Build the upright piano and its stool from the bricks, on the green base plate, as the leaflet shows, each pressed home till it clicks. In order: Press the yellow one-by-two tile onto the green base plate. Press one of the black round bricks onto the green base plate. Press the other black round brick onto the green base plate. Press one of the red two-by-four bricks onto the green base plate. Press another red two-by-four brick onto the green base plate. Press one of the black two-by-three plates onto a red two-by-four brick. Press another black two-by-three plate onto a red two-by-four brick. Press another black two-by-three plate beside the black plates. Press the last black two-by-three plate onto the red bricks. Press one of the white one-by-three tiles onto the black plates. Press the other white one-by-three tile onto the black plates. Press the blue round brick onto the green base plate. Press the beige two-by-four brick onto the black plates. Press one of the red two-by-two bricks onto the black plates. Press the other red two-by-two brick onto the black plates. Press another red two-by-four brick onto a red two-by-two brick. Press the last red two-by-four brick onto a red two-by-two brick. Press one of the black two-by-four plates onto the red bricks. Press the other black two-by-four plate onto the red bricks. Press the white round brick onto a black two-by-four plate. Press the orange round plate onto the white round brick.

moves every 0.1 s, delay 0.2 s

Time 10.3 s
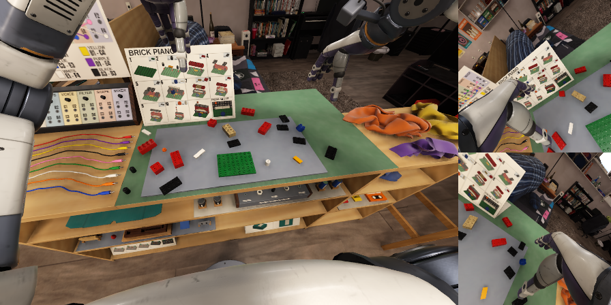C549 R565554357500600500485500599096t515488623i521606624m504606625r487607622l472604602e621506268 L474533350500600500515500401096t515512623i521394624m504394625r487393622l472396602e412532304 E492549

hold
R500499500 L500499500
R500495500e500495500 L500495500e500495500
R500489500e500489500 L500489500e500489500
R500483500e500483500 L500483500e500483500
R500479500e500479500 L500479500e500479500
R500475500e500476500 L500475500e501476500
R500470500e499474499 L500470500e502472500
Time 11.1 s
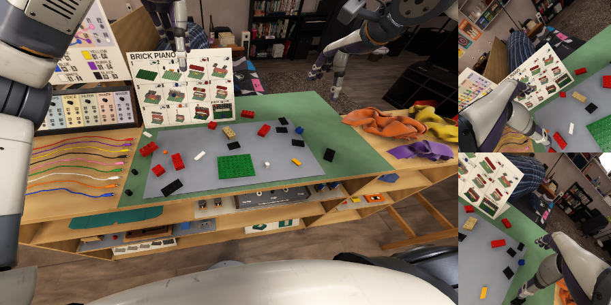C549 R565553358500600500485500599096t515488623i521606624m504606625r487607622l472604602e621505268 L474532350500600500515500401096t515512623i521394624m504394625r487393622l472396602e413532304 E492549

R500472500e499475499 L500472500e501474500
R500475500e500476500 L500475500e500475500
R500476500e500476500 L500476500e500476500
R500477500e500477500 L500477500e500477500
R500478500e500478500 L500478500e500478500
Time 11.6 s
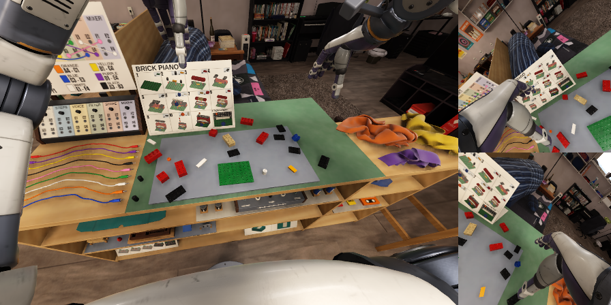C549 R565552358500600500485500599096t515488623i521606624m504606625r487607622l472604602e621505268 L474531350500600500515500401096t515512623i521394624m504394625r487393622l472396602e413531304 E492549

R500478500e500478500 L500478500e500478500
R500478500e500478500 L500478500e500478500
R500478500e500478500 L500478500e500478500
R500479500e500478500 L500479500e499479500
R500478500e500478500 L500478500e500478500
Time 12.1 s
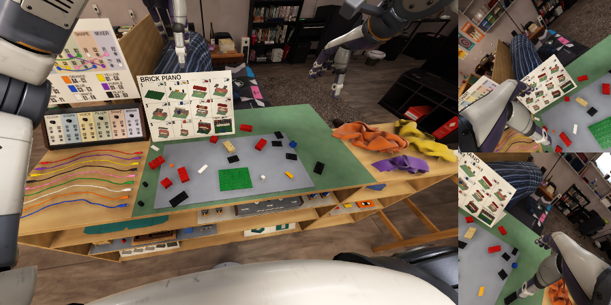C549 R565552358500600500485500599096t515488623i521606624m504606625r487607622l472604602e621505268 L474531350500600500515500401096t515512623i521394624m504394625r487393622l472396602e413531304 E492549

R500478500e500478500 L500478500e499478500
R500477500e500477500 L500477500e500477500
R500478500e500477500 L500478500e500477500
R500478500e500477500 L500478500e500478500
R500477500e500477500 L500477500e500477500
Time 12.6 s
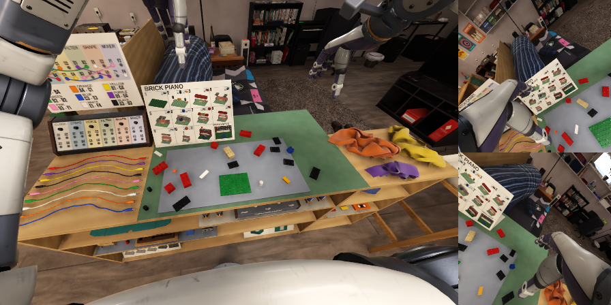C549 R565552358500600500485500599096t515488623i521606624m504606625r487607622l472604602e621506268 L474531350500600500515500401096t515512623i521394624m504394625r487393622l472396602e413532304 E492549

R500477500e500477500 L500477500e500477500
R500476500e500477500 L500476500e500476500
R500478500e500478500 L500478500e499478500
R500479500e500478500 L500479500e499479500
R500482500e501479500 L500482500e499480500
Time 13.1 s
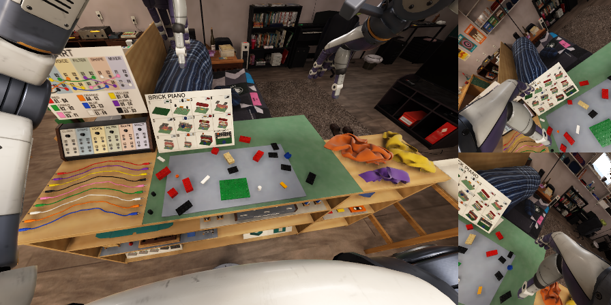C549 R565552358500600500485500599096t515488623i521606624m504606625r487607622l472604602e621505268 L474531350500600500515500401096t515512623i521394624m504394625r487393622l472396602e413531304 E492549

R500486500e501481501 L500486500e498484501
R500491500e501488501 L500491500e498490500
hold
hold
hold
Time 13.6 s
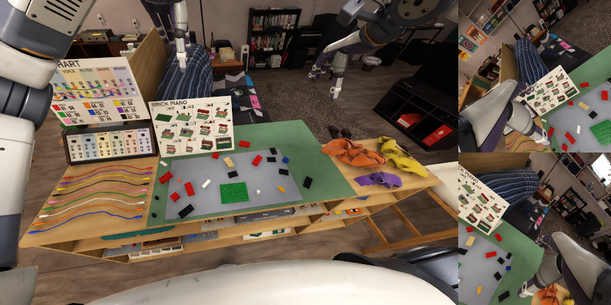C549 R565554357500600500485500599096t515488623i521606624m504606625r487607622l472604602e621506268 L474533350500600500515500401096t515512623i521394624m504394625r487393622l472396602e412532304 E492549

hold
hold
B500502501
B500511507
B500525516
B500540524
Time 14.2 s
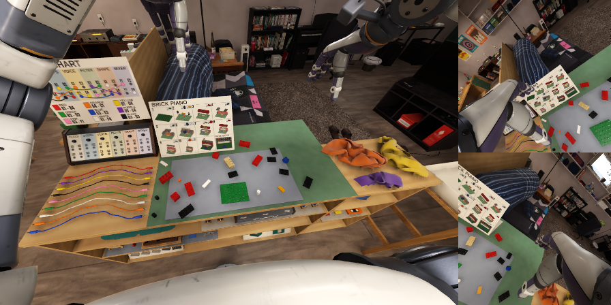C549 R565554357499600500485500599096t515488623i521606624m504606625r487607622l472604602e620506267 L474532350500600500515500401096t515512623i521394624m504394625r487393622l472396602e412532304 E492549

B501551531
B503558536
B504561538
B505559537
B507553533
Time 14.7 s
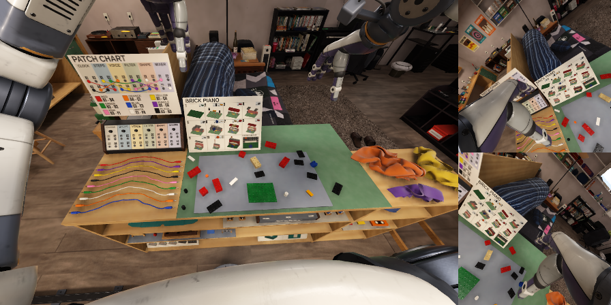C549 R566553357500600500485500599096t515488623i521606624m504606625r487607622l472604602e622506268 L474533350501600500515500401096t515512623i521394624m504394625r487393622l472396602e413532304 E492549

B507544528
B505531520
B503517511
hold
hold
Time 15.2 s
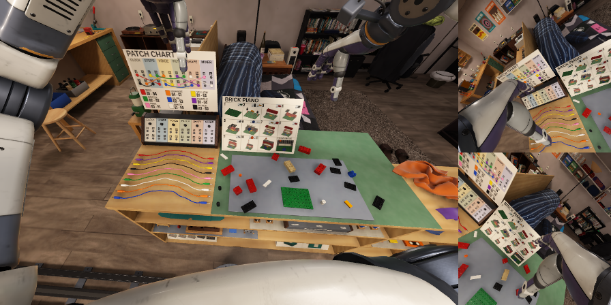C549 R566553357501600500485500599096t515488623i521606624m504606625r487607622l472604602e623505268 L474533350501600500515500401096t515512623i521394624m504394625r487393622l472396602e415532304 E492549

hold
hold
hold
hold
B500500500 E492500
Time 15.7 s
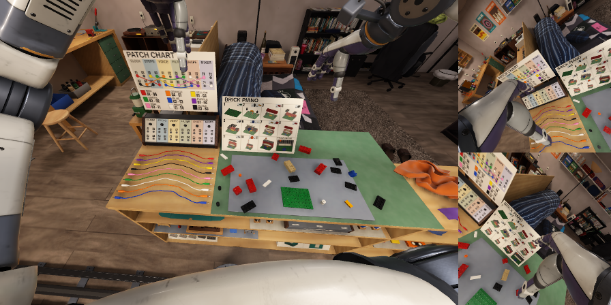C549 R565554358500600500485500599096t515488623i521606624m504606625r487607622l472604602e620506268 L474532350500600500515500401096t515512623i521394624m504394625r487393622l472396602e412532304 E492549

E468499
E435498
L503500500 E405498
E392498
E400498
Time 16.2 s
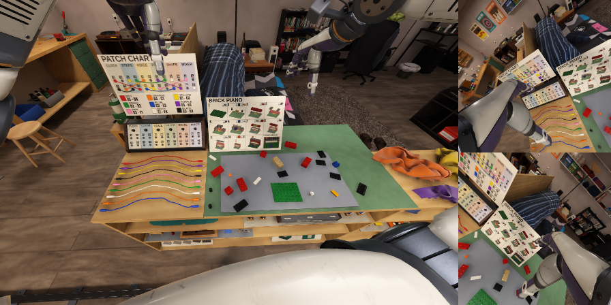C549 R529554370500600500459500591096t515488623i521606624m504606625r487607622l472604602e606506299 L443533338500600500541500409096t515512623i521394624m504394625r487393622l472396602e396532277 E476549

E428498
hold
hold
hold
hold
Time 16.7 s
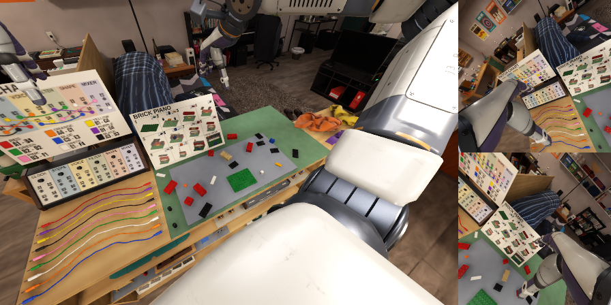C549 R485554373500600500433500574096t515488623i521606624m504606625r487607622l472604602e581506328 L413533316500600500567500426096t515512623i521394624m504394625r487393622l472396602e387532244 E458549

hold
hold
hold
Rm500498500
Ri498500500m500481499r500489501l500498501
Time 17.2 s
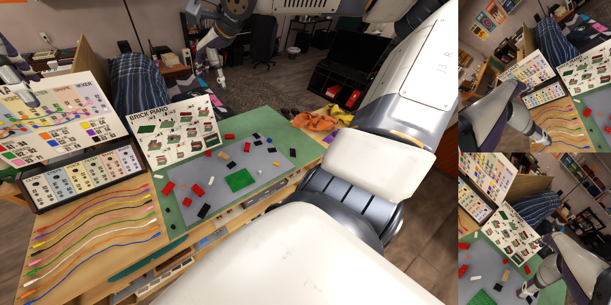C548 R485554373500600500433500574096t515488623i521606624m504606625r487607622l472604602e581506329 L413533316500600500567500426096t515512623i521394624m504394625r487393622l472396602e387532244 E458549

Ri496500500m500456485r500458494l502476507
Ri495500500m502445462r502437467l506446496
Rm502460456r503450448l507439468
Ri498500500l505462455
Rl501489465
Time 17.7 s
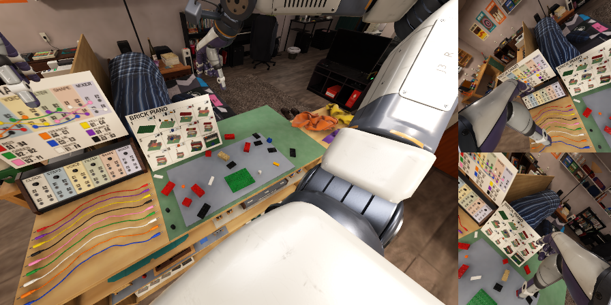C548 R485554373500600500433500574073t515488623i516605624m505547590r489543590l477549597e581506328 L413533315500600500567500426096t515512623i521394624m504394625r487393622l472396602e387532244 E458549

Rm500499494l500500486
Rm500500495r500501495l501500495
R500501501l501501497
R502502502l500501497
R504504504500501500500r500500499l500501499e504507503
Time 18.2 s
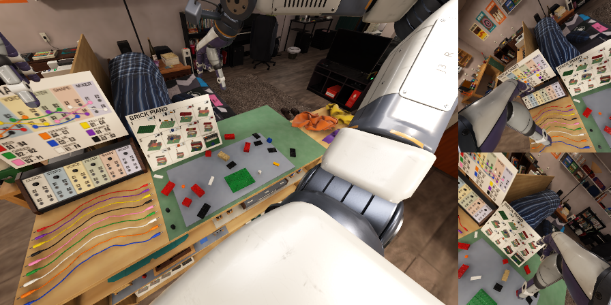C548 R485554373500600500433500574072t515488623i515606624m506543574r490540567l479538561e581506328 L413533315500600500567500426096t515512623i521394624m504394625r487393622l472396602e387532243 E458549

R508507507500502501500e507513505
R511510511500503501500e510519507
R514514514501504501500e512524508
R517517516501505501500e514529509
R519520518501506502500e516534509
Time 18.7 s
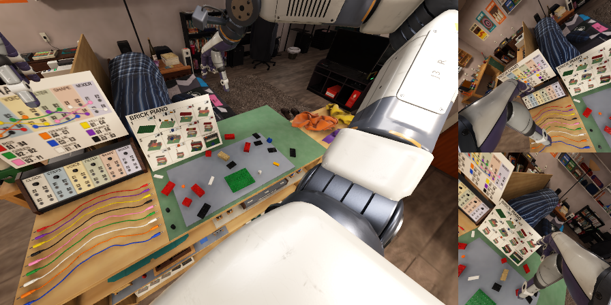C548 R489558377499600500436499577072t515488623i515606624m506543574r490540566l479539560e584513331 L413533315500600500567500426096t515512623i521394624m504394625r487393622l472396602e387532244 E458549

R522523520501507502500e518540508
R525527521501509502500e518546507
R529531522501510502500e519551504
R531535522501512502500e519555501
R533537522501513503500e518558497
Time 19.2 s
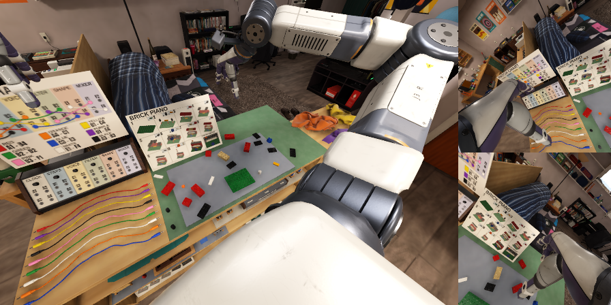C548 R500569386496600502446496584072t515488623i515606624m506543574r490540566l479539560e593533335 L413533315500600500567500426096t515512623i521394624m504394625r487393622l472396602e387532244 E458549

R536541520501515502500
R538544518501517502500
R540546514501519502500e513564483
R542548510500520502500e509562479
R544550507500521501500e507560474
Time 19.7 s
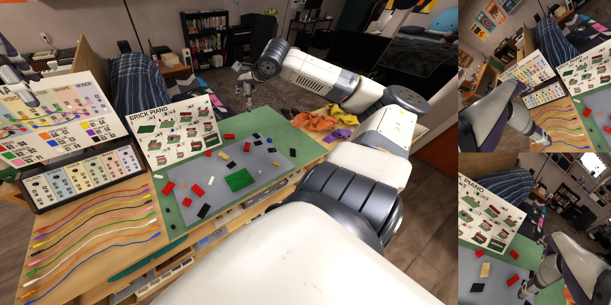C549 R519591396491599505473493596072t515488623i515606624m506543574r490540566l479539560e600563331 L413533315500600500567500426096t515512623i521394624m504394625r487393622l472396602e387532243 E458549

R544551502499521500500e503560471
R543550497499522500500e500557468
R543549492498522499500e498552466
R542547488498522499500e496547464
R541545484498522498500e494543463
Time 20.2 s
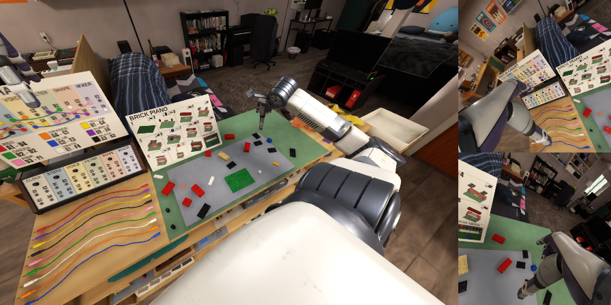C549 R538613396492600506505495600072t515488623i515606624m506543574r490540566l479539560e601591316 L413533315500600500567500426096t515512623i521394624m504394625r487393622l472396602e387532243 E458549

R538543481497521498500e492539464
R534539479497519498500e491533466
R530535478497517497500e491528468
R526530478497515497500e491523471
R523525480497513497500e491519475
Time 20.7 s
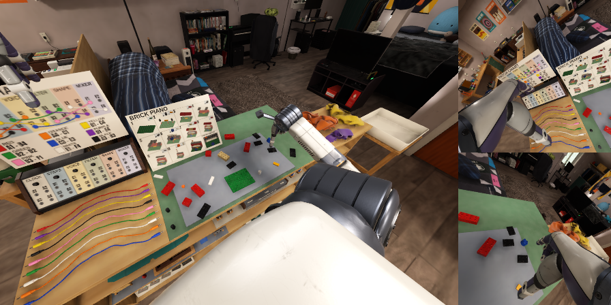C548 R556633387496600503537498593072t515488623i515606624m506543574r490540566l479539560e598609299 L413533315500600500567500426096t515512623i521394624m504394625r487393622l472396602e387532243 E458549

R519521482498511498500e492515478
R514516485498509498500e494512483
R510512489499507499500e495508488
R505506494499504499500e497504494
R502503498
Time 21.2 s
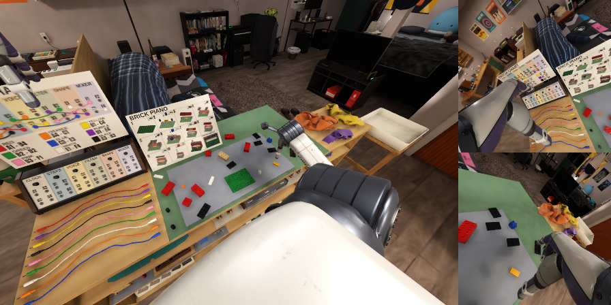C548 R565643379500600500554500584072t515488623i515606624m506543574r490540566l479539560e594616289 L413533315500600500567500426096t515512623i521394624m504394625r487393622l472396602e387532244 E458549

hold
R500500500
hold
hold
hold
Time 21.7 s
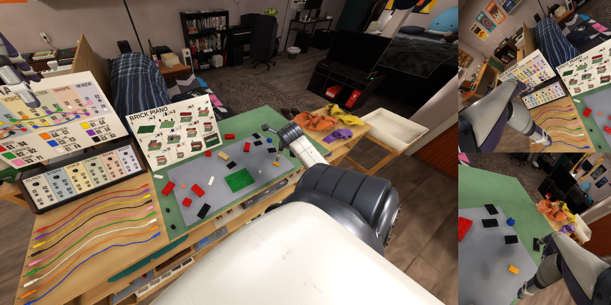C548 R565643378500600500554500584072t515488623i515606624m506543574r490540566l479539560e594617288 L413533315500600500567500426096t515512623i521394624m504394625r487393622l472396602e387532243 E458549

R500515500t500505501i500496501
R500531500t500511502i500490502
R500547500t500513501i500487501
R500550500t500511498i500487495
R500542500t500510493i500489491e494507490
R500529500t500511486i501488483
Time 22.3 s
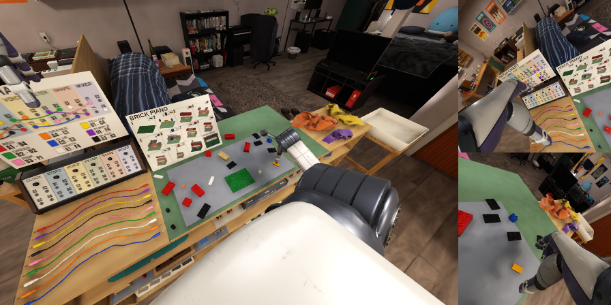C548 R566658378500600500554500584050t515502624i515590625m506543574r490540566l479539560e591620284 L413533315500600500567500426096t515512623i521394624m504394625r487393622l472396602e387532243 E458549

R500514500t501511485i501489487
R500506500t501512489i501490492
Rt501512494i501490498
Ri500495500
Rt500503499i500495500
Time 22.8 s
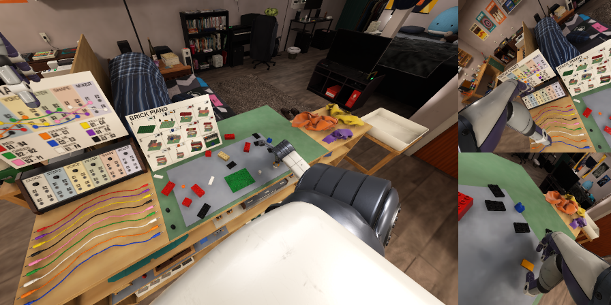C548 R566666378500600500554500584025t516518608i517574608m506543574r490540566l479539560e590621283 L413533315500600500567500426096t515512623i521394624m504394625r487393622l472396602e387532243 E458549

Ri500497500
hold
Rt500503500
hold
R498503498t501505499i501494498m500500499r500500498l500500499
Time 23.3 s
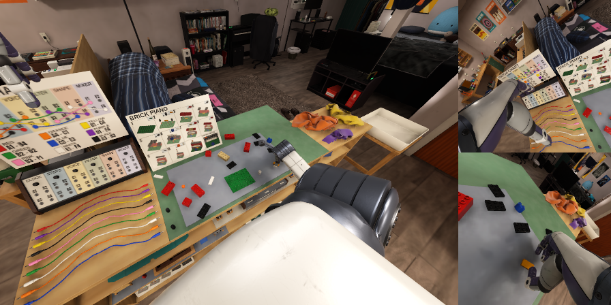C548 R566666378500600500554500584016t517524606i517567608m506543574r490540566l479539560e590621283 L413533315500600500567500426096t515512623i521394624m504394625r487393622l472396602e387532243 E458549

R496507495t501501499i501497499m501500500r500500499
R495511495500499500500t501506498i501493497m500500498r500500498l500500498
R497513496t500500501i499503501m500500501r500500501l500500501
R499512498t500499501l500500501
R500509499
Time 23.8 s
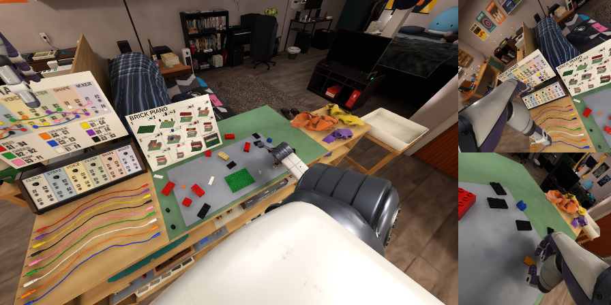C548 R564669377500600500554500584008t518530605i518562606m506543573r490540565l479539558e589622281 L413533315500600500567500426096t515512623i521394624m504394625r487393622l472396602e387532244 E458549

R500505500
hold
hold
hold
Rt500505500i501495500
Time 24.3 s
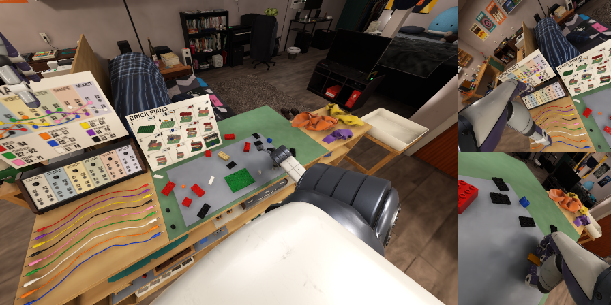C548 R564672377500600500553500584012t517528606i517567608m506543574r490540566l478539560e588623281 L413533316500600500567500426096t515512623i521394624m504394625r487393622l472396602e387532244 E458549

R500500501
Ri500495500
Ri500496500
hold
Rt500501500
Rt500499500
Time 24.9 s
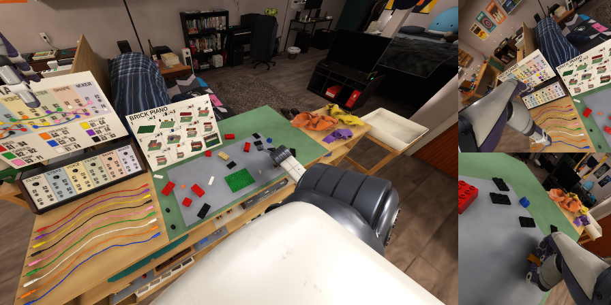C548 R564672377500600500553500584004t517533606i518560608m506543574r490540566l479539560e588623281 L413533315500600500567500426096t515512623i521394624m504394625r487393622l472396602e387532243 E458549

Rt500501499i500497499m500500498r500500498l500500498
Rt501502499i501496499m500500497r500500497
R500499500m500500497l501500497
Rt500503499m500500497r500500497
Ri501496499m500500497r500500497l501501498
R500499500i500496498m500500497l500500498
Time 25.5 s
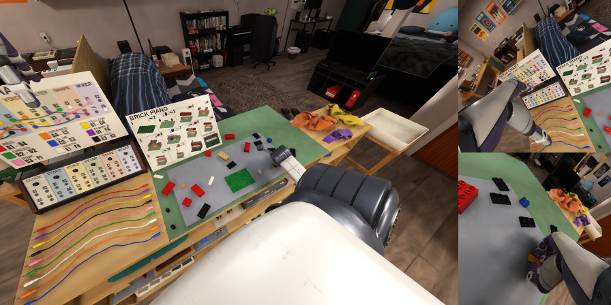C548 R564671377500600500553500585003t518533606i519559608m506543571r490540563l479539557e588623281 L413533315500600500567500426096t515512623i521394624m504394625r487393622l472396602e387532244 E458549

R500498500
R500496500m500501498r500501498l500501498
R500494500i501497498l500501499
R500491500r499501499
R500490500m500500501r499500501
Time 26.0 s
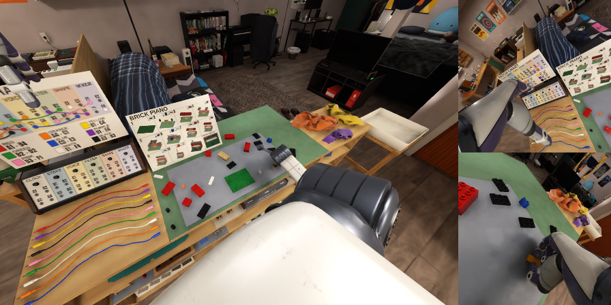C548 R564670377500600500553500584004t518533607i518559608m506544567r490541560l479540554e589622281 L413533315500600500567500426096t515512623i521394624m504394625r487393622l472396602e387532243 E458549

R500489500i500496498
R500493500r500501500
Rm500500499
Ri501496498
R500500500r500500499
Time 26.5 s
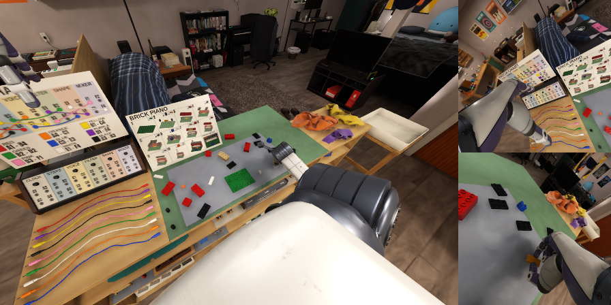C548 R564666377500600500554500584004t518533607i518559608m506544568r490542560l479540554e589622281 L413533315500600500567500426096t515512623i521394624m504394625r487393622l472396602e387532244 E458549

hold
R494494497501499501500
R483485493501496501500e504498500
R469482487501488502500e507495497
R456488482501478503500e510493494
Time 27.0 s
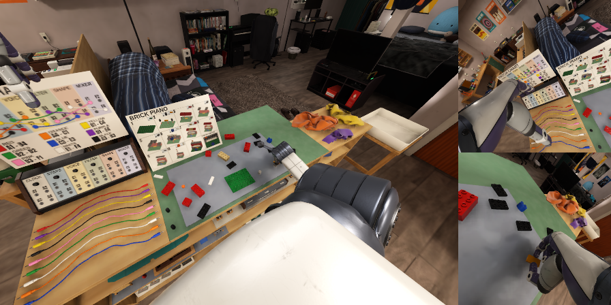C549 R563665376499600501553500585004t518533607i518559608m506544567r490542559l479540554e590622281 L413533315500600500567500426096t515512623i521394624m504394625r487393622l472396602e387532243 E458549

R449496479501469505500e513490491
R448500479501465506500e517486495
R450500480500463507500
R451500481499463507500
R450501480499464507500
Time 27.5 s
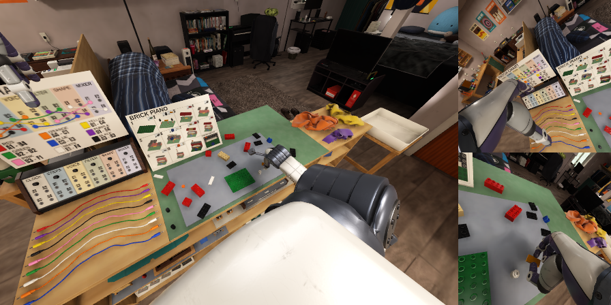C548 R541661367493600501513500599004t518533607i518559608m506544567r490542559l479540554e597616279 L413533316500600500567500426096t515512623i521394624m504394625r487393622l472396602e387532244 E458549

R447502480498465507500
R451506481498470506500
R462511486498479504500
R477514492499489503500
R490512496
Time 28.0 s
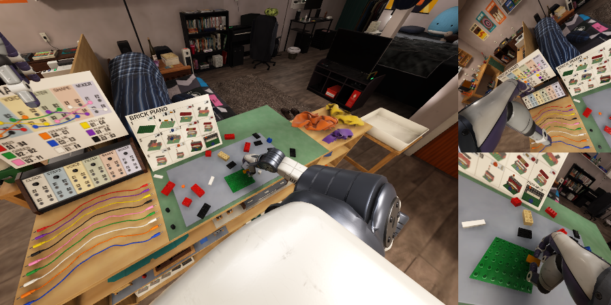C548 R517662358486599492459501591004t518533607i518559608m506544567r490542559l479540554e600610290 L413533315500600500567500426096t515512623i521394624m504394625r487393622l472396602e387532244 E458549

R497508499500499501500
hold
hold
hold
R499500499
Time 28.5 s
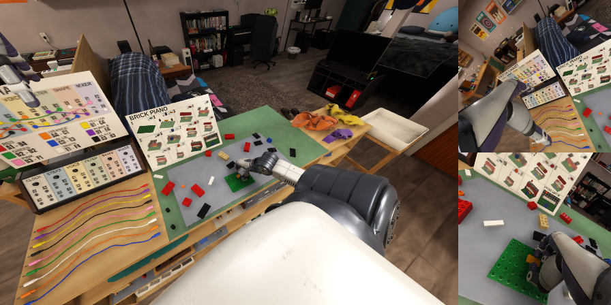C548 R513666356484598490453501588004t518533607i518559608m506544567r490542559l479540554e599611290 L413533315500600500567500426096t515512623i521394624m504394625r487393622l472396602e387532244 E458549

R499501498500501500500
R498501497
R498501497500501500500
R498502498
R499503499
R500504500
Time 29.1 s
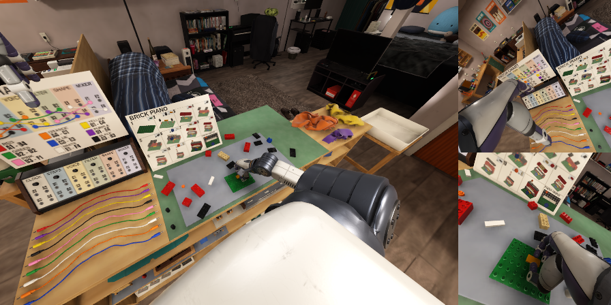C548 R512667355484598490454501589004t518533607i518559608m506544567r490542559l479540554e598613289 L413533315500600500567500426096t515512623i521394624m504394625r487393622l472396602e387532244 E458549

R500504500
R500504500
R500503500
hold
hold
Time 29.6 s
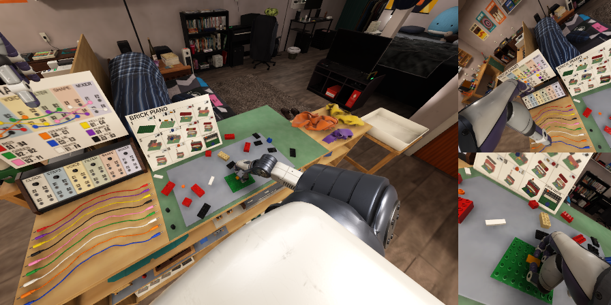C548 R512669355484598490454501589004t518533607i518559608m506544567r490542559l479540554e598613289 L413533315500600500567500426096t515512623i521394624m504394625r487393622l472396602e387532244 E458549

Ri500497499
Rt500501500i500499500
Rt500499500i500501500
Rt500496500i500503500
Rt500494500i500506500
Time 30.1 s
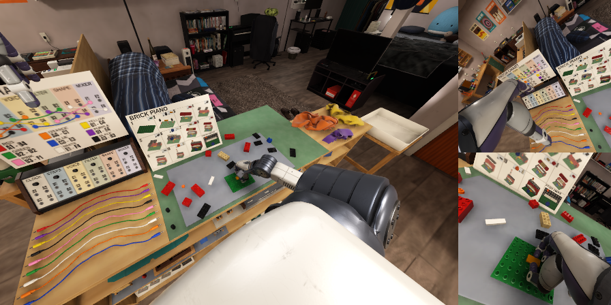C548 R512669355484598490454501589004t518533607i518559608m506544567r490542559l479540554e598613289 L413533315500600500567500426096t515512623i521394624m504394625r487393622l472396602e387532244 E458549

Rt500496500i499506500m500500501r500500501l500500501
Rt500499500m500500504r500500502l500499502
Rm500500505l500499504
Rm500500505r500500502l501499504
R500496500m500500504r500500502
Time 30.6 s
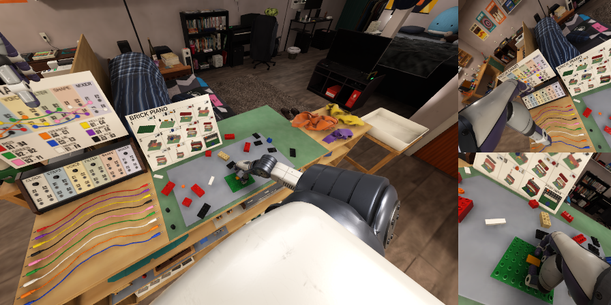C548 R512669355484598490454501589012t518528607i517566608m506544569r490541561l478540555e598613289 L413533315500600500567500426096t515512623i521394624m504394625r487393622l472396602e387532244 E458549

R500493499500500499500r500500502e502496504
R501492497505500491500r500500502l500500501
R501493495509500484500t500505500i501494500r500499503
R500495496508501486500
Ri501494500
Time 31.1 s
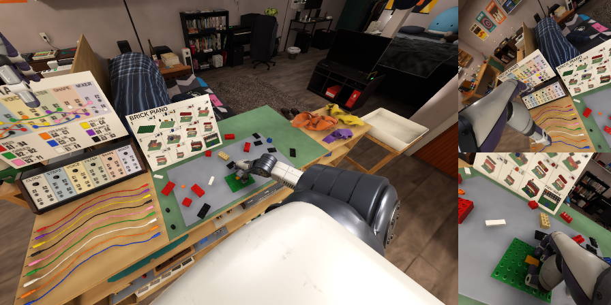C549 R513666354494600496454501589010t518529607i518565608m506544574r490541564l479539559e596614289 L413533315500600500567500426096t515512623i521394624m504394625r487393622l472396602e387532243 E458549

R500500500501500498500i501494500
Rt500501500i500494500
Rt500502500i500494500
Rt500503500i501494499
Rt500504500
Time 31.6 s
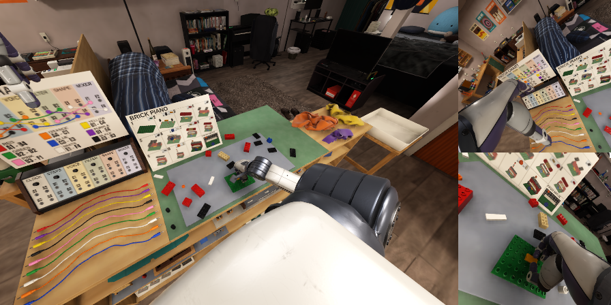C549 R513666354500600500455501589001t518533607i519556609m506544574r490540566l479539559e595616289 L413533315500600500567500426096t515512623i521394624m504394625r487393622l472396602e387532243 E458549

Ri500497499
Rt500504500
Rt500504500
R500504500t500505499
R500507499t500501498i500498499
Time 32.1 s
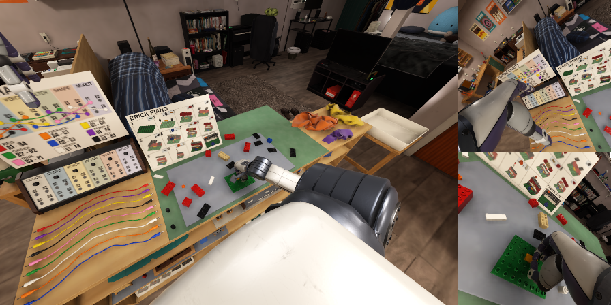C548 R513666354500600500455501589000t518539607i519551608m506544574r490540566l479539559e595616289 L413533315500600500567500426096t515512623i521394624m504394625r487393622l472396602e387532243 E458549

R500508499t501505497i501495497m500500499r500500499l500500499
R500506500t501509494i502491494m500500497r500500497l501500497
R500506500t502512493i503489493
R501507500i502490494m500500497r500500497l501501497
R501508500m500500497r500500497l501501497
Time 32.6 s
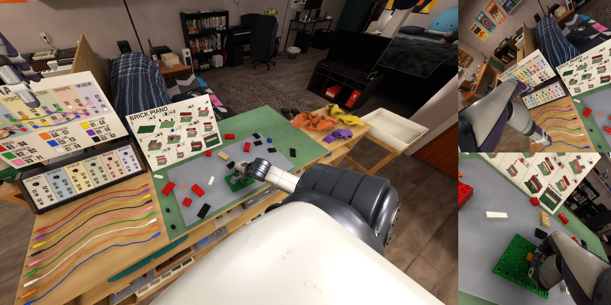C548 R513668354500600500455500589000t518540606i519550607m506544572r490540564l479539558e595616288 L413533316500600500567500426096t515512623i521394624m504394625r487393622l472396602e387532244 E458549

R501508499m500500497
R501508499m500500497r500500497l500500498
Rm500500497l500500498
R500504499m500500497r500501497l500500498
R500500499m500500497l500501498
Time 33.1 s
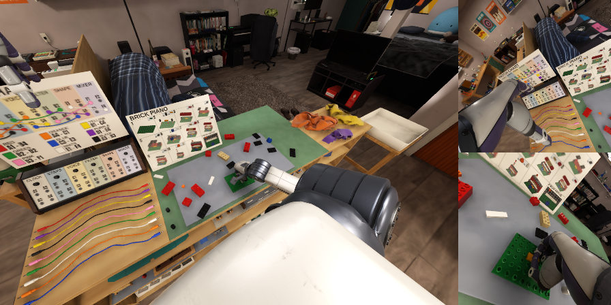C548 R513669355499600501455499589000t518540606i520550606m506544567r490540559l479540553e594617288 L413533316500600501567500426096t515512623i521394624m504394625r487393622l472396602e387532244 E458549

R500498499m500500497
R500496499i502490494m500501498r499501499
R500492500r499501499l500501499
R500489500
R500486500t501505496i501497496m500500502r500500501l500500501
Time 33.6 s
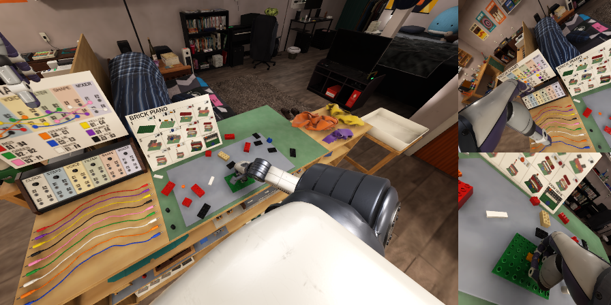C549 R513668354500600500455501589000t518540606i519550607m507545563r490542557l479541551e595616288 L413533315500600500567500426096t515512623i521394624m504394625r487393622l472396602e387532243 E458549

R500486500t500493500i499510500m500500504r500499506l501499503
R500490500t499485501i497519501m500499508r500499505l501498507
Rt499485501i497518502m500499505l500499504
Rt499489501m500500506r500500502
Rm500500504r500500502l500500502
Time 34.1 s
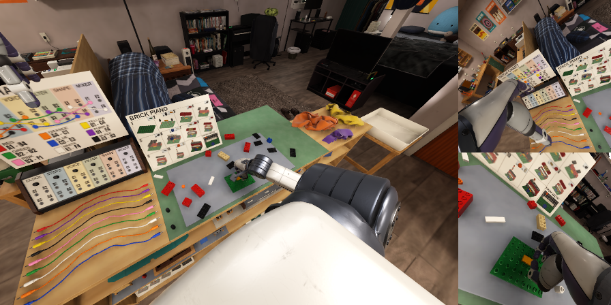C549 R513662354500600500455501589012t517528606i517567608m507544570r490541562l479540557e596615289 L413533315500600500567500426096t515512623i521394624m504394625r487393622l472396602e387532243 E458549

Rt500498500r500500502
Rt500499501i500501502m500500502
Rt501494508i500508510m499500512
Rt501482516i501522516m498509532r500500501
Rt500471515i504530513m499537547
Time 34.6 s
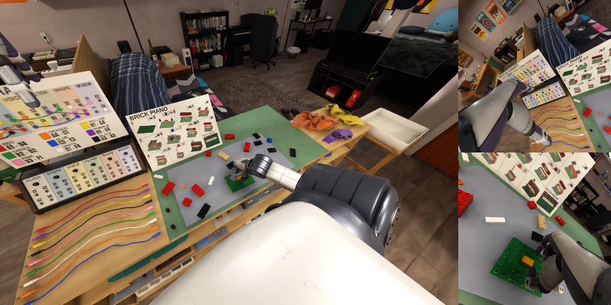C548 R513662354500600500455501589019t517523607i517571610m507544575r490541564l478540558e596615289 L413533315500600500567500426096t515512623i521394624m504394625r487393622l472396602e387532243 E458549

Rt501473508i505522506m501559537r500500502l501500501
Rt498482501i506509500m502546517
Rt498492499i504504499m501528502r500499501l500499501
Rm500511499
hold
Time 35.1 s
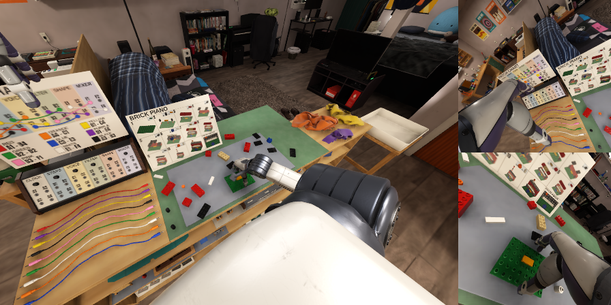C548 R513662354500600500455501589095t517489624i522601626m506598626r490541566l479540559e596615289 L413533315500600500567500426096t515512623i521394624m504394625r487393622l472396602e387532243 E458549

R495495497t499505502i500495501m500496500
R484485492t499504501i500495501
R468482484t500511501i500487500m500488500
R451488476t500512501i500489500m500488500
R441496470500499500500t500511500i500490500m500488500
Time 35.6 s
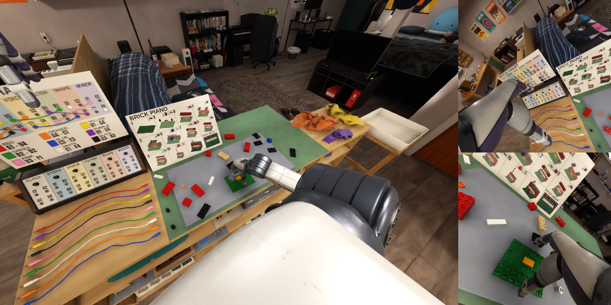C548 R509659352500600500455500589094t515492624i524599626m506601625r490540566l478539560e592618291 L413533315500600500567500426096t515512623i521394624m504394625r487393622l472396602e387532243 E458549

R437499469t500505499i500489500m500488500
R437499469t500503498i500489500m500488500e444529500
R437500469500499500500t500509500i500489500m500488500e441525499
R438500468t500511500i500488500m500488500
R438500468500499501500t500511500i500493500m500490500
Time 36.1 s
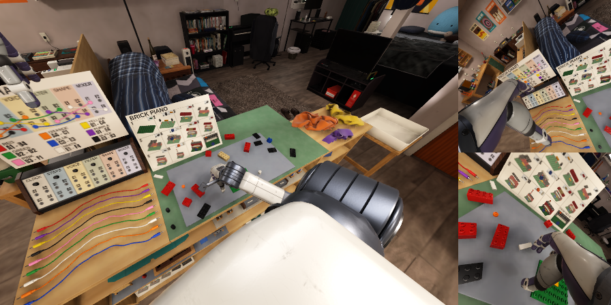C548 R481657338500600500454500589060t515505624i524580626m506581625r490540566l478539560e566632291 L413533315500600500567500426096t515512623i521394624m504394625r487393622l472396602e387532244 E458549

R437499468500499501500t500510500i500494500m500495500e442512496
R437499468500498500500t500510500i500496500m500497500e446503514
R438501469t500502499i500496499m500497499e449495531
R439504470t501508498i500494498m500494498r500501498l501501498e448493524
R450509476t500503500i500499500m500499500r500501500l501500500e456496506
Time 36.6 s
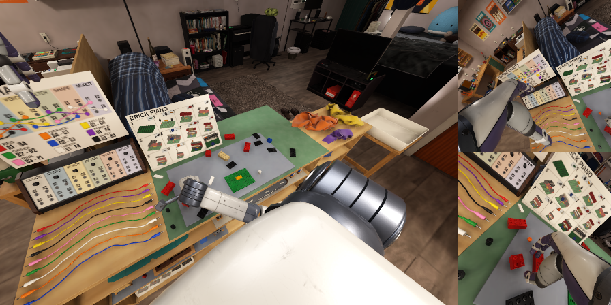C548 R451657322500600500452500588032t515522625i524569626m506569625r490540566l478539560e538637295 L413533316500600500567500426096t515512623i521394624m504394625r487393622l472396602e387532244 E458549

R467515482t501511498i500497499m500497499r500500499l500500499e473499494
R484515491t500500501i500503501m500503501r500500501l500500501
R496510497
R500503500t499496501r500500501
hold
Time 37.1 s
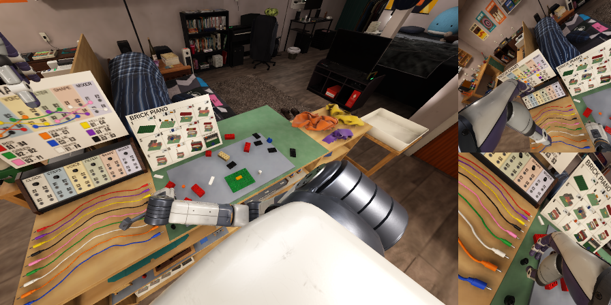C548 R433662313501600500452500588024t516528624i524566625m506566625r490540565l479539559e526635295 L413533316500600500567500426096t515512623i521394624m504394625r487393622l472396602e387532244 E458549

hold
R498505500
R497509500
R497512500
R499512500
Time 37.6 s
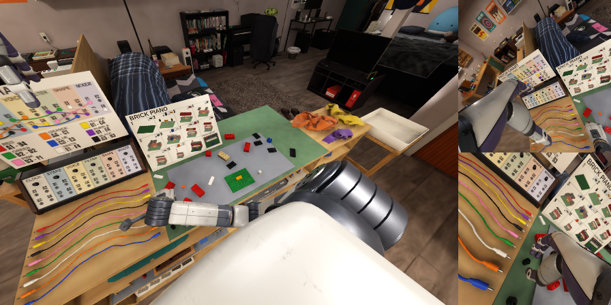C548 R433663313500600500452500588028t515525624i524568625m506568625r490540566l479539560e526636294 L413533315500600500567500426096t515512623i521394624m504394625r487393622l472396602e387532244 E458549

R500509500500500501500
R500506500
hold
hold
hold
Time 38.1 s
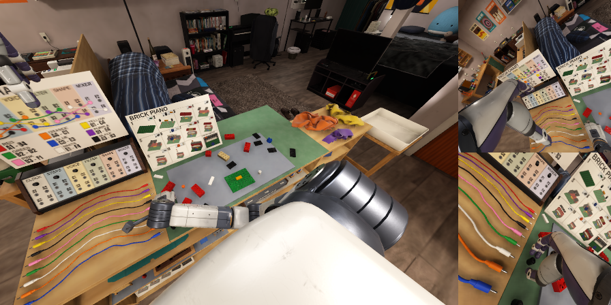C548 R432668313499600500452500588028t515525624i524568625m506568625r490540566l479539560e527636294 L413533315500600500567500426096t515512623i521394624m504394625r487393622l472396602e387532243 E458549

Rt500505500i500495500m500495500
hold
Rt500505500i500494500m500495500
Rt500504500i500494500m500495500
Rt500504500i500494500m500495500
Rt500504500i500494500m500495500
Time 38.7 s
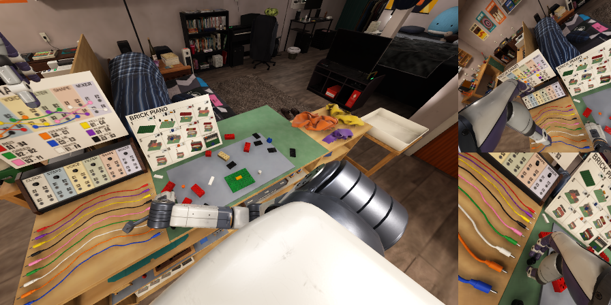C548 R432668313499600500452500588016t515531624i524561626m506562625r490540566l479539560e527636294 L413533315500600500567500426096t515512623i521394624m504394625r487393622l472396602e387532243 E458549

Rt500504500i500494500m500495500
Rt500499500i500499500m500497500
R500498500t500506498i499497498m500498498r500500499l500500499
R500495500t501514495i498494497m500496497r500500497l500500497
R500490500t502519494i498492497m500494497l501500497
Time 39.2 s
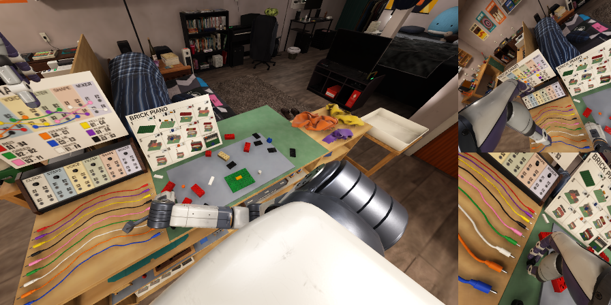C548 R432668313499600500452500588010t515532625i524556626m506557625r490540566l479539559e527636294 L413533315500600500567500426096t515512623i521394624m504394625r487393622l472396602e387532243 E458549

R500487500t502517494m500493497r500500497
R500488500i499491497r500500497l501501498
Rt502515495m499492496l501500498
Rr500500497l500500498
Rl500500498
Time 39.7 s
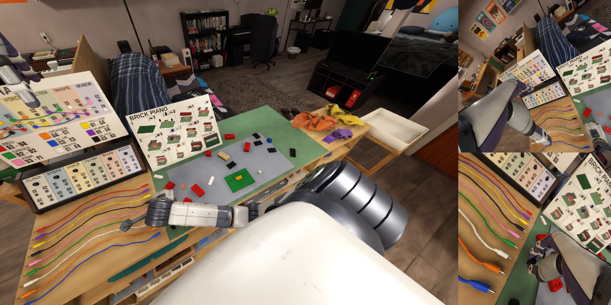C548 R432663313499600500452500588007t515535624i524556626m506558625r490540562l479540556e526636294 L413533315500600500567500426096t515512623i521394624m504394625r487393622l472396602e387532244 E458549

Rr500501497l500500498
R502498501
R510487505r500501498l500501498
R522477512
R539478521e532498517
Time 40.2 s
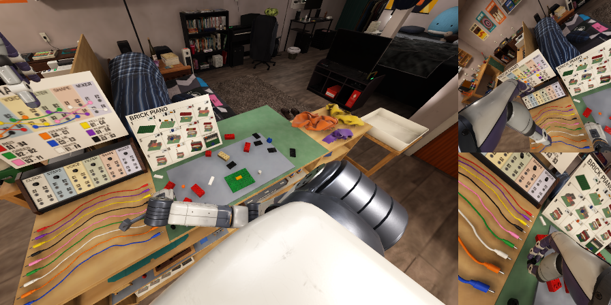C548 R434661314499600500452500588006t515535624i525555625m505558625r490541558l479540553e527636295 L413533315500600500567500426096t515512623i521394624m504394625r487393622l472396602e387532244 E458549

R552488527r499501499l500501499e548497519
R560496531e560494518
R560499530e563490514
R561499531
R560499531
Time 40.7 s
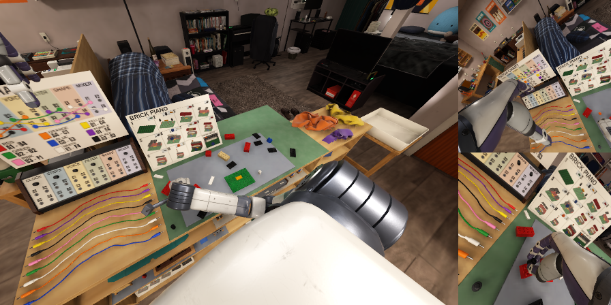C549 R454655325499600500452500588006t515536624i525555625m505558625r490542556l478541551e549633302 L413533315500600500567500426096t515512623i521394624m504394625r487393622l472396602e387532243 E458549

R560499531501500500500
R560499531e568466510
R560499531
R561499531500500501500
R561500531
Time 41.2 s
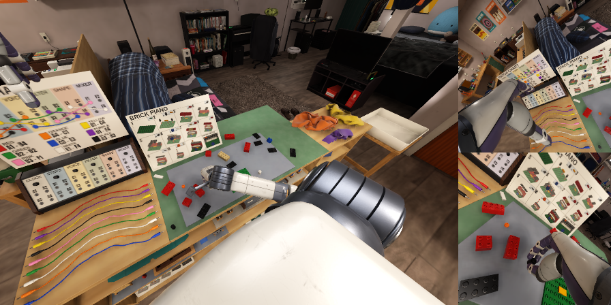C548 R486655341499600501451499587006t515536624i525555625m505558625r490542556l478541551e580619307 L413533315500600500567500426096t515512623i521394624m504394625r487393622l472396602e387532243 E458549

R560499531
R560500531
R557502529501500500500 L500500500
R547511524
R534519518
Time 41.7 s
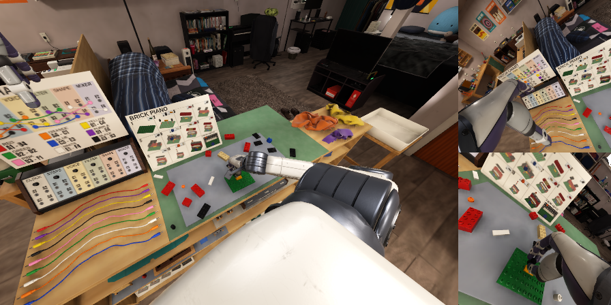C548 R512655355498600501451498587006t515536624i525555625m505558625r490542556l478541551e606593307 L413533315500600500567500426096t515512623i521394624m504394625r487393622l472396602e387532243 E458549

R518519510
R507513504
R501507500
hold
hold
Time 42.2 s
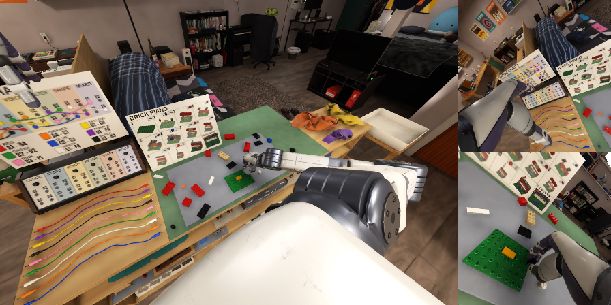C549 R524661361498600501451498587006t515536624i525555625m505558625r490542556l478541551e609590304 L413533315500600500567500426096t515512623i521394624m504394625r487393622l472396602e387532243 E458549

hold
hold
R500500499
R500501498501500500500
R500502498
R500503499
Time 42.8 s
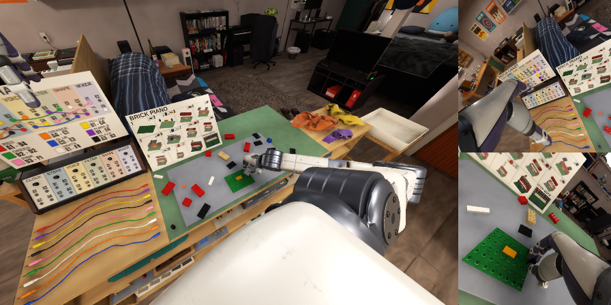C549 R524662360498600502451497587006t515536624i525555625m505558625r490542556l478541551e609590304 L413533315500600500567500426096t515512623i521394624m504394625r487393622l472396602e387532243 E458549

R500503500
hold
hold
hold
Rt501517494i497490496m500490496r500501499
R500501501t501518493
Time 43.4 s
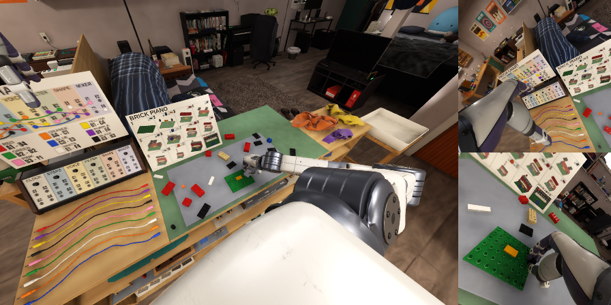C548 R524663360498600502451497587006t515536624i525555625m505558625r490542556l478541551e609591303 L413533315500600500567500426096t515512623i521394624m504394625r487393622l472396602e387532244 E458549

hold
hold
R500502500m500490495e501498502
R500504500
R500505500
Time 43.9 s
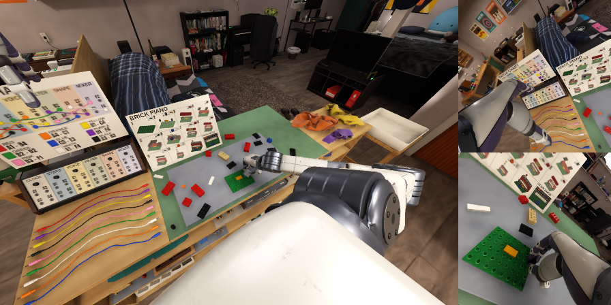C548 R524663361498600502451497587005t515536624i524555625m505558625r490543556l478541551e609591303 L413533315500600500567500426096t515512623i521394624m504394625r487393622l472396602e387532244 E458549

R500507500
R500507500
R500508500
hold
hold
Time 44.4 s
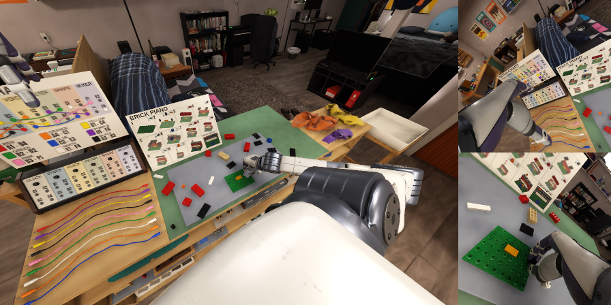C548 R523664361498600503451496587005t515535624i524554625m505557624r490543556l478541551e608592304 L413533316500600501567500426096t515512623i521394624m504394625r487393622l472396602e387532244 E458549

R501504499
R501501499t501515495i498494497m500493497
R500500500t500505499i499498499m500497499
Rt500499500i500501500m500501500
Rt500497500i500503500m500503500
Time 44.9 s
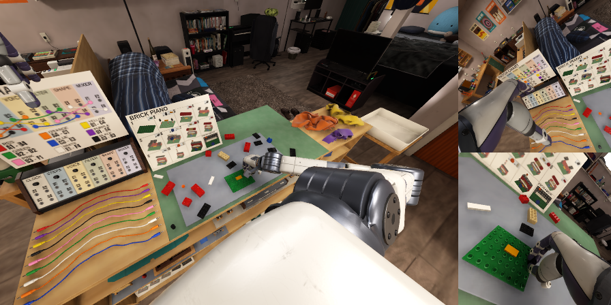C548 R524664360498600503451497587006t515535624i524555625m505557625r490543556l478541551e609591303 L413533315500600500567500426096t515512623i521394624m504394625r487393622l472396602e387532243 E458549

Rt500495500i500505500m500505500
Rt500491500i501512500m501509500r500498504l500500503
R500500500t500494500i500511500r500499504l500499503
Ri500507500m501504500r500498507l501498506
Rl501499504
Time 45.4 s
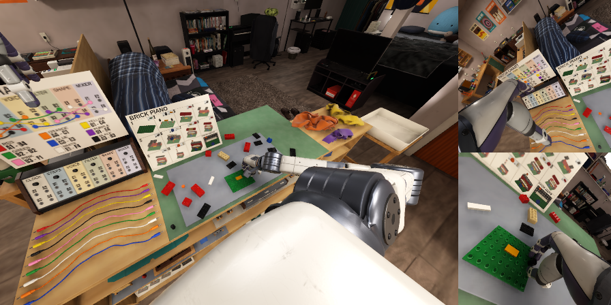C549 R524664360498600502451497587025t515526624i524566625m506567625r490541559l478541553e608591303 L413533315500600500567500426096t515512623i521394624m504394625r487393622l472396602e387532243 E458549

R500497500r500500504l500500503
R500493500r500500502l500500502
R500486500r500500502
R500483499
R500487500r500500501l501500501
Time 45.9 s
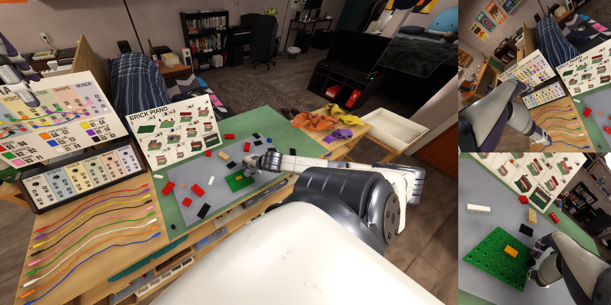C549 R524661360498600503451497587027t515526624i524568625m506567625r490540565l478540558e609590304 L413533315500600500567500426096t515512623i521394624m504394625r487393622l472396602e387532243 E458549

R500494500r500500501
hold
Rl500499501
R500500500
R494497495500501500500
R482492486500502500500m500500501
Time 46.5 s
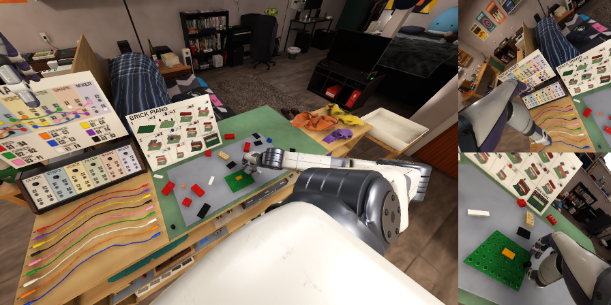C548 R524658360498600502451497587027t515526624i524568625m506567625r490540566l479539560e610588304 L413533315500600500567500426096t515512623i521394624m504394625r487393622l472396602e387532244 E458549

R467491474500504500500
R455494464500506500500
R448498459500508500500
R445500457499510500500e448565490
R444501457499511500500t501502500m500498499l500500499
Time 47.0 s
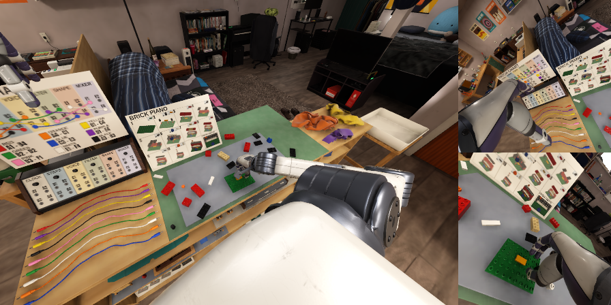C548 R511656350498600503457497590027t515526624i524568625m506568626r490540566l479539560e600604302 L413533315500600500567500426096t515512623i521394624m504394625r487393622l472396602e387532244 E458549

R444501457499511500500t500499501i500502501m500500499
R444501457499512499500t501503500i499499500m500498499r500500499
R445501457499512499500t500499500i500499500m500501500r501500500l501500500
R445501457499512499500i500499500m500502501r500500501e425532475
R446501457499512500500r500500501e428523475
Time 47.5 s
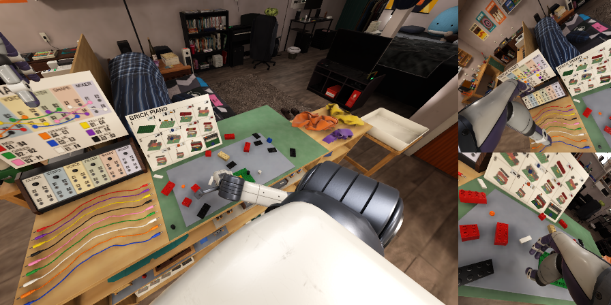C549 R484656329499600502475498597025t515527624i523568625m506566625r490540566l478539559e567632292 L413533315500600500567500426096t515512623i521394624m504394625r487393622l472396602e387532244 E458549

R446501458499512500500m500501500e430515474
R445501457499511500500e432509471
R445502457499510499500e435503471
R445504457499508500500e439498485
R455510464500506500500e453495502
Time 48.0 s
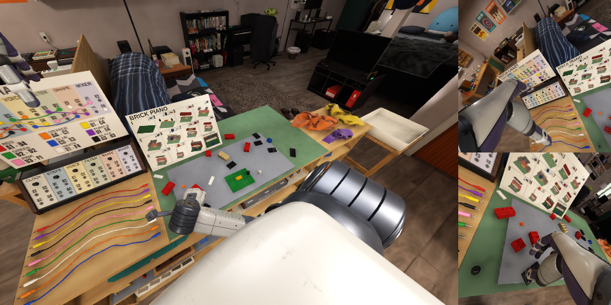C549 R458656308500600501494499600027t515526624i524568625m506568625r490540566l479539559e534639279 L413533315500600500567500426096t515512623i521394624m504394625r487393622l472396602e387532243 E458549

R472516478500504500500e474495512
R488517491e490497511
R497511498e499499507
hold
hold
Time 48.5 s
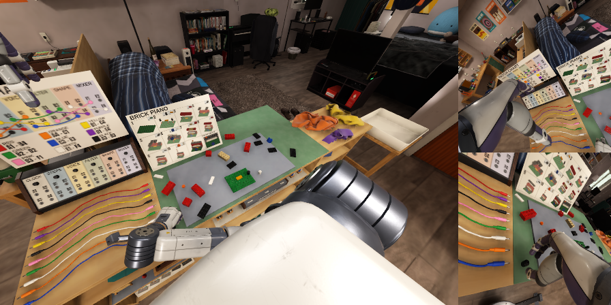C549 R442662296500600501503499600027t515526624i524568625m506568625r490540566l479539559e521637281 L413533315500600500567500426096t515512623i521394624m504394625r487393622l472396602e387532243 E458549

hold
R499505500
R499509501
R499512501
R500511501
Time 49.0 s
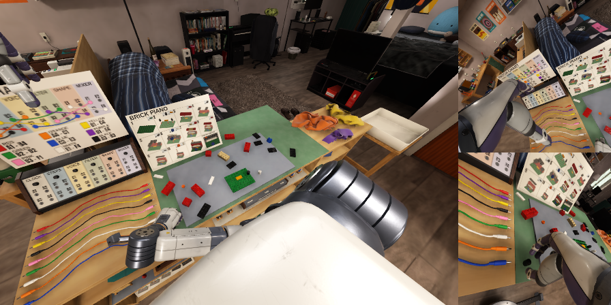C548 R442663296500600500502500600027t515526624i524568625m506568625r490540566l479539559e522637281 L413533315500600500567500426096t515512623i521394624m504394625r487393622l472396602e387532244 E458549

R500509500
R500505500
hold
R500501500
Rt500504500i500495500m500496500
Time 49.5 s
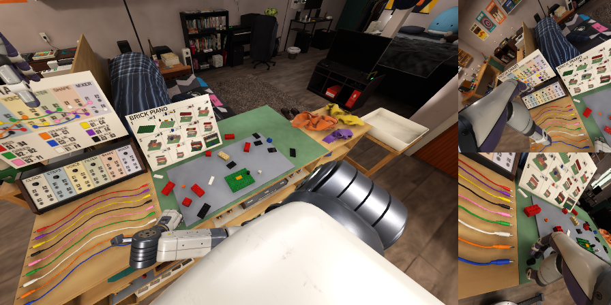C548 R442667296500600500502500600027t515526624i524568625m506568625r490540566l479539559e522637281 L413533315500600500567500426096t515512623i521394624m504394625r487393622l472396602e387532244 E458549

hold
Rt500504500i500495500m500496500
Rt500503500i500495500m500495500
Rt500503500i500495500
Rt500503500i500495500m500495500
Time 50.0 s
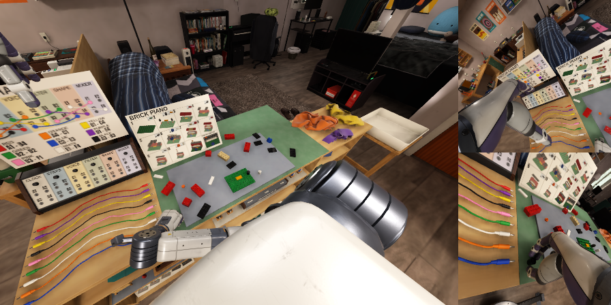C548 R442668296500600500502500600017t515530624i524562626m506563625r490540566l479539559e522637281 L413533315500600500567500426096t515512623i521394624m504394625r487393622l472396602e387532244 E458549

Rt500503500i500494500m500495500
Rt500503500i500494500m500495500
R500499500t500499500i500494500m501500500
R500496500t500504499i499498499m500498499r500500499
R500492500t501512497i498496498m500496498r500500497l500501498
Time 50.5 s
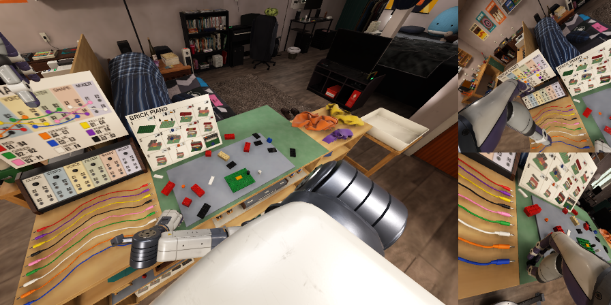C548 R442667296500600500502500600010t515531625i524555626m506558626r490540566l479539559e522637281 L413533315500600500567500426096t515512623i521394624m504394625r487393622l472396602e387532244 E458549

R500488500t502514496m499494497l500500497e497498506
R500487500r500500497l501500497e496498509
R500491500i499494497m500493497r500500497l501500497e497498508
Ri499493497r500500497
Rt500511497r500500497l500500498
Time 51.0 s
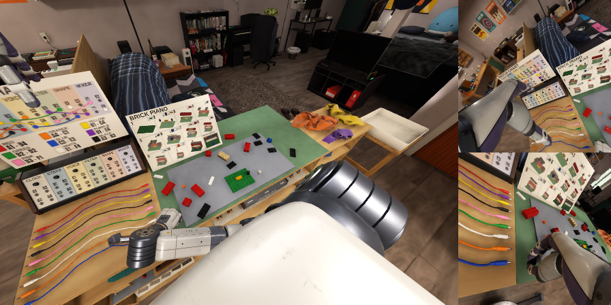C548 R442663296500600500502500600007t516534624i524555625m506558625r490540562l479539555e521637283 L413533315500600500567500426096t515512623i521394624m504394625r487393622l472396602e387532244 E458549

Rr500500497l500500498
hold
R506495505i498495498r500501497l500501498
R516486514
R528484526
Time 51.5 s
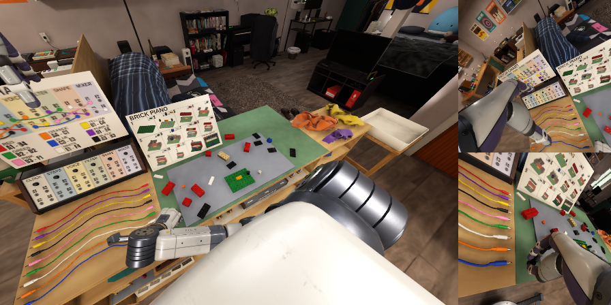C548 R442662296500600500502500600007t515534624i524554625m507558625r490540558l479540553e521637284 L413533315500600500567500426096t515512623i521394624m504394625r487393622l472396602e387532244 E458549

R539490535
R547497541t501513496i499494498r499501499l500501499
R549499543t501514496m499492497e550499516
R548500544t501515495i499493498r499501499e549498508
R548500543t501517494i498492497m499490496r500502499l500501500e549494508
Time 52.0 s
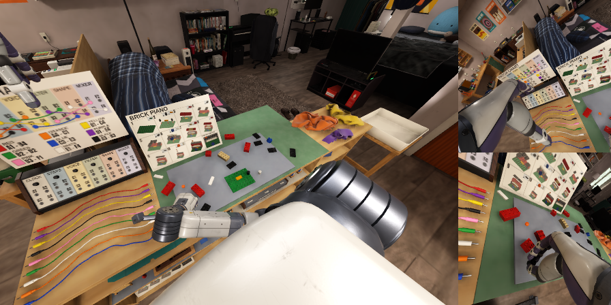C549 R460658313500600500502500600007t515534624i524554625m507558625r490542556l478541551e539637292 L413533315500600500567500426096t515512623i521394624m504394625r487393622l472396602e387532243 E458549

R549500543e550489513
R548500543501501499500e550485516
R548501544e549481516
R548501544e549478515
R544502539
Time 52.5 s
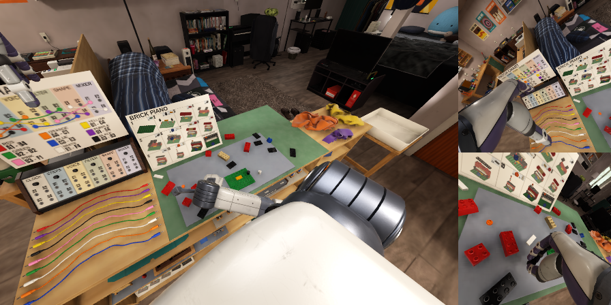C548 R484658334500600500503500600006t515535624i524554625m506557626r490543556l478542551e563632298 L413533315500600500567500426096t515512623i521394624m504394625r487393622l472396602e387532243 E458549

R537505533
R525507522
R513508511
R504506503
R500504500
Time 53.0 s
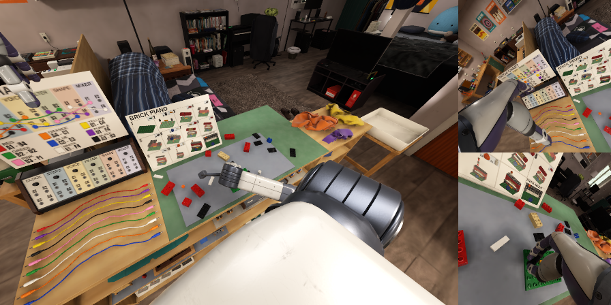C549 R499660348501600500503500600006t516535624i524554625m506557626r490543556l478542551e578624301 L413533315500600500567500426096t515512623i521394624m504394625r487393622l472396602e387532243 E458549

hold
hold
hold
R499501500501500499500
R499501499502500499500
R499503499
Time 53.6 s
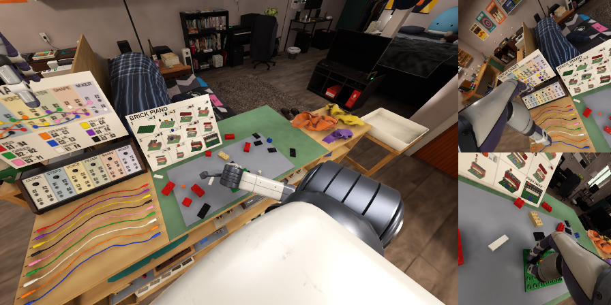C548 R499661348501600501503499600006t516535624i524554625m506557626r490543556l478542551e578624301 L413533315500600500567500426096t515512623i521394624m504394625r487393622l472396602e387532244 E458549

R500504499
R500504500
hold
R500501500
Rt500516495i499494498m500490495
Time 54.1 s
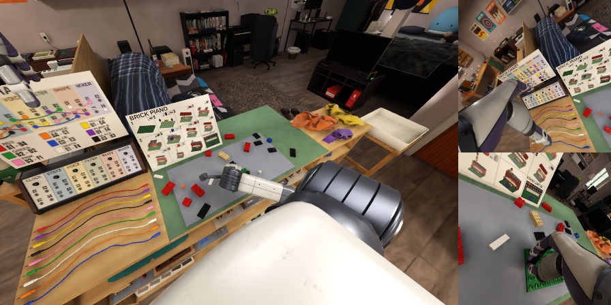C548 R499663348501600502503498600006t516535624i524554625m506557626r490543556l478542551e578624300 L413533315500600500567500426096t515512623i521394624m504394625r487393622l472396602e387532244 E458549

hold
hold
hold
Rt500518493i498493497m499489494
R500501500t501520492m499488493
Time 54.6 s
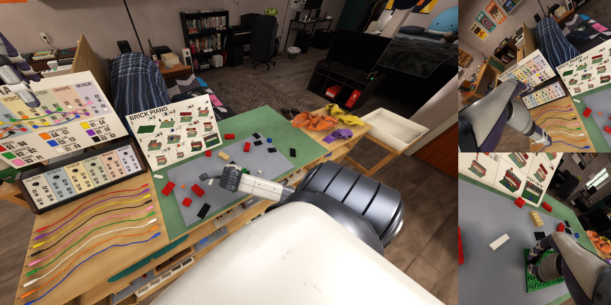C548 R499663347502600502503498600006t515534624i525553625m507557626r490543556l478542551e578624300 L413533315500600500567500426096t515512623i521394624m504394625r487393622l472396602e387532244 E458549

R500502500
R500504500
R500506500i497493497m498487494
R500507500
R500507501
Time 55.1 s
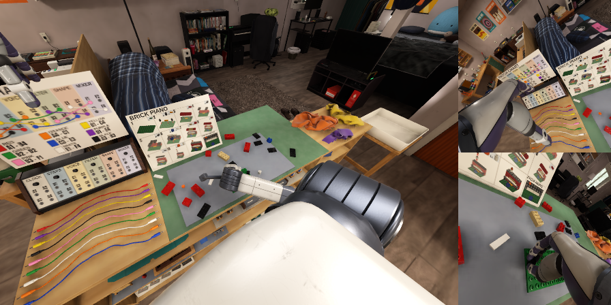C548 R499664348501600502503498600006t516535624i524553625m507558625r490543556l478542551e578625300 L413533316500600500567500426096t515512623i521394624m504394625r487393622l472396602e387532244 E458549

R501508501
hold
hold
R501504501
R501501500t501515495i499495498m500491496
R501501501t500505499i500498500m500497499
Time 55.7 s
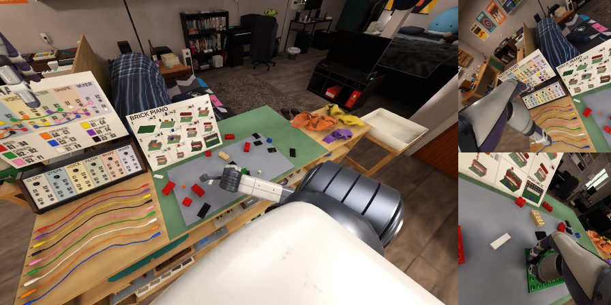C548 R499664348501600503503497600005t515535624i523553625m505557625r490543556l478542551e578625300 L413533316500600501567500426096t515512623i521394624m504394625r487393622l472396602e387532244 E458549

R501501500t500499500i500501500m500501500
R501501500t500497500i500503500m500503500
Rt500496500i500505500m500505500
Rt500491500i501514500m500509500r500498504l501498502
Rt500494500i500512500r500499503l500499503
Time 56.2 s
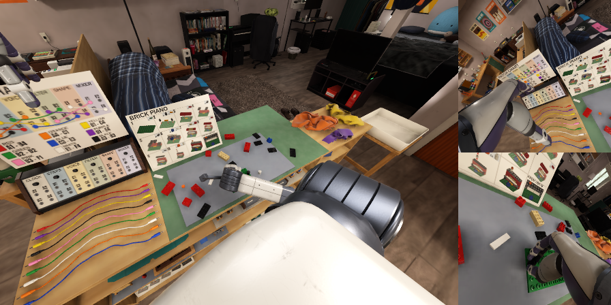C548 R499664347502600502503498600011t515532624i524555625m505560625r490543556l478542551e578625299 L413533315500600500567500426096t515512623i521394624m504394625r487393622l472396602e387532244 E458549

Rt500497500i500508500m501504500r500498507l501498506
Ri499502500r500500504l500499504
Rr500500502
Rr500500502l500500502
R500497501
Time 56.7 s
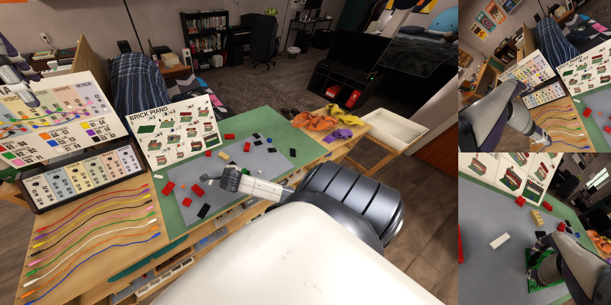C548 R499664347502600502503498600027t515526624i523568625m506567625r490541562l478539557e578625299 L413533315500600500567500426096t515512623i521394624m504394625r487393622l472396602e387532244 E458549

R500492500r500500502
R500486500r500500502l501500501e500497507
R500482500
R500487500r500499501l500500501
Rr500499501
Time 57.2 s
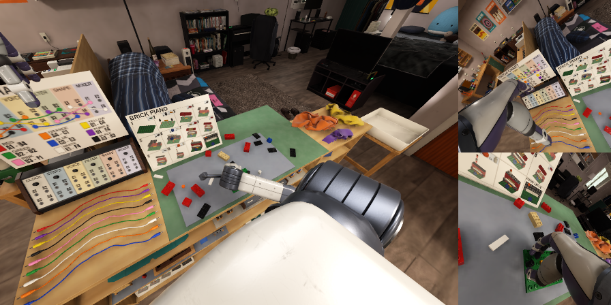C548 R499660348501600502503497600027t515526624i523568625m506567625r490541565l479539559e578624301 L413533315500600500567500426096t515512623i521394624m504394625r487393622l472396602e387532244 E458549

hold
hold
R500495515
R500490531500499500500
R501491549500498500500
R501496559t500498500i500502500m500502500
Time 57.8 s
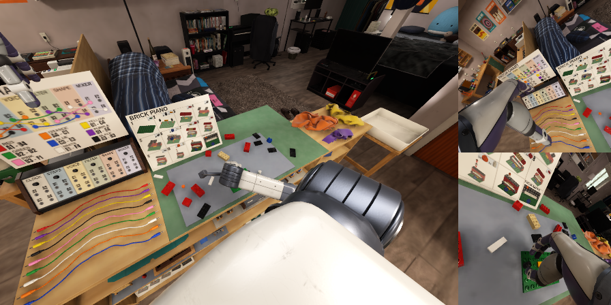C548 R499656353502600502503498600027t515526624i523568625m506567625r490540566l478539559e577623305 L413533316500600500567500426096t515512623i521394624m504394625r487393622l472396602e387532244 E458549

R501500565499497500500
R501500566500497501500t500496500i500503500m500504500e490487529
R501500565500496501500
R502500566500496501500t500496500i500504500m500504500
R501501566500496501500
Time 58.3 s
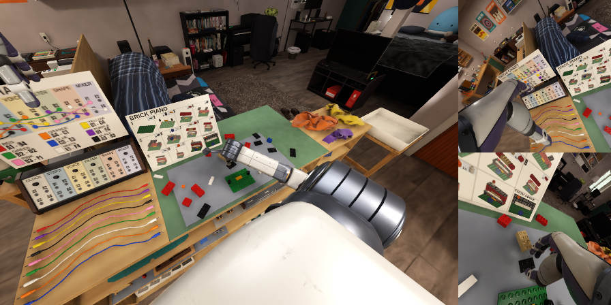C548 R499656382501600501498499600033t515522624i523571625m506571625r490540566l478539559e573618318 L413533315500600500567500426096t515512623i521394624m504394625r487393622l472396602e387532243 E458549

R501501567500497501500t500496500i500504500m500504500
R501501567500497501500
R501502566500497500500t500497500i500503500m500503500
R501504565501497500500
R500507561501498500500
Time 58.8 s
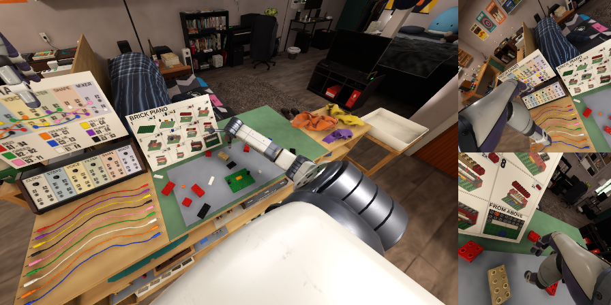C549 R500656411500600500493500600042t515518624i523575625m506576625r490540566l478539559e561612331 L413533315500600500567500426096t515512623i521394624m504394625r487393622l472396602e387532243 E458549

R500514543501498500500
R500518524501499500500
R500515507
R500506501
hold
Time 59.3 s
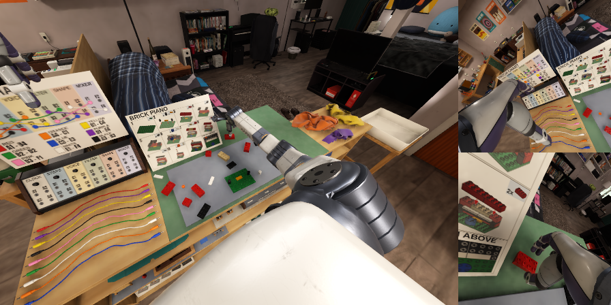C549 R500661432500600499490501599045t515517624i523577625m506577625r490540566l478539559e548607338 L413533315500600500567500426096t515512623i521394624m504394625r487393622l472396602e387532243 E458549

hold
hold
R499506501
R499510502
R499513501500499500500
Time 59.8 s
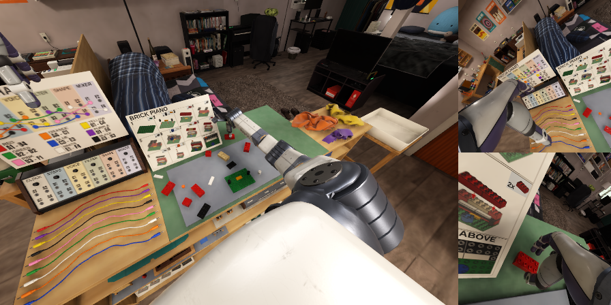C548 R500662432500600500490500599045t515517624i523577625m506577625r490540566l478539559e547608338 L413533315500600500567500426096t515512623i521394624m504394625r487393622l472396602e387532244 E458549

R499512501
R500509500
R500505500
R500503500
hold
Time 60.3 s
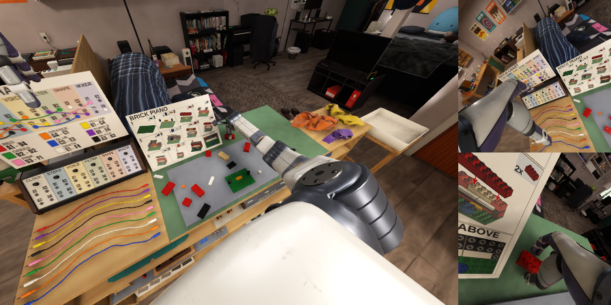C548 R499667433500600500489500599045t515517624i523577625m506577625r490540566l478539559e545608338 L413533315500600500567500426096t515512623i521394624m504394625r487393622l472396602e387532243 E458549

hold
Rt500505500i500495500m500495500
hold
Rt500505500i500495500m500495500
Rt500504500i500495500m500495500
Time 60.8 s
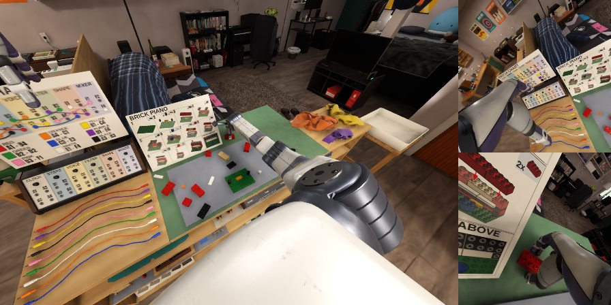C548 R499668433500600500489500599038t515520624i523573625m506573625r490540566l478539559e545608338 L413533315500600500567500426096t515512623i521394624m504394625r487393622l472396602e387532244 E458549

Rt500503500i500495500m500495500
Rt500503500i500495500m500495500
Rt500501500i500495500m500495500
Rt501503499i500499499m500499499
Rt501513497i499496499m500496498r500500498l501500498
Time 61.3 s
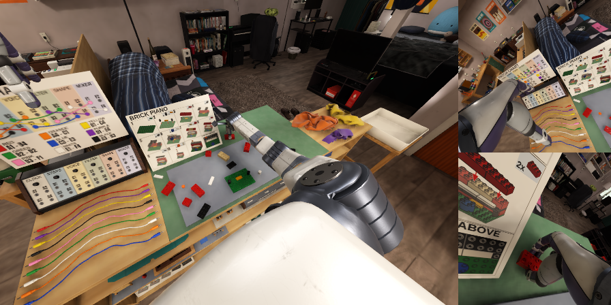C548 R499668433500600500489500599029t515523624i524567626m506567626r490540566l478539559e545608338 L413533315500600500567500426096t515512623i521394624m504394625r487393622l472396602e387532244 E458549

Rt502522494i499492497m499492496r500500497
R500499500t502522494i499490497m499490496r500500497l501500497
R500496500t502521494i499488497m499489496r500500497
R500492500i499489497r500500497l500500498
R500488500r500500497l500500498
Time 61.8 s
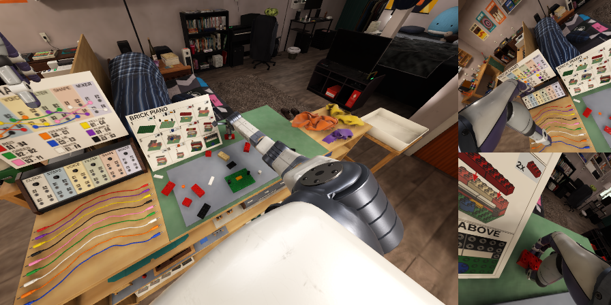C548 R499667433500600500489500599026t515525624i523567625m506567625r490540563l479539556e545608338 L413533315500600500567500426096t515512623i521394624m504394625r487393622l472396602e387532243 E458549

R500487500m500490497r500500497l500501498
R501490500
Rr500501497l500501498
hold
hold
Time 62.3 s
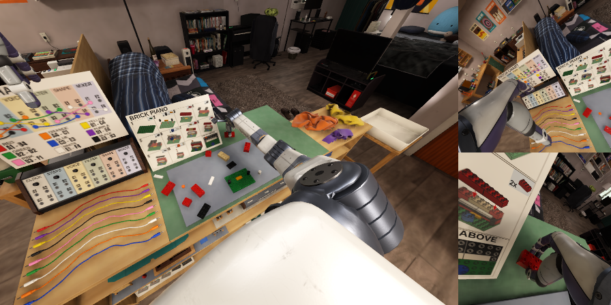C548 R499663433500600500489500599026t515525624i524567625m506566625r490540559l479541553e547608338 L413533315500600500567500426096t515512623i521394624m504394625r487393622l472396602e387532244 E458549

R502489490500499500500r499501499l500501498
R505480477500498500500
R509481460500495500500e546506484
R512490447499493500500t501522494r500501499
R514497439499490500500
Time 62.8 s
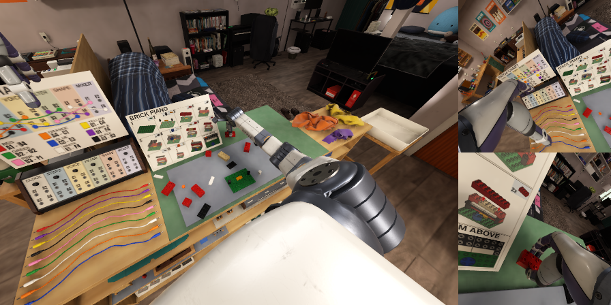C549 R501657425500600501486499599026t515525624i524567625m506566625r490541557l478542551e556609335 L413533315500600500567500426096t515512623i521394624m504394625r487393622l472396602e387532243 E458549

R514500438499489500500
R514500438499487500500
R513500438499487500500
R513500438499487500500
R513501438499488500500
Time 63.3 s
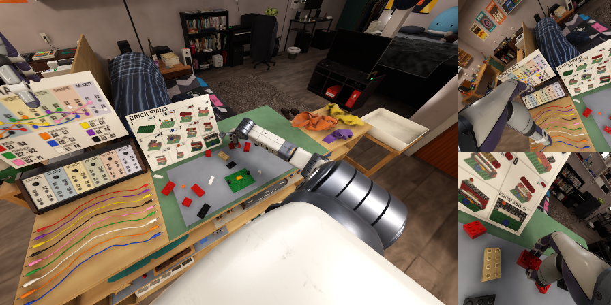C549 R508656397501600501468499595026t514525624i524567625m506567625r490542556l478542551e582608322 L413533315500600500567500426096t515512623i521394624m504394625r487393622l472396602e387532243 E458549

R514501438499488500500
R513502441499490500500e536479475
R511508451499493500500
R507514466499496500500
R504515483
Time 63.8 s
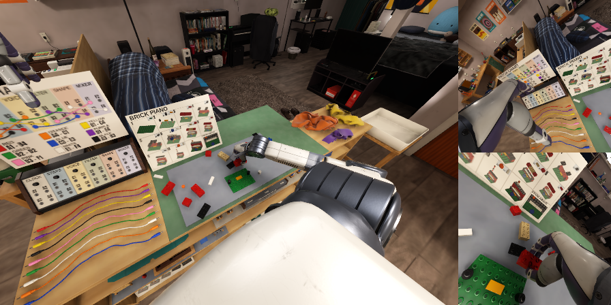C548 R514658369501600501453500588026t514525624i524567625m506567625r490542556l478542551e600600310 L413533315500600500567500426096t515512623i521394624m504394625r487393622l472396602e387532244 E458549

R501511494
hold
hold
R500500500
hold
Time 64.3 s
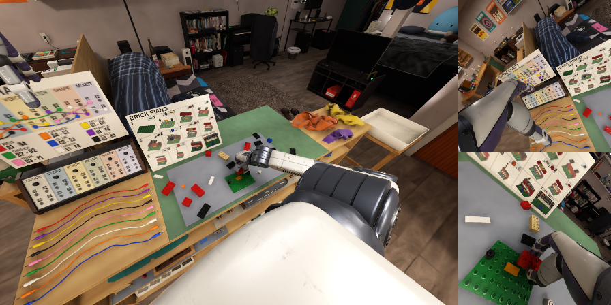C549 R515662364501600500451500587026t514525624i524567625m506567625r490542556l478542551e601601306 L413533315500600500567500426096t515512623i521394624m504394625r487393622l472396602e387532243 E458549

hold
R501501499
R501502497501501501500
R501502497
Rt503521494m500489496r500501500
R501501499
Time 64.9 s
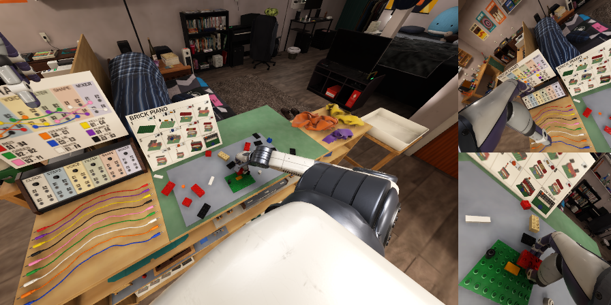C549 R515662363500600501452499588026t514525624i524567625m506567625r490542556l478542551e601602305 L413533315500600500567500426096t515512623i521394624m504394625r487393622l472396602e387532243 E458549

hold
R501502500
R500502500
hold
hold
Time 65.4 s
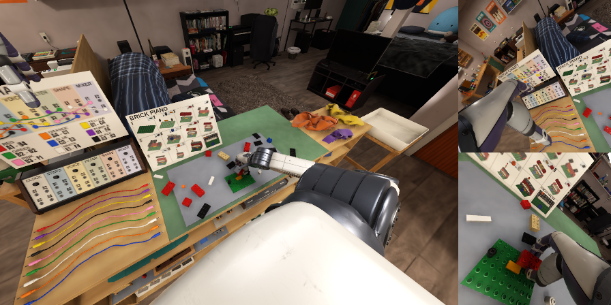C549 R516663363500600501452499588026t515525624i524567625m507567625r490543556l478542551e601602304 L413533315500600500567500426096t515512623i521394624m504394625r487393622l472396602e387532243 E458549

hold
R500502500t503526492i498488497m499488495
R500504500t504533487i498484495m498484493
R500507500t504534486i498483494
R500510500t504536486i498482494m499482493
R500513500
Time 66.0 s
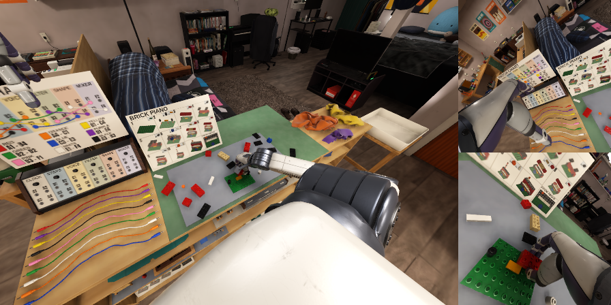C548 R515664364500600501452499588025t515526624i524566625m506566625r490543556l478542551e601602305 L413533316500600500567500426096t515512623i521394624m504394625r487393622l472396602e387532244 E458549

R501516500
R501518500
R501519500499500499500
R501520500
R501519500
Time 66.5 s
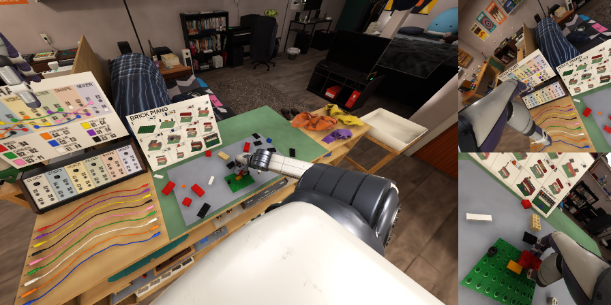C548 R515665365499600502452498588025t514525624i524565625m506565625r490543556l478542551e600603306 L413533316500600501567501426096t515512623i521394624m504394625r487393622l472396602e387532245 E458549

R502515500
R501510500
R501506500
R501502500t503528491i498487496m499487495
R501501500t501510498i499496499m500495499
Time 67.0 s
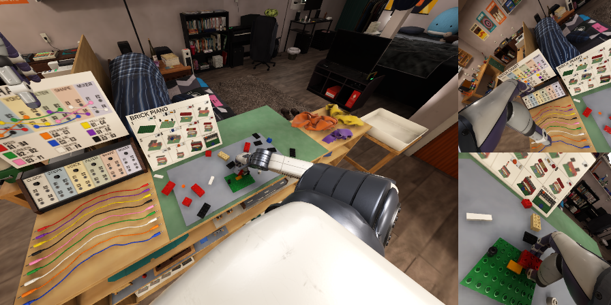C548 R515664364500600501452499588025t514525624i524565625m506565625r490543556l478542551e600603305 L413533316500600500567500426096t515512623i521394624m504394625r487393622l472396602e387532244 E458549

Rt500499500i500501500m500501500
Rt500497500i500503500m500503500
Rt500496500i500505500m500505500
Rt500495500i500507500m500507500r500499502l500498504
Ri500505500r500498506l500499503
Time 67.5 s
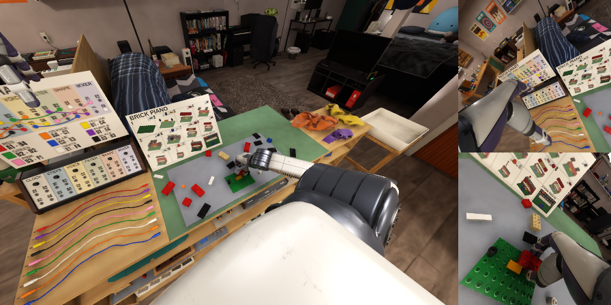C548 R516664363500600501452499588034t515522624i524570625m506570625r490543556l478542551e601603304 L413533315500600500567500426096t515512623i521394624m504394625r487393622l472396602e387532244 E458549

Rm500503500r500499504l501498506
R500499500t501500500l501500503
R500496500r500500502l500500503
R500492500t500501500l500500502
R500487500t500501500r500500502
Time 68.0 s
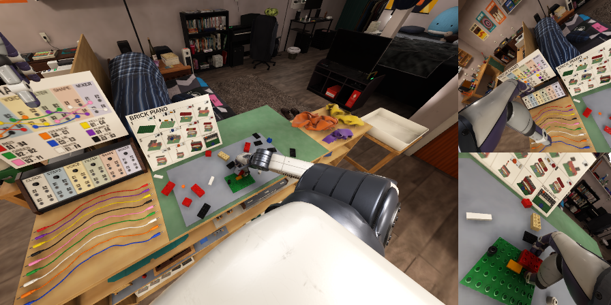C548 R516664363500600501452499588041t515519624i524574625m506574625r490541561l479540557e601603304 L413533315500600500567500426096t515512623i521394624m504394625r487393622l472396602e387532244 E458549

R500483500r500500502
R500487500r500500502l500500501
hold
Rr500499501
Rr500499501
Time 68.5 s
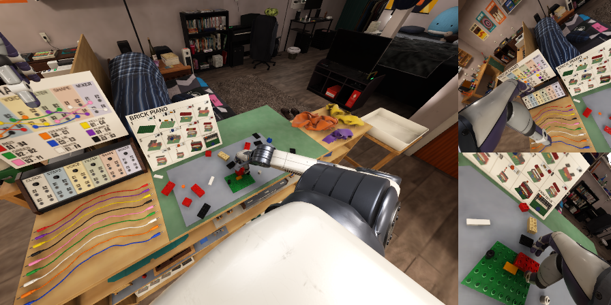C548 R515658363500600501452499588040t515519624i524574625m506574625r490541565l478540559e602600305 L413533315500600500567500426096t515512623i521394624m504394625r487393622l472396602e387532244 E458549

Rr500499501l501499501
R500499500
R500498500
R503497501
R509497503499500500500
R511497503
hold
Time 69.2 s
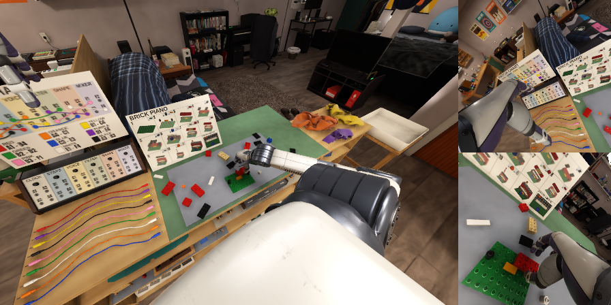C548 R516658363500600501452499588040t515519624i524574625m506574625r490540566l479539560e603599306 L413533315500600500567500426096t515512623i521394624m504394625r487393622l472396602e387532244 E458549

hold
R500500500
Rt500505500i500496500m500495500
hold
Ri500496500m500495500
Rt500504500i500496500m500495500
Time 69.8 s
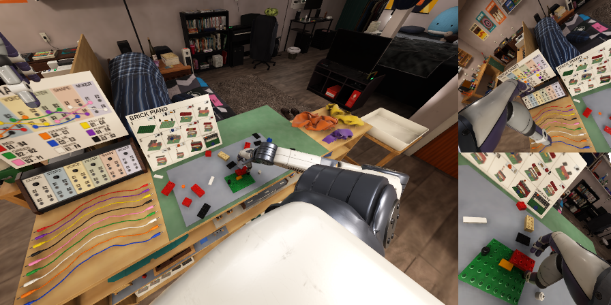C548 R519657364500600500452500588035t515522624i524572625m506572625r490540566l479539560e604597305 L413533315500600500567500426096t515512623i521394624m504394625r487393622l472396602e387532244 E458549

Ri500496500m500495500
Rt500504500i500496500m500495500
Rt500504500i500496500m500495500
Rt500504500i500496500m500495500
Rt500504500i500496500m500495500
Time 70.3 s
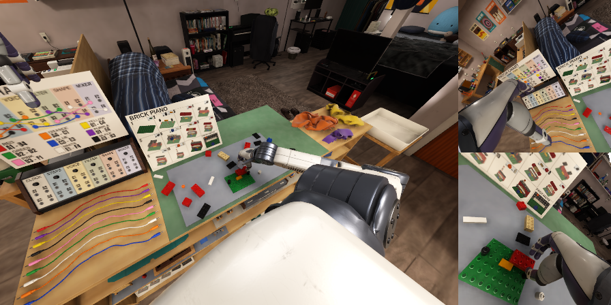C548 R519657364500600500452500588023t515527624i524566625m506564625r490540566l479539560e604597305 L413533315500600500567500426096t515512623i521394624m504394625r487393622l472396602e387532244 E458549

Rt500504500i500496500m500495500
Rt500504500i500496500m500495500
Rt500504500i500496500m500495500
Rt499504500i500496500m500495500
Rt499504500i500496500m500495500
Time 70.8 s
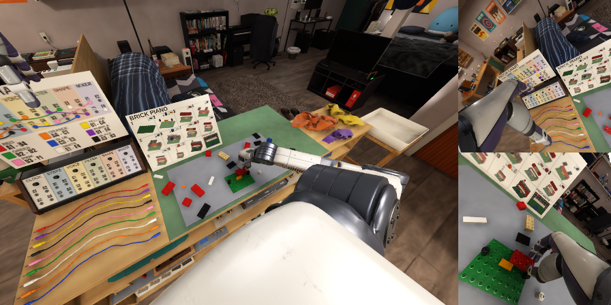C548 R519657364500600500452500588009t516533624i524560625m506556625r490540566l479539560e604597305 L413533315500600500567500426096t515512623i521394624m504394625r487393622l472396602e387532244 E458549

Rt500504500i500495500
Rt500505500i500495500
R500502500t500505500i500495500
R500506500t500502500i500499500
R500508500t501509496i499495498m499495497r500500499l500501499
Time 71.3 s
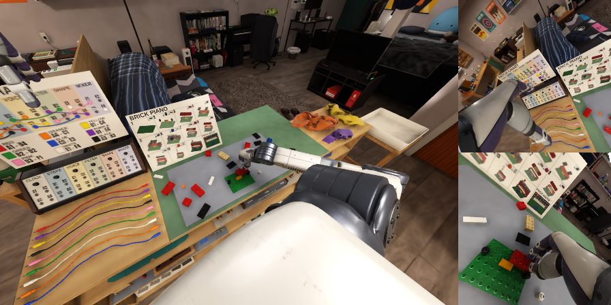C548 R519657364500600500452500588000t515540624i524553625m506551626r490540566l479539560e604597305 L413533315500600500567500426096t515512623i521394624m504394625r487393622l472396602e387532244 E458549

R500507500t502521491i497490496m499489494r500500497l500500498
R500506500t504532483i495484492m498484490l501500497
R500507500t504532482i495484492m498484490r500500497l501500497e499500501
R500509500r500500497e499501501
R501511501i494487493m498486491r500500497l501500497e498503500
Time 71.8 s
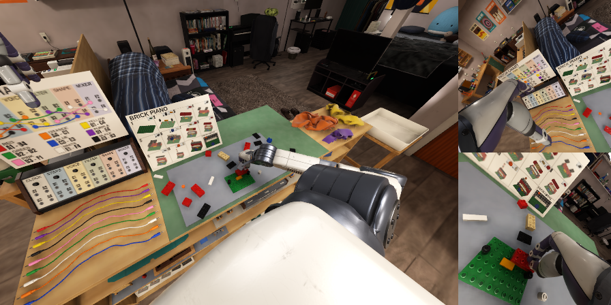C548 R518660364500600500452500588000t516545623i525548624m506548624r490540563l479539557e604598305 L413533316500600500567500426096t515512623i521394624m504394625r487393622l472396602e387532244 E458549

R501514501t504524488i495489495m499486493r500500497
R501516501t503519491i496491496m499488494l500500498
R501519501t502516493i496492497m499492495r500501498l500501499
R502522501t503518492i498490495m499491494
R502524501t503519491r499502499l500501499
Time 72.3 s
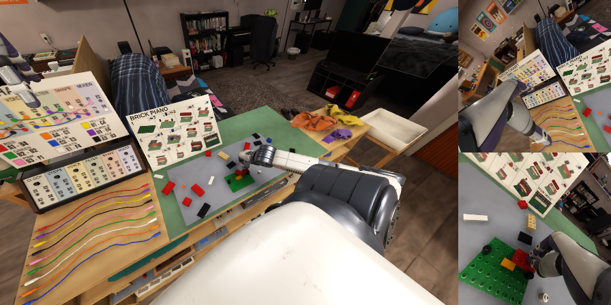C548 R518660365499600502451498587000t515547622i524550625m506548625r491540559l479539554e603599307 L413533316500600501567501426096t515512623i521394624m504394625r487393622l472396602e387532245 E458549

R503524502498501499500i497490495m502487494l500501499
R503517501t504519491
R503511501t504520490i497492496
R502506501t504521489i496491496m500490495
R502500501t504522488i496490495m500489494r500501499
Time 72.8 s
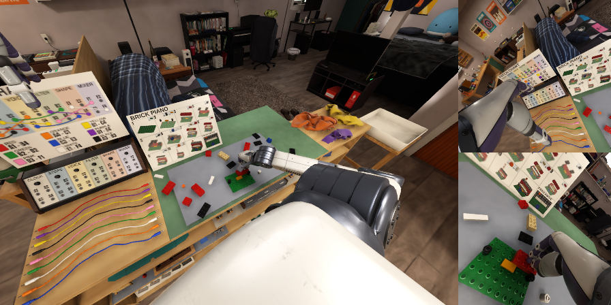C548 R518661366500600502452498588000t515549621i524547624m504545623r490542558l479541553e603599306 L413533316500600501567501426096t515512623i521394624m504394625r487393622l472396602e387532245 E458549

R501496500i496489495
R501495500t504523487i496487494m499488493
R500492500t504524486m499490492l500501499
R500490500t504525485i495485492r500501499
R500488500t503521488i496488494m499492494r500501500
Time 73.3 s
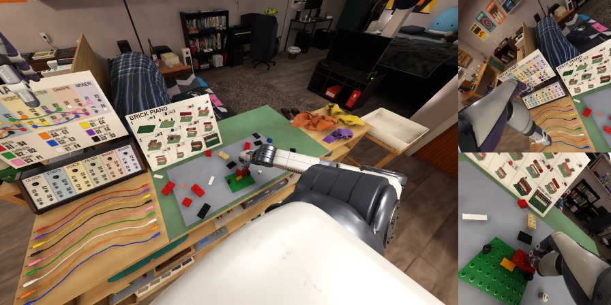C549 R519659364500600500452500588000t516549621i524549625m505545623r490542557l478541552e604597305 L413533315500600500567500426096t515512623i521394624m504394625r487393622l472396602e387532243 E458549

R500487500t501503497i498501498m500504499r500499502l501498502
R500490500t499481503i499519503m501519502r500498507l501497504
R500494500t498473504i500518501m500518502r500498508l500499504
Rm500519503l500499503
R500500500i500507499m500510501r500499503
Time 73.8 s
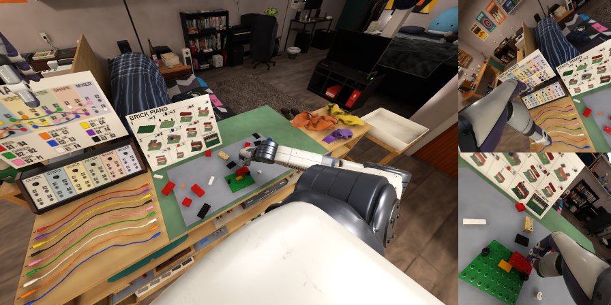C549 R519654364500600500452500588000t517545621i524559626m506555623r490541561l479539555e605595306 L413533315500600500567500426096t515512623i521394624m504394625r487393622l472396602e387532243 E458549

Rt500496500l500500502
Rr500500501l500500502
hold
R495498499l501500502
R482493495500498500500
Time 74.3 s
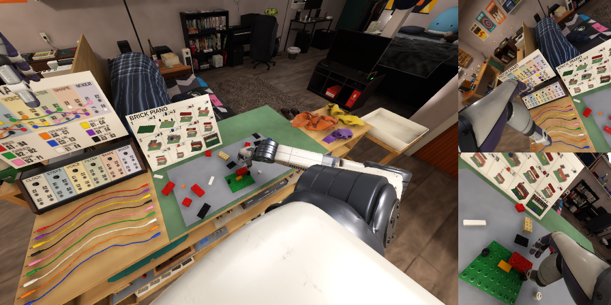C549 R519654364500600500452500588031t515524624i524570625m506570625r490540566l478539558e605595306 L413533315500600500567500426096t515512623i521394624m504394625r487393622l472396602e387532243 E458549

R466491491500496499500
R450495487500494498500
R441500485500492497500t500499500i500501500m500501500
R435502484500489496500
R435502483500488496500t500497500i500502500m500502500
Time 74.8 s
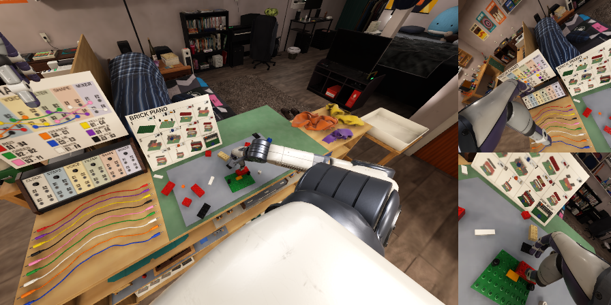C548 R505652360502600500447501585031t515524624i524570625m506570625r490540566l479539560e594604314 L413533315500600500567500426096t515512623i521394624m504394625r487393622l472396602e387532244 E458549

R435502483500487496500t500498500
R435503482501486496500t500497500i500502500m500503500
R435503483501486496500
R435503483501486496500t500497500i500503500m500503500
R435503483501486496500
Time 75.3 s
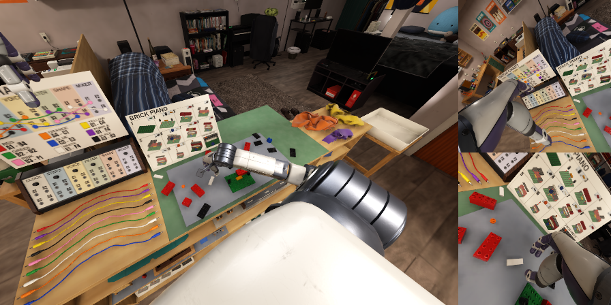C548 R471653351510600502429505571038t515521624i524573625m506574625r490540566l479539560e565619321 L413533315500600500567500426096t515512623i521394624m504394625r487393622l472396602e387532244 E458549

R436503482502486496500t500497500i500503500m500502500
R437503482502487497500
R437504482502489497500m500501500
R438507483501490498500
R446511485501492499500
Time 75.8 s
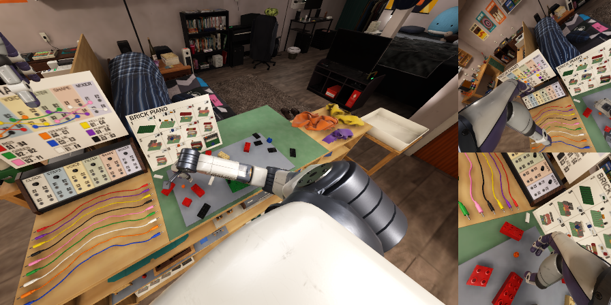C548 R440655343516599507416509554044t515517624i524576625m506576625r490540566l479539560e534623322 L413533315500600500567500426096t515512623i521394624m504394625r487393622l472396602e387532244 E458549

R466517491501495500500
R485518496
R497512499
hold
hold
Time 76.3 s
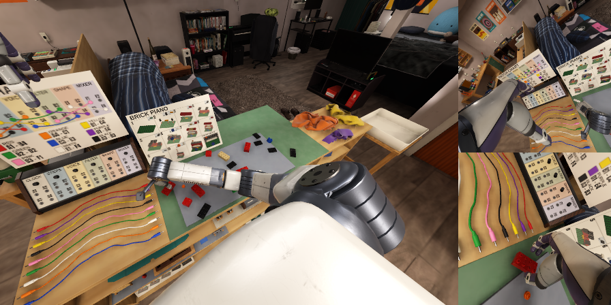C548 R425661339517598510412510547044t515517624i524577625m506576625r490540566l479539560e521623319 L413533316500600500567500426096t515512623i521394624m504394625r487393622l472396602e387532244 E458549

R500500501500500500500
R500501501
R501505501
R503511501500499501500
R503513501
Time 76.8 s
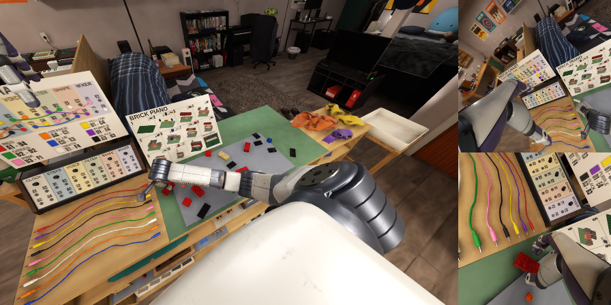C548 R425662339516598510412510547044t515517624i524577625m506576625r490540566l479539560e521623319 L413533315500600500567500426096t515512623i521394624m504394625r487393622l472396602e387532244 E458549

R502511501
R501506501
hold
hold
Rt500504500i499496500m500497500
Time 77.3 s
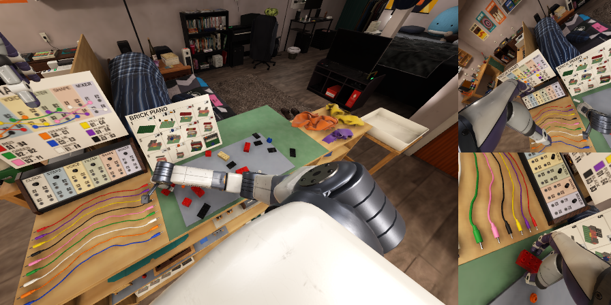C548 R425666339515598510412509546044t515517624i524577625m506576625r490540566l479539560e522624319 L413533315500600500567500426096t515512623i521394624m504394625r487393622l472396602e387532244 E458549

Rt500505500i499495500m500495500
Rt500505500i500495500
Rt500504500i500495500m500495500
Rt500504500i500495500m500495500
Rt500504500i500495500m500495500
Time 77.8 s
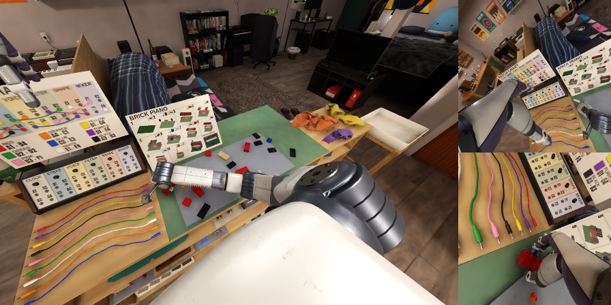C548 R426666339515598510412509546032t515523624i524570625m506570625r490540566l479539560e522624319 L413533315500600500567500426096t515512623i521394624m504394625r487393622l472396602e387532244 E458549

Rt500504500i500495500m500495500
Ri500498499m500499499
Rt501512497i499495498m500496498r500500498l500500498
Rt502521494i499491498m499492497r500500497
Rt503523492i499490497m499490496r500500497l501500497
R500497500t502523493i499488497m499488496r500500497
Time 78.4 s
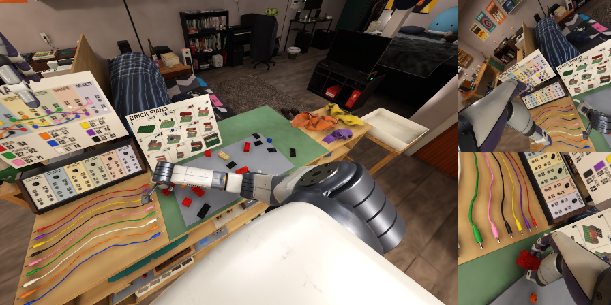C548 R426666339515598510412509546027t515525624i524567625m507568625r490540565l479539559e522624319 L413533315500600500567500426096t515512623i521394624m504394625r487393622l472396602e387532244 E458549

R500493500i498487496r500500497l501500498
R500489500r500500497l500500498
R500487500r500500497l500500498
R500490500
Rr500501497l500501498
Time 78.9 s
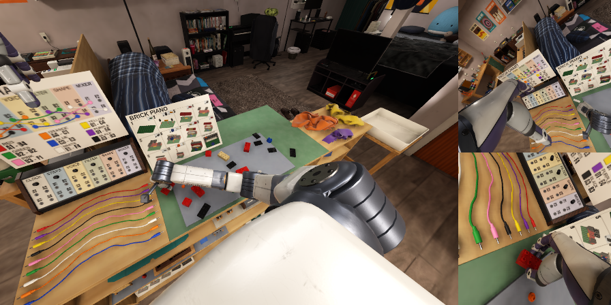C548 R426663339515598510412509546026t515526624i523567625m506567625r490540561l479539555e522623319 L413533315500600500567500426096t515512623i521394624m504394625r487393622l472396602e387532244 E458549

R500499500
hold
Rm500489496r499501498l500501498
R504495501500501500500
R515483503499502500500e513497509
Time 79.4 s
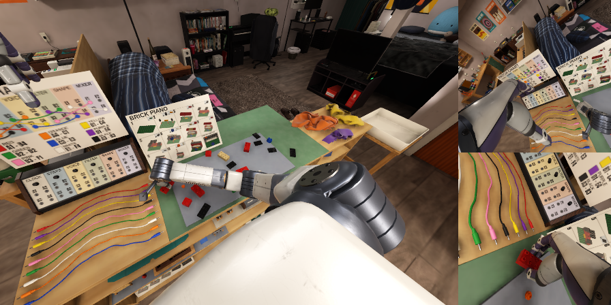C548 R426661339515598510412509546026t515526624i523567625m506567625r490541557l479541552e522623320 L413533315500600500567500426096t515512623i521394624m504394625r487393622l472396602e387532244 E458549

R530476507499504501500r500502499l500501499
R548482511499508503500
R561493513498512503500
R567499515498516504500
R567499515498518504500
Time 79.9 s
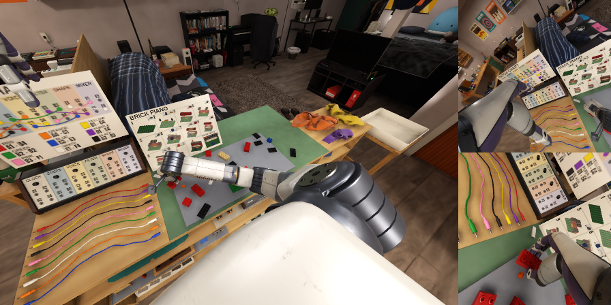C548 R442654343513599507417507555026t515526624i523567625m506567625r490543556l478542550e537623323 L413533315500600500567500426096t515512623i521394624m504394625r487393622l472396602e387532243 E458549

R567500515498519505500
R566500515498519505500
R567500515499519505500
R568500515499518505500e564477486
R568501515500516504500
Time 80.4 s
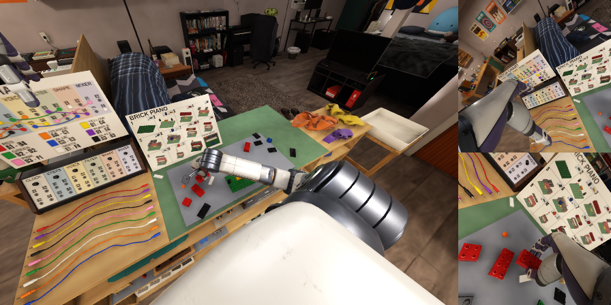C548 R474654350505600501437503577026t515526624i523567625m506567625r490543556l478542550e568620317 L413533315500600500567500426096t515512623i521394624m504394625r487393622l472396602e387532244 E458549

R562506514500514504500
R547515510500510503500
R531521507500506501500
R515518504500503500500
R505511502
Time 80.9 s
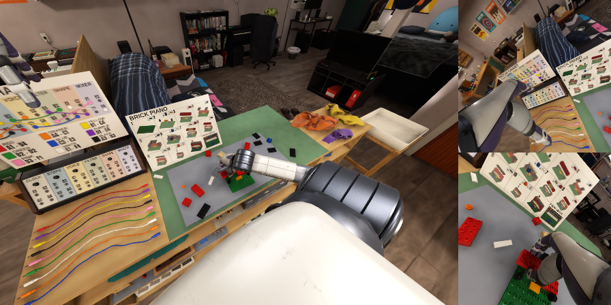C548 R499659356499600500454500589026t515526624i523567625m506567625r490543556l478542550e591609310 L413533315500600500567500426096t515512623i521394624m504394625r487393622l472396602e387532244 E458549

R500505500
hold
hold
hold
R502501500
R503502499501500499500
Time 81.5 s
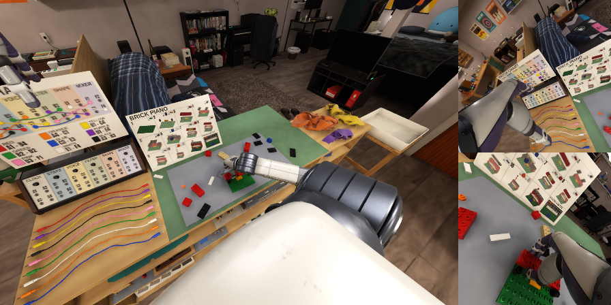C548 R501661356499600500455500589026t515526624i523567625m506567625r490543556l478542550e592610308 L413533315500600500567500426096t515512623i521394624m504394625r487393622l472396602e387532244 E458549

R503503499
R502503499
hold
R501502500
hold
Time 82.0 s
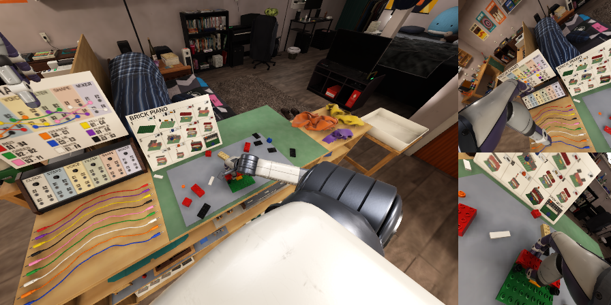C548 R502663356500600501455499589026t515526624i523567625m506567625r490543556l478542550e593610308 L413533315500600500567500426096t515512623i521394624m504394625r487393622l472396602e387532244 E458549

R501502500
Rt501522493i499488497
hold
hold
hold
R500503500t501526491i498486496m500487495l500500501
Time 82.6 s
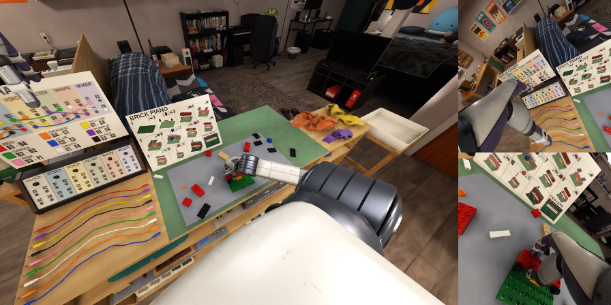C548 R502663356500600501455499589026t515526624i524567625m506567625r490543556l478542550e593610307 L413533315500600500567500426096t515512623i521394624m504394625r487393622l472396602e387532244 E458549

R500505500t502534487i498482494m499483493
R500508500t503535486i498481494
R500511500m499483493
R500513500i497482494l501500500
R501516500
R501518500
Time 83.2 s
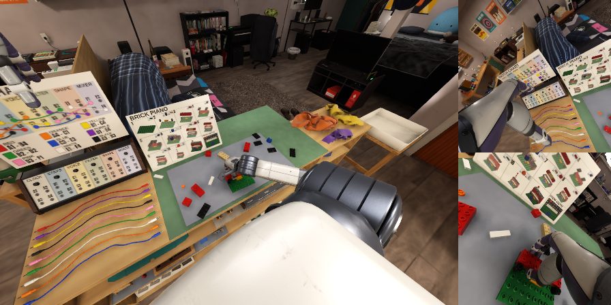C548 R502664357500600502455498589025t515526624i524566625m506566624r490543556l478542551e592611308 L413533316500600501567500426096t515512623i521394624m504394625r487393622l472396602e387532244 E458549

R501519500t504536485
R501519500
R501518500
R501514500
R501509500
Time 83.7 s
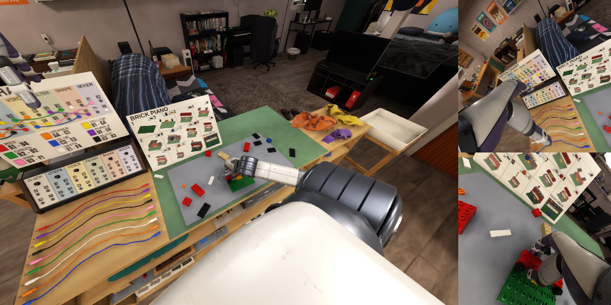C548 R501665358500600502455498589025t514526624i523566625m506566624r490543556l478542551e592611308 L413533316500600501567501426096t515512623i521394624m504394625r487393622l472396602e387532245 E458549

R501504500
R501501500t503528491i499487496m499488496
R501500499t501510498i499495499m500496499
Rt500499500i500501500m500501500
Rt500497500i500503500m500503500
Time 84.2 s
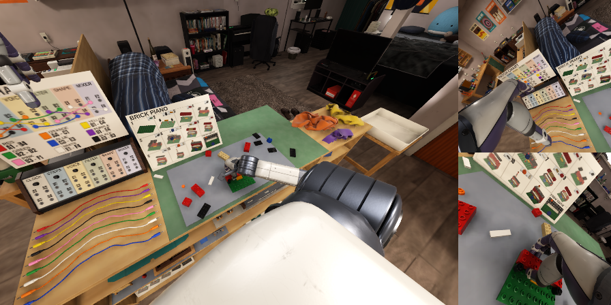C548 R502664356500600501455499589026t515525624i524566625m506566624r490543556l478542551e592610307 L413533315500600500567500426096t515512623i521394624m504394625r487393622l472396602e387532243 E458549

Rt500496500i500505500m500505500
Rt500495500i500507500m500506500r500498504l501498503
Rt500497500i500505500r500499503l500499503
Ri500502500r500498507l501498505
Rr500499504l500499503
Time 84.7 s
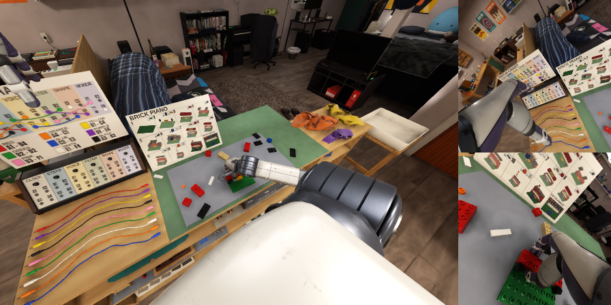C548 R502664356500600501455499589039t514519624i524574625m506573625r490542559l479541553e592610307 L413533315500600500567500426096t515512623i521394624m504394625r487393622l472396602e387532244 E458549

R500497500t501500500r500500504
R500492501r500500502l500500502
R500485501r500500502e503493508
R500481500r500500502e503492509
R500486500r500500502l500500502e502494506
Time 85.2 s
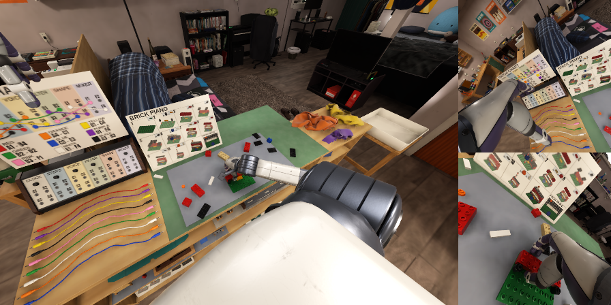C548 R502662356500600501455499589040t515519624i524574625m506574625r490541564l478540558e593609308 L413533315500600500567500426096t515512623i521394624m504394625r487393622l472396602e387532244 E458549

R500493500r500499501e500497502
Rr500499501e500499501
hold
hold
Rt500499501i500502501
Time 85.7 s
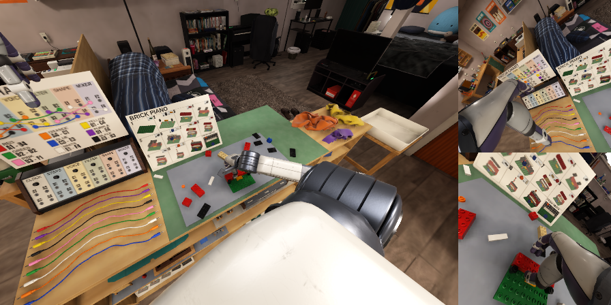C548 R502658356500600501455499589040t515519624i524574625m506574625r490540566l478540559e594607310 L413533315500600500567500426096t515512623i521394624m504394625r487393622l472396602e387532244 E458549

Rt500493502i499510502m499489495
Rt500482501i496521501m499476480
Rt500474499i495525499m500471460
Rt500476497i494521496m500482461
Ri495511497m500494474
Rm501500488
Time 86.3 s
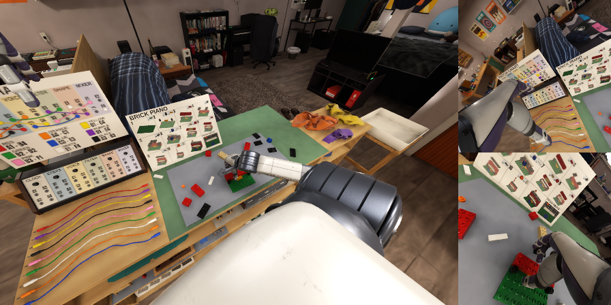C548 R502658356500600501455499589064t515494625i518602625m505544586r490540566l478540559e594607310 L413533315500600500567500426096t515512623i521394624m504394625r487393622l472396602e387532244 E458549

hold
hold
R501500502t500502501i500499500
R508495512500501500500t500509502i500496502
R518492526t500515501i499490501
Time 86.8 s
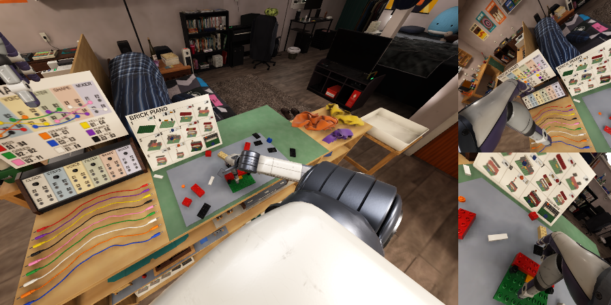C548 R502658356500600501455499589070t515489623i515604624m506544575r490540566l478540559e594607310 L413533315500600500567500426096t515512623i521394624m504394625r487393622l472396602e387532244 E458549

R528494541500502500500t500514499i499484498
R535499550500503500500t500510495i500488497
R538502556500503500500t500510489i500488487
R539503557500503500500t501511484i501488484
R539503557500504500500t501510487i501490487e504477515
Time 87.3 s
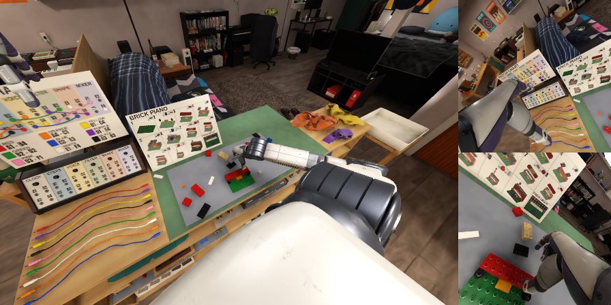C548 R515656375500600501458500591042t515508619i515585620m506544575r490540566l478540559e599597314 L413533315500600500567500426096t515512623i521394624m504394625r487393622l472396602e387532244 E458549

R539503556500505500500t499503497i500499499
R539503557500504500500t500508498i501494499m500500497r500500498l501500498
R539504557500504500500t500503498i500498498m499500500r500501500l501499500
R538506555500504500500t501501497i501499497m500500501r500500501
R535510551t500500499i500499499m500500501r500500501
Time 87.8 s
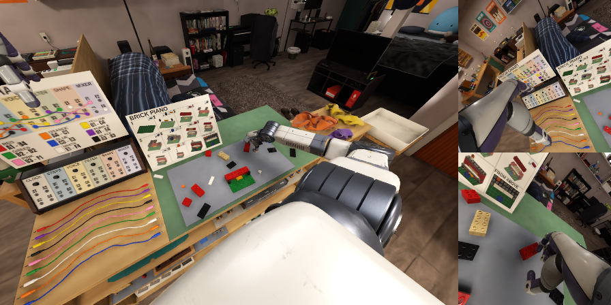C548 R534658403500600500464500593023t516521608i516573608m506544573r490540565l479539559e598588322 L413533315500600500567500426096t515512623i521394624m504394625r487393622l472396602e387532244 E458549

R525516536501502500500t500499500i500500501
R513519520
R504515506i500501500
hold
hold
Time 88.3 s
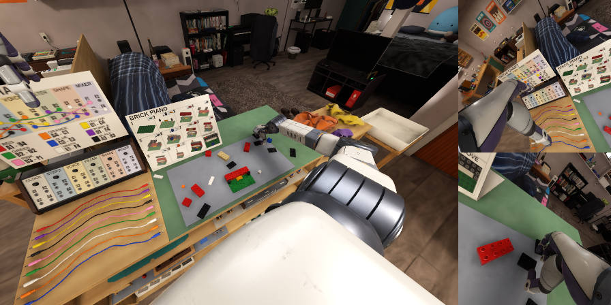C549 R544664418500600500467500594025t516519607i516574608m506544574r490540566l479539559e592592326 L413533315500600500567500426096t515512623i521394624m504394625r487393622l472396602e387532243 E458549

hold
hold
R499507500
R499512500
R499516500
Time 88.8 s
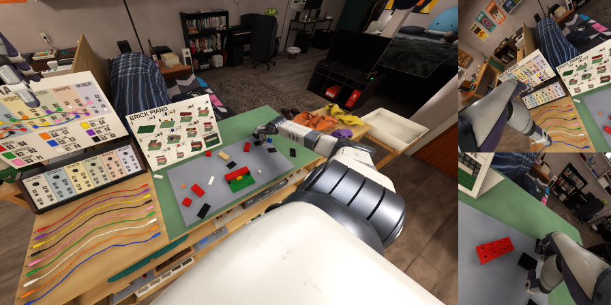C548 R544665418500600500467500594025t516519607i516574608m506544574r490540566l479539559e592593326 L413533315500600500567500426096t515512623i521394624m504394625r487393622l472396602e387532244 E458549

R500514501
R500511500
R500507500
hold
hold
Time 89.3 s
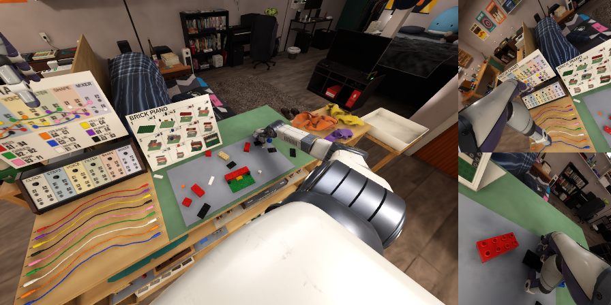C549 R544671418500600500467500594025t516519607i516574608m506544574r490540566l479539559e589597326 L413533315500600500567500426096t515512623i521394624m504394625r487393622l472396602e387532243 E458549

hold
Rt501504500i501495500
hold
Rt501504500i501495500
Ri500495500
Rt500503500
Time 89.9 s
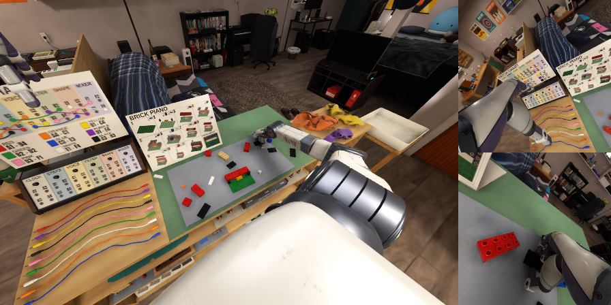C548 R544671418500600500467500594019t517523607i517569607m506544574r490540566l479539559e589597326 L413533315500600500567500426096t515512623i521394624m504394625r487393622l472396602e387532244 E458549

Ri499500500
Rt500500499i500499499r500500499
Rt500502498i501496498m500500498r500500497l500501498
Rt500503499i501494498m500500497l501500497
Rt500503499i500496499m500500497r500500497l501500497
R500499500t501505499i501494499m500500497r500500497l501500497
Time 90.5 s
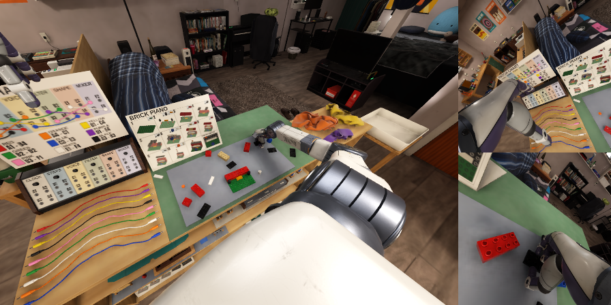C548 R544671418500600500467500594016t517524606i517567607m506544572r490540564l479539558e589597326 L413533315500600500567500426096t515512623i521394624m504394625r487393622l472396602e387532244 E458549

Ri501494498m500500497r500500497
R500499500m500500497r500500497l500500498
R500497500t500504498m500500497r500500497l500500498
R500495500
R500492500t499504498m500500497r500501498l500501498
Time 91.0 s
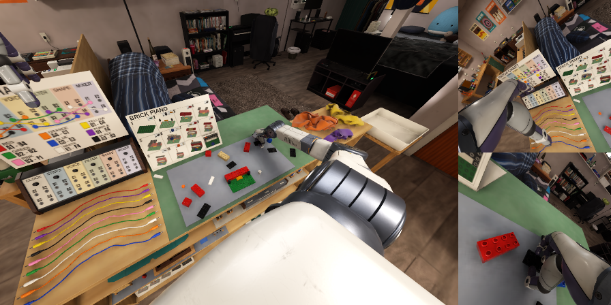C549 R544671418500600500467500594015t518525607i517567608m506544567r491540560l479539554e589596326 L413533315500600500567500426096t515512623i521394624m504394625r487393622l472396602e387532243 E458549

R500491500
R500489500
R500491500m500501498r499501499l500501499
hold
hold
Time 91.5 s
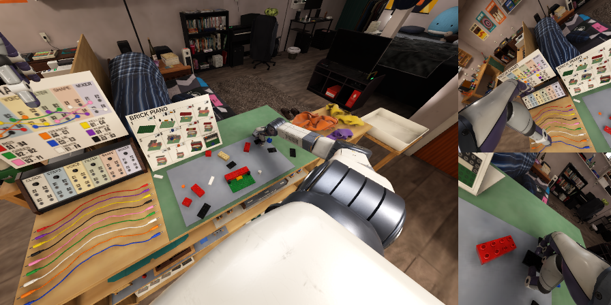C548 R544666418500600500467500594016t517525607i517567608m506544564r490541557l479541552e591594326 L413533315500600500567500426096t515512623i521394624m504394625r487393622l472396602e387532244 E458549

Rr500501499l500501499
hold
R499498498499499500500
R493490489499496501500
R485482477500491501500
R475484462500481501500
R468491452499470501500
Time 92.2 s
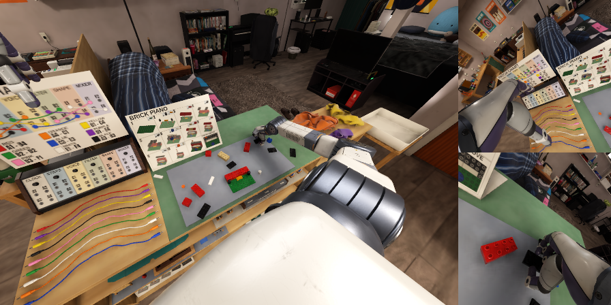C549 R541663414499600500462500592016t517525607i517567608m506545563r490542556l478542551e594590325 L413533315500600500567500426096t515512623i521394624m504394625r487393622l472396602e387532243 E458549

R466497449498463502500
R468499452497461502500
R470499457497461502500
R471499458497460502500
R471498458497459502500
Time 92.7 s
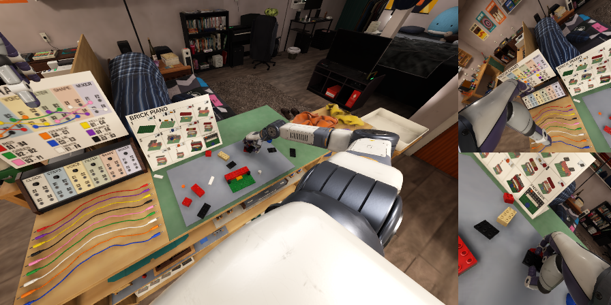C549 R525660390499600496415501552016t517525607i517567608m506545563r490542556l478542551e599581325 L413533315500600500567500426096t515512623i521394624m504394625r487393622l472396602e387532243 E458549

R471499458497459501500
R470498458497459501500
R468499456497459500500
R466499453497460500500
R465499451497463499500
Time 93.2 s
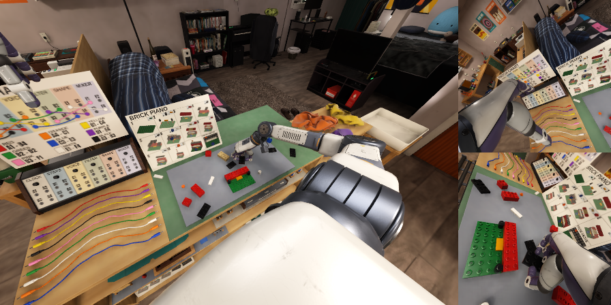C548 R513660371501600493400501495016t517525607i517567608m506545563r490542556l478542551e594590327 L413533315500600500567500426096t515512623i521394624m504394625r487393622l472396602e387532244 E458549

R469502455497471499500
R475505463498481500500
R485508477499490500500
R494508491
R499505499
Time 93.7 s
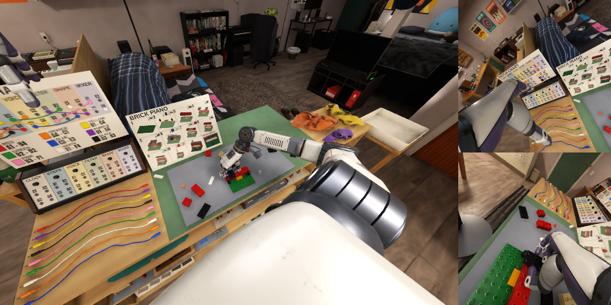C548 R500661352506599491412501453016t517525607i517567608m506545563r490542556l478542551e585598329 L413533315500600500567500426096t515512623i521394624m504394625r487393622l472396602e387532244 E458549

hold
hold
hold
R499501501495500498500
R498502502491500497500
R498502502492500497500
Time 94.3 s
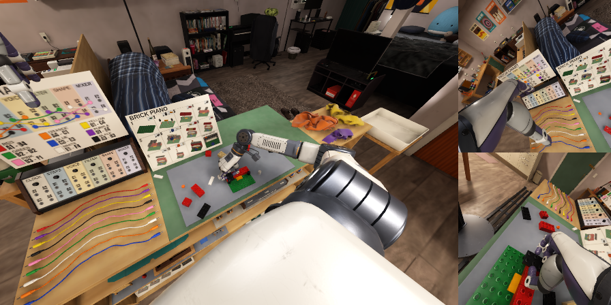C548 R500662352506599491412501453016t517525607i517567608m506545563r490542556l478542551e583600329 L413533315500600500567500426096t515512623i521394624m504394625r487393622l472396602e387532244 E458549

R499502501
R500502500
R500502500
hold
hold
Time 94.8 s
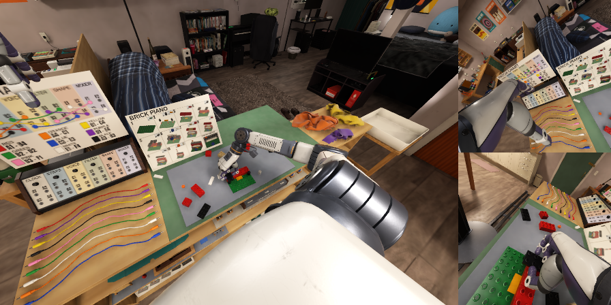C549 R499663352510598483412500453016t517525607i517567608m506545563r490542556l478542551e580602330 L413533315500600500567500426096t515512623i521394624m504394625r487393622l472396602e387532243 E458549

hold
Rt499503498i501495498r500501500
Rt500501499i500498499
Rt500499500i500501500r500499500
Rt500496500i500503500r500499500
Rt499494500i499505500
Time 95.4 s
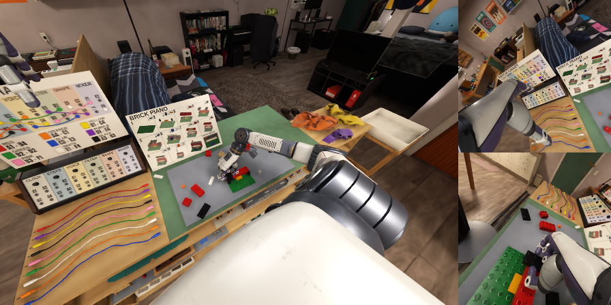C548 R499664352509598483412500453016t517525607i517567608m506545563r490543556l478542551e580602330 L413533315500600500567500426096t515512623i521394624m504394625r487393622l472396602e387532244 E458549

Rt499496500i499506500m500499505r500500503l500498504
Rm500498507r500499504l500499503
Rm500499507r500499507l501498505
Rm500500506l500499503
R500496500r500500504
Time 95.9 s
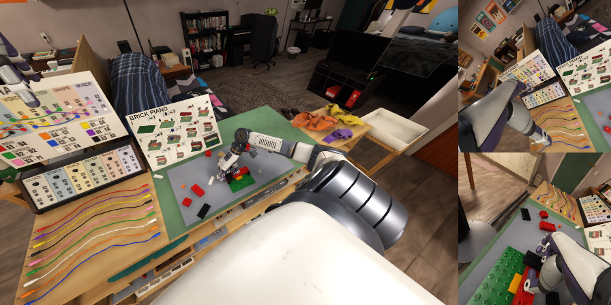C548 R499664352510598483412500453024t516520607i516574608m506543569r490541560l478540554e580602330 L413533315500600500567500426096t515512623i521394624m504394625r487393622l472396602e387532244 E458549

R500492501501500501500m500500503l500500502
R501490505510501505500r500500502
R501492509517501509500t501506500i501495500l501500503
R502494507515500508500
Ri501495500
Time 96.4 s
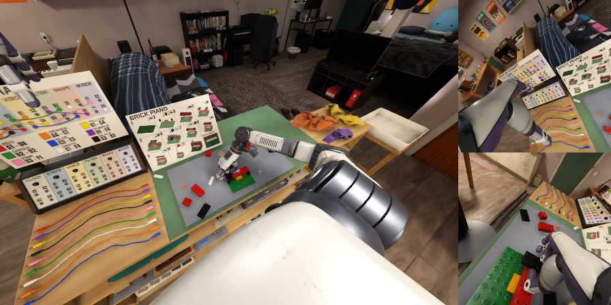C549 R499661353506599490411500454024t516520607i516574608m506543574r490541565l478539558e585598329 L413533315500600500567500426096t515512623i521394624m504394625r487393622l472396602e387532243 E458549

R500500501502500501500i500495500
Ri500495500
Rt500501500i500495500
Rt500503500i501495500
Rt500504500i500495500
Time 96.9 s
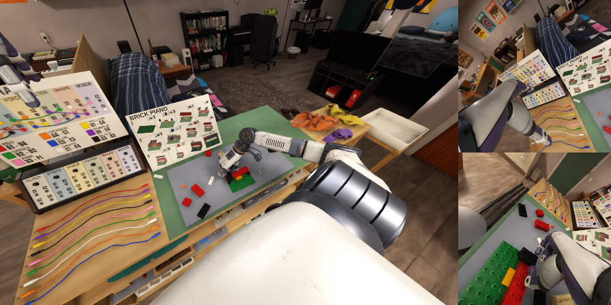C549 R499660355500600500411500454013t517526607i517565608m506543574r490540566l479539559e587597328 L413533315500600500567500426096t515512623i521394624m504394625r487393622l472396602e387532243 E458549

Rt500504500i500495500
Rt500504500i500495500
Ri501495500
Rt501503500i501495500
Rt501503500i501495500
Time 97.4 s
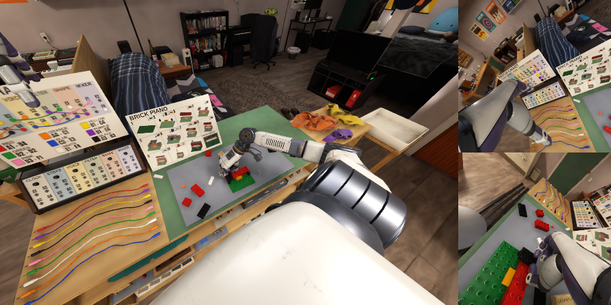C548 R499660355500600500411500454004t517531607i518558608m506543574r490540566l479539559e587597328 L413533315500600500567500426096t515512623i521394624m504394625r487393622l472396602e387532244 E458549

Rt500504499i500495499
Rt500504499
Rt500504500
Rt500503500i500499500
R500503500t500504500
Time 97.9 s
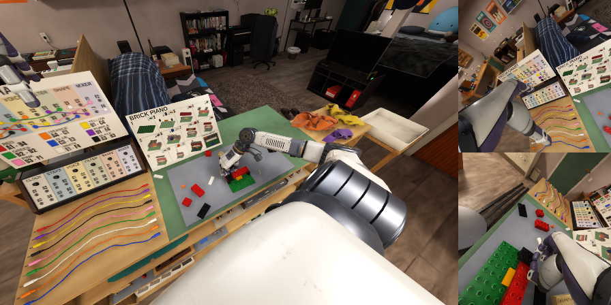C548 R499660355500600500411500454000t518537606i519552608m506543574r490540566l479539559e587597328 L413533315500600500567500426096t515512623i521394624m504394625r487393622l472396602e387532244 E458549

R500507500t500505500
R500508500t500500499
R500507500t500503498i501496498m500501499r500500499l500500499
R500508500t501507496i502492495m500500497r500500497l500500497
R500510500t501511494i502488492m500500497
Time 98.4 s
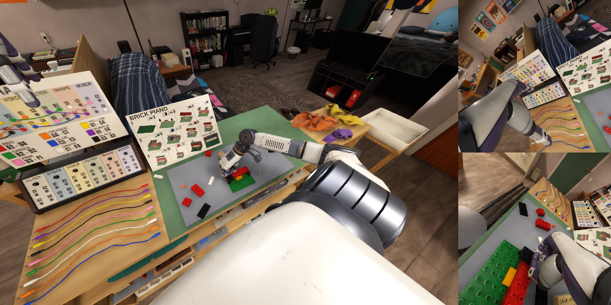C548 R499662355500600500411500453000t518540606i519552608m506543574r490540566l479539559e586598328 L413533315500600500567500426096t515512623i521394624m504394625r487393622l472396602e387532244 E458549

R501513499m500500497r500500497l501500497
R501515498i500489494m500500497r500500497l501501498
R501515499i501490495m500500497l501501498
R501513500m500500497r500500497l500500498
R502510500m500500497l500500498
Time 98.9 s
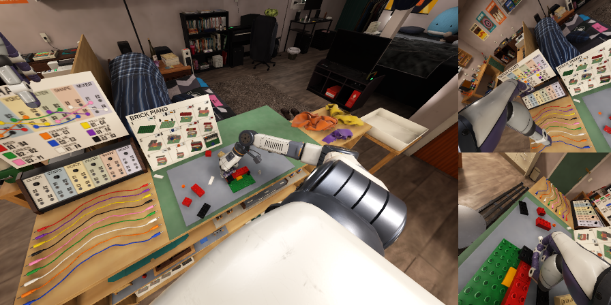C548 R499664356499600501411500454000t517540604i520550606m506543569r491540561l479540555e585600328 L413533316500600501567500426096t515512623i521394624m504394625r487393622l472396602e387532245 E458549

R502506501m500500497r499500497l500500498
R501503501m500500497l500501498
R501499501r500501498
R501497501m500501498l500501499
R501496500r500501499l500501499
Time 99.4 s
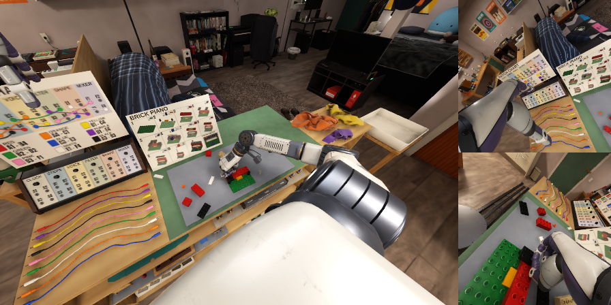C548 R499663355500600500412500453000t516541605i520550607m506543565r490540558l479541552e586599328 L413533316500600500567500426096t515512623i521394624m504394625r487393622l472396602e387532244 E458549

R500492499t503510495i502491494m500501499r499501499
R500489499
R500487500t502504498i501498497m500500502r500500501l500499501
R500488501t501493501i499511500m500500504r500499504l501498505
R500491501t500484501i497519500m500499510r500499508
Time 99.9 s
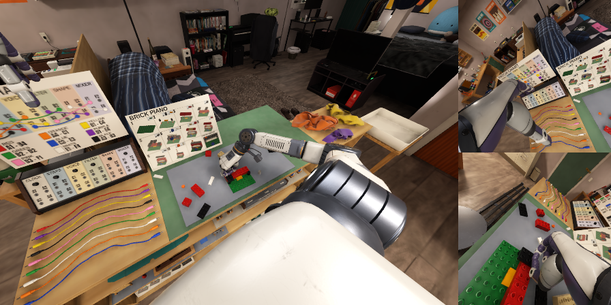C548 R499660355500600500411500454000t516541605i519550607m507545563r490542556l478542551e587597328 L413533315500600500567500426096t515512623i521394624m504394625r487393622l472396602e387532244 E458549

Rt500484502i498518501l501499506
Rt500489501i498510501l500499504
Rt500496500m500500503r500500502
Rr500500502
R500499503500504500500l500500501
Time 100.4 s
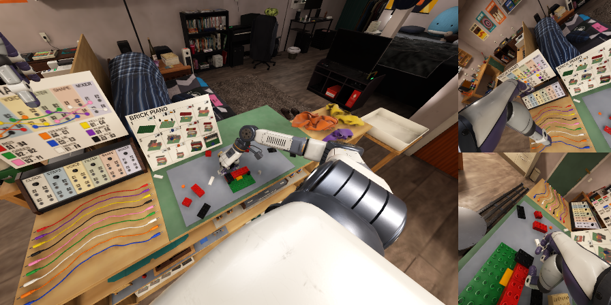C548 R499657355500600500411500454017t517525607i517570608m507544573r490541564l479539559e587596328 L413533315500600500567500426096t515512623i521394624m504394625r487393622l472396602e387532244 E458549

R501495509500512500500
R502493513500522500500
R503495513500531500500
R503499511500537500500
R502501510500540501500
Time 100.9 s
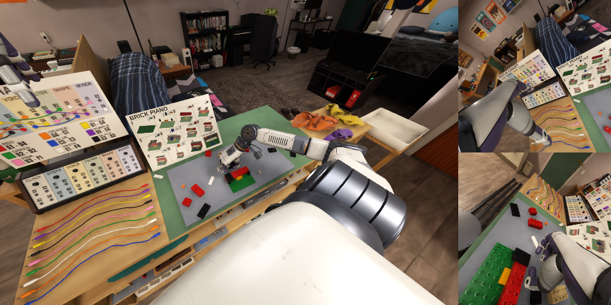C549 R500655359500600500404500472018t517524606i517570608m507543575r490541566l478539560e591593327 L413533315500600500567500426096t515512623i521394624m504394625r487393622l472396602e387532243 E458549

R501501509500541501500t500498500i500502499
R501502507500541500500
R501502507500540500500t500497500i500503500
R501502507501540500500
R501501508501541500500t499497500i499503500
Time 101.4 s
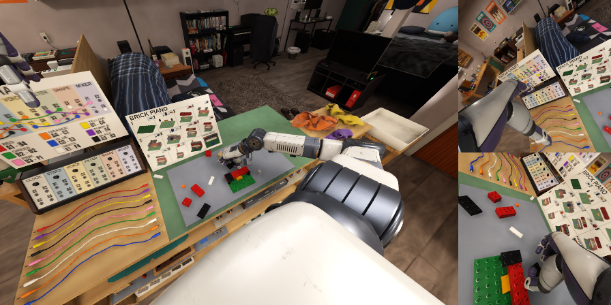C548 R501656363500600499407500536020t517522606i517571607m507543575r490541566l478539560e597592322 L413533315500600500567500426096t515512623i521394624m504394625r487393622l472396602e387532244 E458549

R501501508500542500500
R501501508500542500500t499498500i499502500
R501502508500541499500
R501503507500541499500t500498500i500502500
R501503507500541499500
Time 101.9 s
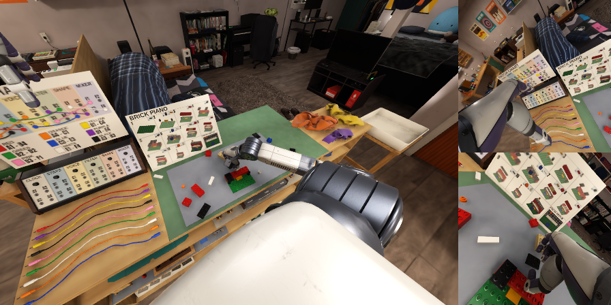C548 R501656367499600500456500590025t516519606i516575608m507543575r490541566l478539560e588613310 L413533315500600500567500426096t515512623i521394624m504394625r487393622l472396602e387532244 E458549

R501503507500541499500t500497501i500503500
R501503507500541499500
R500504507499540499500t499497501i499502501
R500505507499541499500
R500506508499540499500t500499501
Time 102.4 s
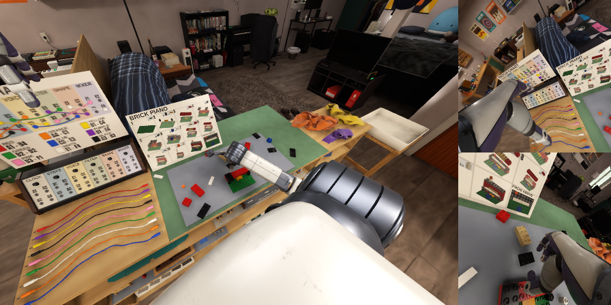C548 R502657371499600501515499599030t516516607i516578608m507543575r490541566l478539560e567628304 L413533315500600500567500426096t515512623i521394624m504394625r487393622l472396602e387532244 E458549

R500508508499541499500
R500511506499534499500
R500515504499524499500e473503503
R500515502500512499500
R500509501500505500500
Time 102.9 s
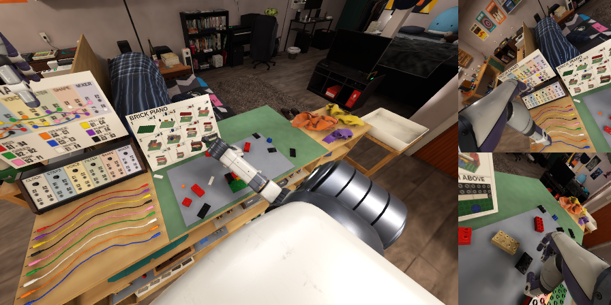C548 R503661374499600500570500571032t516514608i516579609m507543575r490541566l478539560e546633304 L413533315500600500567500426096t515512623i521394624m504394625r487393622l472396602e387532243 E458549

R500503500500501500500
hold
hold
R499506501
R500512501
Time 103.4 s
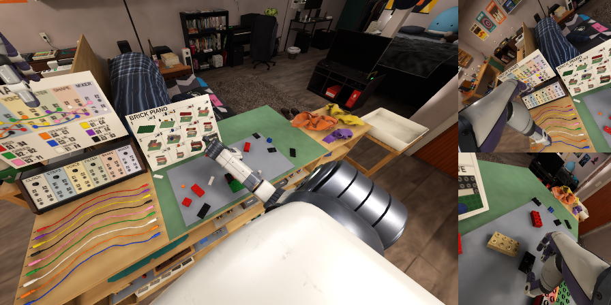C548 R503664375500600500575500566032t516514608i516579609m507543575r490541566l478539560e545633304 L413533315500600500567500426096t515512623i521394624m504394625r487393622l472396602e387532244 E458549

R500515501
R500514500499499500500
R500511500
R500508499
R500504500
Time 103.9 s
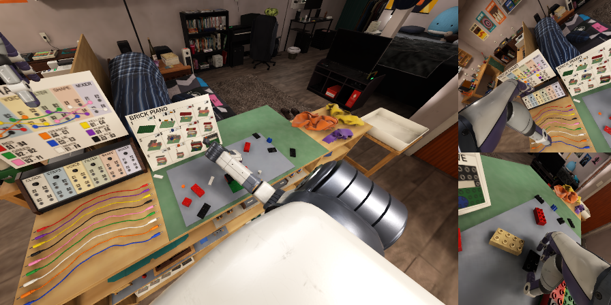C548 R503670375500600499574500567032t516514608i516579609m507543575r490541566l478539560e545633303 L413533315500600500567500426096t515512623i521394624m504394625r487393622l472396602e387532244 E458549

hold
hold
Rt501504498i501495499
Rt501505498
hold
Rt500502499i500499499
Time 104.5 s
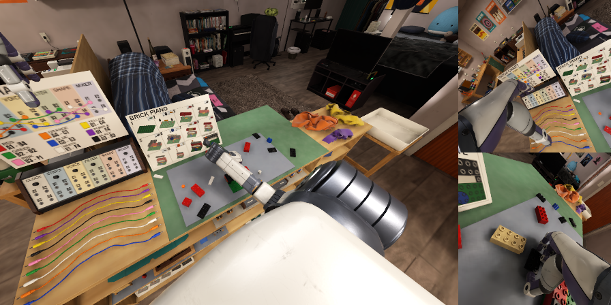C548 R503671375500600499574500567028t516517607i516576608m507543575r490541566l478539560e545634303 L413533315500600500567500426096t515512623i521394624m504394625r487393622l472396602e387532244 E458549

Rt500504500i501497499m500500498r500500499l501500499
Rt500504499i501496498m500500497r500500497l501500497
Rm500500497
R500500500t500504499i500495499m500500497r500500497l501500497
Rt500505499i500494499m500500497r500500497l501500497
Rm500500497
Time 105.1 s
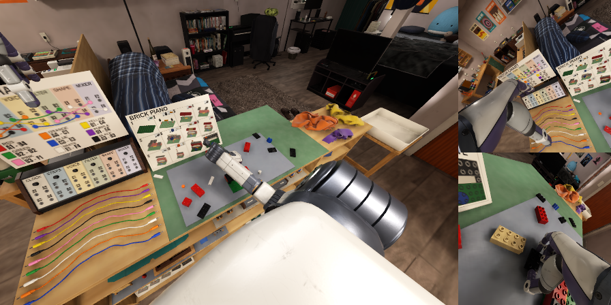C548 R503671375500600499574500567026t517518607i517576607m507544571r490540563l479539557e545634303 L413533315500600500567500426096t515512623i521394624m504394625r487393622l472396602e387532244 E458549

R500499500m500500497r500500497l500500498
hold
R500499500m500500497r500501497l500501498
R500498500
R500496500m500500497r500501498l500501498
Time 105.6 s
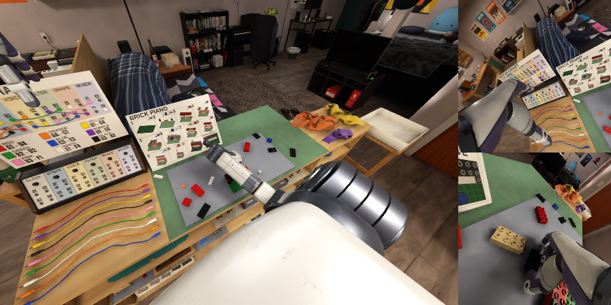C548 R503670375500600499574500567026t516518607i516575608m507544567r490540559l479539554e545634303 L413533315500600500567500426096t515512623i521394624m504394625r487393622l472396602e387532244 E458549

R500493500
R500491500
R500490500m500501499r500501499l500501499
R500490500
R500493500
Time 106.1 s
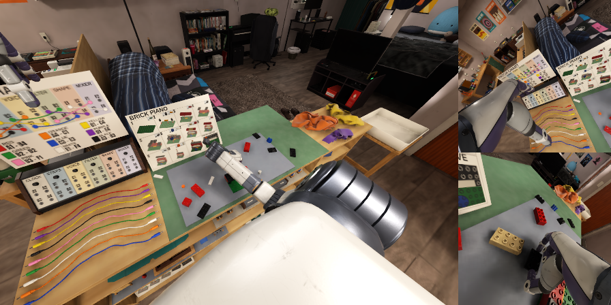C548 R503668375500600499574500567026t516518607i516575608m507544564r490541557l478540551e545633303 L413533315500600500567500426096t515512623i521394624m504394625r487393622l472396602e387532244 E458549

Rm500501499r499501499l500501500
hold
hold
R505488497500494500500
R510479494501487500500
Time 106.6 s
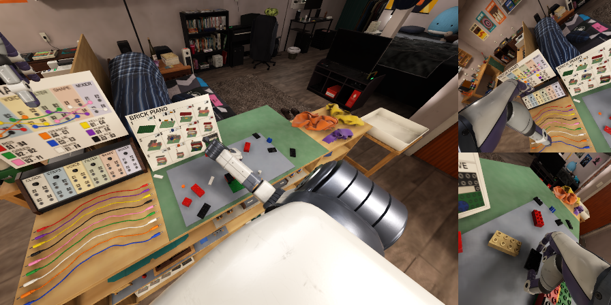C548 R503665375500600499574500567027t516518607i516575608m507545562r489543556l478542551e545633304 L413533315500600500567500426096t515512623i521394624m504394625r487393622l472396602e387532244 E458549

R515479491501476501500e545494495
R517489489501467502500e558490491
R517496489501462502500e565484489
R516498490501461502500e565478489
R515499491500460502500e564471492
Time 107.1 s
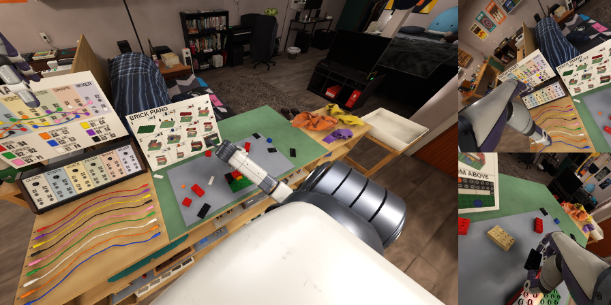C548 R510659371498600501536500593027t516518607i516575608m507545562r489543556l478542551e565630301 L413533315500600500567500426096t515512623i521394624m504394625r487393622l472396602e387532244 E458549

R514500491500461502500e561465494
R515501491500461502500
R516501490500462503500
R518504490499466503500
R518506490499472502500
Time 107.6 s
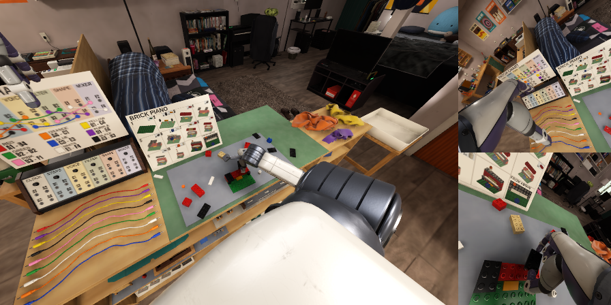C548 R516659366496600499478500598027t516518607i516575608m507545562r489543556l478542551e594613299 L413533315500600500567500426096t515512623i521394624m504394625r487393622l472396602e387532244 E458549

R512508493500484501500
R506508497500493501500
hold
R500502500
hold
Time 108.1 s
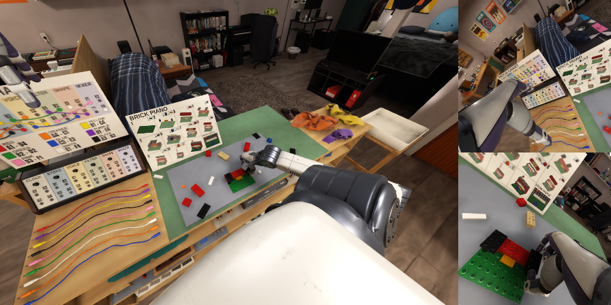C548 R521662363495600497453500588027t516518607i516575608m507545562r489543556l478542551e604601299 L413533315500600500567500426096t515512623i521394624m504394625r487393622l472396602e387532244 E458549

hold
R501501499497500507500
R502502499494499513500
R503503500495499511500
R502503500
R500503500
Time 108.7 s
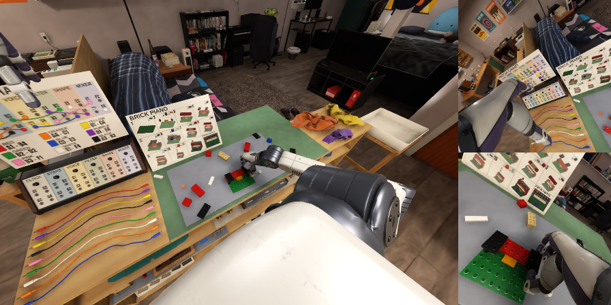C548 R521663363483598492452499588027t516518607i516575608m507545562r489543556l478542551e607598298 L413533315500600500567500426096t515512623i521394624m504394625r487393622l472396602e387532244 E458549

hold
R499501500
hold
hold
Rt500504499i501495499
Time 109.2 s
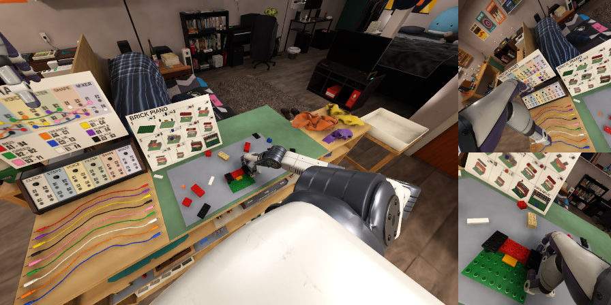C548 R521663363483598492452499588027t516518607i516575608m507545562r489543556l478542551e606599298 L413533315500600500567500426096t515512623i521394624m504394625r487393622l472396602e387532244 E458549

Rt500501500i500498500
Rt499499500i500501500
Rt499497501i499503500
Rt499496503i499504502
Rt500497502
Rm500499505r500498503l500500502
Rm500499506r500498506l501498505
R500499500m500500506r500500505l501497505
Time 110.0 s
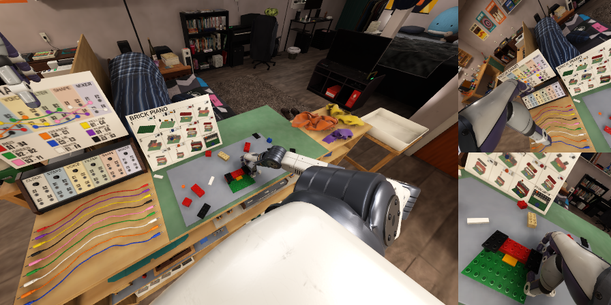C548 R521664363483598492452499588033t516514609i515579610m507545563r489543556l478542551e606599298 L413533315500600500567500426096t515512623i521394624m504394625r487393622l472396602e387532243 E458549

R500496500m500500506r500500503l501498505
R500493500500500499500m500499505r500500502l500500503
R499492502504501490500m500499504r500500502l500500502
R499493503508501483500t500504498i501495498r500499504l501500502
R498494503508501485500m500500501
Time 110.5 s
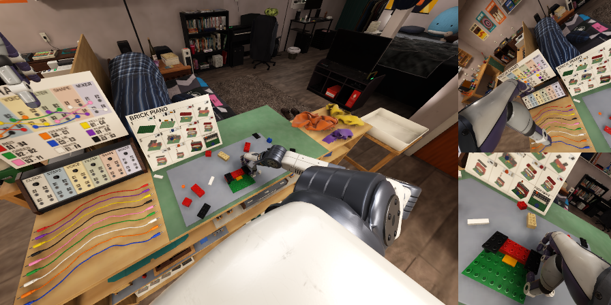C548 R521662363484598492452499588033t516514609i515580610m507544573r490541563l478540558e606599298 L413533315500600500567500426096t515512623i521394624m504394625r487393622l472396602e387532244 E458549

Rt501504498
Rt501503499i501495500
Rt501505499i501495500
Ri500495500
Rt500503500i500495500
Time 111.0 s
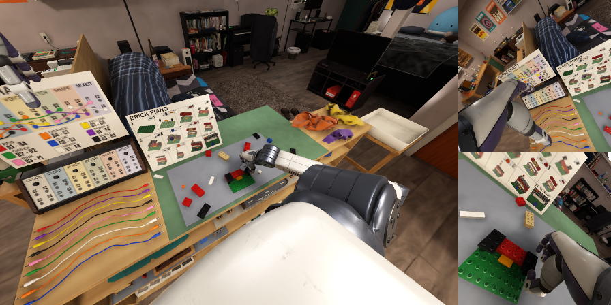C548 R521660364500600500453500588023t517520607i517572608m507544574r490540566l479539559e604602300 L413533315500600500567500426096t515512623i521394624m504394625r487393622l472396602e387532244 E458549

Ri501495500
Rt500502500i501495500
Rt501503500i501495500
Rt500504500i500495500
Rt500504500i500495500
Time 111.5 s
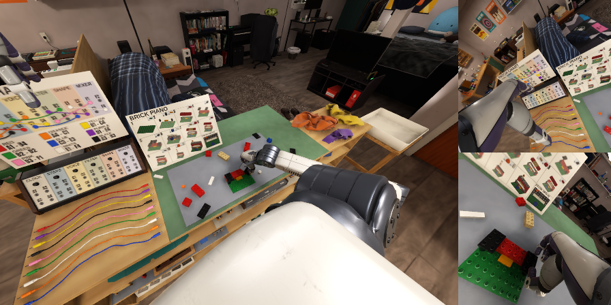C548 R521660364500600500453500588015t517524606i518565608m507544574r490540566l479539559e604602300 L413533315500600500567500426096t515512623i521394624m504394625r487393622l472396602e387532244 E458549

Rt500504500i500495500
Rt501504500i501495500
Rt501504500i501495500
Rt500504500i501495500
Rt500504500i501495500
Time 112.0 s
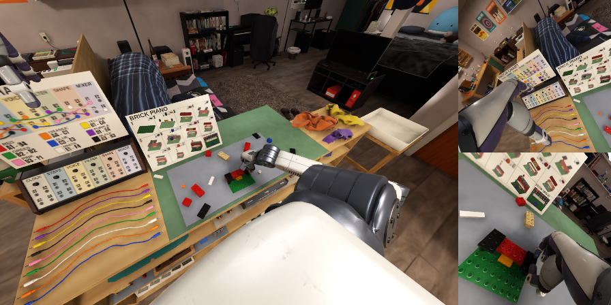C548 R521660364500600500453500588004t518531607i519556608m507544574r490540566l479539559e604602300 L413533315500600500567500426096t515512623i521394624m504394625r487393622l472396602e387532244 E458549

Rt500504500
Rt500504500
Rt500504500
R500501500t500504500
R500504500t500505500
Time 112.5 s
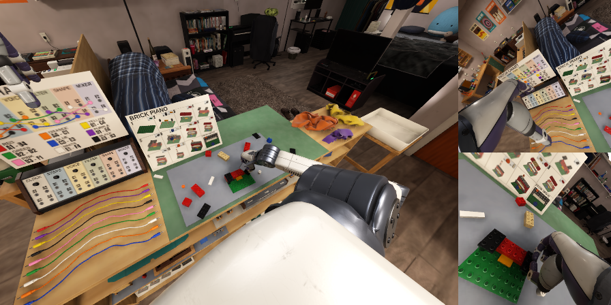C548 R521660364500600500453500588000t518536607i520551608m507544574r490540566l479539559e604602300 L413533315500600500567500426096t515512623i521394624m504394625r487393622l472396602e387532244 E458549

R500507500t500505499
R500507500t500501499i500498499
R500507500t501504496i501494496m500500499r500500498l500500499
R500508500t501508495i501490494m500500497r500500497l500500497
R500511499t502511494i502488492
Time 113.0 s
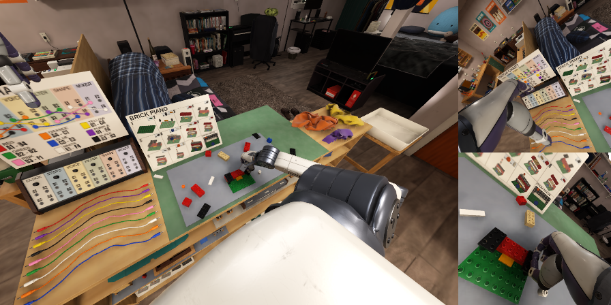C548 R521662364499600500453500588000t517540606i520552608m507544574r490540566l479539559e603603299 L413533315500600500567500426096t515512623i521394624m504394625r487393622l472396602e387532244 E458549

R500514498m500500497r500500497l501500497
R500516498m500500497r500500497
R501515498m500500497l501501498
R501514499m500500497r500500497l500500498
R501511499t502510496m500500497l500500498
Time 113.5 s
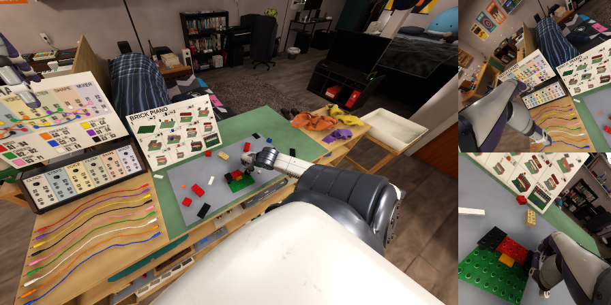C548 R521664365499600501453498588000t517541604i519551606m507544569r490540561l479540555e602604300 L413533316500600501567500426096t515512623i521394624m504394625r487393622l472396602e387532245 E458549

R501507499m500500497r500501497l500500498
R501503499m500500497l500501498
R501500498r500501498
R501498498m500501498r500501498l500501499
R501496499r500501499l500501499
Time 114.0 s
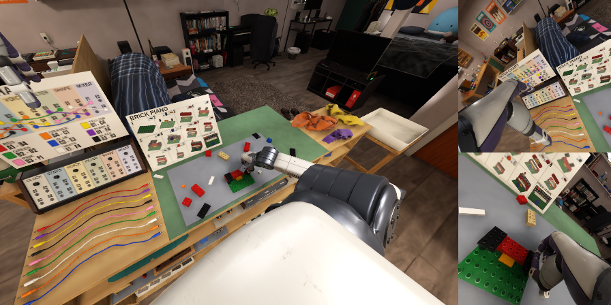C549 R521663364500600500453500588000t517541605i519551607m507544564r490541557l478541552e603603299 L413533315500600500567500426096t515512623i521394624m504394625r487393622l472396602e387532243 E458549

R500492500t502509496i502491494r500501499e503494505
R500489500t502507497i502493496
R500488500t501501499i500499498m500500502r500500501l500500501
R500488500t501492501i499511500m500499507r500499504l500499503
R500491500t500484501i498519500m500499506r500499508l501498507
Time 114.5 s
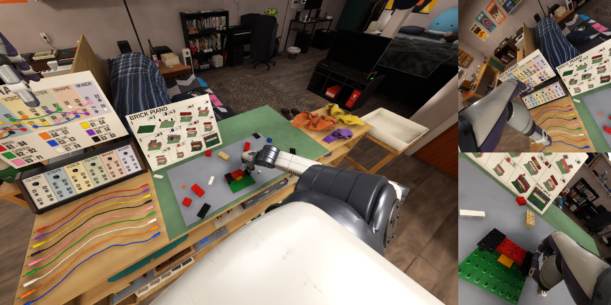C548 R521660364500600500453500588000t517541605i519550608m507545563r490542556l478542551e604600300 L413532315500600500567500426096t515512623i521394624m504394625r487393622l472396602e387532244 E458549

Rm499499508r500499505
R500499500t499490501m499500506
Rt500496500r500500502l500500502
hold
R505498505500503500500i500501500r500500502
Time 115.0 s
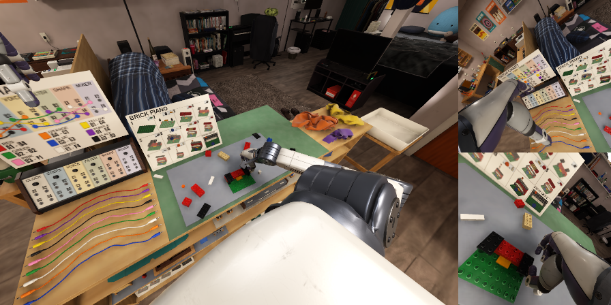C548 R521657364500600500453500588017t517524607i517569608m506544574r490540563l479539558e605599301 L413533315500600500567500426096t515512623i521394624m504394625r487393622l472396602e387532244 E458549

R514493513500509500500r500500502
R523492521500518500500
R529496526500528500500
R530501528500534500500t499498500i499501500
R528502526500537500500e479525499
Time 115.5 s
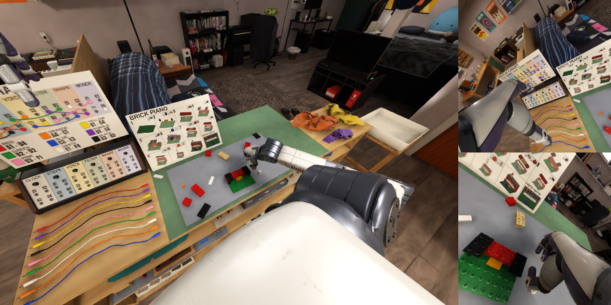C548 R529655371499600500473500596018t517524606i517570608m506544575r490540566l479540559e604602299 L413533315500600500567500426096t515512623i521394624m504394625r487393622l472396602e387532244 E458549

R525502524500538499500t499497500i499503500e476524504
R523502523500538499500t500498500e473523508
R523503522500538499500t500497500i500504500e471523511
R523503522500538499500i500502500e470521514
R523503521500538499500t500496501i500503500e469517517
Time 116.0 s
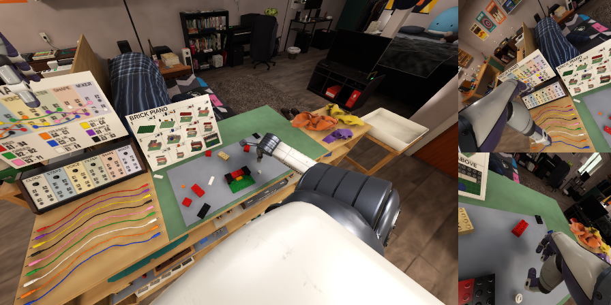C548 R540656382499600500528500596023t516521606i516573608m506544575r490540566l479540559e592614300 L413533315500600500567500426096t515512623i521394624m504394625r487393622l472396602e387532244 E458549

R523502522500538499500
R524502523500538499500t499496501i499504500
R525502524500538499500i499503501
R527504526500538499500t499498501
R530509528500537499500
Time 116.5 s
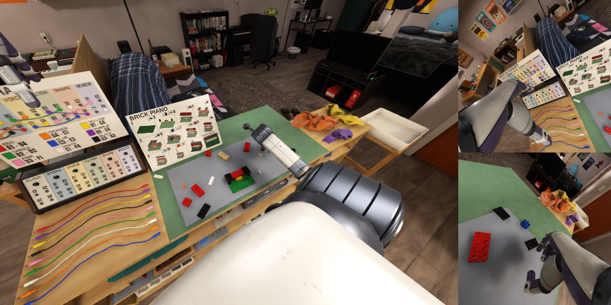C548 R551657392499600500580501561030t516516607i516578608m506544575r490540566l479540559e577621310 L413533315500600500567500426096t515512623i521394624m504394625r487393622l472396602e387532244 E458549

R526514525500530499500
R517518516500519499500
R508516507
R503509501500502500500e500499502
hold
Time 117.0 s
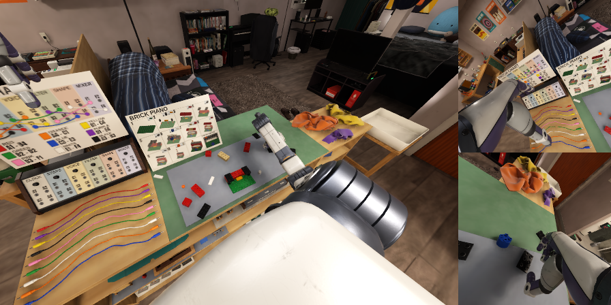C549 R562663402500600500598500517032t515514608i516579609m506544575r490540566l479540559e565620319 L413533315500600500567500426096t515512623i521394624m504394625r487393622l472396602e387532243 E458549

R500500500
hold
R500501501
R500506501
R501511501
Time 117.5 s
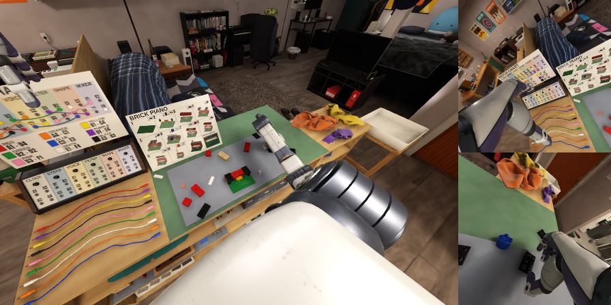C548 R563664403500600500599500517032t515514608i516579609m506544575r490540566l479540559e566620320 L413533315500600500567500426096t515512623i521394624m504394625r487393622l472396602e387532244 E458549

R501515500
R500515500501500500500
R500512500
R500508500
hold
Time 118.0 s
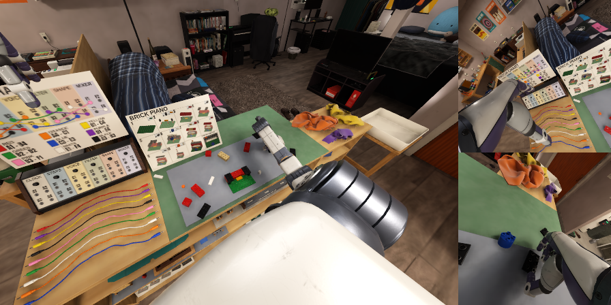C548 R563670403500600500599500517032t515514608i516579609m506544575r490540566l479540559e564621319 L413533315500600500567500426096t515512623i521394624m504394625r487393622l472396602e387532244 E458549

hold
hold
Rt501505498i501495499
hold
hold
hold
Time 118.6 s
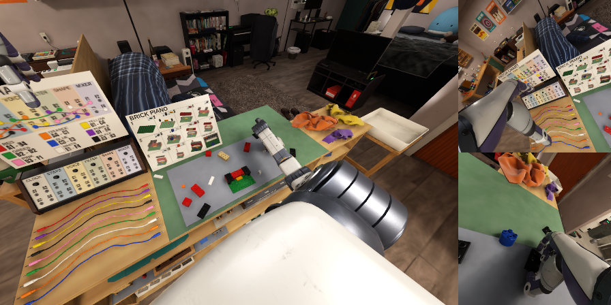C548 R563671403500600500599500517029t516517607i516577608m506544575r490540566l479540559e564621319 L413533315500600500567500426096t515512623i521394624m504394625r487393622l472396602e387532244 E458549

Rt500503500i500496499m500500498r500500498l500500499
Rt500504499m500500497r500500497l500500498
Ri501495498l501500497
Rt500505499i501496499m500500497r500500497
R500500500i501495499m501500497r500500497l501501498
Rt500506499i501494499m501500497r500500497l500500498
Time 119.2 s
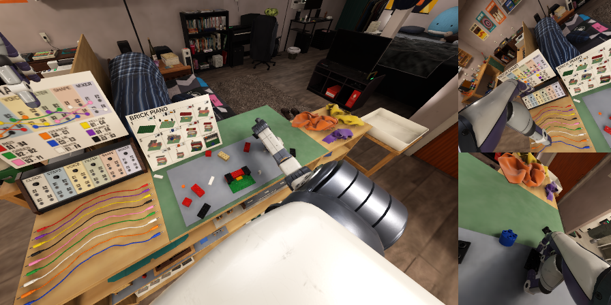C548 R563671403500600500599500517026t516518607i516576608m506544571r490540562l479540556e564621319 L413533315500600500567500426096t515512623i521394624m504394625r487393622l472396602e387532244 E458549

Rm500500497r500500497l500500498
R500499500
R500498500i500494498m500500497r500501497l500501498
R500497500
R500495500m500500497l500501498
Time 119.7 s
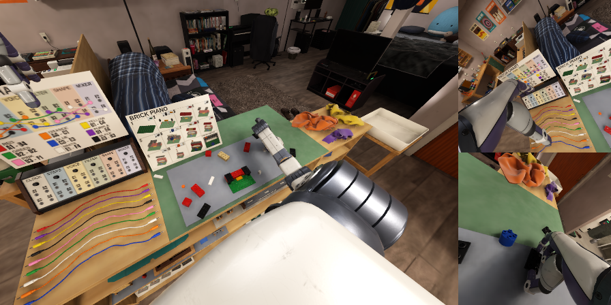C548 R563671403500600500599500517026t516518607i516575608m506544567r491540559l479540553e564621319 L413533315500600500567500426096t515512623i521394624m504394625r487393622l472396602e387532244 E458549

R500492500i501494498r499501498
R500490500
R500489500m500501498r499501499l500501499
R500491500
hold
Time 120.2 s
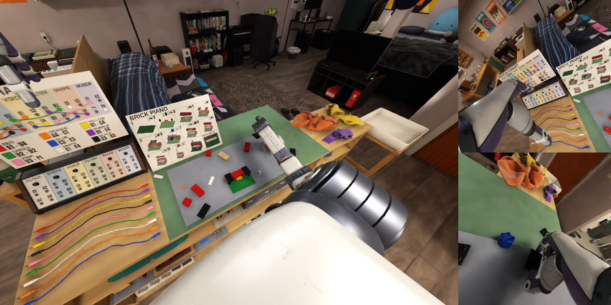C548 R563666403500600500599500517027t516518607i516575608m506545563r490542556l478542551e565620319 L413533315500600500567500426096t515512623i521394624m504394625r487393622l472396602e387532244 E458549

hold
hold
R490488492500495500500
R479478482501488500500
R469480471502476500500e524506473
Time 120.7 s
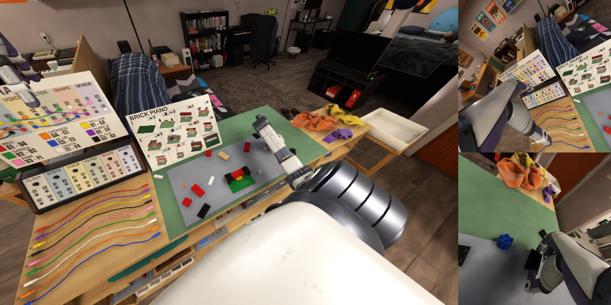C549 R562664402500600500598500519027t516518607i516575608m506545562r490542556l478542551e566620319 L413533315500600500567500426096t515512623i521394624m504394625r487393622l472396602e387532243 E458549

R464489466502466500500e532505466
R463496465502460501500e535501465
R465498468502459502500e536496467
R468499471501459503500
R470499472501458503500
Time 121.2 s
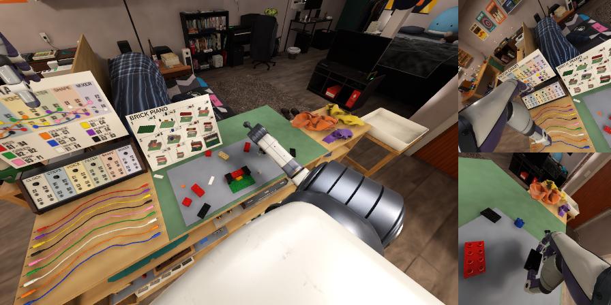C548 R544658386498600504571499571027t516518607i516575608m506545562r490542556l478542551e580622305 L413533315500600500567500426096t515512623i521394624m504394625r487393622l472396602e387532244 E458549

R470498473501458503500
R470498473501458503500e535477485
R469498473501459504500e533473492
R469499472500459504500
R466499470500458504500
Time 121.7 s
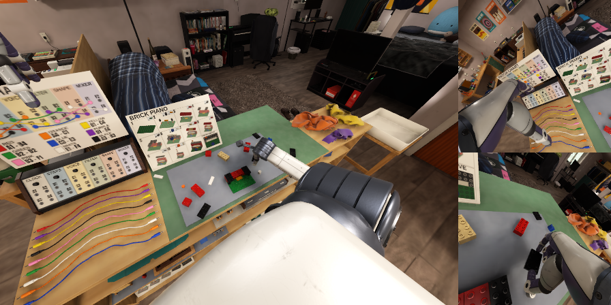C548 R531657374492600502517500599027t516518607i516575608m506545562r490542556l478542551e596613296 L413533316500600500567500426096t515512623i521394624m504394625r487393622l472396602e387532244 E458549

R464500469499459503500
R465505470499466503500
R470511474499474502500
R482513484500486502500
R492511494500494501500
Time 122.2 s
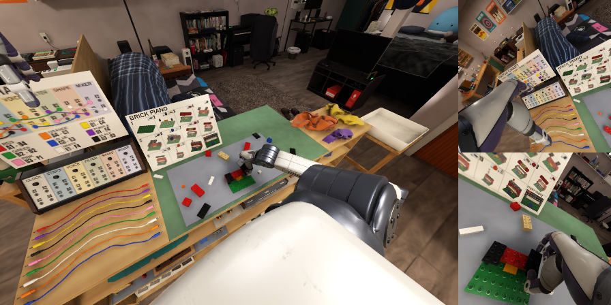C548 R515659360489599495458500591027t516518607i516575608m506545562r490542556l478542551e603602300 L413533315500600500567500426096t515512623i521394624m504394625r487393622l472396602e387532244 E458549

R499507500
hold
hold
R500500500
hold
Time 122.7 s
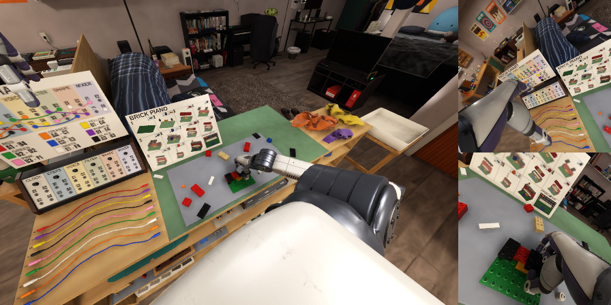C548 R513662358489599494454500589027t516518607i516575608m506545562r490542556l478542551e603603300 L413533315500600500567500426096t515512623i521394624m504394625r487393622l472396602e387532244 E458549

R500501500499500502500
R502501502497500505500
R503502503497500506500
hold
R501502500
R501502500
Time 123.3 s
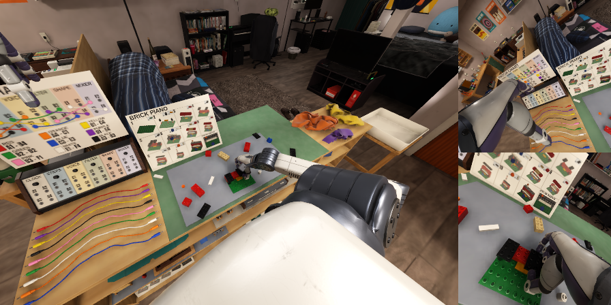C549 R514662359483598491454500589027t516518607i516575608m506545562r490542556l478542551e604601300 L413533315500600500567500426096t515512623i521394624m504394625r487393622l472396602e387532243 E458549

hold
R500502500
hold
hold
hold
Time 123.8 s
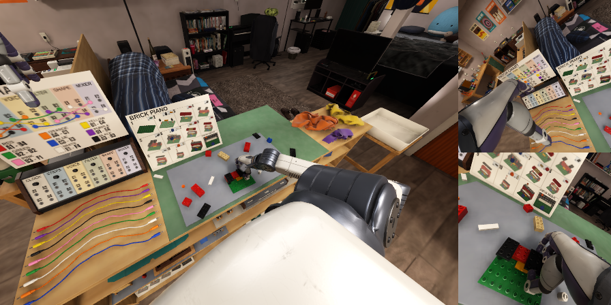C548 R514663359483598491454500589027t516518607i516575608m506545562r490542556l478542551e604601299 L413533315500600500567500426096t515512623i521394624m504394625r487393622l472396602e387532244 E458549

Rt500503499i500497499
Rt501500500i500499500
Rt499498501i500502500
Rt499495503i499504502
hold
Rt500498501m500499504r500499502l500499501
R500498500m500498507r500498506l501498505
R500495500m500498508l500499503
R500492501503500495500m500500506l501498505
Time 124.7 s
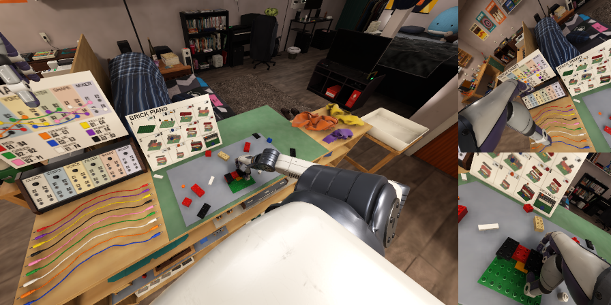C548 R514663359483598491454500589033t515514609i515579610m506544564r490541557l478541552e604601299 L413533315500600500567500426096t515512623i521394624m504394625r487393622l472396602e387532244 E458549

R499492502507501485500m500501505r500500502l501499504e491507509
R498493502509501483500t501505497i501496498r500500504l501499504e488509511
R498496502506501489500m500500502e492506508
Ri501496498e497502503
Rt500505499i500495499l500500501
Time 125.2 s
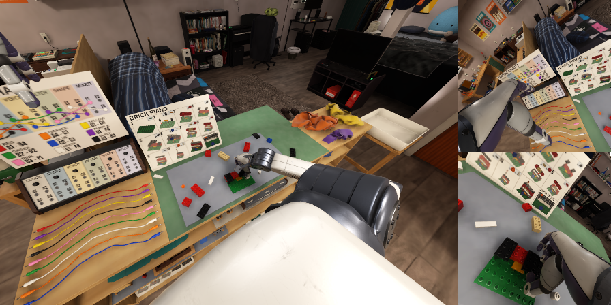C548 R514660360499600500455500589027t516518607i516576608m506544574r490540565l479539559e601603303 L413533315500600500567500426096t515512623i521394624m504394625r487393622l472396602e387532244 E458549

R501500500t500504500i500495500
Ri500495500
Ri501495500
Rt501501500i501495500
Rt501503500i501495500
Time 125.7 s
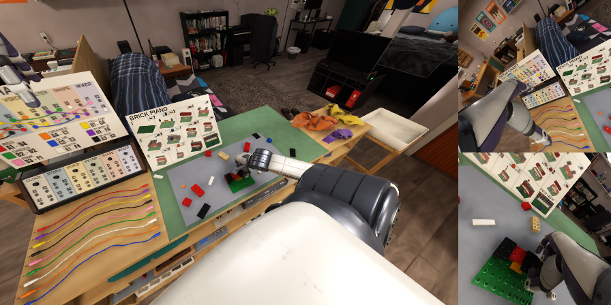C548 R514660360500600500455500589019t516522606i517569607m506543574r490540566l478539560e601603303 L413533315500600500567500426096t515512623i521394624m504394625r487393622l472396602e387532244 E458549

Rt500504500i500495500
Rt500504500i500495500
Rt500504500i500495500
Rt501504500i501495500
Rt501504500i501495500
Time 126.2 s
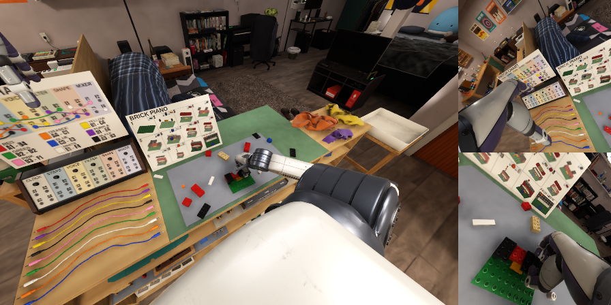C548 R514660360500600500455500589011t517527607i518562608m506543574r490540566l478539560e601603303 L413533315500600500567500426096t515512623i521394624m504394625r487393622l472396602e387532244 E458549

Rt500504500i500495500
Rt500504500i500495500
Rt500504500i501495500
Rt500504500i501495500
Rt500504500
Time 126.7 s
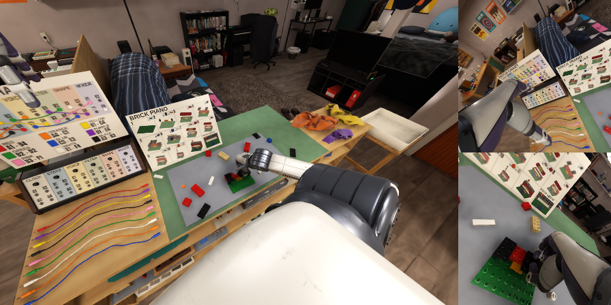C548 R514660360500600500455500589001t518533607i519555608m506543574r490540566l478539560e601603303 L413533315500600500567500426096t515512623i521394624m504394625r487393622l472396602e387532244 E458549

Rt500504500
R500502500t500504500
R500505500t500505500
R500507500t500505499
R500507500t500502498i500498498
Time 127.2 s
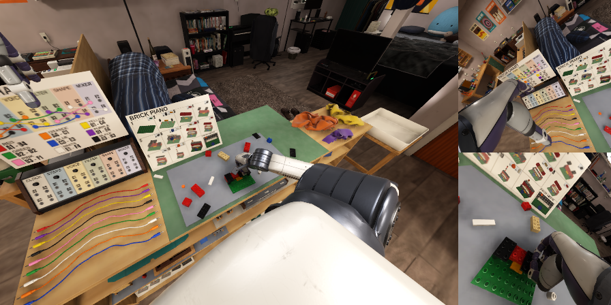C548 R514661360500600500455500589000t518538607i520551608m506543574r490540566l478539560e601604303 L413533315500600500567500426096t515512623i521394624m504394625r487393622l472396602e387532244 E458549

R500507500t501505496i501494496m500500498r500501498l500500498
R500510500t501509494i502489493m500500497r500500497l501500497
R500513500t502511494i503488492m500500497
R500515499i502488493m500500497r500500497l501501497
R501514499m500500497r500500497
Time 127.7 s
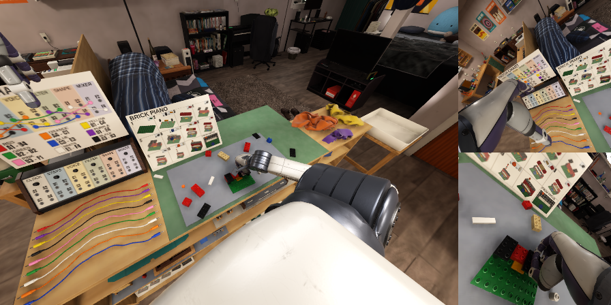C548 R514663360500600501455499589000t517541605i520551607m506543572r490540563l479539558e600605302 L413533316500600500567500426096t515512623i521394624m504394625r487393622l472396602e387532244 E458549

R501514499m500500497l501500498
R501512499m500500497r500501497l500500498
R501509498m500500497l500500498
R501505498m500500497r500501497l500500498
R501501498m500500497l500501498
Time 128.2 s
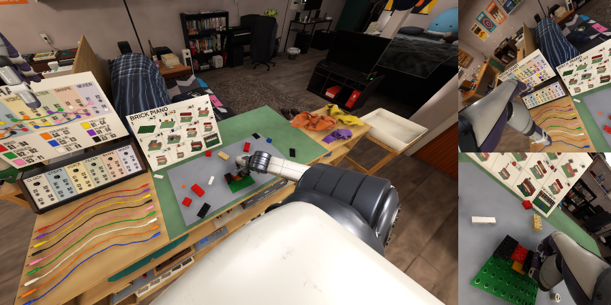C548 R514664361500600501455499589000t517541604i520551607m507544567r490541559l479540554e600605303 L413533316500600501567500426096t515512623i521394624m504394625r487393622l472396602e387532244 E458549

R501499498m500501498r500501498
R501497499m500501498l500501499
R500494499m500501499r500501499l500501499
R500491500t502510495i502491494m500501499r500501499
R500489500t501508496i501494495m500500501r500501500
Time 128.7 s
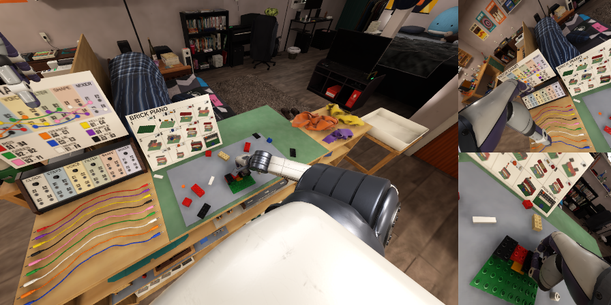C548 R514663360500600500455500589000t517540605i520550608m507544563r490542557l478541552e600604302 L413533315500600500567500426096t515512623i521394624m504394625r487393622l472396602e387532244 E458549

R500487500t501499500i500504498m500498503r500498502l500500502
R500489500t500488502i498516500m500497508r500498505l501498506
R500493500t499483502i497519501m500500507r500498509l501498507
Rm500500506
Rt500492501m500501505l500499503
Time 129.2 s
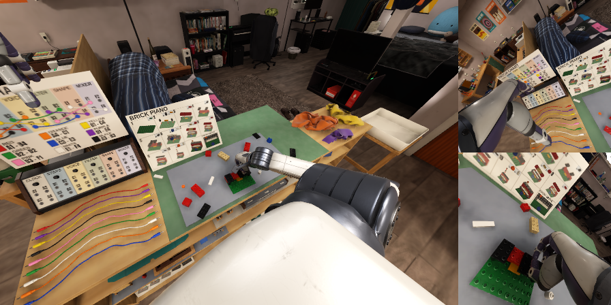C548 R514657360500600500455500589007t517531607i518564608m507543570r490540561l479540556e601602303 L413533315500600500567500426096t515512623i521394624m504394625r487393622l472396602e387532244 E458549

Rt500498499
R500500502t500499499i499500499
R504495513
R510491526500499500500
R517493543
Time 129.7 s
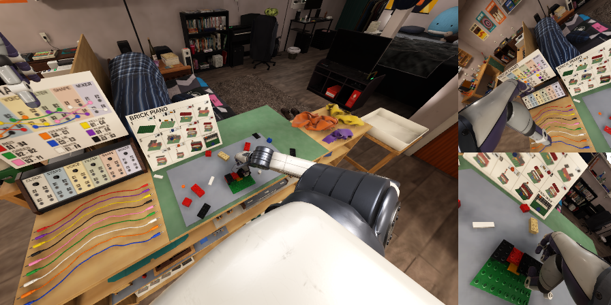C548 R514657360500600500455500589018t517524606i517570608m507543575r490540566l478539559e602602304 L413533315500600500567500426096t515512623i521394624m504394625r487393622l472396602e387532244 E458549

R521499552500498500500t500498500i500503500
R523502558500498500500
R523502559500498500500t500496500i500504500
R523502560500498500500
R523502559500498500500t499496500i499504500
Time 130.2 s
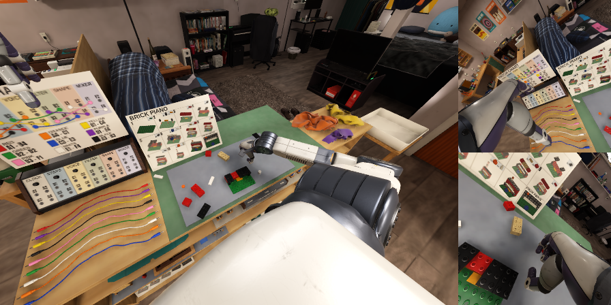C549 R523656382500600500452500588021t517522606i517572607m507544575r490540566l478539559e601592315 L413533315500600500567500426096t515512623i521394624m504394625r487393622l472396602e387532243 E458549

R523503559501498500500
R524503559501498500500t499496501i499504500
R524503560501498500500
R524503560500498500500t500497502i500502502
R523507558
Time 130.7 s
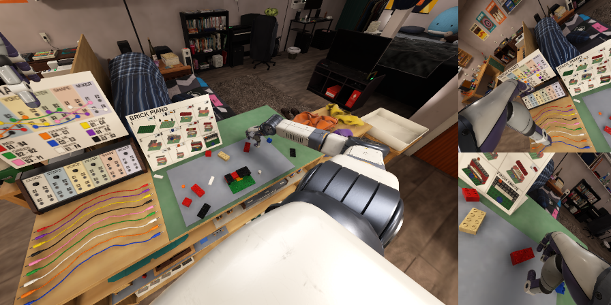C548 R534657411500600500449500586029t516516607i516578607m507544575r490540566l478539559e593589327 L413533315500600500567500426096t515512623i521394624m504394625r487393622l472396602e387532244 E458549

R521511553501498500500
R513517536
R506520517
R502515504500500499500
R501507500
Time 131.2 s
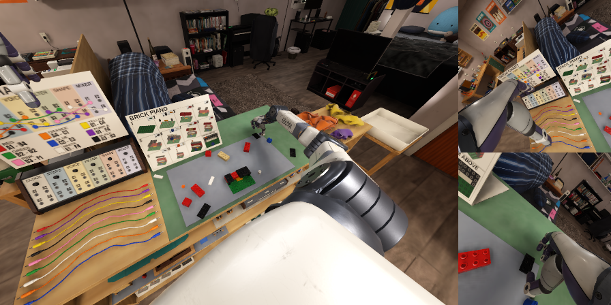C549 R543662434499600500447500585032t516514608i516579609m507544575r490540566l478539559e574596337 L413533315500600500567500426096t515512623i521394624m504394625r487393622l472396602e387532243 E458549

hold
hold
hold
R500500500
hold
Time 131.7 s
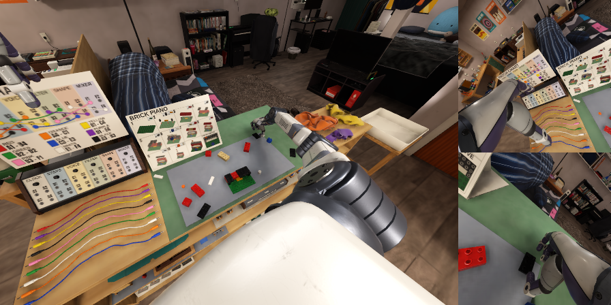C548 R543664435500600500447500585032t516514608i516579609m507544575r490540566l478539559e572597338 L413533315500600500567500426096t515512623i521394624m504394625r487393622l472396602e387532244 E458549

R501499500
hold
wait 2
R500506501
R500511500
R500515500500499500500
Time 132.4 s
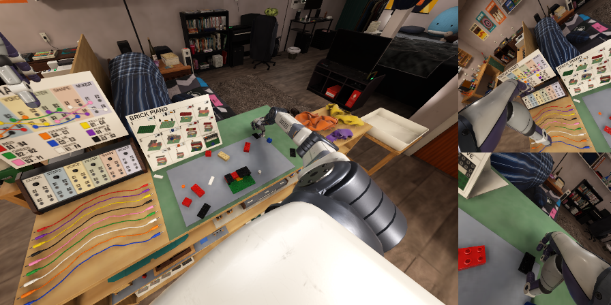C548 R543664435500600500447500585032t516514608i516579609m507544575r490540566l478539559e572597338 L413533315500600500567500426096t515512623i521394624m504394625r487393622l472396602e387532243 E458549

R500514500
R500511501
R500507500
R500503500
hold
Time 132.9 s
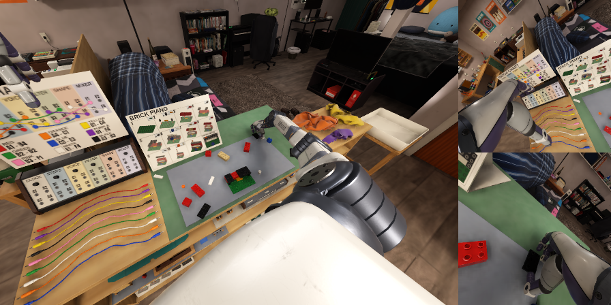C549 R544670435500600500446500584032t516514608i516579609m507544575r490540566l478539559e568599339 L413533315500600500567500426096t515512623i521394624m504394625r487393622l472396602e387532243 E458549

hold
Rt500504498i500496498
Rt500505498
Ri500496499
Ri500499500
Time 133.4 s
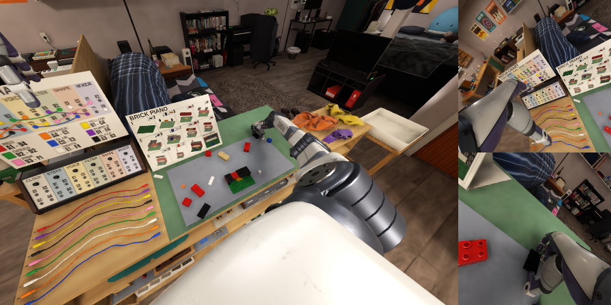C548 R543671435500600500446500584028t516517607i516576608m507544575r490540566l478539559e568599339 L413533315500600500567500426096t515512623i521394624m504394625r487393622l472396602e387532244 E458549

Rt500503499i500497499m500500499
Rt501505499i501495498m500500497r500500497l501501498
Rt501506499i501494498
Rm500500497r500500497l501501497
R500499500m500500497r500500497
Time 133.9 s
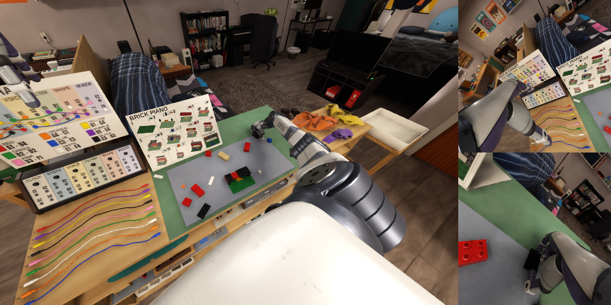C548 R543670435500600500446500584026t517518607i516575608m507544572r490540563l479540558e568599339 L413533315500600500567500426096t515512623i521394624m504394625r487393622l472396602e387532244 E458549

Rm500500497r500500497l500500498
Rm500500497r500500497l500500498
hold
R500499500m500500497r500501497l500501498
R500497500
R500496500t500506498m500500497l500501498
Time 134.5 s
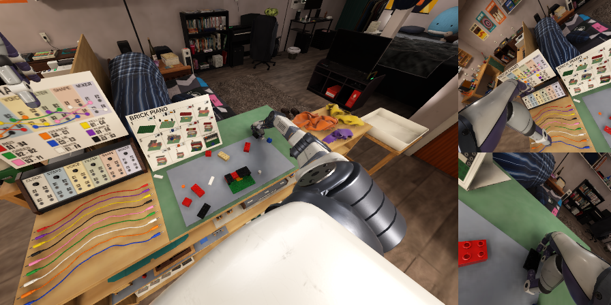C548 R543670435500600500446500584026t517518607i516575608m507544567r490540559l479540554e568599339 L413533315500600500567500426096t515512623i521394624m504394625r487393622l472396602e387532244 E458549

R500494500
R500492500m500501498r499501499l500501498
R501489500
R501489500
R500493500t499505499m500501499r500501499
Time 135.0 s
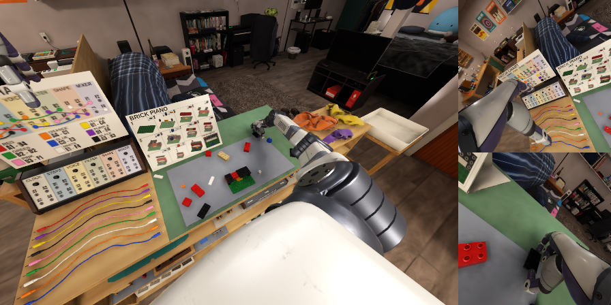C548 R543667435500600500446500584026t517519607i516576608m507545564r490541557l478542551e570598338 L413533315500600500567500426096t515512623i521394624m504394625r487393622l472396602e387532244 E458549

hold
hold
R500500500
hold
R498492495
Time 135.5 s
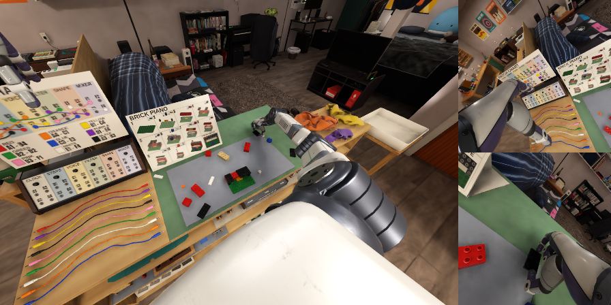C548 R543665435500600500446500584027t516519607i516576608m507545563r490542556l478542551e572597338 L413533315500600500567500426096t515512623i521394624m504394625r487393622l472396602e387532244 E458549

R494479487
R488475472500501500500
R481483456
R475494443500501501500
R472499439499502501500
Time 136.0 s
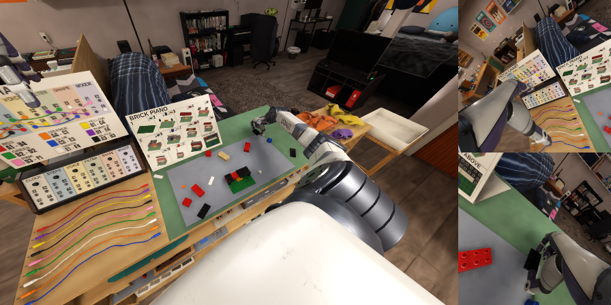C549 R539658426500600500447500585027t516519607i516576608m507546563r490542556l478542551e585594332 L413533315500600500567500426096t515512623i521394624m504394625r487393622l472396602e387532243 E458549

R472500439
R472500441499502501500
R472500440499502502500
R473500440499503502500
R473500440
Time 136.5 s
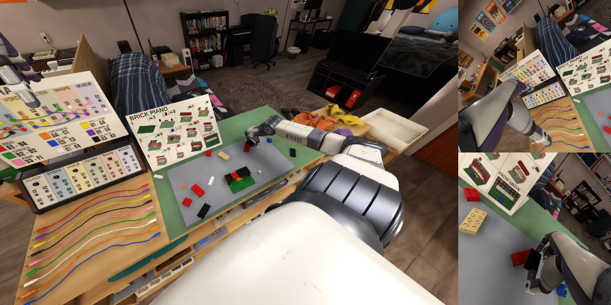C549 R528658400500600500449500586027t516519607i516576608m507545563r490542556l478542551e599588322 L413533315500600500567500426096t515512623i521394624m504394625r487393622l472396602e387532243 E458549

R473500440499502501500
R473501440499502500500
R473501440499502500500
R475503445
R479506455499501501500
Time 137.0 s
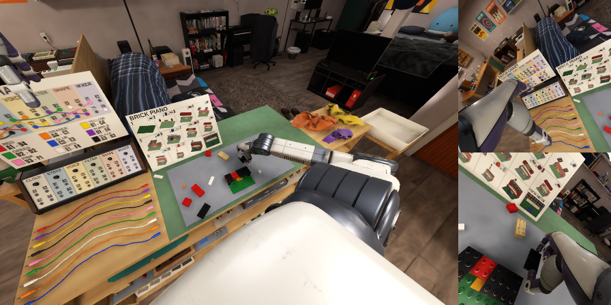C548 R515658371498600500453500588027t516519607i516576608m507545563r490542556l478542551e601598310 L413533315500600500567500426096t515512623i521394624m504394625r487393622l472396602e387532244 E458549

R486508469
R493509485
R498507495
hold
hold
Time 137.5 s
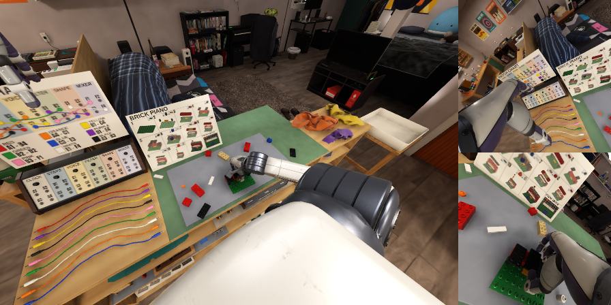C548 R508661354497600499454500589027t516519607i516576608m507545563r490542556l478542551e598606303 L413533315500600500567500426096t515512623i521394624m504394625r487393622l472396602e387532244 E458549

hold
R499501501499500501500
R499502501498500502500
R499503502
R500503501
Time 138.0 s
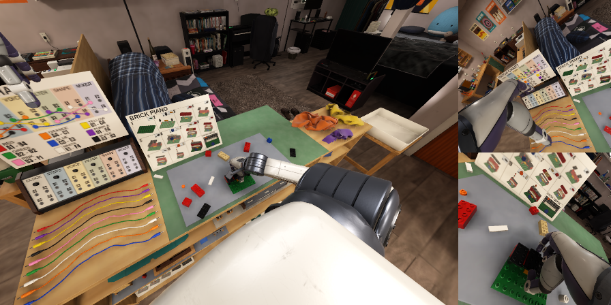C548 R507661354496600497454500589027t516519607i516576608m507545563r490542556l478542551e598606304 L413533315500600500567500426096t515512623i521394624m504394625r487393622l472396602e387532244 E458549

R500503500
R500503499
R500504500
R500503500
hold
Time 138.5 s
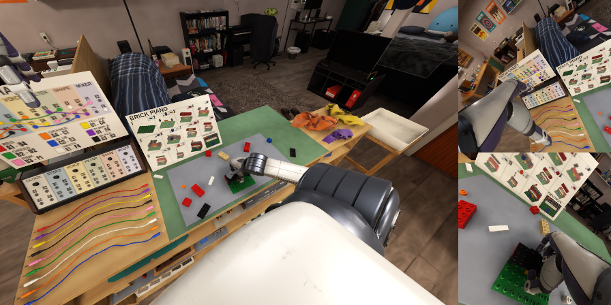C548 R507663355495600497454501589027t516519607i516576608m507545563r490542556l478542551e598607303 L413533315500600500567500426096t515512623i521394624m504394625r487393622l472396602e387532244 E458549

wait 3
R500501500
hold
hold
Rt500503499i500497499
Rt500501500i500499500
Rt499498500i500502500
R500501500t499496502i499504502
hold
Rt500497502m500499504r500498502l500499501
Rm500499506r500498506l501498505
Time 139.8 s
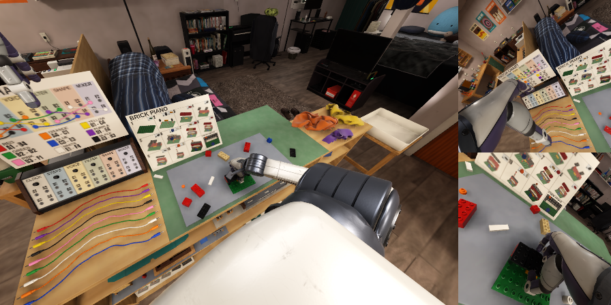C548 R507664354495600497454501589031t515516608i516578609m507545563r490542556l478542551e598607303 L413533315500600500567500426096t515512623i521394624m504394625r487393622l472396602e387532243 E458549

Rm500500506l500498504
R500498500m500500506l501498504
R500494500m500499505r500500502l501498503
R500492500501500499500m500499504r500500502l501499503
R500492502503500496500r500500502
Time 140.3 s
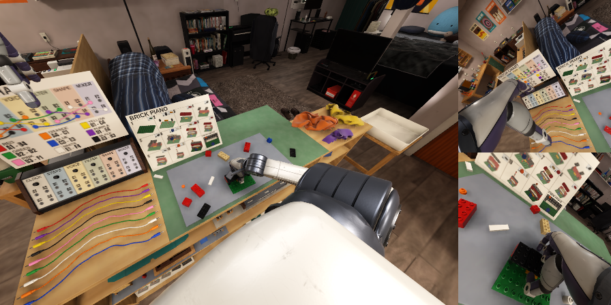C548 R507663355495600497454501589033t515514609i515580609m507544571r490540562l479539556e598607303 L413533315500600500567500426096t515512623i521394624m504394625r487393622l472396602e387532244 E458549

R499494503503500495500r500500502
Rr500500502l500500501
Rr500500502
Rl500501501
Rt501505497i501495498m500500501
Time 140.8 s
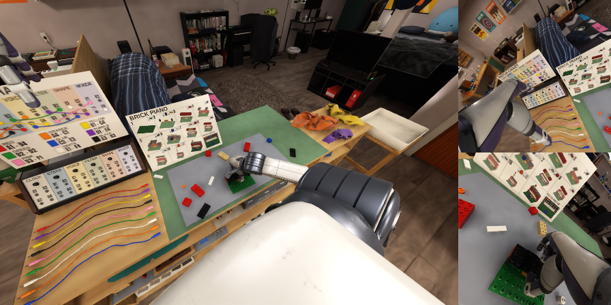C548 R507660355500600500454500589033t515514609i515580609m507544574r490540565l479538559e597607305 L413533315500600500567500426096t515512623i521394624m504394625r487393622l472396602e387532244 E458549

hold
hold
Rt501505499i501495500
Ri501495500
Ri500495500
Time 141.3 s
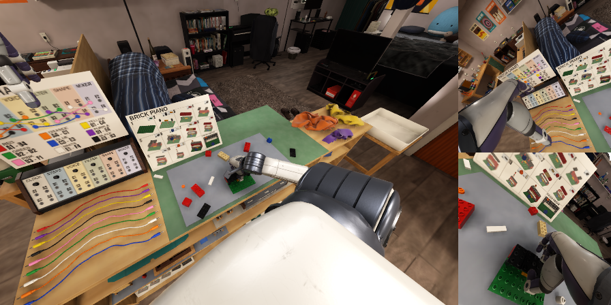C548 R507660355500600500454500589024t516519606i517574608m507544575r490540566l479539559e597607305 L413533315500600500567500426096t515512623i521394624m504394625r487393622l472396602e387532244 E458549

Rt500502500i500495500
Ri500495500
Rt500503500i500495500
Rt501504500i501495500
Rt501504500i501495500
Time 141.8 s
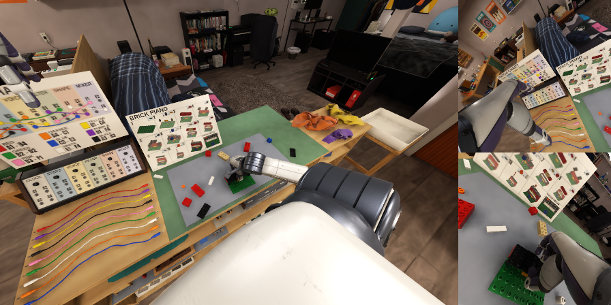C548 R507660355500600500454500589015t517524606i517565608m507544575r490540566l479539559e597607305 L413533315500600500567500426096t515512623i521394624m504394625r487393622l472396602e387532244 E458549

Rt501504500i501495500
Rt500504500i500495500
Rt500504500i500495500
Rt500504500i501495500
Rt500504500i501495500
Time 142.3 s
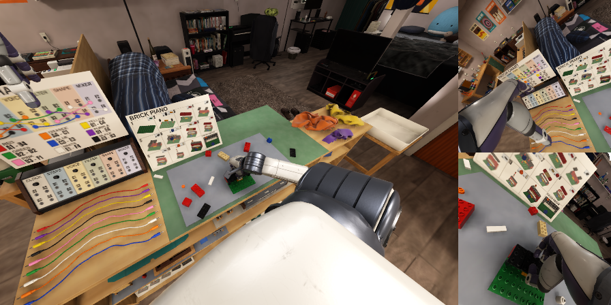C548 R507660355500600500454500589006t518530606i518558608m507544575r490540566l479539559e597607305 L413533315500600500567500426096t515512623i521394624m504394625r487393622l472396602e387532244 E458549

Rt500504500i501495500
Rt500504500i500496500
Rt500504500
Rt500504500
R500502500t500504500
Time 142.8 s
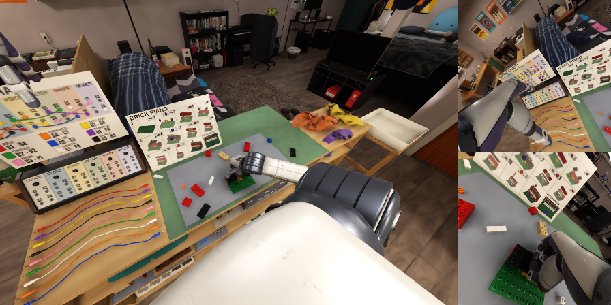C548 R507660355500600500454500589000t518536607i519551608m507544575r490540566l479539559e597607305 L413533315500600500567500426096t515512623i521394624m504394625r487393622l472396602e387532244 E458549

R500506500t500504500
R500508500t500505500
R500507500t500503498i501496498m500500499r500500499
R500507500t501506495i502492495m500500497r500500497l500500498
R501510500t502510493i503488492
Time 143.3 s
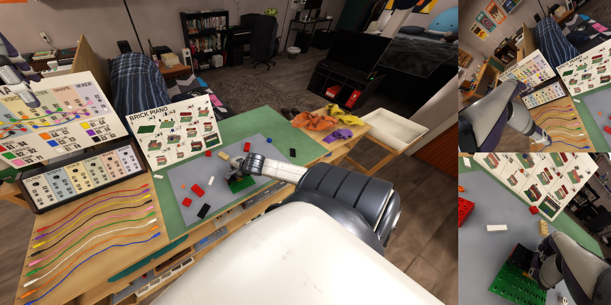C548 R507662356500600500454500589000t517541607i519552609m507544574r490540566l479539559e596608304 L413533316500600500567500426096t515512623i521394624m504394625r487393622l472396602e387532244 E458549

R501513499i502488492m500500497r500500497l501500497e499502498
R501515498m500500497r500500497e499503498
R501515499m500500497r500500497l501501498e499504497
Rm500500497r500500497l500500498e498505496
R501513498m500500497r500500497l500500498
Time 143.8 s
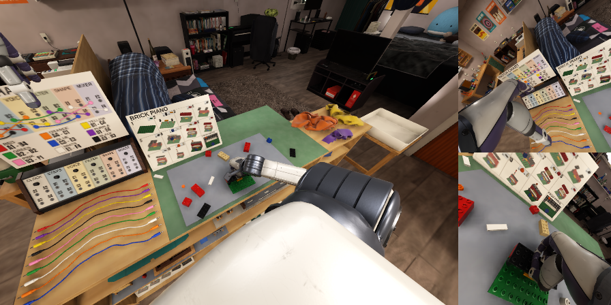C548 R507664357499600501454499589000t517541604i519550606m507544569r490540561l479540556e596608305 L413533316500600501567500426096t515512623i521394624m504394625r487393622l472396602e387532245 E458549

R501509498m500500497l500500498
R501505498m500500497r500501498l500501498
R501501498m500500497r500501498l500501498
R501499498
R501497498m500501498r500501499l500501499
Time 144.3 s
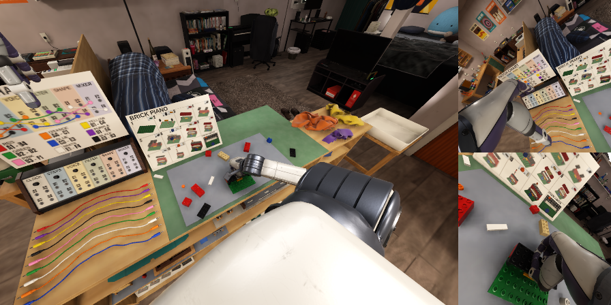C549 R507663356500600500454500589000t517541605i519550607m507544564r490541557l479541552e596608304 L413533315500600500567500426096t515512623i521394624m504394625r487393622l472396602e387532243 E458549

R501494499l500501499
R500491500i502490493r499501499
R500489500t502508496i502493495m500500501r499501500
R500487500t501499500i500503498m500499505r500499502l501499503
R500489500t500489502i498516500m499500506r500499505l501497505
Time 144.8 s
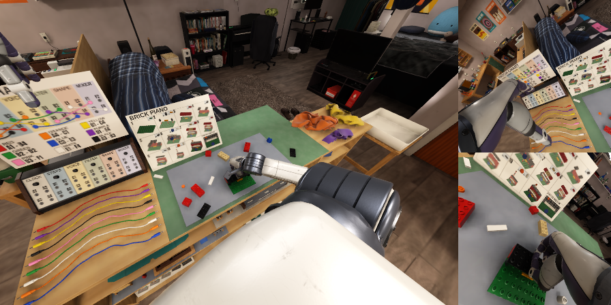C548 R507660355500600500454500589000t517540605i519550607m507545563r490542556l478542551e597607305 L413533315500600500567500426096t515512623i521394624m504394625r487393622l472396602e387532244 E458549

R500494500t500486501i498519501m499499506r500499508l500498504
R500498500t499486501i498515501m500500503r500499507l500499503
Rm500500505r500500504
Rt500496500m500500504r500500502l501500502
R498499500
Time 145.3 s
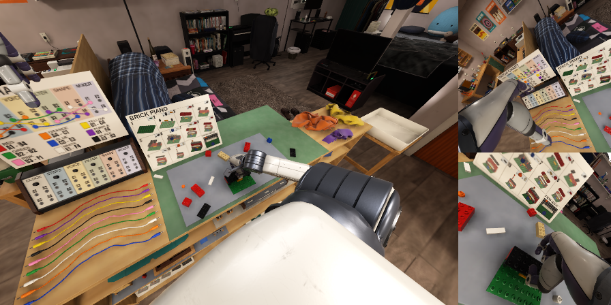C548 R507657355500600500454500589016t517525606i517570608m506544571r490540565l478539557e597606306 L413533315500600500567500426096t515512623i521394624m504394625r487393622l472396602e387532244 E458549

R488496499500495500500l500500502
R476494497500489500500l500500502
R465497496500479500500t500503499i500497499m500500499r500500499l500500501
R461502495500471500500t500501500i500500501m500500501r500501500
R461505495500465501500t500503499i500497499m500500499r500500499
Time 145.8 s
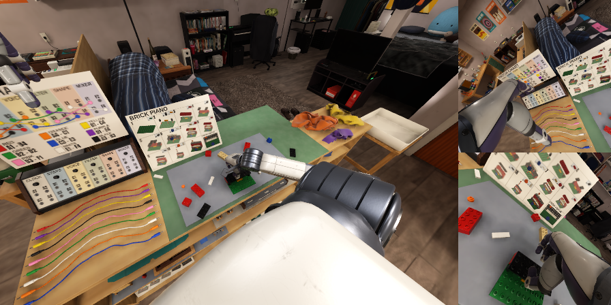C548 R497656354501600500438500578016t517525606i517569607m506544573r490540566l479539559e594606311 L413533315500600500567500426096t515512623i521394624m504394625r487393622l472396602e387532244 E458549

R462506495500464501500t500502501i500498501m500500501r500500501
R461510494500464501500t500502500i501496499m500500499r500500499
R462515495500467501500t500501501i500499501m500500501r500500501
R473519496499478501500t500503499i500496498m500500499r500500499
R485519498499488500500t500500501i500501500m500500501r500500501
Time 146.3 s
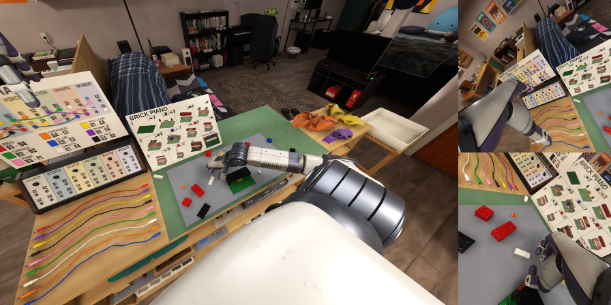C548 R481660352500600500407500537012t517528606i518566607m506544573r490540566l479539559e583605324 L413533315500600500567500426096t515512623i521394624m504394625r487393622l472396602e387532244 E458549

R496513498t500499500
R500506499
Rt500499500
hold
hold
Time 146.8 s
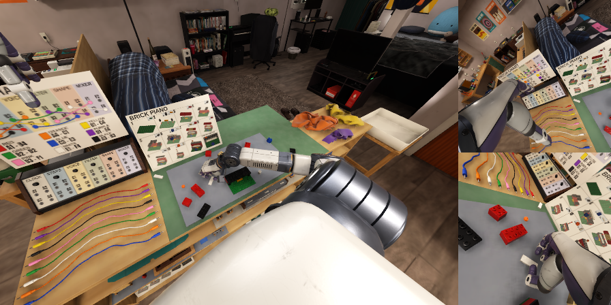C548 R477665351500600500404500527013t517528606i518567607m506544574r490540566l479539559e579607325 L413533315500600500567500426096t515512623i521394624m504394625r487393622l472396602e387532244 E458549

hold
R499506501
R499511501501500501500
R499515501
R500514500
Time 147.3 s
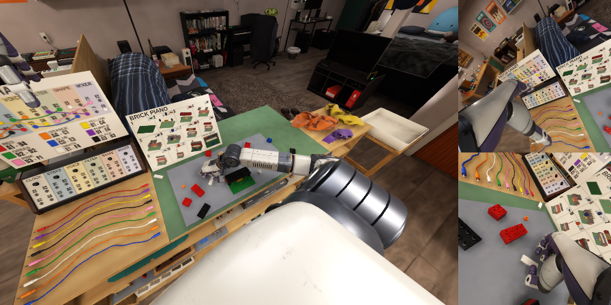C548 R477667351500600500404500527013t517528606i518567607m506544574r490540566l479539559e579608325 L413533315500600500567500426096t515512623i521394624m504394625r487393622l472396602e387532244 E458549

R500511501
R500507500
R500503500
hold
hold
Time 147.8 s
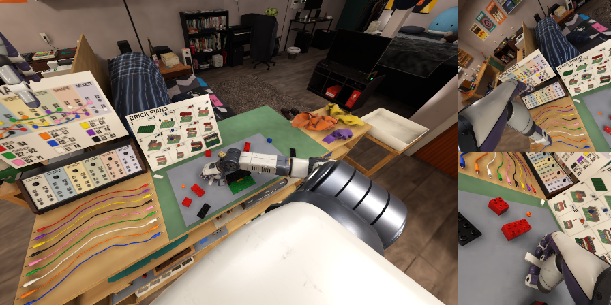C548 R477672351500600500404499527013t517528606i518567607m506544574r490540566l479539559e578609324 L413533315500600500567500426096t515512623i521394624m504394625r487393622l472396602e387532244 E458549

Rt500505500i500496500
hold
Ri500496500
Ri500496500
Ri500496500
Rt500498500i500500501
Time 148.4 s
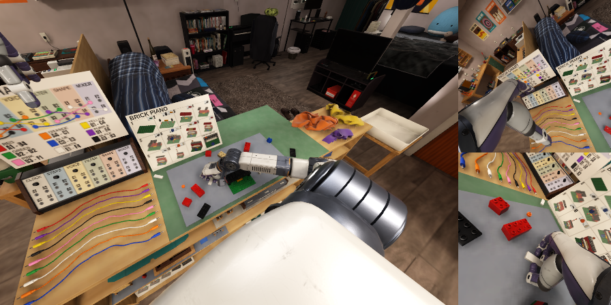C548 R477672351500600500404499527006t517532606i518562607m506544574r490540566l479539559e579609324 L413533315500600500567500426096t515512623i521394624m504394625r487393622l472396602e387532244 E458549

Rt500500499i500498499m500500499r500500498
R500500500t501501499m500500497r500500497l501500497
Rt501503499i501497499
R500499500m500500497r500500497
R500498500i500497500m500500497r500500497l500500498
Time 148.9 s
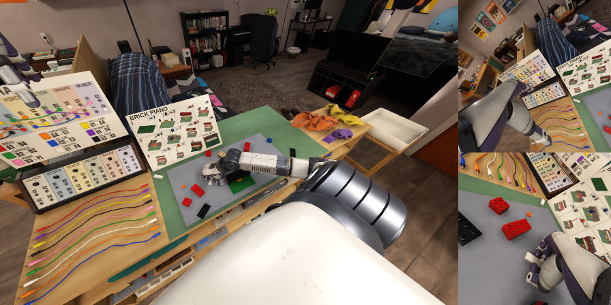C548 R477672351500600500404499527004t518532606i518560607m506544572r490540564l479539557e579609324 L413533315500600500567500426096t515512623i521394624m504394625r487393622l472396602e387532244 E458549

R500496500i500497499m500500497r500500497
R500495500t500503499m500500497l500501498
R500492500i501497499r500501498
R500490500m500500498
R500489500
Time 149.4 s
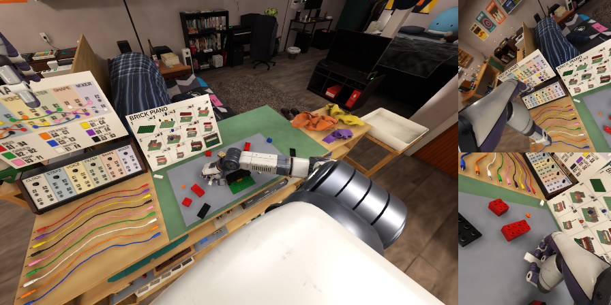C548 R477670351499600500404499527004t518533606i518560608m506544567r490540560l479540554e579608324 L413533315500600500567500426096t515512623i521394624m504394625r487393622l472396602e387532244 E458549

R500491500
hold
hold
hold
R509485500499506500500
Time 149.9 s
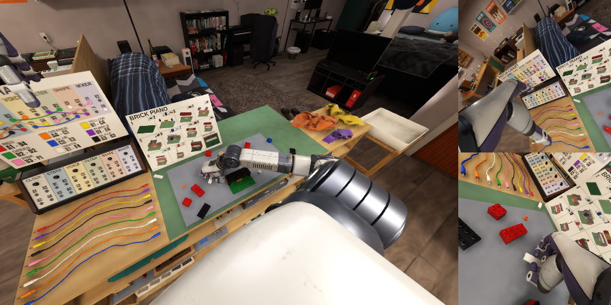C548 R477666351499600501404499527003t518533606i519559608m506544566r490541560l479540554e579607325 L413533315500600500567500426096t515512623i521394624m504394625r487393622l472396602e387532244 E458549

R520471500497514500500
R533473499495526500500
R540486498494535500500
R544496498493541501500
R545500499494541502500
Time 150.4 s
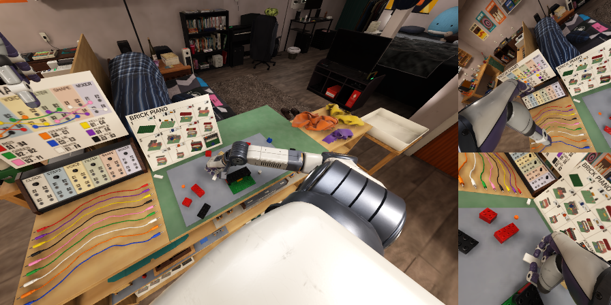C548 R487658351499600495416501554004t518533606i519559608m506544566r490541560l479540554e589602321 L413533315500600500567500426096t515512623i521394624m504394625r487393622l472396602e387532244 E458549

R544504498495536502500
R541507498496528502500
R527509499498516501500
R513510500
hold
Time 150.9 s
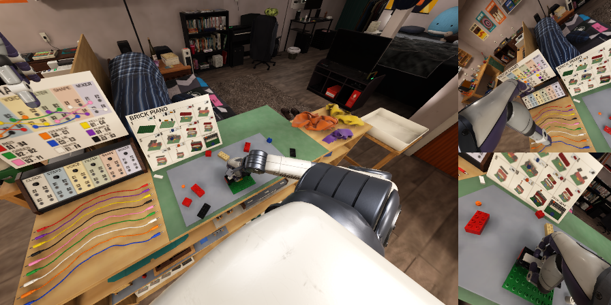C548 R507660350491599490455505589004t518533606i519559608m506544566r490541560l479540554e601601306 L413533316500600500567500426096t515512623i521394624m504394625r487393622l472396602e387532244 E458549

hold
R499501500
hold
hold
R501501499498501502500
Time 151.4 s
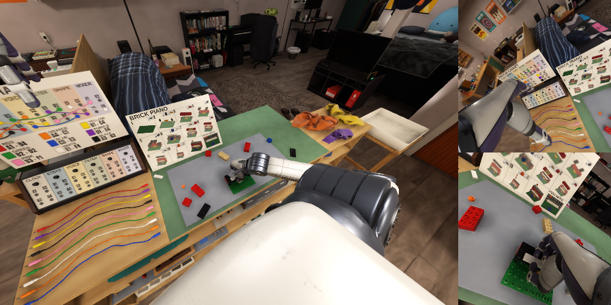C549 R507661350491599490455505589004t518533606i519559608m506544566r490541560l479540554e601602305 L413533315500600500567500426096t515512623i521394624m504394625r487393622l472396602e387532243 E458549

R501502499497502503500
R501503500
R500503500499501501500
R500503500
hold
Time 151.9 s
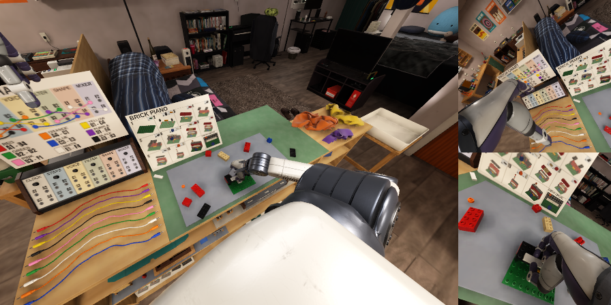C548 R507662350488599488457506590004t518533606i519559608m506544566r490541560l479540554e601602304 L413533315500600500567500426096t515512623i521394624m504394625r487393622l472396602e387532243 E458549

R500501500
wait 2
Rt500501500i500498499
R500501500t500499500i500499500
Rt500498500i500502500
Rt500495501i500505500
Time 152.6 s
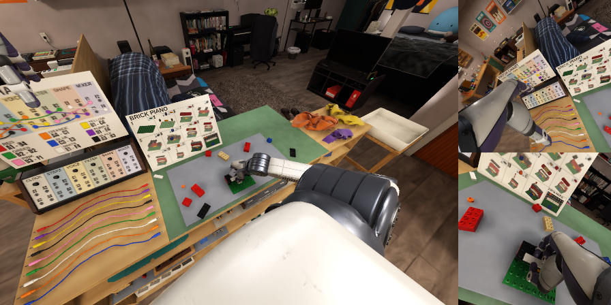C548 R507662350488598488457506590004t518533606i519559608m506544566r490541560l479540554e601602304 L413533315500600500567500426096t515512623i521394624m504394625r487393622l472396602e387532244 E458549

Rt500495500
Rt500498500
Ri500502500
Ri499502500
R500498500
R500495500
R501493498504500496500m500500502r500500501l500500501
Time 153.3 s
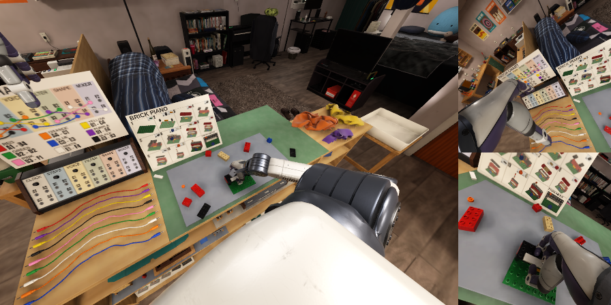C548 R507662350488598488457506590011t518529606i518565607m506544566r490541560l479540554e601602304 L413533315500600500567500426096t515512623i521394624m504394625r487393622l472396602e387532244 E458549

R501493496510500490500m500500505r500499503l500499502
R501494495512500488500t500505500i500495500m500500508r500499506l500499506
hold
R500498499503500497500i501495500
Ri501495500
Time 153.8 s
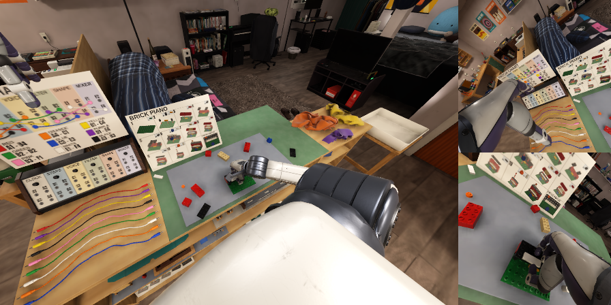C548 R508659349499600499457500590006t518532606i518562608m506543574r490540565l478539559e599605303 L413533315500600500567500426096t515512623i521394624m504394625r487393622l472396602e387532244 E458549

Rt500501500i501495500
Rt500502500i500495500
Rt500503500i500495500
R500500500t500503500i500495500
Rt500503500
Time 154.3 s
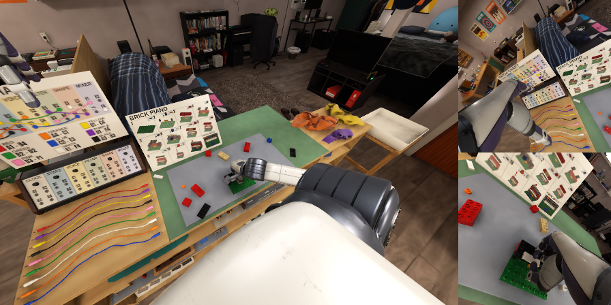C549 R508659349500600500457500590000t518535607i519556608m506544574r490540566l478539560e599605303 L413533315500600500567500426096t515512623i521394624m504394625r487393622l472396602e387532243 E458549

Rt500503500
R500502500t500504500
R500506500t500504500
R500508500t500500499
R500507500t500503498i501495498m500500499l500500499
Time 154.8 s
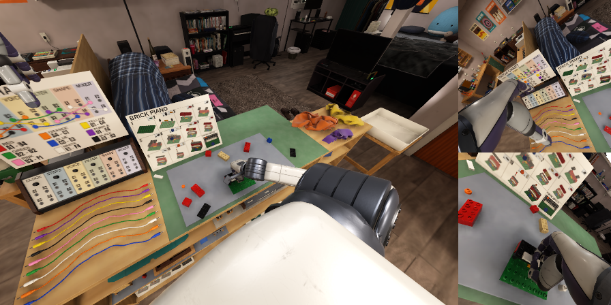C548 R508660349500600500457500590000t518539607i519552608m506544574r490540566l478539560e599606303 L413533315500600500567500426096t515512623i521394624m504394625r487393622l472396602e387532244 E458549

R500506500t501507495i502492495m500500497r500500497l501500497
R500508499t501511493i502489493
R501510499500500500500t502511494m500500497r500500497l501501497
R501510500m500500497r500500497l501500497
R501510500m500500497l500500498
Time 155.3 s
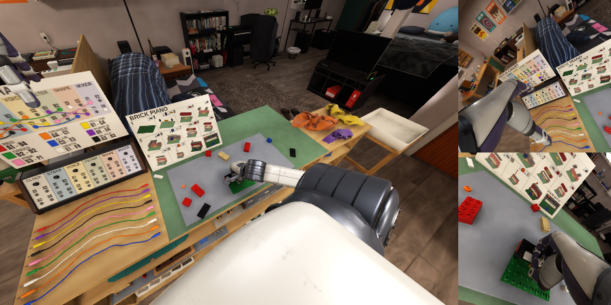C548 R508663349499600501457499590000t517540605i520550606m506544571r491540563l479539557e598607302 L413533316500600500567500426096t515512623i521394624m504394625r487393622l472396602e387532244 E458549

Rm500500497r500500497l500500498
R501507500m500500497r500500497l500500498
R501503500m500500497l500501498
R501499500m500500497r499501498l500501498
R501497500m500500497l500501498
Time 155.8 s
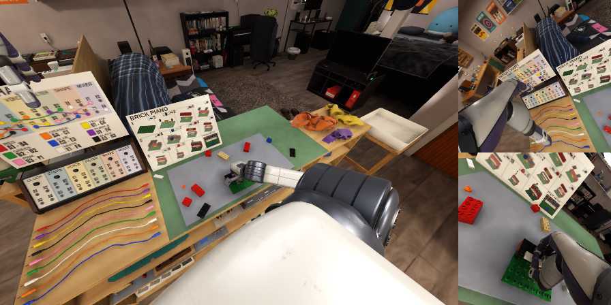C548 R508662349499600501457499590000t517540605i520550606m506544566r491540558l479540553e598607302 L413533316500600500567500426096t515512623i521394624m504394625r487393622l472396602e387532244 E458549

R501495500t502511494m500501498
R501491500m500501498r500501499l500501499
R500488500t502509495i501493495m500501500r500501500
R500486500t501499499i500503499m500499504r500500502l501499503
R500489500t500488501i498516501m500501507r500499506l501498507
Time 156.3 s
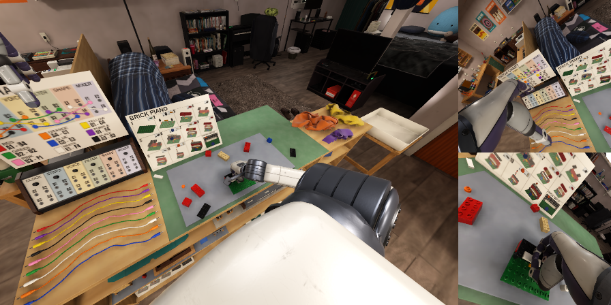C548 R508659349500600500457500590000t517541606i520550607m506545563r490541557l478542551e599606303 L413533315500600500567500426096t515512623i521394624m504394625r487393622l472396602e387532244 E458549

Rt499484502i497519501m500499509l500499505
Rt499486501m500499507l500499503
Rr500500502l500500502
R500500500r500500502
R497499500r500500502l500500502
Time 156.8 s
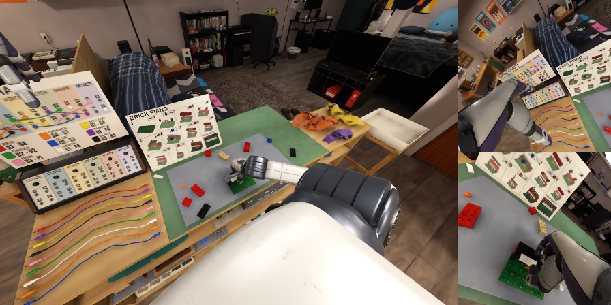C548 R508656349500600500457500590017t516525606i517570608m506543574r490540563l479539558e599605303 L413533315500600500567500426096t515512623i521394624m504394625r487393622l472396602e387532244 E458549

R485495501500501500500r500500502
R469492503500503500500
R451495505500506500500
R439501506500509500500
R432504506500511500500
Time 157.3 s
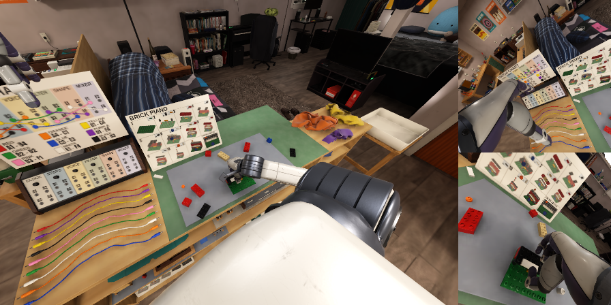C548 R498655350500600500461500592017t517524606i517570608m506543574r490540566l478539560e589614307 L413533315500600500567500426096t515512623i521394624m504394625r487393622l472396602e387532244 E458549

R431504506500513500500t500501500i500499500
R431504505500514500500t500503499i500497499m500500499r500500499l501500499
R432504505500515500500t501500500i500499500m500501500r500500501l501500500
R432505506500515500500t500503499i500497499r500500499l500500499
R432505506501515500500t500499500i500500501m500500501r500500501l500500501e420500501
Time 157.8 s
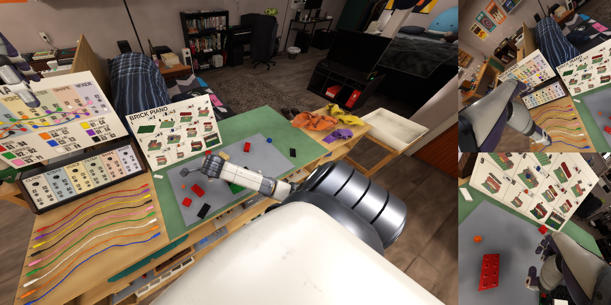C548 R466657352500600499481501598015t517526606i517568607m506543573r490540565l479539559e549631309 L413533315500600500567500426096t515512623i521394624m504394625r487393622l472396602e387532244 E458549

R433505506501515500500t500502499i500497499m499500500r500500499l500500499e423492501
R432504506501515500500t500500501i500500501r500500501l500500501
R433504506500515501500t500503500i500497499m500500499r500500499l500500499
R434505505500513501500t500499501i500500501m500500501r500500501l500500501e429470501
R439508504500511500500t500500501e438462510
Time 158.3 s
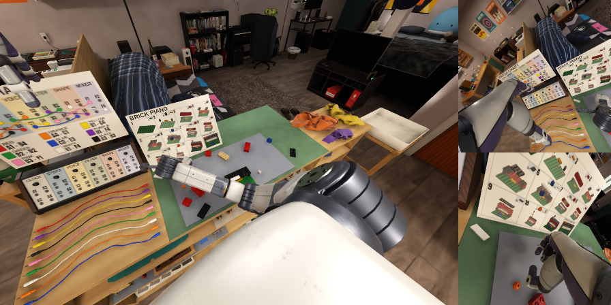C549 R436659355501600500504500600013t517527606i517567608m506544574r490540566l479539559e510626308 L413533315500600500567500426096t515512623i521394624m504394625r487393622l472396602e387532243 E458549

R444511505500508500500i500501500m500500501e443454514
R458515505501507501500e454459510
R475519504e470471505
R491519502500502501500t500500499e486486502
hold
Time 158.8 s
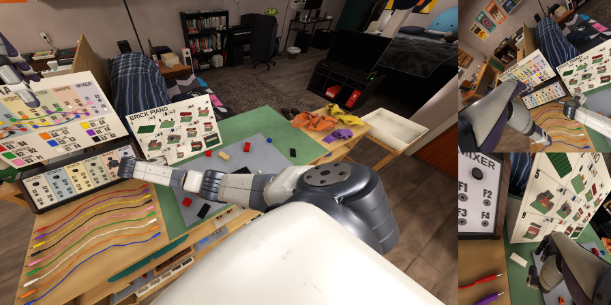C549 R410664357500600500520499598013t517527607i517567608m506543574r490540566l479539560e485608311 L413533315500600500567500426096t515512623i521394624m504394625r487393622l472396602e387532243 E458549

R500504500
R500501500
hold
hold
hold
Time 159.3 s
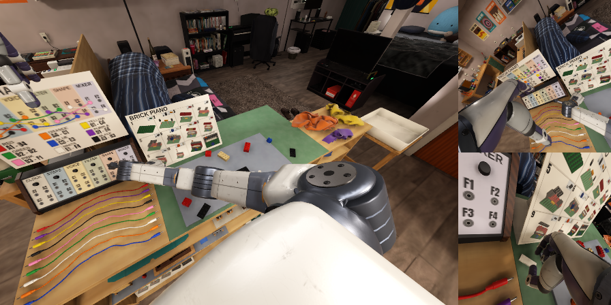C548 R408667357500600500520500598013t517527606i517567607m506543574r490540566l479539560e484606312 L413533315500600500567500426096t515512623i521394624m504394625r487393622l472396602e387532243 E458549

R499506501
R498512501
R498515501e493493499
R499514501e495494501
R500510501e496495501
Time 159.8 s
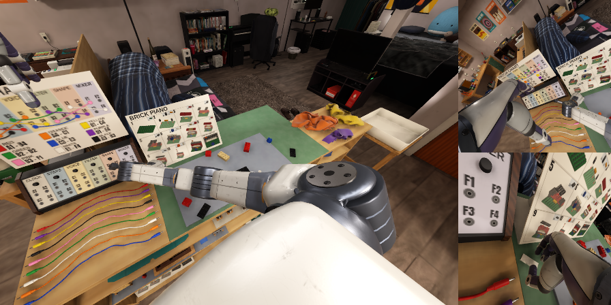C548 R408670357500600500520500598013t517527606i517567607m506543574r490540566l479539560e482605311 L413533315500600500567500426096t515512623i521394624m504394625r487393622l472396602e387532244 E458549

R501507500e497497500
Re498499501
hold
hold
Rt500504501i500496501
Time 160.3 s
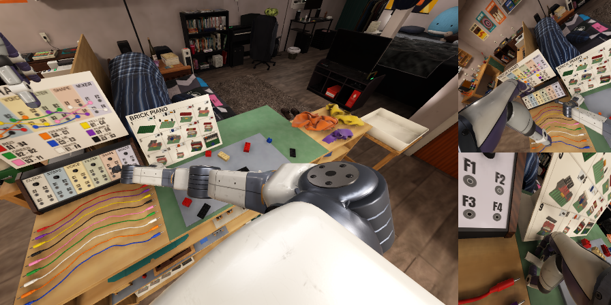C548 R408674358500600500520500598013t517527606i518567607m506543574r490540566l479539560e481604311 L413533315500600500567500426096t515512623i521394624m504394625r487393622l472396602e387532244 E458549

hold
Rt500504500i500495500
R500501500i501495500
Rt500502500
hold
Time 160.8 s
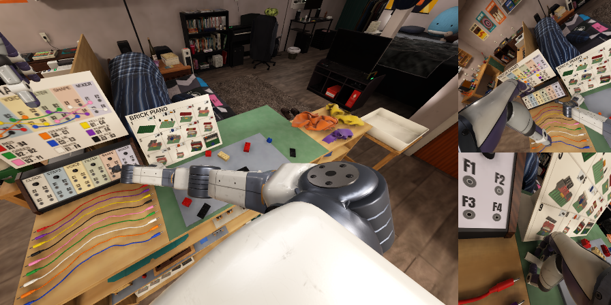C548 R408674358500600500520500598006t517532606i518562608m506543574r490540566l479539560e481604311 L413533315500600500567500426096t515512623i521394624m504394625r487393622l472396602e387532244 E458549

Rt501499499l500500499
Rt501501498i500498498m500500497r500500497l500500498
Rl501500497
Rt500503499i500497499m500500497r500500497
R500499500t500502500m500500497r500500497l501500497
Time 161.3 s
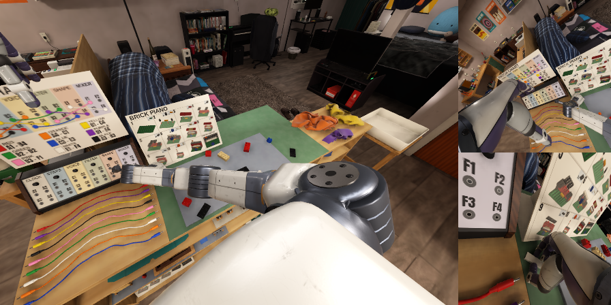C548 R408674358500600500520500598004t518533605i518560607m506543572r490540564l479539558e481604311 L413533315500600500567500426096t515512623i521394624m504394625r487393622l472396602e387532244 E458549

Rm500500497r500500497e500497503
Ri501496499m500500497l500500498
Rt500502499m500500497r500501498l500501498
R500499500e500498505
R500498500e501497506
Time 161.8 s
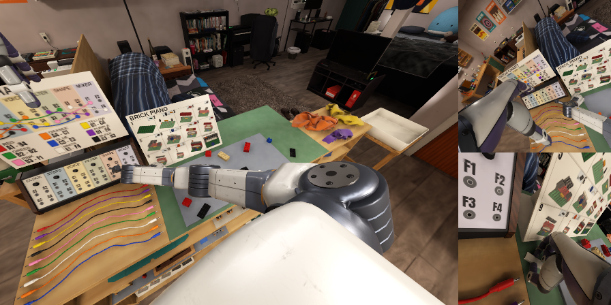C548 R408674358500600500521500598004t518533606i519559608m506544567r490540560l479540554e481603312 L413533315500600500567500426096t515512623i521394624m504394625r487393622l472396602e387532244 E458549

R500496501r499501499e501497506
R500493500e502498507
R500491500e503497508
R500489500e503497508
R500490500e503496508
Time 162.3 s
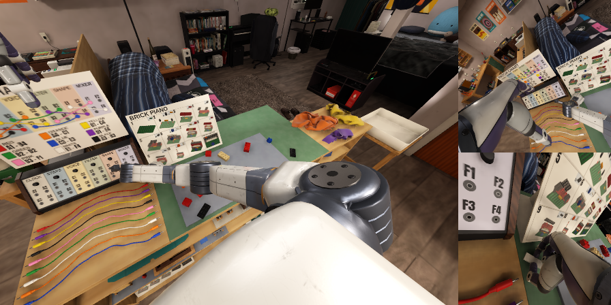C548 R408671358500600500520500598004t518533606i519559608m506543566r490541559l479540554e482602315 L413533315500600500567500426096t515512623i521394624m504394625r487393622l472396602e387532244 E458549

R500493500e502498505
R500497500
hold
hold
R514490500500499500500
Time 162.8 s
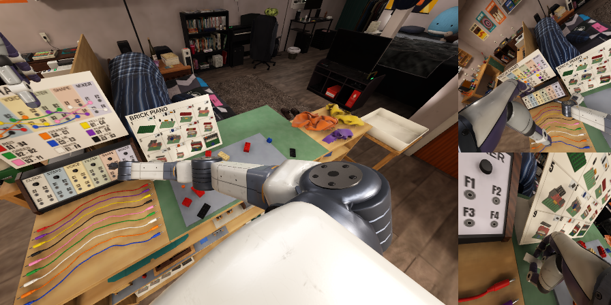C548 R408669358500600500520500598004t518533606i519559608m506543566r490541559l479540554e483601317 L413533315500600500567500426096t515512623i521394624m504394625r487393622l472396602e387532244 E458549

R531481500500497500500
R551482500499494501500
R562490499499492501500
R569495499499489501500e581515531
R570496498499488501500e584507527
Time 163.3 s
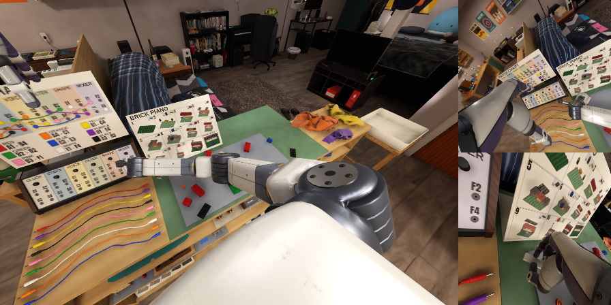C549 R427663358498600500513500599004t518533606i519559608m506543566r490541559l479540554e504608329 L413533315500600500567500426096t515512623i521394624m504394625r487393622l472396602e387532243 E458549

R571497498499486502500e587499523
R570497498498485502500e586492516
R571497499498484502500e587483512
R571496499498484502500e585474507
R571497498498484502500e584465503
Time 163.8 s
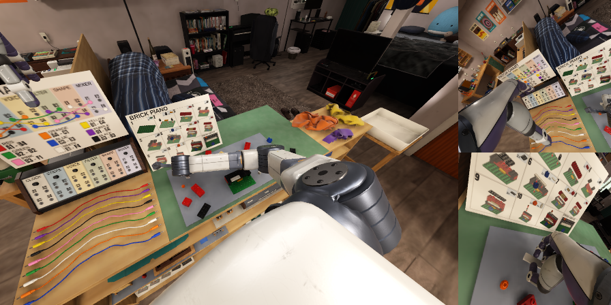C548 R457661357495600498491501600004t518533606i519559608m506543566r490541559l479540554e545607339 L413533315500600500567500426096t515512623i521394624m504394625r487393622l472396602e387532243 E458549

R571496498498484502500e581456499
R570496499498485502500e575447495
R570496499498486501500
R570496499498487501500
R569497499498489501500
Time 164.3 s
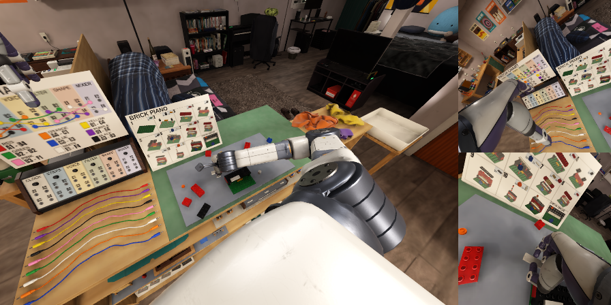C549 R491659357493600494466503594004t518533606i519559608m506543566r490541559l479540554e582586338 L413533315500600500567500426096t515512623i521394624m504394625r487393622l472396602e387532243 E458549

R562500499498491501500
R551504499498494501500
R532507499499497501500
R515508500
R503506500
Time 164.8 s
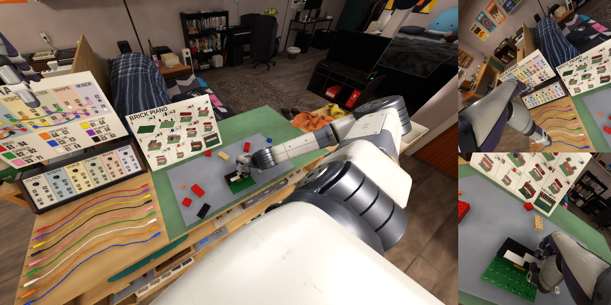C548 R518660356493599491454504589004t518533606i519559608m506543566r490541559l479540554e598560333 L413533316500600500567500426096t515512623i521394624m504394625r487393622l472396602e387532244 E458549

hold
hold
hold
R499501499497500502500
R498502499494500504500
hold
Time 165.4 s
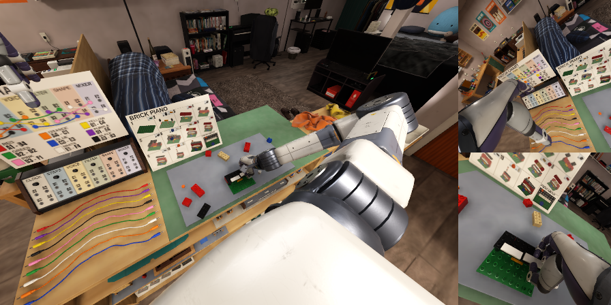C548 R518661356493599491454504589004t518533606i519559608m506543566r490541559l479540554e599560332 L413533315500600500567500426096t515512623i521394624m504394625r487393622l472396602e387532244 E458549

R499501500
hold
R499502499
hold
R500502500499500500500
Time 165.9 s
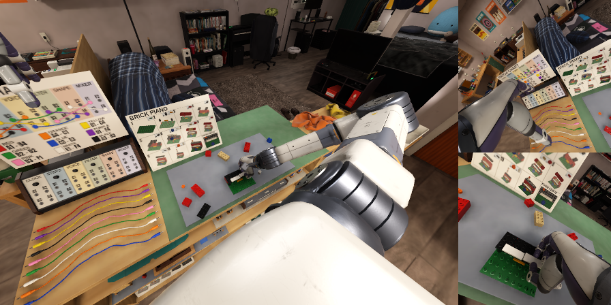C548 R518662356489598486454507588004t518533606i519559608m506543566r490541559l479540554e599560332 L413533315500600500567500426096t515512623i521394624m504394625r487393622l472396602e387532244 E458549

hold
R500501500
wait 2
Rt499504498i501494497m500501499r500501499l500500499
Rt499503499i500495498
Rt500501499i500498499m500500499
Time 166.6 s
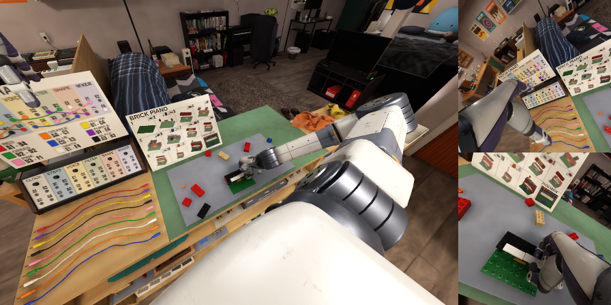C548 R518662355489598485454508588004t518533606i519559608m506544566r490541559l479540554e598561332 L413533315500600500567500426096t515512623i521394624m504394625r487393622l472396602e387532244 E458549

Rt500499500i500501500m500499501r500499501l500500501
Rt500496501i500503500
Rt500494501i500505500
Rt500497500
Ri500503500
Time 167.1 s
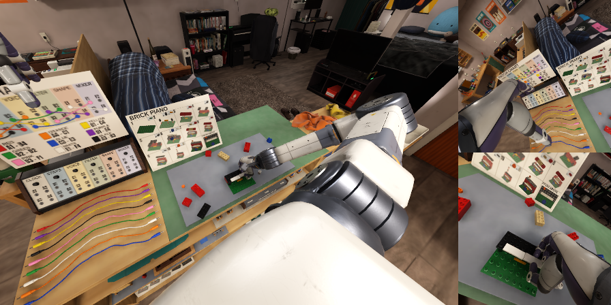C548 R518662355489598485454508588007t518530607i518561608m506543566r490541559l478540554e598561332 L413533315500600500567500426096t515512623i521394624m504394625r487393622l472396602e387532244 E458549

Ri500502500
R500499501
R500497501
R500494500502500499500
R501493496508500494500i499501500m500500504r500500502l500500502
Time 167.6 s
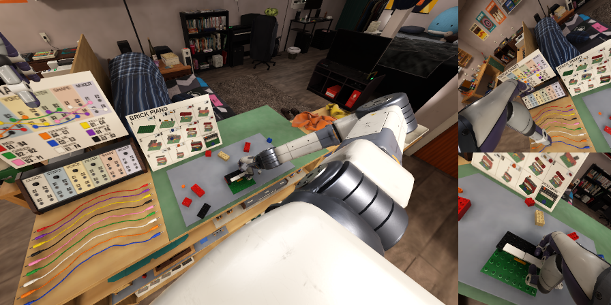C548 R518662356489598485454508588011t518528607i518565608m506543567r490541559l478541554e599560332 L413533315500600500567500426096t515512623i521394624m504394625r487393622l472396602e387532244 E458549

R502493494515500489500t500505500i500495500m500500508r500499507l501499506
R501495495513500491500i500495500
Ri500495500r500500504
Rt500502500i500495500
Ri501495500
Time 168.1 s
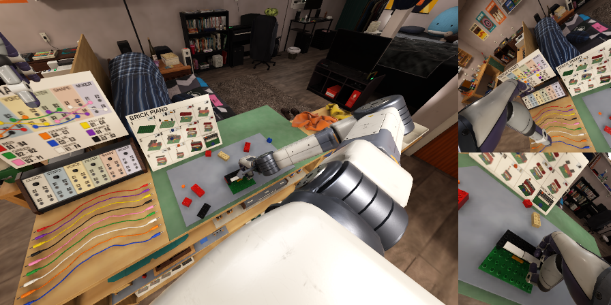C548 R519659355500600500454499589004t518533607i518561608m506543574r490540566l479539560e598562333 L413533315500600500567500426096t515512623i521394624m504394625r487393622l472396602e387532244 E458549

Rt500502500i501495500
Rt500503500i501495500
Rt500503500i500495500
Rt500503500
Rt500503500
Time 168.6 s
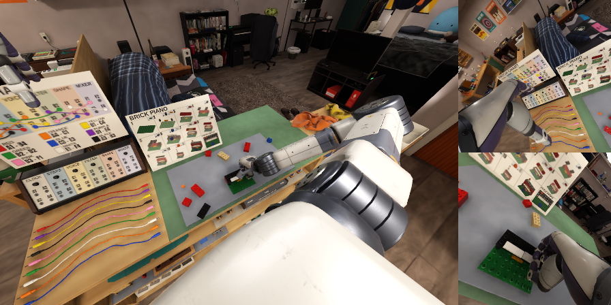C548 R519659355500600500454500589000t518537607i519553608m506543574r490540566l479539560e598563333 L413533315500600500567500426096t515512623i521394624m504394625r487393622l472396602e387532244 E458549

Rt500504500
R500504500t500505500
R500507500t500501499i500498499
R500508499t500504497i501494497m500500498r500500499l500500499
R500506500t501508494i502490494m500500497r500500497l500500497
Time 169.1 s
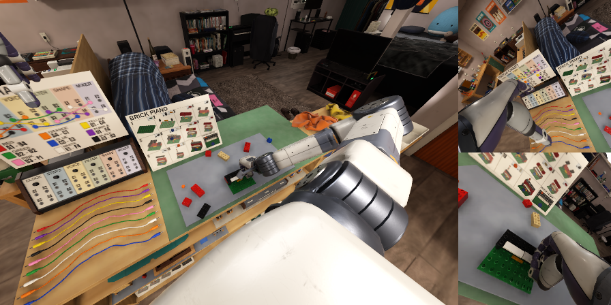C548 R519661355500600500454500589000t518540607i519552608m506543574r490540566l479539560e598564333 L413533315500600500567500426096t515512623i521394624m504394625r487393622l472396602e387532244 E458549

R500507500t502512493i503489493m500500497
R501508499m500500497r500500497l501500497
R501510500i502490494m500500497r500500497l501501498
R501510499m500500497l501501498
R501510499m500500497r500500497l500500498
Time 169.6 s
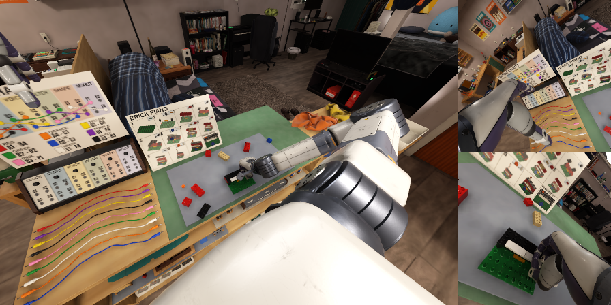C548 R518662355499600501454499589000t517540606i519550607m506543570r490540562l479540556e597565333 L413533316500600500567500426096t515512623i521394624m504394625r487393622l472396602e387532244 E458549

Rm500500497l500500498
R501505499m500500497r500501497l500500498
R501501499m500500497l500501498
R500499499r500501498l500501498
R500496499m500501498r500501498
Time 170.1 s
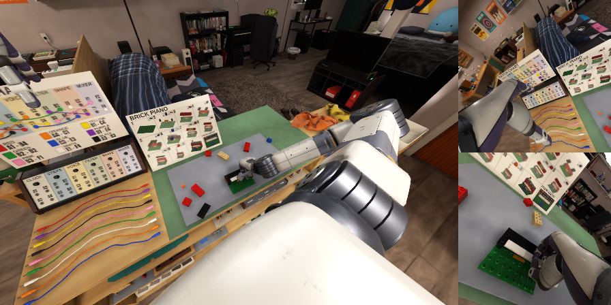C548 R518662355499600501454499589000t518541606i520550607m507543565r490541558l479541553e598565333 L413533316500600500567500426096t515512623i521394624m504394625r487393622l472396602e387532244 E458549

R500493499l500501499
R501489500
R500486500t501505496i501497496m500500502r500500502l500500501
R500485500t500493500i499510500m500500506r500499506l501498503
R500490501t499485501i497519500l501498504
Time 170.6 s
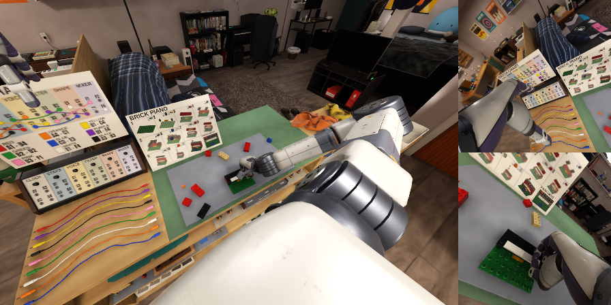C548 R519659354499600500454500589000t518541606i520550607m507544563r490542557l478542551e598562333 L413533315500600500567500426096t515512623i521394624m504394625r487393622l472396602e387532244 E458549

Rt499486501m500500506l501498506
Rt499489502i498511501m500500506r500500502l500499505
R500500500t500495500m500499505r500500502
Rr500500502l500500502
R500497500r500500502
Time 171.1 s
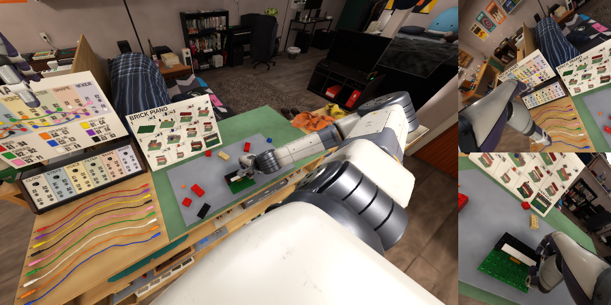C548 R519656355500600500454500589017t517525607i517570608m507544573r490541563l479539559e599560332 L413533315500600500567500426096t515512623i521394624m504394625r487393622l472396602e387532244 E458549

R500492500r500500502
R500490500
hold
R500498499
hold
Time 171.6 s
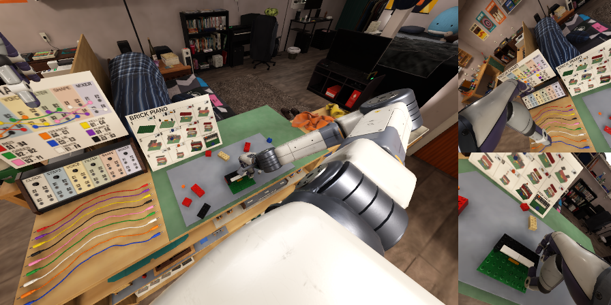C548 R519653355500600500454499589018t517524607i517570608m507543574r490541566l479539560e599558332 L413533315500600500567500426096t515512623i521394624m504394625r487393622l472396602e387532244 E458549

R500500500
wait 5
Rt500499501i500501502
Rt501494508i500508510m499501511
Rt501482517i501521517m498515535
Rt501471515i505529513m499537546
Rt498472507m501557536
Ri505509500m502547516
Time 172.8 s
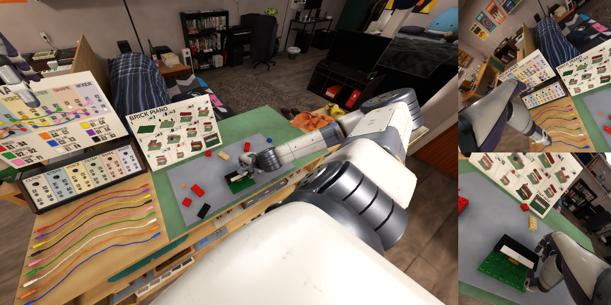C548 R519653354500600500454500589041t518512620i517587623m505549600r490541566l479539560e599558332 L413533315500600500567500426096t515512623i521394624m504394625r487393622l472396602e387532244 E458549

Rt497493499i503505499m501528502
Rt499497499
hold
Rt500499500
hold
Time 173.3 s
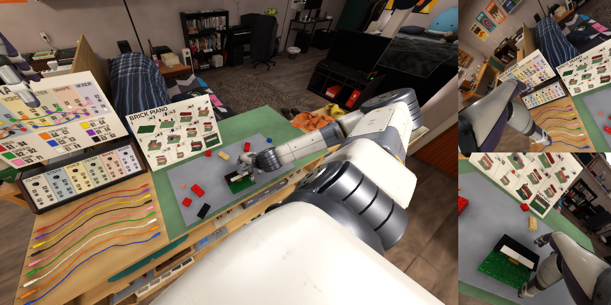C548 R519653354500600500454500589096t515488623i523605624m506606625r490541566l479539560e599558332 L413533315500600500567500426096t515512623i521394624m504394625r487393622l472396602e387532244 E458549

Rt500504501i500498501m500497500
R504496510t500507501i500494501m500494500
R511490523499502501500t500507501i500491501m500492500
R519490540497504502500t500507500i500489500m500489500
R525494552494507504500t500508500i500494500
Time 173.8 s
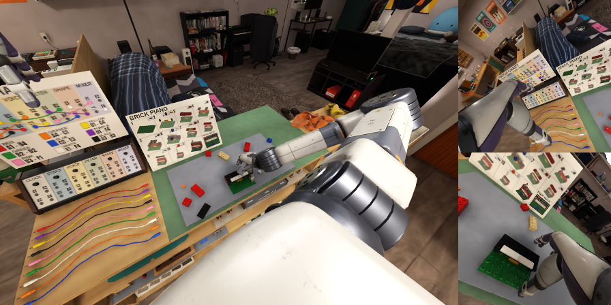C548 R520652358499600500455500589090t515494624i523599626m506600625r490541566l479539560e600555332 L413533315500600500567500426096t515512623i521394624m504394625r487393622l472396602e387532244 E458549

R529498559493509506500t500513500i500489500m500487500
R530499562492511508500t500505500i500498500m500498500
R530500560492512509500t500502500i500499500m500499500
R527500557493512509500t500511500i500490500m500490500
R528501553493512508500t500506500i500497500m500496500
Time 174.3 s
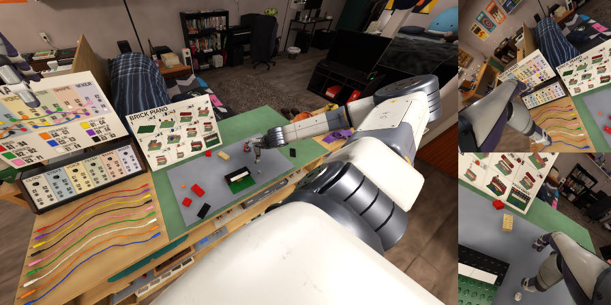C548 R532650382490599490466506594068t515505624i523589625m506589625r490541566l479539560e600550331 L413533315500600500567500426096t515512623i521394624m504394625r487393622l472396602e387532244 E458549

R530502551493512508500t500514500i500494500m500494500r500500498l500500498
R534504549493512509500t500504500i500496500m500495500r499500500l501500500
R540507547494511509500t500503500m500495500r500500501
R546510545495511509500i500495500m500496500l500500501
R548514543496510508500t500507499m500498499r500500499l500500499
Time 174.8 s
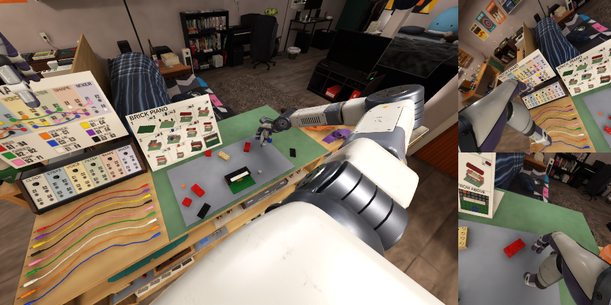C548 R546651407473595481484515598048t515517624i523580626m506580625r490540565l479539559e598559333 L413533315500600500567500426096t515512623i521394624m504394625r487393622l472396602e387532244 E458549

R545518539497509507500t500499500i500499500m501500500r500499500l499500500
R530522525498505505500t500507499i500496499m500496499r500500499l500500499e478540509
R516523513499503502500t500497501i501500500m500500501r500500501l500500501
R505516504
hold
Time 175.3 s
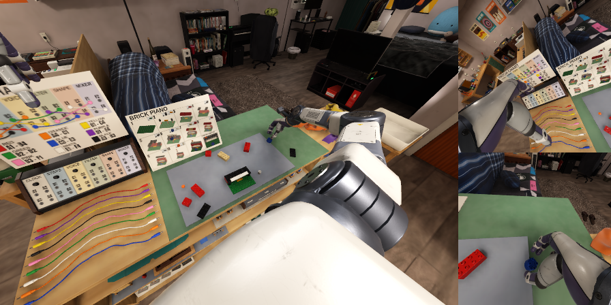C549 R564659424459589480495520598040t515521624i523575625m506576624r490540565l478539559e589577336 L413533315500600500567500426096t515512623i521394624m504394625r487393622l472396602e387532243 E458549

hold
hold
hold
R499505499
R498509498499500499500
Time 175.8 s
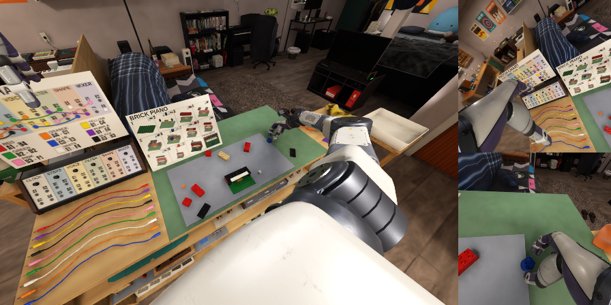C548 R565662424460589480496520598045t515517625i524577626m506577626r490540566l478539560e589579337 L413533315500600500567500426096t515512623i521394624m504394625r487393622l472396602e387532244 E458549

R497511497
R497509498499500499500
R497507499
R498505499
hold
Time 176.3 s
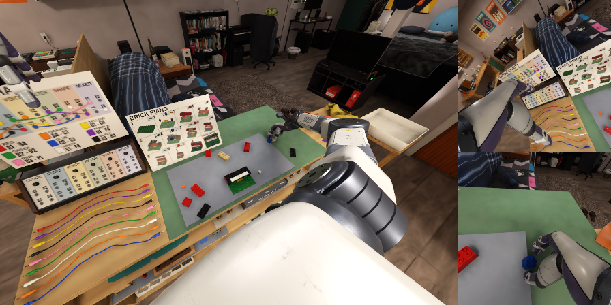C548 R564666423461590479496521598045t515517625i524577626m506577626r490540566l478539560e587581337 L413533315500600500567500426096t515512623i521394624m504394625r487393622l472396602e387532244 E458549

hold
R500500500
Rt500506500i499494500m500495500
hold
Rt500506500i500494500m500494500
Rt500506500i500494500m500494500
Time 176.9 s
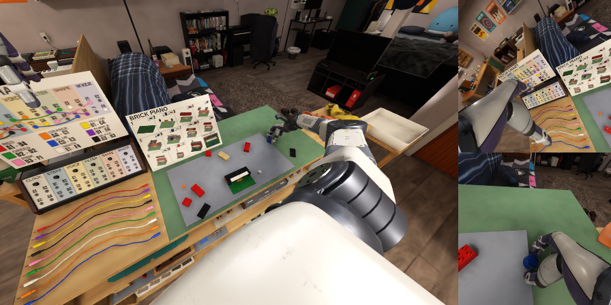C548 R563667423461590479496521598039t515520625i524574626m506574626r490540566l478539560e587581337 L413533315500600500567500426096t515512623i521394624m504394625r487393622l472396602e387532244 E458549

Rt500505500i500494500m500494500
Rt499506500i500494500m500494500
Rt500501499i500499499m500494499
Rt500507498i500496499m500498499l501500499
Rt501516496i499492498m500495498r500500498l501500498
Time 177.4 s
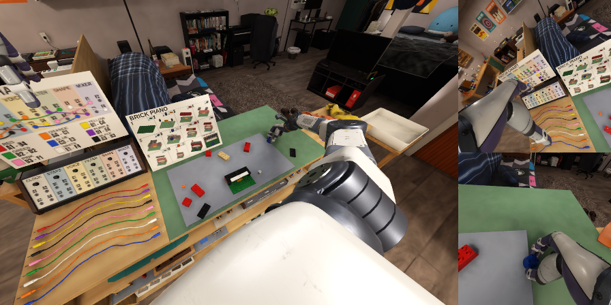C548 R563667423461590479496521598027t515525625i524567626m506566626r490540566l478539560e587581337 L413533315500600500567500426096t515512623i521394624m504394625r487393622l472396602e387532244 E458549

Rt502520495i499491498m500494497r500500497l501500497
R500498500m500493497r500500497
R500494500i498490497m500492497r500500497l501500497
R500490500r500500497
R500487500r500500497l500500498
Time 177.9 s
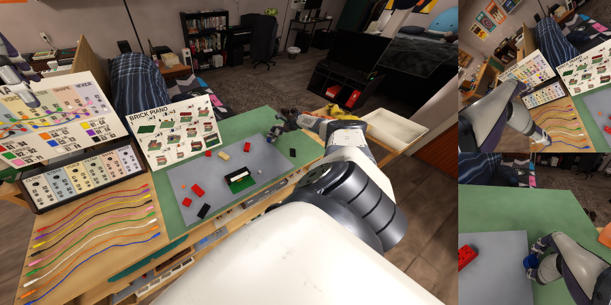C548 R563666423461590479496521598024t515527625i524567626m506566625r490540563l479539557e587581337 L413533315500600500567500426096t515512623i521394624m504394625r487393622l472396602e387532243 E458549

R499488499r500500497l500500498
R500493500
Rr500501497l500501498
hold
hold
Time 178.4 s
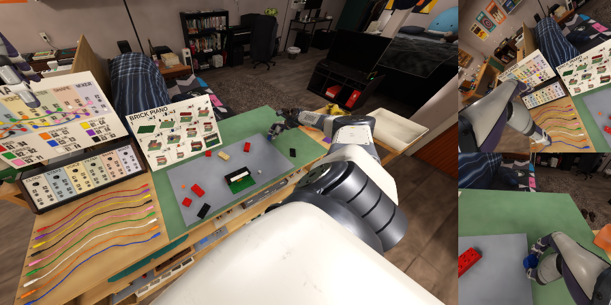C548 R563662423461590479496521598024t515527625i524566626m507566625r491540559l479539554e590577337 L413533315500600500567500426096t515512623i521394624m504394625r487393622l472396602e387532244 E458549

Rt503518495r499501499l500501499
R499497499500498499500
R496484493501493498500
R491471486502486497500r500501499l500501499
R485472476503475496500
R479483468505465496500t502520494i498489497m499492497r500501499
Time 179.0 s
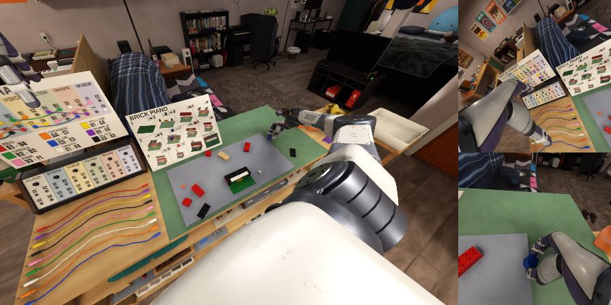C549 R562657421465591477488520597024t516527625i524567626m507566625r490542557l478541552e593572335 L413533315500600500567500426096t515512623i521394624m504394625r487393622l472396602e387532243 E458549

R477493467506459496500t502523493i498488497m499491496r500501499
R479497469507458496500t503525492i498487496m499489496
R480499471507458497500t503524492
R482499472507459498500m500490496
R482498472508459499500
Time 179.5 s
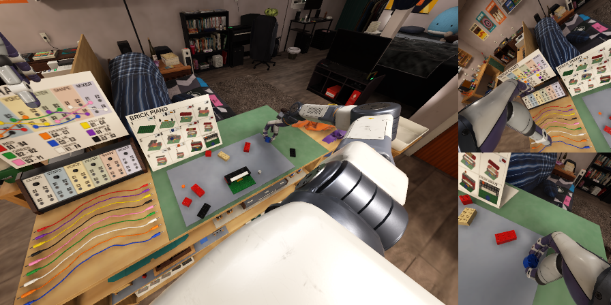C548 R554652407487595472438514577024t516527625i524567626m506565625r490543556l478542551e596566334 L413533315500600500567500426096t515512623i521394624m504394625r487393622l472396602e387532244 E458549

R483498472508459500500
R483499472508458501500
R483499472508458503500
R484499472507459504500e497501503
R484499470507459504500
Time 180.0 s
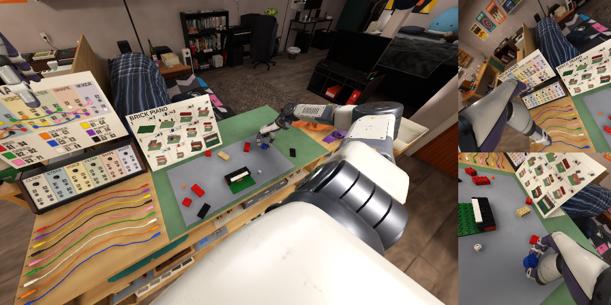C548 R546652394504598483403508521024t516527625i524567626m506565625r490543556l478542551e596566334 L413533315500600500567500426096t515512623i521394624m504394625r487393622l472396602e387532244 E458549

R483499468506458505500
R481499465505458506500
R478499460504460507500
R474498455503465507500
R470498448502477504500
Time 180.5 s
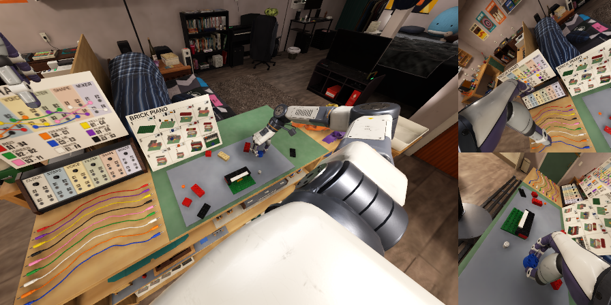C548 R538651379503600497411501454024t516527625i524567626m506565625r490543556l478542551e595567334 L413533315500600500567500426096t515512623i521394624m504394625r487393622l472396602e387532244 E458549

R467498443500490502500t501524492i498486496
R466501440
R467506442
R475519456
R484530472
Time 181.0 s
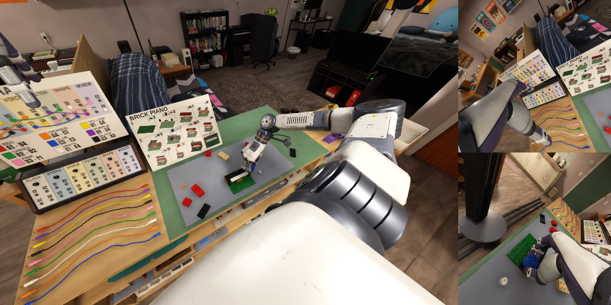C548 R521651351499600500427499432024t515527625i524567626m506565625r490543556l478542551e597564334 L413533316500600500567500426096t515512623i521394624m504394625r487393622l472396602e387532244 E458549

R493528488
R498518497
hold
R500502500
hold
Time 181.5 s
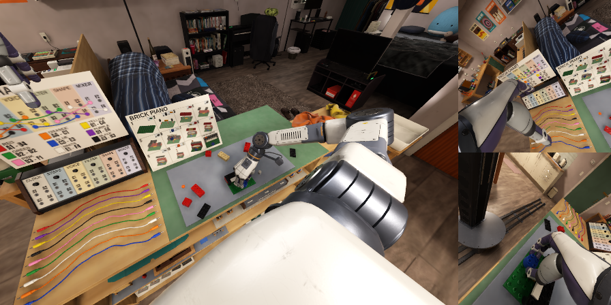C549 R517661343498600499426498432024t515527624i524567626m506565625r490543556l478542551e595571333 L413533315500600500567500426096t515512623i521394624m504394625r487393622l472396602e387532243 E458549

R500500500
hold
R500501501
R499501502499499499500
R498502503499498499500
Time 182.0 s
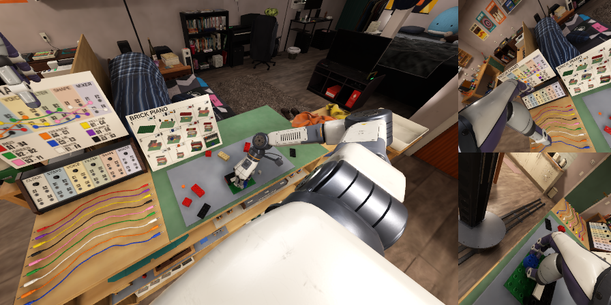C549 R517661343498600499426498432024t515527624i524567626m506565625r490543556l478542551e596571333 L413533315500600500567500426096t515512623i521394624m504394625r487393622l472396602e387532243 E458549

R499504502
R500505501
R500504500
R500503500
hold
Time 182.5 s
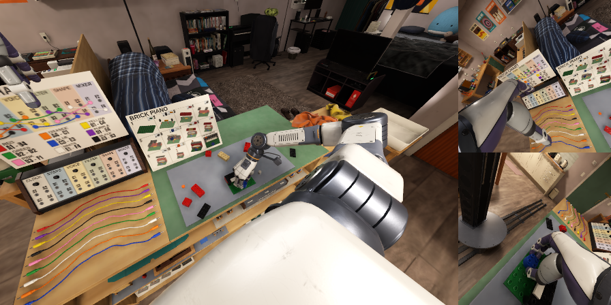C549 R517663344499600498428498431024t515527624i524567626m506565625r490543556l478542551e594574333 L413533315500600500567500426096t515512623i521394624m504394625r487393622l472396602e387532243 E458549

R500501500
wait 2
Rt504533487i498481494m500485494
Rt504536485i497480493m500484493
R500503500i497480493
R500505500t504536484
R500507500
R500510500
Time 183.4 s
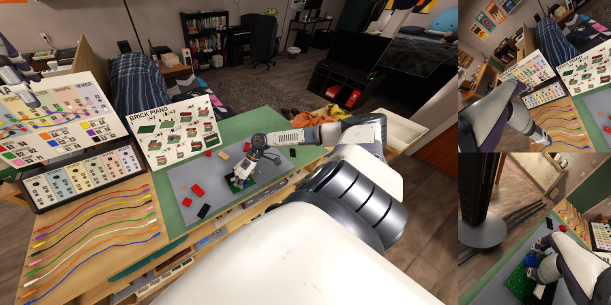C548 R517663344499600498427498431023t515528624i524566626m506565625r490543556l478542551e594574334 L413533315500600500567500426096t515512623i521394624m504394625r487393622l472396602e387532244 E458549

R500512500
R500512499
hold
hold
R501507500
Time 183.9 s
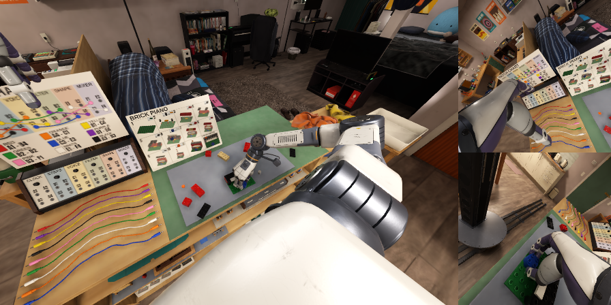C548 R516665345499600499427498431023t515527624i524566625m507565624r490543556l478542551e594576334 L413533316500600501567500426096t515512623i521394624m504394625r487393622l472396602e387532244 E458549

R501502500t503529490i498486496m499488496
R500501500t501510498i499495499m500496499
Rt500499500i500501500m500501500
Rt500497500i500503500m500503500
Rt500496500i500505500m500505500
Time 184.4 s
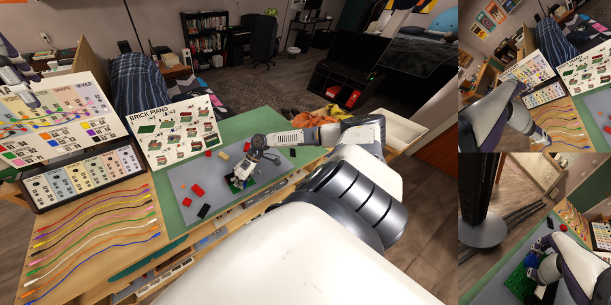C548 R517664344499600498428498431025t516526624i525567626m506566625r490543556l478542551e594575333 L413533315500600500567500426096t515512623i521394624m504394625r487393622l472396602e387532244 E458549

Rt500492500i499508500m500509500r500498504l501498502
Ri499505500m500506500r500499503l501497503
Rt500493500r500498507l501498506
Rr500499504l500499505
R500497500t500501500
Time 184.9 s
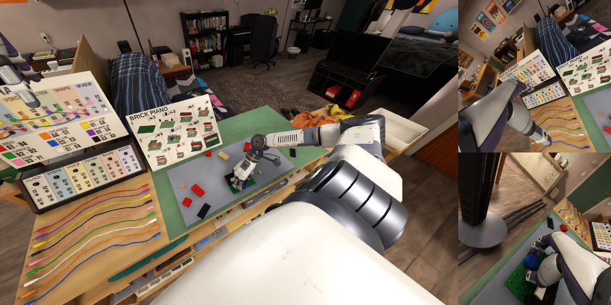C548 R517665344499600498428498431041t515519624i524574626m506574625r490541559l479539553e594575333 L413533315500600500567500426096t515512623i521394624m504394625r487393622l472396602e387532244 E458549

R500493500t500502500r500500502l500500502
R500486500r500500502
R500482500r500500502l500500502
R500486500r500500502
hold
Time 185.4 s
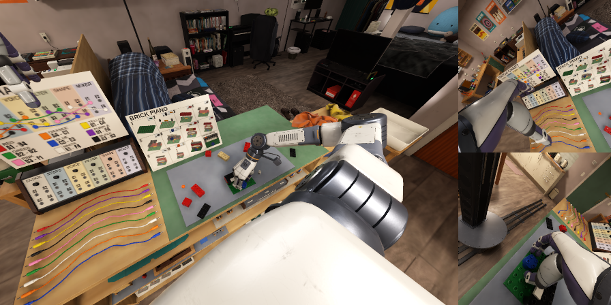C548 R517661344499600498427498431041t515519624i524574626m506574625r490540564l478539558e595572333 L413533315500600500567500426096t515512623i521394624m504394625r487393622l472396602e387532243 E458549

Rt500501500
hold
hold
R496488507
R491478516500499500500
R482478533500498500500
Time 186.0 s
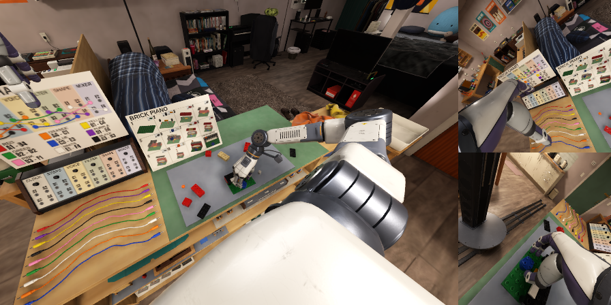C549 R517659344499600498428498431040t516519624i524574626m506574625r490540566l478539560e595571334 L413533315500600500567500426096t515512623i521394624m504394625r487393622l472396602e387532243 E458549

R475489545500497500500t499499500i500501500m500501500e473532513
R470497554501496500500
R469500557501495499500t500498500i500502500m500502500
R469501556501495499500i500501500
R468501555501495499500i500501500
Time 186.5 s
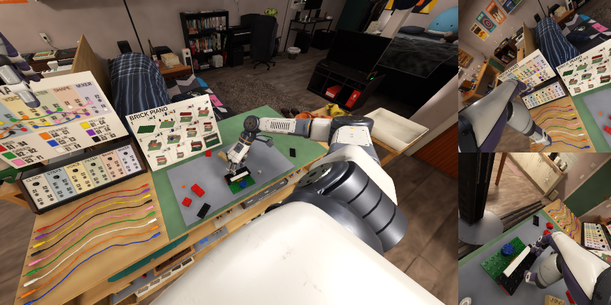C548 R506651363499600499431498428041t515519624i524575626m506575625r490540566l478539560e582584340 L413533315500600500567500426096t515512623i521394624m504394625r487393622l472396602e387532244 E458549

R470507552501495499500t500499500
R473515548502496500500
R482522532501497500500
R492523515
R499516503501499499500
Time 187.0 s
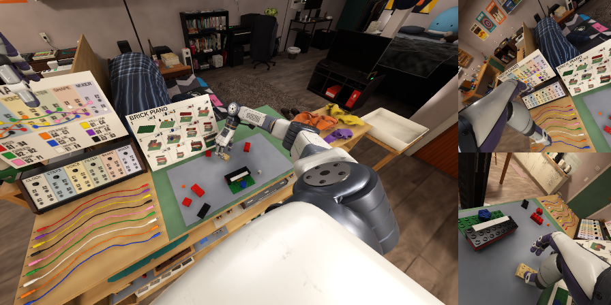C548 R492655387499600499436499423044t515517624i524576626m506576625r490540566l478539560e552592347 L413533315500600500567500426096t515512623i521394624m504394625r487393622l472396602e387532244 E458549

hold
hold
hold
hold
hold
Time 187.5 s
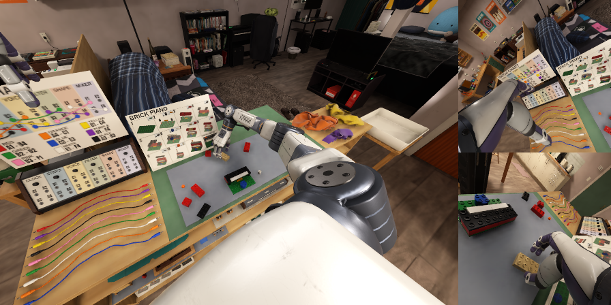C548 R491660389500600500437500422044t515517624i524576626m506576625r490540566l478539560e548594348 L413533315500600500567500426096t515512623i521394624m504394625r487393622l472396602e387532244 E458549

R501505501
R501509501501500500500
R500511501
R500511500
R500508500
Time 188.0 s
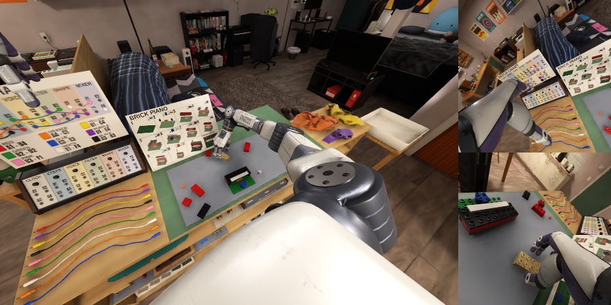C548 R491662390500600500437500422044t515517624i524576626m506576625r490540566l478539560e547594347 L413533315500600500567500426096t515512623i521394624m504394625r487393622l472396602e387532244 E458549

R500506500
hold
R500501500
hold
Rt500505500i500494500m500496500
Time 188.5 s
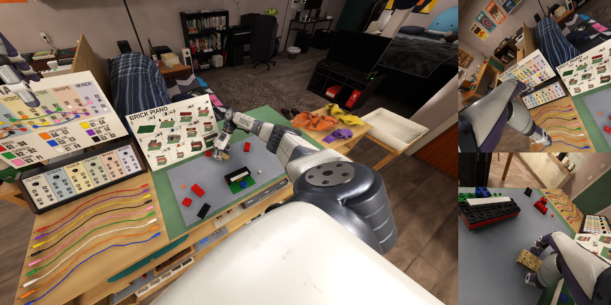C548 R491665390500600501437500422044t515517624i524576626m506576625r490540566l478539560e546595347 L413533315500600500567500426096t515512623i521394624m504394625r487393622l472396602e387532244 E458549

hold
Ri500494500m500496500
Rt500504500i500494500m500496500
Ri500494500m500496500
Rt500504500i500494499m500496500
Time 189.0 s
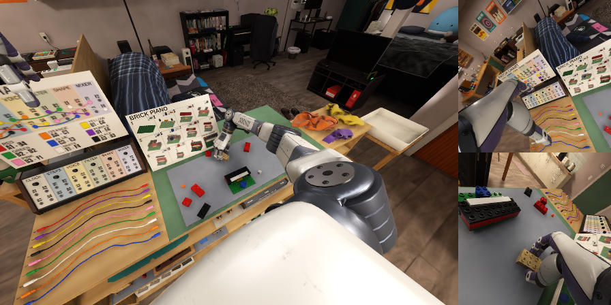C548 R491665390500600501437500422033t515522624i524569626m506571625r490540566l478539560e546595347 L413533315500600500567500426096t515512623i521394624m504394625r487393622l472396602e387532244 E458549

Rt500499500i500499499m500496500
Rm500496501
R500498500m500499500
R500494500t501511498i499496499m500498499l501500499
R500490500t501520495i499492498m500495497r500500497l501500497
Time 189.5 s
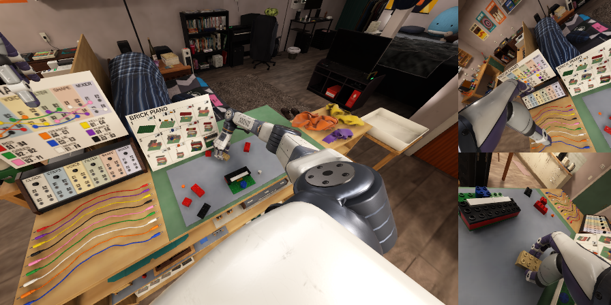C548 R491665390500600501437500422030t515521624i524566625m506566626r490540566l478539560e546595347 L413533315500600500567500426096t515512623i521394624m504394625r487393622l472396602e387532244 E458549

R500487500t502525493i498488497m500491496
R500488500t502522494m499490496r500500497l501500497
R500493500r500500497l501501497
hold
Rr500500497l500500498
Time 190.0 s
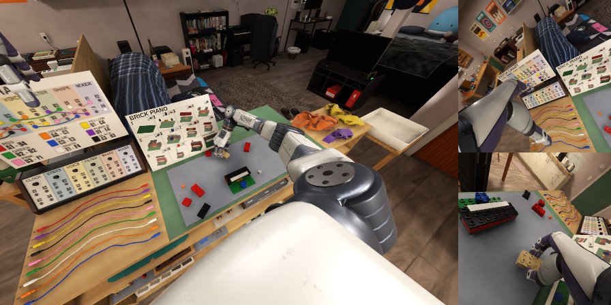C548 R491660390500600501437501422026t515525624i524566625m506567625r490540562l479539556e549594347 L413533315500600500567500426096t515512623i521394624m504394625r487393622l472396602e387532244 E458549

Rr500500497l500500498
R501498498500499500500
R506489489500493500500e513494501
R513481478499485499500r499501498l500501499e523490500
R518481470499474498500
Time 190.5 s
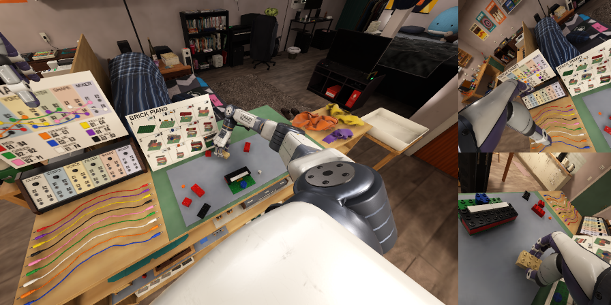C549 R492659388500600501439500420026t515525624i523566625m506566625r491540558l479540553e550593347 L413533315500600500567500426096t515512623i521394624m504394625r487393622l472396602e387532243 E458549

R519489467498464498500
R517495468498459498500t502522494r500502499l500501499
R516497470498457498500
R516496470499457497500
R518496469500458497500e508489503
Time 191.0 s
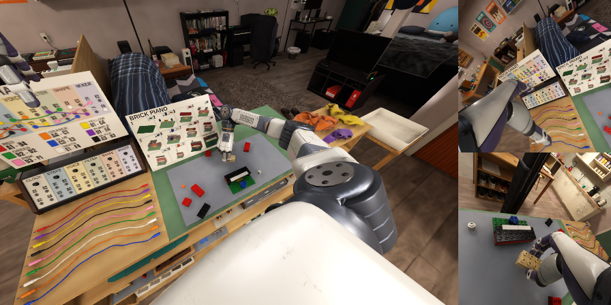C549 R501653372503600500499500400026t515525624i523566625m506567625r490542556l478541551e557590347 L413533315500600500567500426096t515512623i521394624m504394625r487393622l472396602e387532243 E458549

R519499467500463497500e513487502
R518503467499470498500e514487502
R512507477499482499500e508493501
R506507490e503495501
R501505499e499498501
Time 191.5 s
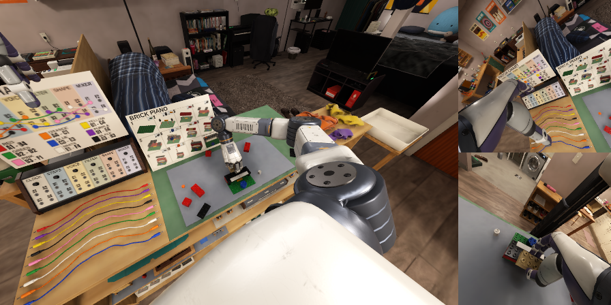C548 R508653359505600502545500411026t515525624i523566625m506567625r490542556l478542551e562586348 L413533316500600500567500426096t515512623i521394624m504394625r487393622l472396602e387532244 E458549

hold
R500501500
hold
Rt501521494
R500500499
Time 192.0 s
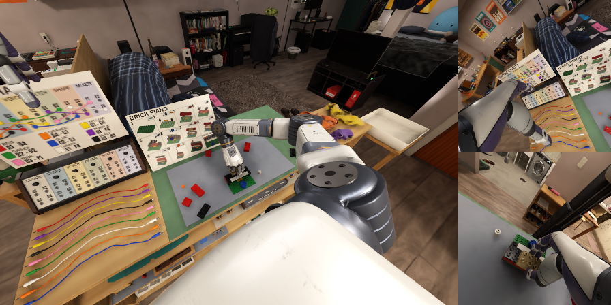C548 R509655359505600502546500411026t515525624i523566625m506567625r490542556l478542551e562585348 L413533315500600500567500426096t515512623i521394624m504394625r487393622l472396602e387532244 E458549

R501501498
R501501497
R502501496
hold
R501501498
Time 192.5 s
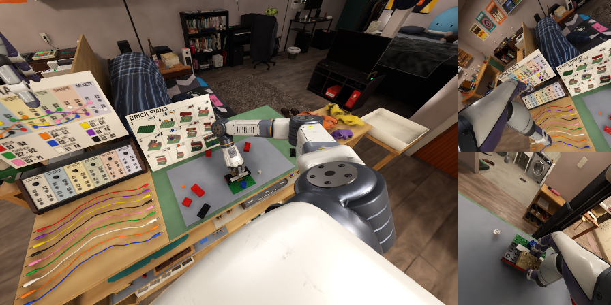C549 R509655358505600502546499411026t514525624i523566625m506567625r490542556l478542551e562585348 L413533315500600500567500426096t515512623i521394624m504394625r487393622l472396602e387532243 E458549

R500502499
hold
R500502500
hold
R500501500
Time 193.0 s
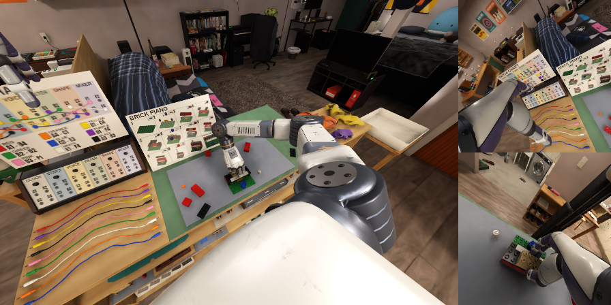C548 R509656357505600502545499411026t514525624i523566625m506567625r490542556l478542551e563585348 L413533315500600500567500426096t515512623i521394624m504394625r487393622l472396602e387532244 E458549

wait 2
Rt503531489i498483494m500486494
R500501500500501500500t503533487i498481493m500485493
R500502500t504535487i498480493m500483493
R500504500
R501507500
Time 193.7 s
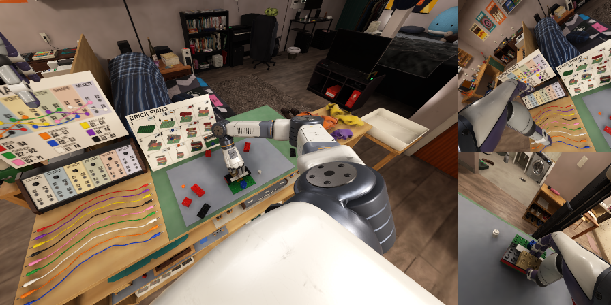C548 R509656357505600502545500411025t514525624i524565625m506566624r490542556l478542551e563586348 L413533315500600500567500426096t515512623i521394624m504394625r487393622l472396602e387532244 E458549

R501510500t504536486
R501512500
R501515501
R501518501t505536485i496483494
R501518501
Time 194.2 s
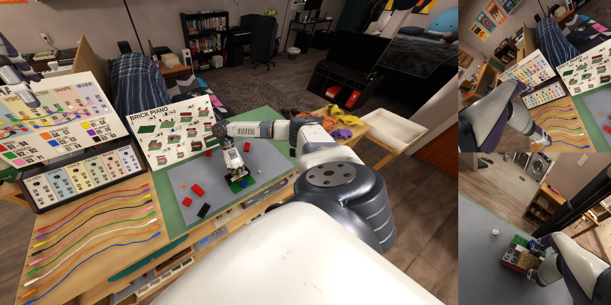C548 R509658358505600503544500410025t514525624i525564625m507566624r490542556l478542551e562587349 L413533316500600501567500426096t515512623i521394624m504394625r487393622l472396602e387532244 E458549

R501518501
hold
R500513501
R500509501
R500504501
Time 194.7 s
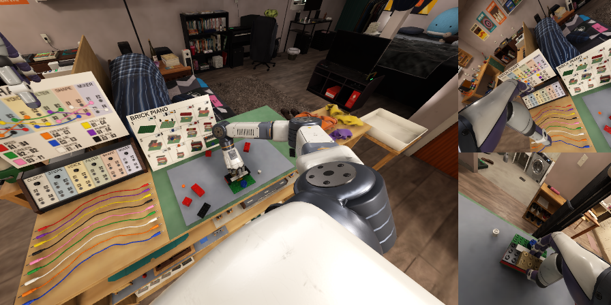C548 R509658358505600502545500411025t514524624i524564624m507565623r490542556l478542551e562587349 L413533316500600501567500426096t515512623i521394624m504394625r487393622l472396602e387532245 E458549

R500500501t504528491i498487496m499488496
R500499500t501510498i500495499m500496499
R500500500t500499500i500501500m500500499
Rt500497500i500503500m500502500
Rt500495500i500504500m500504500
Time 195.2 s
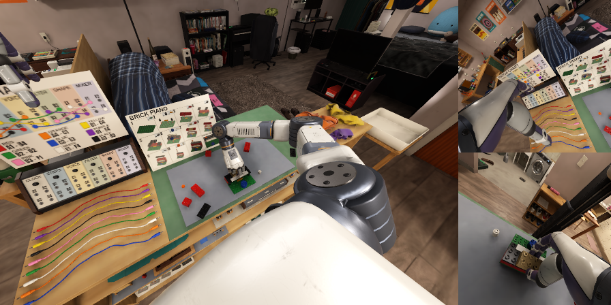C549 R509657357505600502545499411029t514523624i524566625m507567624r490542556l478542551e562586348 L413533315500600500567500426096t515512623i521394624m504394625r487393622l472396602e387532243 E458549

Rt501495500i500507500m500507500r500500503l500499501
Rt501497500m500506500r500499504l501498505
Rt501500500m499503501r500500505l500499504
Rr500500504l500499503
R500497500r500500503l500500502
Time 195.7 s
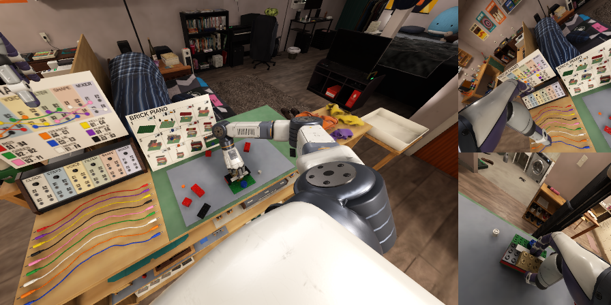C548 R509657357505600502545500411040t514518624i524573625m507574624r490542560l478540555e562586348 L413533315500600500567500426096t515512623i521394624m504394625r487393622l472396602e387532244 E458549

R500493500i500501500
R500486500m500501500r500500502l501500502
R500483500
R500487500l500500502
R500494500r500499501
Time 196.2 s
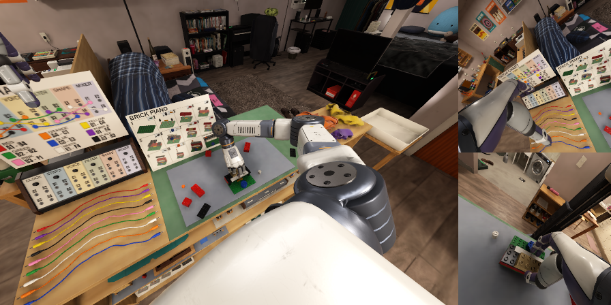C549 R510653357505600502545500411040t515519624i524574625m506574625r490542564l479540558e564585348 L413533315500600500567500426096t515512623i521394624m504394625r487393622l472396602e387532243 E458549

hold
Rr500499501
Rr500499501l501499501
R493498496500504500500
R481493489500511500500
R470492482500521500500
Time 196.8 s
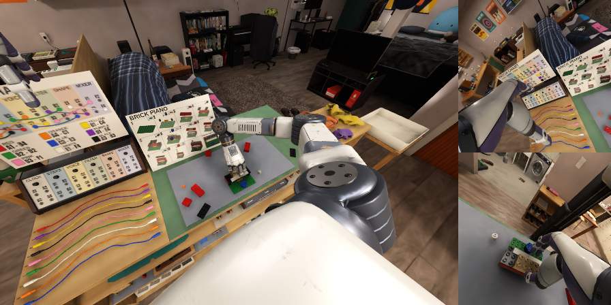C549 R509651357505600502543500410040t515519624i524574625m506575625r490540566l479539560e564584348 L413533315500600500567500426096t515512623i521394624m504394625r487393622l472396602e387532243 E458549

R464497478500531500500
R464501477500539501500e502505497
R466503478500542502500e509503496
R469503481500542502500i500501500
R471503482500542502500
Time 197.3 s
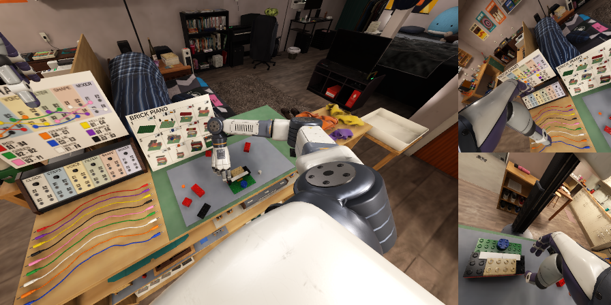C548 R493650347505600500494500400040t515519624i524574625m506575625r490540566l479539560e563587347 L413533315500600500567500426096t515512623i521394624m504394625r487393622l472396602e387532243 E458549

R472503483500542502500t500499500m500501500
R473503482500542502500
R473503483501542502500i500501500
R473503483502542501500
R473503483502541501500t500499500m500501500
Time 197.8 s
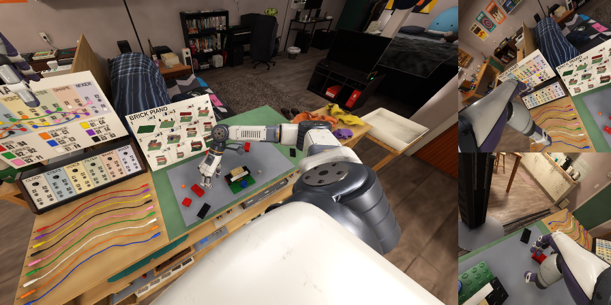C548 R479651338503600497431500427042t515518624i524575625m506575625r490540566l479539560e570588344 L413533315500600500567500426096t515512623i521394624m504394625r487393622l472396602e387532244 E458549

R473503482501541501500
R472502481501540501500i500501500e498520490
R470502480502540501500e491536483
R466504478502541501500e480549477
R462508477502542501500
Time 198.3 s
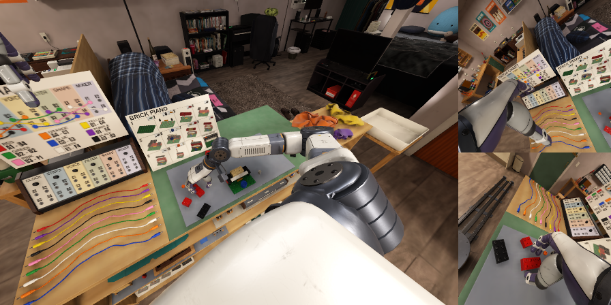C549 R466653329502600498401501486044t515518624i524576625m506576625r490540566l479539560e570596340 L413533315500600500567500426096t515512623i521394624m504394625r487393622l472396602e387532243 E458549

R464512479502537501500
R475518486502525501500
R487519493502514500500
R497513498
hold
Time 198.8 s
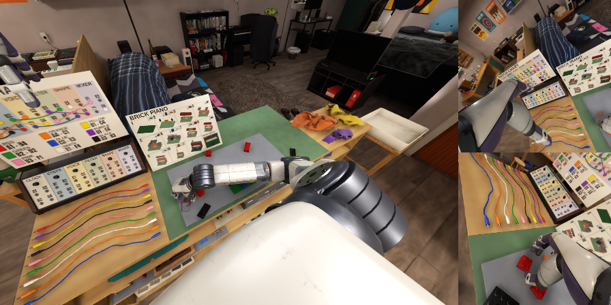C548 R453659322500600499406500535044t515518624i524577625m506576625r490540566l479539560e558616328 L413533316500600500567500426096t515512623i521394624m504394625r487393622l472396602e387532244 E458549

R501501500
hold
R500501500
R499505501
R499509501
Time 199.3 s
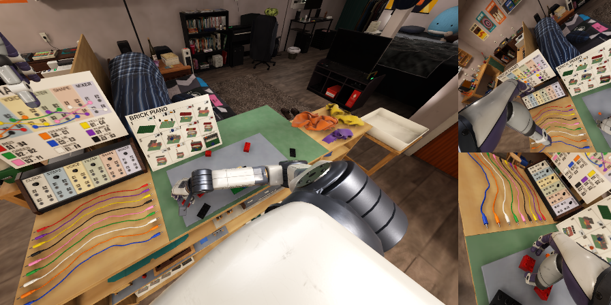C548 R452660321500600500407500536044t515518624i524577625m506576625r490540566l479539560e557617327 L413533315500600500567500426096t515512623i521394624m504394625r487393622l472396602e387532244 E458549

R499511501500499500500
R500511500
R500509500
R500506500
hold
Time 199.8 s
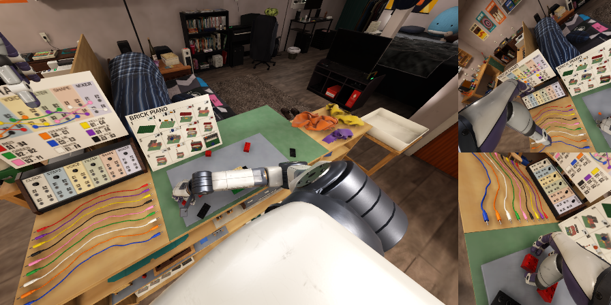C548 R452665321500600500407500536044t515518624i524577625m506576625r490540566l479539560e557618326 L413533315500600500567500426096t515512623i521394624m504394625r487393622l472396602e387532243 E458549

R500501500
hold
Rt500505500i500496500m500495500
hold
Ri500496500m500495500
Rt500503500i500496500m500495500
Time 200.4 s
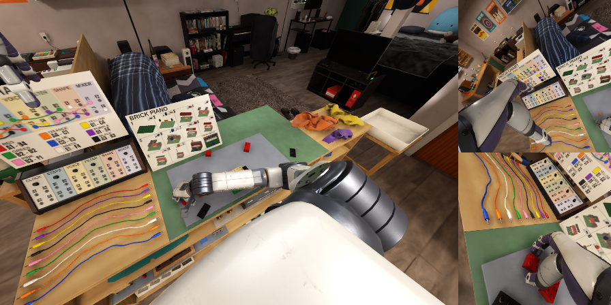C548 R452665322500600500407500536037t515521624i524574625m506573625r490540566l479539560e557618326 L413533315500600500567500426096t515512623i521394624m504394625r487393622l472396602e387532244 E458549

Rt500503500i500496500m500495500
Rt500503500i500496500m500495500
Rt500503500i500496500m500498500
Rt500498500i500496500m500500499
R500498500t500501500i500501500m500499499
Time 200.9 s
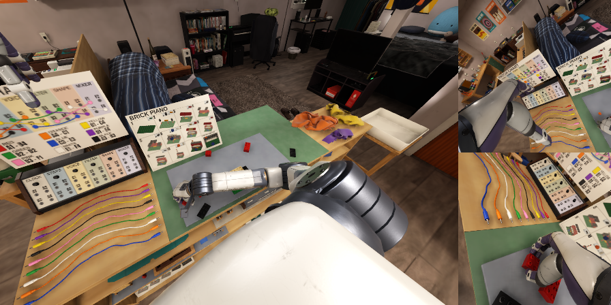C548 R452665322500600500407500536029t515523624i524568625m506567626r490540566l479539560e557618326 L413533315500600500567500426096t515512623i521394624m504394625r487393622l472396602e387532244 E458549

R500495500t501509498i499498499m500495498r500500499l500501499
R500490500t502519496i499494499m500491498r500500497l500500497
R500487500t502523493i499490497m500489496l501500497
R500487500i499490497m500489496r500500497l501500497
Ri499489497m499487496r500500497l501501497
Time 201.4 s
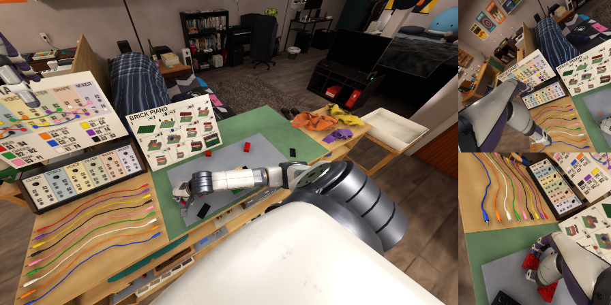C548 R452662321500600500407500536027t515526624i524568625m506567625r490540564l479539557e557617327 L413533315500600500567500426096t515512623i521394624m504394625r487393622l472396602e387532244 E458549

Rr500500497
Rr500500497l500500498
Rt501522494m500488495r500500497l500500498
R501499501
R510491507500502500500
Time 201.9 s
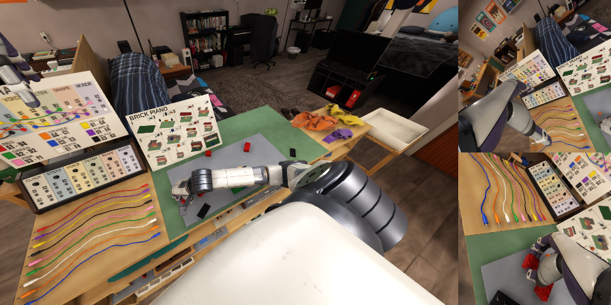C548 R452660321500600500407500536026t515525624i524567625m506566626r490540559l479540554e557617327 L413533315500600500567500426096t515512623i521394624m504394625r487393622l472396602e387532244 E458549

R522481516500505500500r499501498l500501499
R537481526500512500500e534478508
R548488533501519500500e543476504
R554494536501525499500t502523493r500502499l500501499e546475499
R555495537501527499500
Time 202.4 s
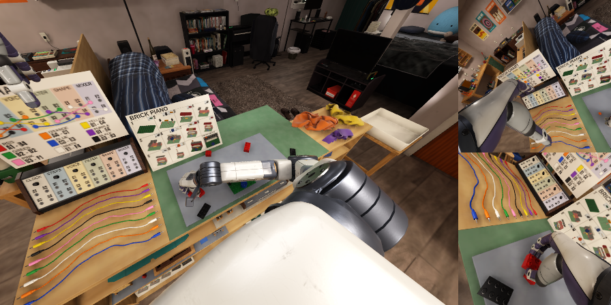C548 R467654332500600501415500552026t515525624i524566625m507566625r490541557l478541552e568610329 L413533315500600500567500426096t515512623i521394624m504394625r487393622l472396602e387532243 E458549

R555495537501527499500
R554496537502526499500
R547500533501520499500
R538504526501513500500
R524507516500507500500
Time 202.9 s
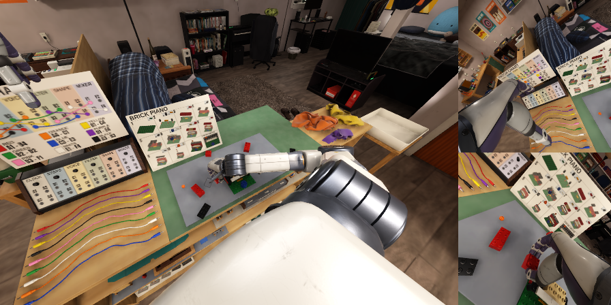C548 R490652348501600502440499580026t515525624i524566625m507566625r490542556l478542551e588596328 L413533315500600500567500426096t515512623i521394624m504394625r487393622l472396602e387532244 E458549

R511507507
R502505502
R500503500501500499500
hold
R500500500
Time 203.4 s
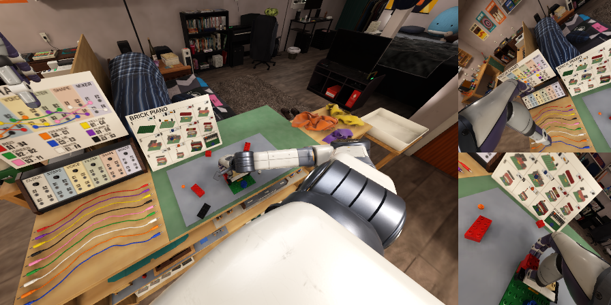C548 R496655352502600503445499584026t515525624i524566625m507566625r490542556l478542551e592592327 L413533315500600500567500426096t515512623i521394624m504394625r487393622l472396602e387532244 E458549

hold
hold
R501500500
R503501499499501500500
R504501499
R504501499
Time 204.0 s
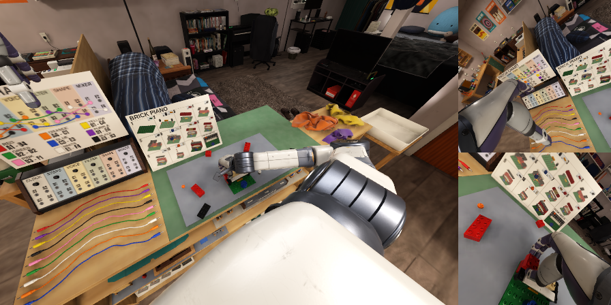C548 R497655352502600502446499584026t515525624i524566625m507566625r490542556l478542551e592592327 L413533315500600500567500426096t515512623i521394624m504394625r487393622l472396602e387532243 E458549

R503501500
R502502500
R501502500
R501502500
hold
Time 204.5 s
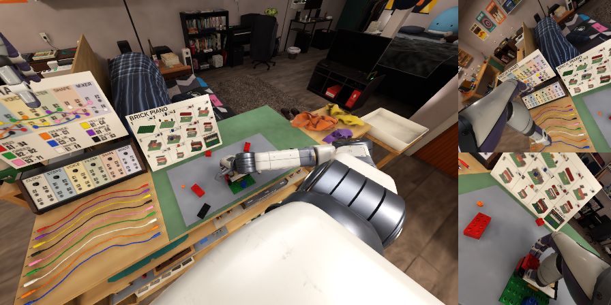C548 R498656352502600502446499584026t515525624i524566625m507566625r490542556l478542551e593591327 L413533315500600500567500426096t515512623i521394624m504394625r487393622l472396602e387532243 E458549

R500502500
hold
hold
hold
R500502500t504532488i498486496m499483492
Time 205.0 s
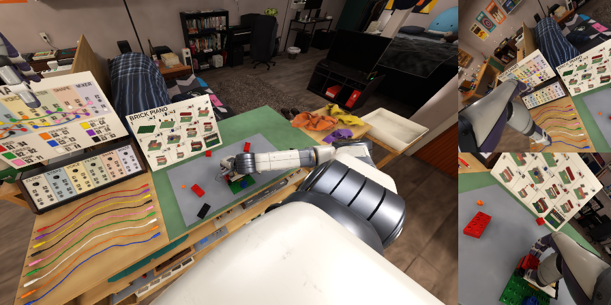C548 R498657352502600502446499584026t515525624i524566625m507566625r490542556l478542551e593591327 L413533315500600500567500426096t515512623i521394624m504394625r487393622l472396602e387532244 E458549

R500504500t504535486i498485495m498482491
R500507500t504536486i498484495m498481491
R500510500
R501513500
R501514500
R501514500i497484495m500482493
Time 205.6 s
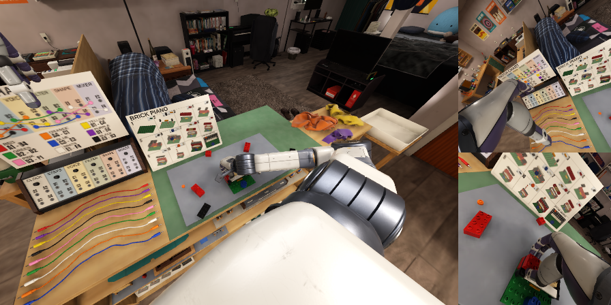C548 R498658352501600502446499584025t515525624i524566625m505565625r490542556l478542551e592592327 L413533316500600501567500426096t515512623i521394624m504394625r487393622l472396602e387532244 E458549

R501514500499500500500
R501511500
R502508501
R501504501
R501501500t503528491i499487497m501486495
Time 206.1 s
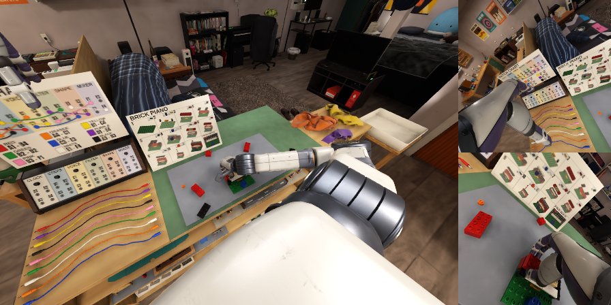C548 R498658352501600502446499584025t514525624i523566625m505565625r490542556l478542551e592592327 L413533316500600501567500426096t515512623i521394624m504394625r487393622l472396602e387532244 E458549

R501501500t501510498i500496499m500495499
Rt500499500i500501500m499501500
Rt500497500i500503500m499503500
Rt500496500i499505500m499505500
Rt500494500i500508500m501507500r500500503l500499501
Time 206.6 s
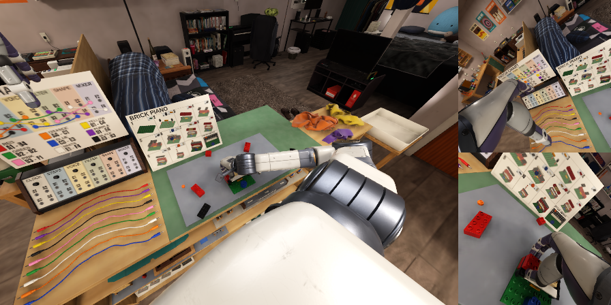C548 R498658352501600502446499584030t514523624i523568625m505568626r490542556l478542551e593591327 L413533315500600500567500426096t515512623i521394624m504394625r487393622l472396602e387532244 E458549

Ri500505500r500499504l501498505
Rt500495500i501502500r500500505l500499504
R500500500r500500504l500499503
R500497500t501497500r500500503l500500502
R500493500m501500500
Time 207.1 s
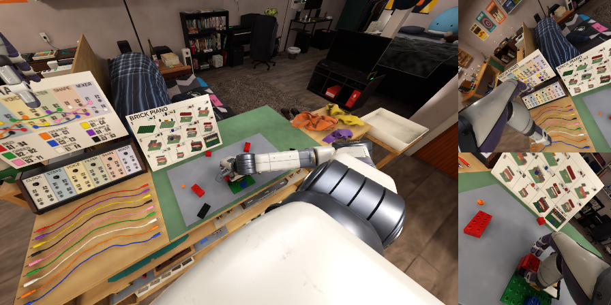C548 R498658352501600501446500584041t514519624i523575625m506574626r490542562l478540555e593591326 L413533315500600500567500426096t515512623i521394624m504394625r487393622l472396602e387532244 E458549

R500486500t501500501r500500502l501500502
R500483500t500502500
R500486500l500500502
R500494500r500499501
hold
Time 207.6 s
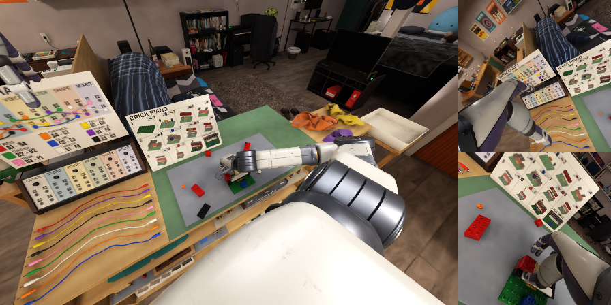C548 R498652352501600502446499584041t515519624i524574625m507574626r490542564l478540558e593588328 L413533315500600500567500426096t515512623i521394624m504394625r487393622l472396602e387532244 E458549

Rr500499501
Rr500499501l501499501
R500498500
R500495500
R500493500
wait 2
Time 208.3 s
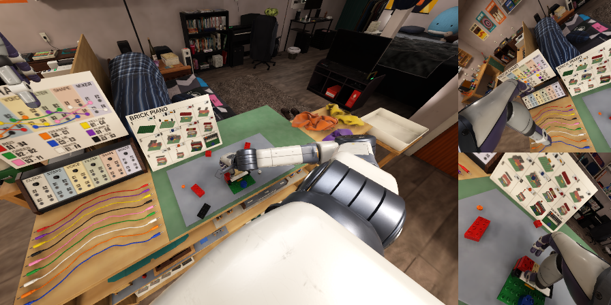C548 R498651352501600502446499584040t515519624i524574625m507574626r490540566l479539560e593587328 L413533315500600500567500426096t515512623i521394624m504394625r487393622l472396602e387532244 E458549

hold
hold
Re500508495
Re501518487
Re501527480
R500500500e500531475
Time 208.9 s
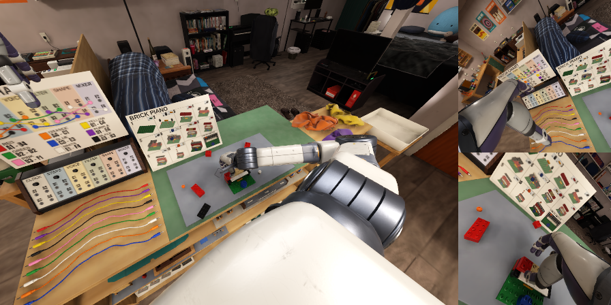C549 R498650352501600502446499584040t515519624i524574625m507574626r490540566l479539560e594590326 L413533315500600500567500426096t515512623i521394624m504394625r487393622l472396602e387532243 E458549

Re498534472
Re495536470
Re492537467
Re488538465
Re487533468
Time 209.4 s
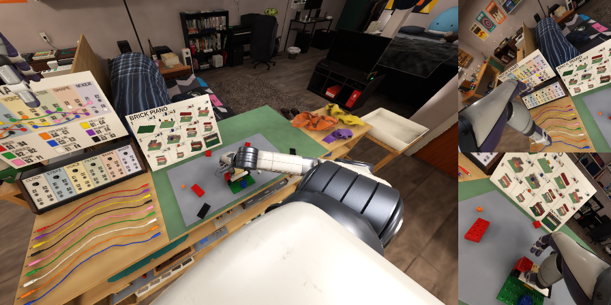C548 R498650352501600501446499584040t515519624i524574625m507574626r490540566l479539560e593606313 L413533315500600500567500426096t515512623i521394624m504394625r487393622l472396602e387532244 E458549

hold
hold
hold
R493496511500502500500
R486493522500505500500
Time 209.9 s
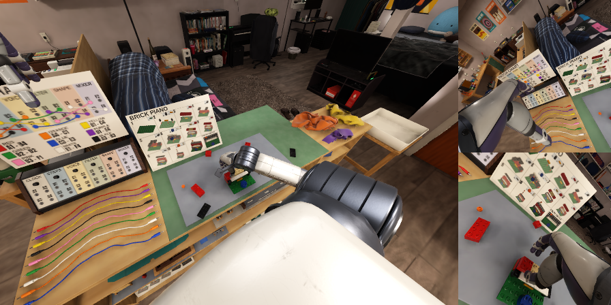C548 R498650352501600502446499584040t515519624i524574625m507574626r490540566l479539560e589614305 L413533315500600500567500426096t515512623i521394624m504394625r487393622l472396602e387532244 E458549

R476496536500510500500
R471503544499515500500t500499500i500501500m500501499
R467506549499519501500
R466507550500522501500t500499500m500502500
R467507549501523501500i500501500
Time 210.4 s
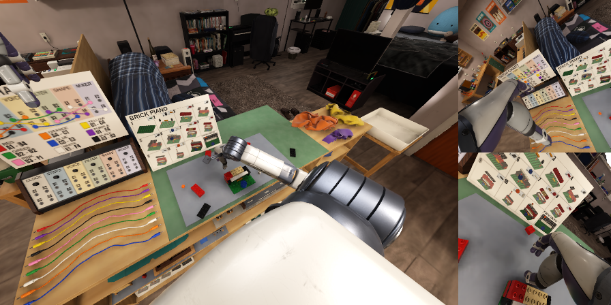C549 R487649368501600500462500593041t515519624i524575625m507575625r490540566l479539560e571621313 L413533315500600500567500426096t515512623i521394624m504394625r487393622l472396602e387532243 E458549

R467508549501522501500t500499500i500501500
R469513547500520500500i500501500
R471518543500517500500
R482520528501510500500
R492519513
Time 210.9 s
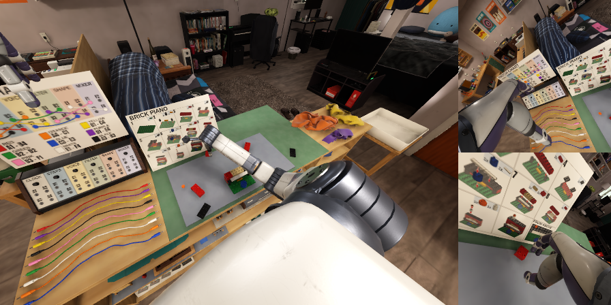C548 R472655391500600499496501600044t515518624i524576625m507576625r490540566l479539560e541624321 L413533315500600500567500426096t515512623i521394624m504394625r487393622l472396602e387532244 E458549

R499513503501501501500
R501506500
hold
hold
hold
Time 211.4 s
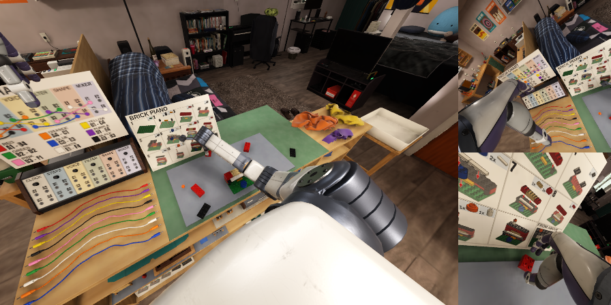C548 R469660394500600500499500600044t515518624i524576625m507576625r490540566l479539560e537624322 L413533315500600500567500426096t515512623i521394624m504394625r487393622l472396602e387532244 E458549

R500505501
R501510501501500499500
R501513501
R500512501
R500509501
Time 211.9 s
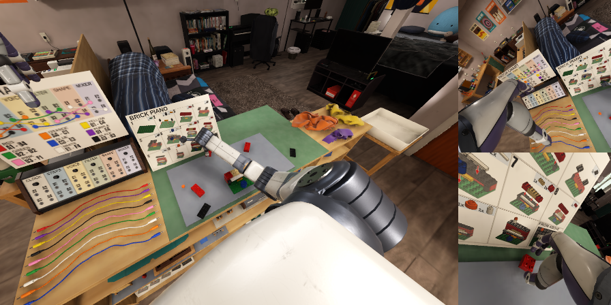C548 R470663395500600500499500600044t515518624i524576625m507576625r490540566l479539560e537624321 L413533315500600500567500426096t515512623i521394624m504394625r487393622l472396602e387532244 E458549

R500506500
hold
hold
R500500500t500505500i500495500m500495500
hold
Ri500495500m500495500
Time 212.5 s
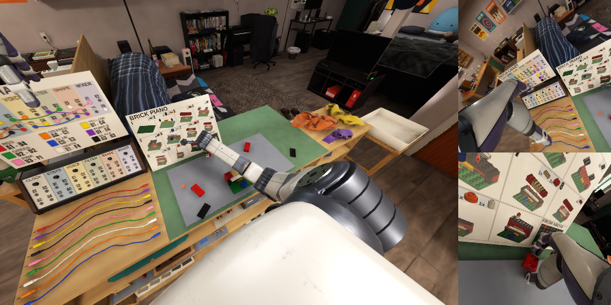C548 R470665395500600501499499600044t515518624i524576625m507576625r490540566l479539560e537625320 L413533315500600500567500426096t515512623i521394624m504394625r487393622l472396602e387532244 E458549

Rt500503500i500495500m500495500
Rt500503500i500495500m500495500
Ri500495500m500495500
Rt500498500i500495500m500495500
Rt500504499i500498499m500498499
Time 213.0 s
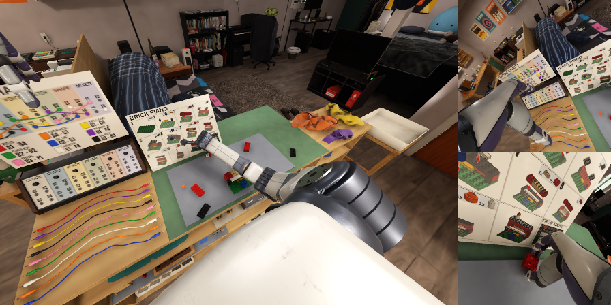C548 R470665395500600501499499600030t515523624i524568625m507568626r490540566l479539560e537625320 L413533315500600500567500426096t515512623i521394624m504394625r487393622l472396602e387532244 E458549

Rt501514497i499496499m499495498r500500497l500500498
Rt502524494i499493498m499493497l501500497
Rt502523494i499491497m499491496r500500497
R500496500t502522494i499488497m500489496r500500497l501500497
R500492500r500500497
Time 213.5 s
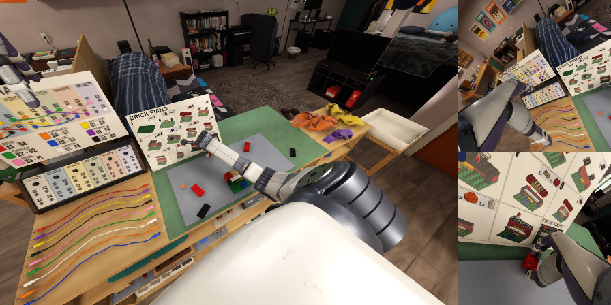C548 R470665395500600501499499600027t516525624i524567625m506567625r490540563l479539558e537625320 L413533315500600500567500426096t515512623i521394624m504394625r487393622l472396602e387532244 E458549

R500488500t501522494r500500497l500500497
R500487500r500500497
R500490500
Rr500501498l500501498
hold
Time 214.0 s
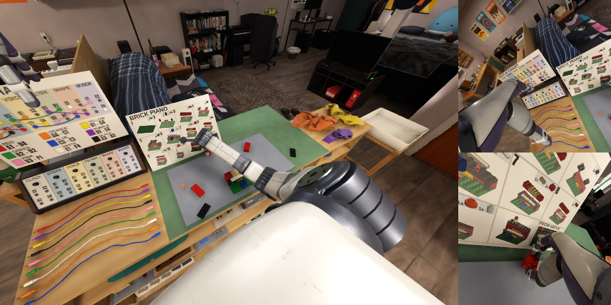C548 R470661395500600501499499600026t515525624i524566625m507566625r491540559l479539554e537624321 L413533315500600500567500426096t515512623i521394624m504394625r487393622l472396602e387532244 E458549

hold
R502481499500499500500r499501499l500501499e506495506
R508464496500497500500
R523456487500494500500
R539465477499491500500t503522494r500501499l500501499
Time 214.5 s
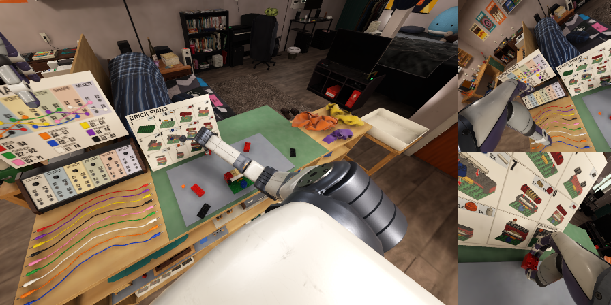C549 R471654394500600501498499600026t515525624i524566625m507566625r490541557l479540552e539623323 L413533315500600500567500426096t515512623i521394624m504394625r487393622l472396602e387532243 E458549

R551475471499488501500
R555483469499486501500
R557487467499484500500
R557487467499484500500
R557487467499484500500
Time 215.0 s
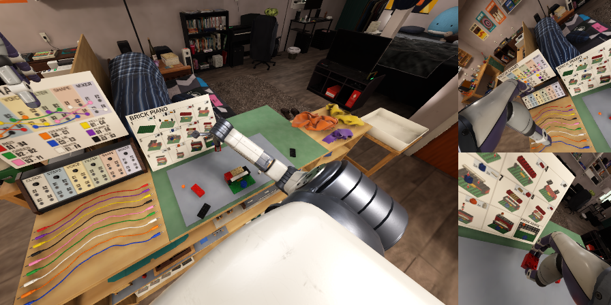C548 R490643383499600501481499598026t516525624i524566626m507566625r490542556l478541551e567621317 L413533315500600500567500426096t515512623i521394624m504394625r487393622l472396602e387532244 E458549

R555491468499485501500
R549508471499485501500
R539528477499487500500
R523540487499491500500
R509540495500495500500
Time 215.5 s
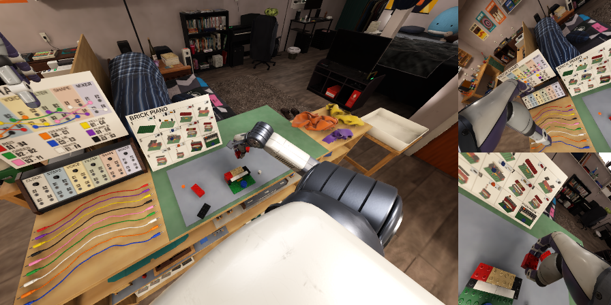C548 R515641368499600500457500590026t516525624i524566626m507566625r490542556l478541551e596611299 L413533316500600500567500426096t515512623i521394624m504394625r487393622l472396602e387532244 E458549

R501530500500497500500
R499518500
R500506500
hold
hold
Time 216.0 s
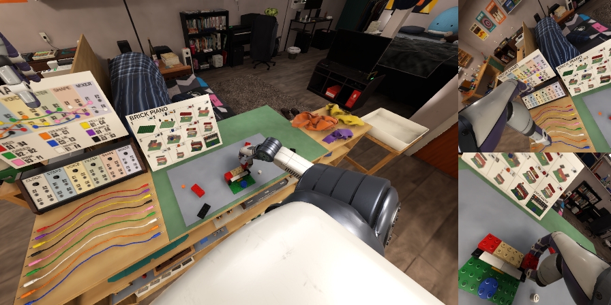C549 R520655366499600499450500587026t516525624i524566626m507566625r490542556l478541551e597612293 L413533315500600500567500426096t515512623i521394624m504394625r487393622l472396602e387532243 E458549

R500500500
hold
R500501499
R499501497500499500500
R499502496
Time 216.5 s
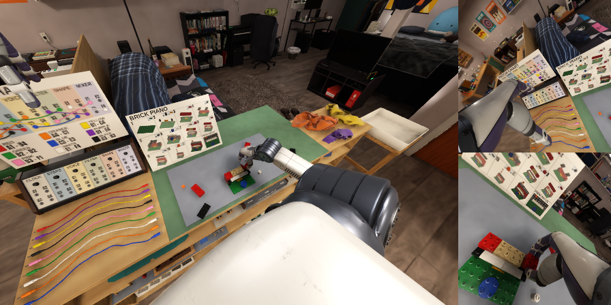C549 R520655366499600499450500587026t516525624i524566626m507566625r490542556l478541551e597612293 L413533315500600500567500426096t515512623i521394624m504394625r487393622l472396602e387532243 E458549

R499502497500499501500
R500502499
R500501499
R500501499
R500502499
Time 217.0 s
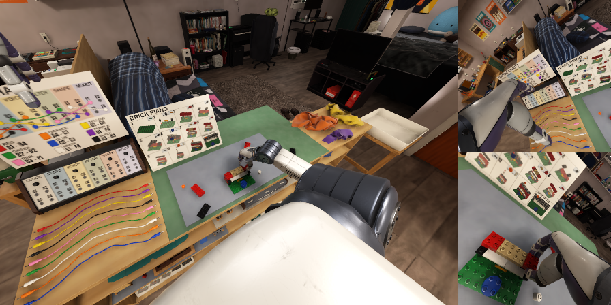C548 R519656365498600499449500586026t516525624i524566626m507566625r490542556l478541551e598612292 L413533315500600500567500426096t515512623i521394624m504394625r487393622l472396602e387532244 E458549

hold
hold
hold
R500502500t503532488i497483494m499485494r500501500
R500504500t503535486i497482493m499483493
R500507500t504536485i497480493m499482492
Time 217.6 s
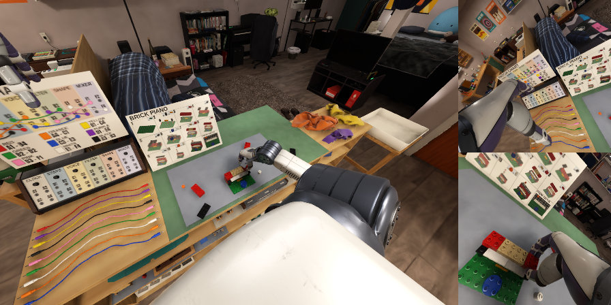C548 R519657364498600499449500586026t516525624i524566626m507566625r490542556l478541551e598612292 L413533315500600500567500426096t515512623i521394624m504394625r487393622l472396602e387532244 E458549

R500510500m499482493
R500513500
R500515501
R500515500t504536486i498481494m499482492
hold
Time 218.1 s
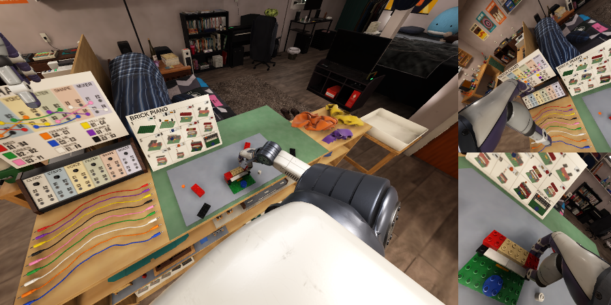C548 R519658365498600500449499586025t515525624i523565625m506566625r490543556l478541551e597613293 L413533316500600501567500426096t515512623i521394624m504394625r487393622l472396602e387532244 E458549

R501511500
R501508500
R501505500
R501502500t503528491i498486496m499486495
R500501500t501510498i499495499m500495499
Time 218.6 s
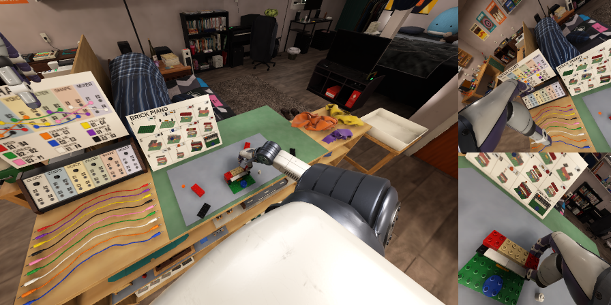C548 R519658365498600499449500586025t515525624i524565625m506565625r490543556l478541551e597613292 L413533316500600500567500426096t515512623i521394624m504394625r487393622l472396602e387532244 E458549

Rt500499500i500501500m500501500
Rt500497500i500503500m500503500
Rt500496500i500505500m500505500
Rt500494500i500508500m500508500r500499502l500500503
Rm500506500r500498506l500499503
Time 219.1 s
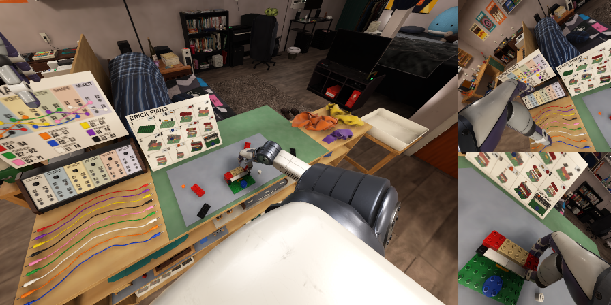C548 R519658364498600499449500586030t515523624i524568626m506568625r490543556l478541551e597613292 L413533315500600500567500426096t515512623i521394624m504394625r487393622l472396602e387532244 E458549

Rt500494501i500503500m500503500r500499504l501498506
Rl500499503
R501498500r500500502
R501494500l500500502
R500487500501500500500t500501500r500500502
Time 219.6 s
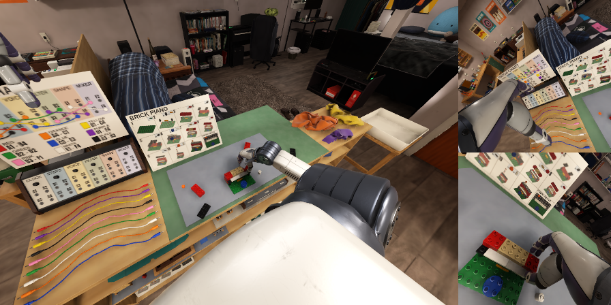C548 R519658364498600499449500586041t515518624i524574626m506574625r490541561l478540556e597613292 L413533315500600500567500426096t515512623i521394624m504394625r487393622l472396602e387532244 E458549

R500482500t500503500r500500502
R500486500r500500502l501500502
Rt500502500
Rr500500502
Rr500499501
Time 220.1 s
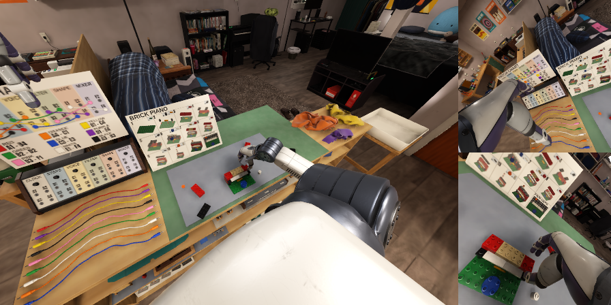C548 R519652364498600500449499586041t515519625i524574626m506574625r490541564l479540559e598611293 L413533315500600500567500426096t515512623i521394624m504394625r487393622l472396602e387532244 E458549

Rr500499501
hold
R500498500
R501497499500500499500
R502497497500500498500
R503498496
hold
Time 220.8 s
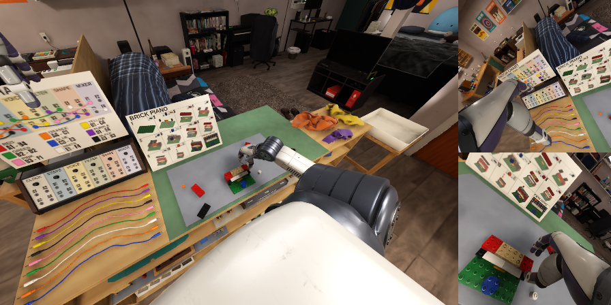C548 R520651364499600500449500586040t515519625i524574626m506574625r490540566l479540559e599611293 L413533315500600500567500426096t515512623i521394624m504394625r487393622l472396602e387532244 E458549

hold
hold
Rt500506500i500494500m500495500
hold
Rt500505500i500493500m500495500
Rt500505500i500493500m500495500
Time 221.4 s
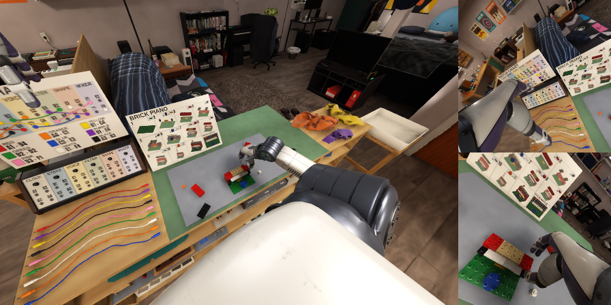C548 R520651363500600500449500586035t515522625i524571626m506572626r490540566l479540559e599610293 L413533315500600500567500426096t515512623i521394624m504394625r487393622l472396602e387532244 E458549

Rt500505500i500493500m500495500
Rt500505500i500493500m500495500
Rt500505500i500493500m500494500
Rt500505500i500493500m500494500
Rt500505500i500493500m500494500
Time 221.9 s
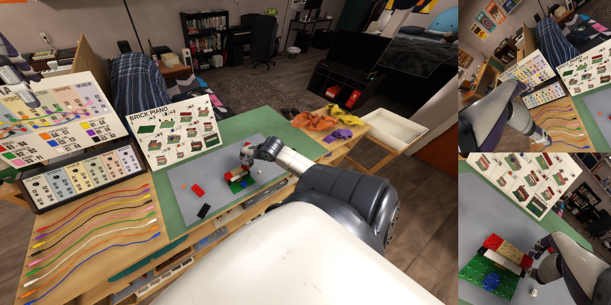C548 R520651363500600500449500586018t515529625i524561626m506564626r490540566l479540559e599610293 L413533315500600500567500426096t515512623i521394624m504394625r487393622l472396602e387532244 E458549

Rt500505500i500493500m500494500
Rt500506500m500494500
Rt500506500m500494500
R500502500t500506499m500495499
R500506500i499498499
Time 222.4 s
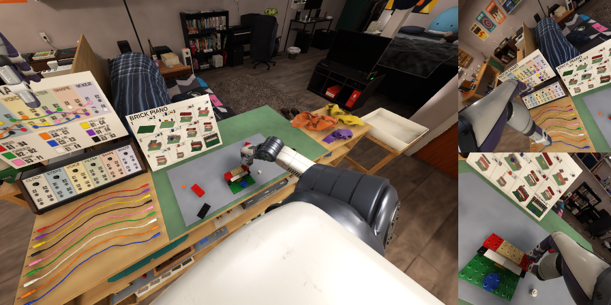C548 R520651363500600500449500586000t515538625i524551626m506554626r490540566l479540559e599610293 L413533315500600500567500426096t515512623i521394624m504394625r487393622l472396602e387532244 E458549

R500508500t501515495i498493497m499493497r500500498l500500499
R500507500t503526488i496487494m499488493r500500497l500500497
R500506500t505534481i495483491m498485490
R500507500r500500497l501500497
R500509500r500500497
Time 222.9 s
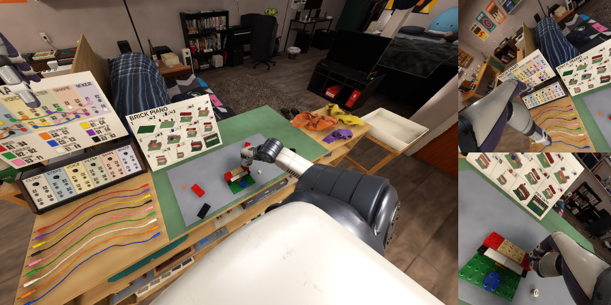C548 R520653363500600500449500586000t516544624i523550625m508549624r490540564l479540558e598611292 L413533315500600500567500426096t515512623i521394624m504394625r487393622l472396602e387532244 E458549

R500511500500500499500t504530483r500500497l501501498e500501500
R500513500r500500497l500500498
R501516501m498487492l500500498
R501517501r500501497l500500498
Rl500501498
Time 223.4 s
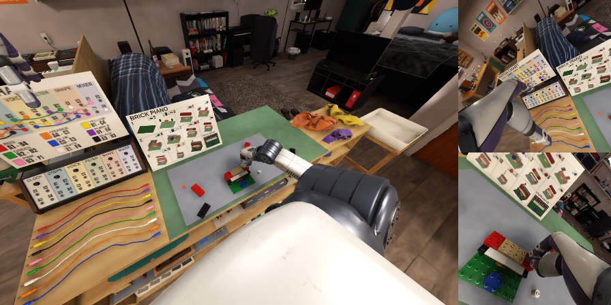C548 R520654364500600502449499586000t515546622i524549625m506548623r491540560l479540554e598611294 L413533316500600501567500426096t515512623i521394624m504394625r487393622l472396602e387532245 E458549

R502515501i495484492
R502511501r499501499l500501499
R502507501l500501499
R502502501r499501499
R502499501r500501499
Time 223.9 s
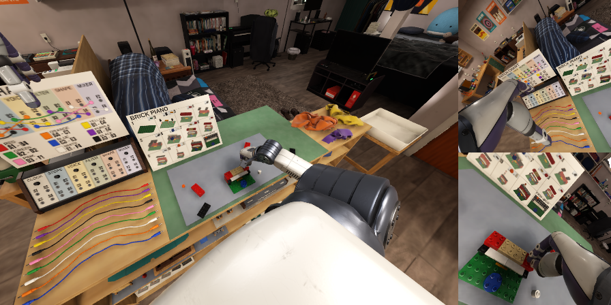C548 R520654364500600501449499586000t515546622i524549625m506548623r490541557l479541552e599611294 L413533316500600501567500426096t515512623i521394624m504394625r487393622l472396602e387532245 E458549

R501497500r500502499
R501494500
R500491500
R500488500t504525486i496487493m499490493r500500501
R499487500t502507495i499499498m500502498r500499502l501498502
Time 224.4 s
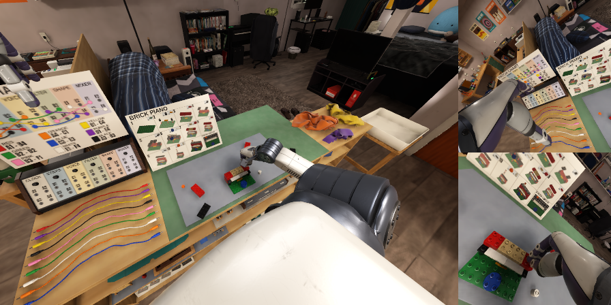C549 R520652363501600500449500586000t515546622i524550625m506548623r490543556l478542551e599610293 L413533315500600500567500426096t515512623i521394624m504394625r487393622l472396602e387532244 E458549

R500489500t500485501i500514500m500516501r500499505l501497505
R500494500t499477502i500520501m500520502r500498505l501498508
Ri500514501r500499504l500499506
Ri499509500
Rt500496501i499503500r500500502
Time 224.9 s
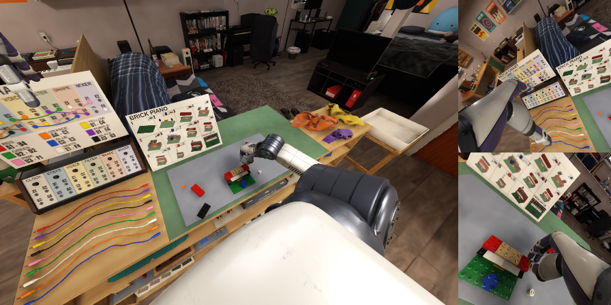C549 R520648363500600500449500586019t515531623i525565625m506566625r490541561l479539557e600609294 L413533315500600500567500426096t515512623i521394624m504394625r487393622l472396602e387532244 E458549

Rr500500502
R501499506500498500500r500500502
R502496519500495500500r500500502
R504497535500488500500t500498500i500502500m500502500
R506503550499478500500r500499501
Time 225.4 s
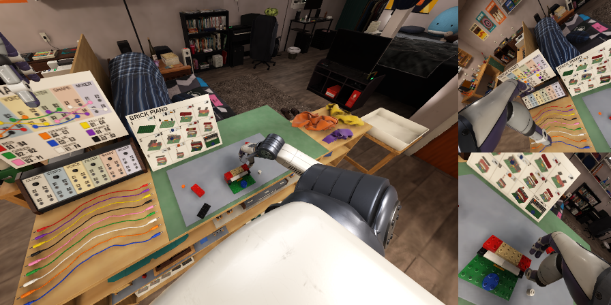C548 R520647365500600500448500585031t515524625i524570625m506570625r490541564l479539559e600608297 L413533315500600500567500426096t515512623i521394624m504394625r487393622l472396602e387532244 E458549

R508509559499469500500t500496500i500504500m500504500r500499501
R508511561500465501500
R509511560501465501500t500495500i500504500m500505500
R509513555501469501500m500503500
R508516551501473501500
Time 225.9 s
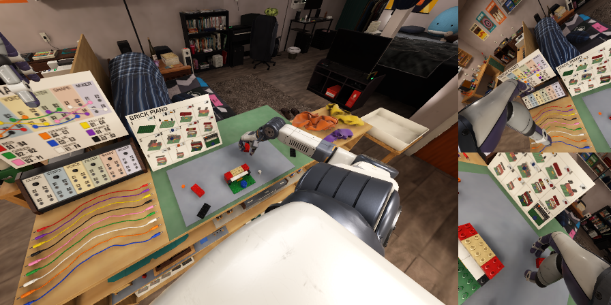C549 R523650389501600499417502556039t515520625i524574626m506574625r490540566l479539559e597593320 L413533315500600500567500426096t515512623i521394624m504394625r487393622l472396602e387532243 E458549

R504519537501480501500
R501522521501488501500
R501519508501494500500
hold
hold
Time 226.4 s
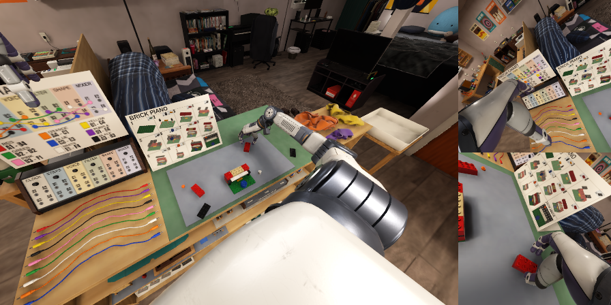C549 R526659407500600500403500524044t515517625i524576626m506576625r490540566l479539559e581599331 L413533315500600500567500426096t515512623i521394624m504394625r487393622l472396602e387532243 E458549

hold
hold
hold
hold
hold
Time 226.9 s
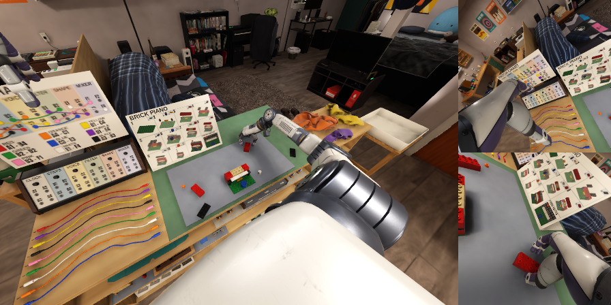C548 R526660407500600500403500523044t515517625i524576626m506576625r490540566l479539559e581599331 L413533315500600500567500426096t515512623i521394624m504394625r487393622l472396602e387532244 E458549

hold
R501504501
R501509501499500500500
R500512501
R499511500
R500508500
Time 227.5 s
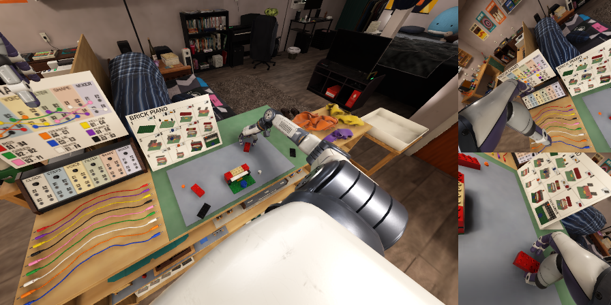C548 R526663408500600499403500523044t515517625i524576626m506576625r490540566l479539559e579600331 L413533315500600500567500426096t515512623i521394624m504394625r487393622l472396602e387532244 E458549

R500505500
hold
R500501500
hold
Rt500507500i500494500m500495500
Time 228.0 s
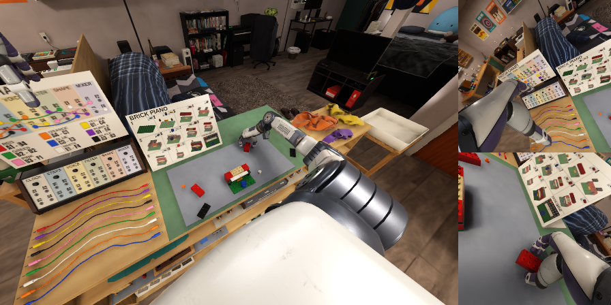C548 R526665408500600500403500523044t515517625i524576626m506576625r490540566l479539559e578601331 L413533315500600500567500426096t515512623i521394624m504394625r487393622l472396602e387532244 E458549

hold
Rt500506500i500494500m500495500
Rt500505500i500494500m500495500
Rt500505500i500494500m500495500
Rt500500499i500499500m500495500
R500498500t501505499i499497499m500499500
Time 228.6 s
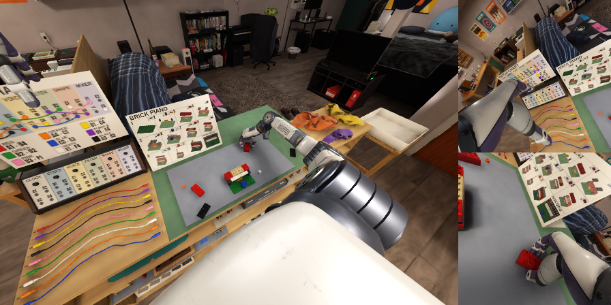C548 R526665408500600500403500523030t515524625i524568626m506569625r490540566l479539559e578601331 L413533315500600500567500426096t515512623i521394624m504394625r487393622l472396602e387532244 E458549

R500495500t501514496i499493498m500496498r500500498l500501499
R500490500t502523494i498489497m500492497r500500497l501500497
R500487500t502524493i498488497m500490496r500500497l501500497
R500488500i498487496r500500497l501501497
R500493500r500500497l501500498
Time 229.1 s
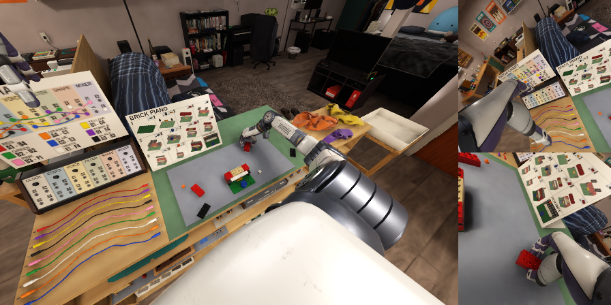C549 R526663408500600500403500523027t515526624i524567626m506568625r490540564l479539557e579600331 L413533315500600500567500426096t515512623i521394624m504394625r487393622l472396602e387532243 E458549

Rr500500497l500500498
Rr500500497l500500498
hold
R500497499500501500500r500501497l500501498
R499481497500503500500
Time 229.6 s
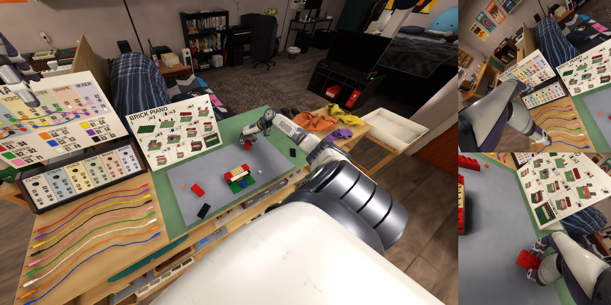C549 R526660408500600500403500523026t514526624i523567625m507568625r490540559l479540553e580599331 L413533315500600500567500426096t515512623i521394624m504394625r487393622l472396602e387532243 E458549

R499465492500507500500
R496464478500514500500i499488497r499501499l500501499
R492475462500521500500e542481474
R487487449499526500500e535501462
R486493443499531501500m499490496r500502499e524520453
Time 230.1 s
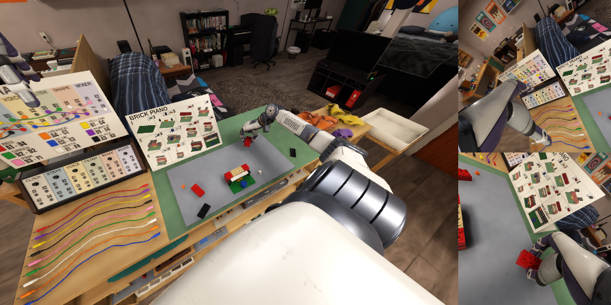C549 R525649400501600500408501539026t514526624i524567626m507568625r490541557l478541551e593592326 L413533315500600500567500426096t515512623i521394624m504394625r487393622l472396602e387532243 E458549

R486499438499535501500e515532448
R486500436500536501500e506536447
R486501440500531501500e497537452
R488504449500523500500e492531460
R491508464500513500500
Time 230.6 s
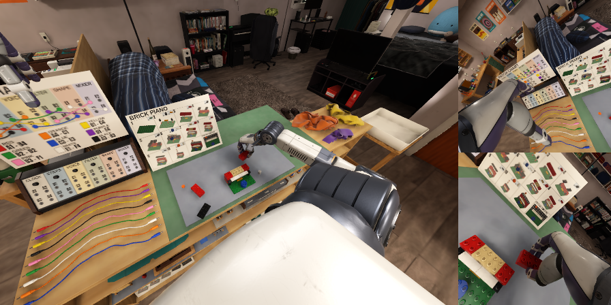C548 R518647371499600500441499581026t514526624i524567626m506568625r490543556l478541551e599606302 L413533315500600500567500426096t515512623i521394624m504394625r487393622l472396602e387532244 E458549

R495510481500506500500
R498508494
R499505499499500499500
hold
R500500500
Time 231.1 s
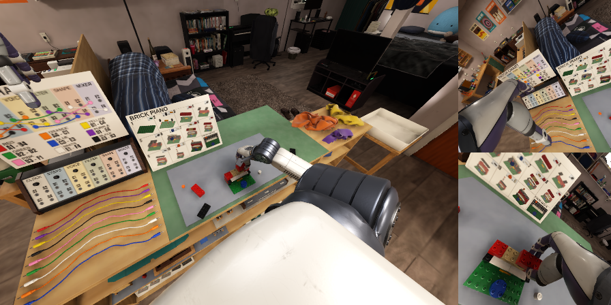C549 R516650362499600500452499588026t514526624i524567626m506568625r490543556l478541551e597612294 L413533315500600500567500426096t515512623i521394624m504394625r487393622l472396602e387532243 E458549

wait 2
R500501501500500501500
R500501501500500502500
R500502501
hold
R500502500
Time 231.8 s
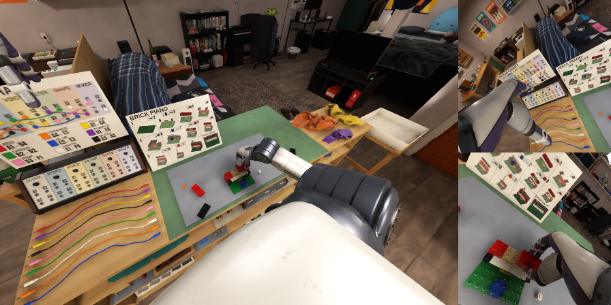C549 R516651362498600500451499587026t514526624i524567626m506568625r490543556l478541551e597612294 L413533315500600500567500426096t515512623i521394624m504394625r487393622l472396602e387532243 E458549

R500502500
hold
hold
hold
R500502500t504527491i498486496m500488496
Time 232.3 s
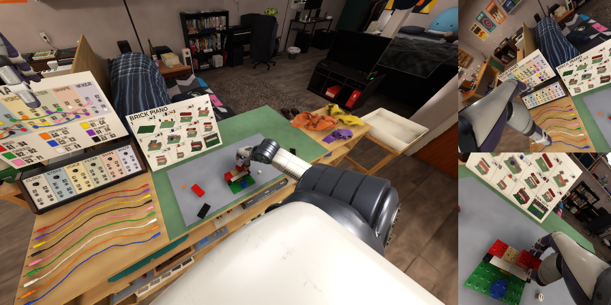C548 R516651362498600500451499587026t514526624i524567626m506568625r490543556l478541551e597612293 L413533315500600500567500426096t515512623i521394624m504394625r487393622l472396602e387532243 E458549

R500504500t505534487i497482494m499484494
R500507500t505535485i497481493m499484493
R500509500t505536485i497480493m499483493
R500512500
R500515500i498481494m500484494
R500518500t505536485
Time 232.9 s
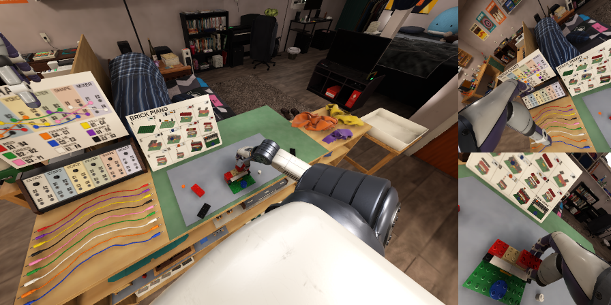C548 R516652363497600501451498587025t514526624i523566625m506567624r490543556l478541551e596613294 L413533316500600501567500426096t515512623i521394624m504394625r487393622l472396602e387532244 E458549

R501519500
R501517500
hold
R501510500
R501505500
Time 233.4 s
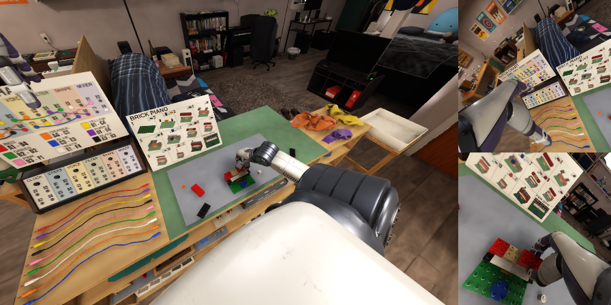C548 R516654363497600501451497587025t514526624i524566625m506566624r490543556l478541551e596614293 L413533316500600501567500426096t515512623i521394624m504394625r487393622l472396602e387532245 E458549

R501500500
R500497500t503528490i498486496m499488496
R500496500t501510498i499495499m500496499
Rt500499500i500501500m500501500
Rt500497500i500503500m500503500
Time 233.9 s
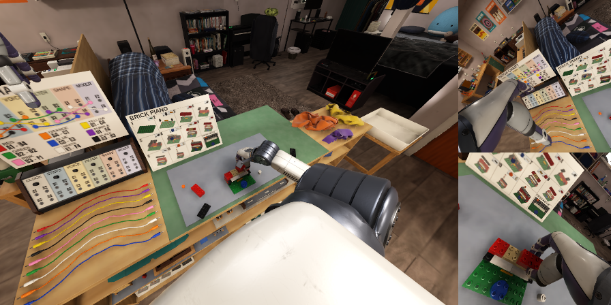C549 R516653362498600500451499587026t514526624i524566626m506567625r490543556l478541551e597613293 L413533315500600500567500426096t515512623i521394624m504394625r487393622l472396602e387532243 E458549

Rt500496500i500505500m500505500
Rt501494500i500507500m500508500r500498504l500499502
Rt501496500i500505500m500504500r500499503l500498505
Rr500498507l500499504
Rr500500504
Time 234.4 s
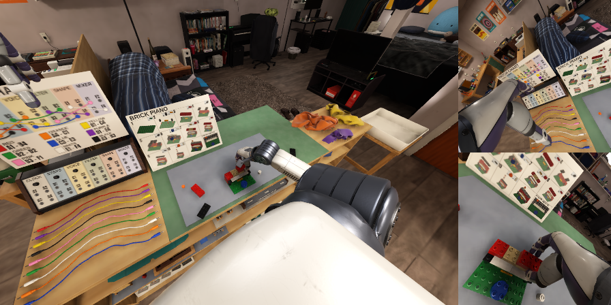C548 R516653362498600500451499587039t515520624i524573626m506574625r490542558l478541552e597613293 L413533315500600500567500426096t515512623i521394624m504394625r487393622l472396602e387532244 E458549

R500497500t500501500r500500504l501500502
R500493500m500500501r500500502
R500486500r500500502l500500502
R500483500r500500502l500500502
R500486500
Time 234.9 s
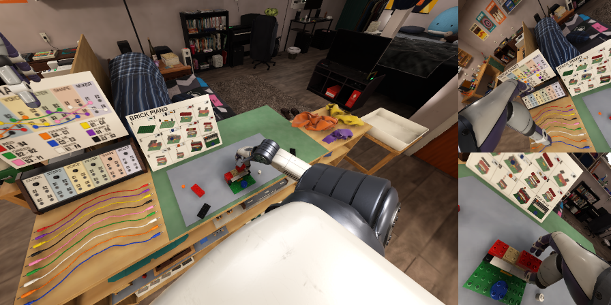C548 R516651362498600500451499587040t515520624i524575626m506575625r490541564l479540557e597612294 L413533315500600500567500426096t515512623i521394624m504394625r487393622l472396602e387532244 E458549

Rr500499501
Rl500499501
hold
hold
R488496494500495500500l501500500
R475493488500487500500
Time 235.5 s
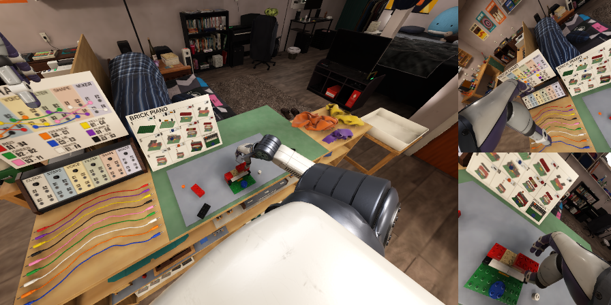C548 R516647362498600500451499587040t515520624i524575626m506575626r490540566l478539560e597611295 L413533315500600500567500426096t515512623i521394624m504394625r487393622l472396602e387532243 E458549

R463495483500476500500
R460500482500468500500t500499500
R461504482500463500500
R463505483500462500500
R466505484500461500500
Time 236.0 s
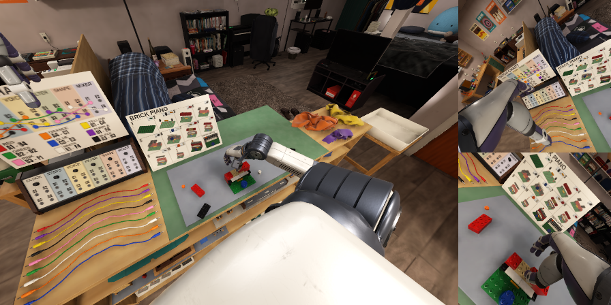C548 R499646354499600499418499557040t515519624i524575626m506575626r490540566l479539559e596607307 L413533315500600500567500426096t515512623i521394624m504394625r487393622l472396602e387532244 E458549

R467504485500462500500t500499500i500501500m500501500
R468503485500462500500
R468503485500461501500t500499500e470506526
R468504485500461501500t500499500e464512522
R467504484500462501500t500499500i500501500m500501500e458516519
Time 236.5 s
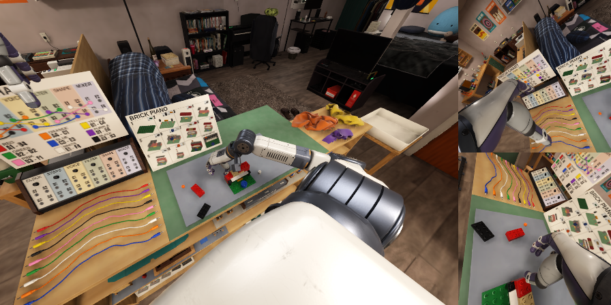C548 R485647347500600499400500503042t515518624i524575626m506575626r490540566l479539559e586603323 L413533315500600500567500426096t515512623i521394624m504394625r487393622l472396602e387532244 E458549

R466504484500462500500t500499500
R464506483500462500500
R464515483500462500500
R466523484500465500500
R477527489500475500500
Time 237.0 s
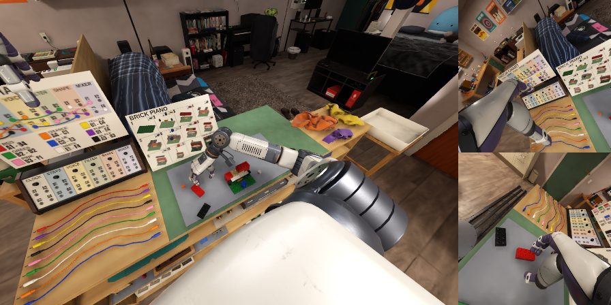C548 R468651339500600500418500443044t515517624i524576626m506576626r490540566l479539559e563610332 L413533315500600500567500426096t515512623i521394624m504394625r487393622l472396602e387532244 E458549

R489524495501487501500
R499515499
R502507500
R501501500
hold
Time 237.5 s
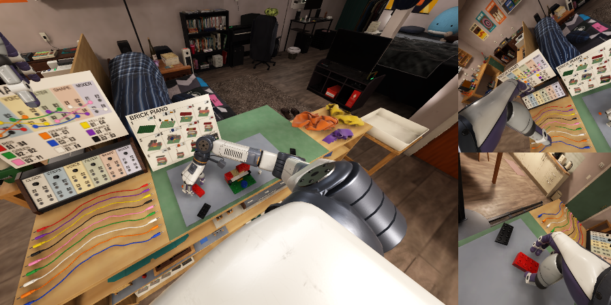C548 R462660336500600500434500425044t515517624i524576626m506576626r490540566l479539559e553614332 L413533315500600500567500426096t515512623i521394624m504394625r487393622l472396602e387532244 E458549

hold
hold
R500504500
R500509501499499499500
R499512500
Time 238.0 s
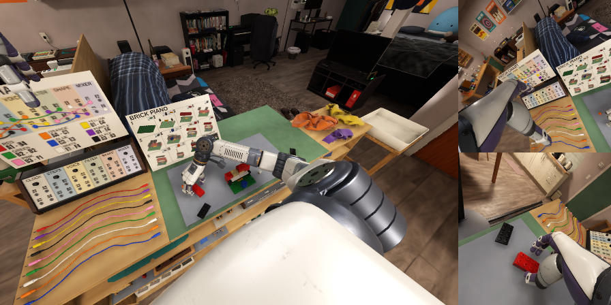C548 R462660336500600500433500426044t515517624i524576626m506576626r490540566l479539559e553614332 L413533315500600500567500426096t515512623i521394624m504394625r487393622l472396602e387532244 E458549

R499511501
R499508500
R500505500
hold
R501501500
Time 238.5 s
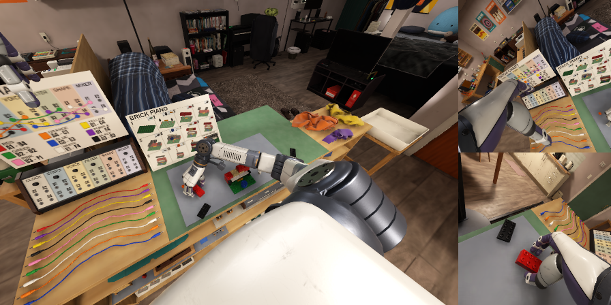C548 R462665336501600499434500425044t515517624i524576626m506576626r490540566l479539559e551615331 L413533315500600500567500426096t515512623i521394624m504394625r487393622l472396602e387532244 E458549

Rt500505500i499494500m500494500
hold
Rt500505500i500494500m500494500
Rt500504500i500494500m500494500
Rt500504500i500494500m500494500
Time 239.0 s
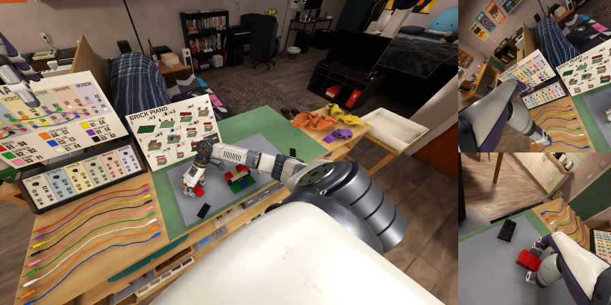C548 R462665336501600500434500425034t515522624i523570626m506571626r490540566l479539559e551615331 L413533315500600500567500426096t515512623i521394624m504394625r487393622l472396602e387532244 E458549

Rt500504500i500494500m500494500
Rt500504499i500497499m500497499
Rt501514497i499494498m500495497r500500498l500501498
Rt502522494i499491497m499491496r500500497l500500497
Rt502524493i498490497m499490496r500500497
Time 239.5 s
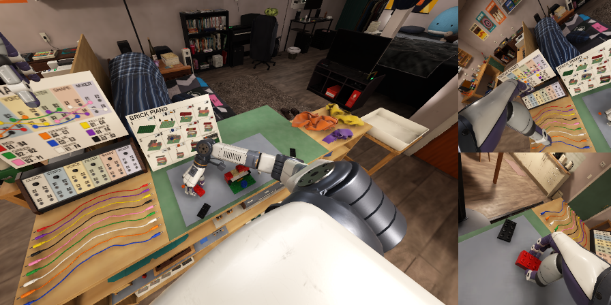C548 R462665336501600500434500425027t515524624i524566626m507566625r490540565l479539558e551615331 L413533315500600500567500426096t515512623i521394624m504394625r487393622l472396602e387532244 E458549

Rt502524493i498488497m499488496r500500497l501500498
R500496500r500500497l501501498
R500492500r500500497l501501498
R500488500i499488496r500500497l500500498
R500487500
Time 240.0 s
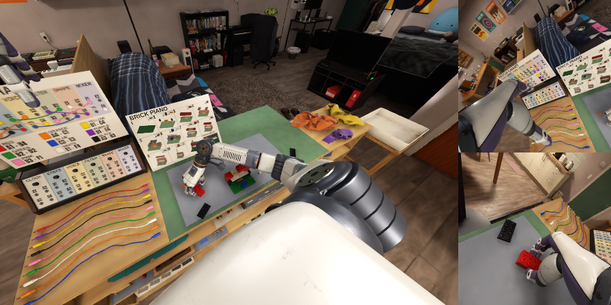C548 R462664336501600500434500425026t515524624i523566626m506566626r490540561l479540555e552615331 L413533315500600500567500426096t515512623i521394624m504394625r487393622l472396602e387532244 E458549

R500490500r500501497l500500498
hold
hold
Rr499501499l500501499
hold
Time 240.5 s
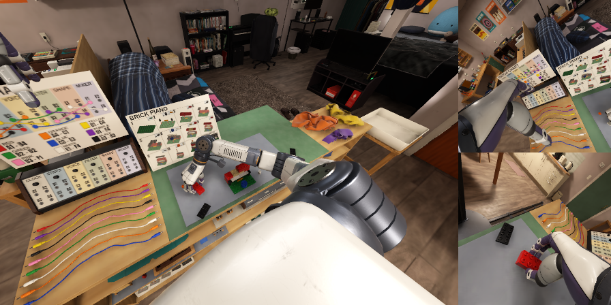C548 R462660337501600500434500425026t515524624i524565625m506566626r490541557l479541552e552614332 L413533315500600500567500426096t515512623i521394624m504394625r487393622l472396602e387532244 E458549

R500491500500503500500
R502474501500509500500r500501499l500501499
R509464504500519500500
R518468507500529500500
R525479510500537500500
R528489511500540500500
R527495511500540500500e545492482
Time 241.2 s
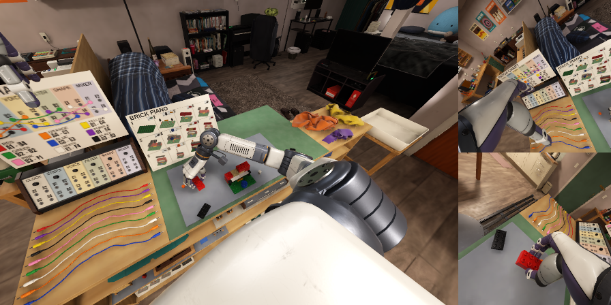C548 R468648339501600500412500453026t515524624i524565625m506565626r490542556l478542551e565610331 L413533315500600500567500426096t515512623i521394624m504394625r487393622l472396602e387532244 E458549

R526499511499540500500e540494479
R525500511499541500500e534497477
R525500511500540500500e528500476
R526500511500540500500e522505474
R527500511500541499500e516511471
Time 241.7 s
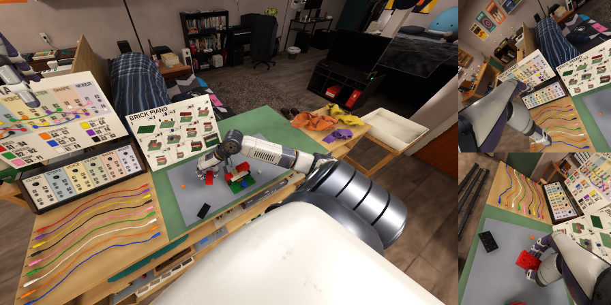C548 R479647344500600499401500511026t515524624i524565625m506565626r490542556l478542551e583607322 L413533315500600500567500426096t515512623i521394624m504394625r487393622l472396602e387532243 E458549

R528501512500541499500
R530501513500541499500
R531503513500537500500
R532506513500531500500
R526509511500521499500
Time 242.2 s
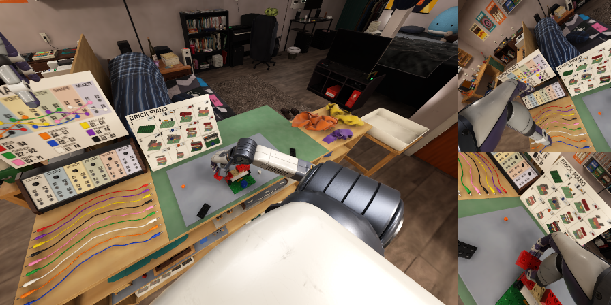C548 R493646350499600499429500570026t515524624i524565625m506565626r490542556l478542551e589613307 L413533315500600500567500426096t515512623i521394624m504394625r487393622l472396602e387532244 E458549

R515510506499511499500
R504508502
hold
R499501500
hold
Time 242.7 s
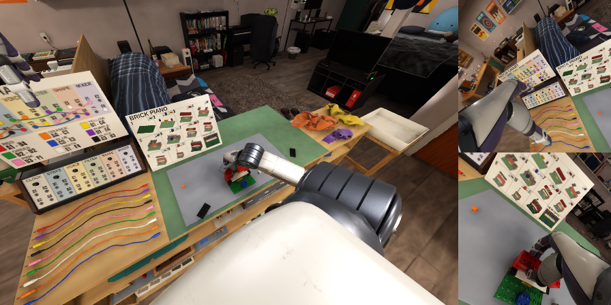C548 R501650353499600498449501586026t515524624i524565625m506565626r490542556l478542551e590615301 L413533315500600500567500426096t515512623i521394624m504394625r487393622l472396602e387532243 E458549

hold
R502501501501500499500
R503502503
R503503503
R502503501
R501502500
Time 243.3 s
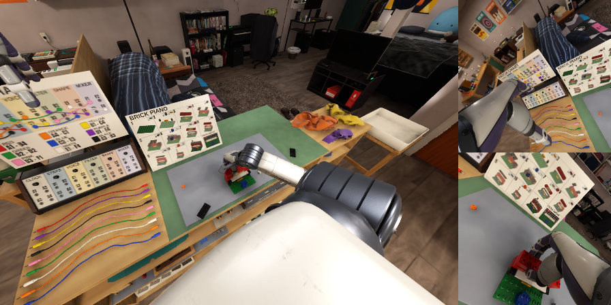C548 R502650354500600499449501586026t515524624i524565625m506565626r490542556l478542551e591615301 L413533315500600500567500426096t515512623i521394624m504394625r487393622l472396602e387532244 E458549

R501502500
hold
R500502500
hold
hold
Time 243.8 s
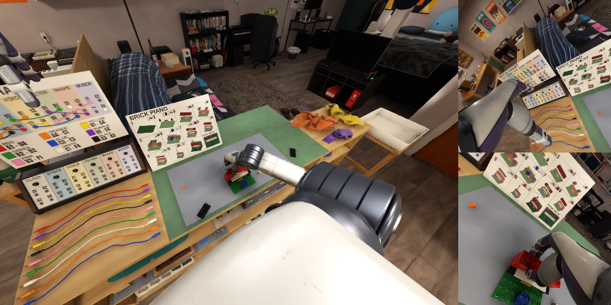C548 R502651354500600499449501586026t515524624i524565625m506565626r490542556l478542551e591615301 L413533315500600500567500426096t515512623i521394624m504394625r487393622l472396602e387532244 E458549

hold
R500503500t504534487i498484494m500485493r500501500
R500505500t504536485i498482494m499483492
R500507500t505537485
R500510500
R500513500i497482494
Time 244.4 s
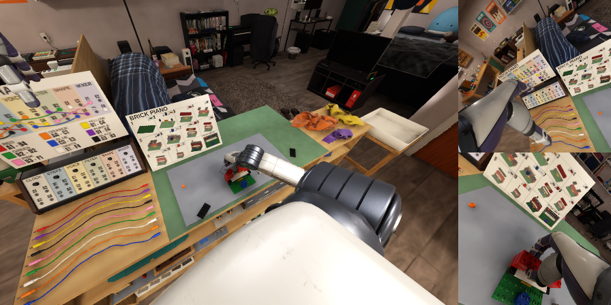C548 R502652355499600500449500586025t515525624i524565625m506565625r490543556l478542551e591615301 L413533316500600500567500426096t515512623i521394624m504394625r487393622l472396602e387532244 E458549

R500516500
R500519500t504536486m500483493
R501520500
hold
R501514500
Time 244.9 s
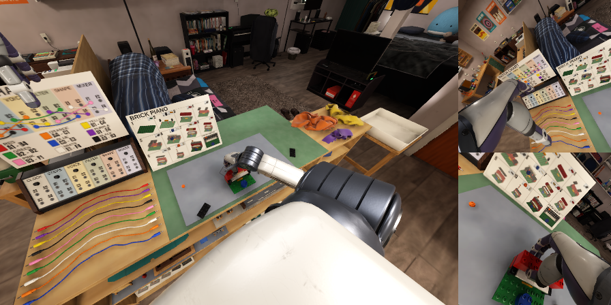C548 R502655355499600500449499586025t514524624i523564625m506564624r490543556l478542551e590616300 L413533316500600501567500426096t515512623i521394624m504394625r487393622l472396602e387532244 E458549

R501508500
R501503500
R501499500
R501495500t503528491i498486496m500487495
Rt501510498i499495499m500495499
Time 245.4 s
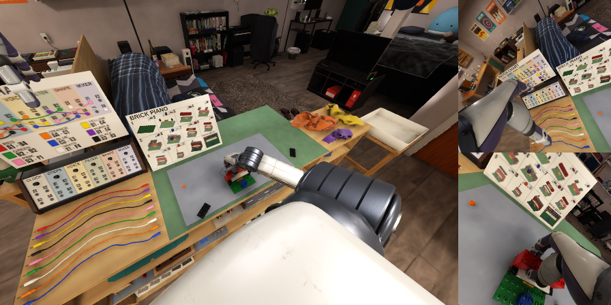C548 R502654354499600499449500586025t514524624i523564625m506564625r490543556l478542551e591616300 L413533315500600500567500426096t515512623i521394624m504394625r487393622l472396602e387532244 E458549

R500496499t500499500i500501500m500501500
Rt500497500i500503500m499503500
Rt500496499i500505499m500505499
Rt501495500i500509500m500508500r500498503l500498504
Rt501497500i500507500r500497504l500499503
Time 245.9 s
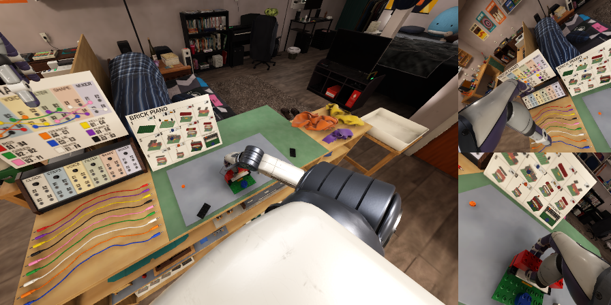C548 R502653354500600499449501586034t514520624i523569625m506569625r490543556l478542551e591615300 L413533315500600500567500426096t515512623i521394624m504394625r487393622l472396602e387532244 E458549

Rt501500500i500504500r500498506l501498506
hold
R500497500r500500502l500500503
R500492501r500500502l500500502
R500485501r500500502
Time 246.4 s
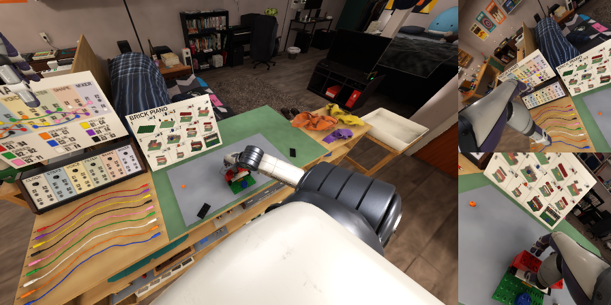C548 R502653354500600499449501586041t515519624i523574625m506574625r490540563l479539557e591615300 L413533315500600500567500426096t515512623i521394624m504394625r487393622l472396602e387532244 E458549

R500481500r500500502
R500486500r500500502l501500501
R500493500
hold
hold
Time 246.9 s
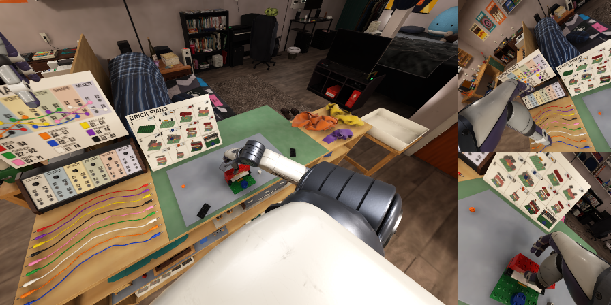C548 R502646354500600499449501586041t515519624i523574625m506574625r490540565l479539559e591614303 L413533315500600500567500426096t515512623i521394624m504394625r487393622l472396602e387532244 E458549

hold
Rt500500501i500501501m500499500
Rt500493502i499509502m500491496
Rt500482502i496520502m499478480
Rt500474499i493526498m500472461
Rt500477497i494520496m501481457
Ri495510497m501493473
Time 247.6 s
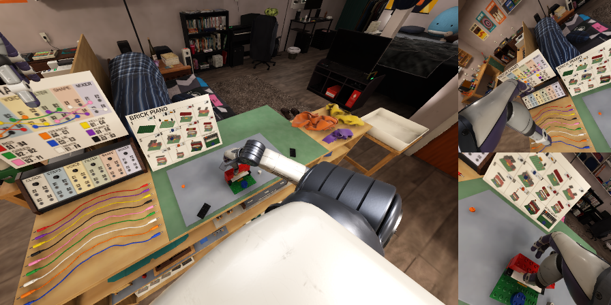C548 R502646354500600499449501586052t515506626i521591628m505557612r490540566l479539559e591614303 L413533315500600500567500426096t515512623i521394624m504394625r487393622l472396602e387532244 E458549

hold
Rm500500496
hold
hold
R513497506500504500500t500505501i500495501
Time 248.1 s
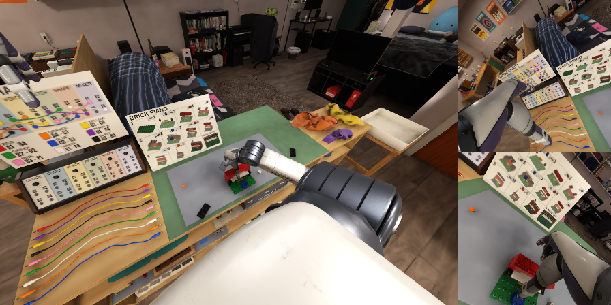C548 R502646354500600499449501586072t515488623i515605624m506544575r490540566l479539559e591614303 L413533315500600500567500426096t515512623i521394624m504394625r487393622l472396602e387532244 E458549

R527494513500509500500t500509502i500490502
R543497521500519500500t500508501i500491501
R551504525500528500500t500510500i500493500
R556509527500535500500t500509498i500495500
R554509527500538500500i500493496
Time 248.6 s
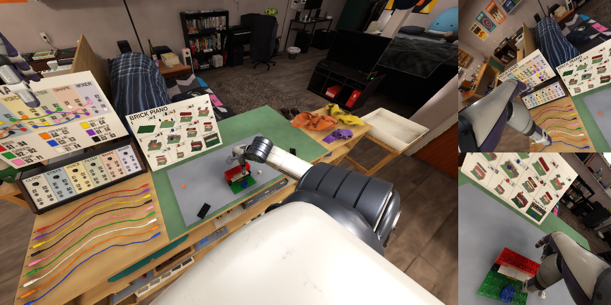C548 R518646362499600499474501597053t515500625i515593625m506544574r490540566l479539559e595613297 L413533315500600500567500426096t515512623i521394624m504394625r487393622l472396602e387532244 E458549

R550509526500539499500t500505495i500494495
R547508524501540499500t500507490i500491487e485515495
R545508523501540499500t501510485i501490486
R545508522500540499500t501509488i502490489
R544508522500539499500t500505493i501497495
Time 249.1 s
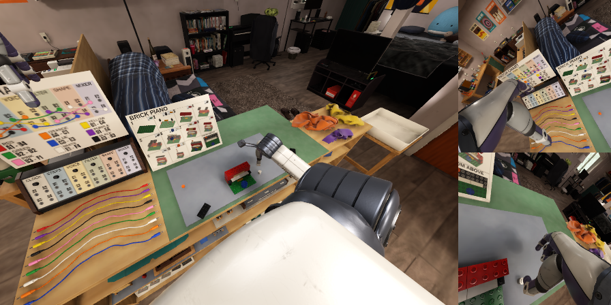C548 R542650374499600500537501593032t516514611i516578610m506544574r490540566l479539559e590619291 L413533315500600500567500426096t515512623i521394624m504394625r487393622l472396602e387532244 E458549

R543507522500539499500t500503498i500498499
R542507522500539499500i500498499e477508519
R542507522500540499500t500503499i501494499m500500499r500500499l500500499e478504524
R545508523500540499500t500501499i500499500m500499500r500500501l500500501
R547508524500540499500t500501500r500500501
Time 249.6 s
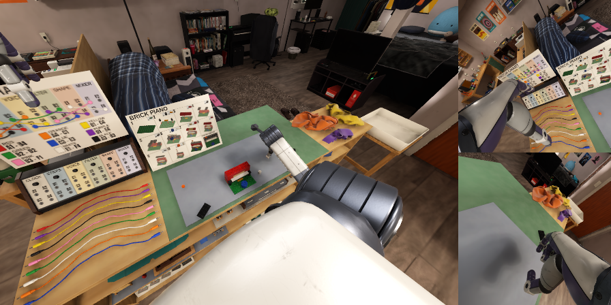C548 R563654385499600500586501551024t516519607i517572607m506544574r490540565l479539559e580624298 L413533315500600500567500426096t515512623i521394624m504394625r487393622l472396602e387532244 E458549

R550508526500539499500m500500501r500500501l500500501
R552509527500538499500
R553515528500536499500
R548521525500531499500
R532525517500520499500
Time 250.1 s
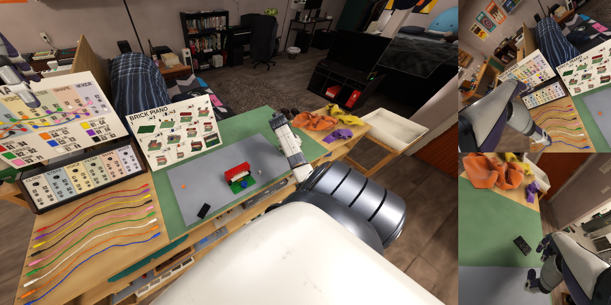C548 R587660397499600500600501491024t516519607i516574608m506544575r490540566l479539560e570621315 L413533315500600500567500426096t515512623i521394624m504394625r487393622l472396602e387532244 E458549

R515524508500510499500
R503515502501503499500
hold
hold
R500500500500500500500
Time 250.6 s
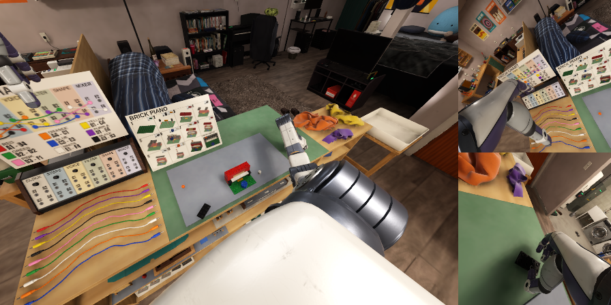C548 R593667400500600500597500477025t516519607i516574608m506544575r490540566l479539560e566618322 L413533315500600500567500426096t515512623i521394624m504394625r487393622l472396602e387532244 E458549

hold
R500504500
R500509500e502499500
R500513500
R501514500
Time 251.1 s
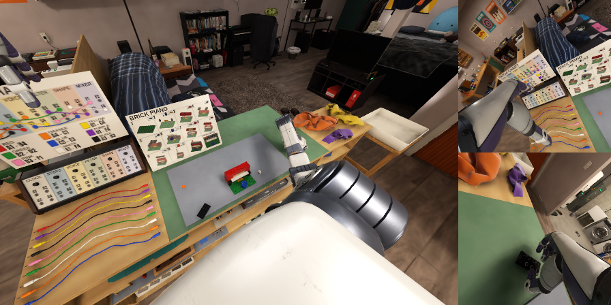C548 R593669400500600500597500477025t516519607i516574608m506544575r490540566l479539560e566618322 L413533315500600500567500426096t515512623i521394624m504394625r487393622l472396602e387532243 E458549

R500513500
R500509500
R500505500
hold
hold
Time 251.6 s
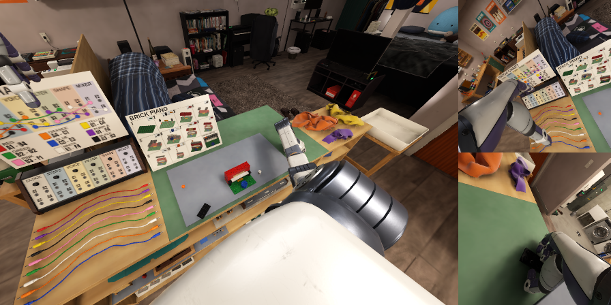C549 R594674400500600500597500477024t516519607i516574607m506544575r490540566l479539560e566617322 L413533315500600500567500426096t515512623i521394624m504394625r487393622l472396602e387532243 E458549

Rt501504499i501495500
hold
Rt501505500i501495500
Ri500496500
hold
Rt500498500i500499500l500500499
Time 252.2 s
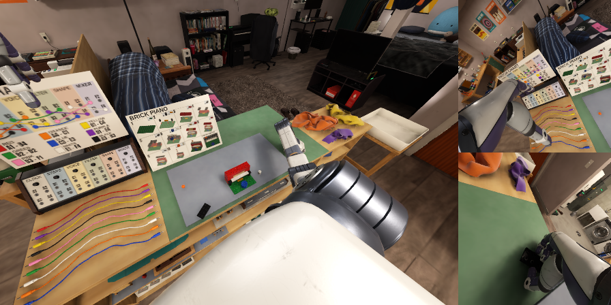C548 R594674400500600500597500477017t517524607i517568608m506544575r490540566l479539560e566618322 L413533315500600500567500426096t515512623i521394624m504394625r487393622l472396602e387532244 E458549

Rt499501499i500497499m500500498r500500498l500500498
Rt500504498i501495498m500500497r500500497l501500497
Ri501496498m500500497r500500497
Rt501506498i501494498m500500497r500500497l501500497
Rm500500497r500500497
R500500500m500500497r500500497l500500498
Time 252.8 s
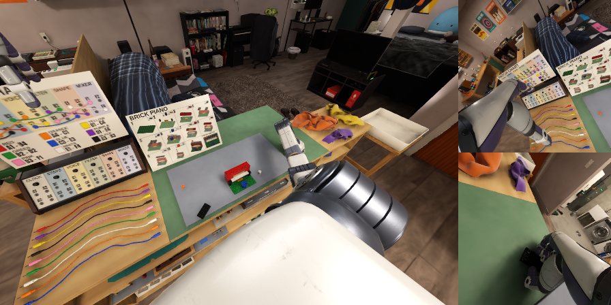C548 R594674400500600500597500477016t517525606i518567607m506544571r490540563l479539557e566618322 L413533315500600500567500426096t515512623i521394624m504394625r487393622l472396602e387532244 E458549

R500499500t500505498m500500497r500500497l500500498
hold
Rm500500497r500501497l500501498
R500498500
R500496500m500500497l500501498
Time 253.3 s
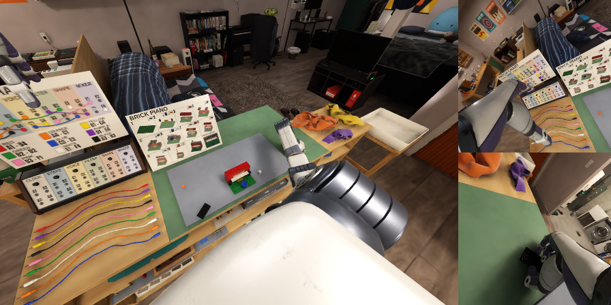C548 R594674400500600500597500477016t518525607i517567608m506544566r490540558l479540553e566618322 L413533315500600500567500426096t515512623i521394624m504394625r487393622l472396602e387532243 E458549

R500493500r499501499
R500491500
R500490500m500501499r500501499l500501499
R500490500
R500493500
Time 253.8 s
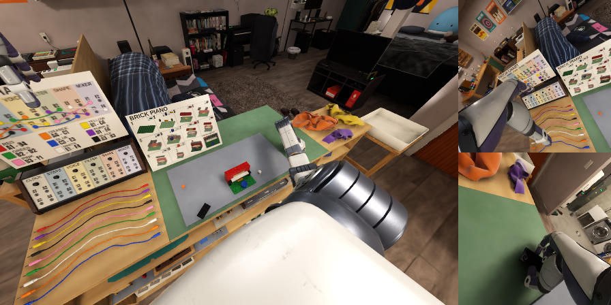C548 R594670400500600500597500477016t518525607i517567608m506544564r490541557l478541551e566617322 L413533315500600500567500426096t515512623i521394624m504394625r487393622l472396602e387532244 E458549

Rt499504498r499501499
hold
hold
R500479500500495500500
R498459499500489500500
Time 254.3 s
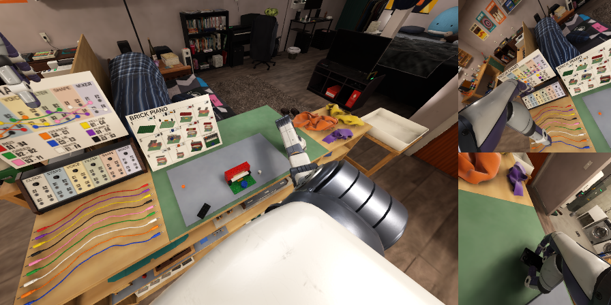C548 R594669400500600500597500477016t517525607i517567608m506545563r490542556l478542551e567617322 L413533315500600500567500426096t515512623i521394624m504394625r487393622l472396602e387532244 E458549

R488447494501479500500
R476452488501469500500
R463468481501462500500e526510463
R456485477501460500500e524510460
R453497476501459500500e521508459
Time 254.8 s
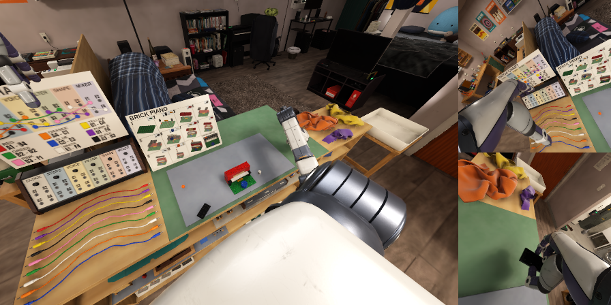C548 R584648395500600502598499522016t517525607i517567608m506545563r490542556l478542551e576619312 L413533316500600500567500426096t515512623i521394624m504394625r487393622l472396602e387532244 E458549

R453500477501458501500e520504461
R456501478500458502500e520500465
R456501478500458502500e521496468
R458501479501459502500e522493472
R457501479501458502500e522489476
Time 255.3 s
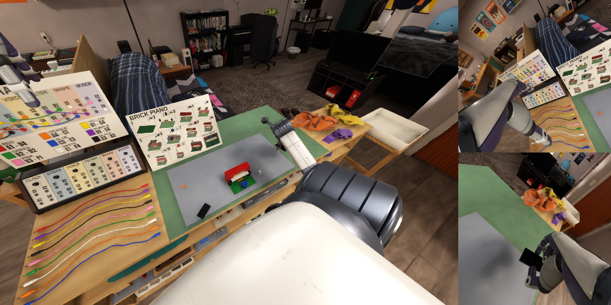C548 R564647385498600502567499574016t517525607i517567608m506545563r490542556l478542551e586621294 L413533315500600500567500426096t515512623i521394624m504394625r487393622l472396602e387532244 E458549

R458501479500459502500e522487481
R456500479500458502500e521484487
R454501478500458502500e521482494
R452501477500459503500
R448501475500459503500
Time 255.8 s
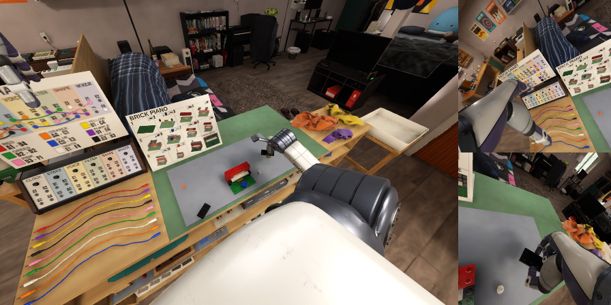C548 R543647375495600501505500600016t517525607i517567608m506545563r490542556l478542551e597615287 L413533315500600500567500426096t515512623i521394624m504394625r487393622l472396602e387532244 E458549

R445501474499461503500
R449504476499468502500
R457507480499477502500
R473509488500488501500
R487509494500495501500
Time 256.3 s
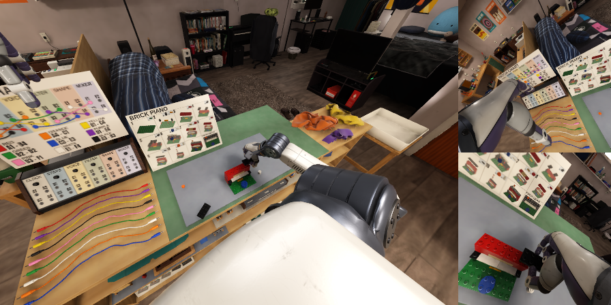C549 R518649362494600496448500585016t517525607i517567608m506545563r490542556l478542551e601608293 L413533315500600500567500426096t515512623i521394624m504394625r487393622l472396602e387532243 E458549

R497506499
hold
hold
hold
R501501500497501503500
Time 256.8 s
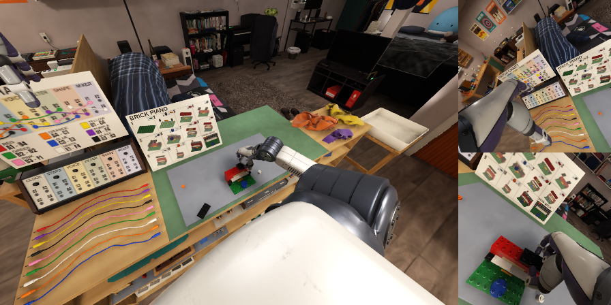C548 R516651362493600496446499584016t517525607i517567608m506545563r490542556l478542551e599609294 L413533315500600500567500426096t515512623i521394624m504394625r487393622l472396602e387532244 E458549

R501502501495502506500
R501504501496502506500
R501504501
R500504500
R500503500
hold
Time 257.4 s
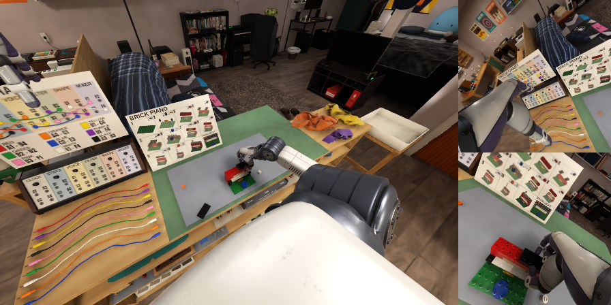C548 R516652362487599492448500585016t517525607i517567608m506545563r490542556l478542551e600610293 L413533315500600500567500426096t515512623i521394624m504394625r487393622l472396602e387532244 E458549

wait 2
Rt500502499i501496499
Rt500500501i500499500
R500501500t500498500i500502500
Rt499495500i499505500
Rt499494501i499506500m500499503r500499502l500499501
Rt499497500i499505500m500499506r500498506l501497503
Ri500502500m500500506r500499505l501498505
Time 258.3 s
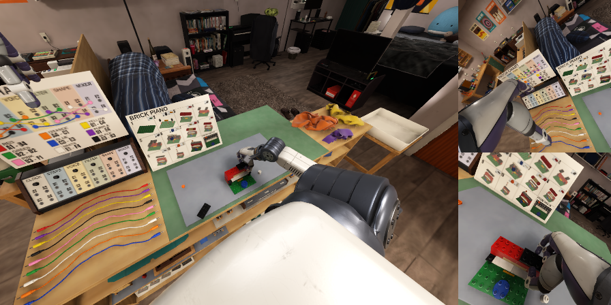C548 R516653362487599492448500585021t517522607i517571608m506545563r490542556l478542551e600610292 L413533315500600500567500426096t515512623i521394624m504394625r487393622l472396602e387532244 E458549

Rm500500506
R500497500m500500505r500500502l500500502
R500493500r500500502l500500502
R500489500502500495500m500500502
R500490501506500488500r500500502l501500502
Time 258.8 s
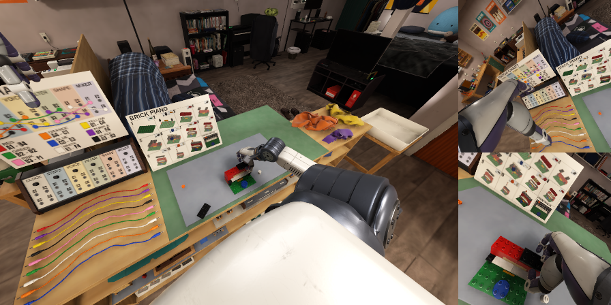C548 R516652362487599492448500585024t516520607i517574608m506544572r490541562l478539556e600610293 L413533315500600500567500426096t515512623i521394624m504394625r487393622l472396602e387532244 E458549

R499492501508500487500t501506500i500495500m500500501r500499503l501500503
R500496501505500492500
R500498500i501495500
R500500500500500499500i501495500
R500500500i500495500
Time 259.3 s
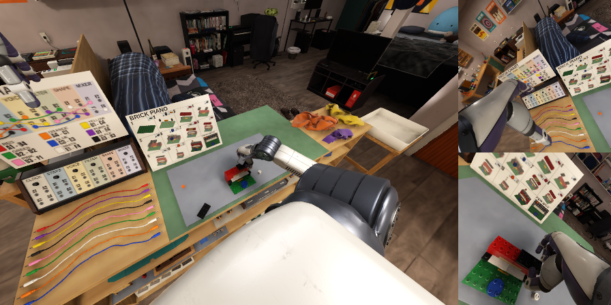C548 R517649363500600500448500586017t517525607i517570608m506544574r490540566l479539560e599609296 L413533315500600500567500426096t515512623i521394624m504394625r487393622l472396602e387532244 E458549

Rt500501500i500495500
Rt500503500i500495500
Rt501504500i501495500
Rt501504500i501495500
Rt501504500i501494500
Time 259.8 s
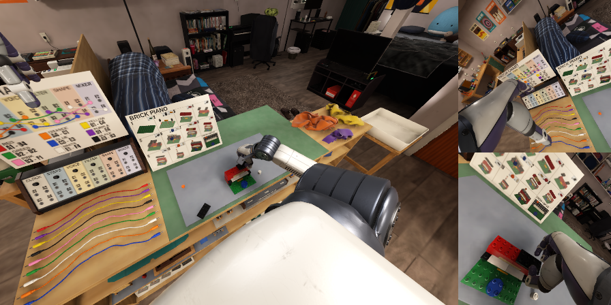C548 R517649363501600500448501586010t517528607i518563608m506544574r490540566l479539560e599609297 L413533315500600500567500426096t515512623i521394624m504394625r487393622l472396602e387532244 E458549

Ri500494500
Rt500503500i501494500
Rt500503499i501494499
Rt500504499
Rt500504500
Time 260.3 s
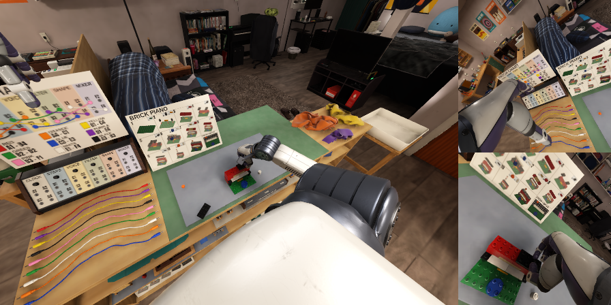C548 R517649363501600500448501586000t518534607i519553608m506544574r490540566l479539560e599609297 L413533315500600500567500426096t515512623i521394624m504394625r487393622l472396602e387532244 E458549

Rt500504500
R500502500t500504500
R500505500t500504500
R500508500t500505500
R500507500t500501499i500498499
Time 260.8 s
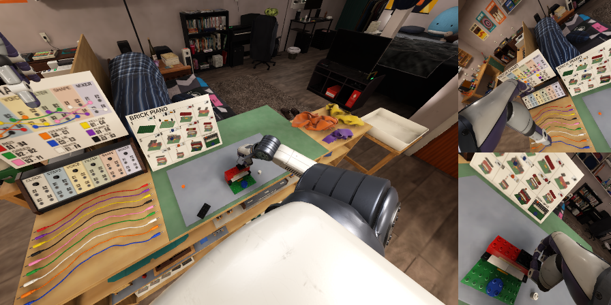C548 R517649363501600500448501586000t518539607i520551608m506544574r490540566l479539560e598610296 L413533315500600500567500426096t515512623i521394624m504394625r487393622l472396602e387532244 E458549

R500507500t501505497i501494497m500500498r500500498l500500498
R501510500t501509494i502491495m500500497r500500497
R501513499t501512493i502489494m500500497l501500497
R502516499m500500497r500500497l501501497
R501518499t502511494m500500497r500500497
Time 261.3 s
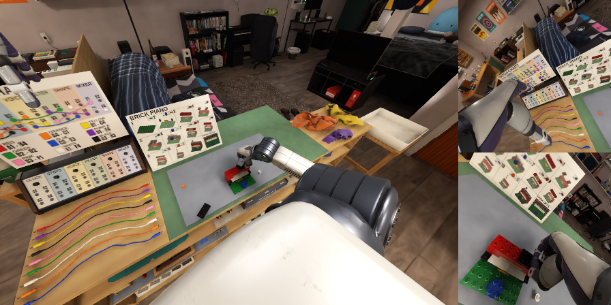C548 R517652363500600501448499586000t517540605i519551607m506544572r490540563l479539558e598610296 L413533316500600500567500426096t515512623i521394624m504394625r487393622l472396602e387532244 E458549

R502520499m500500497l500500498
R502522499m500500497r500501497l500500498
Rm500500497l500500498
R502518498m500500497r500501497l500501498
R502513498m500500497l500501498
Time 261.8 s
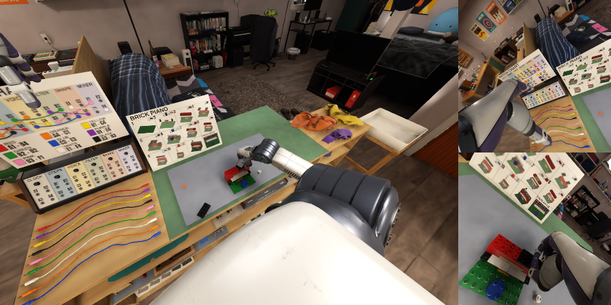C548 R516652365499600502448497585000t518540604i520550605m506544567r490541559l479540554e598611296 L413533316500600501567501426096t515512623i521394624m504394625r487393622l472396602e387532245 E458549

R502508498m500500497r500501498
R501503498m500501498l500501498
R501499498r500501499
R501498499r500501499l500501499
R501495499i502490494r500501499
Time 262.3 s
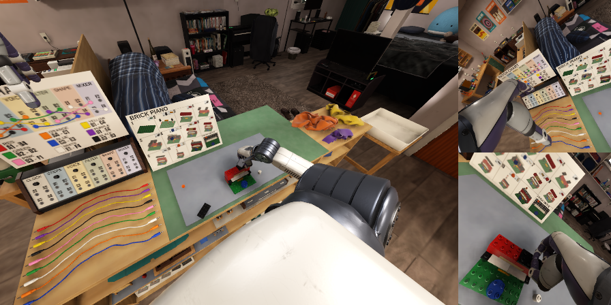C548 R517652363500600500448500586000t518540606i519550607m506545563r490542557l478541551e598610295 L413533315500600500567500426096t515512623i521394624m504394625r487393622l472396602e387532244 E458549

R501491500
R500488500t501509495i501493495m500500501r500500501l500500501
R500487500t501500498i500504498m500501503r500500503l501498504
R499489500t500489500i498515500m500498508r500498508l501498506e503494506
R500494500t499484502i496519501m500499507r500499506l501498507
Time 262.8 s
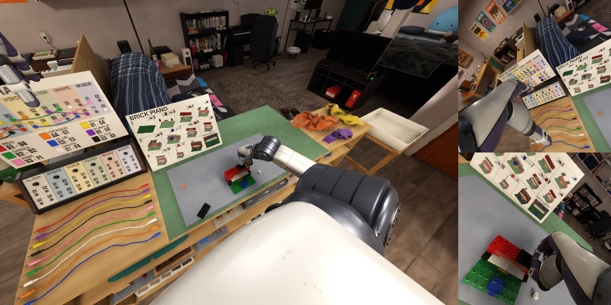C548 R517647362501600500448501586000t518540606i521551607m506545564r490542557l478541552e599609297 L413533315500600500567500426096t515512623i521394624m504394625r487393622l472396602e387532244 E458549

Rt499486502m500500506r500499503
Rt499492501m500500504r500500502
Rt500497499r500500502l500500501
R498500499i500501500
R491497490500498500500m500500501r500500502
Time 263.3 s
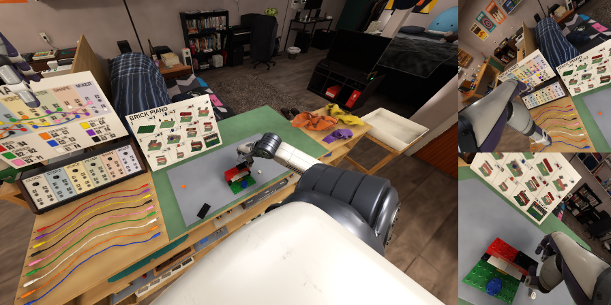C548 R517646362501600500448501586017t517524607i517569608m506544573r490541564l479539559e599608298 L413533315500600500567500426096t515512623i521394624m504394625r487393622l472396602e387532244 E458549

R481496479500496500500r500499501
R469500467500493500500
R461507459500489500500t500498500i500501500
R457512454500485501500
R457513453500483501500i500502500
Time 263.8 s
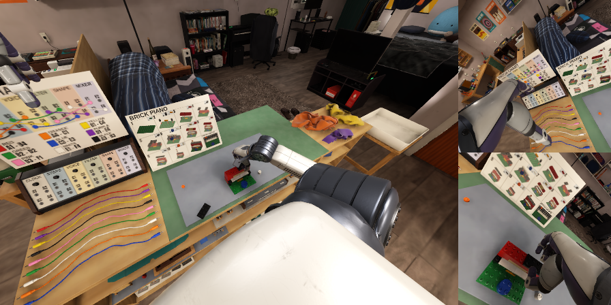C548 R509645353501600500443501582018t517524606i517570608m506544574r490540566l478539559e596611298 L413533315500600500567500426096t515512623i521394624m504394625r487393622l472396602e387532244 E458549

R458513453500482501500
R458513453500482500500t499498500i499502500
R458513454500482500500
R458514454499483500500i500502500
R460519456499485501500t500499500
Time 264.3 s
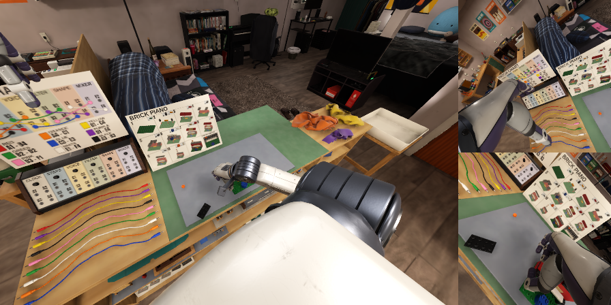C548 R488652331501600501422500563022t517521606i517573608m506544574r490540566l478539559e585620298 L413533315500600500567500426096t515512623i521394624m504394625r487393622l472396602e387532244 E458549

R464524461499488501500i500501500
R477526475500492501500
R489524488
R498516497
hold
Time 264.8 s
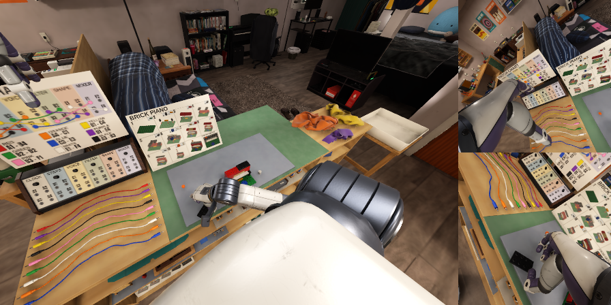C548 R472663313500600500411500545024t517520606i516574608m506544574r490540566l478539559e576628294 L413533316500600500567500426096t515512623i521394624m504394625r487393622l472396602e387532244 E458549

hold
hold
hold
hold
R500505501
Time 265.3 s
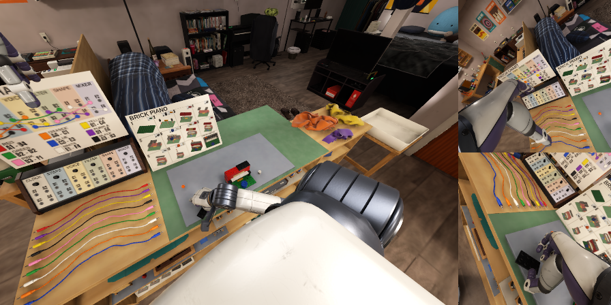C548 R472665313500600500411500545024t517520606i516574608m506544574r490540566l478539559e576628293 L413533315500600500567500426096t515512623i521394624m504394625r487393622l472396602e387532244 E458549

R500511501
R500515501500499499500
R500514501
R499510501
R500507500
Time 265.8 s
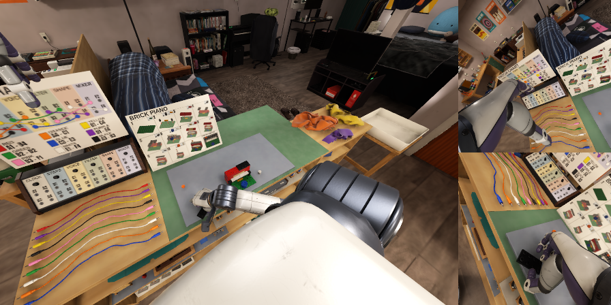C548 R472669313500600500411500545024t517520606i516574608m506544574r490540566l478539559e576628292 L413533315500600500567500426096t515512623i521394624m504394625r487393622l472396602e387532244 E458549

hold
hold
hold
Rt500504500i500495500
hold
Ri500495500
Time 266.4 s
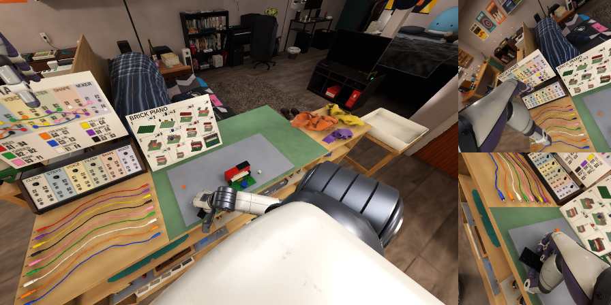C548 R472671314501600500411500545023t517521606i516573608m506544574r490540566l478539559e576628292 L413533315500600500567500426096t515512623i521394624m504394625r487393622l472396602e387532244 E458549

Rt501503500i501495500
hold
Rt500502500
Rt500499500i500498499
Rt499502499i500496498m500500497r500500498l501500498
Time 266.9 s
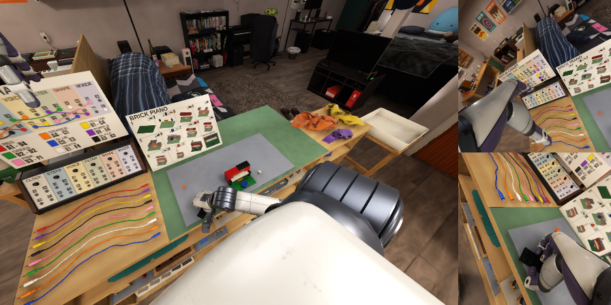C548 R472671314500600500411500545016t517525606i518567608m506544574r490540566l478539559e576628292 L413533315500600500567500426096t515512623i521394624m504394625r487393622l472396602e387532244 E458549

Rt500504499i501495498r500500497
Rm500500497r500500497l501500497
Rt500505498i501494498m500500497r500500497
Rm500500497r500500497l500500498
Rm500500497r500500497l500500498
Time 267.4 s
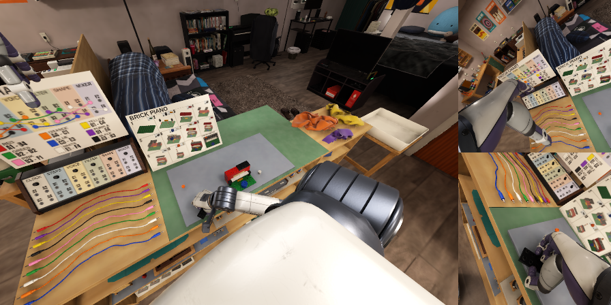C548 R472671314501600500411500545016t517525607i518567608m506544571r490540563l479539557e576628292 L413533315500600500567500426096t515512623i521394624m504394625r487393622l472396602e387532244 E458549

R500500500i501493498m500500497r500500497l500501498
hold
Rm500500497r500501498l500501498
R500499500
R500497500m500500497r499501498l500501498
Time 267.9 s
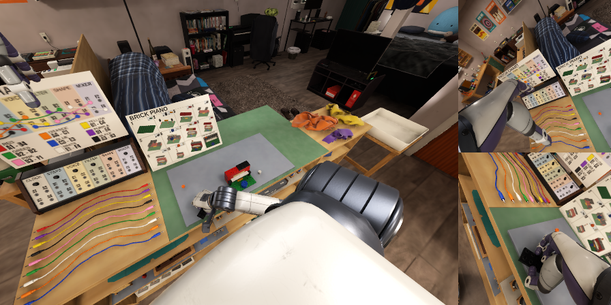C548 R472671314500600500411500545015t517525607i517567608m507544566r491540559l479540553e576628292 L413533315500600500567500426096t515512623i521394624m504394625r487393622l472396602e387532244 E458549

R500494500
R499492500
R500490500m500501499r500502499l500501499
R500489500
R500491500
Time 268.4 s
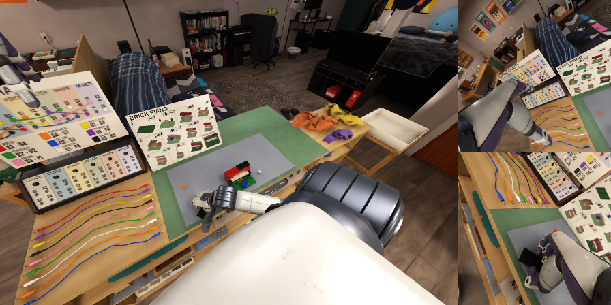C548 R472668313501600500411500545015t517525607i517567609m507544563r490541557l478541551e576628293 L413533315500600500567500426096t515512623i521394624m504394625r487393622l472396602e387532244 E458549

hold
hold
hold
R500481501499502500500
R502463503499504500500
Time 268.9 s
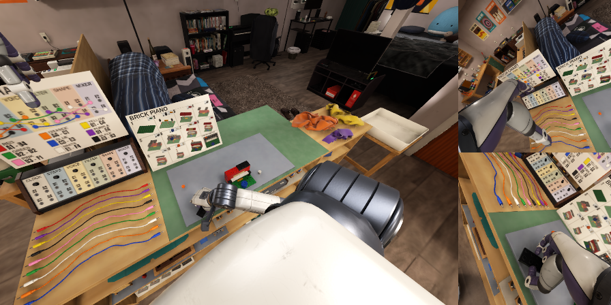C548 R472666313501600500411500545016t517525607i517567609m507545563r490543556l478542551e576628293 L413533315500600500567500426096t515512623i521394624m504394625r487393622l472396602e387532244 E458549

R508453512500509501500
R518457523500513501500
R528471536500518501500
R535486545499520501500
R537497549499521501500
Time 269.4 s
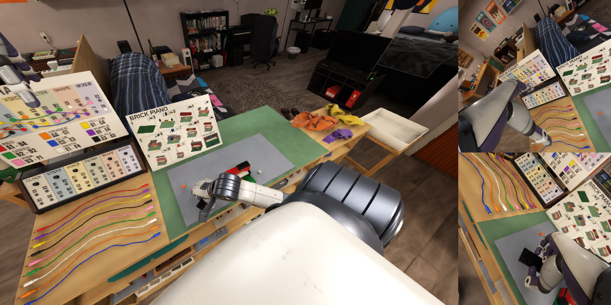C548 R477649319499600500417499556016t517525607i517567609m507545563r490543556l478542551e577627296 L413533315500600500567500426096t515512623i521394624m504394625r487393622l472396602e387532244 E458549

R538500551499521501500
R538501550500520501500
R537502549501518501500
R531505540501512500500
R524508531500508500500
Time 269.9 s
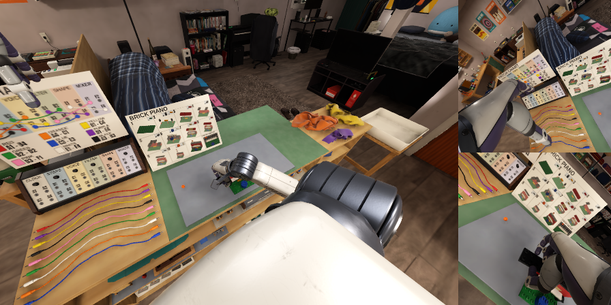C548 R494647343497600499441499581016t517525607i517567609m507545563r490543556l478542551e586621295 L413533315500600500567500426096t515512623i521394624m504394625r487393622l472396602e387532243 E458549

R514508518
R505507507
R500504501
hold
hold
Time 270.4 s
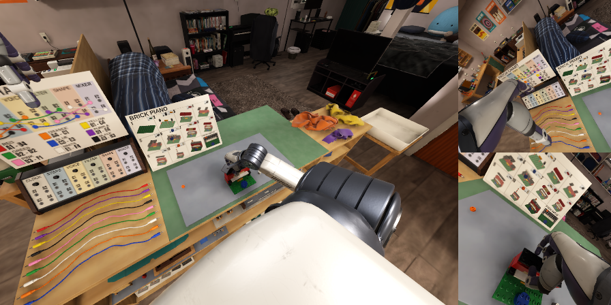C549 R502650354496600499449499586016t517525607i517567609m507545563r490543556l478542551e589619295 L413533315500600500567500426096t515512623i521394624m504394625r487393622l472396602e387532243 E458549

hold
R502501500500500501500
R503502501499500502500
R503503501499500502500
R501504501
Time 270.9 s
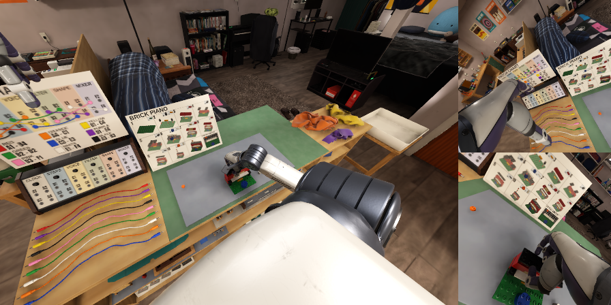C549 R503651354495600499449498586016t517525607i517567609m507545563r490543556l478542551e589619294 L413533315500600500567500426096t515512623i521394624m504394625r487393622l472396602e387532243 E458549

hold
R500502500
R501501500
R501502500
hold
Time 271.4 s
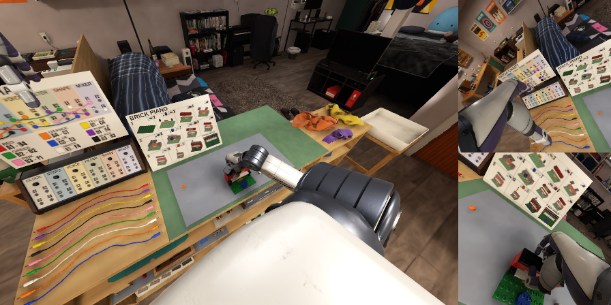C548 R503652354494600498449498586016t517525607i517567609m507545563r490543556l478542551e590619293 L413533315500600500567500426096t515512623i521394624m504394625r487393622l472396602e387532243 E458549

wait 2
Rt500503499i500495498
Rt500501499i500498499
Rt500499500i500501500
Rt500496500i500503500
Rt500494500i500505500
Rt499496500i499507500m500499505r500500503l500498503
Ri499504499m500499506r500499504l501497505
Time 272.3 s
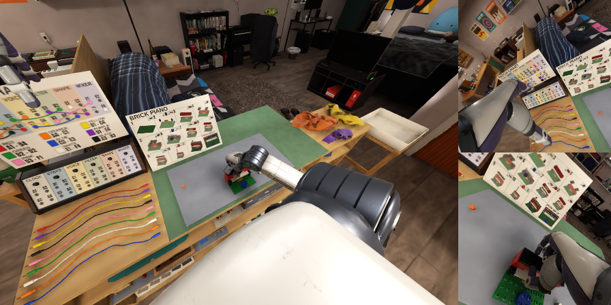C548 R503653354494600498449498586019t517523607i517569608m507545563r490543556l478542551e590619293 L413533315500600500567500426096t515512623i521394624m504394625r487393622l472396602e387532244 E458549

Rm500500506r500498507l500499503
R500499500m500500506r500499504l501499505
R500496500m500500505r500501503
R500492500m500500504r500500502l501499504
R499490500501500497500r500500502l500500502
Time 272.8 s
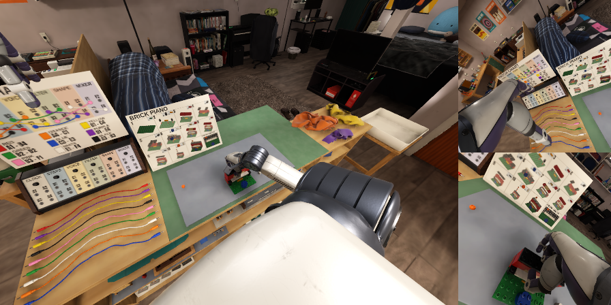C548 R503652354494600498449498586024t516520607i516574608m507544571r490541563l479539557e590619293 L413533315500600500567500426096t515512623i521394624m504394625r487393622l472396602e387532244 E458549

R500492500501501494500
R499495501r500499501
R500498501501500497500r500499501
hold
Rt501505500i501495500
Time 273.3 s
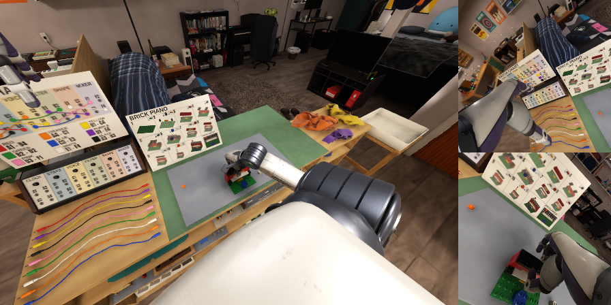C548 R503649354500600500449500586024t516520607i516574608m507544574r490540565l479539559e589619296 L413533315500600500567500426096t515512623i521394624m504394625r487393622l472396602e387532244 E458549

hold
Ri501495500
Rt500502500i500495500
Ri500495500
Rt500502500i500495500
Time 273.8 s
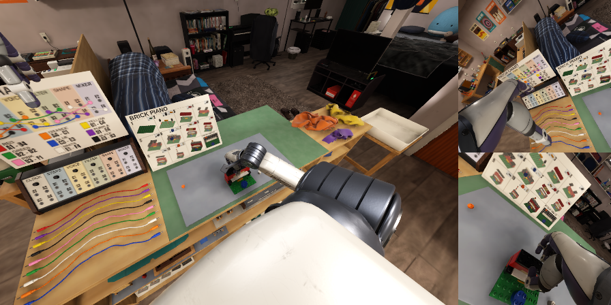C548 R503649354500600500449500586017t517525607i517569608m507544574r490540566l479539559e588619297 L413533315500600500567500426096t515512623i521394624m504394625r487393622l472396602e387532244 E458549

Rt501503500i501495500
Rt501504500i501495500
Rt500504500i500495500
Rt500504500i500495500
Rt500503500i500495500
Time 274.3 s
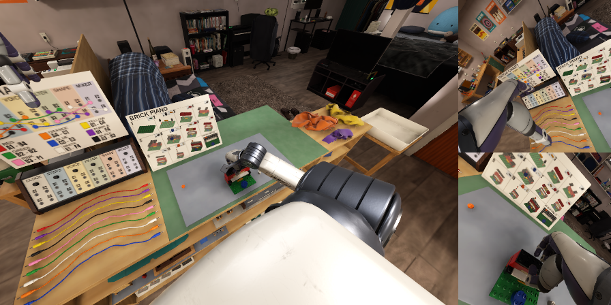C548 R503649354500600500449500586008t518529607i518560608m507544574r490540566l479539559e588619297 L413533315500600500567500426096t515512623i521394624m504394625r487393622l472396602e387532244 E458549

Rt500503500i501495500
Rt500504500i501495500
Rt500504500i501495500
Rt500504500
Rt500504500
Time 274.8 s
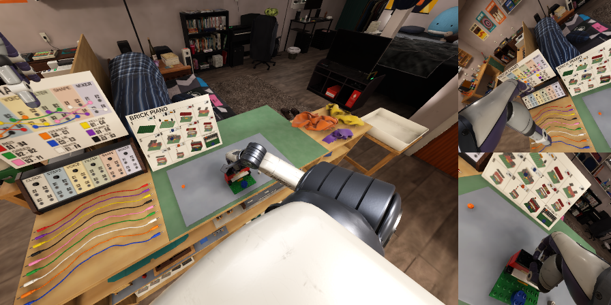C548 R503649354500600500449500586000t517535607i519552608m507544574r490540566l479539559e588619297 L413533315500600500567500426096t515512623i521394624m504394625r487393622l472396602e387532244 E458549

R500501500
R500504500t500505500
R500507499t500505499
R500507499t500503498i500497498
R500506500t501506495i501493495m500500498r500500498l500500498
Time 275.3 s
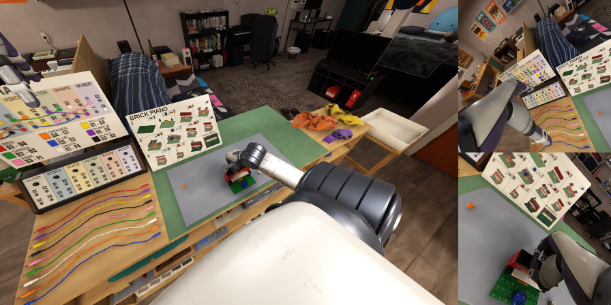C548 R503650354500600500449500586000t517539607i520551608m507544574r490540566l479539559e588619296 L413533315500600500567500426096t515512623i521394624m504394625r487393622l472396602e387532244 E458549

R500508500t502510493i502489493m500500497r500500497l501500497
R500511500t502511493i502489493m500500497
R500514500m500500497r500500497l501501497
R500517500m500500497r500500497
R499519500m500500497l500500498
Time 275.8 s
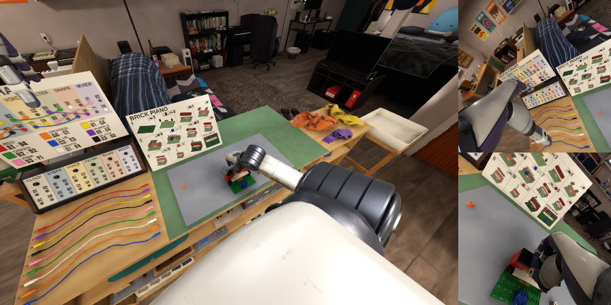C548 R503651355500600501449499586000t517540605i520550606m507544571r490540563l479539557e588619296 L413533316500600501567500426096t515512623i521394624m504394625r487393622l472396602e387532244 E458549

R499521500t502512495m500500497r500500497l500500498
Rm500500497l500500498
Rt502512496i501491496m500500497r500501497l500501498
R500515500m500500497l500501498
R500510500
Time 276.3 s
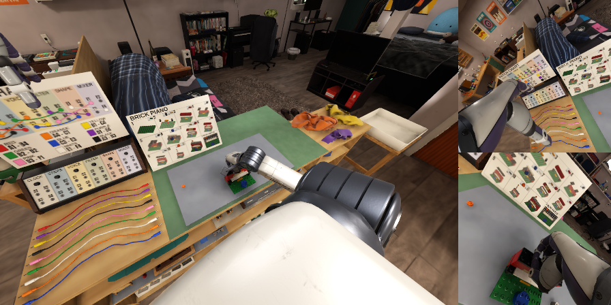C548 R503653356499600502449498586000t517539603i520550605m507544566r490540558l479540553e588620296 L413533316500600501567501426096t515512623i521394624m504394625r487393622l472396602e386532245 E458549

R500504500m500501498r499501499l500501499
R499500500
R499498500r499501499
R499496500r500502499
R500493500t501509495i501492495
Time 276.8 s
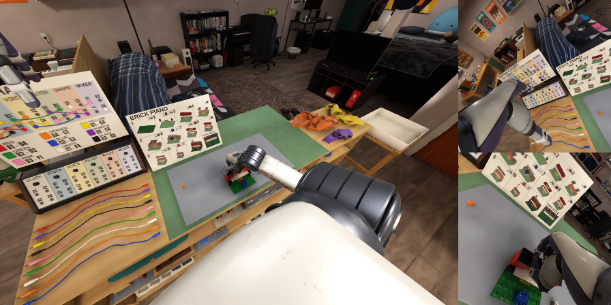C548 R503652354500600500449500586000t517540605i520550606m507545563r490542556l478542551e588619295 L413533315500600500567500426096t515512623i521394624m504394625r487393622l472396602e387532244 E458549

R500489500i501492495
R500486500t501503498i500498498m500499503r500499502l500499501
R500485500t500492500i498510500m500498507r500499504l501497503
R500490500t500486500i498519501m500499507r500497507l501498507
Rt499485501i497518501r500498508
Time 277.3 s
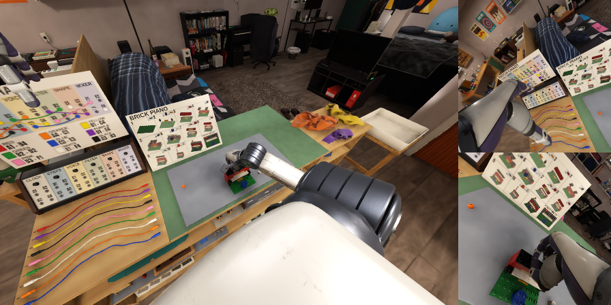C548 R503647354500600500449500586000t517540606i520551607m507544564r490542557l478541552e588619297 L413533315500600500567500426096t515512623i521394624m504394625r487393622l472396602e387532244 E458549

Rt500490501m499500506r500499505l500500504
R500500500r500500502l500500502
Ri500501500m500500503r500500501
R499504501t500499500r500500501
R498511503e500500500
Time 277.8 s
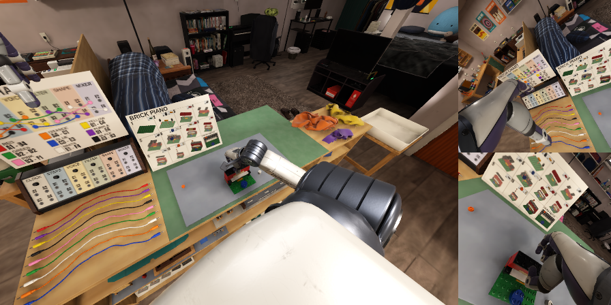C548 R503645354500600500449500586017t517524606i517570608m506543574r490540565l479539559e588618298 L413533315500600500567500426096t515512623i521394624m504394625r487393622l472396602e387532244 E458549

R498513503t500505500i500495500
hold
Ri500495500
Ri500495500
Rt500501500i500495500
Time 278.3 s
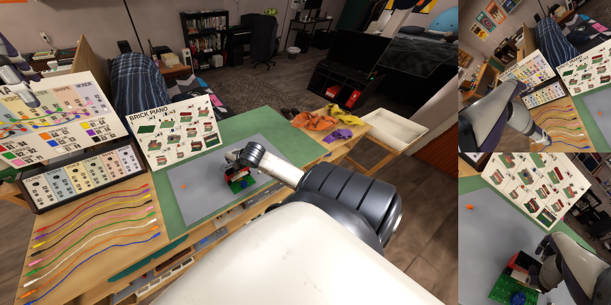C549 R503649355500600500449500586011t517528606i517566608m506543574r490540566l479539559e588618298 L413533315500600500567500426096t515512623i521394624m504394625r487393622l472396602e387532243 E458549

Rt500501500i500495500
Rt500503500i500495500
Rt500504500i500495500
Rt500504500i500495500
Rt500504500i501495500
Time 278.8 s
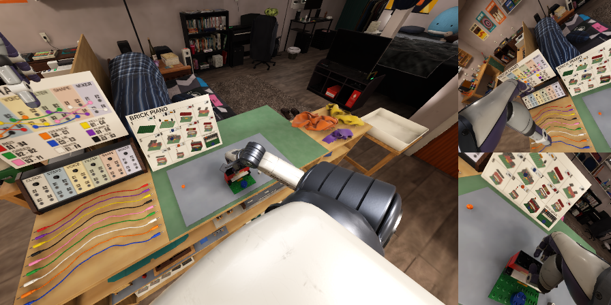C548 R503649355500600500449500586005t517531607i518559608m506543574r490540566l479539559e588619298 L413533315500600500567500426096t515512623i521394624m504394625r487393622l472396602e387532244 E458549

Rt500503500i501495500
Rt500503500i501496500
Rt500503500
Rt500503500
R500502500t500504500
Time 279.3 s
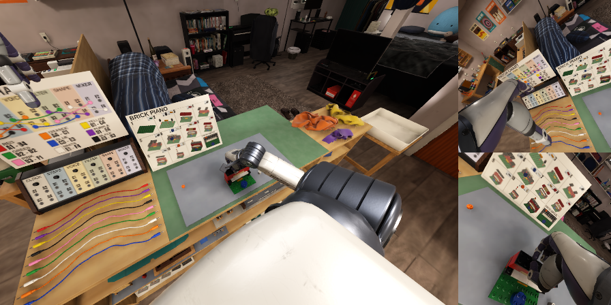C548 R503649355500600500449500586000t517537607i520552608m506543574r490540566l479539559e588619298 L413533315500600500567500426096t515512623i521394624m504394625r487393622l472396602e387532244 E458549

R500506500t500505499
R500508500t500500499i500499499
R500507500t501503497i501496497m500500499
R500506500t501507496i501492495m500500497r500500497l500500498
R500507500t502511494i502489493l501500497
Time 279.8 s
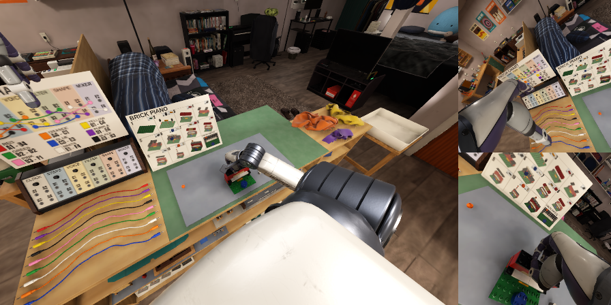C548 R503651355500600500449500586000t517539606i520551608m506543574r490540566l479539559e588619297 L413533315500600500567500426096t515512623i521394624m504394625r487393622l472396602e387532244 E458549

R500509499t502511494m500500497r500500497
R500511499499500500500t502511494m500500497r500500497l501501497
R500514499m500500497
R500517499m500500497r500500497l500500498
R500520499m500500497r500501497l500500498
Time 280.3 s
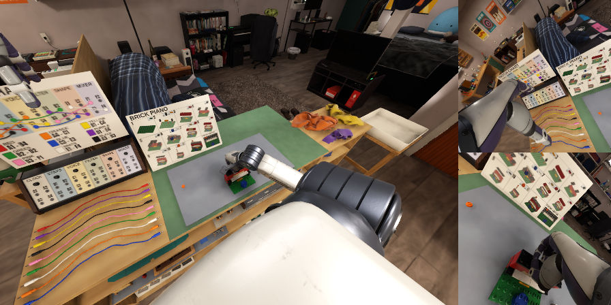C548 R502652356499600501449499586000t517540605i520550606m507544569r490540561l479540555e588619297 L413533316500600501567500426096t515512623i521394624m504394625r487393622l472396602e387532244 E458549

R500522499m500500497l500500498
R500523499m500500497r500501498l500501498
R500523499m500500497r500501498
R500521499m500501498l500501499
R500517499r499501499l500501499
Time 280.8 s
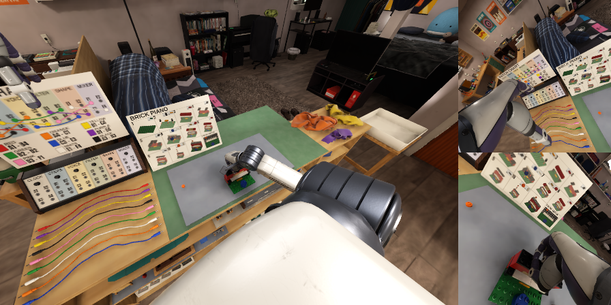C548 R502653357499600502449498586000t517540603i520550605m507544565r490541558l479540552e587620298 L413533316500600501567501426096t515512623i521394624m504394625r487393622l472396602e386532245 E458549

R500513499m500501499r499501499
R500509499
R500505499r500501499
R500501499
R500499499
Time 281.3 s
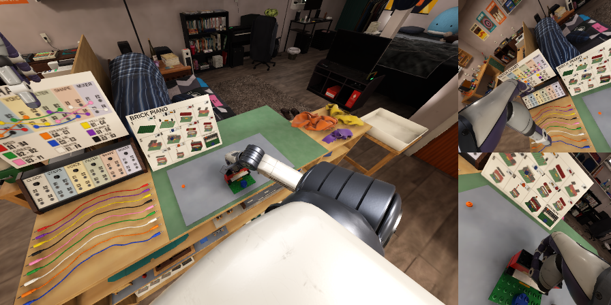C548 R502652356500600501449499586000t517540604i520550605m507545563r490542556l478542551e588619297 L413533316500600500567500426096t515512623i521394624m504394625r487393622l472396602e387532244 E458549

R500497499
R500494499
R500491500t502510495i502491495
R500487500t501508496i501494496m500500501r500500501
R500483500t501499499i500504499m500500502r500498503l501499503
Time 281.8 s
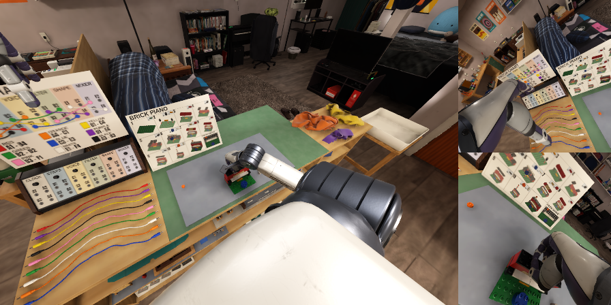C548 R503650355500600500449500586000t517540606i519550607m507545563r490543556l478542551e588619297 L413533315500600500567500426096t515512623i521394624m504394625r487393622l472396602e387532244 E458549

R500485500t500488501i499516501m500499509r500497506l501498507
R500491501t499484500i497519501m499500508r500498508l500499505
Rt499486502i497515501l500499503
Rm500500504l500500502
Rt500497500m500499503r500500502
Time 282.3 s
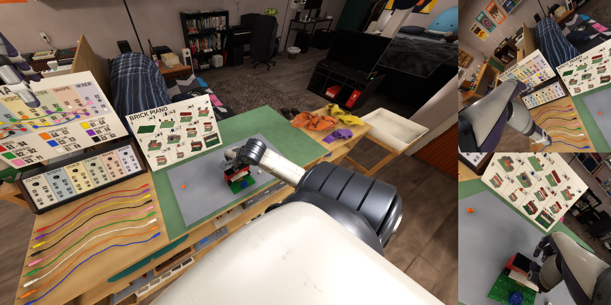C548 R503645355500600500449500586015t517526606i518568608m506545571r490540564l478540557e588618299 L413533315500600500567500426096t515512623i521394624m504394625r487393622l472396602e387532244 E458549

hold
Rt501498503i499504506m500499505l500500501
Rt501489513i500514515m499505523
Rt500476517i501527516m499529544
Rt499469512i504529509m500554544l501499501
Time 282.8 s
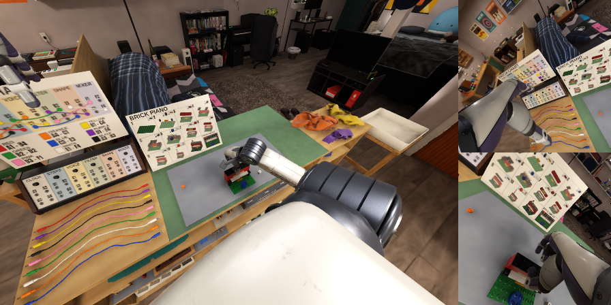C548 R503645355500600500449500586024t518520612i516576616m506543582r490540566l478540559e588618299 L413533315500600500567500426096t515512623i521394624m504394625r487393622l472396602e387532244 E458549

Rt500477504i505516502m501551526
Rt498489499i506508499m501536506
Rt498496499
hold
hold
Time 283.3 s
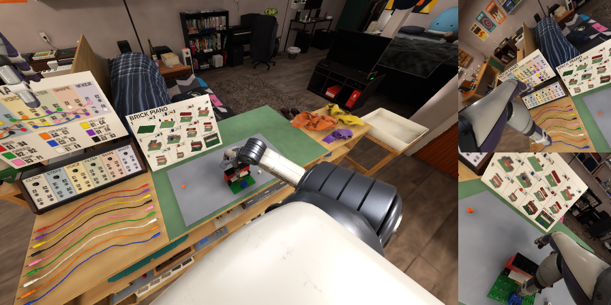C548 R503645355500600500449500586096t516489623i523606624m506604626r490540566l479539560e588618299 L413533315500600500567500426096t515512623i521394624m504394625r487393622l472396602e387532244 E458549

R514494502t500510501i500495501m500494500
R530490506t500511501i500488501m500488500
R549490509t500514501i500486501m500488500
R560496511t500512500i500489500m501488500
R565502512500499500500t500512500i500489500m501488500
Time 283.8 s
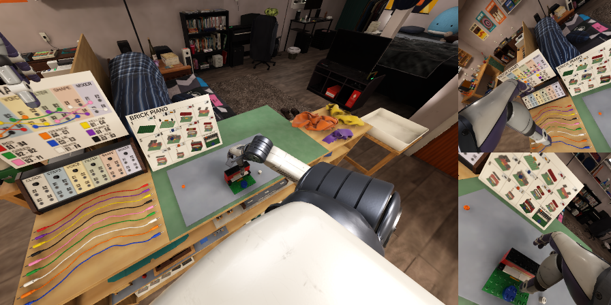C549 R515642357500600500449500586076t515502625i524592626m506594625r490540566l479539560e596613296 L413533315500600500567500426096t515512623i521394624m504394625r487393622l472396602e387532243 E458549

R562510512t500512500i500489500m500488500
R548528509t500512500i500489500m500488500
R532544506501499499500t500510500i500489500m500488500
R515545502t500509500i500488500m500488500
R506535501t500500499i500499500m500499500
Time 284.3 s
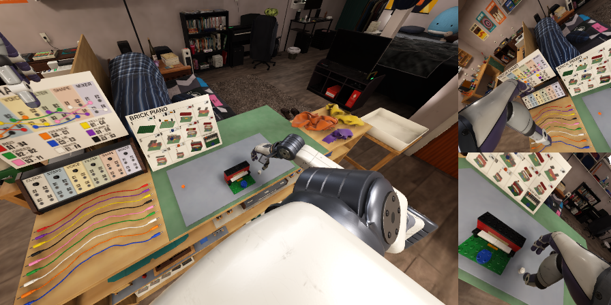C548 R538651362500600500448500585044t515518625i524577626m506576625r490540566l479539560e607604281 L413533315500600500567500426096t515512623i521394624m504394625r487393622l472396602e387532244 E458549

R500519500500500500500t500508498i500495499m500496499r500501498l500501498
Rt500503500i500497500m500498500r500501500l500501500
hold
Ri500499500m500499500r500500501l500500501
R500500500t501510498i499494499m500494499r500500498l500500498
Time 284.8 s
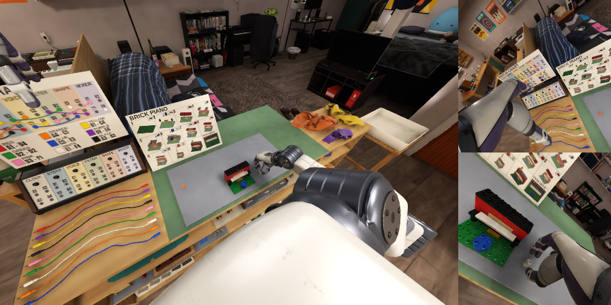C548 R539660362500600500447500585029t515525624i524569626m506569625r490541566l479540560e605606279 L413533315500600500567500426096t515512623i521394624m504394625r487393622l472396602e387532244 E458549

R500503500t500501500i500499500m500499500r500499500l500499500
R500507501i500501500
R500510501r500500501
R500511501
R500509500m500501500
R500507500
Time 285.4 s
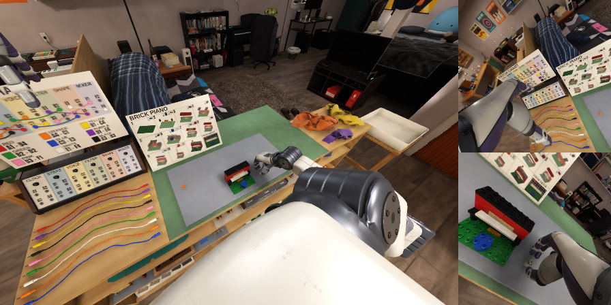C548 R539663362500600500447500585027t515526624i524568625m506568625r490540566l478539560e605607279 L413533315500600500567500426096t515512623i521394624m504394625r487393622l472396602e387532244 E458549

hold
R500502500
hold
Rt500505500i500496500m500495500
hold
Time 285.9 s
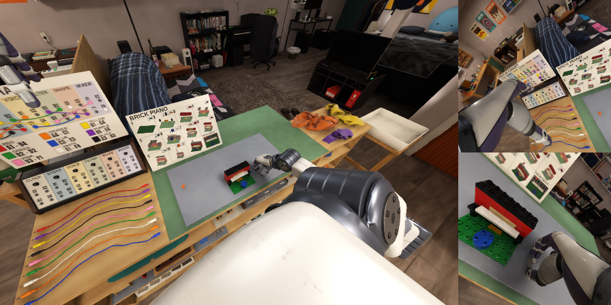C548 R539665362500600500447500585028t515526624i524568625m506569625r490540566l478539560e604608278 L413533315500600500567500426096t515512623i521394624m504394625r487393622l472396602e387532244 E458549

Rt500505500i500495500m500495500
Rt500504500i500495500m500495500
Rt500504500i500495500m500495500
Rt500504500i500495500m500495500
Rt500504500i500495500m500495500
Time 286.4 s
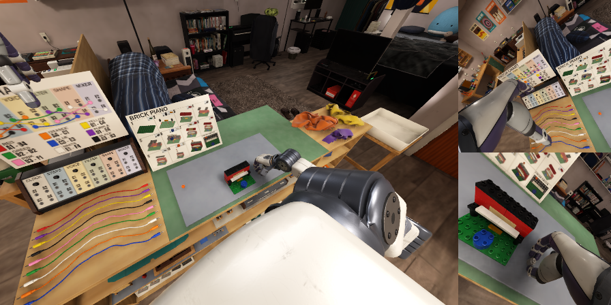C548 R539665362500600500448500585015t515532624i524562625m506561625r490540566l478539560e604608278 L413533315500600500567500426096t515512623i521394624m504394625r487393622l472396602e387532244 E458549

Rt500499500i500495500m500499500
R500498500t500504499i500498499m500498499
R500494500t501512496i499497498m499496497r500500498l500501498
R500490500t502517495i499496498m499494497r500500497l501500497
R500487500t501513496m500495498r500500497l501501497
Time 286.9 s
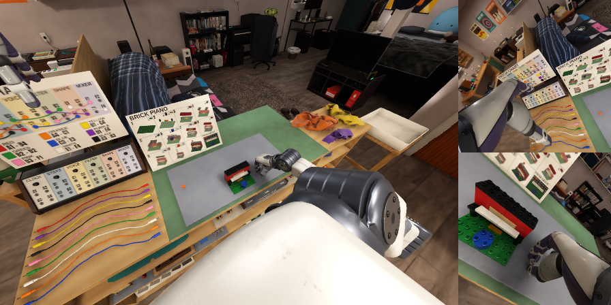C548 R539665362500600500448500585010t515533625i524558625m506558625r490540566l478539560e604608278 L413533315500600500567500426096t515512623i521394624m504394625r487393622l472396602e387532244 E458549

R500488500i499494498m500494498r500500497l501501497
Ri498493498r500500497
Rr500500497l500500498
Rm500494497r500500497l500500498
Rt501512496i499492497l500500498
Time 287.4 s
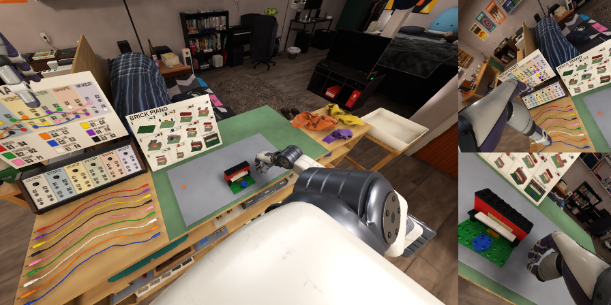C548 R539660362500600500448500585007t516536624i524559626m506558625r490540561l479540555e605606279 L413533315500600500567500426096t515512623i521394624m504394625r487393622l472396602e387532244 E458549

R500497500r500501497l500501498
R500481500l500501498
R497462499t501513495
R486451497501500501500t501514495m500494497r499501499l500501499
R472454494501500502500t501515495i498492497m500493497
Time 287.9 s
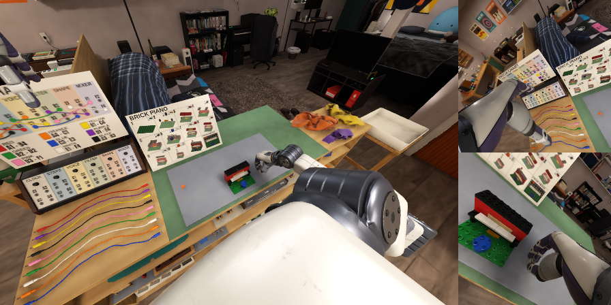C549 R539654362500600500448500585007t516536624i524558625m506557625r490541557l478541552e607604280 L413533315500600500567500426096t515512623i521394624m504394625r487393622l472396602e387532243 E458549

R455469491501501502500r500501499
R443485488501500502500r500502499
R436496487502500502500
R437500487502500502500
R446504489501500502500
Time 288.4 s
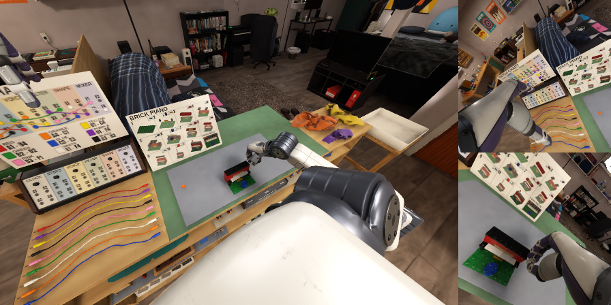C548 R521641358497600502448497585007t516536624i524558625m507558625r490543556l478542551e600610291 L413533315500600500567500426096t515512623i521394624m504394625r487393622l472396602e387532244 E458549

R458507491
R475509494500500501500
R490508497
hold
R501502500
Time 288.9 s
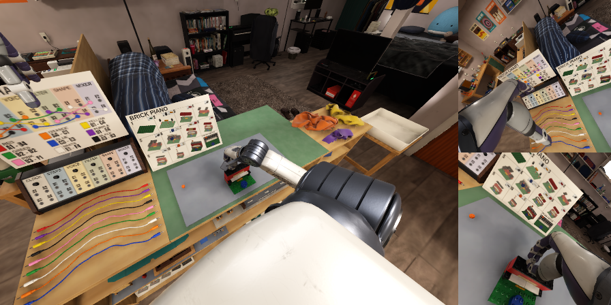C548 R500644354495600504448494585007t516536624i524558625m507558625r490543556l478542551e588619297 L413533315500600500567500426096t515512623i521394624m504394625r487393622l472396602e387532243 E458549

hold
hold
R499501501500500499500
R499502501501500498500
R500502501
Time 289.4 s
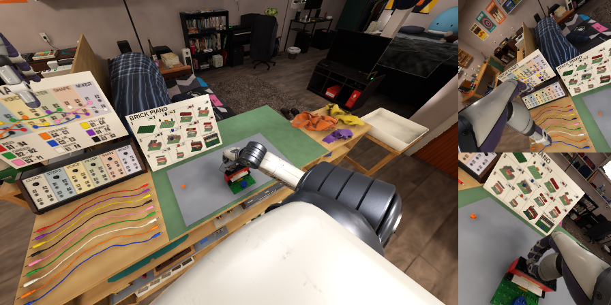C548 R500644354495600504448494585007t516536624i524558625m507558625r490543556l478542551e588619297 L413533315500600500567500426096t515512623i521394624m504394625r487393622l472396602e387532244 E458549

R500503500
R500503500
R500503500
R500502500
hold
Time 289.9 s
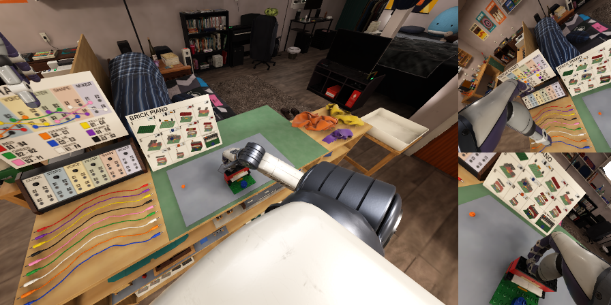C548 R500645354497600504448494585007t516536624i524558625m507557625r490543556l478542551e587619297 L413533315500600500567500426096t515512623i521394624m504394625r487393622l472396602e387532244 E458549

hold
Rt502518493i497490496m499491496
Rt502519493
Ri497489496
hold
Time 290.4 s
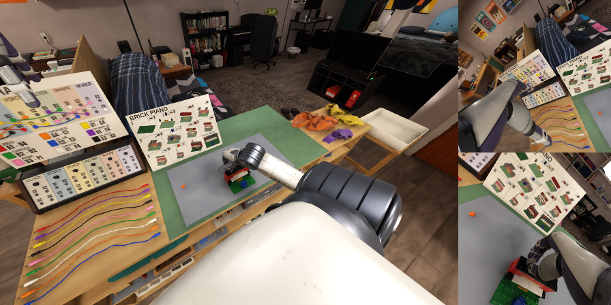C548 R500646354497600505448494585007t516536624i524558625m506557625r490543556l478542551e587619297 L413533315500600500567500426096t515512623i521394624m504394625r487393622l472396602e387532244 E458549

R500502501
R500504501
R500506500
R500507500
R500507500
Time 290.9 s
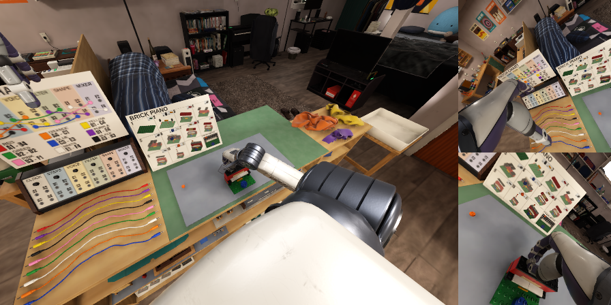C548 R500646354496600505448494585007t515536624i524558625m506557625r490543556l478542551e587620297 L413533316500600500567500426096t515512623i521394624m504394625r487393622l472396602e387532244 E458549

R500509500
hold
hold
R500505501
R501502501t501515495i498492497m500494497
Rt500505498i499497499m500498499
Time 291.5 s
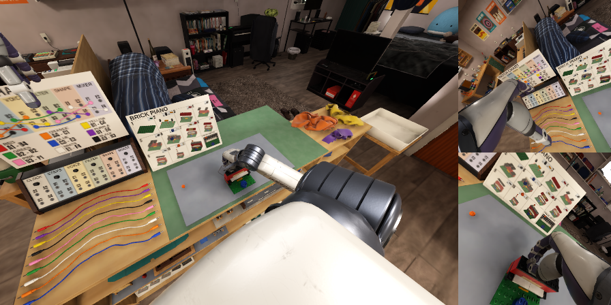C548 R499647355496600505448494585006t515536624i524558625m506557625r490543556l478542551e587620297 L413533316500600501567500426096t515512623i521394624m504394625r487393622l472396602e387532244 E458549

R500502500t500499500i500501500m500501500
Rt500497500i500503500m500503500
Rt500495500i500505500m500505500
Rt500491500i500509500m500509500r500498504l501498502
Rt500490501i500507500r500499503l500499503
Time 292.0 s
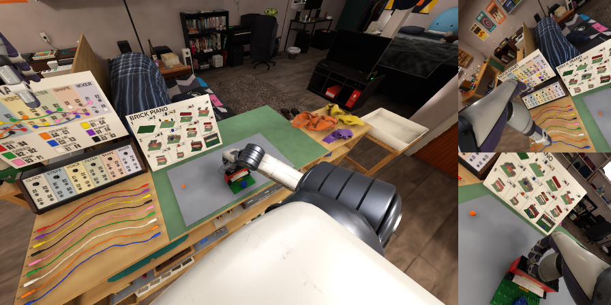C548 R500647354497600505448494585011t515534624i524560625m506560625r490543556l478542551e587620297 L413533315500600500567500426096t515512623i521394624m504394625r487393622l472396602e387532244 E458549

Rt500490501i500504500r500498507l501498506
R500500501t500496500r500499504
R501496501t500501500i500499500r500500504l500500503
R501492500r500500502l500500502
R500486500r500500502l500500502
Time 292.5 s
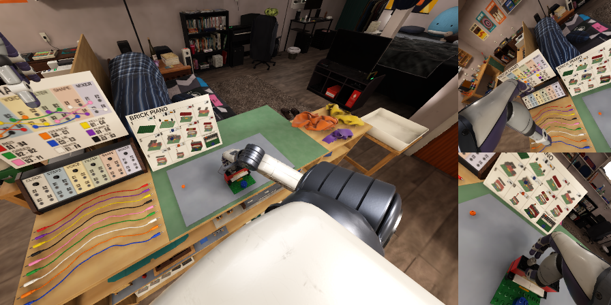C548 R500647354497600504448495585029t515524624i524568625m506568625r490541563l479540557e587620297 L413533315500600500567500426096t515512623i521394624m504394625r487393622l472396602e387532244 E458549

R499483500t500501500
R500487500r500500502
R500494500r500499501
Rr500499501
hold
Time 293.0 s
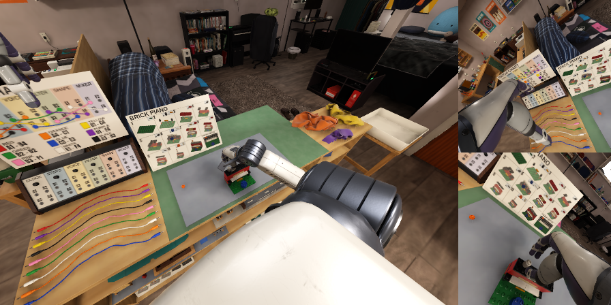C548 R500641354497600505448494585027t515526624i524567625m506568625r490541565l479539559e587619299 L413533315500600500567500426096t515512623i521394624m504394625r487393622l472396602e387532244 E458549

R500500500
Rt500499501i500502501m500499500
Rt499491502i499512503m499492496
Rt499478502i496525502m499479478
Rt500469499i493532498m500478462
Rt501472496i493525495m501487459
Rm501497473
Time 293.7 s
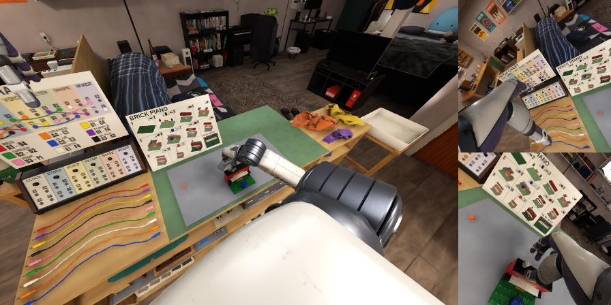C548 R500641354497600504448494585043t514511627i521586628m504551610r490540566l479540559e587619299 L413533315500600500567500426096t515512623i521394624m504394625r487393622l472396602e387532244 E458549

Rt500492498
Rm500500496
hold
hold
R485499497t500503501i499498500
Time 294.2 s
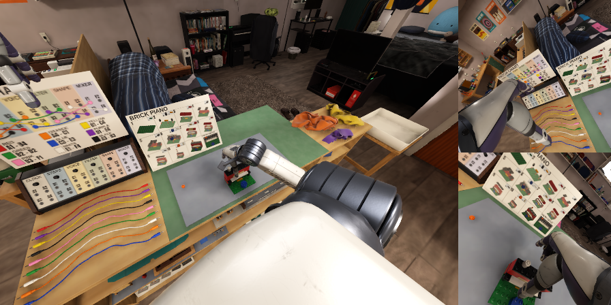C548 R500641354497600505448494585070t515488623i515601625m506544575r490540566l479540559e587619299 L413533315500600500567500426096t515512623i521394624m504394625r487393622l472396602e387532244 E458549

R468500494499500500500t500512501i499490500
R450507491t500511501i500491500
R441515489499500499500t500512499i500493498
R436520487499500498500t500509495i500492488
R436520487498500499500t500511489i501488482
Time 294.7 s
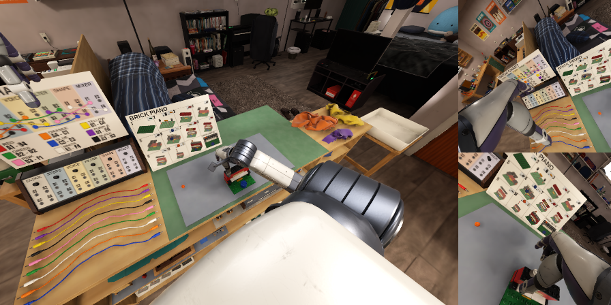C548 R487643351497600503448495585053t515499624i515591626m506544574r490540566l479540559e571626303 L413533315500600500567500426096t515512623i521394624m504394625r487393622l472396602e387532244 E458549

R435520487498500499500t501512484i502490485
R437522487t501511487i502490493
R440527488499500499500t501512492i501490498
R447532489t501510497i500495499
R464532493t500504500i500495500
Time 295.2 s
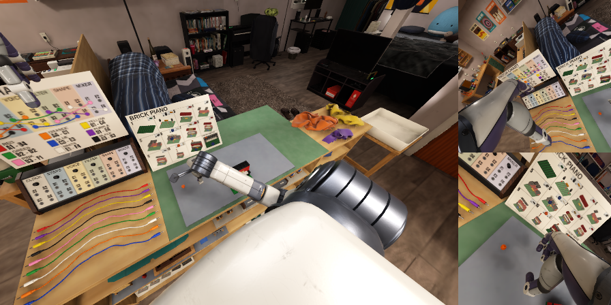C548 R456653345499600501448499586027t516517608i517574608m506544574r490540566l479540559e542634303 L413533315500600500567500426096t515512623i521394624m504394625r487393622l472396602e387532244 E458549

R484528497
R497518499500500500500t500499500
R501508500t500502500
R501501500t500503500
Rt500500499i500499500
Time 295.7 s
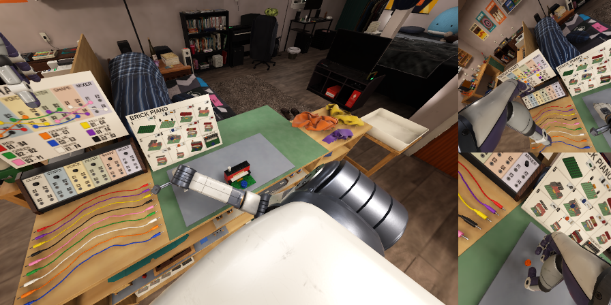C548 R444665343500600500448500586017t517523607i517567608m506544574r490540566l479540559e535635300 L413533315500600500567500426096t515512623i521394624m504394625r487393622l472396602e387532244 E458549

Rt501502498i501496498m500500499r500500499
R499503501t500501499i500498499m501500500r500501500
R499509501t501504499i501496498m500500498r500500498l500500499
R498513502500500501500t500500501i500501501m500500501r500500501l500499500e502500502
R499515501t500500501r500500501
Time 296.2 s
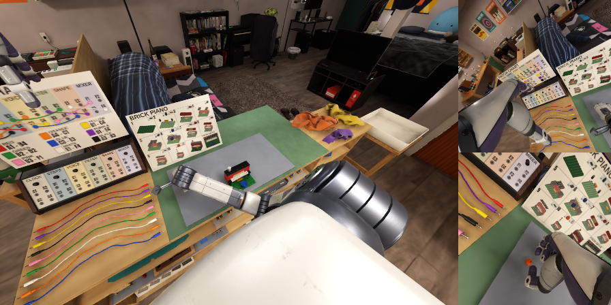C548 R444666343500600500448500586013t517526605i518565607m506544574r490540566l479540559e535635300 L413533315500600500567500426096t515512623i521394624m504394625r487393622l472396602e387532244 E458549

R499512501r500500501
R500509500
R500505500
hold
hold
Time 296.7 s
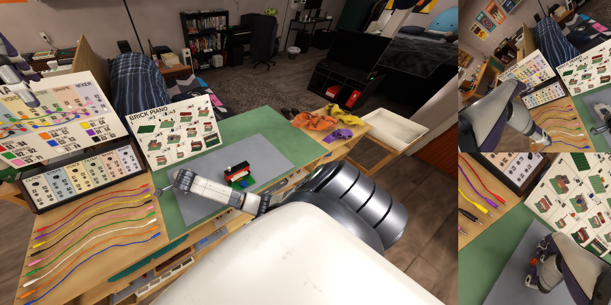C548 R443671343499600500448500585013t517527606i518566608m506544574r490540566l478539559e536635300 L413533315500600500567500426096t515512623i521394624m504394625r487393622l472396602e387532244 E458549

Rt500505500i500495500
hold
Ri500495500
Rt500502500i500497500
Rt500502500
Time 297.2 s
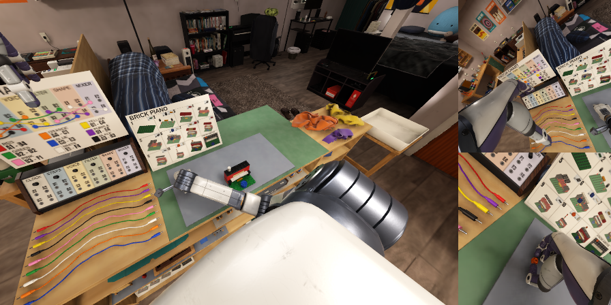C548 R443672343499600500448500586006t517531606i518561608m506544574r490540566l478539559e536635300 L413533315500600500567500426096t515512623i521394624m504394625r487393622l472396602e387532244 E458549

Rt500502500i500499500
Rt501499499i501498499m500500499
Rt501500498i501497498m500500497r500500497l501501498
hold
Rt500503499i500497499m500500497r500500497l501501497
R500499500t500502500m500500497r500500497
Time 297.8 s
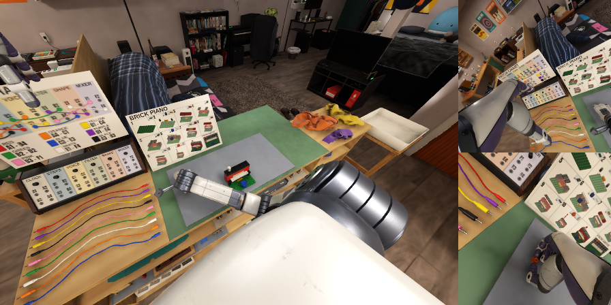C548 R443672343499600500448500586005t518532605i519559607m506544572r490540564l479539558e536635300 L413533315500600500567500426096t515512623i521394624m504394625r487393622l472396602e387532244 E458549

Rm500500497r500500497l500500498
Rm500500497l500500498
Rt500502499i501496499m500500497r500501498l500501498
R500499500
R500497500
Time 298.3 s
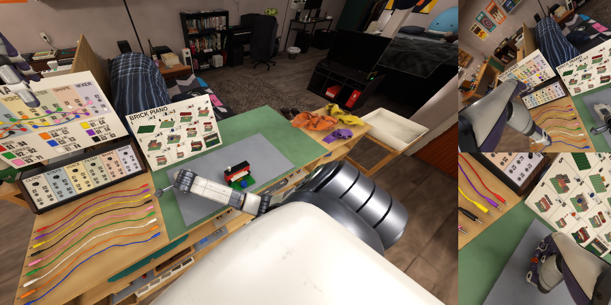C548 R443671343499600500448500585004t518533606i518559607m506544568r490540561l479540555e536635300 L413533315500600500567500426096t515512623i521394624m504394625r487393622l472396602e387532244 E458549

R500496500
R500493500
R500491500
R500489500
R500490500
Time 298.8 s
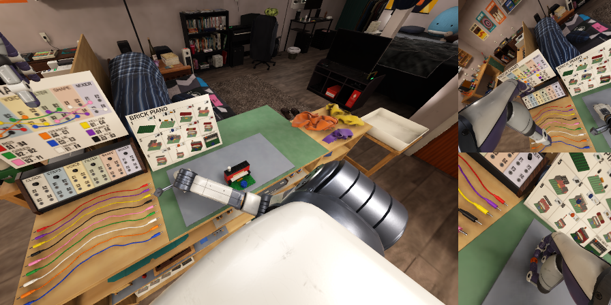C548 R443669343499600500448500586003t518533606i519559608m506544566r490541560l479541554e536635300 L413533315500600500567500426096t515512623i521394624m504394625r487393622l472396602e387532244 E458549

R500493500
hold
hold
hold
R510488502
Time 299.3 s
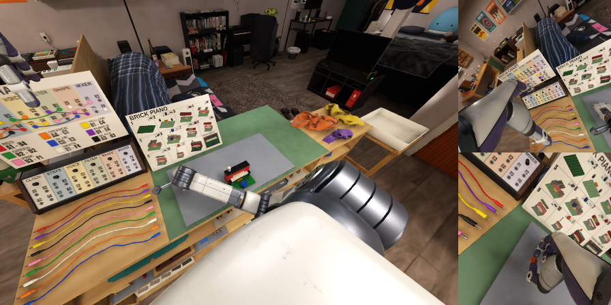C548 R443666343499600500448500585003t518533606i519559608m506544566r490541560l479541554e536634301 L413533315500600500567500426096t515512623i521394624m504394625r487393622l472396602e387532244 E458549

R522476505499500500500
R539471509499500499500
R550475510498500498500
R558478512497500498500
R558480512497500498500e549488509
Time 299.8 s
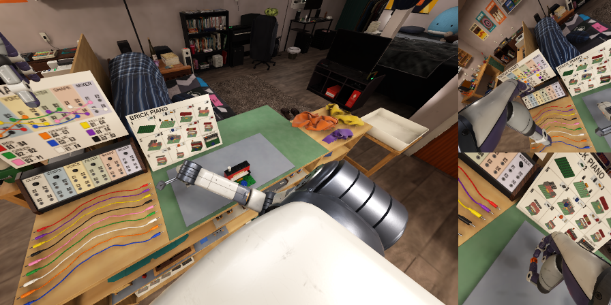C548 R453658345500600499448500586003t518533606i519559608m506544566r490541560l479541554e545633303 L413533315500600500567500426096t515512623i521394624m504394625r487393622l472396602e387532244 E458549

R558480513497500498500
R558480512497500498500
R558480512497500498500
R557481512497499498500
R549487510
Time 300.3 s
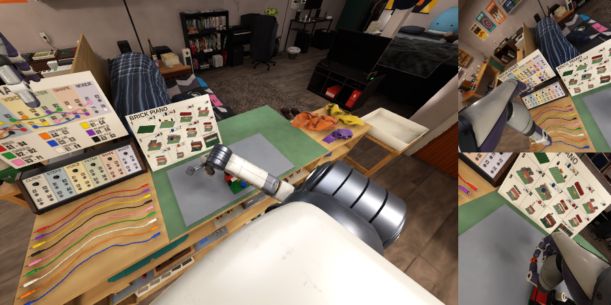C548 R484647352503600494448506585003t518533606i519559608m506544566r490541560l479541554e569626306 L413533315500600500567500426096t515512623i521394624m504394625r487393622l472396602e387532243 E458549

R537495508
R521502505
R509505502
hold
R499502500
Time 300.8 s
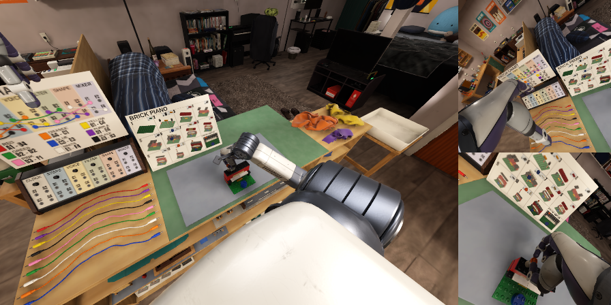C548 R499644355504600493448508585003t518533606i519559608m506544566r490541560l479541554e582620304 L413533315500600500567500426096t515512623i521394624m504394625r487393622l472396602e387532244 E458549

hold
hold
hold
R500501500
R500502499499500499500
R500503499
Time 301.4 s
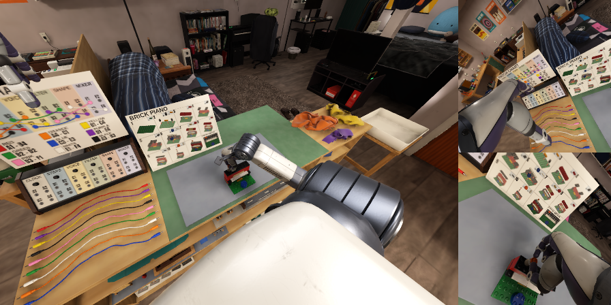C548 R500645355504600493448508585003t518533606i519559608m506544566r490541560l479541554e582620304 L413533315500600500567500426096t515512623i521394624m504394625r487393622l472396602e387532244 E458549

R500503500
R500503500
R500503500
hold
hold
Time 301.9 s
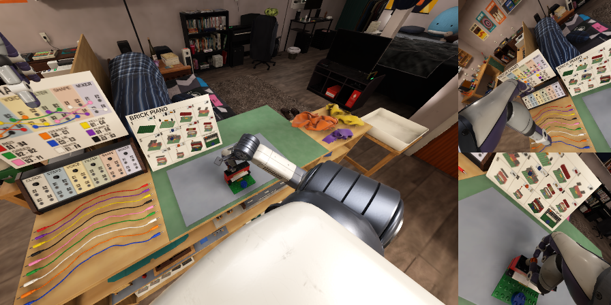C548 R500646355505600492448509585003t518533606i519559608m506544566r490541560l479541554e582620304 L413533316500600500567500426096t515512623i521394624m504394625r487393622l472396602e387532244 E458549

Rt499501500i500496498
hold
hold
Rt500503499i501495497m500501499r499501499l500500499
Rm500501498r499501498
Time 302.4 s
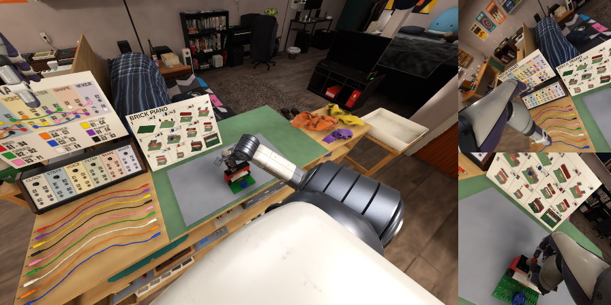C548 R500646355505600492448509585004t517533607i518559608m506544566r490541560l479541554e582620304 L413533315500600500567500426096t515512623i521394624m504394625r487393622l472396602e387532244 E458549

Rt500503498m500501498r500501498l500501498
Rt500504498i501494497m500500498r500501498
R500503500r500501498
R500505500m500500499l500500499
R500507500
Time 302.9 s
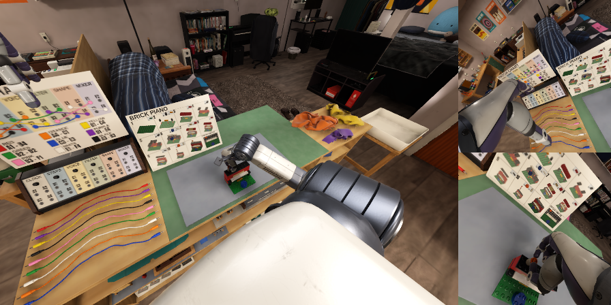C548 R500647355505600492448509585004t518533607i518559607m506544563r490543557l478542551e582620304 L413533315500600500567500426096t515512623i521394624m504394625r487393622l472396602e387532244 E458549

R500508500
R501508501
R501507501t500505498i501492496
R500505501t500506498i502491496
R500503501t500505499i501493497
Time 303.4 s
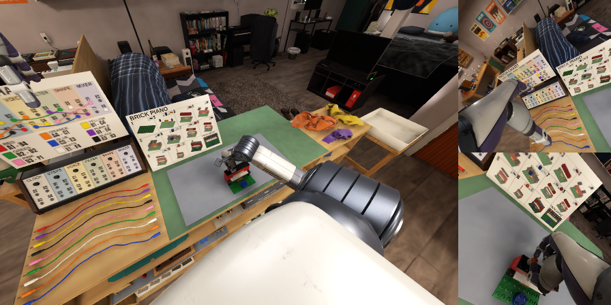C548 R499648355504600492448509585004t518533606i518559607m506545563r490543556l478542551e582620304 L413533316500600501567500426096t515512623i521394624m504394625r487393622l472396602e387532244 E458549

R500502501t500502499i500497499
Rt500499500i500501500
Rt500496501i500503500
Rt500495501i500504500
Rt500496501
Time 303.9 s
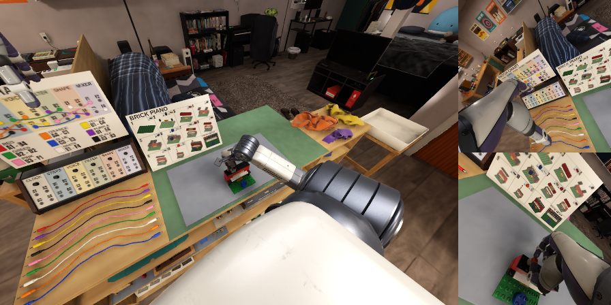C548 R500648355505600492448510585006t518532606i518560608m506545563r490543556l478542551e582620304 L413533315500600500567500426096t515512623i521394624m504394625r487393622l472396602e387532244 E458549

Rt500499500i499503500m500500502r500499501l500499501
Rm500499506r500499504
Rm500500506l501498505
R500498500i500501500m500500506r500499507l501499504
R500496500m500500505
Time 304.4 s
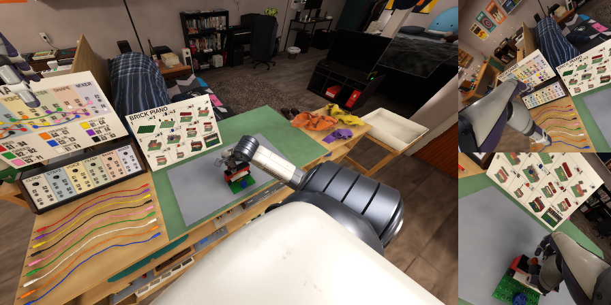C548 R500648355505600492448510585011t518529606i517565608m506544569r490542560l478540554e582620303 L413533315500600500567500426096t515512623i521394624m504394625r487393622l472396602e387532244 E458549

R500492500m500499504r500499505l501499503
R500490500t499495500i499505500r500500502
R500488500m500500502l500499502
R500487500m500500501r500500501l500500502
R500491500i500501500
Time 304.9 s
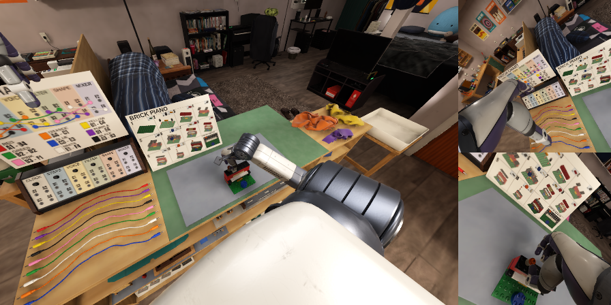C548 R500644355505600492448509585016t517525606i517569608m506543574r490541566l479539558e582620305 L413533315500600500567500426096t515512623i521394624m504394625r487393622l472396602e387532244 E458549

hold
hold
hold
R503485500
R508471499t499495500i499506500
R523464497t499494500
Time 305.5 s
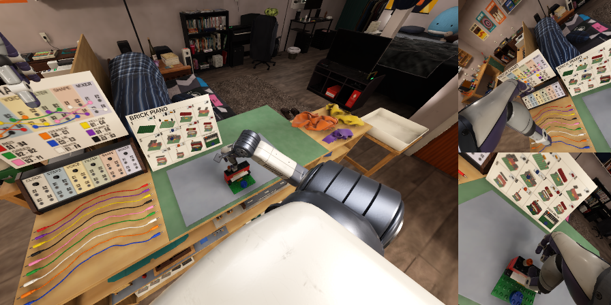C548 R500642355505600492448510585018t517524606i517570608m506543574r490540566l479539559e582619306 L413533315500600500567500426096t515512623i521394624m504394625r487393622l472396602e387532244 E458549

R540468495t500496500
R553476493t499492506i499508507
R556482493t499494505i499505504
R547488494t499491511i499511514
R534492496t500490513i500507512
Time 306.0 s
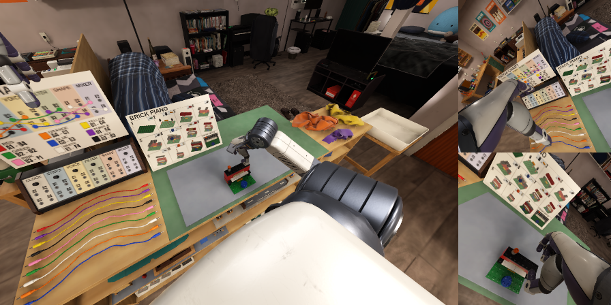C548 R518627353504600492448509585034t515514611i515581613m506543574r490540566l479539559e594612300 L413533315500600500567500426096t515512623i521394624m504394625r487393622l472396602e387532243 E458549

R517495499t501493511
R506498500t501495506i501502503
Ri500502501
Rt501499500
Rt499499500
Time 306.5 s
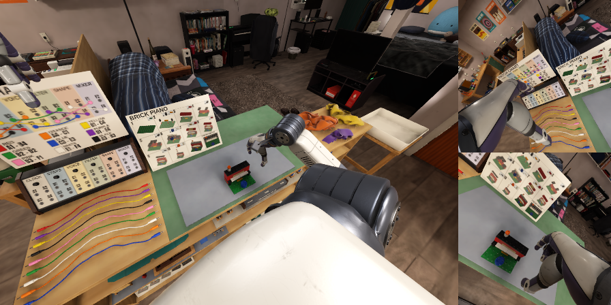C548 R527624352505600492448509585048t516504625i515590625m506543574r490540566l479539559e598611293 L413533315500600500567500426096t515512623i521394624m504394625r487393622l472396602e387532243 E458549

hold
Rt499500500
hold
hold
hold
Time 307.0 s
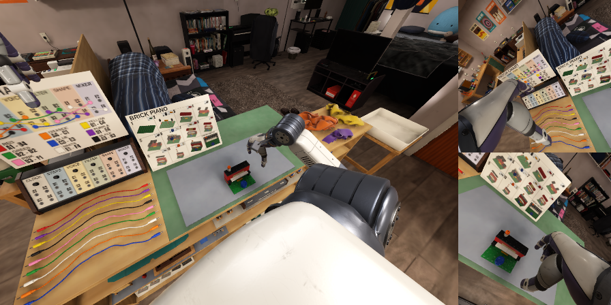C548 R527624352505600492448510585049t515503625i515591626m506543574r490540566l479539559e598611293 L413533315500600500567500426096t515512623i521394624m504394625r487393622l472396602e387532244 E458549

hold
hold
hold
hold
hold
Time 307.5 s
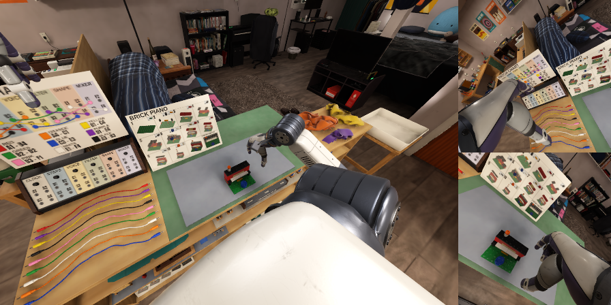C548 R527624352505600492448510585049t515503625i515591626m506543574r490540566l479539559e598611293 L413533315500600500567500426096t515512623i521394624m504394625r487393622l472396602e387532244 E458549

done
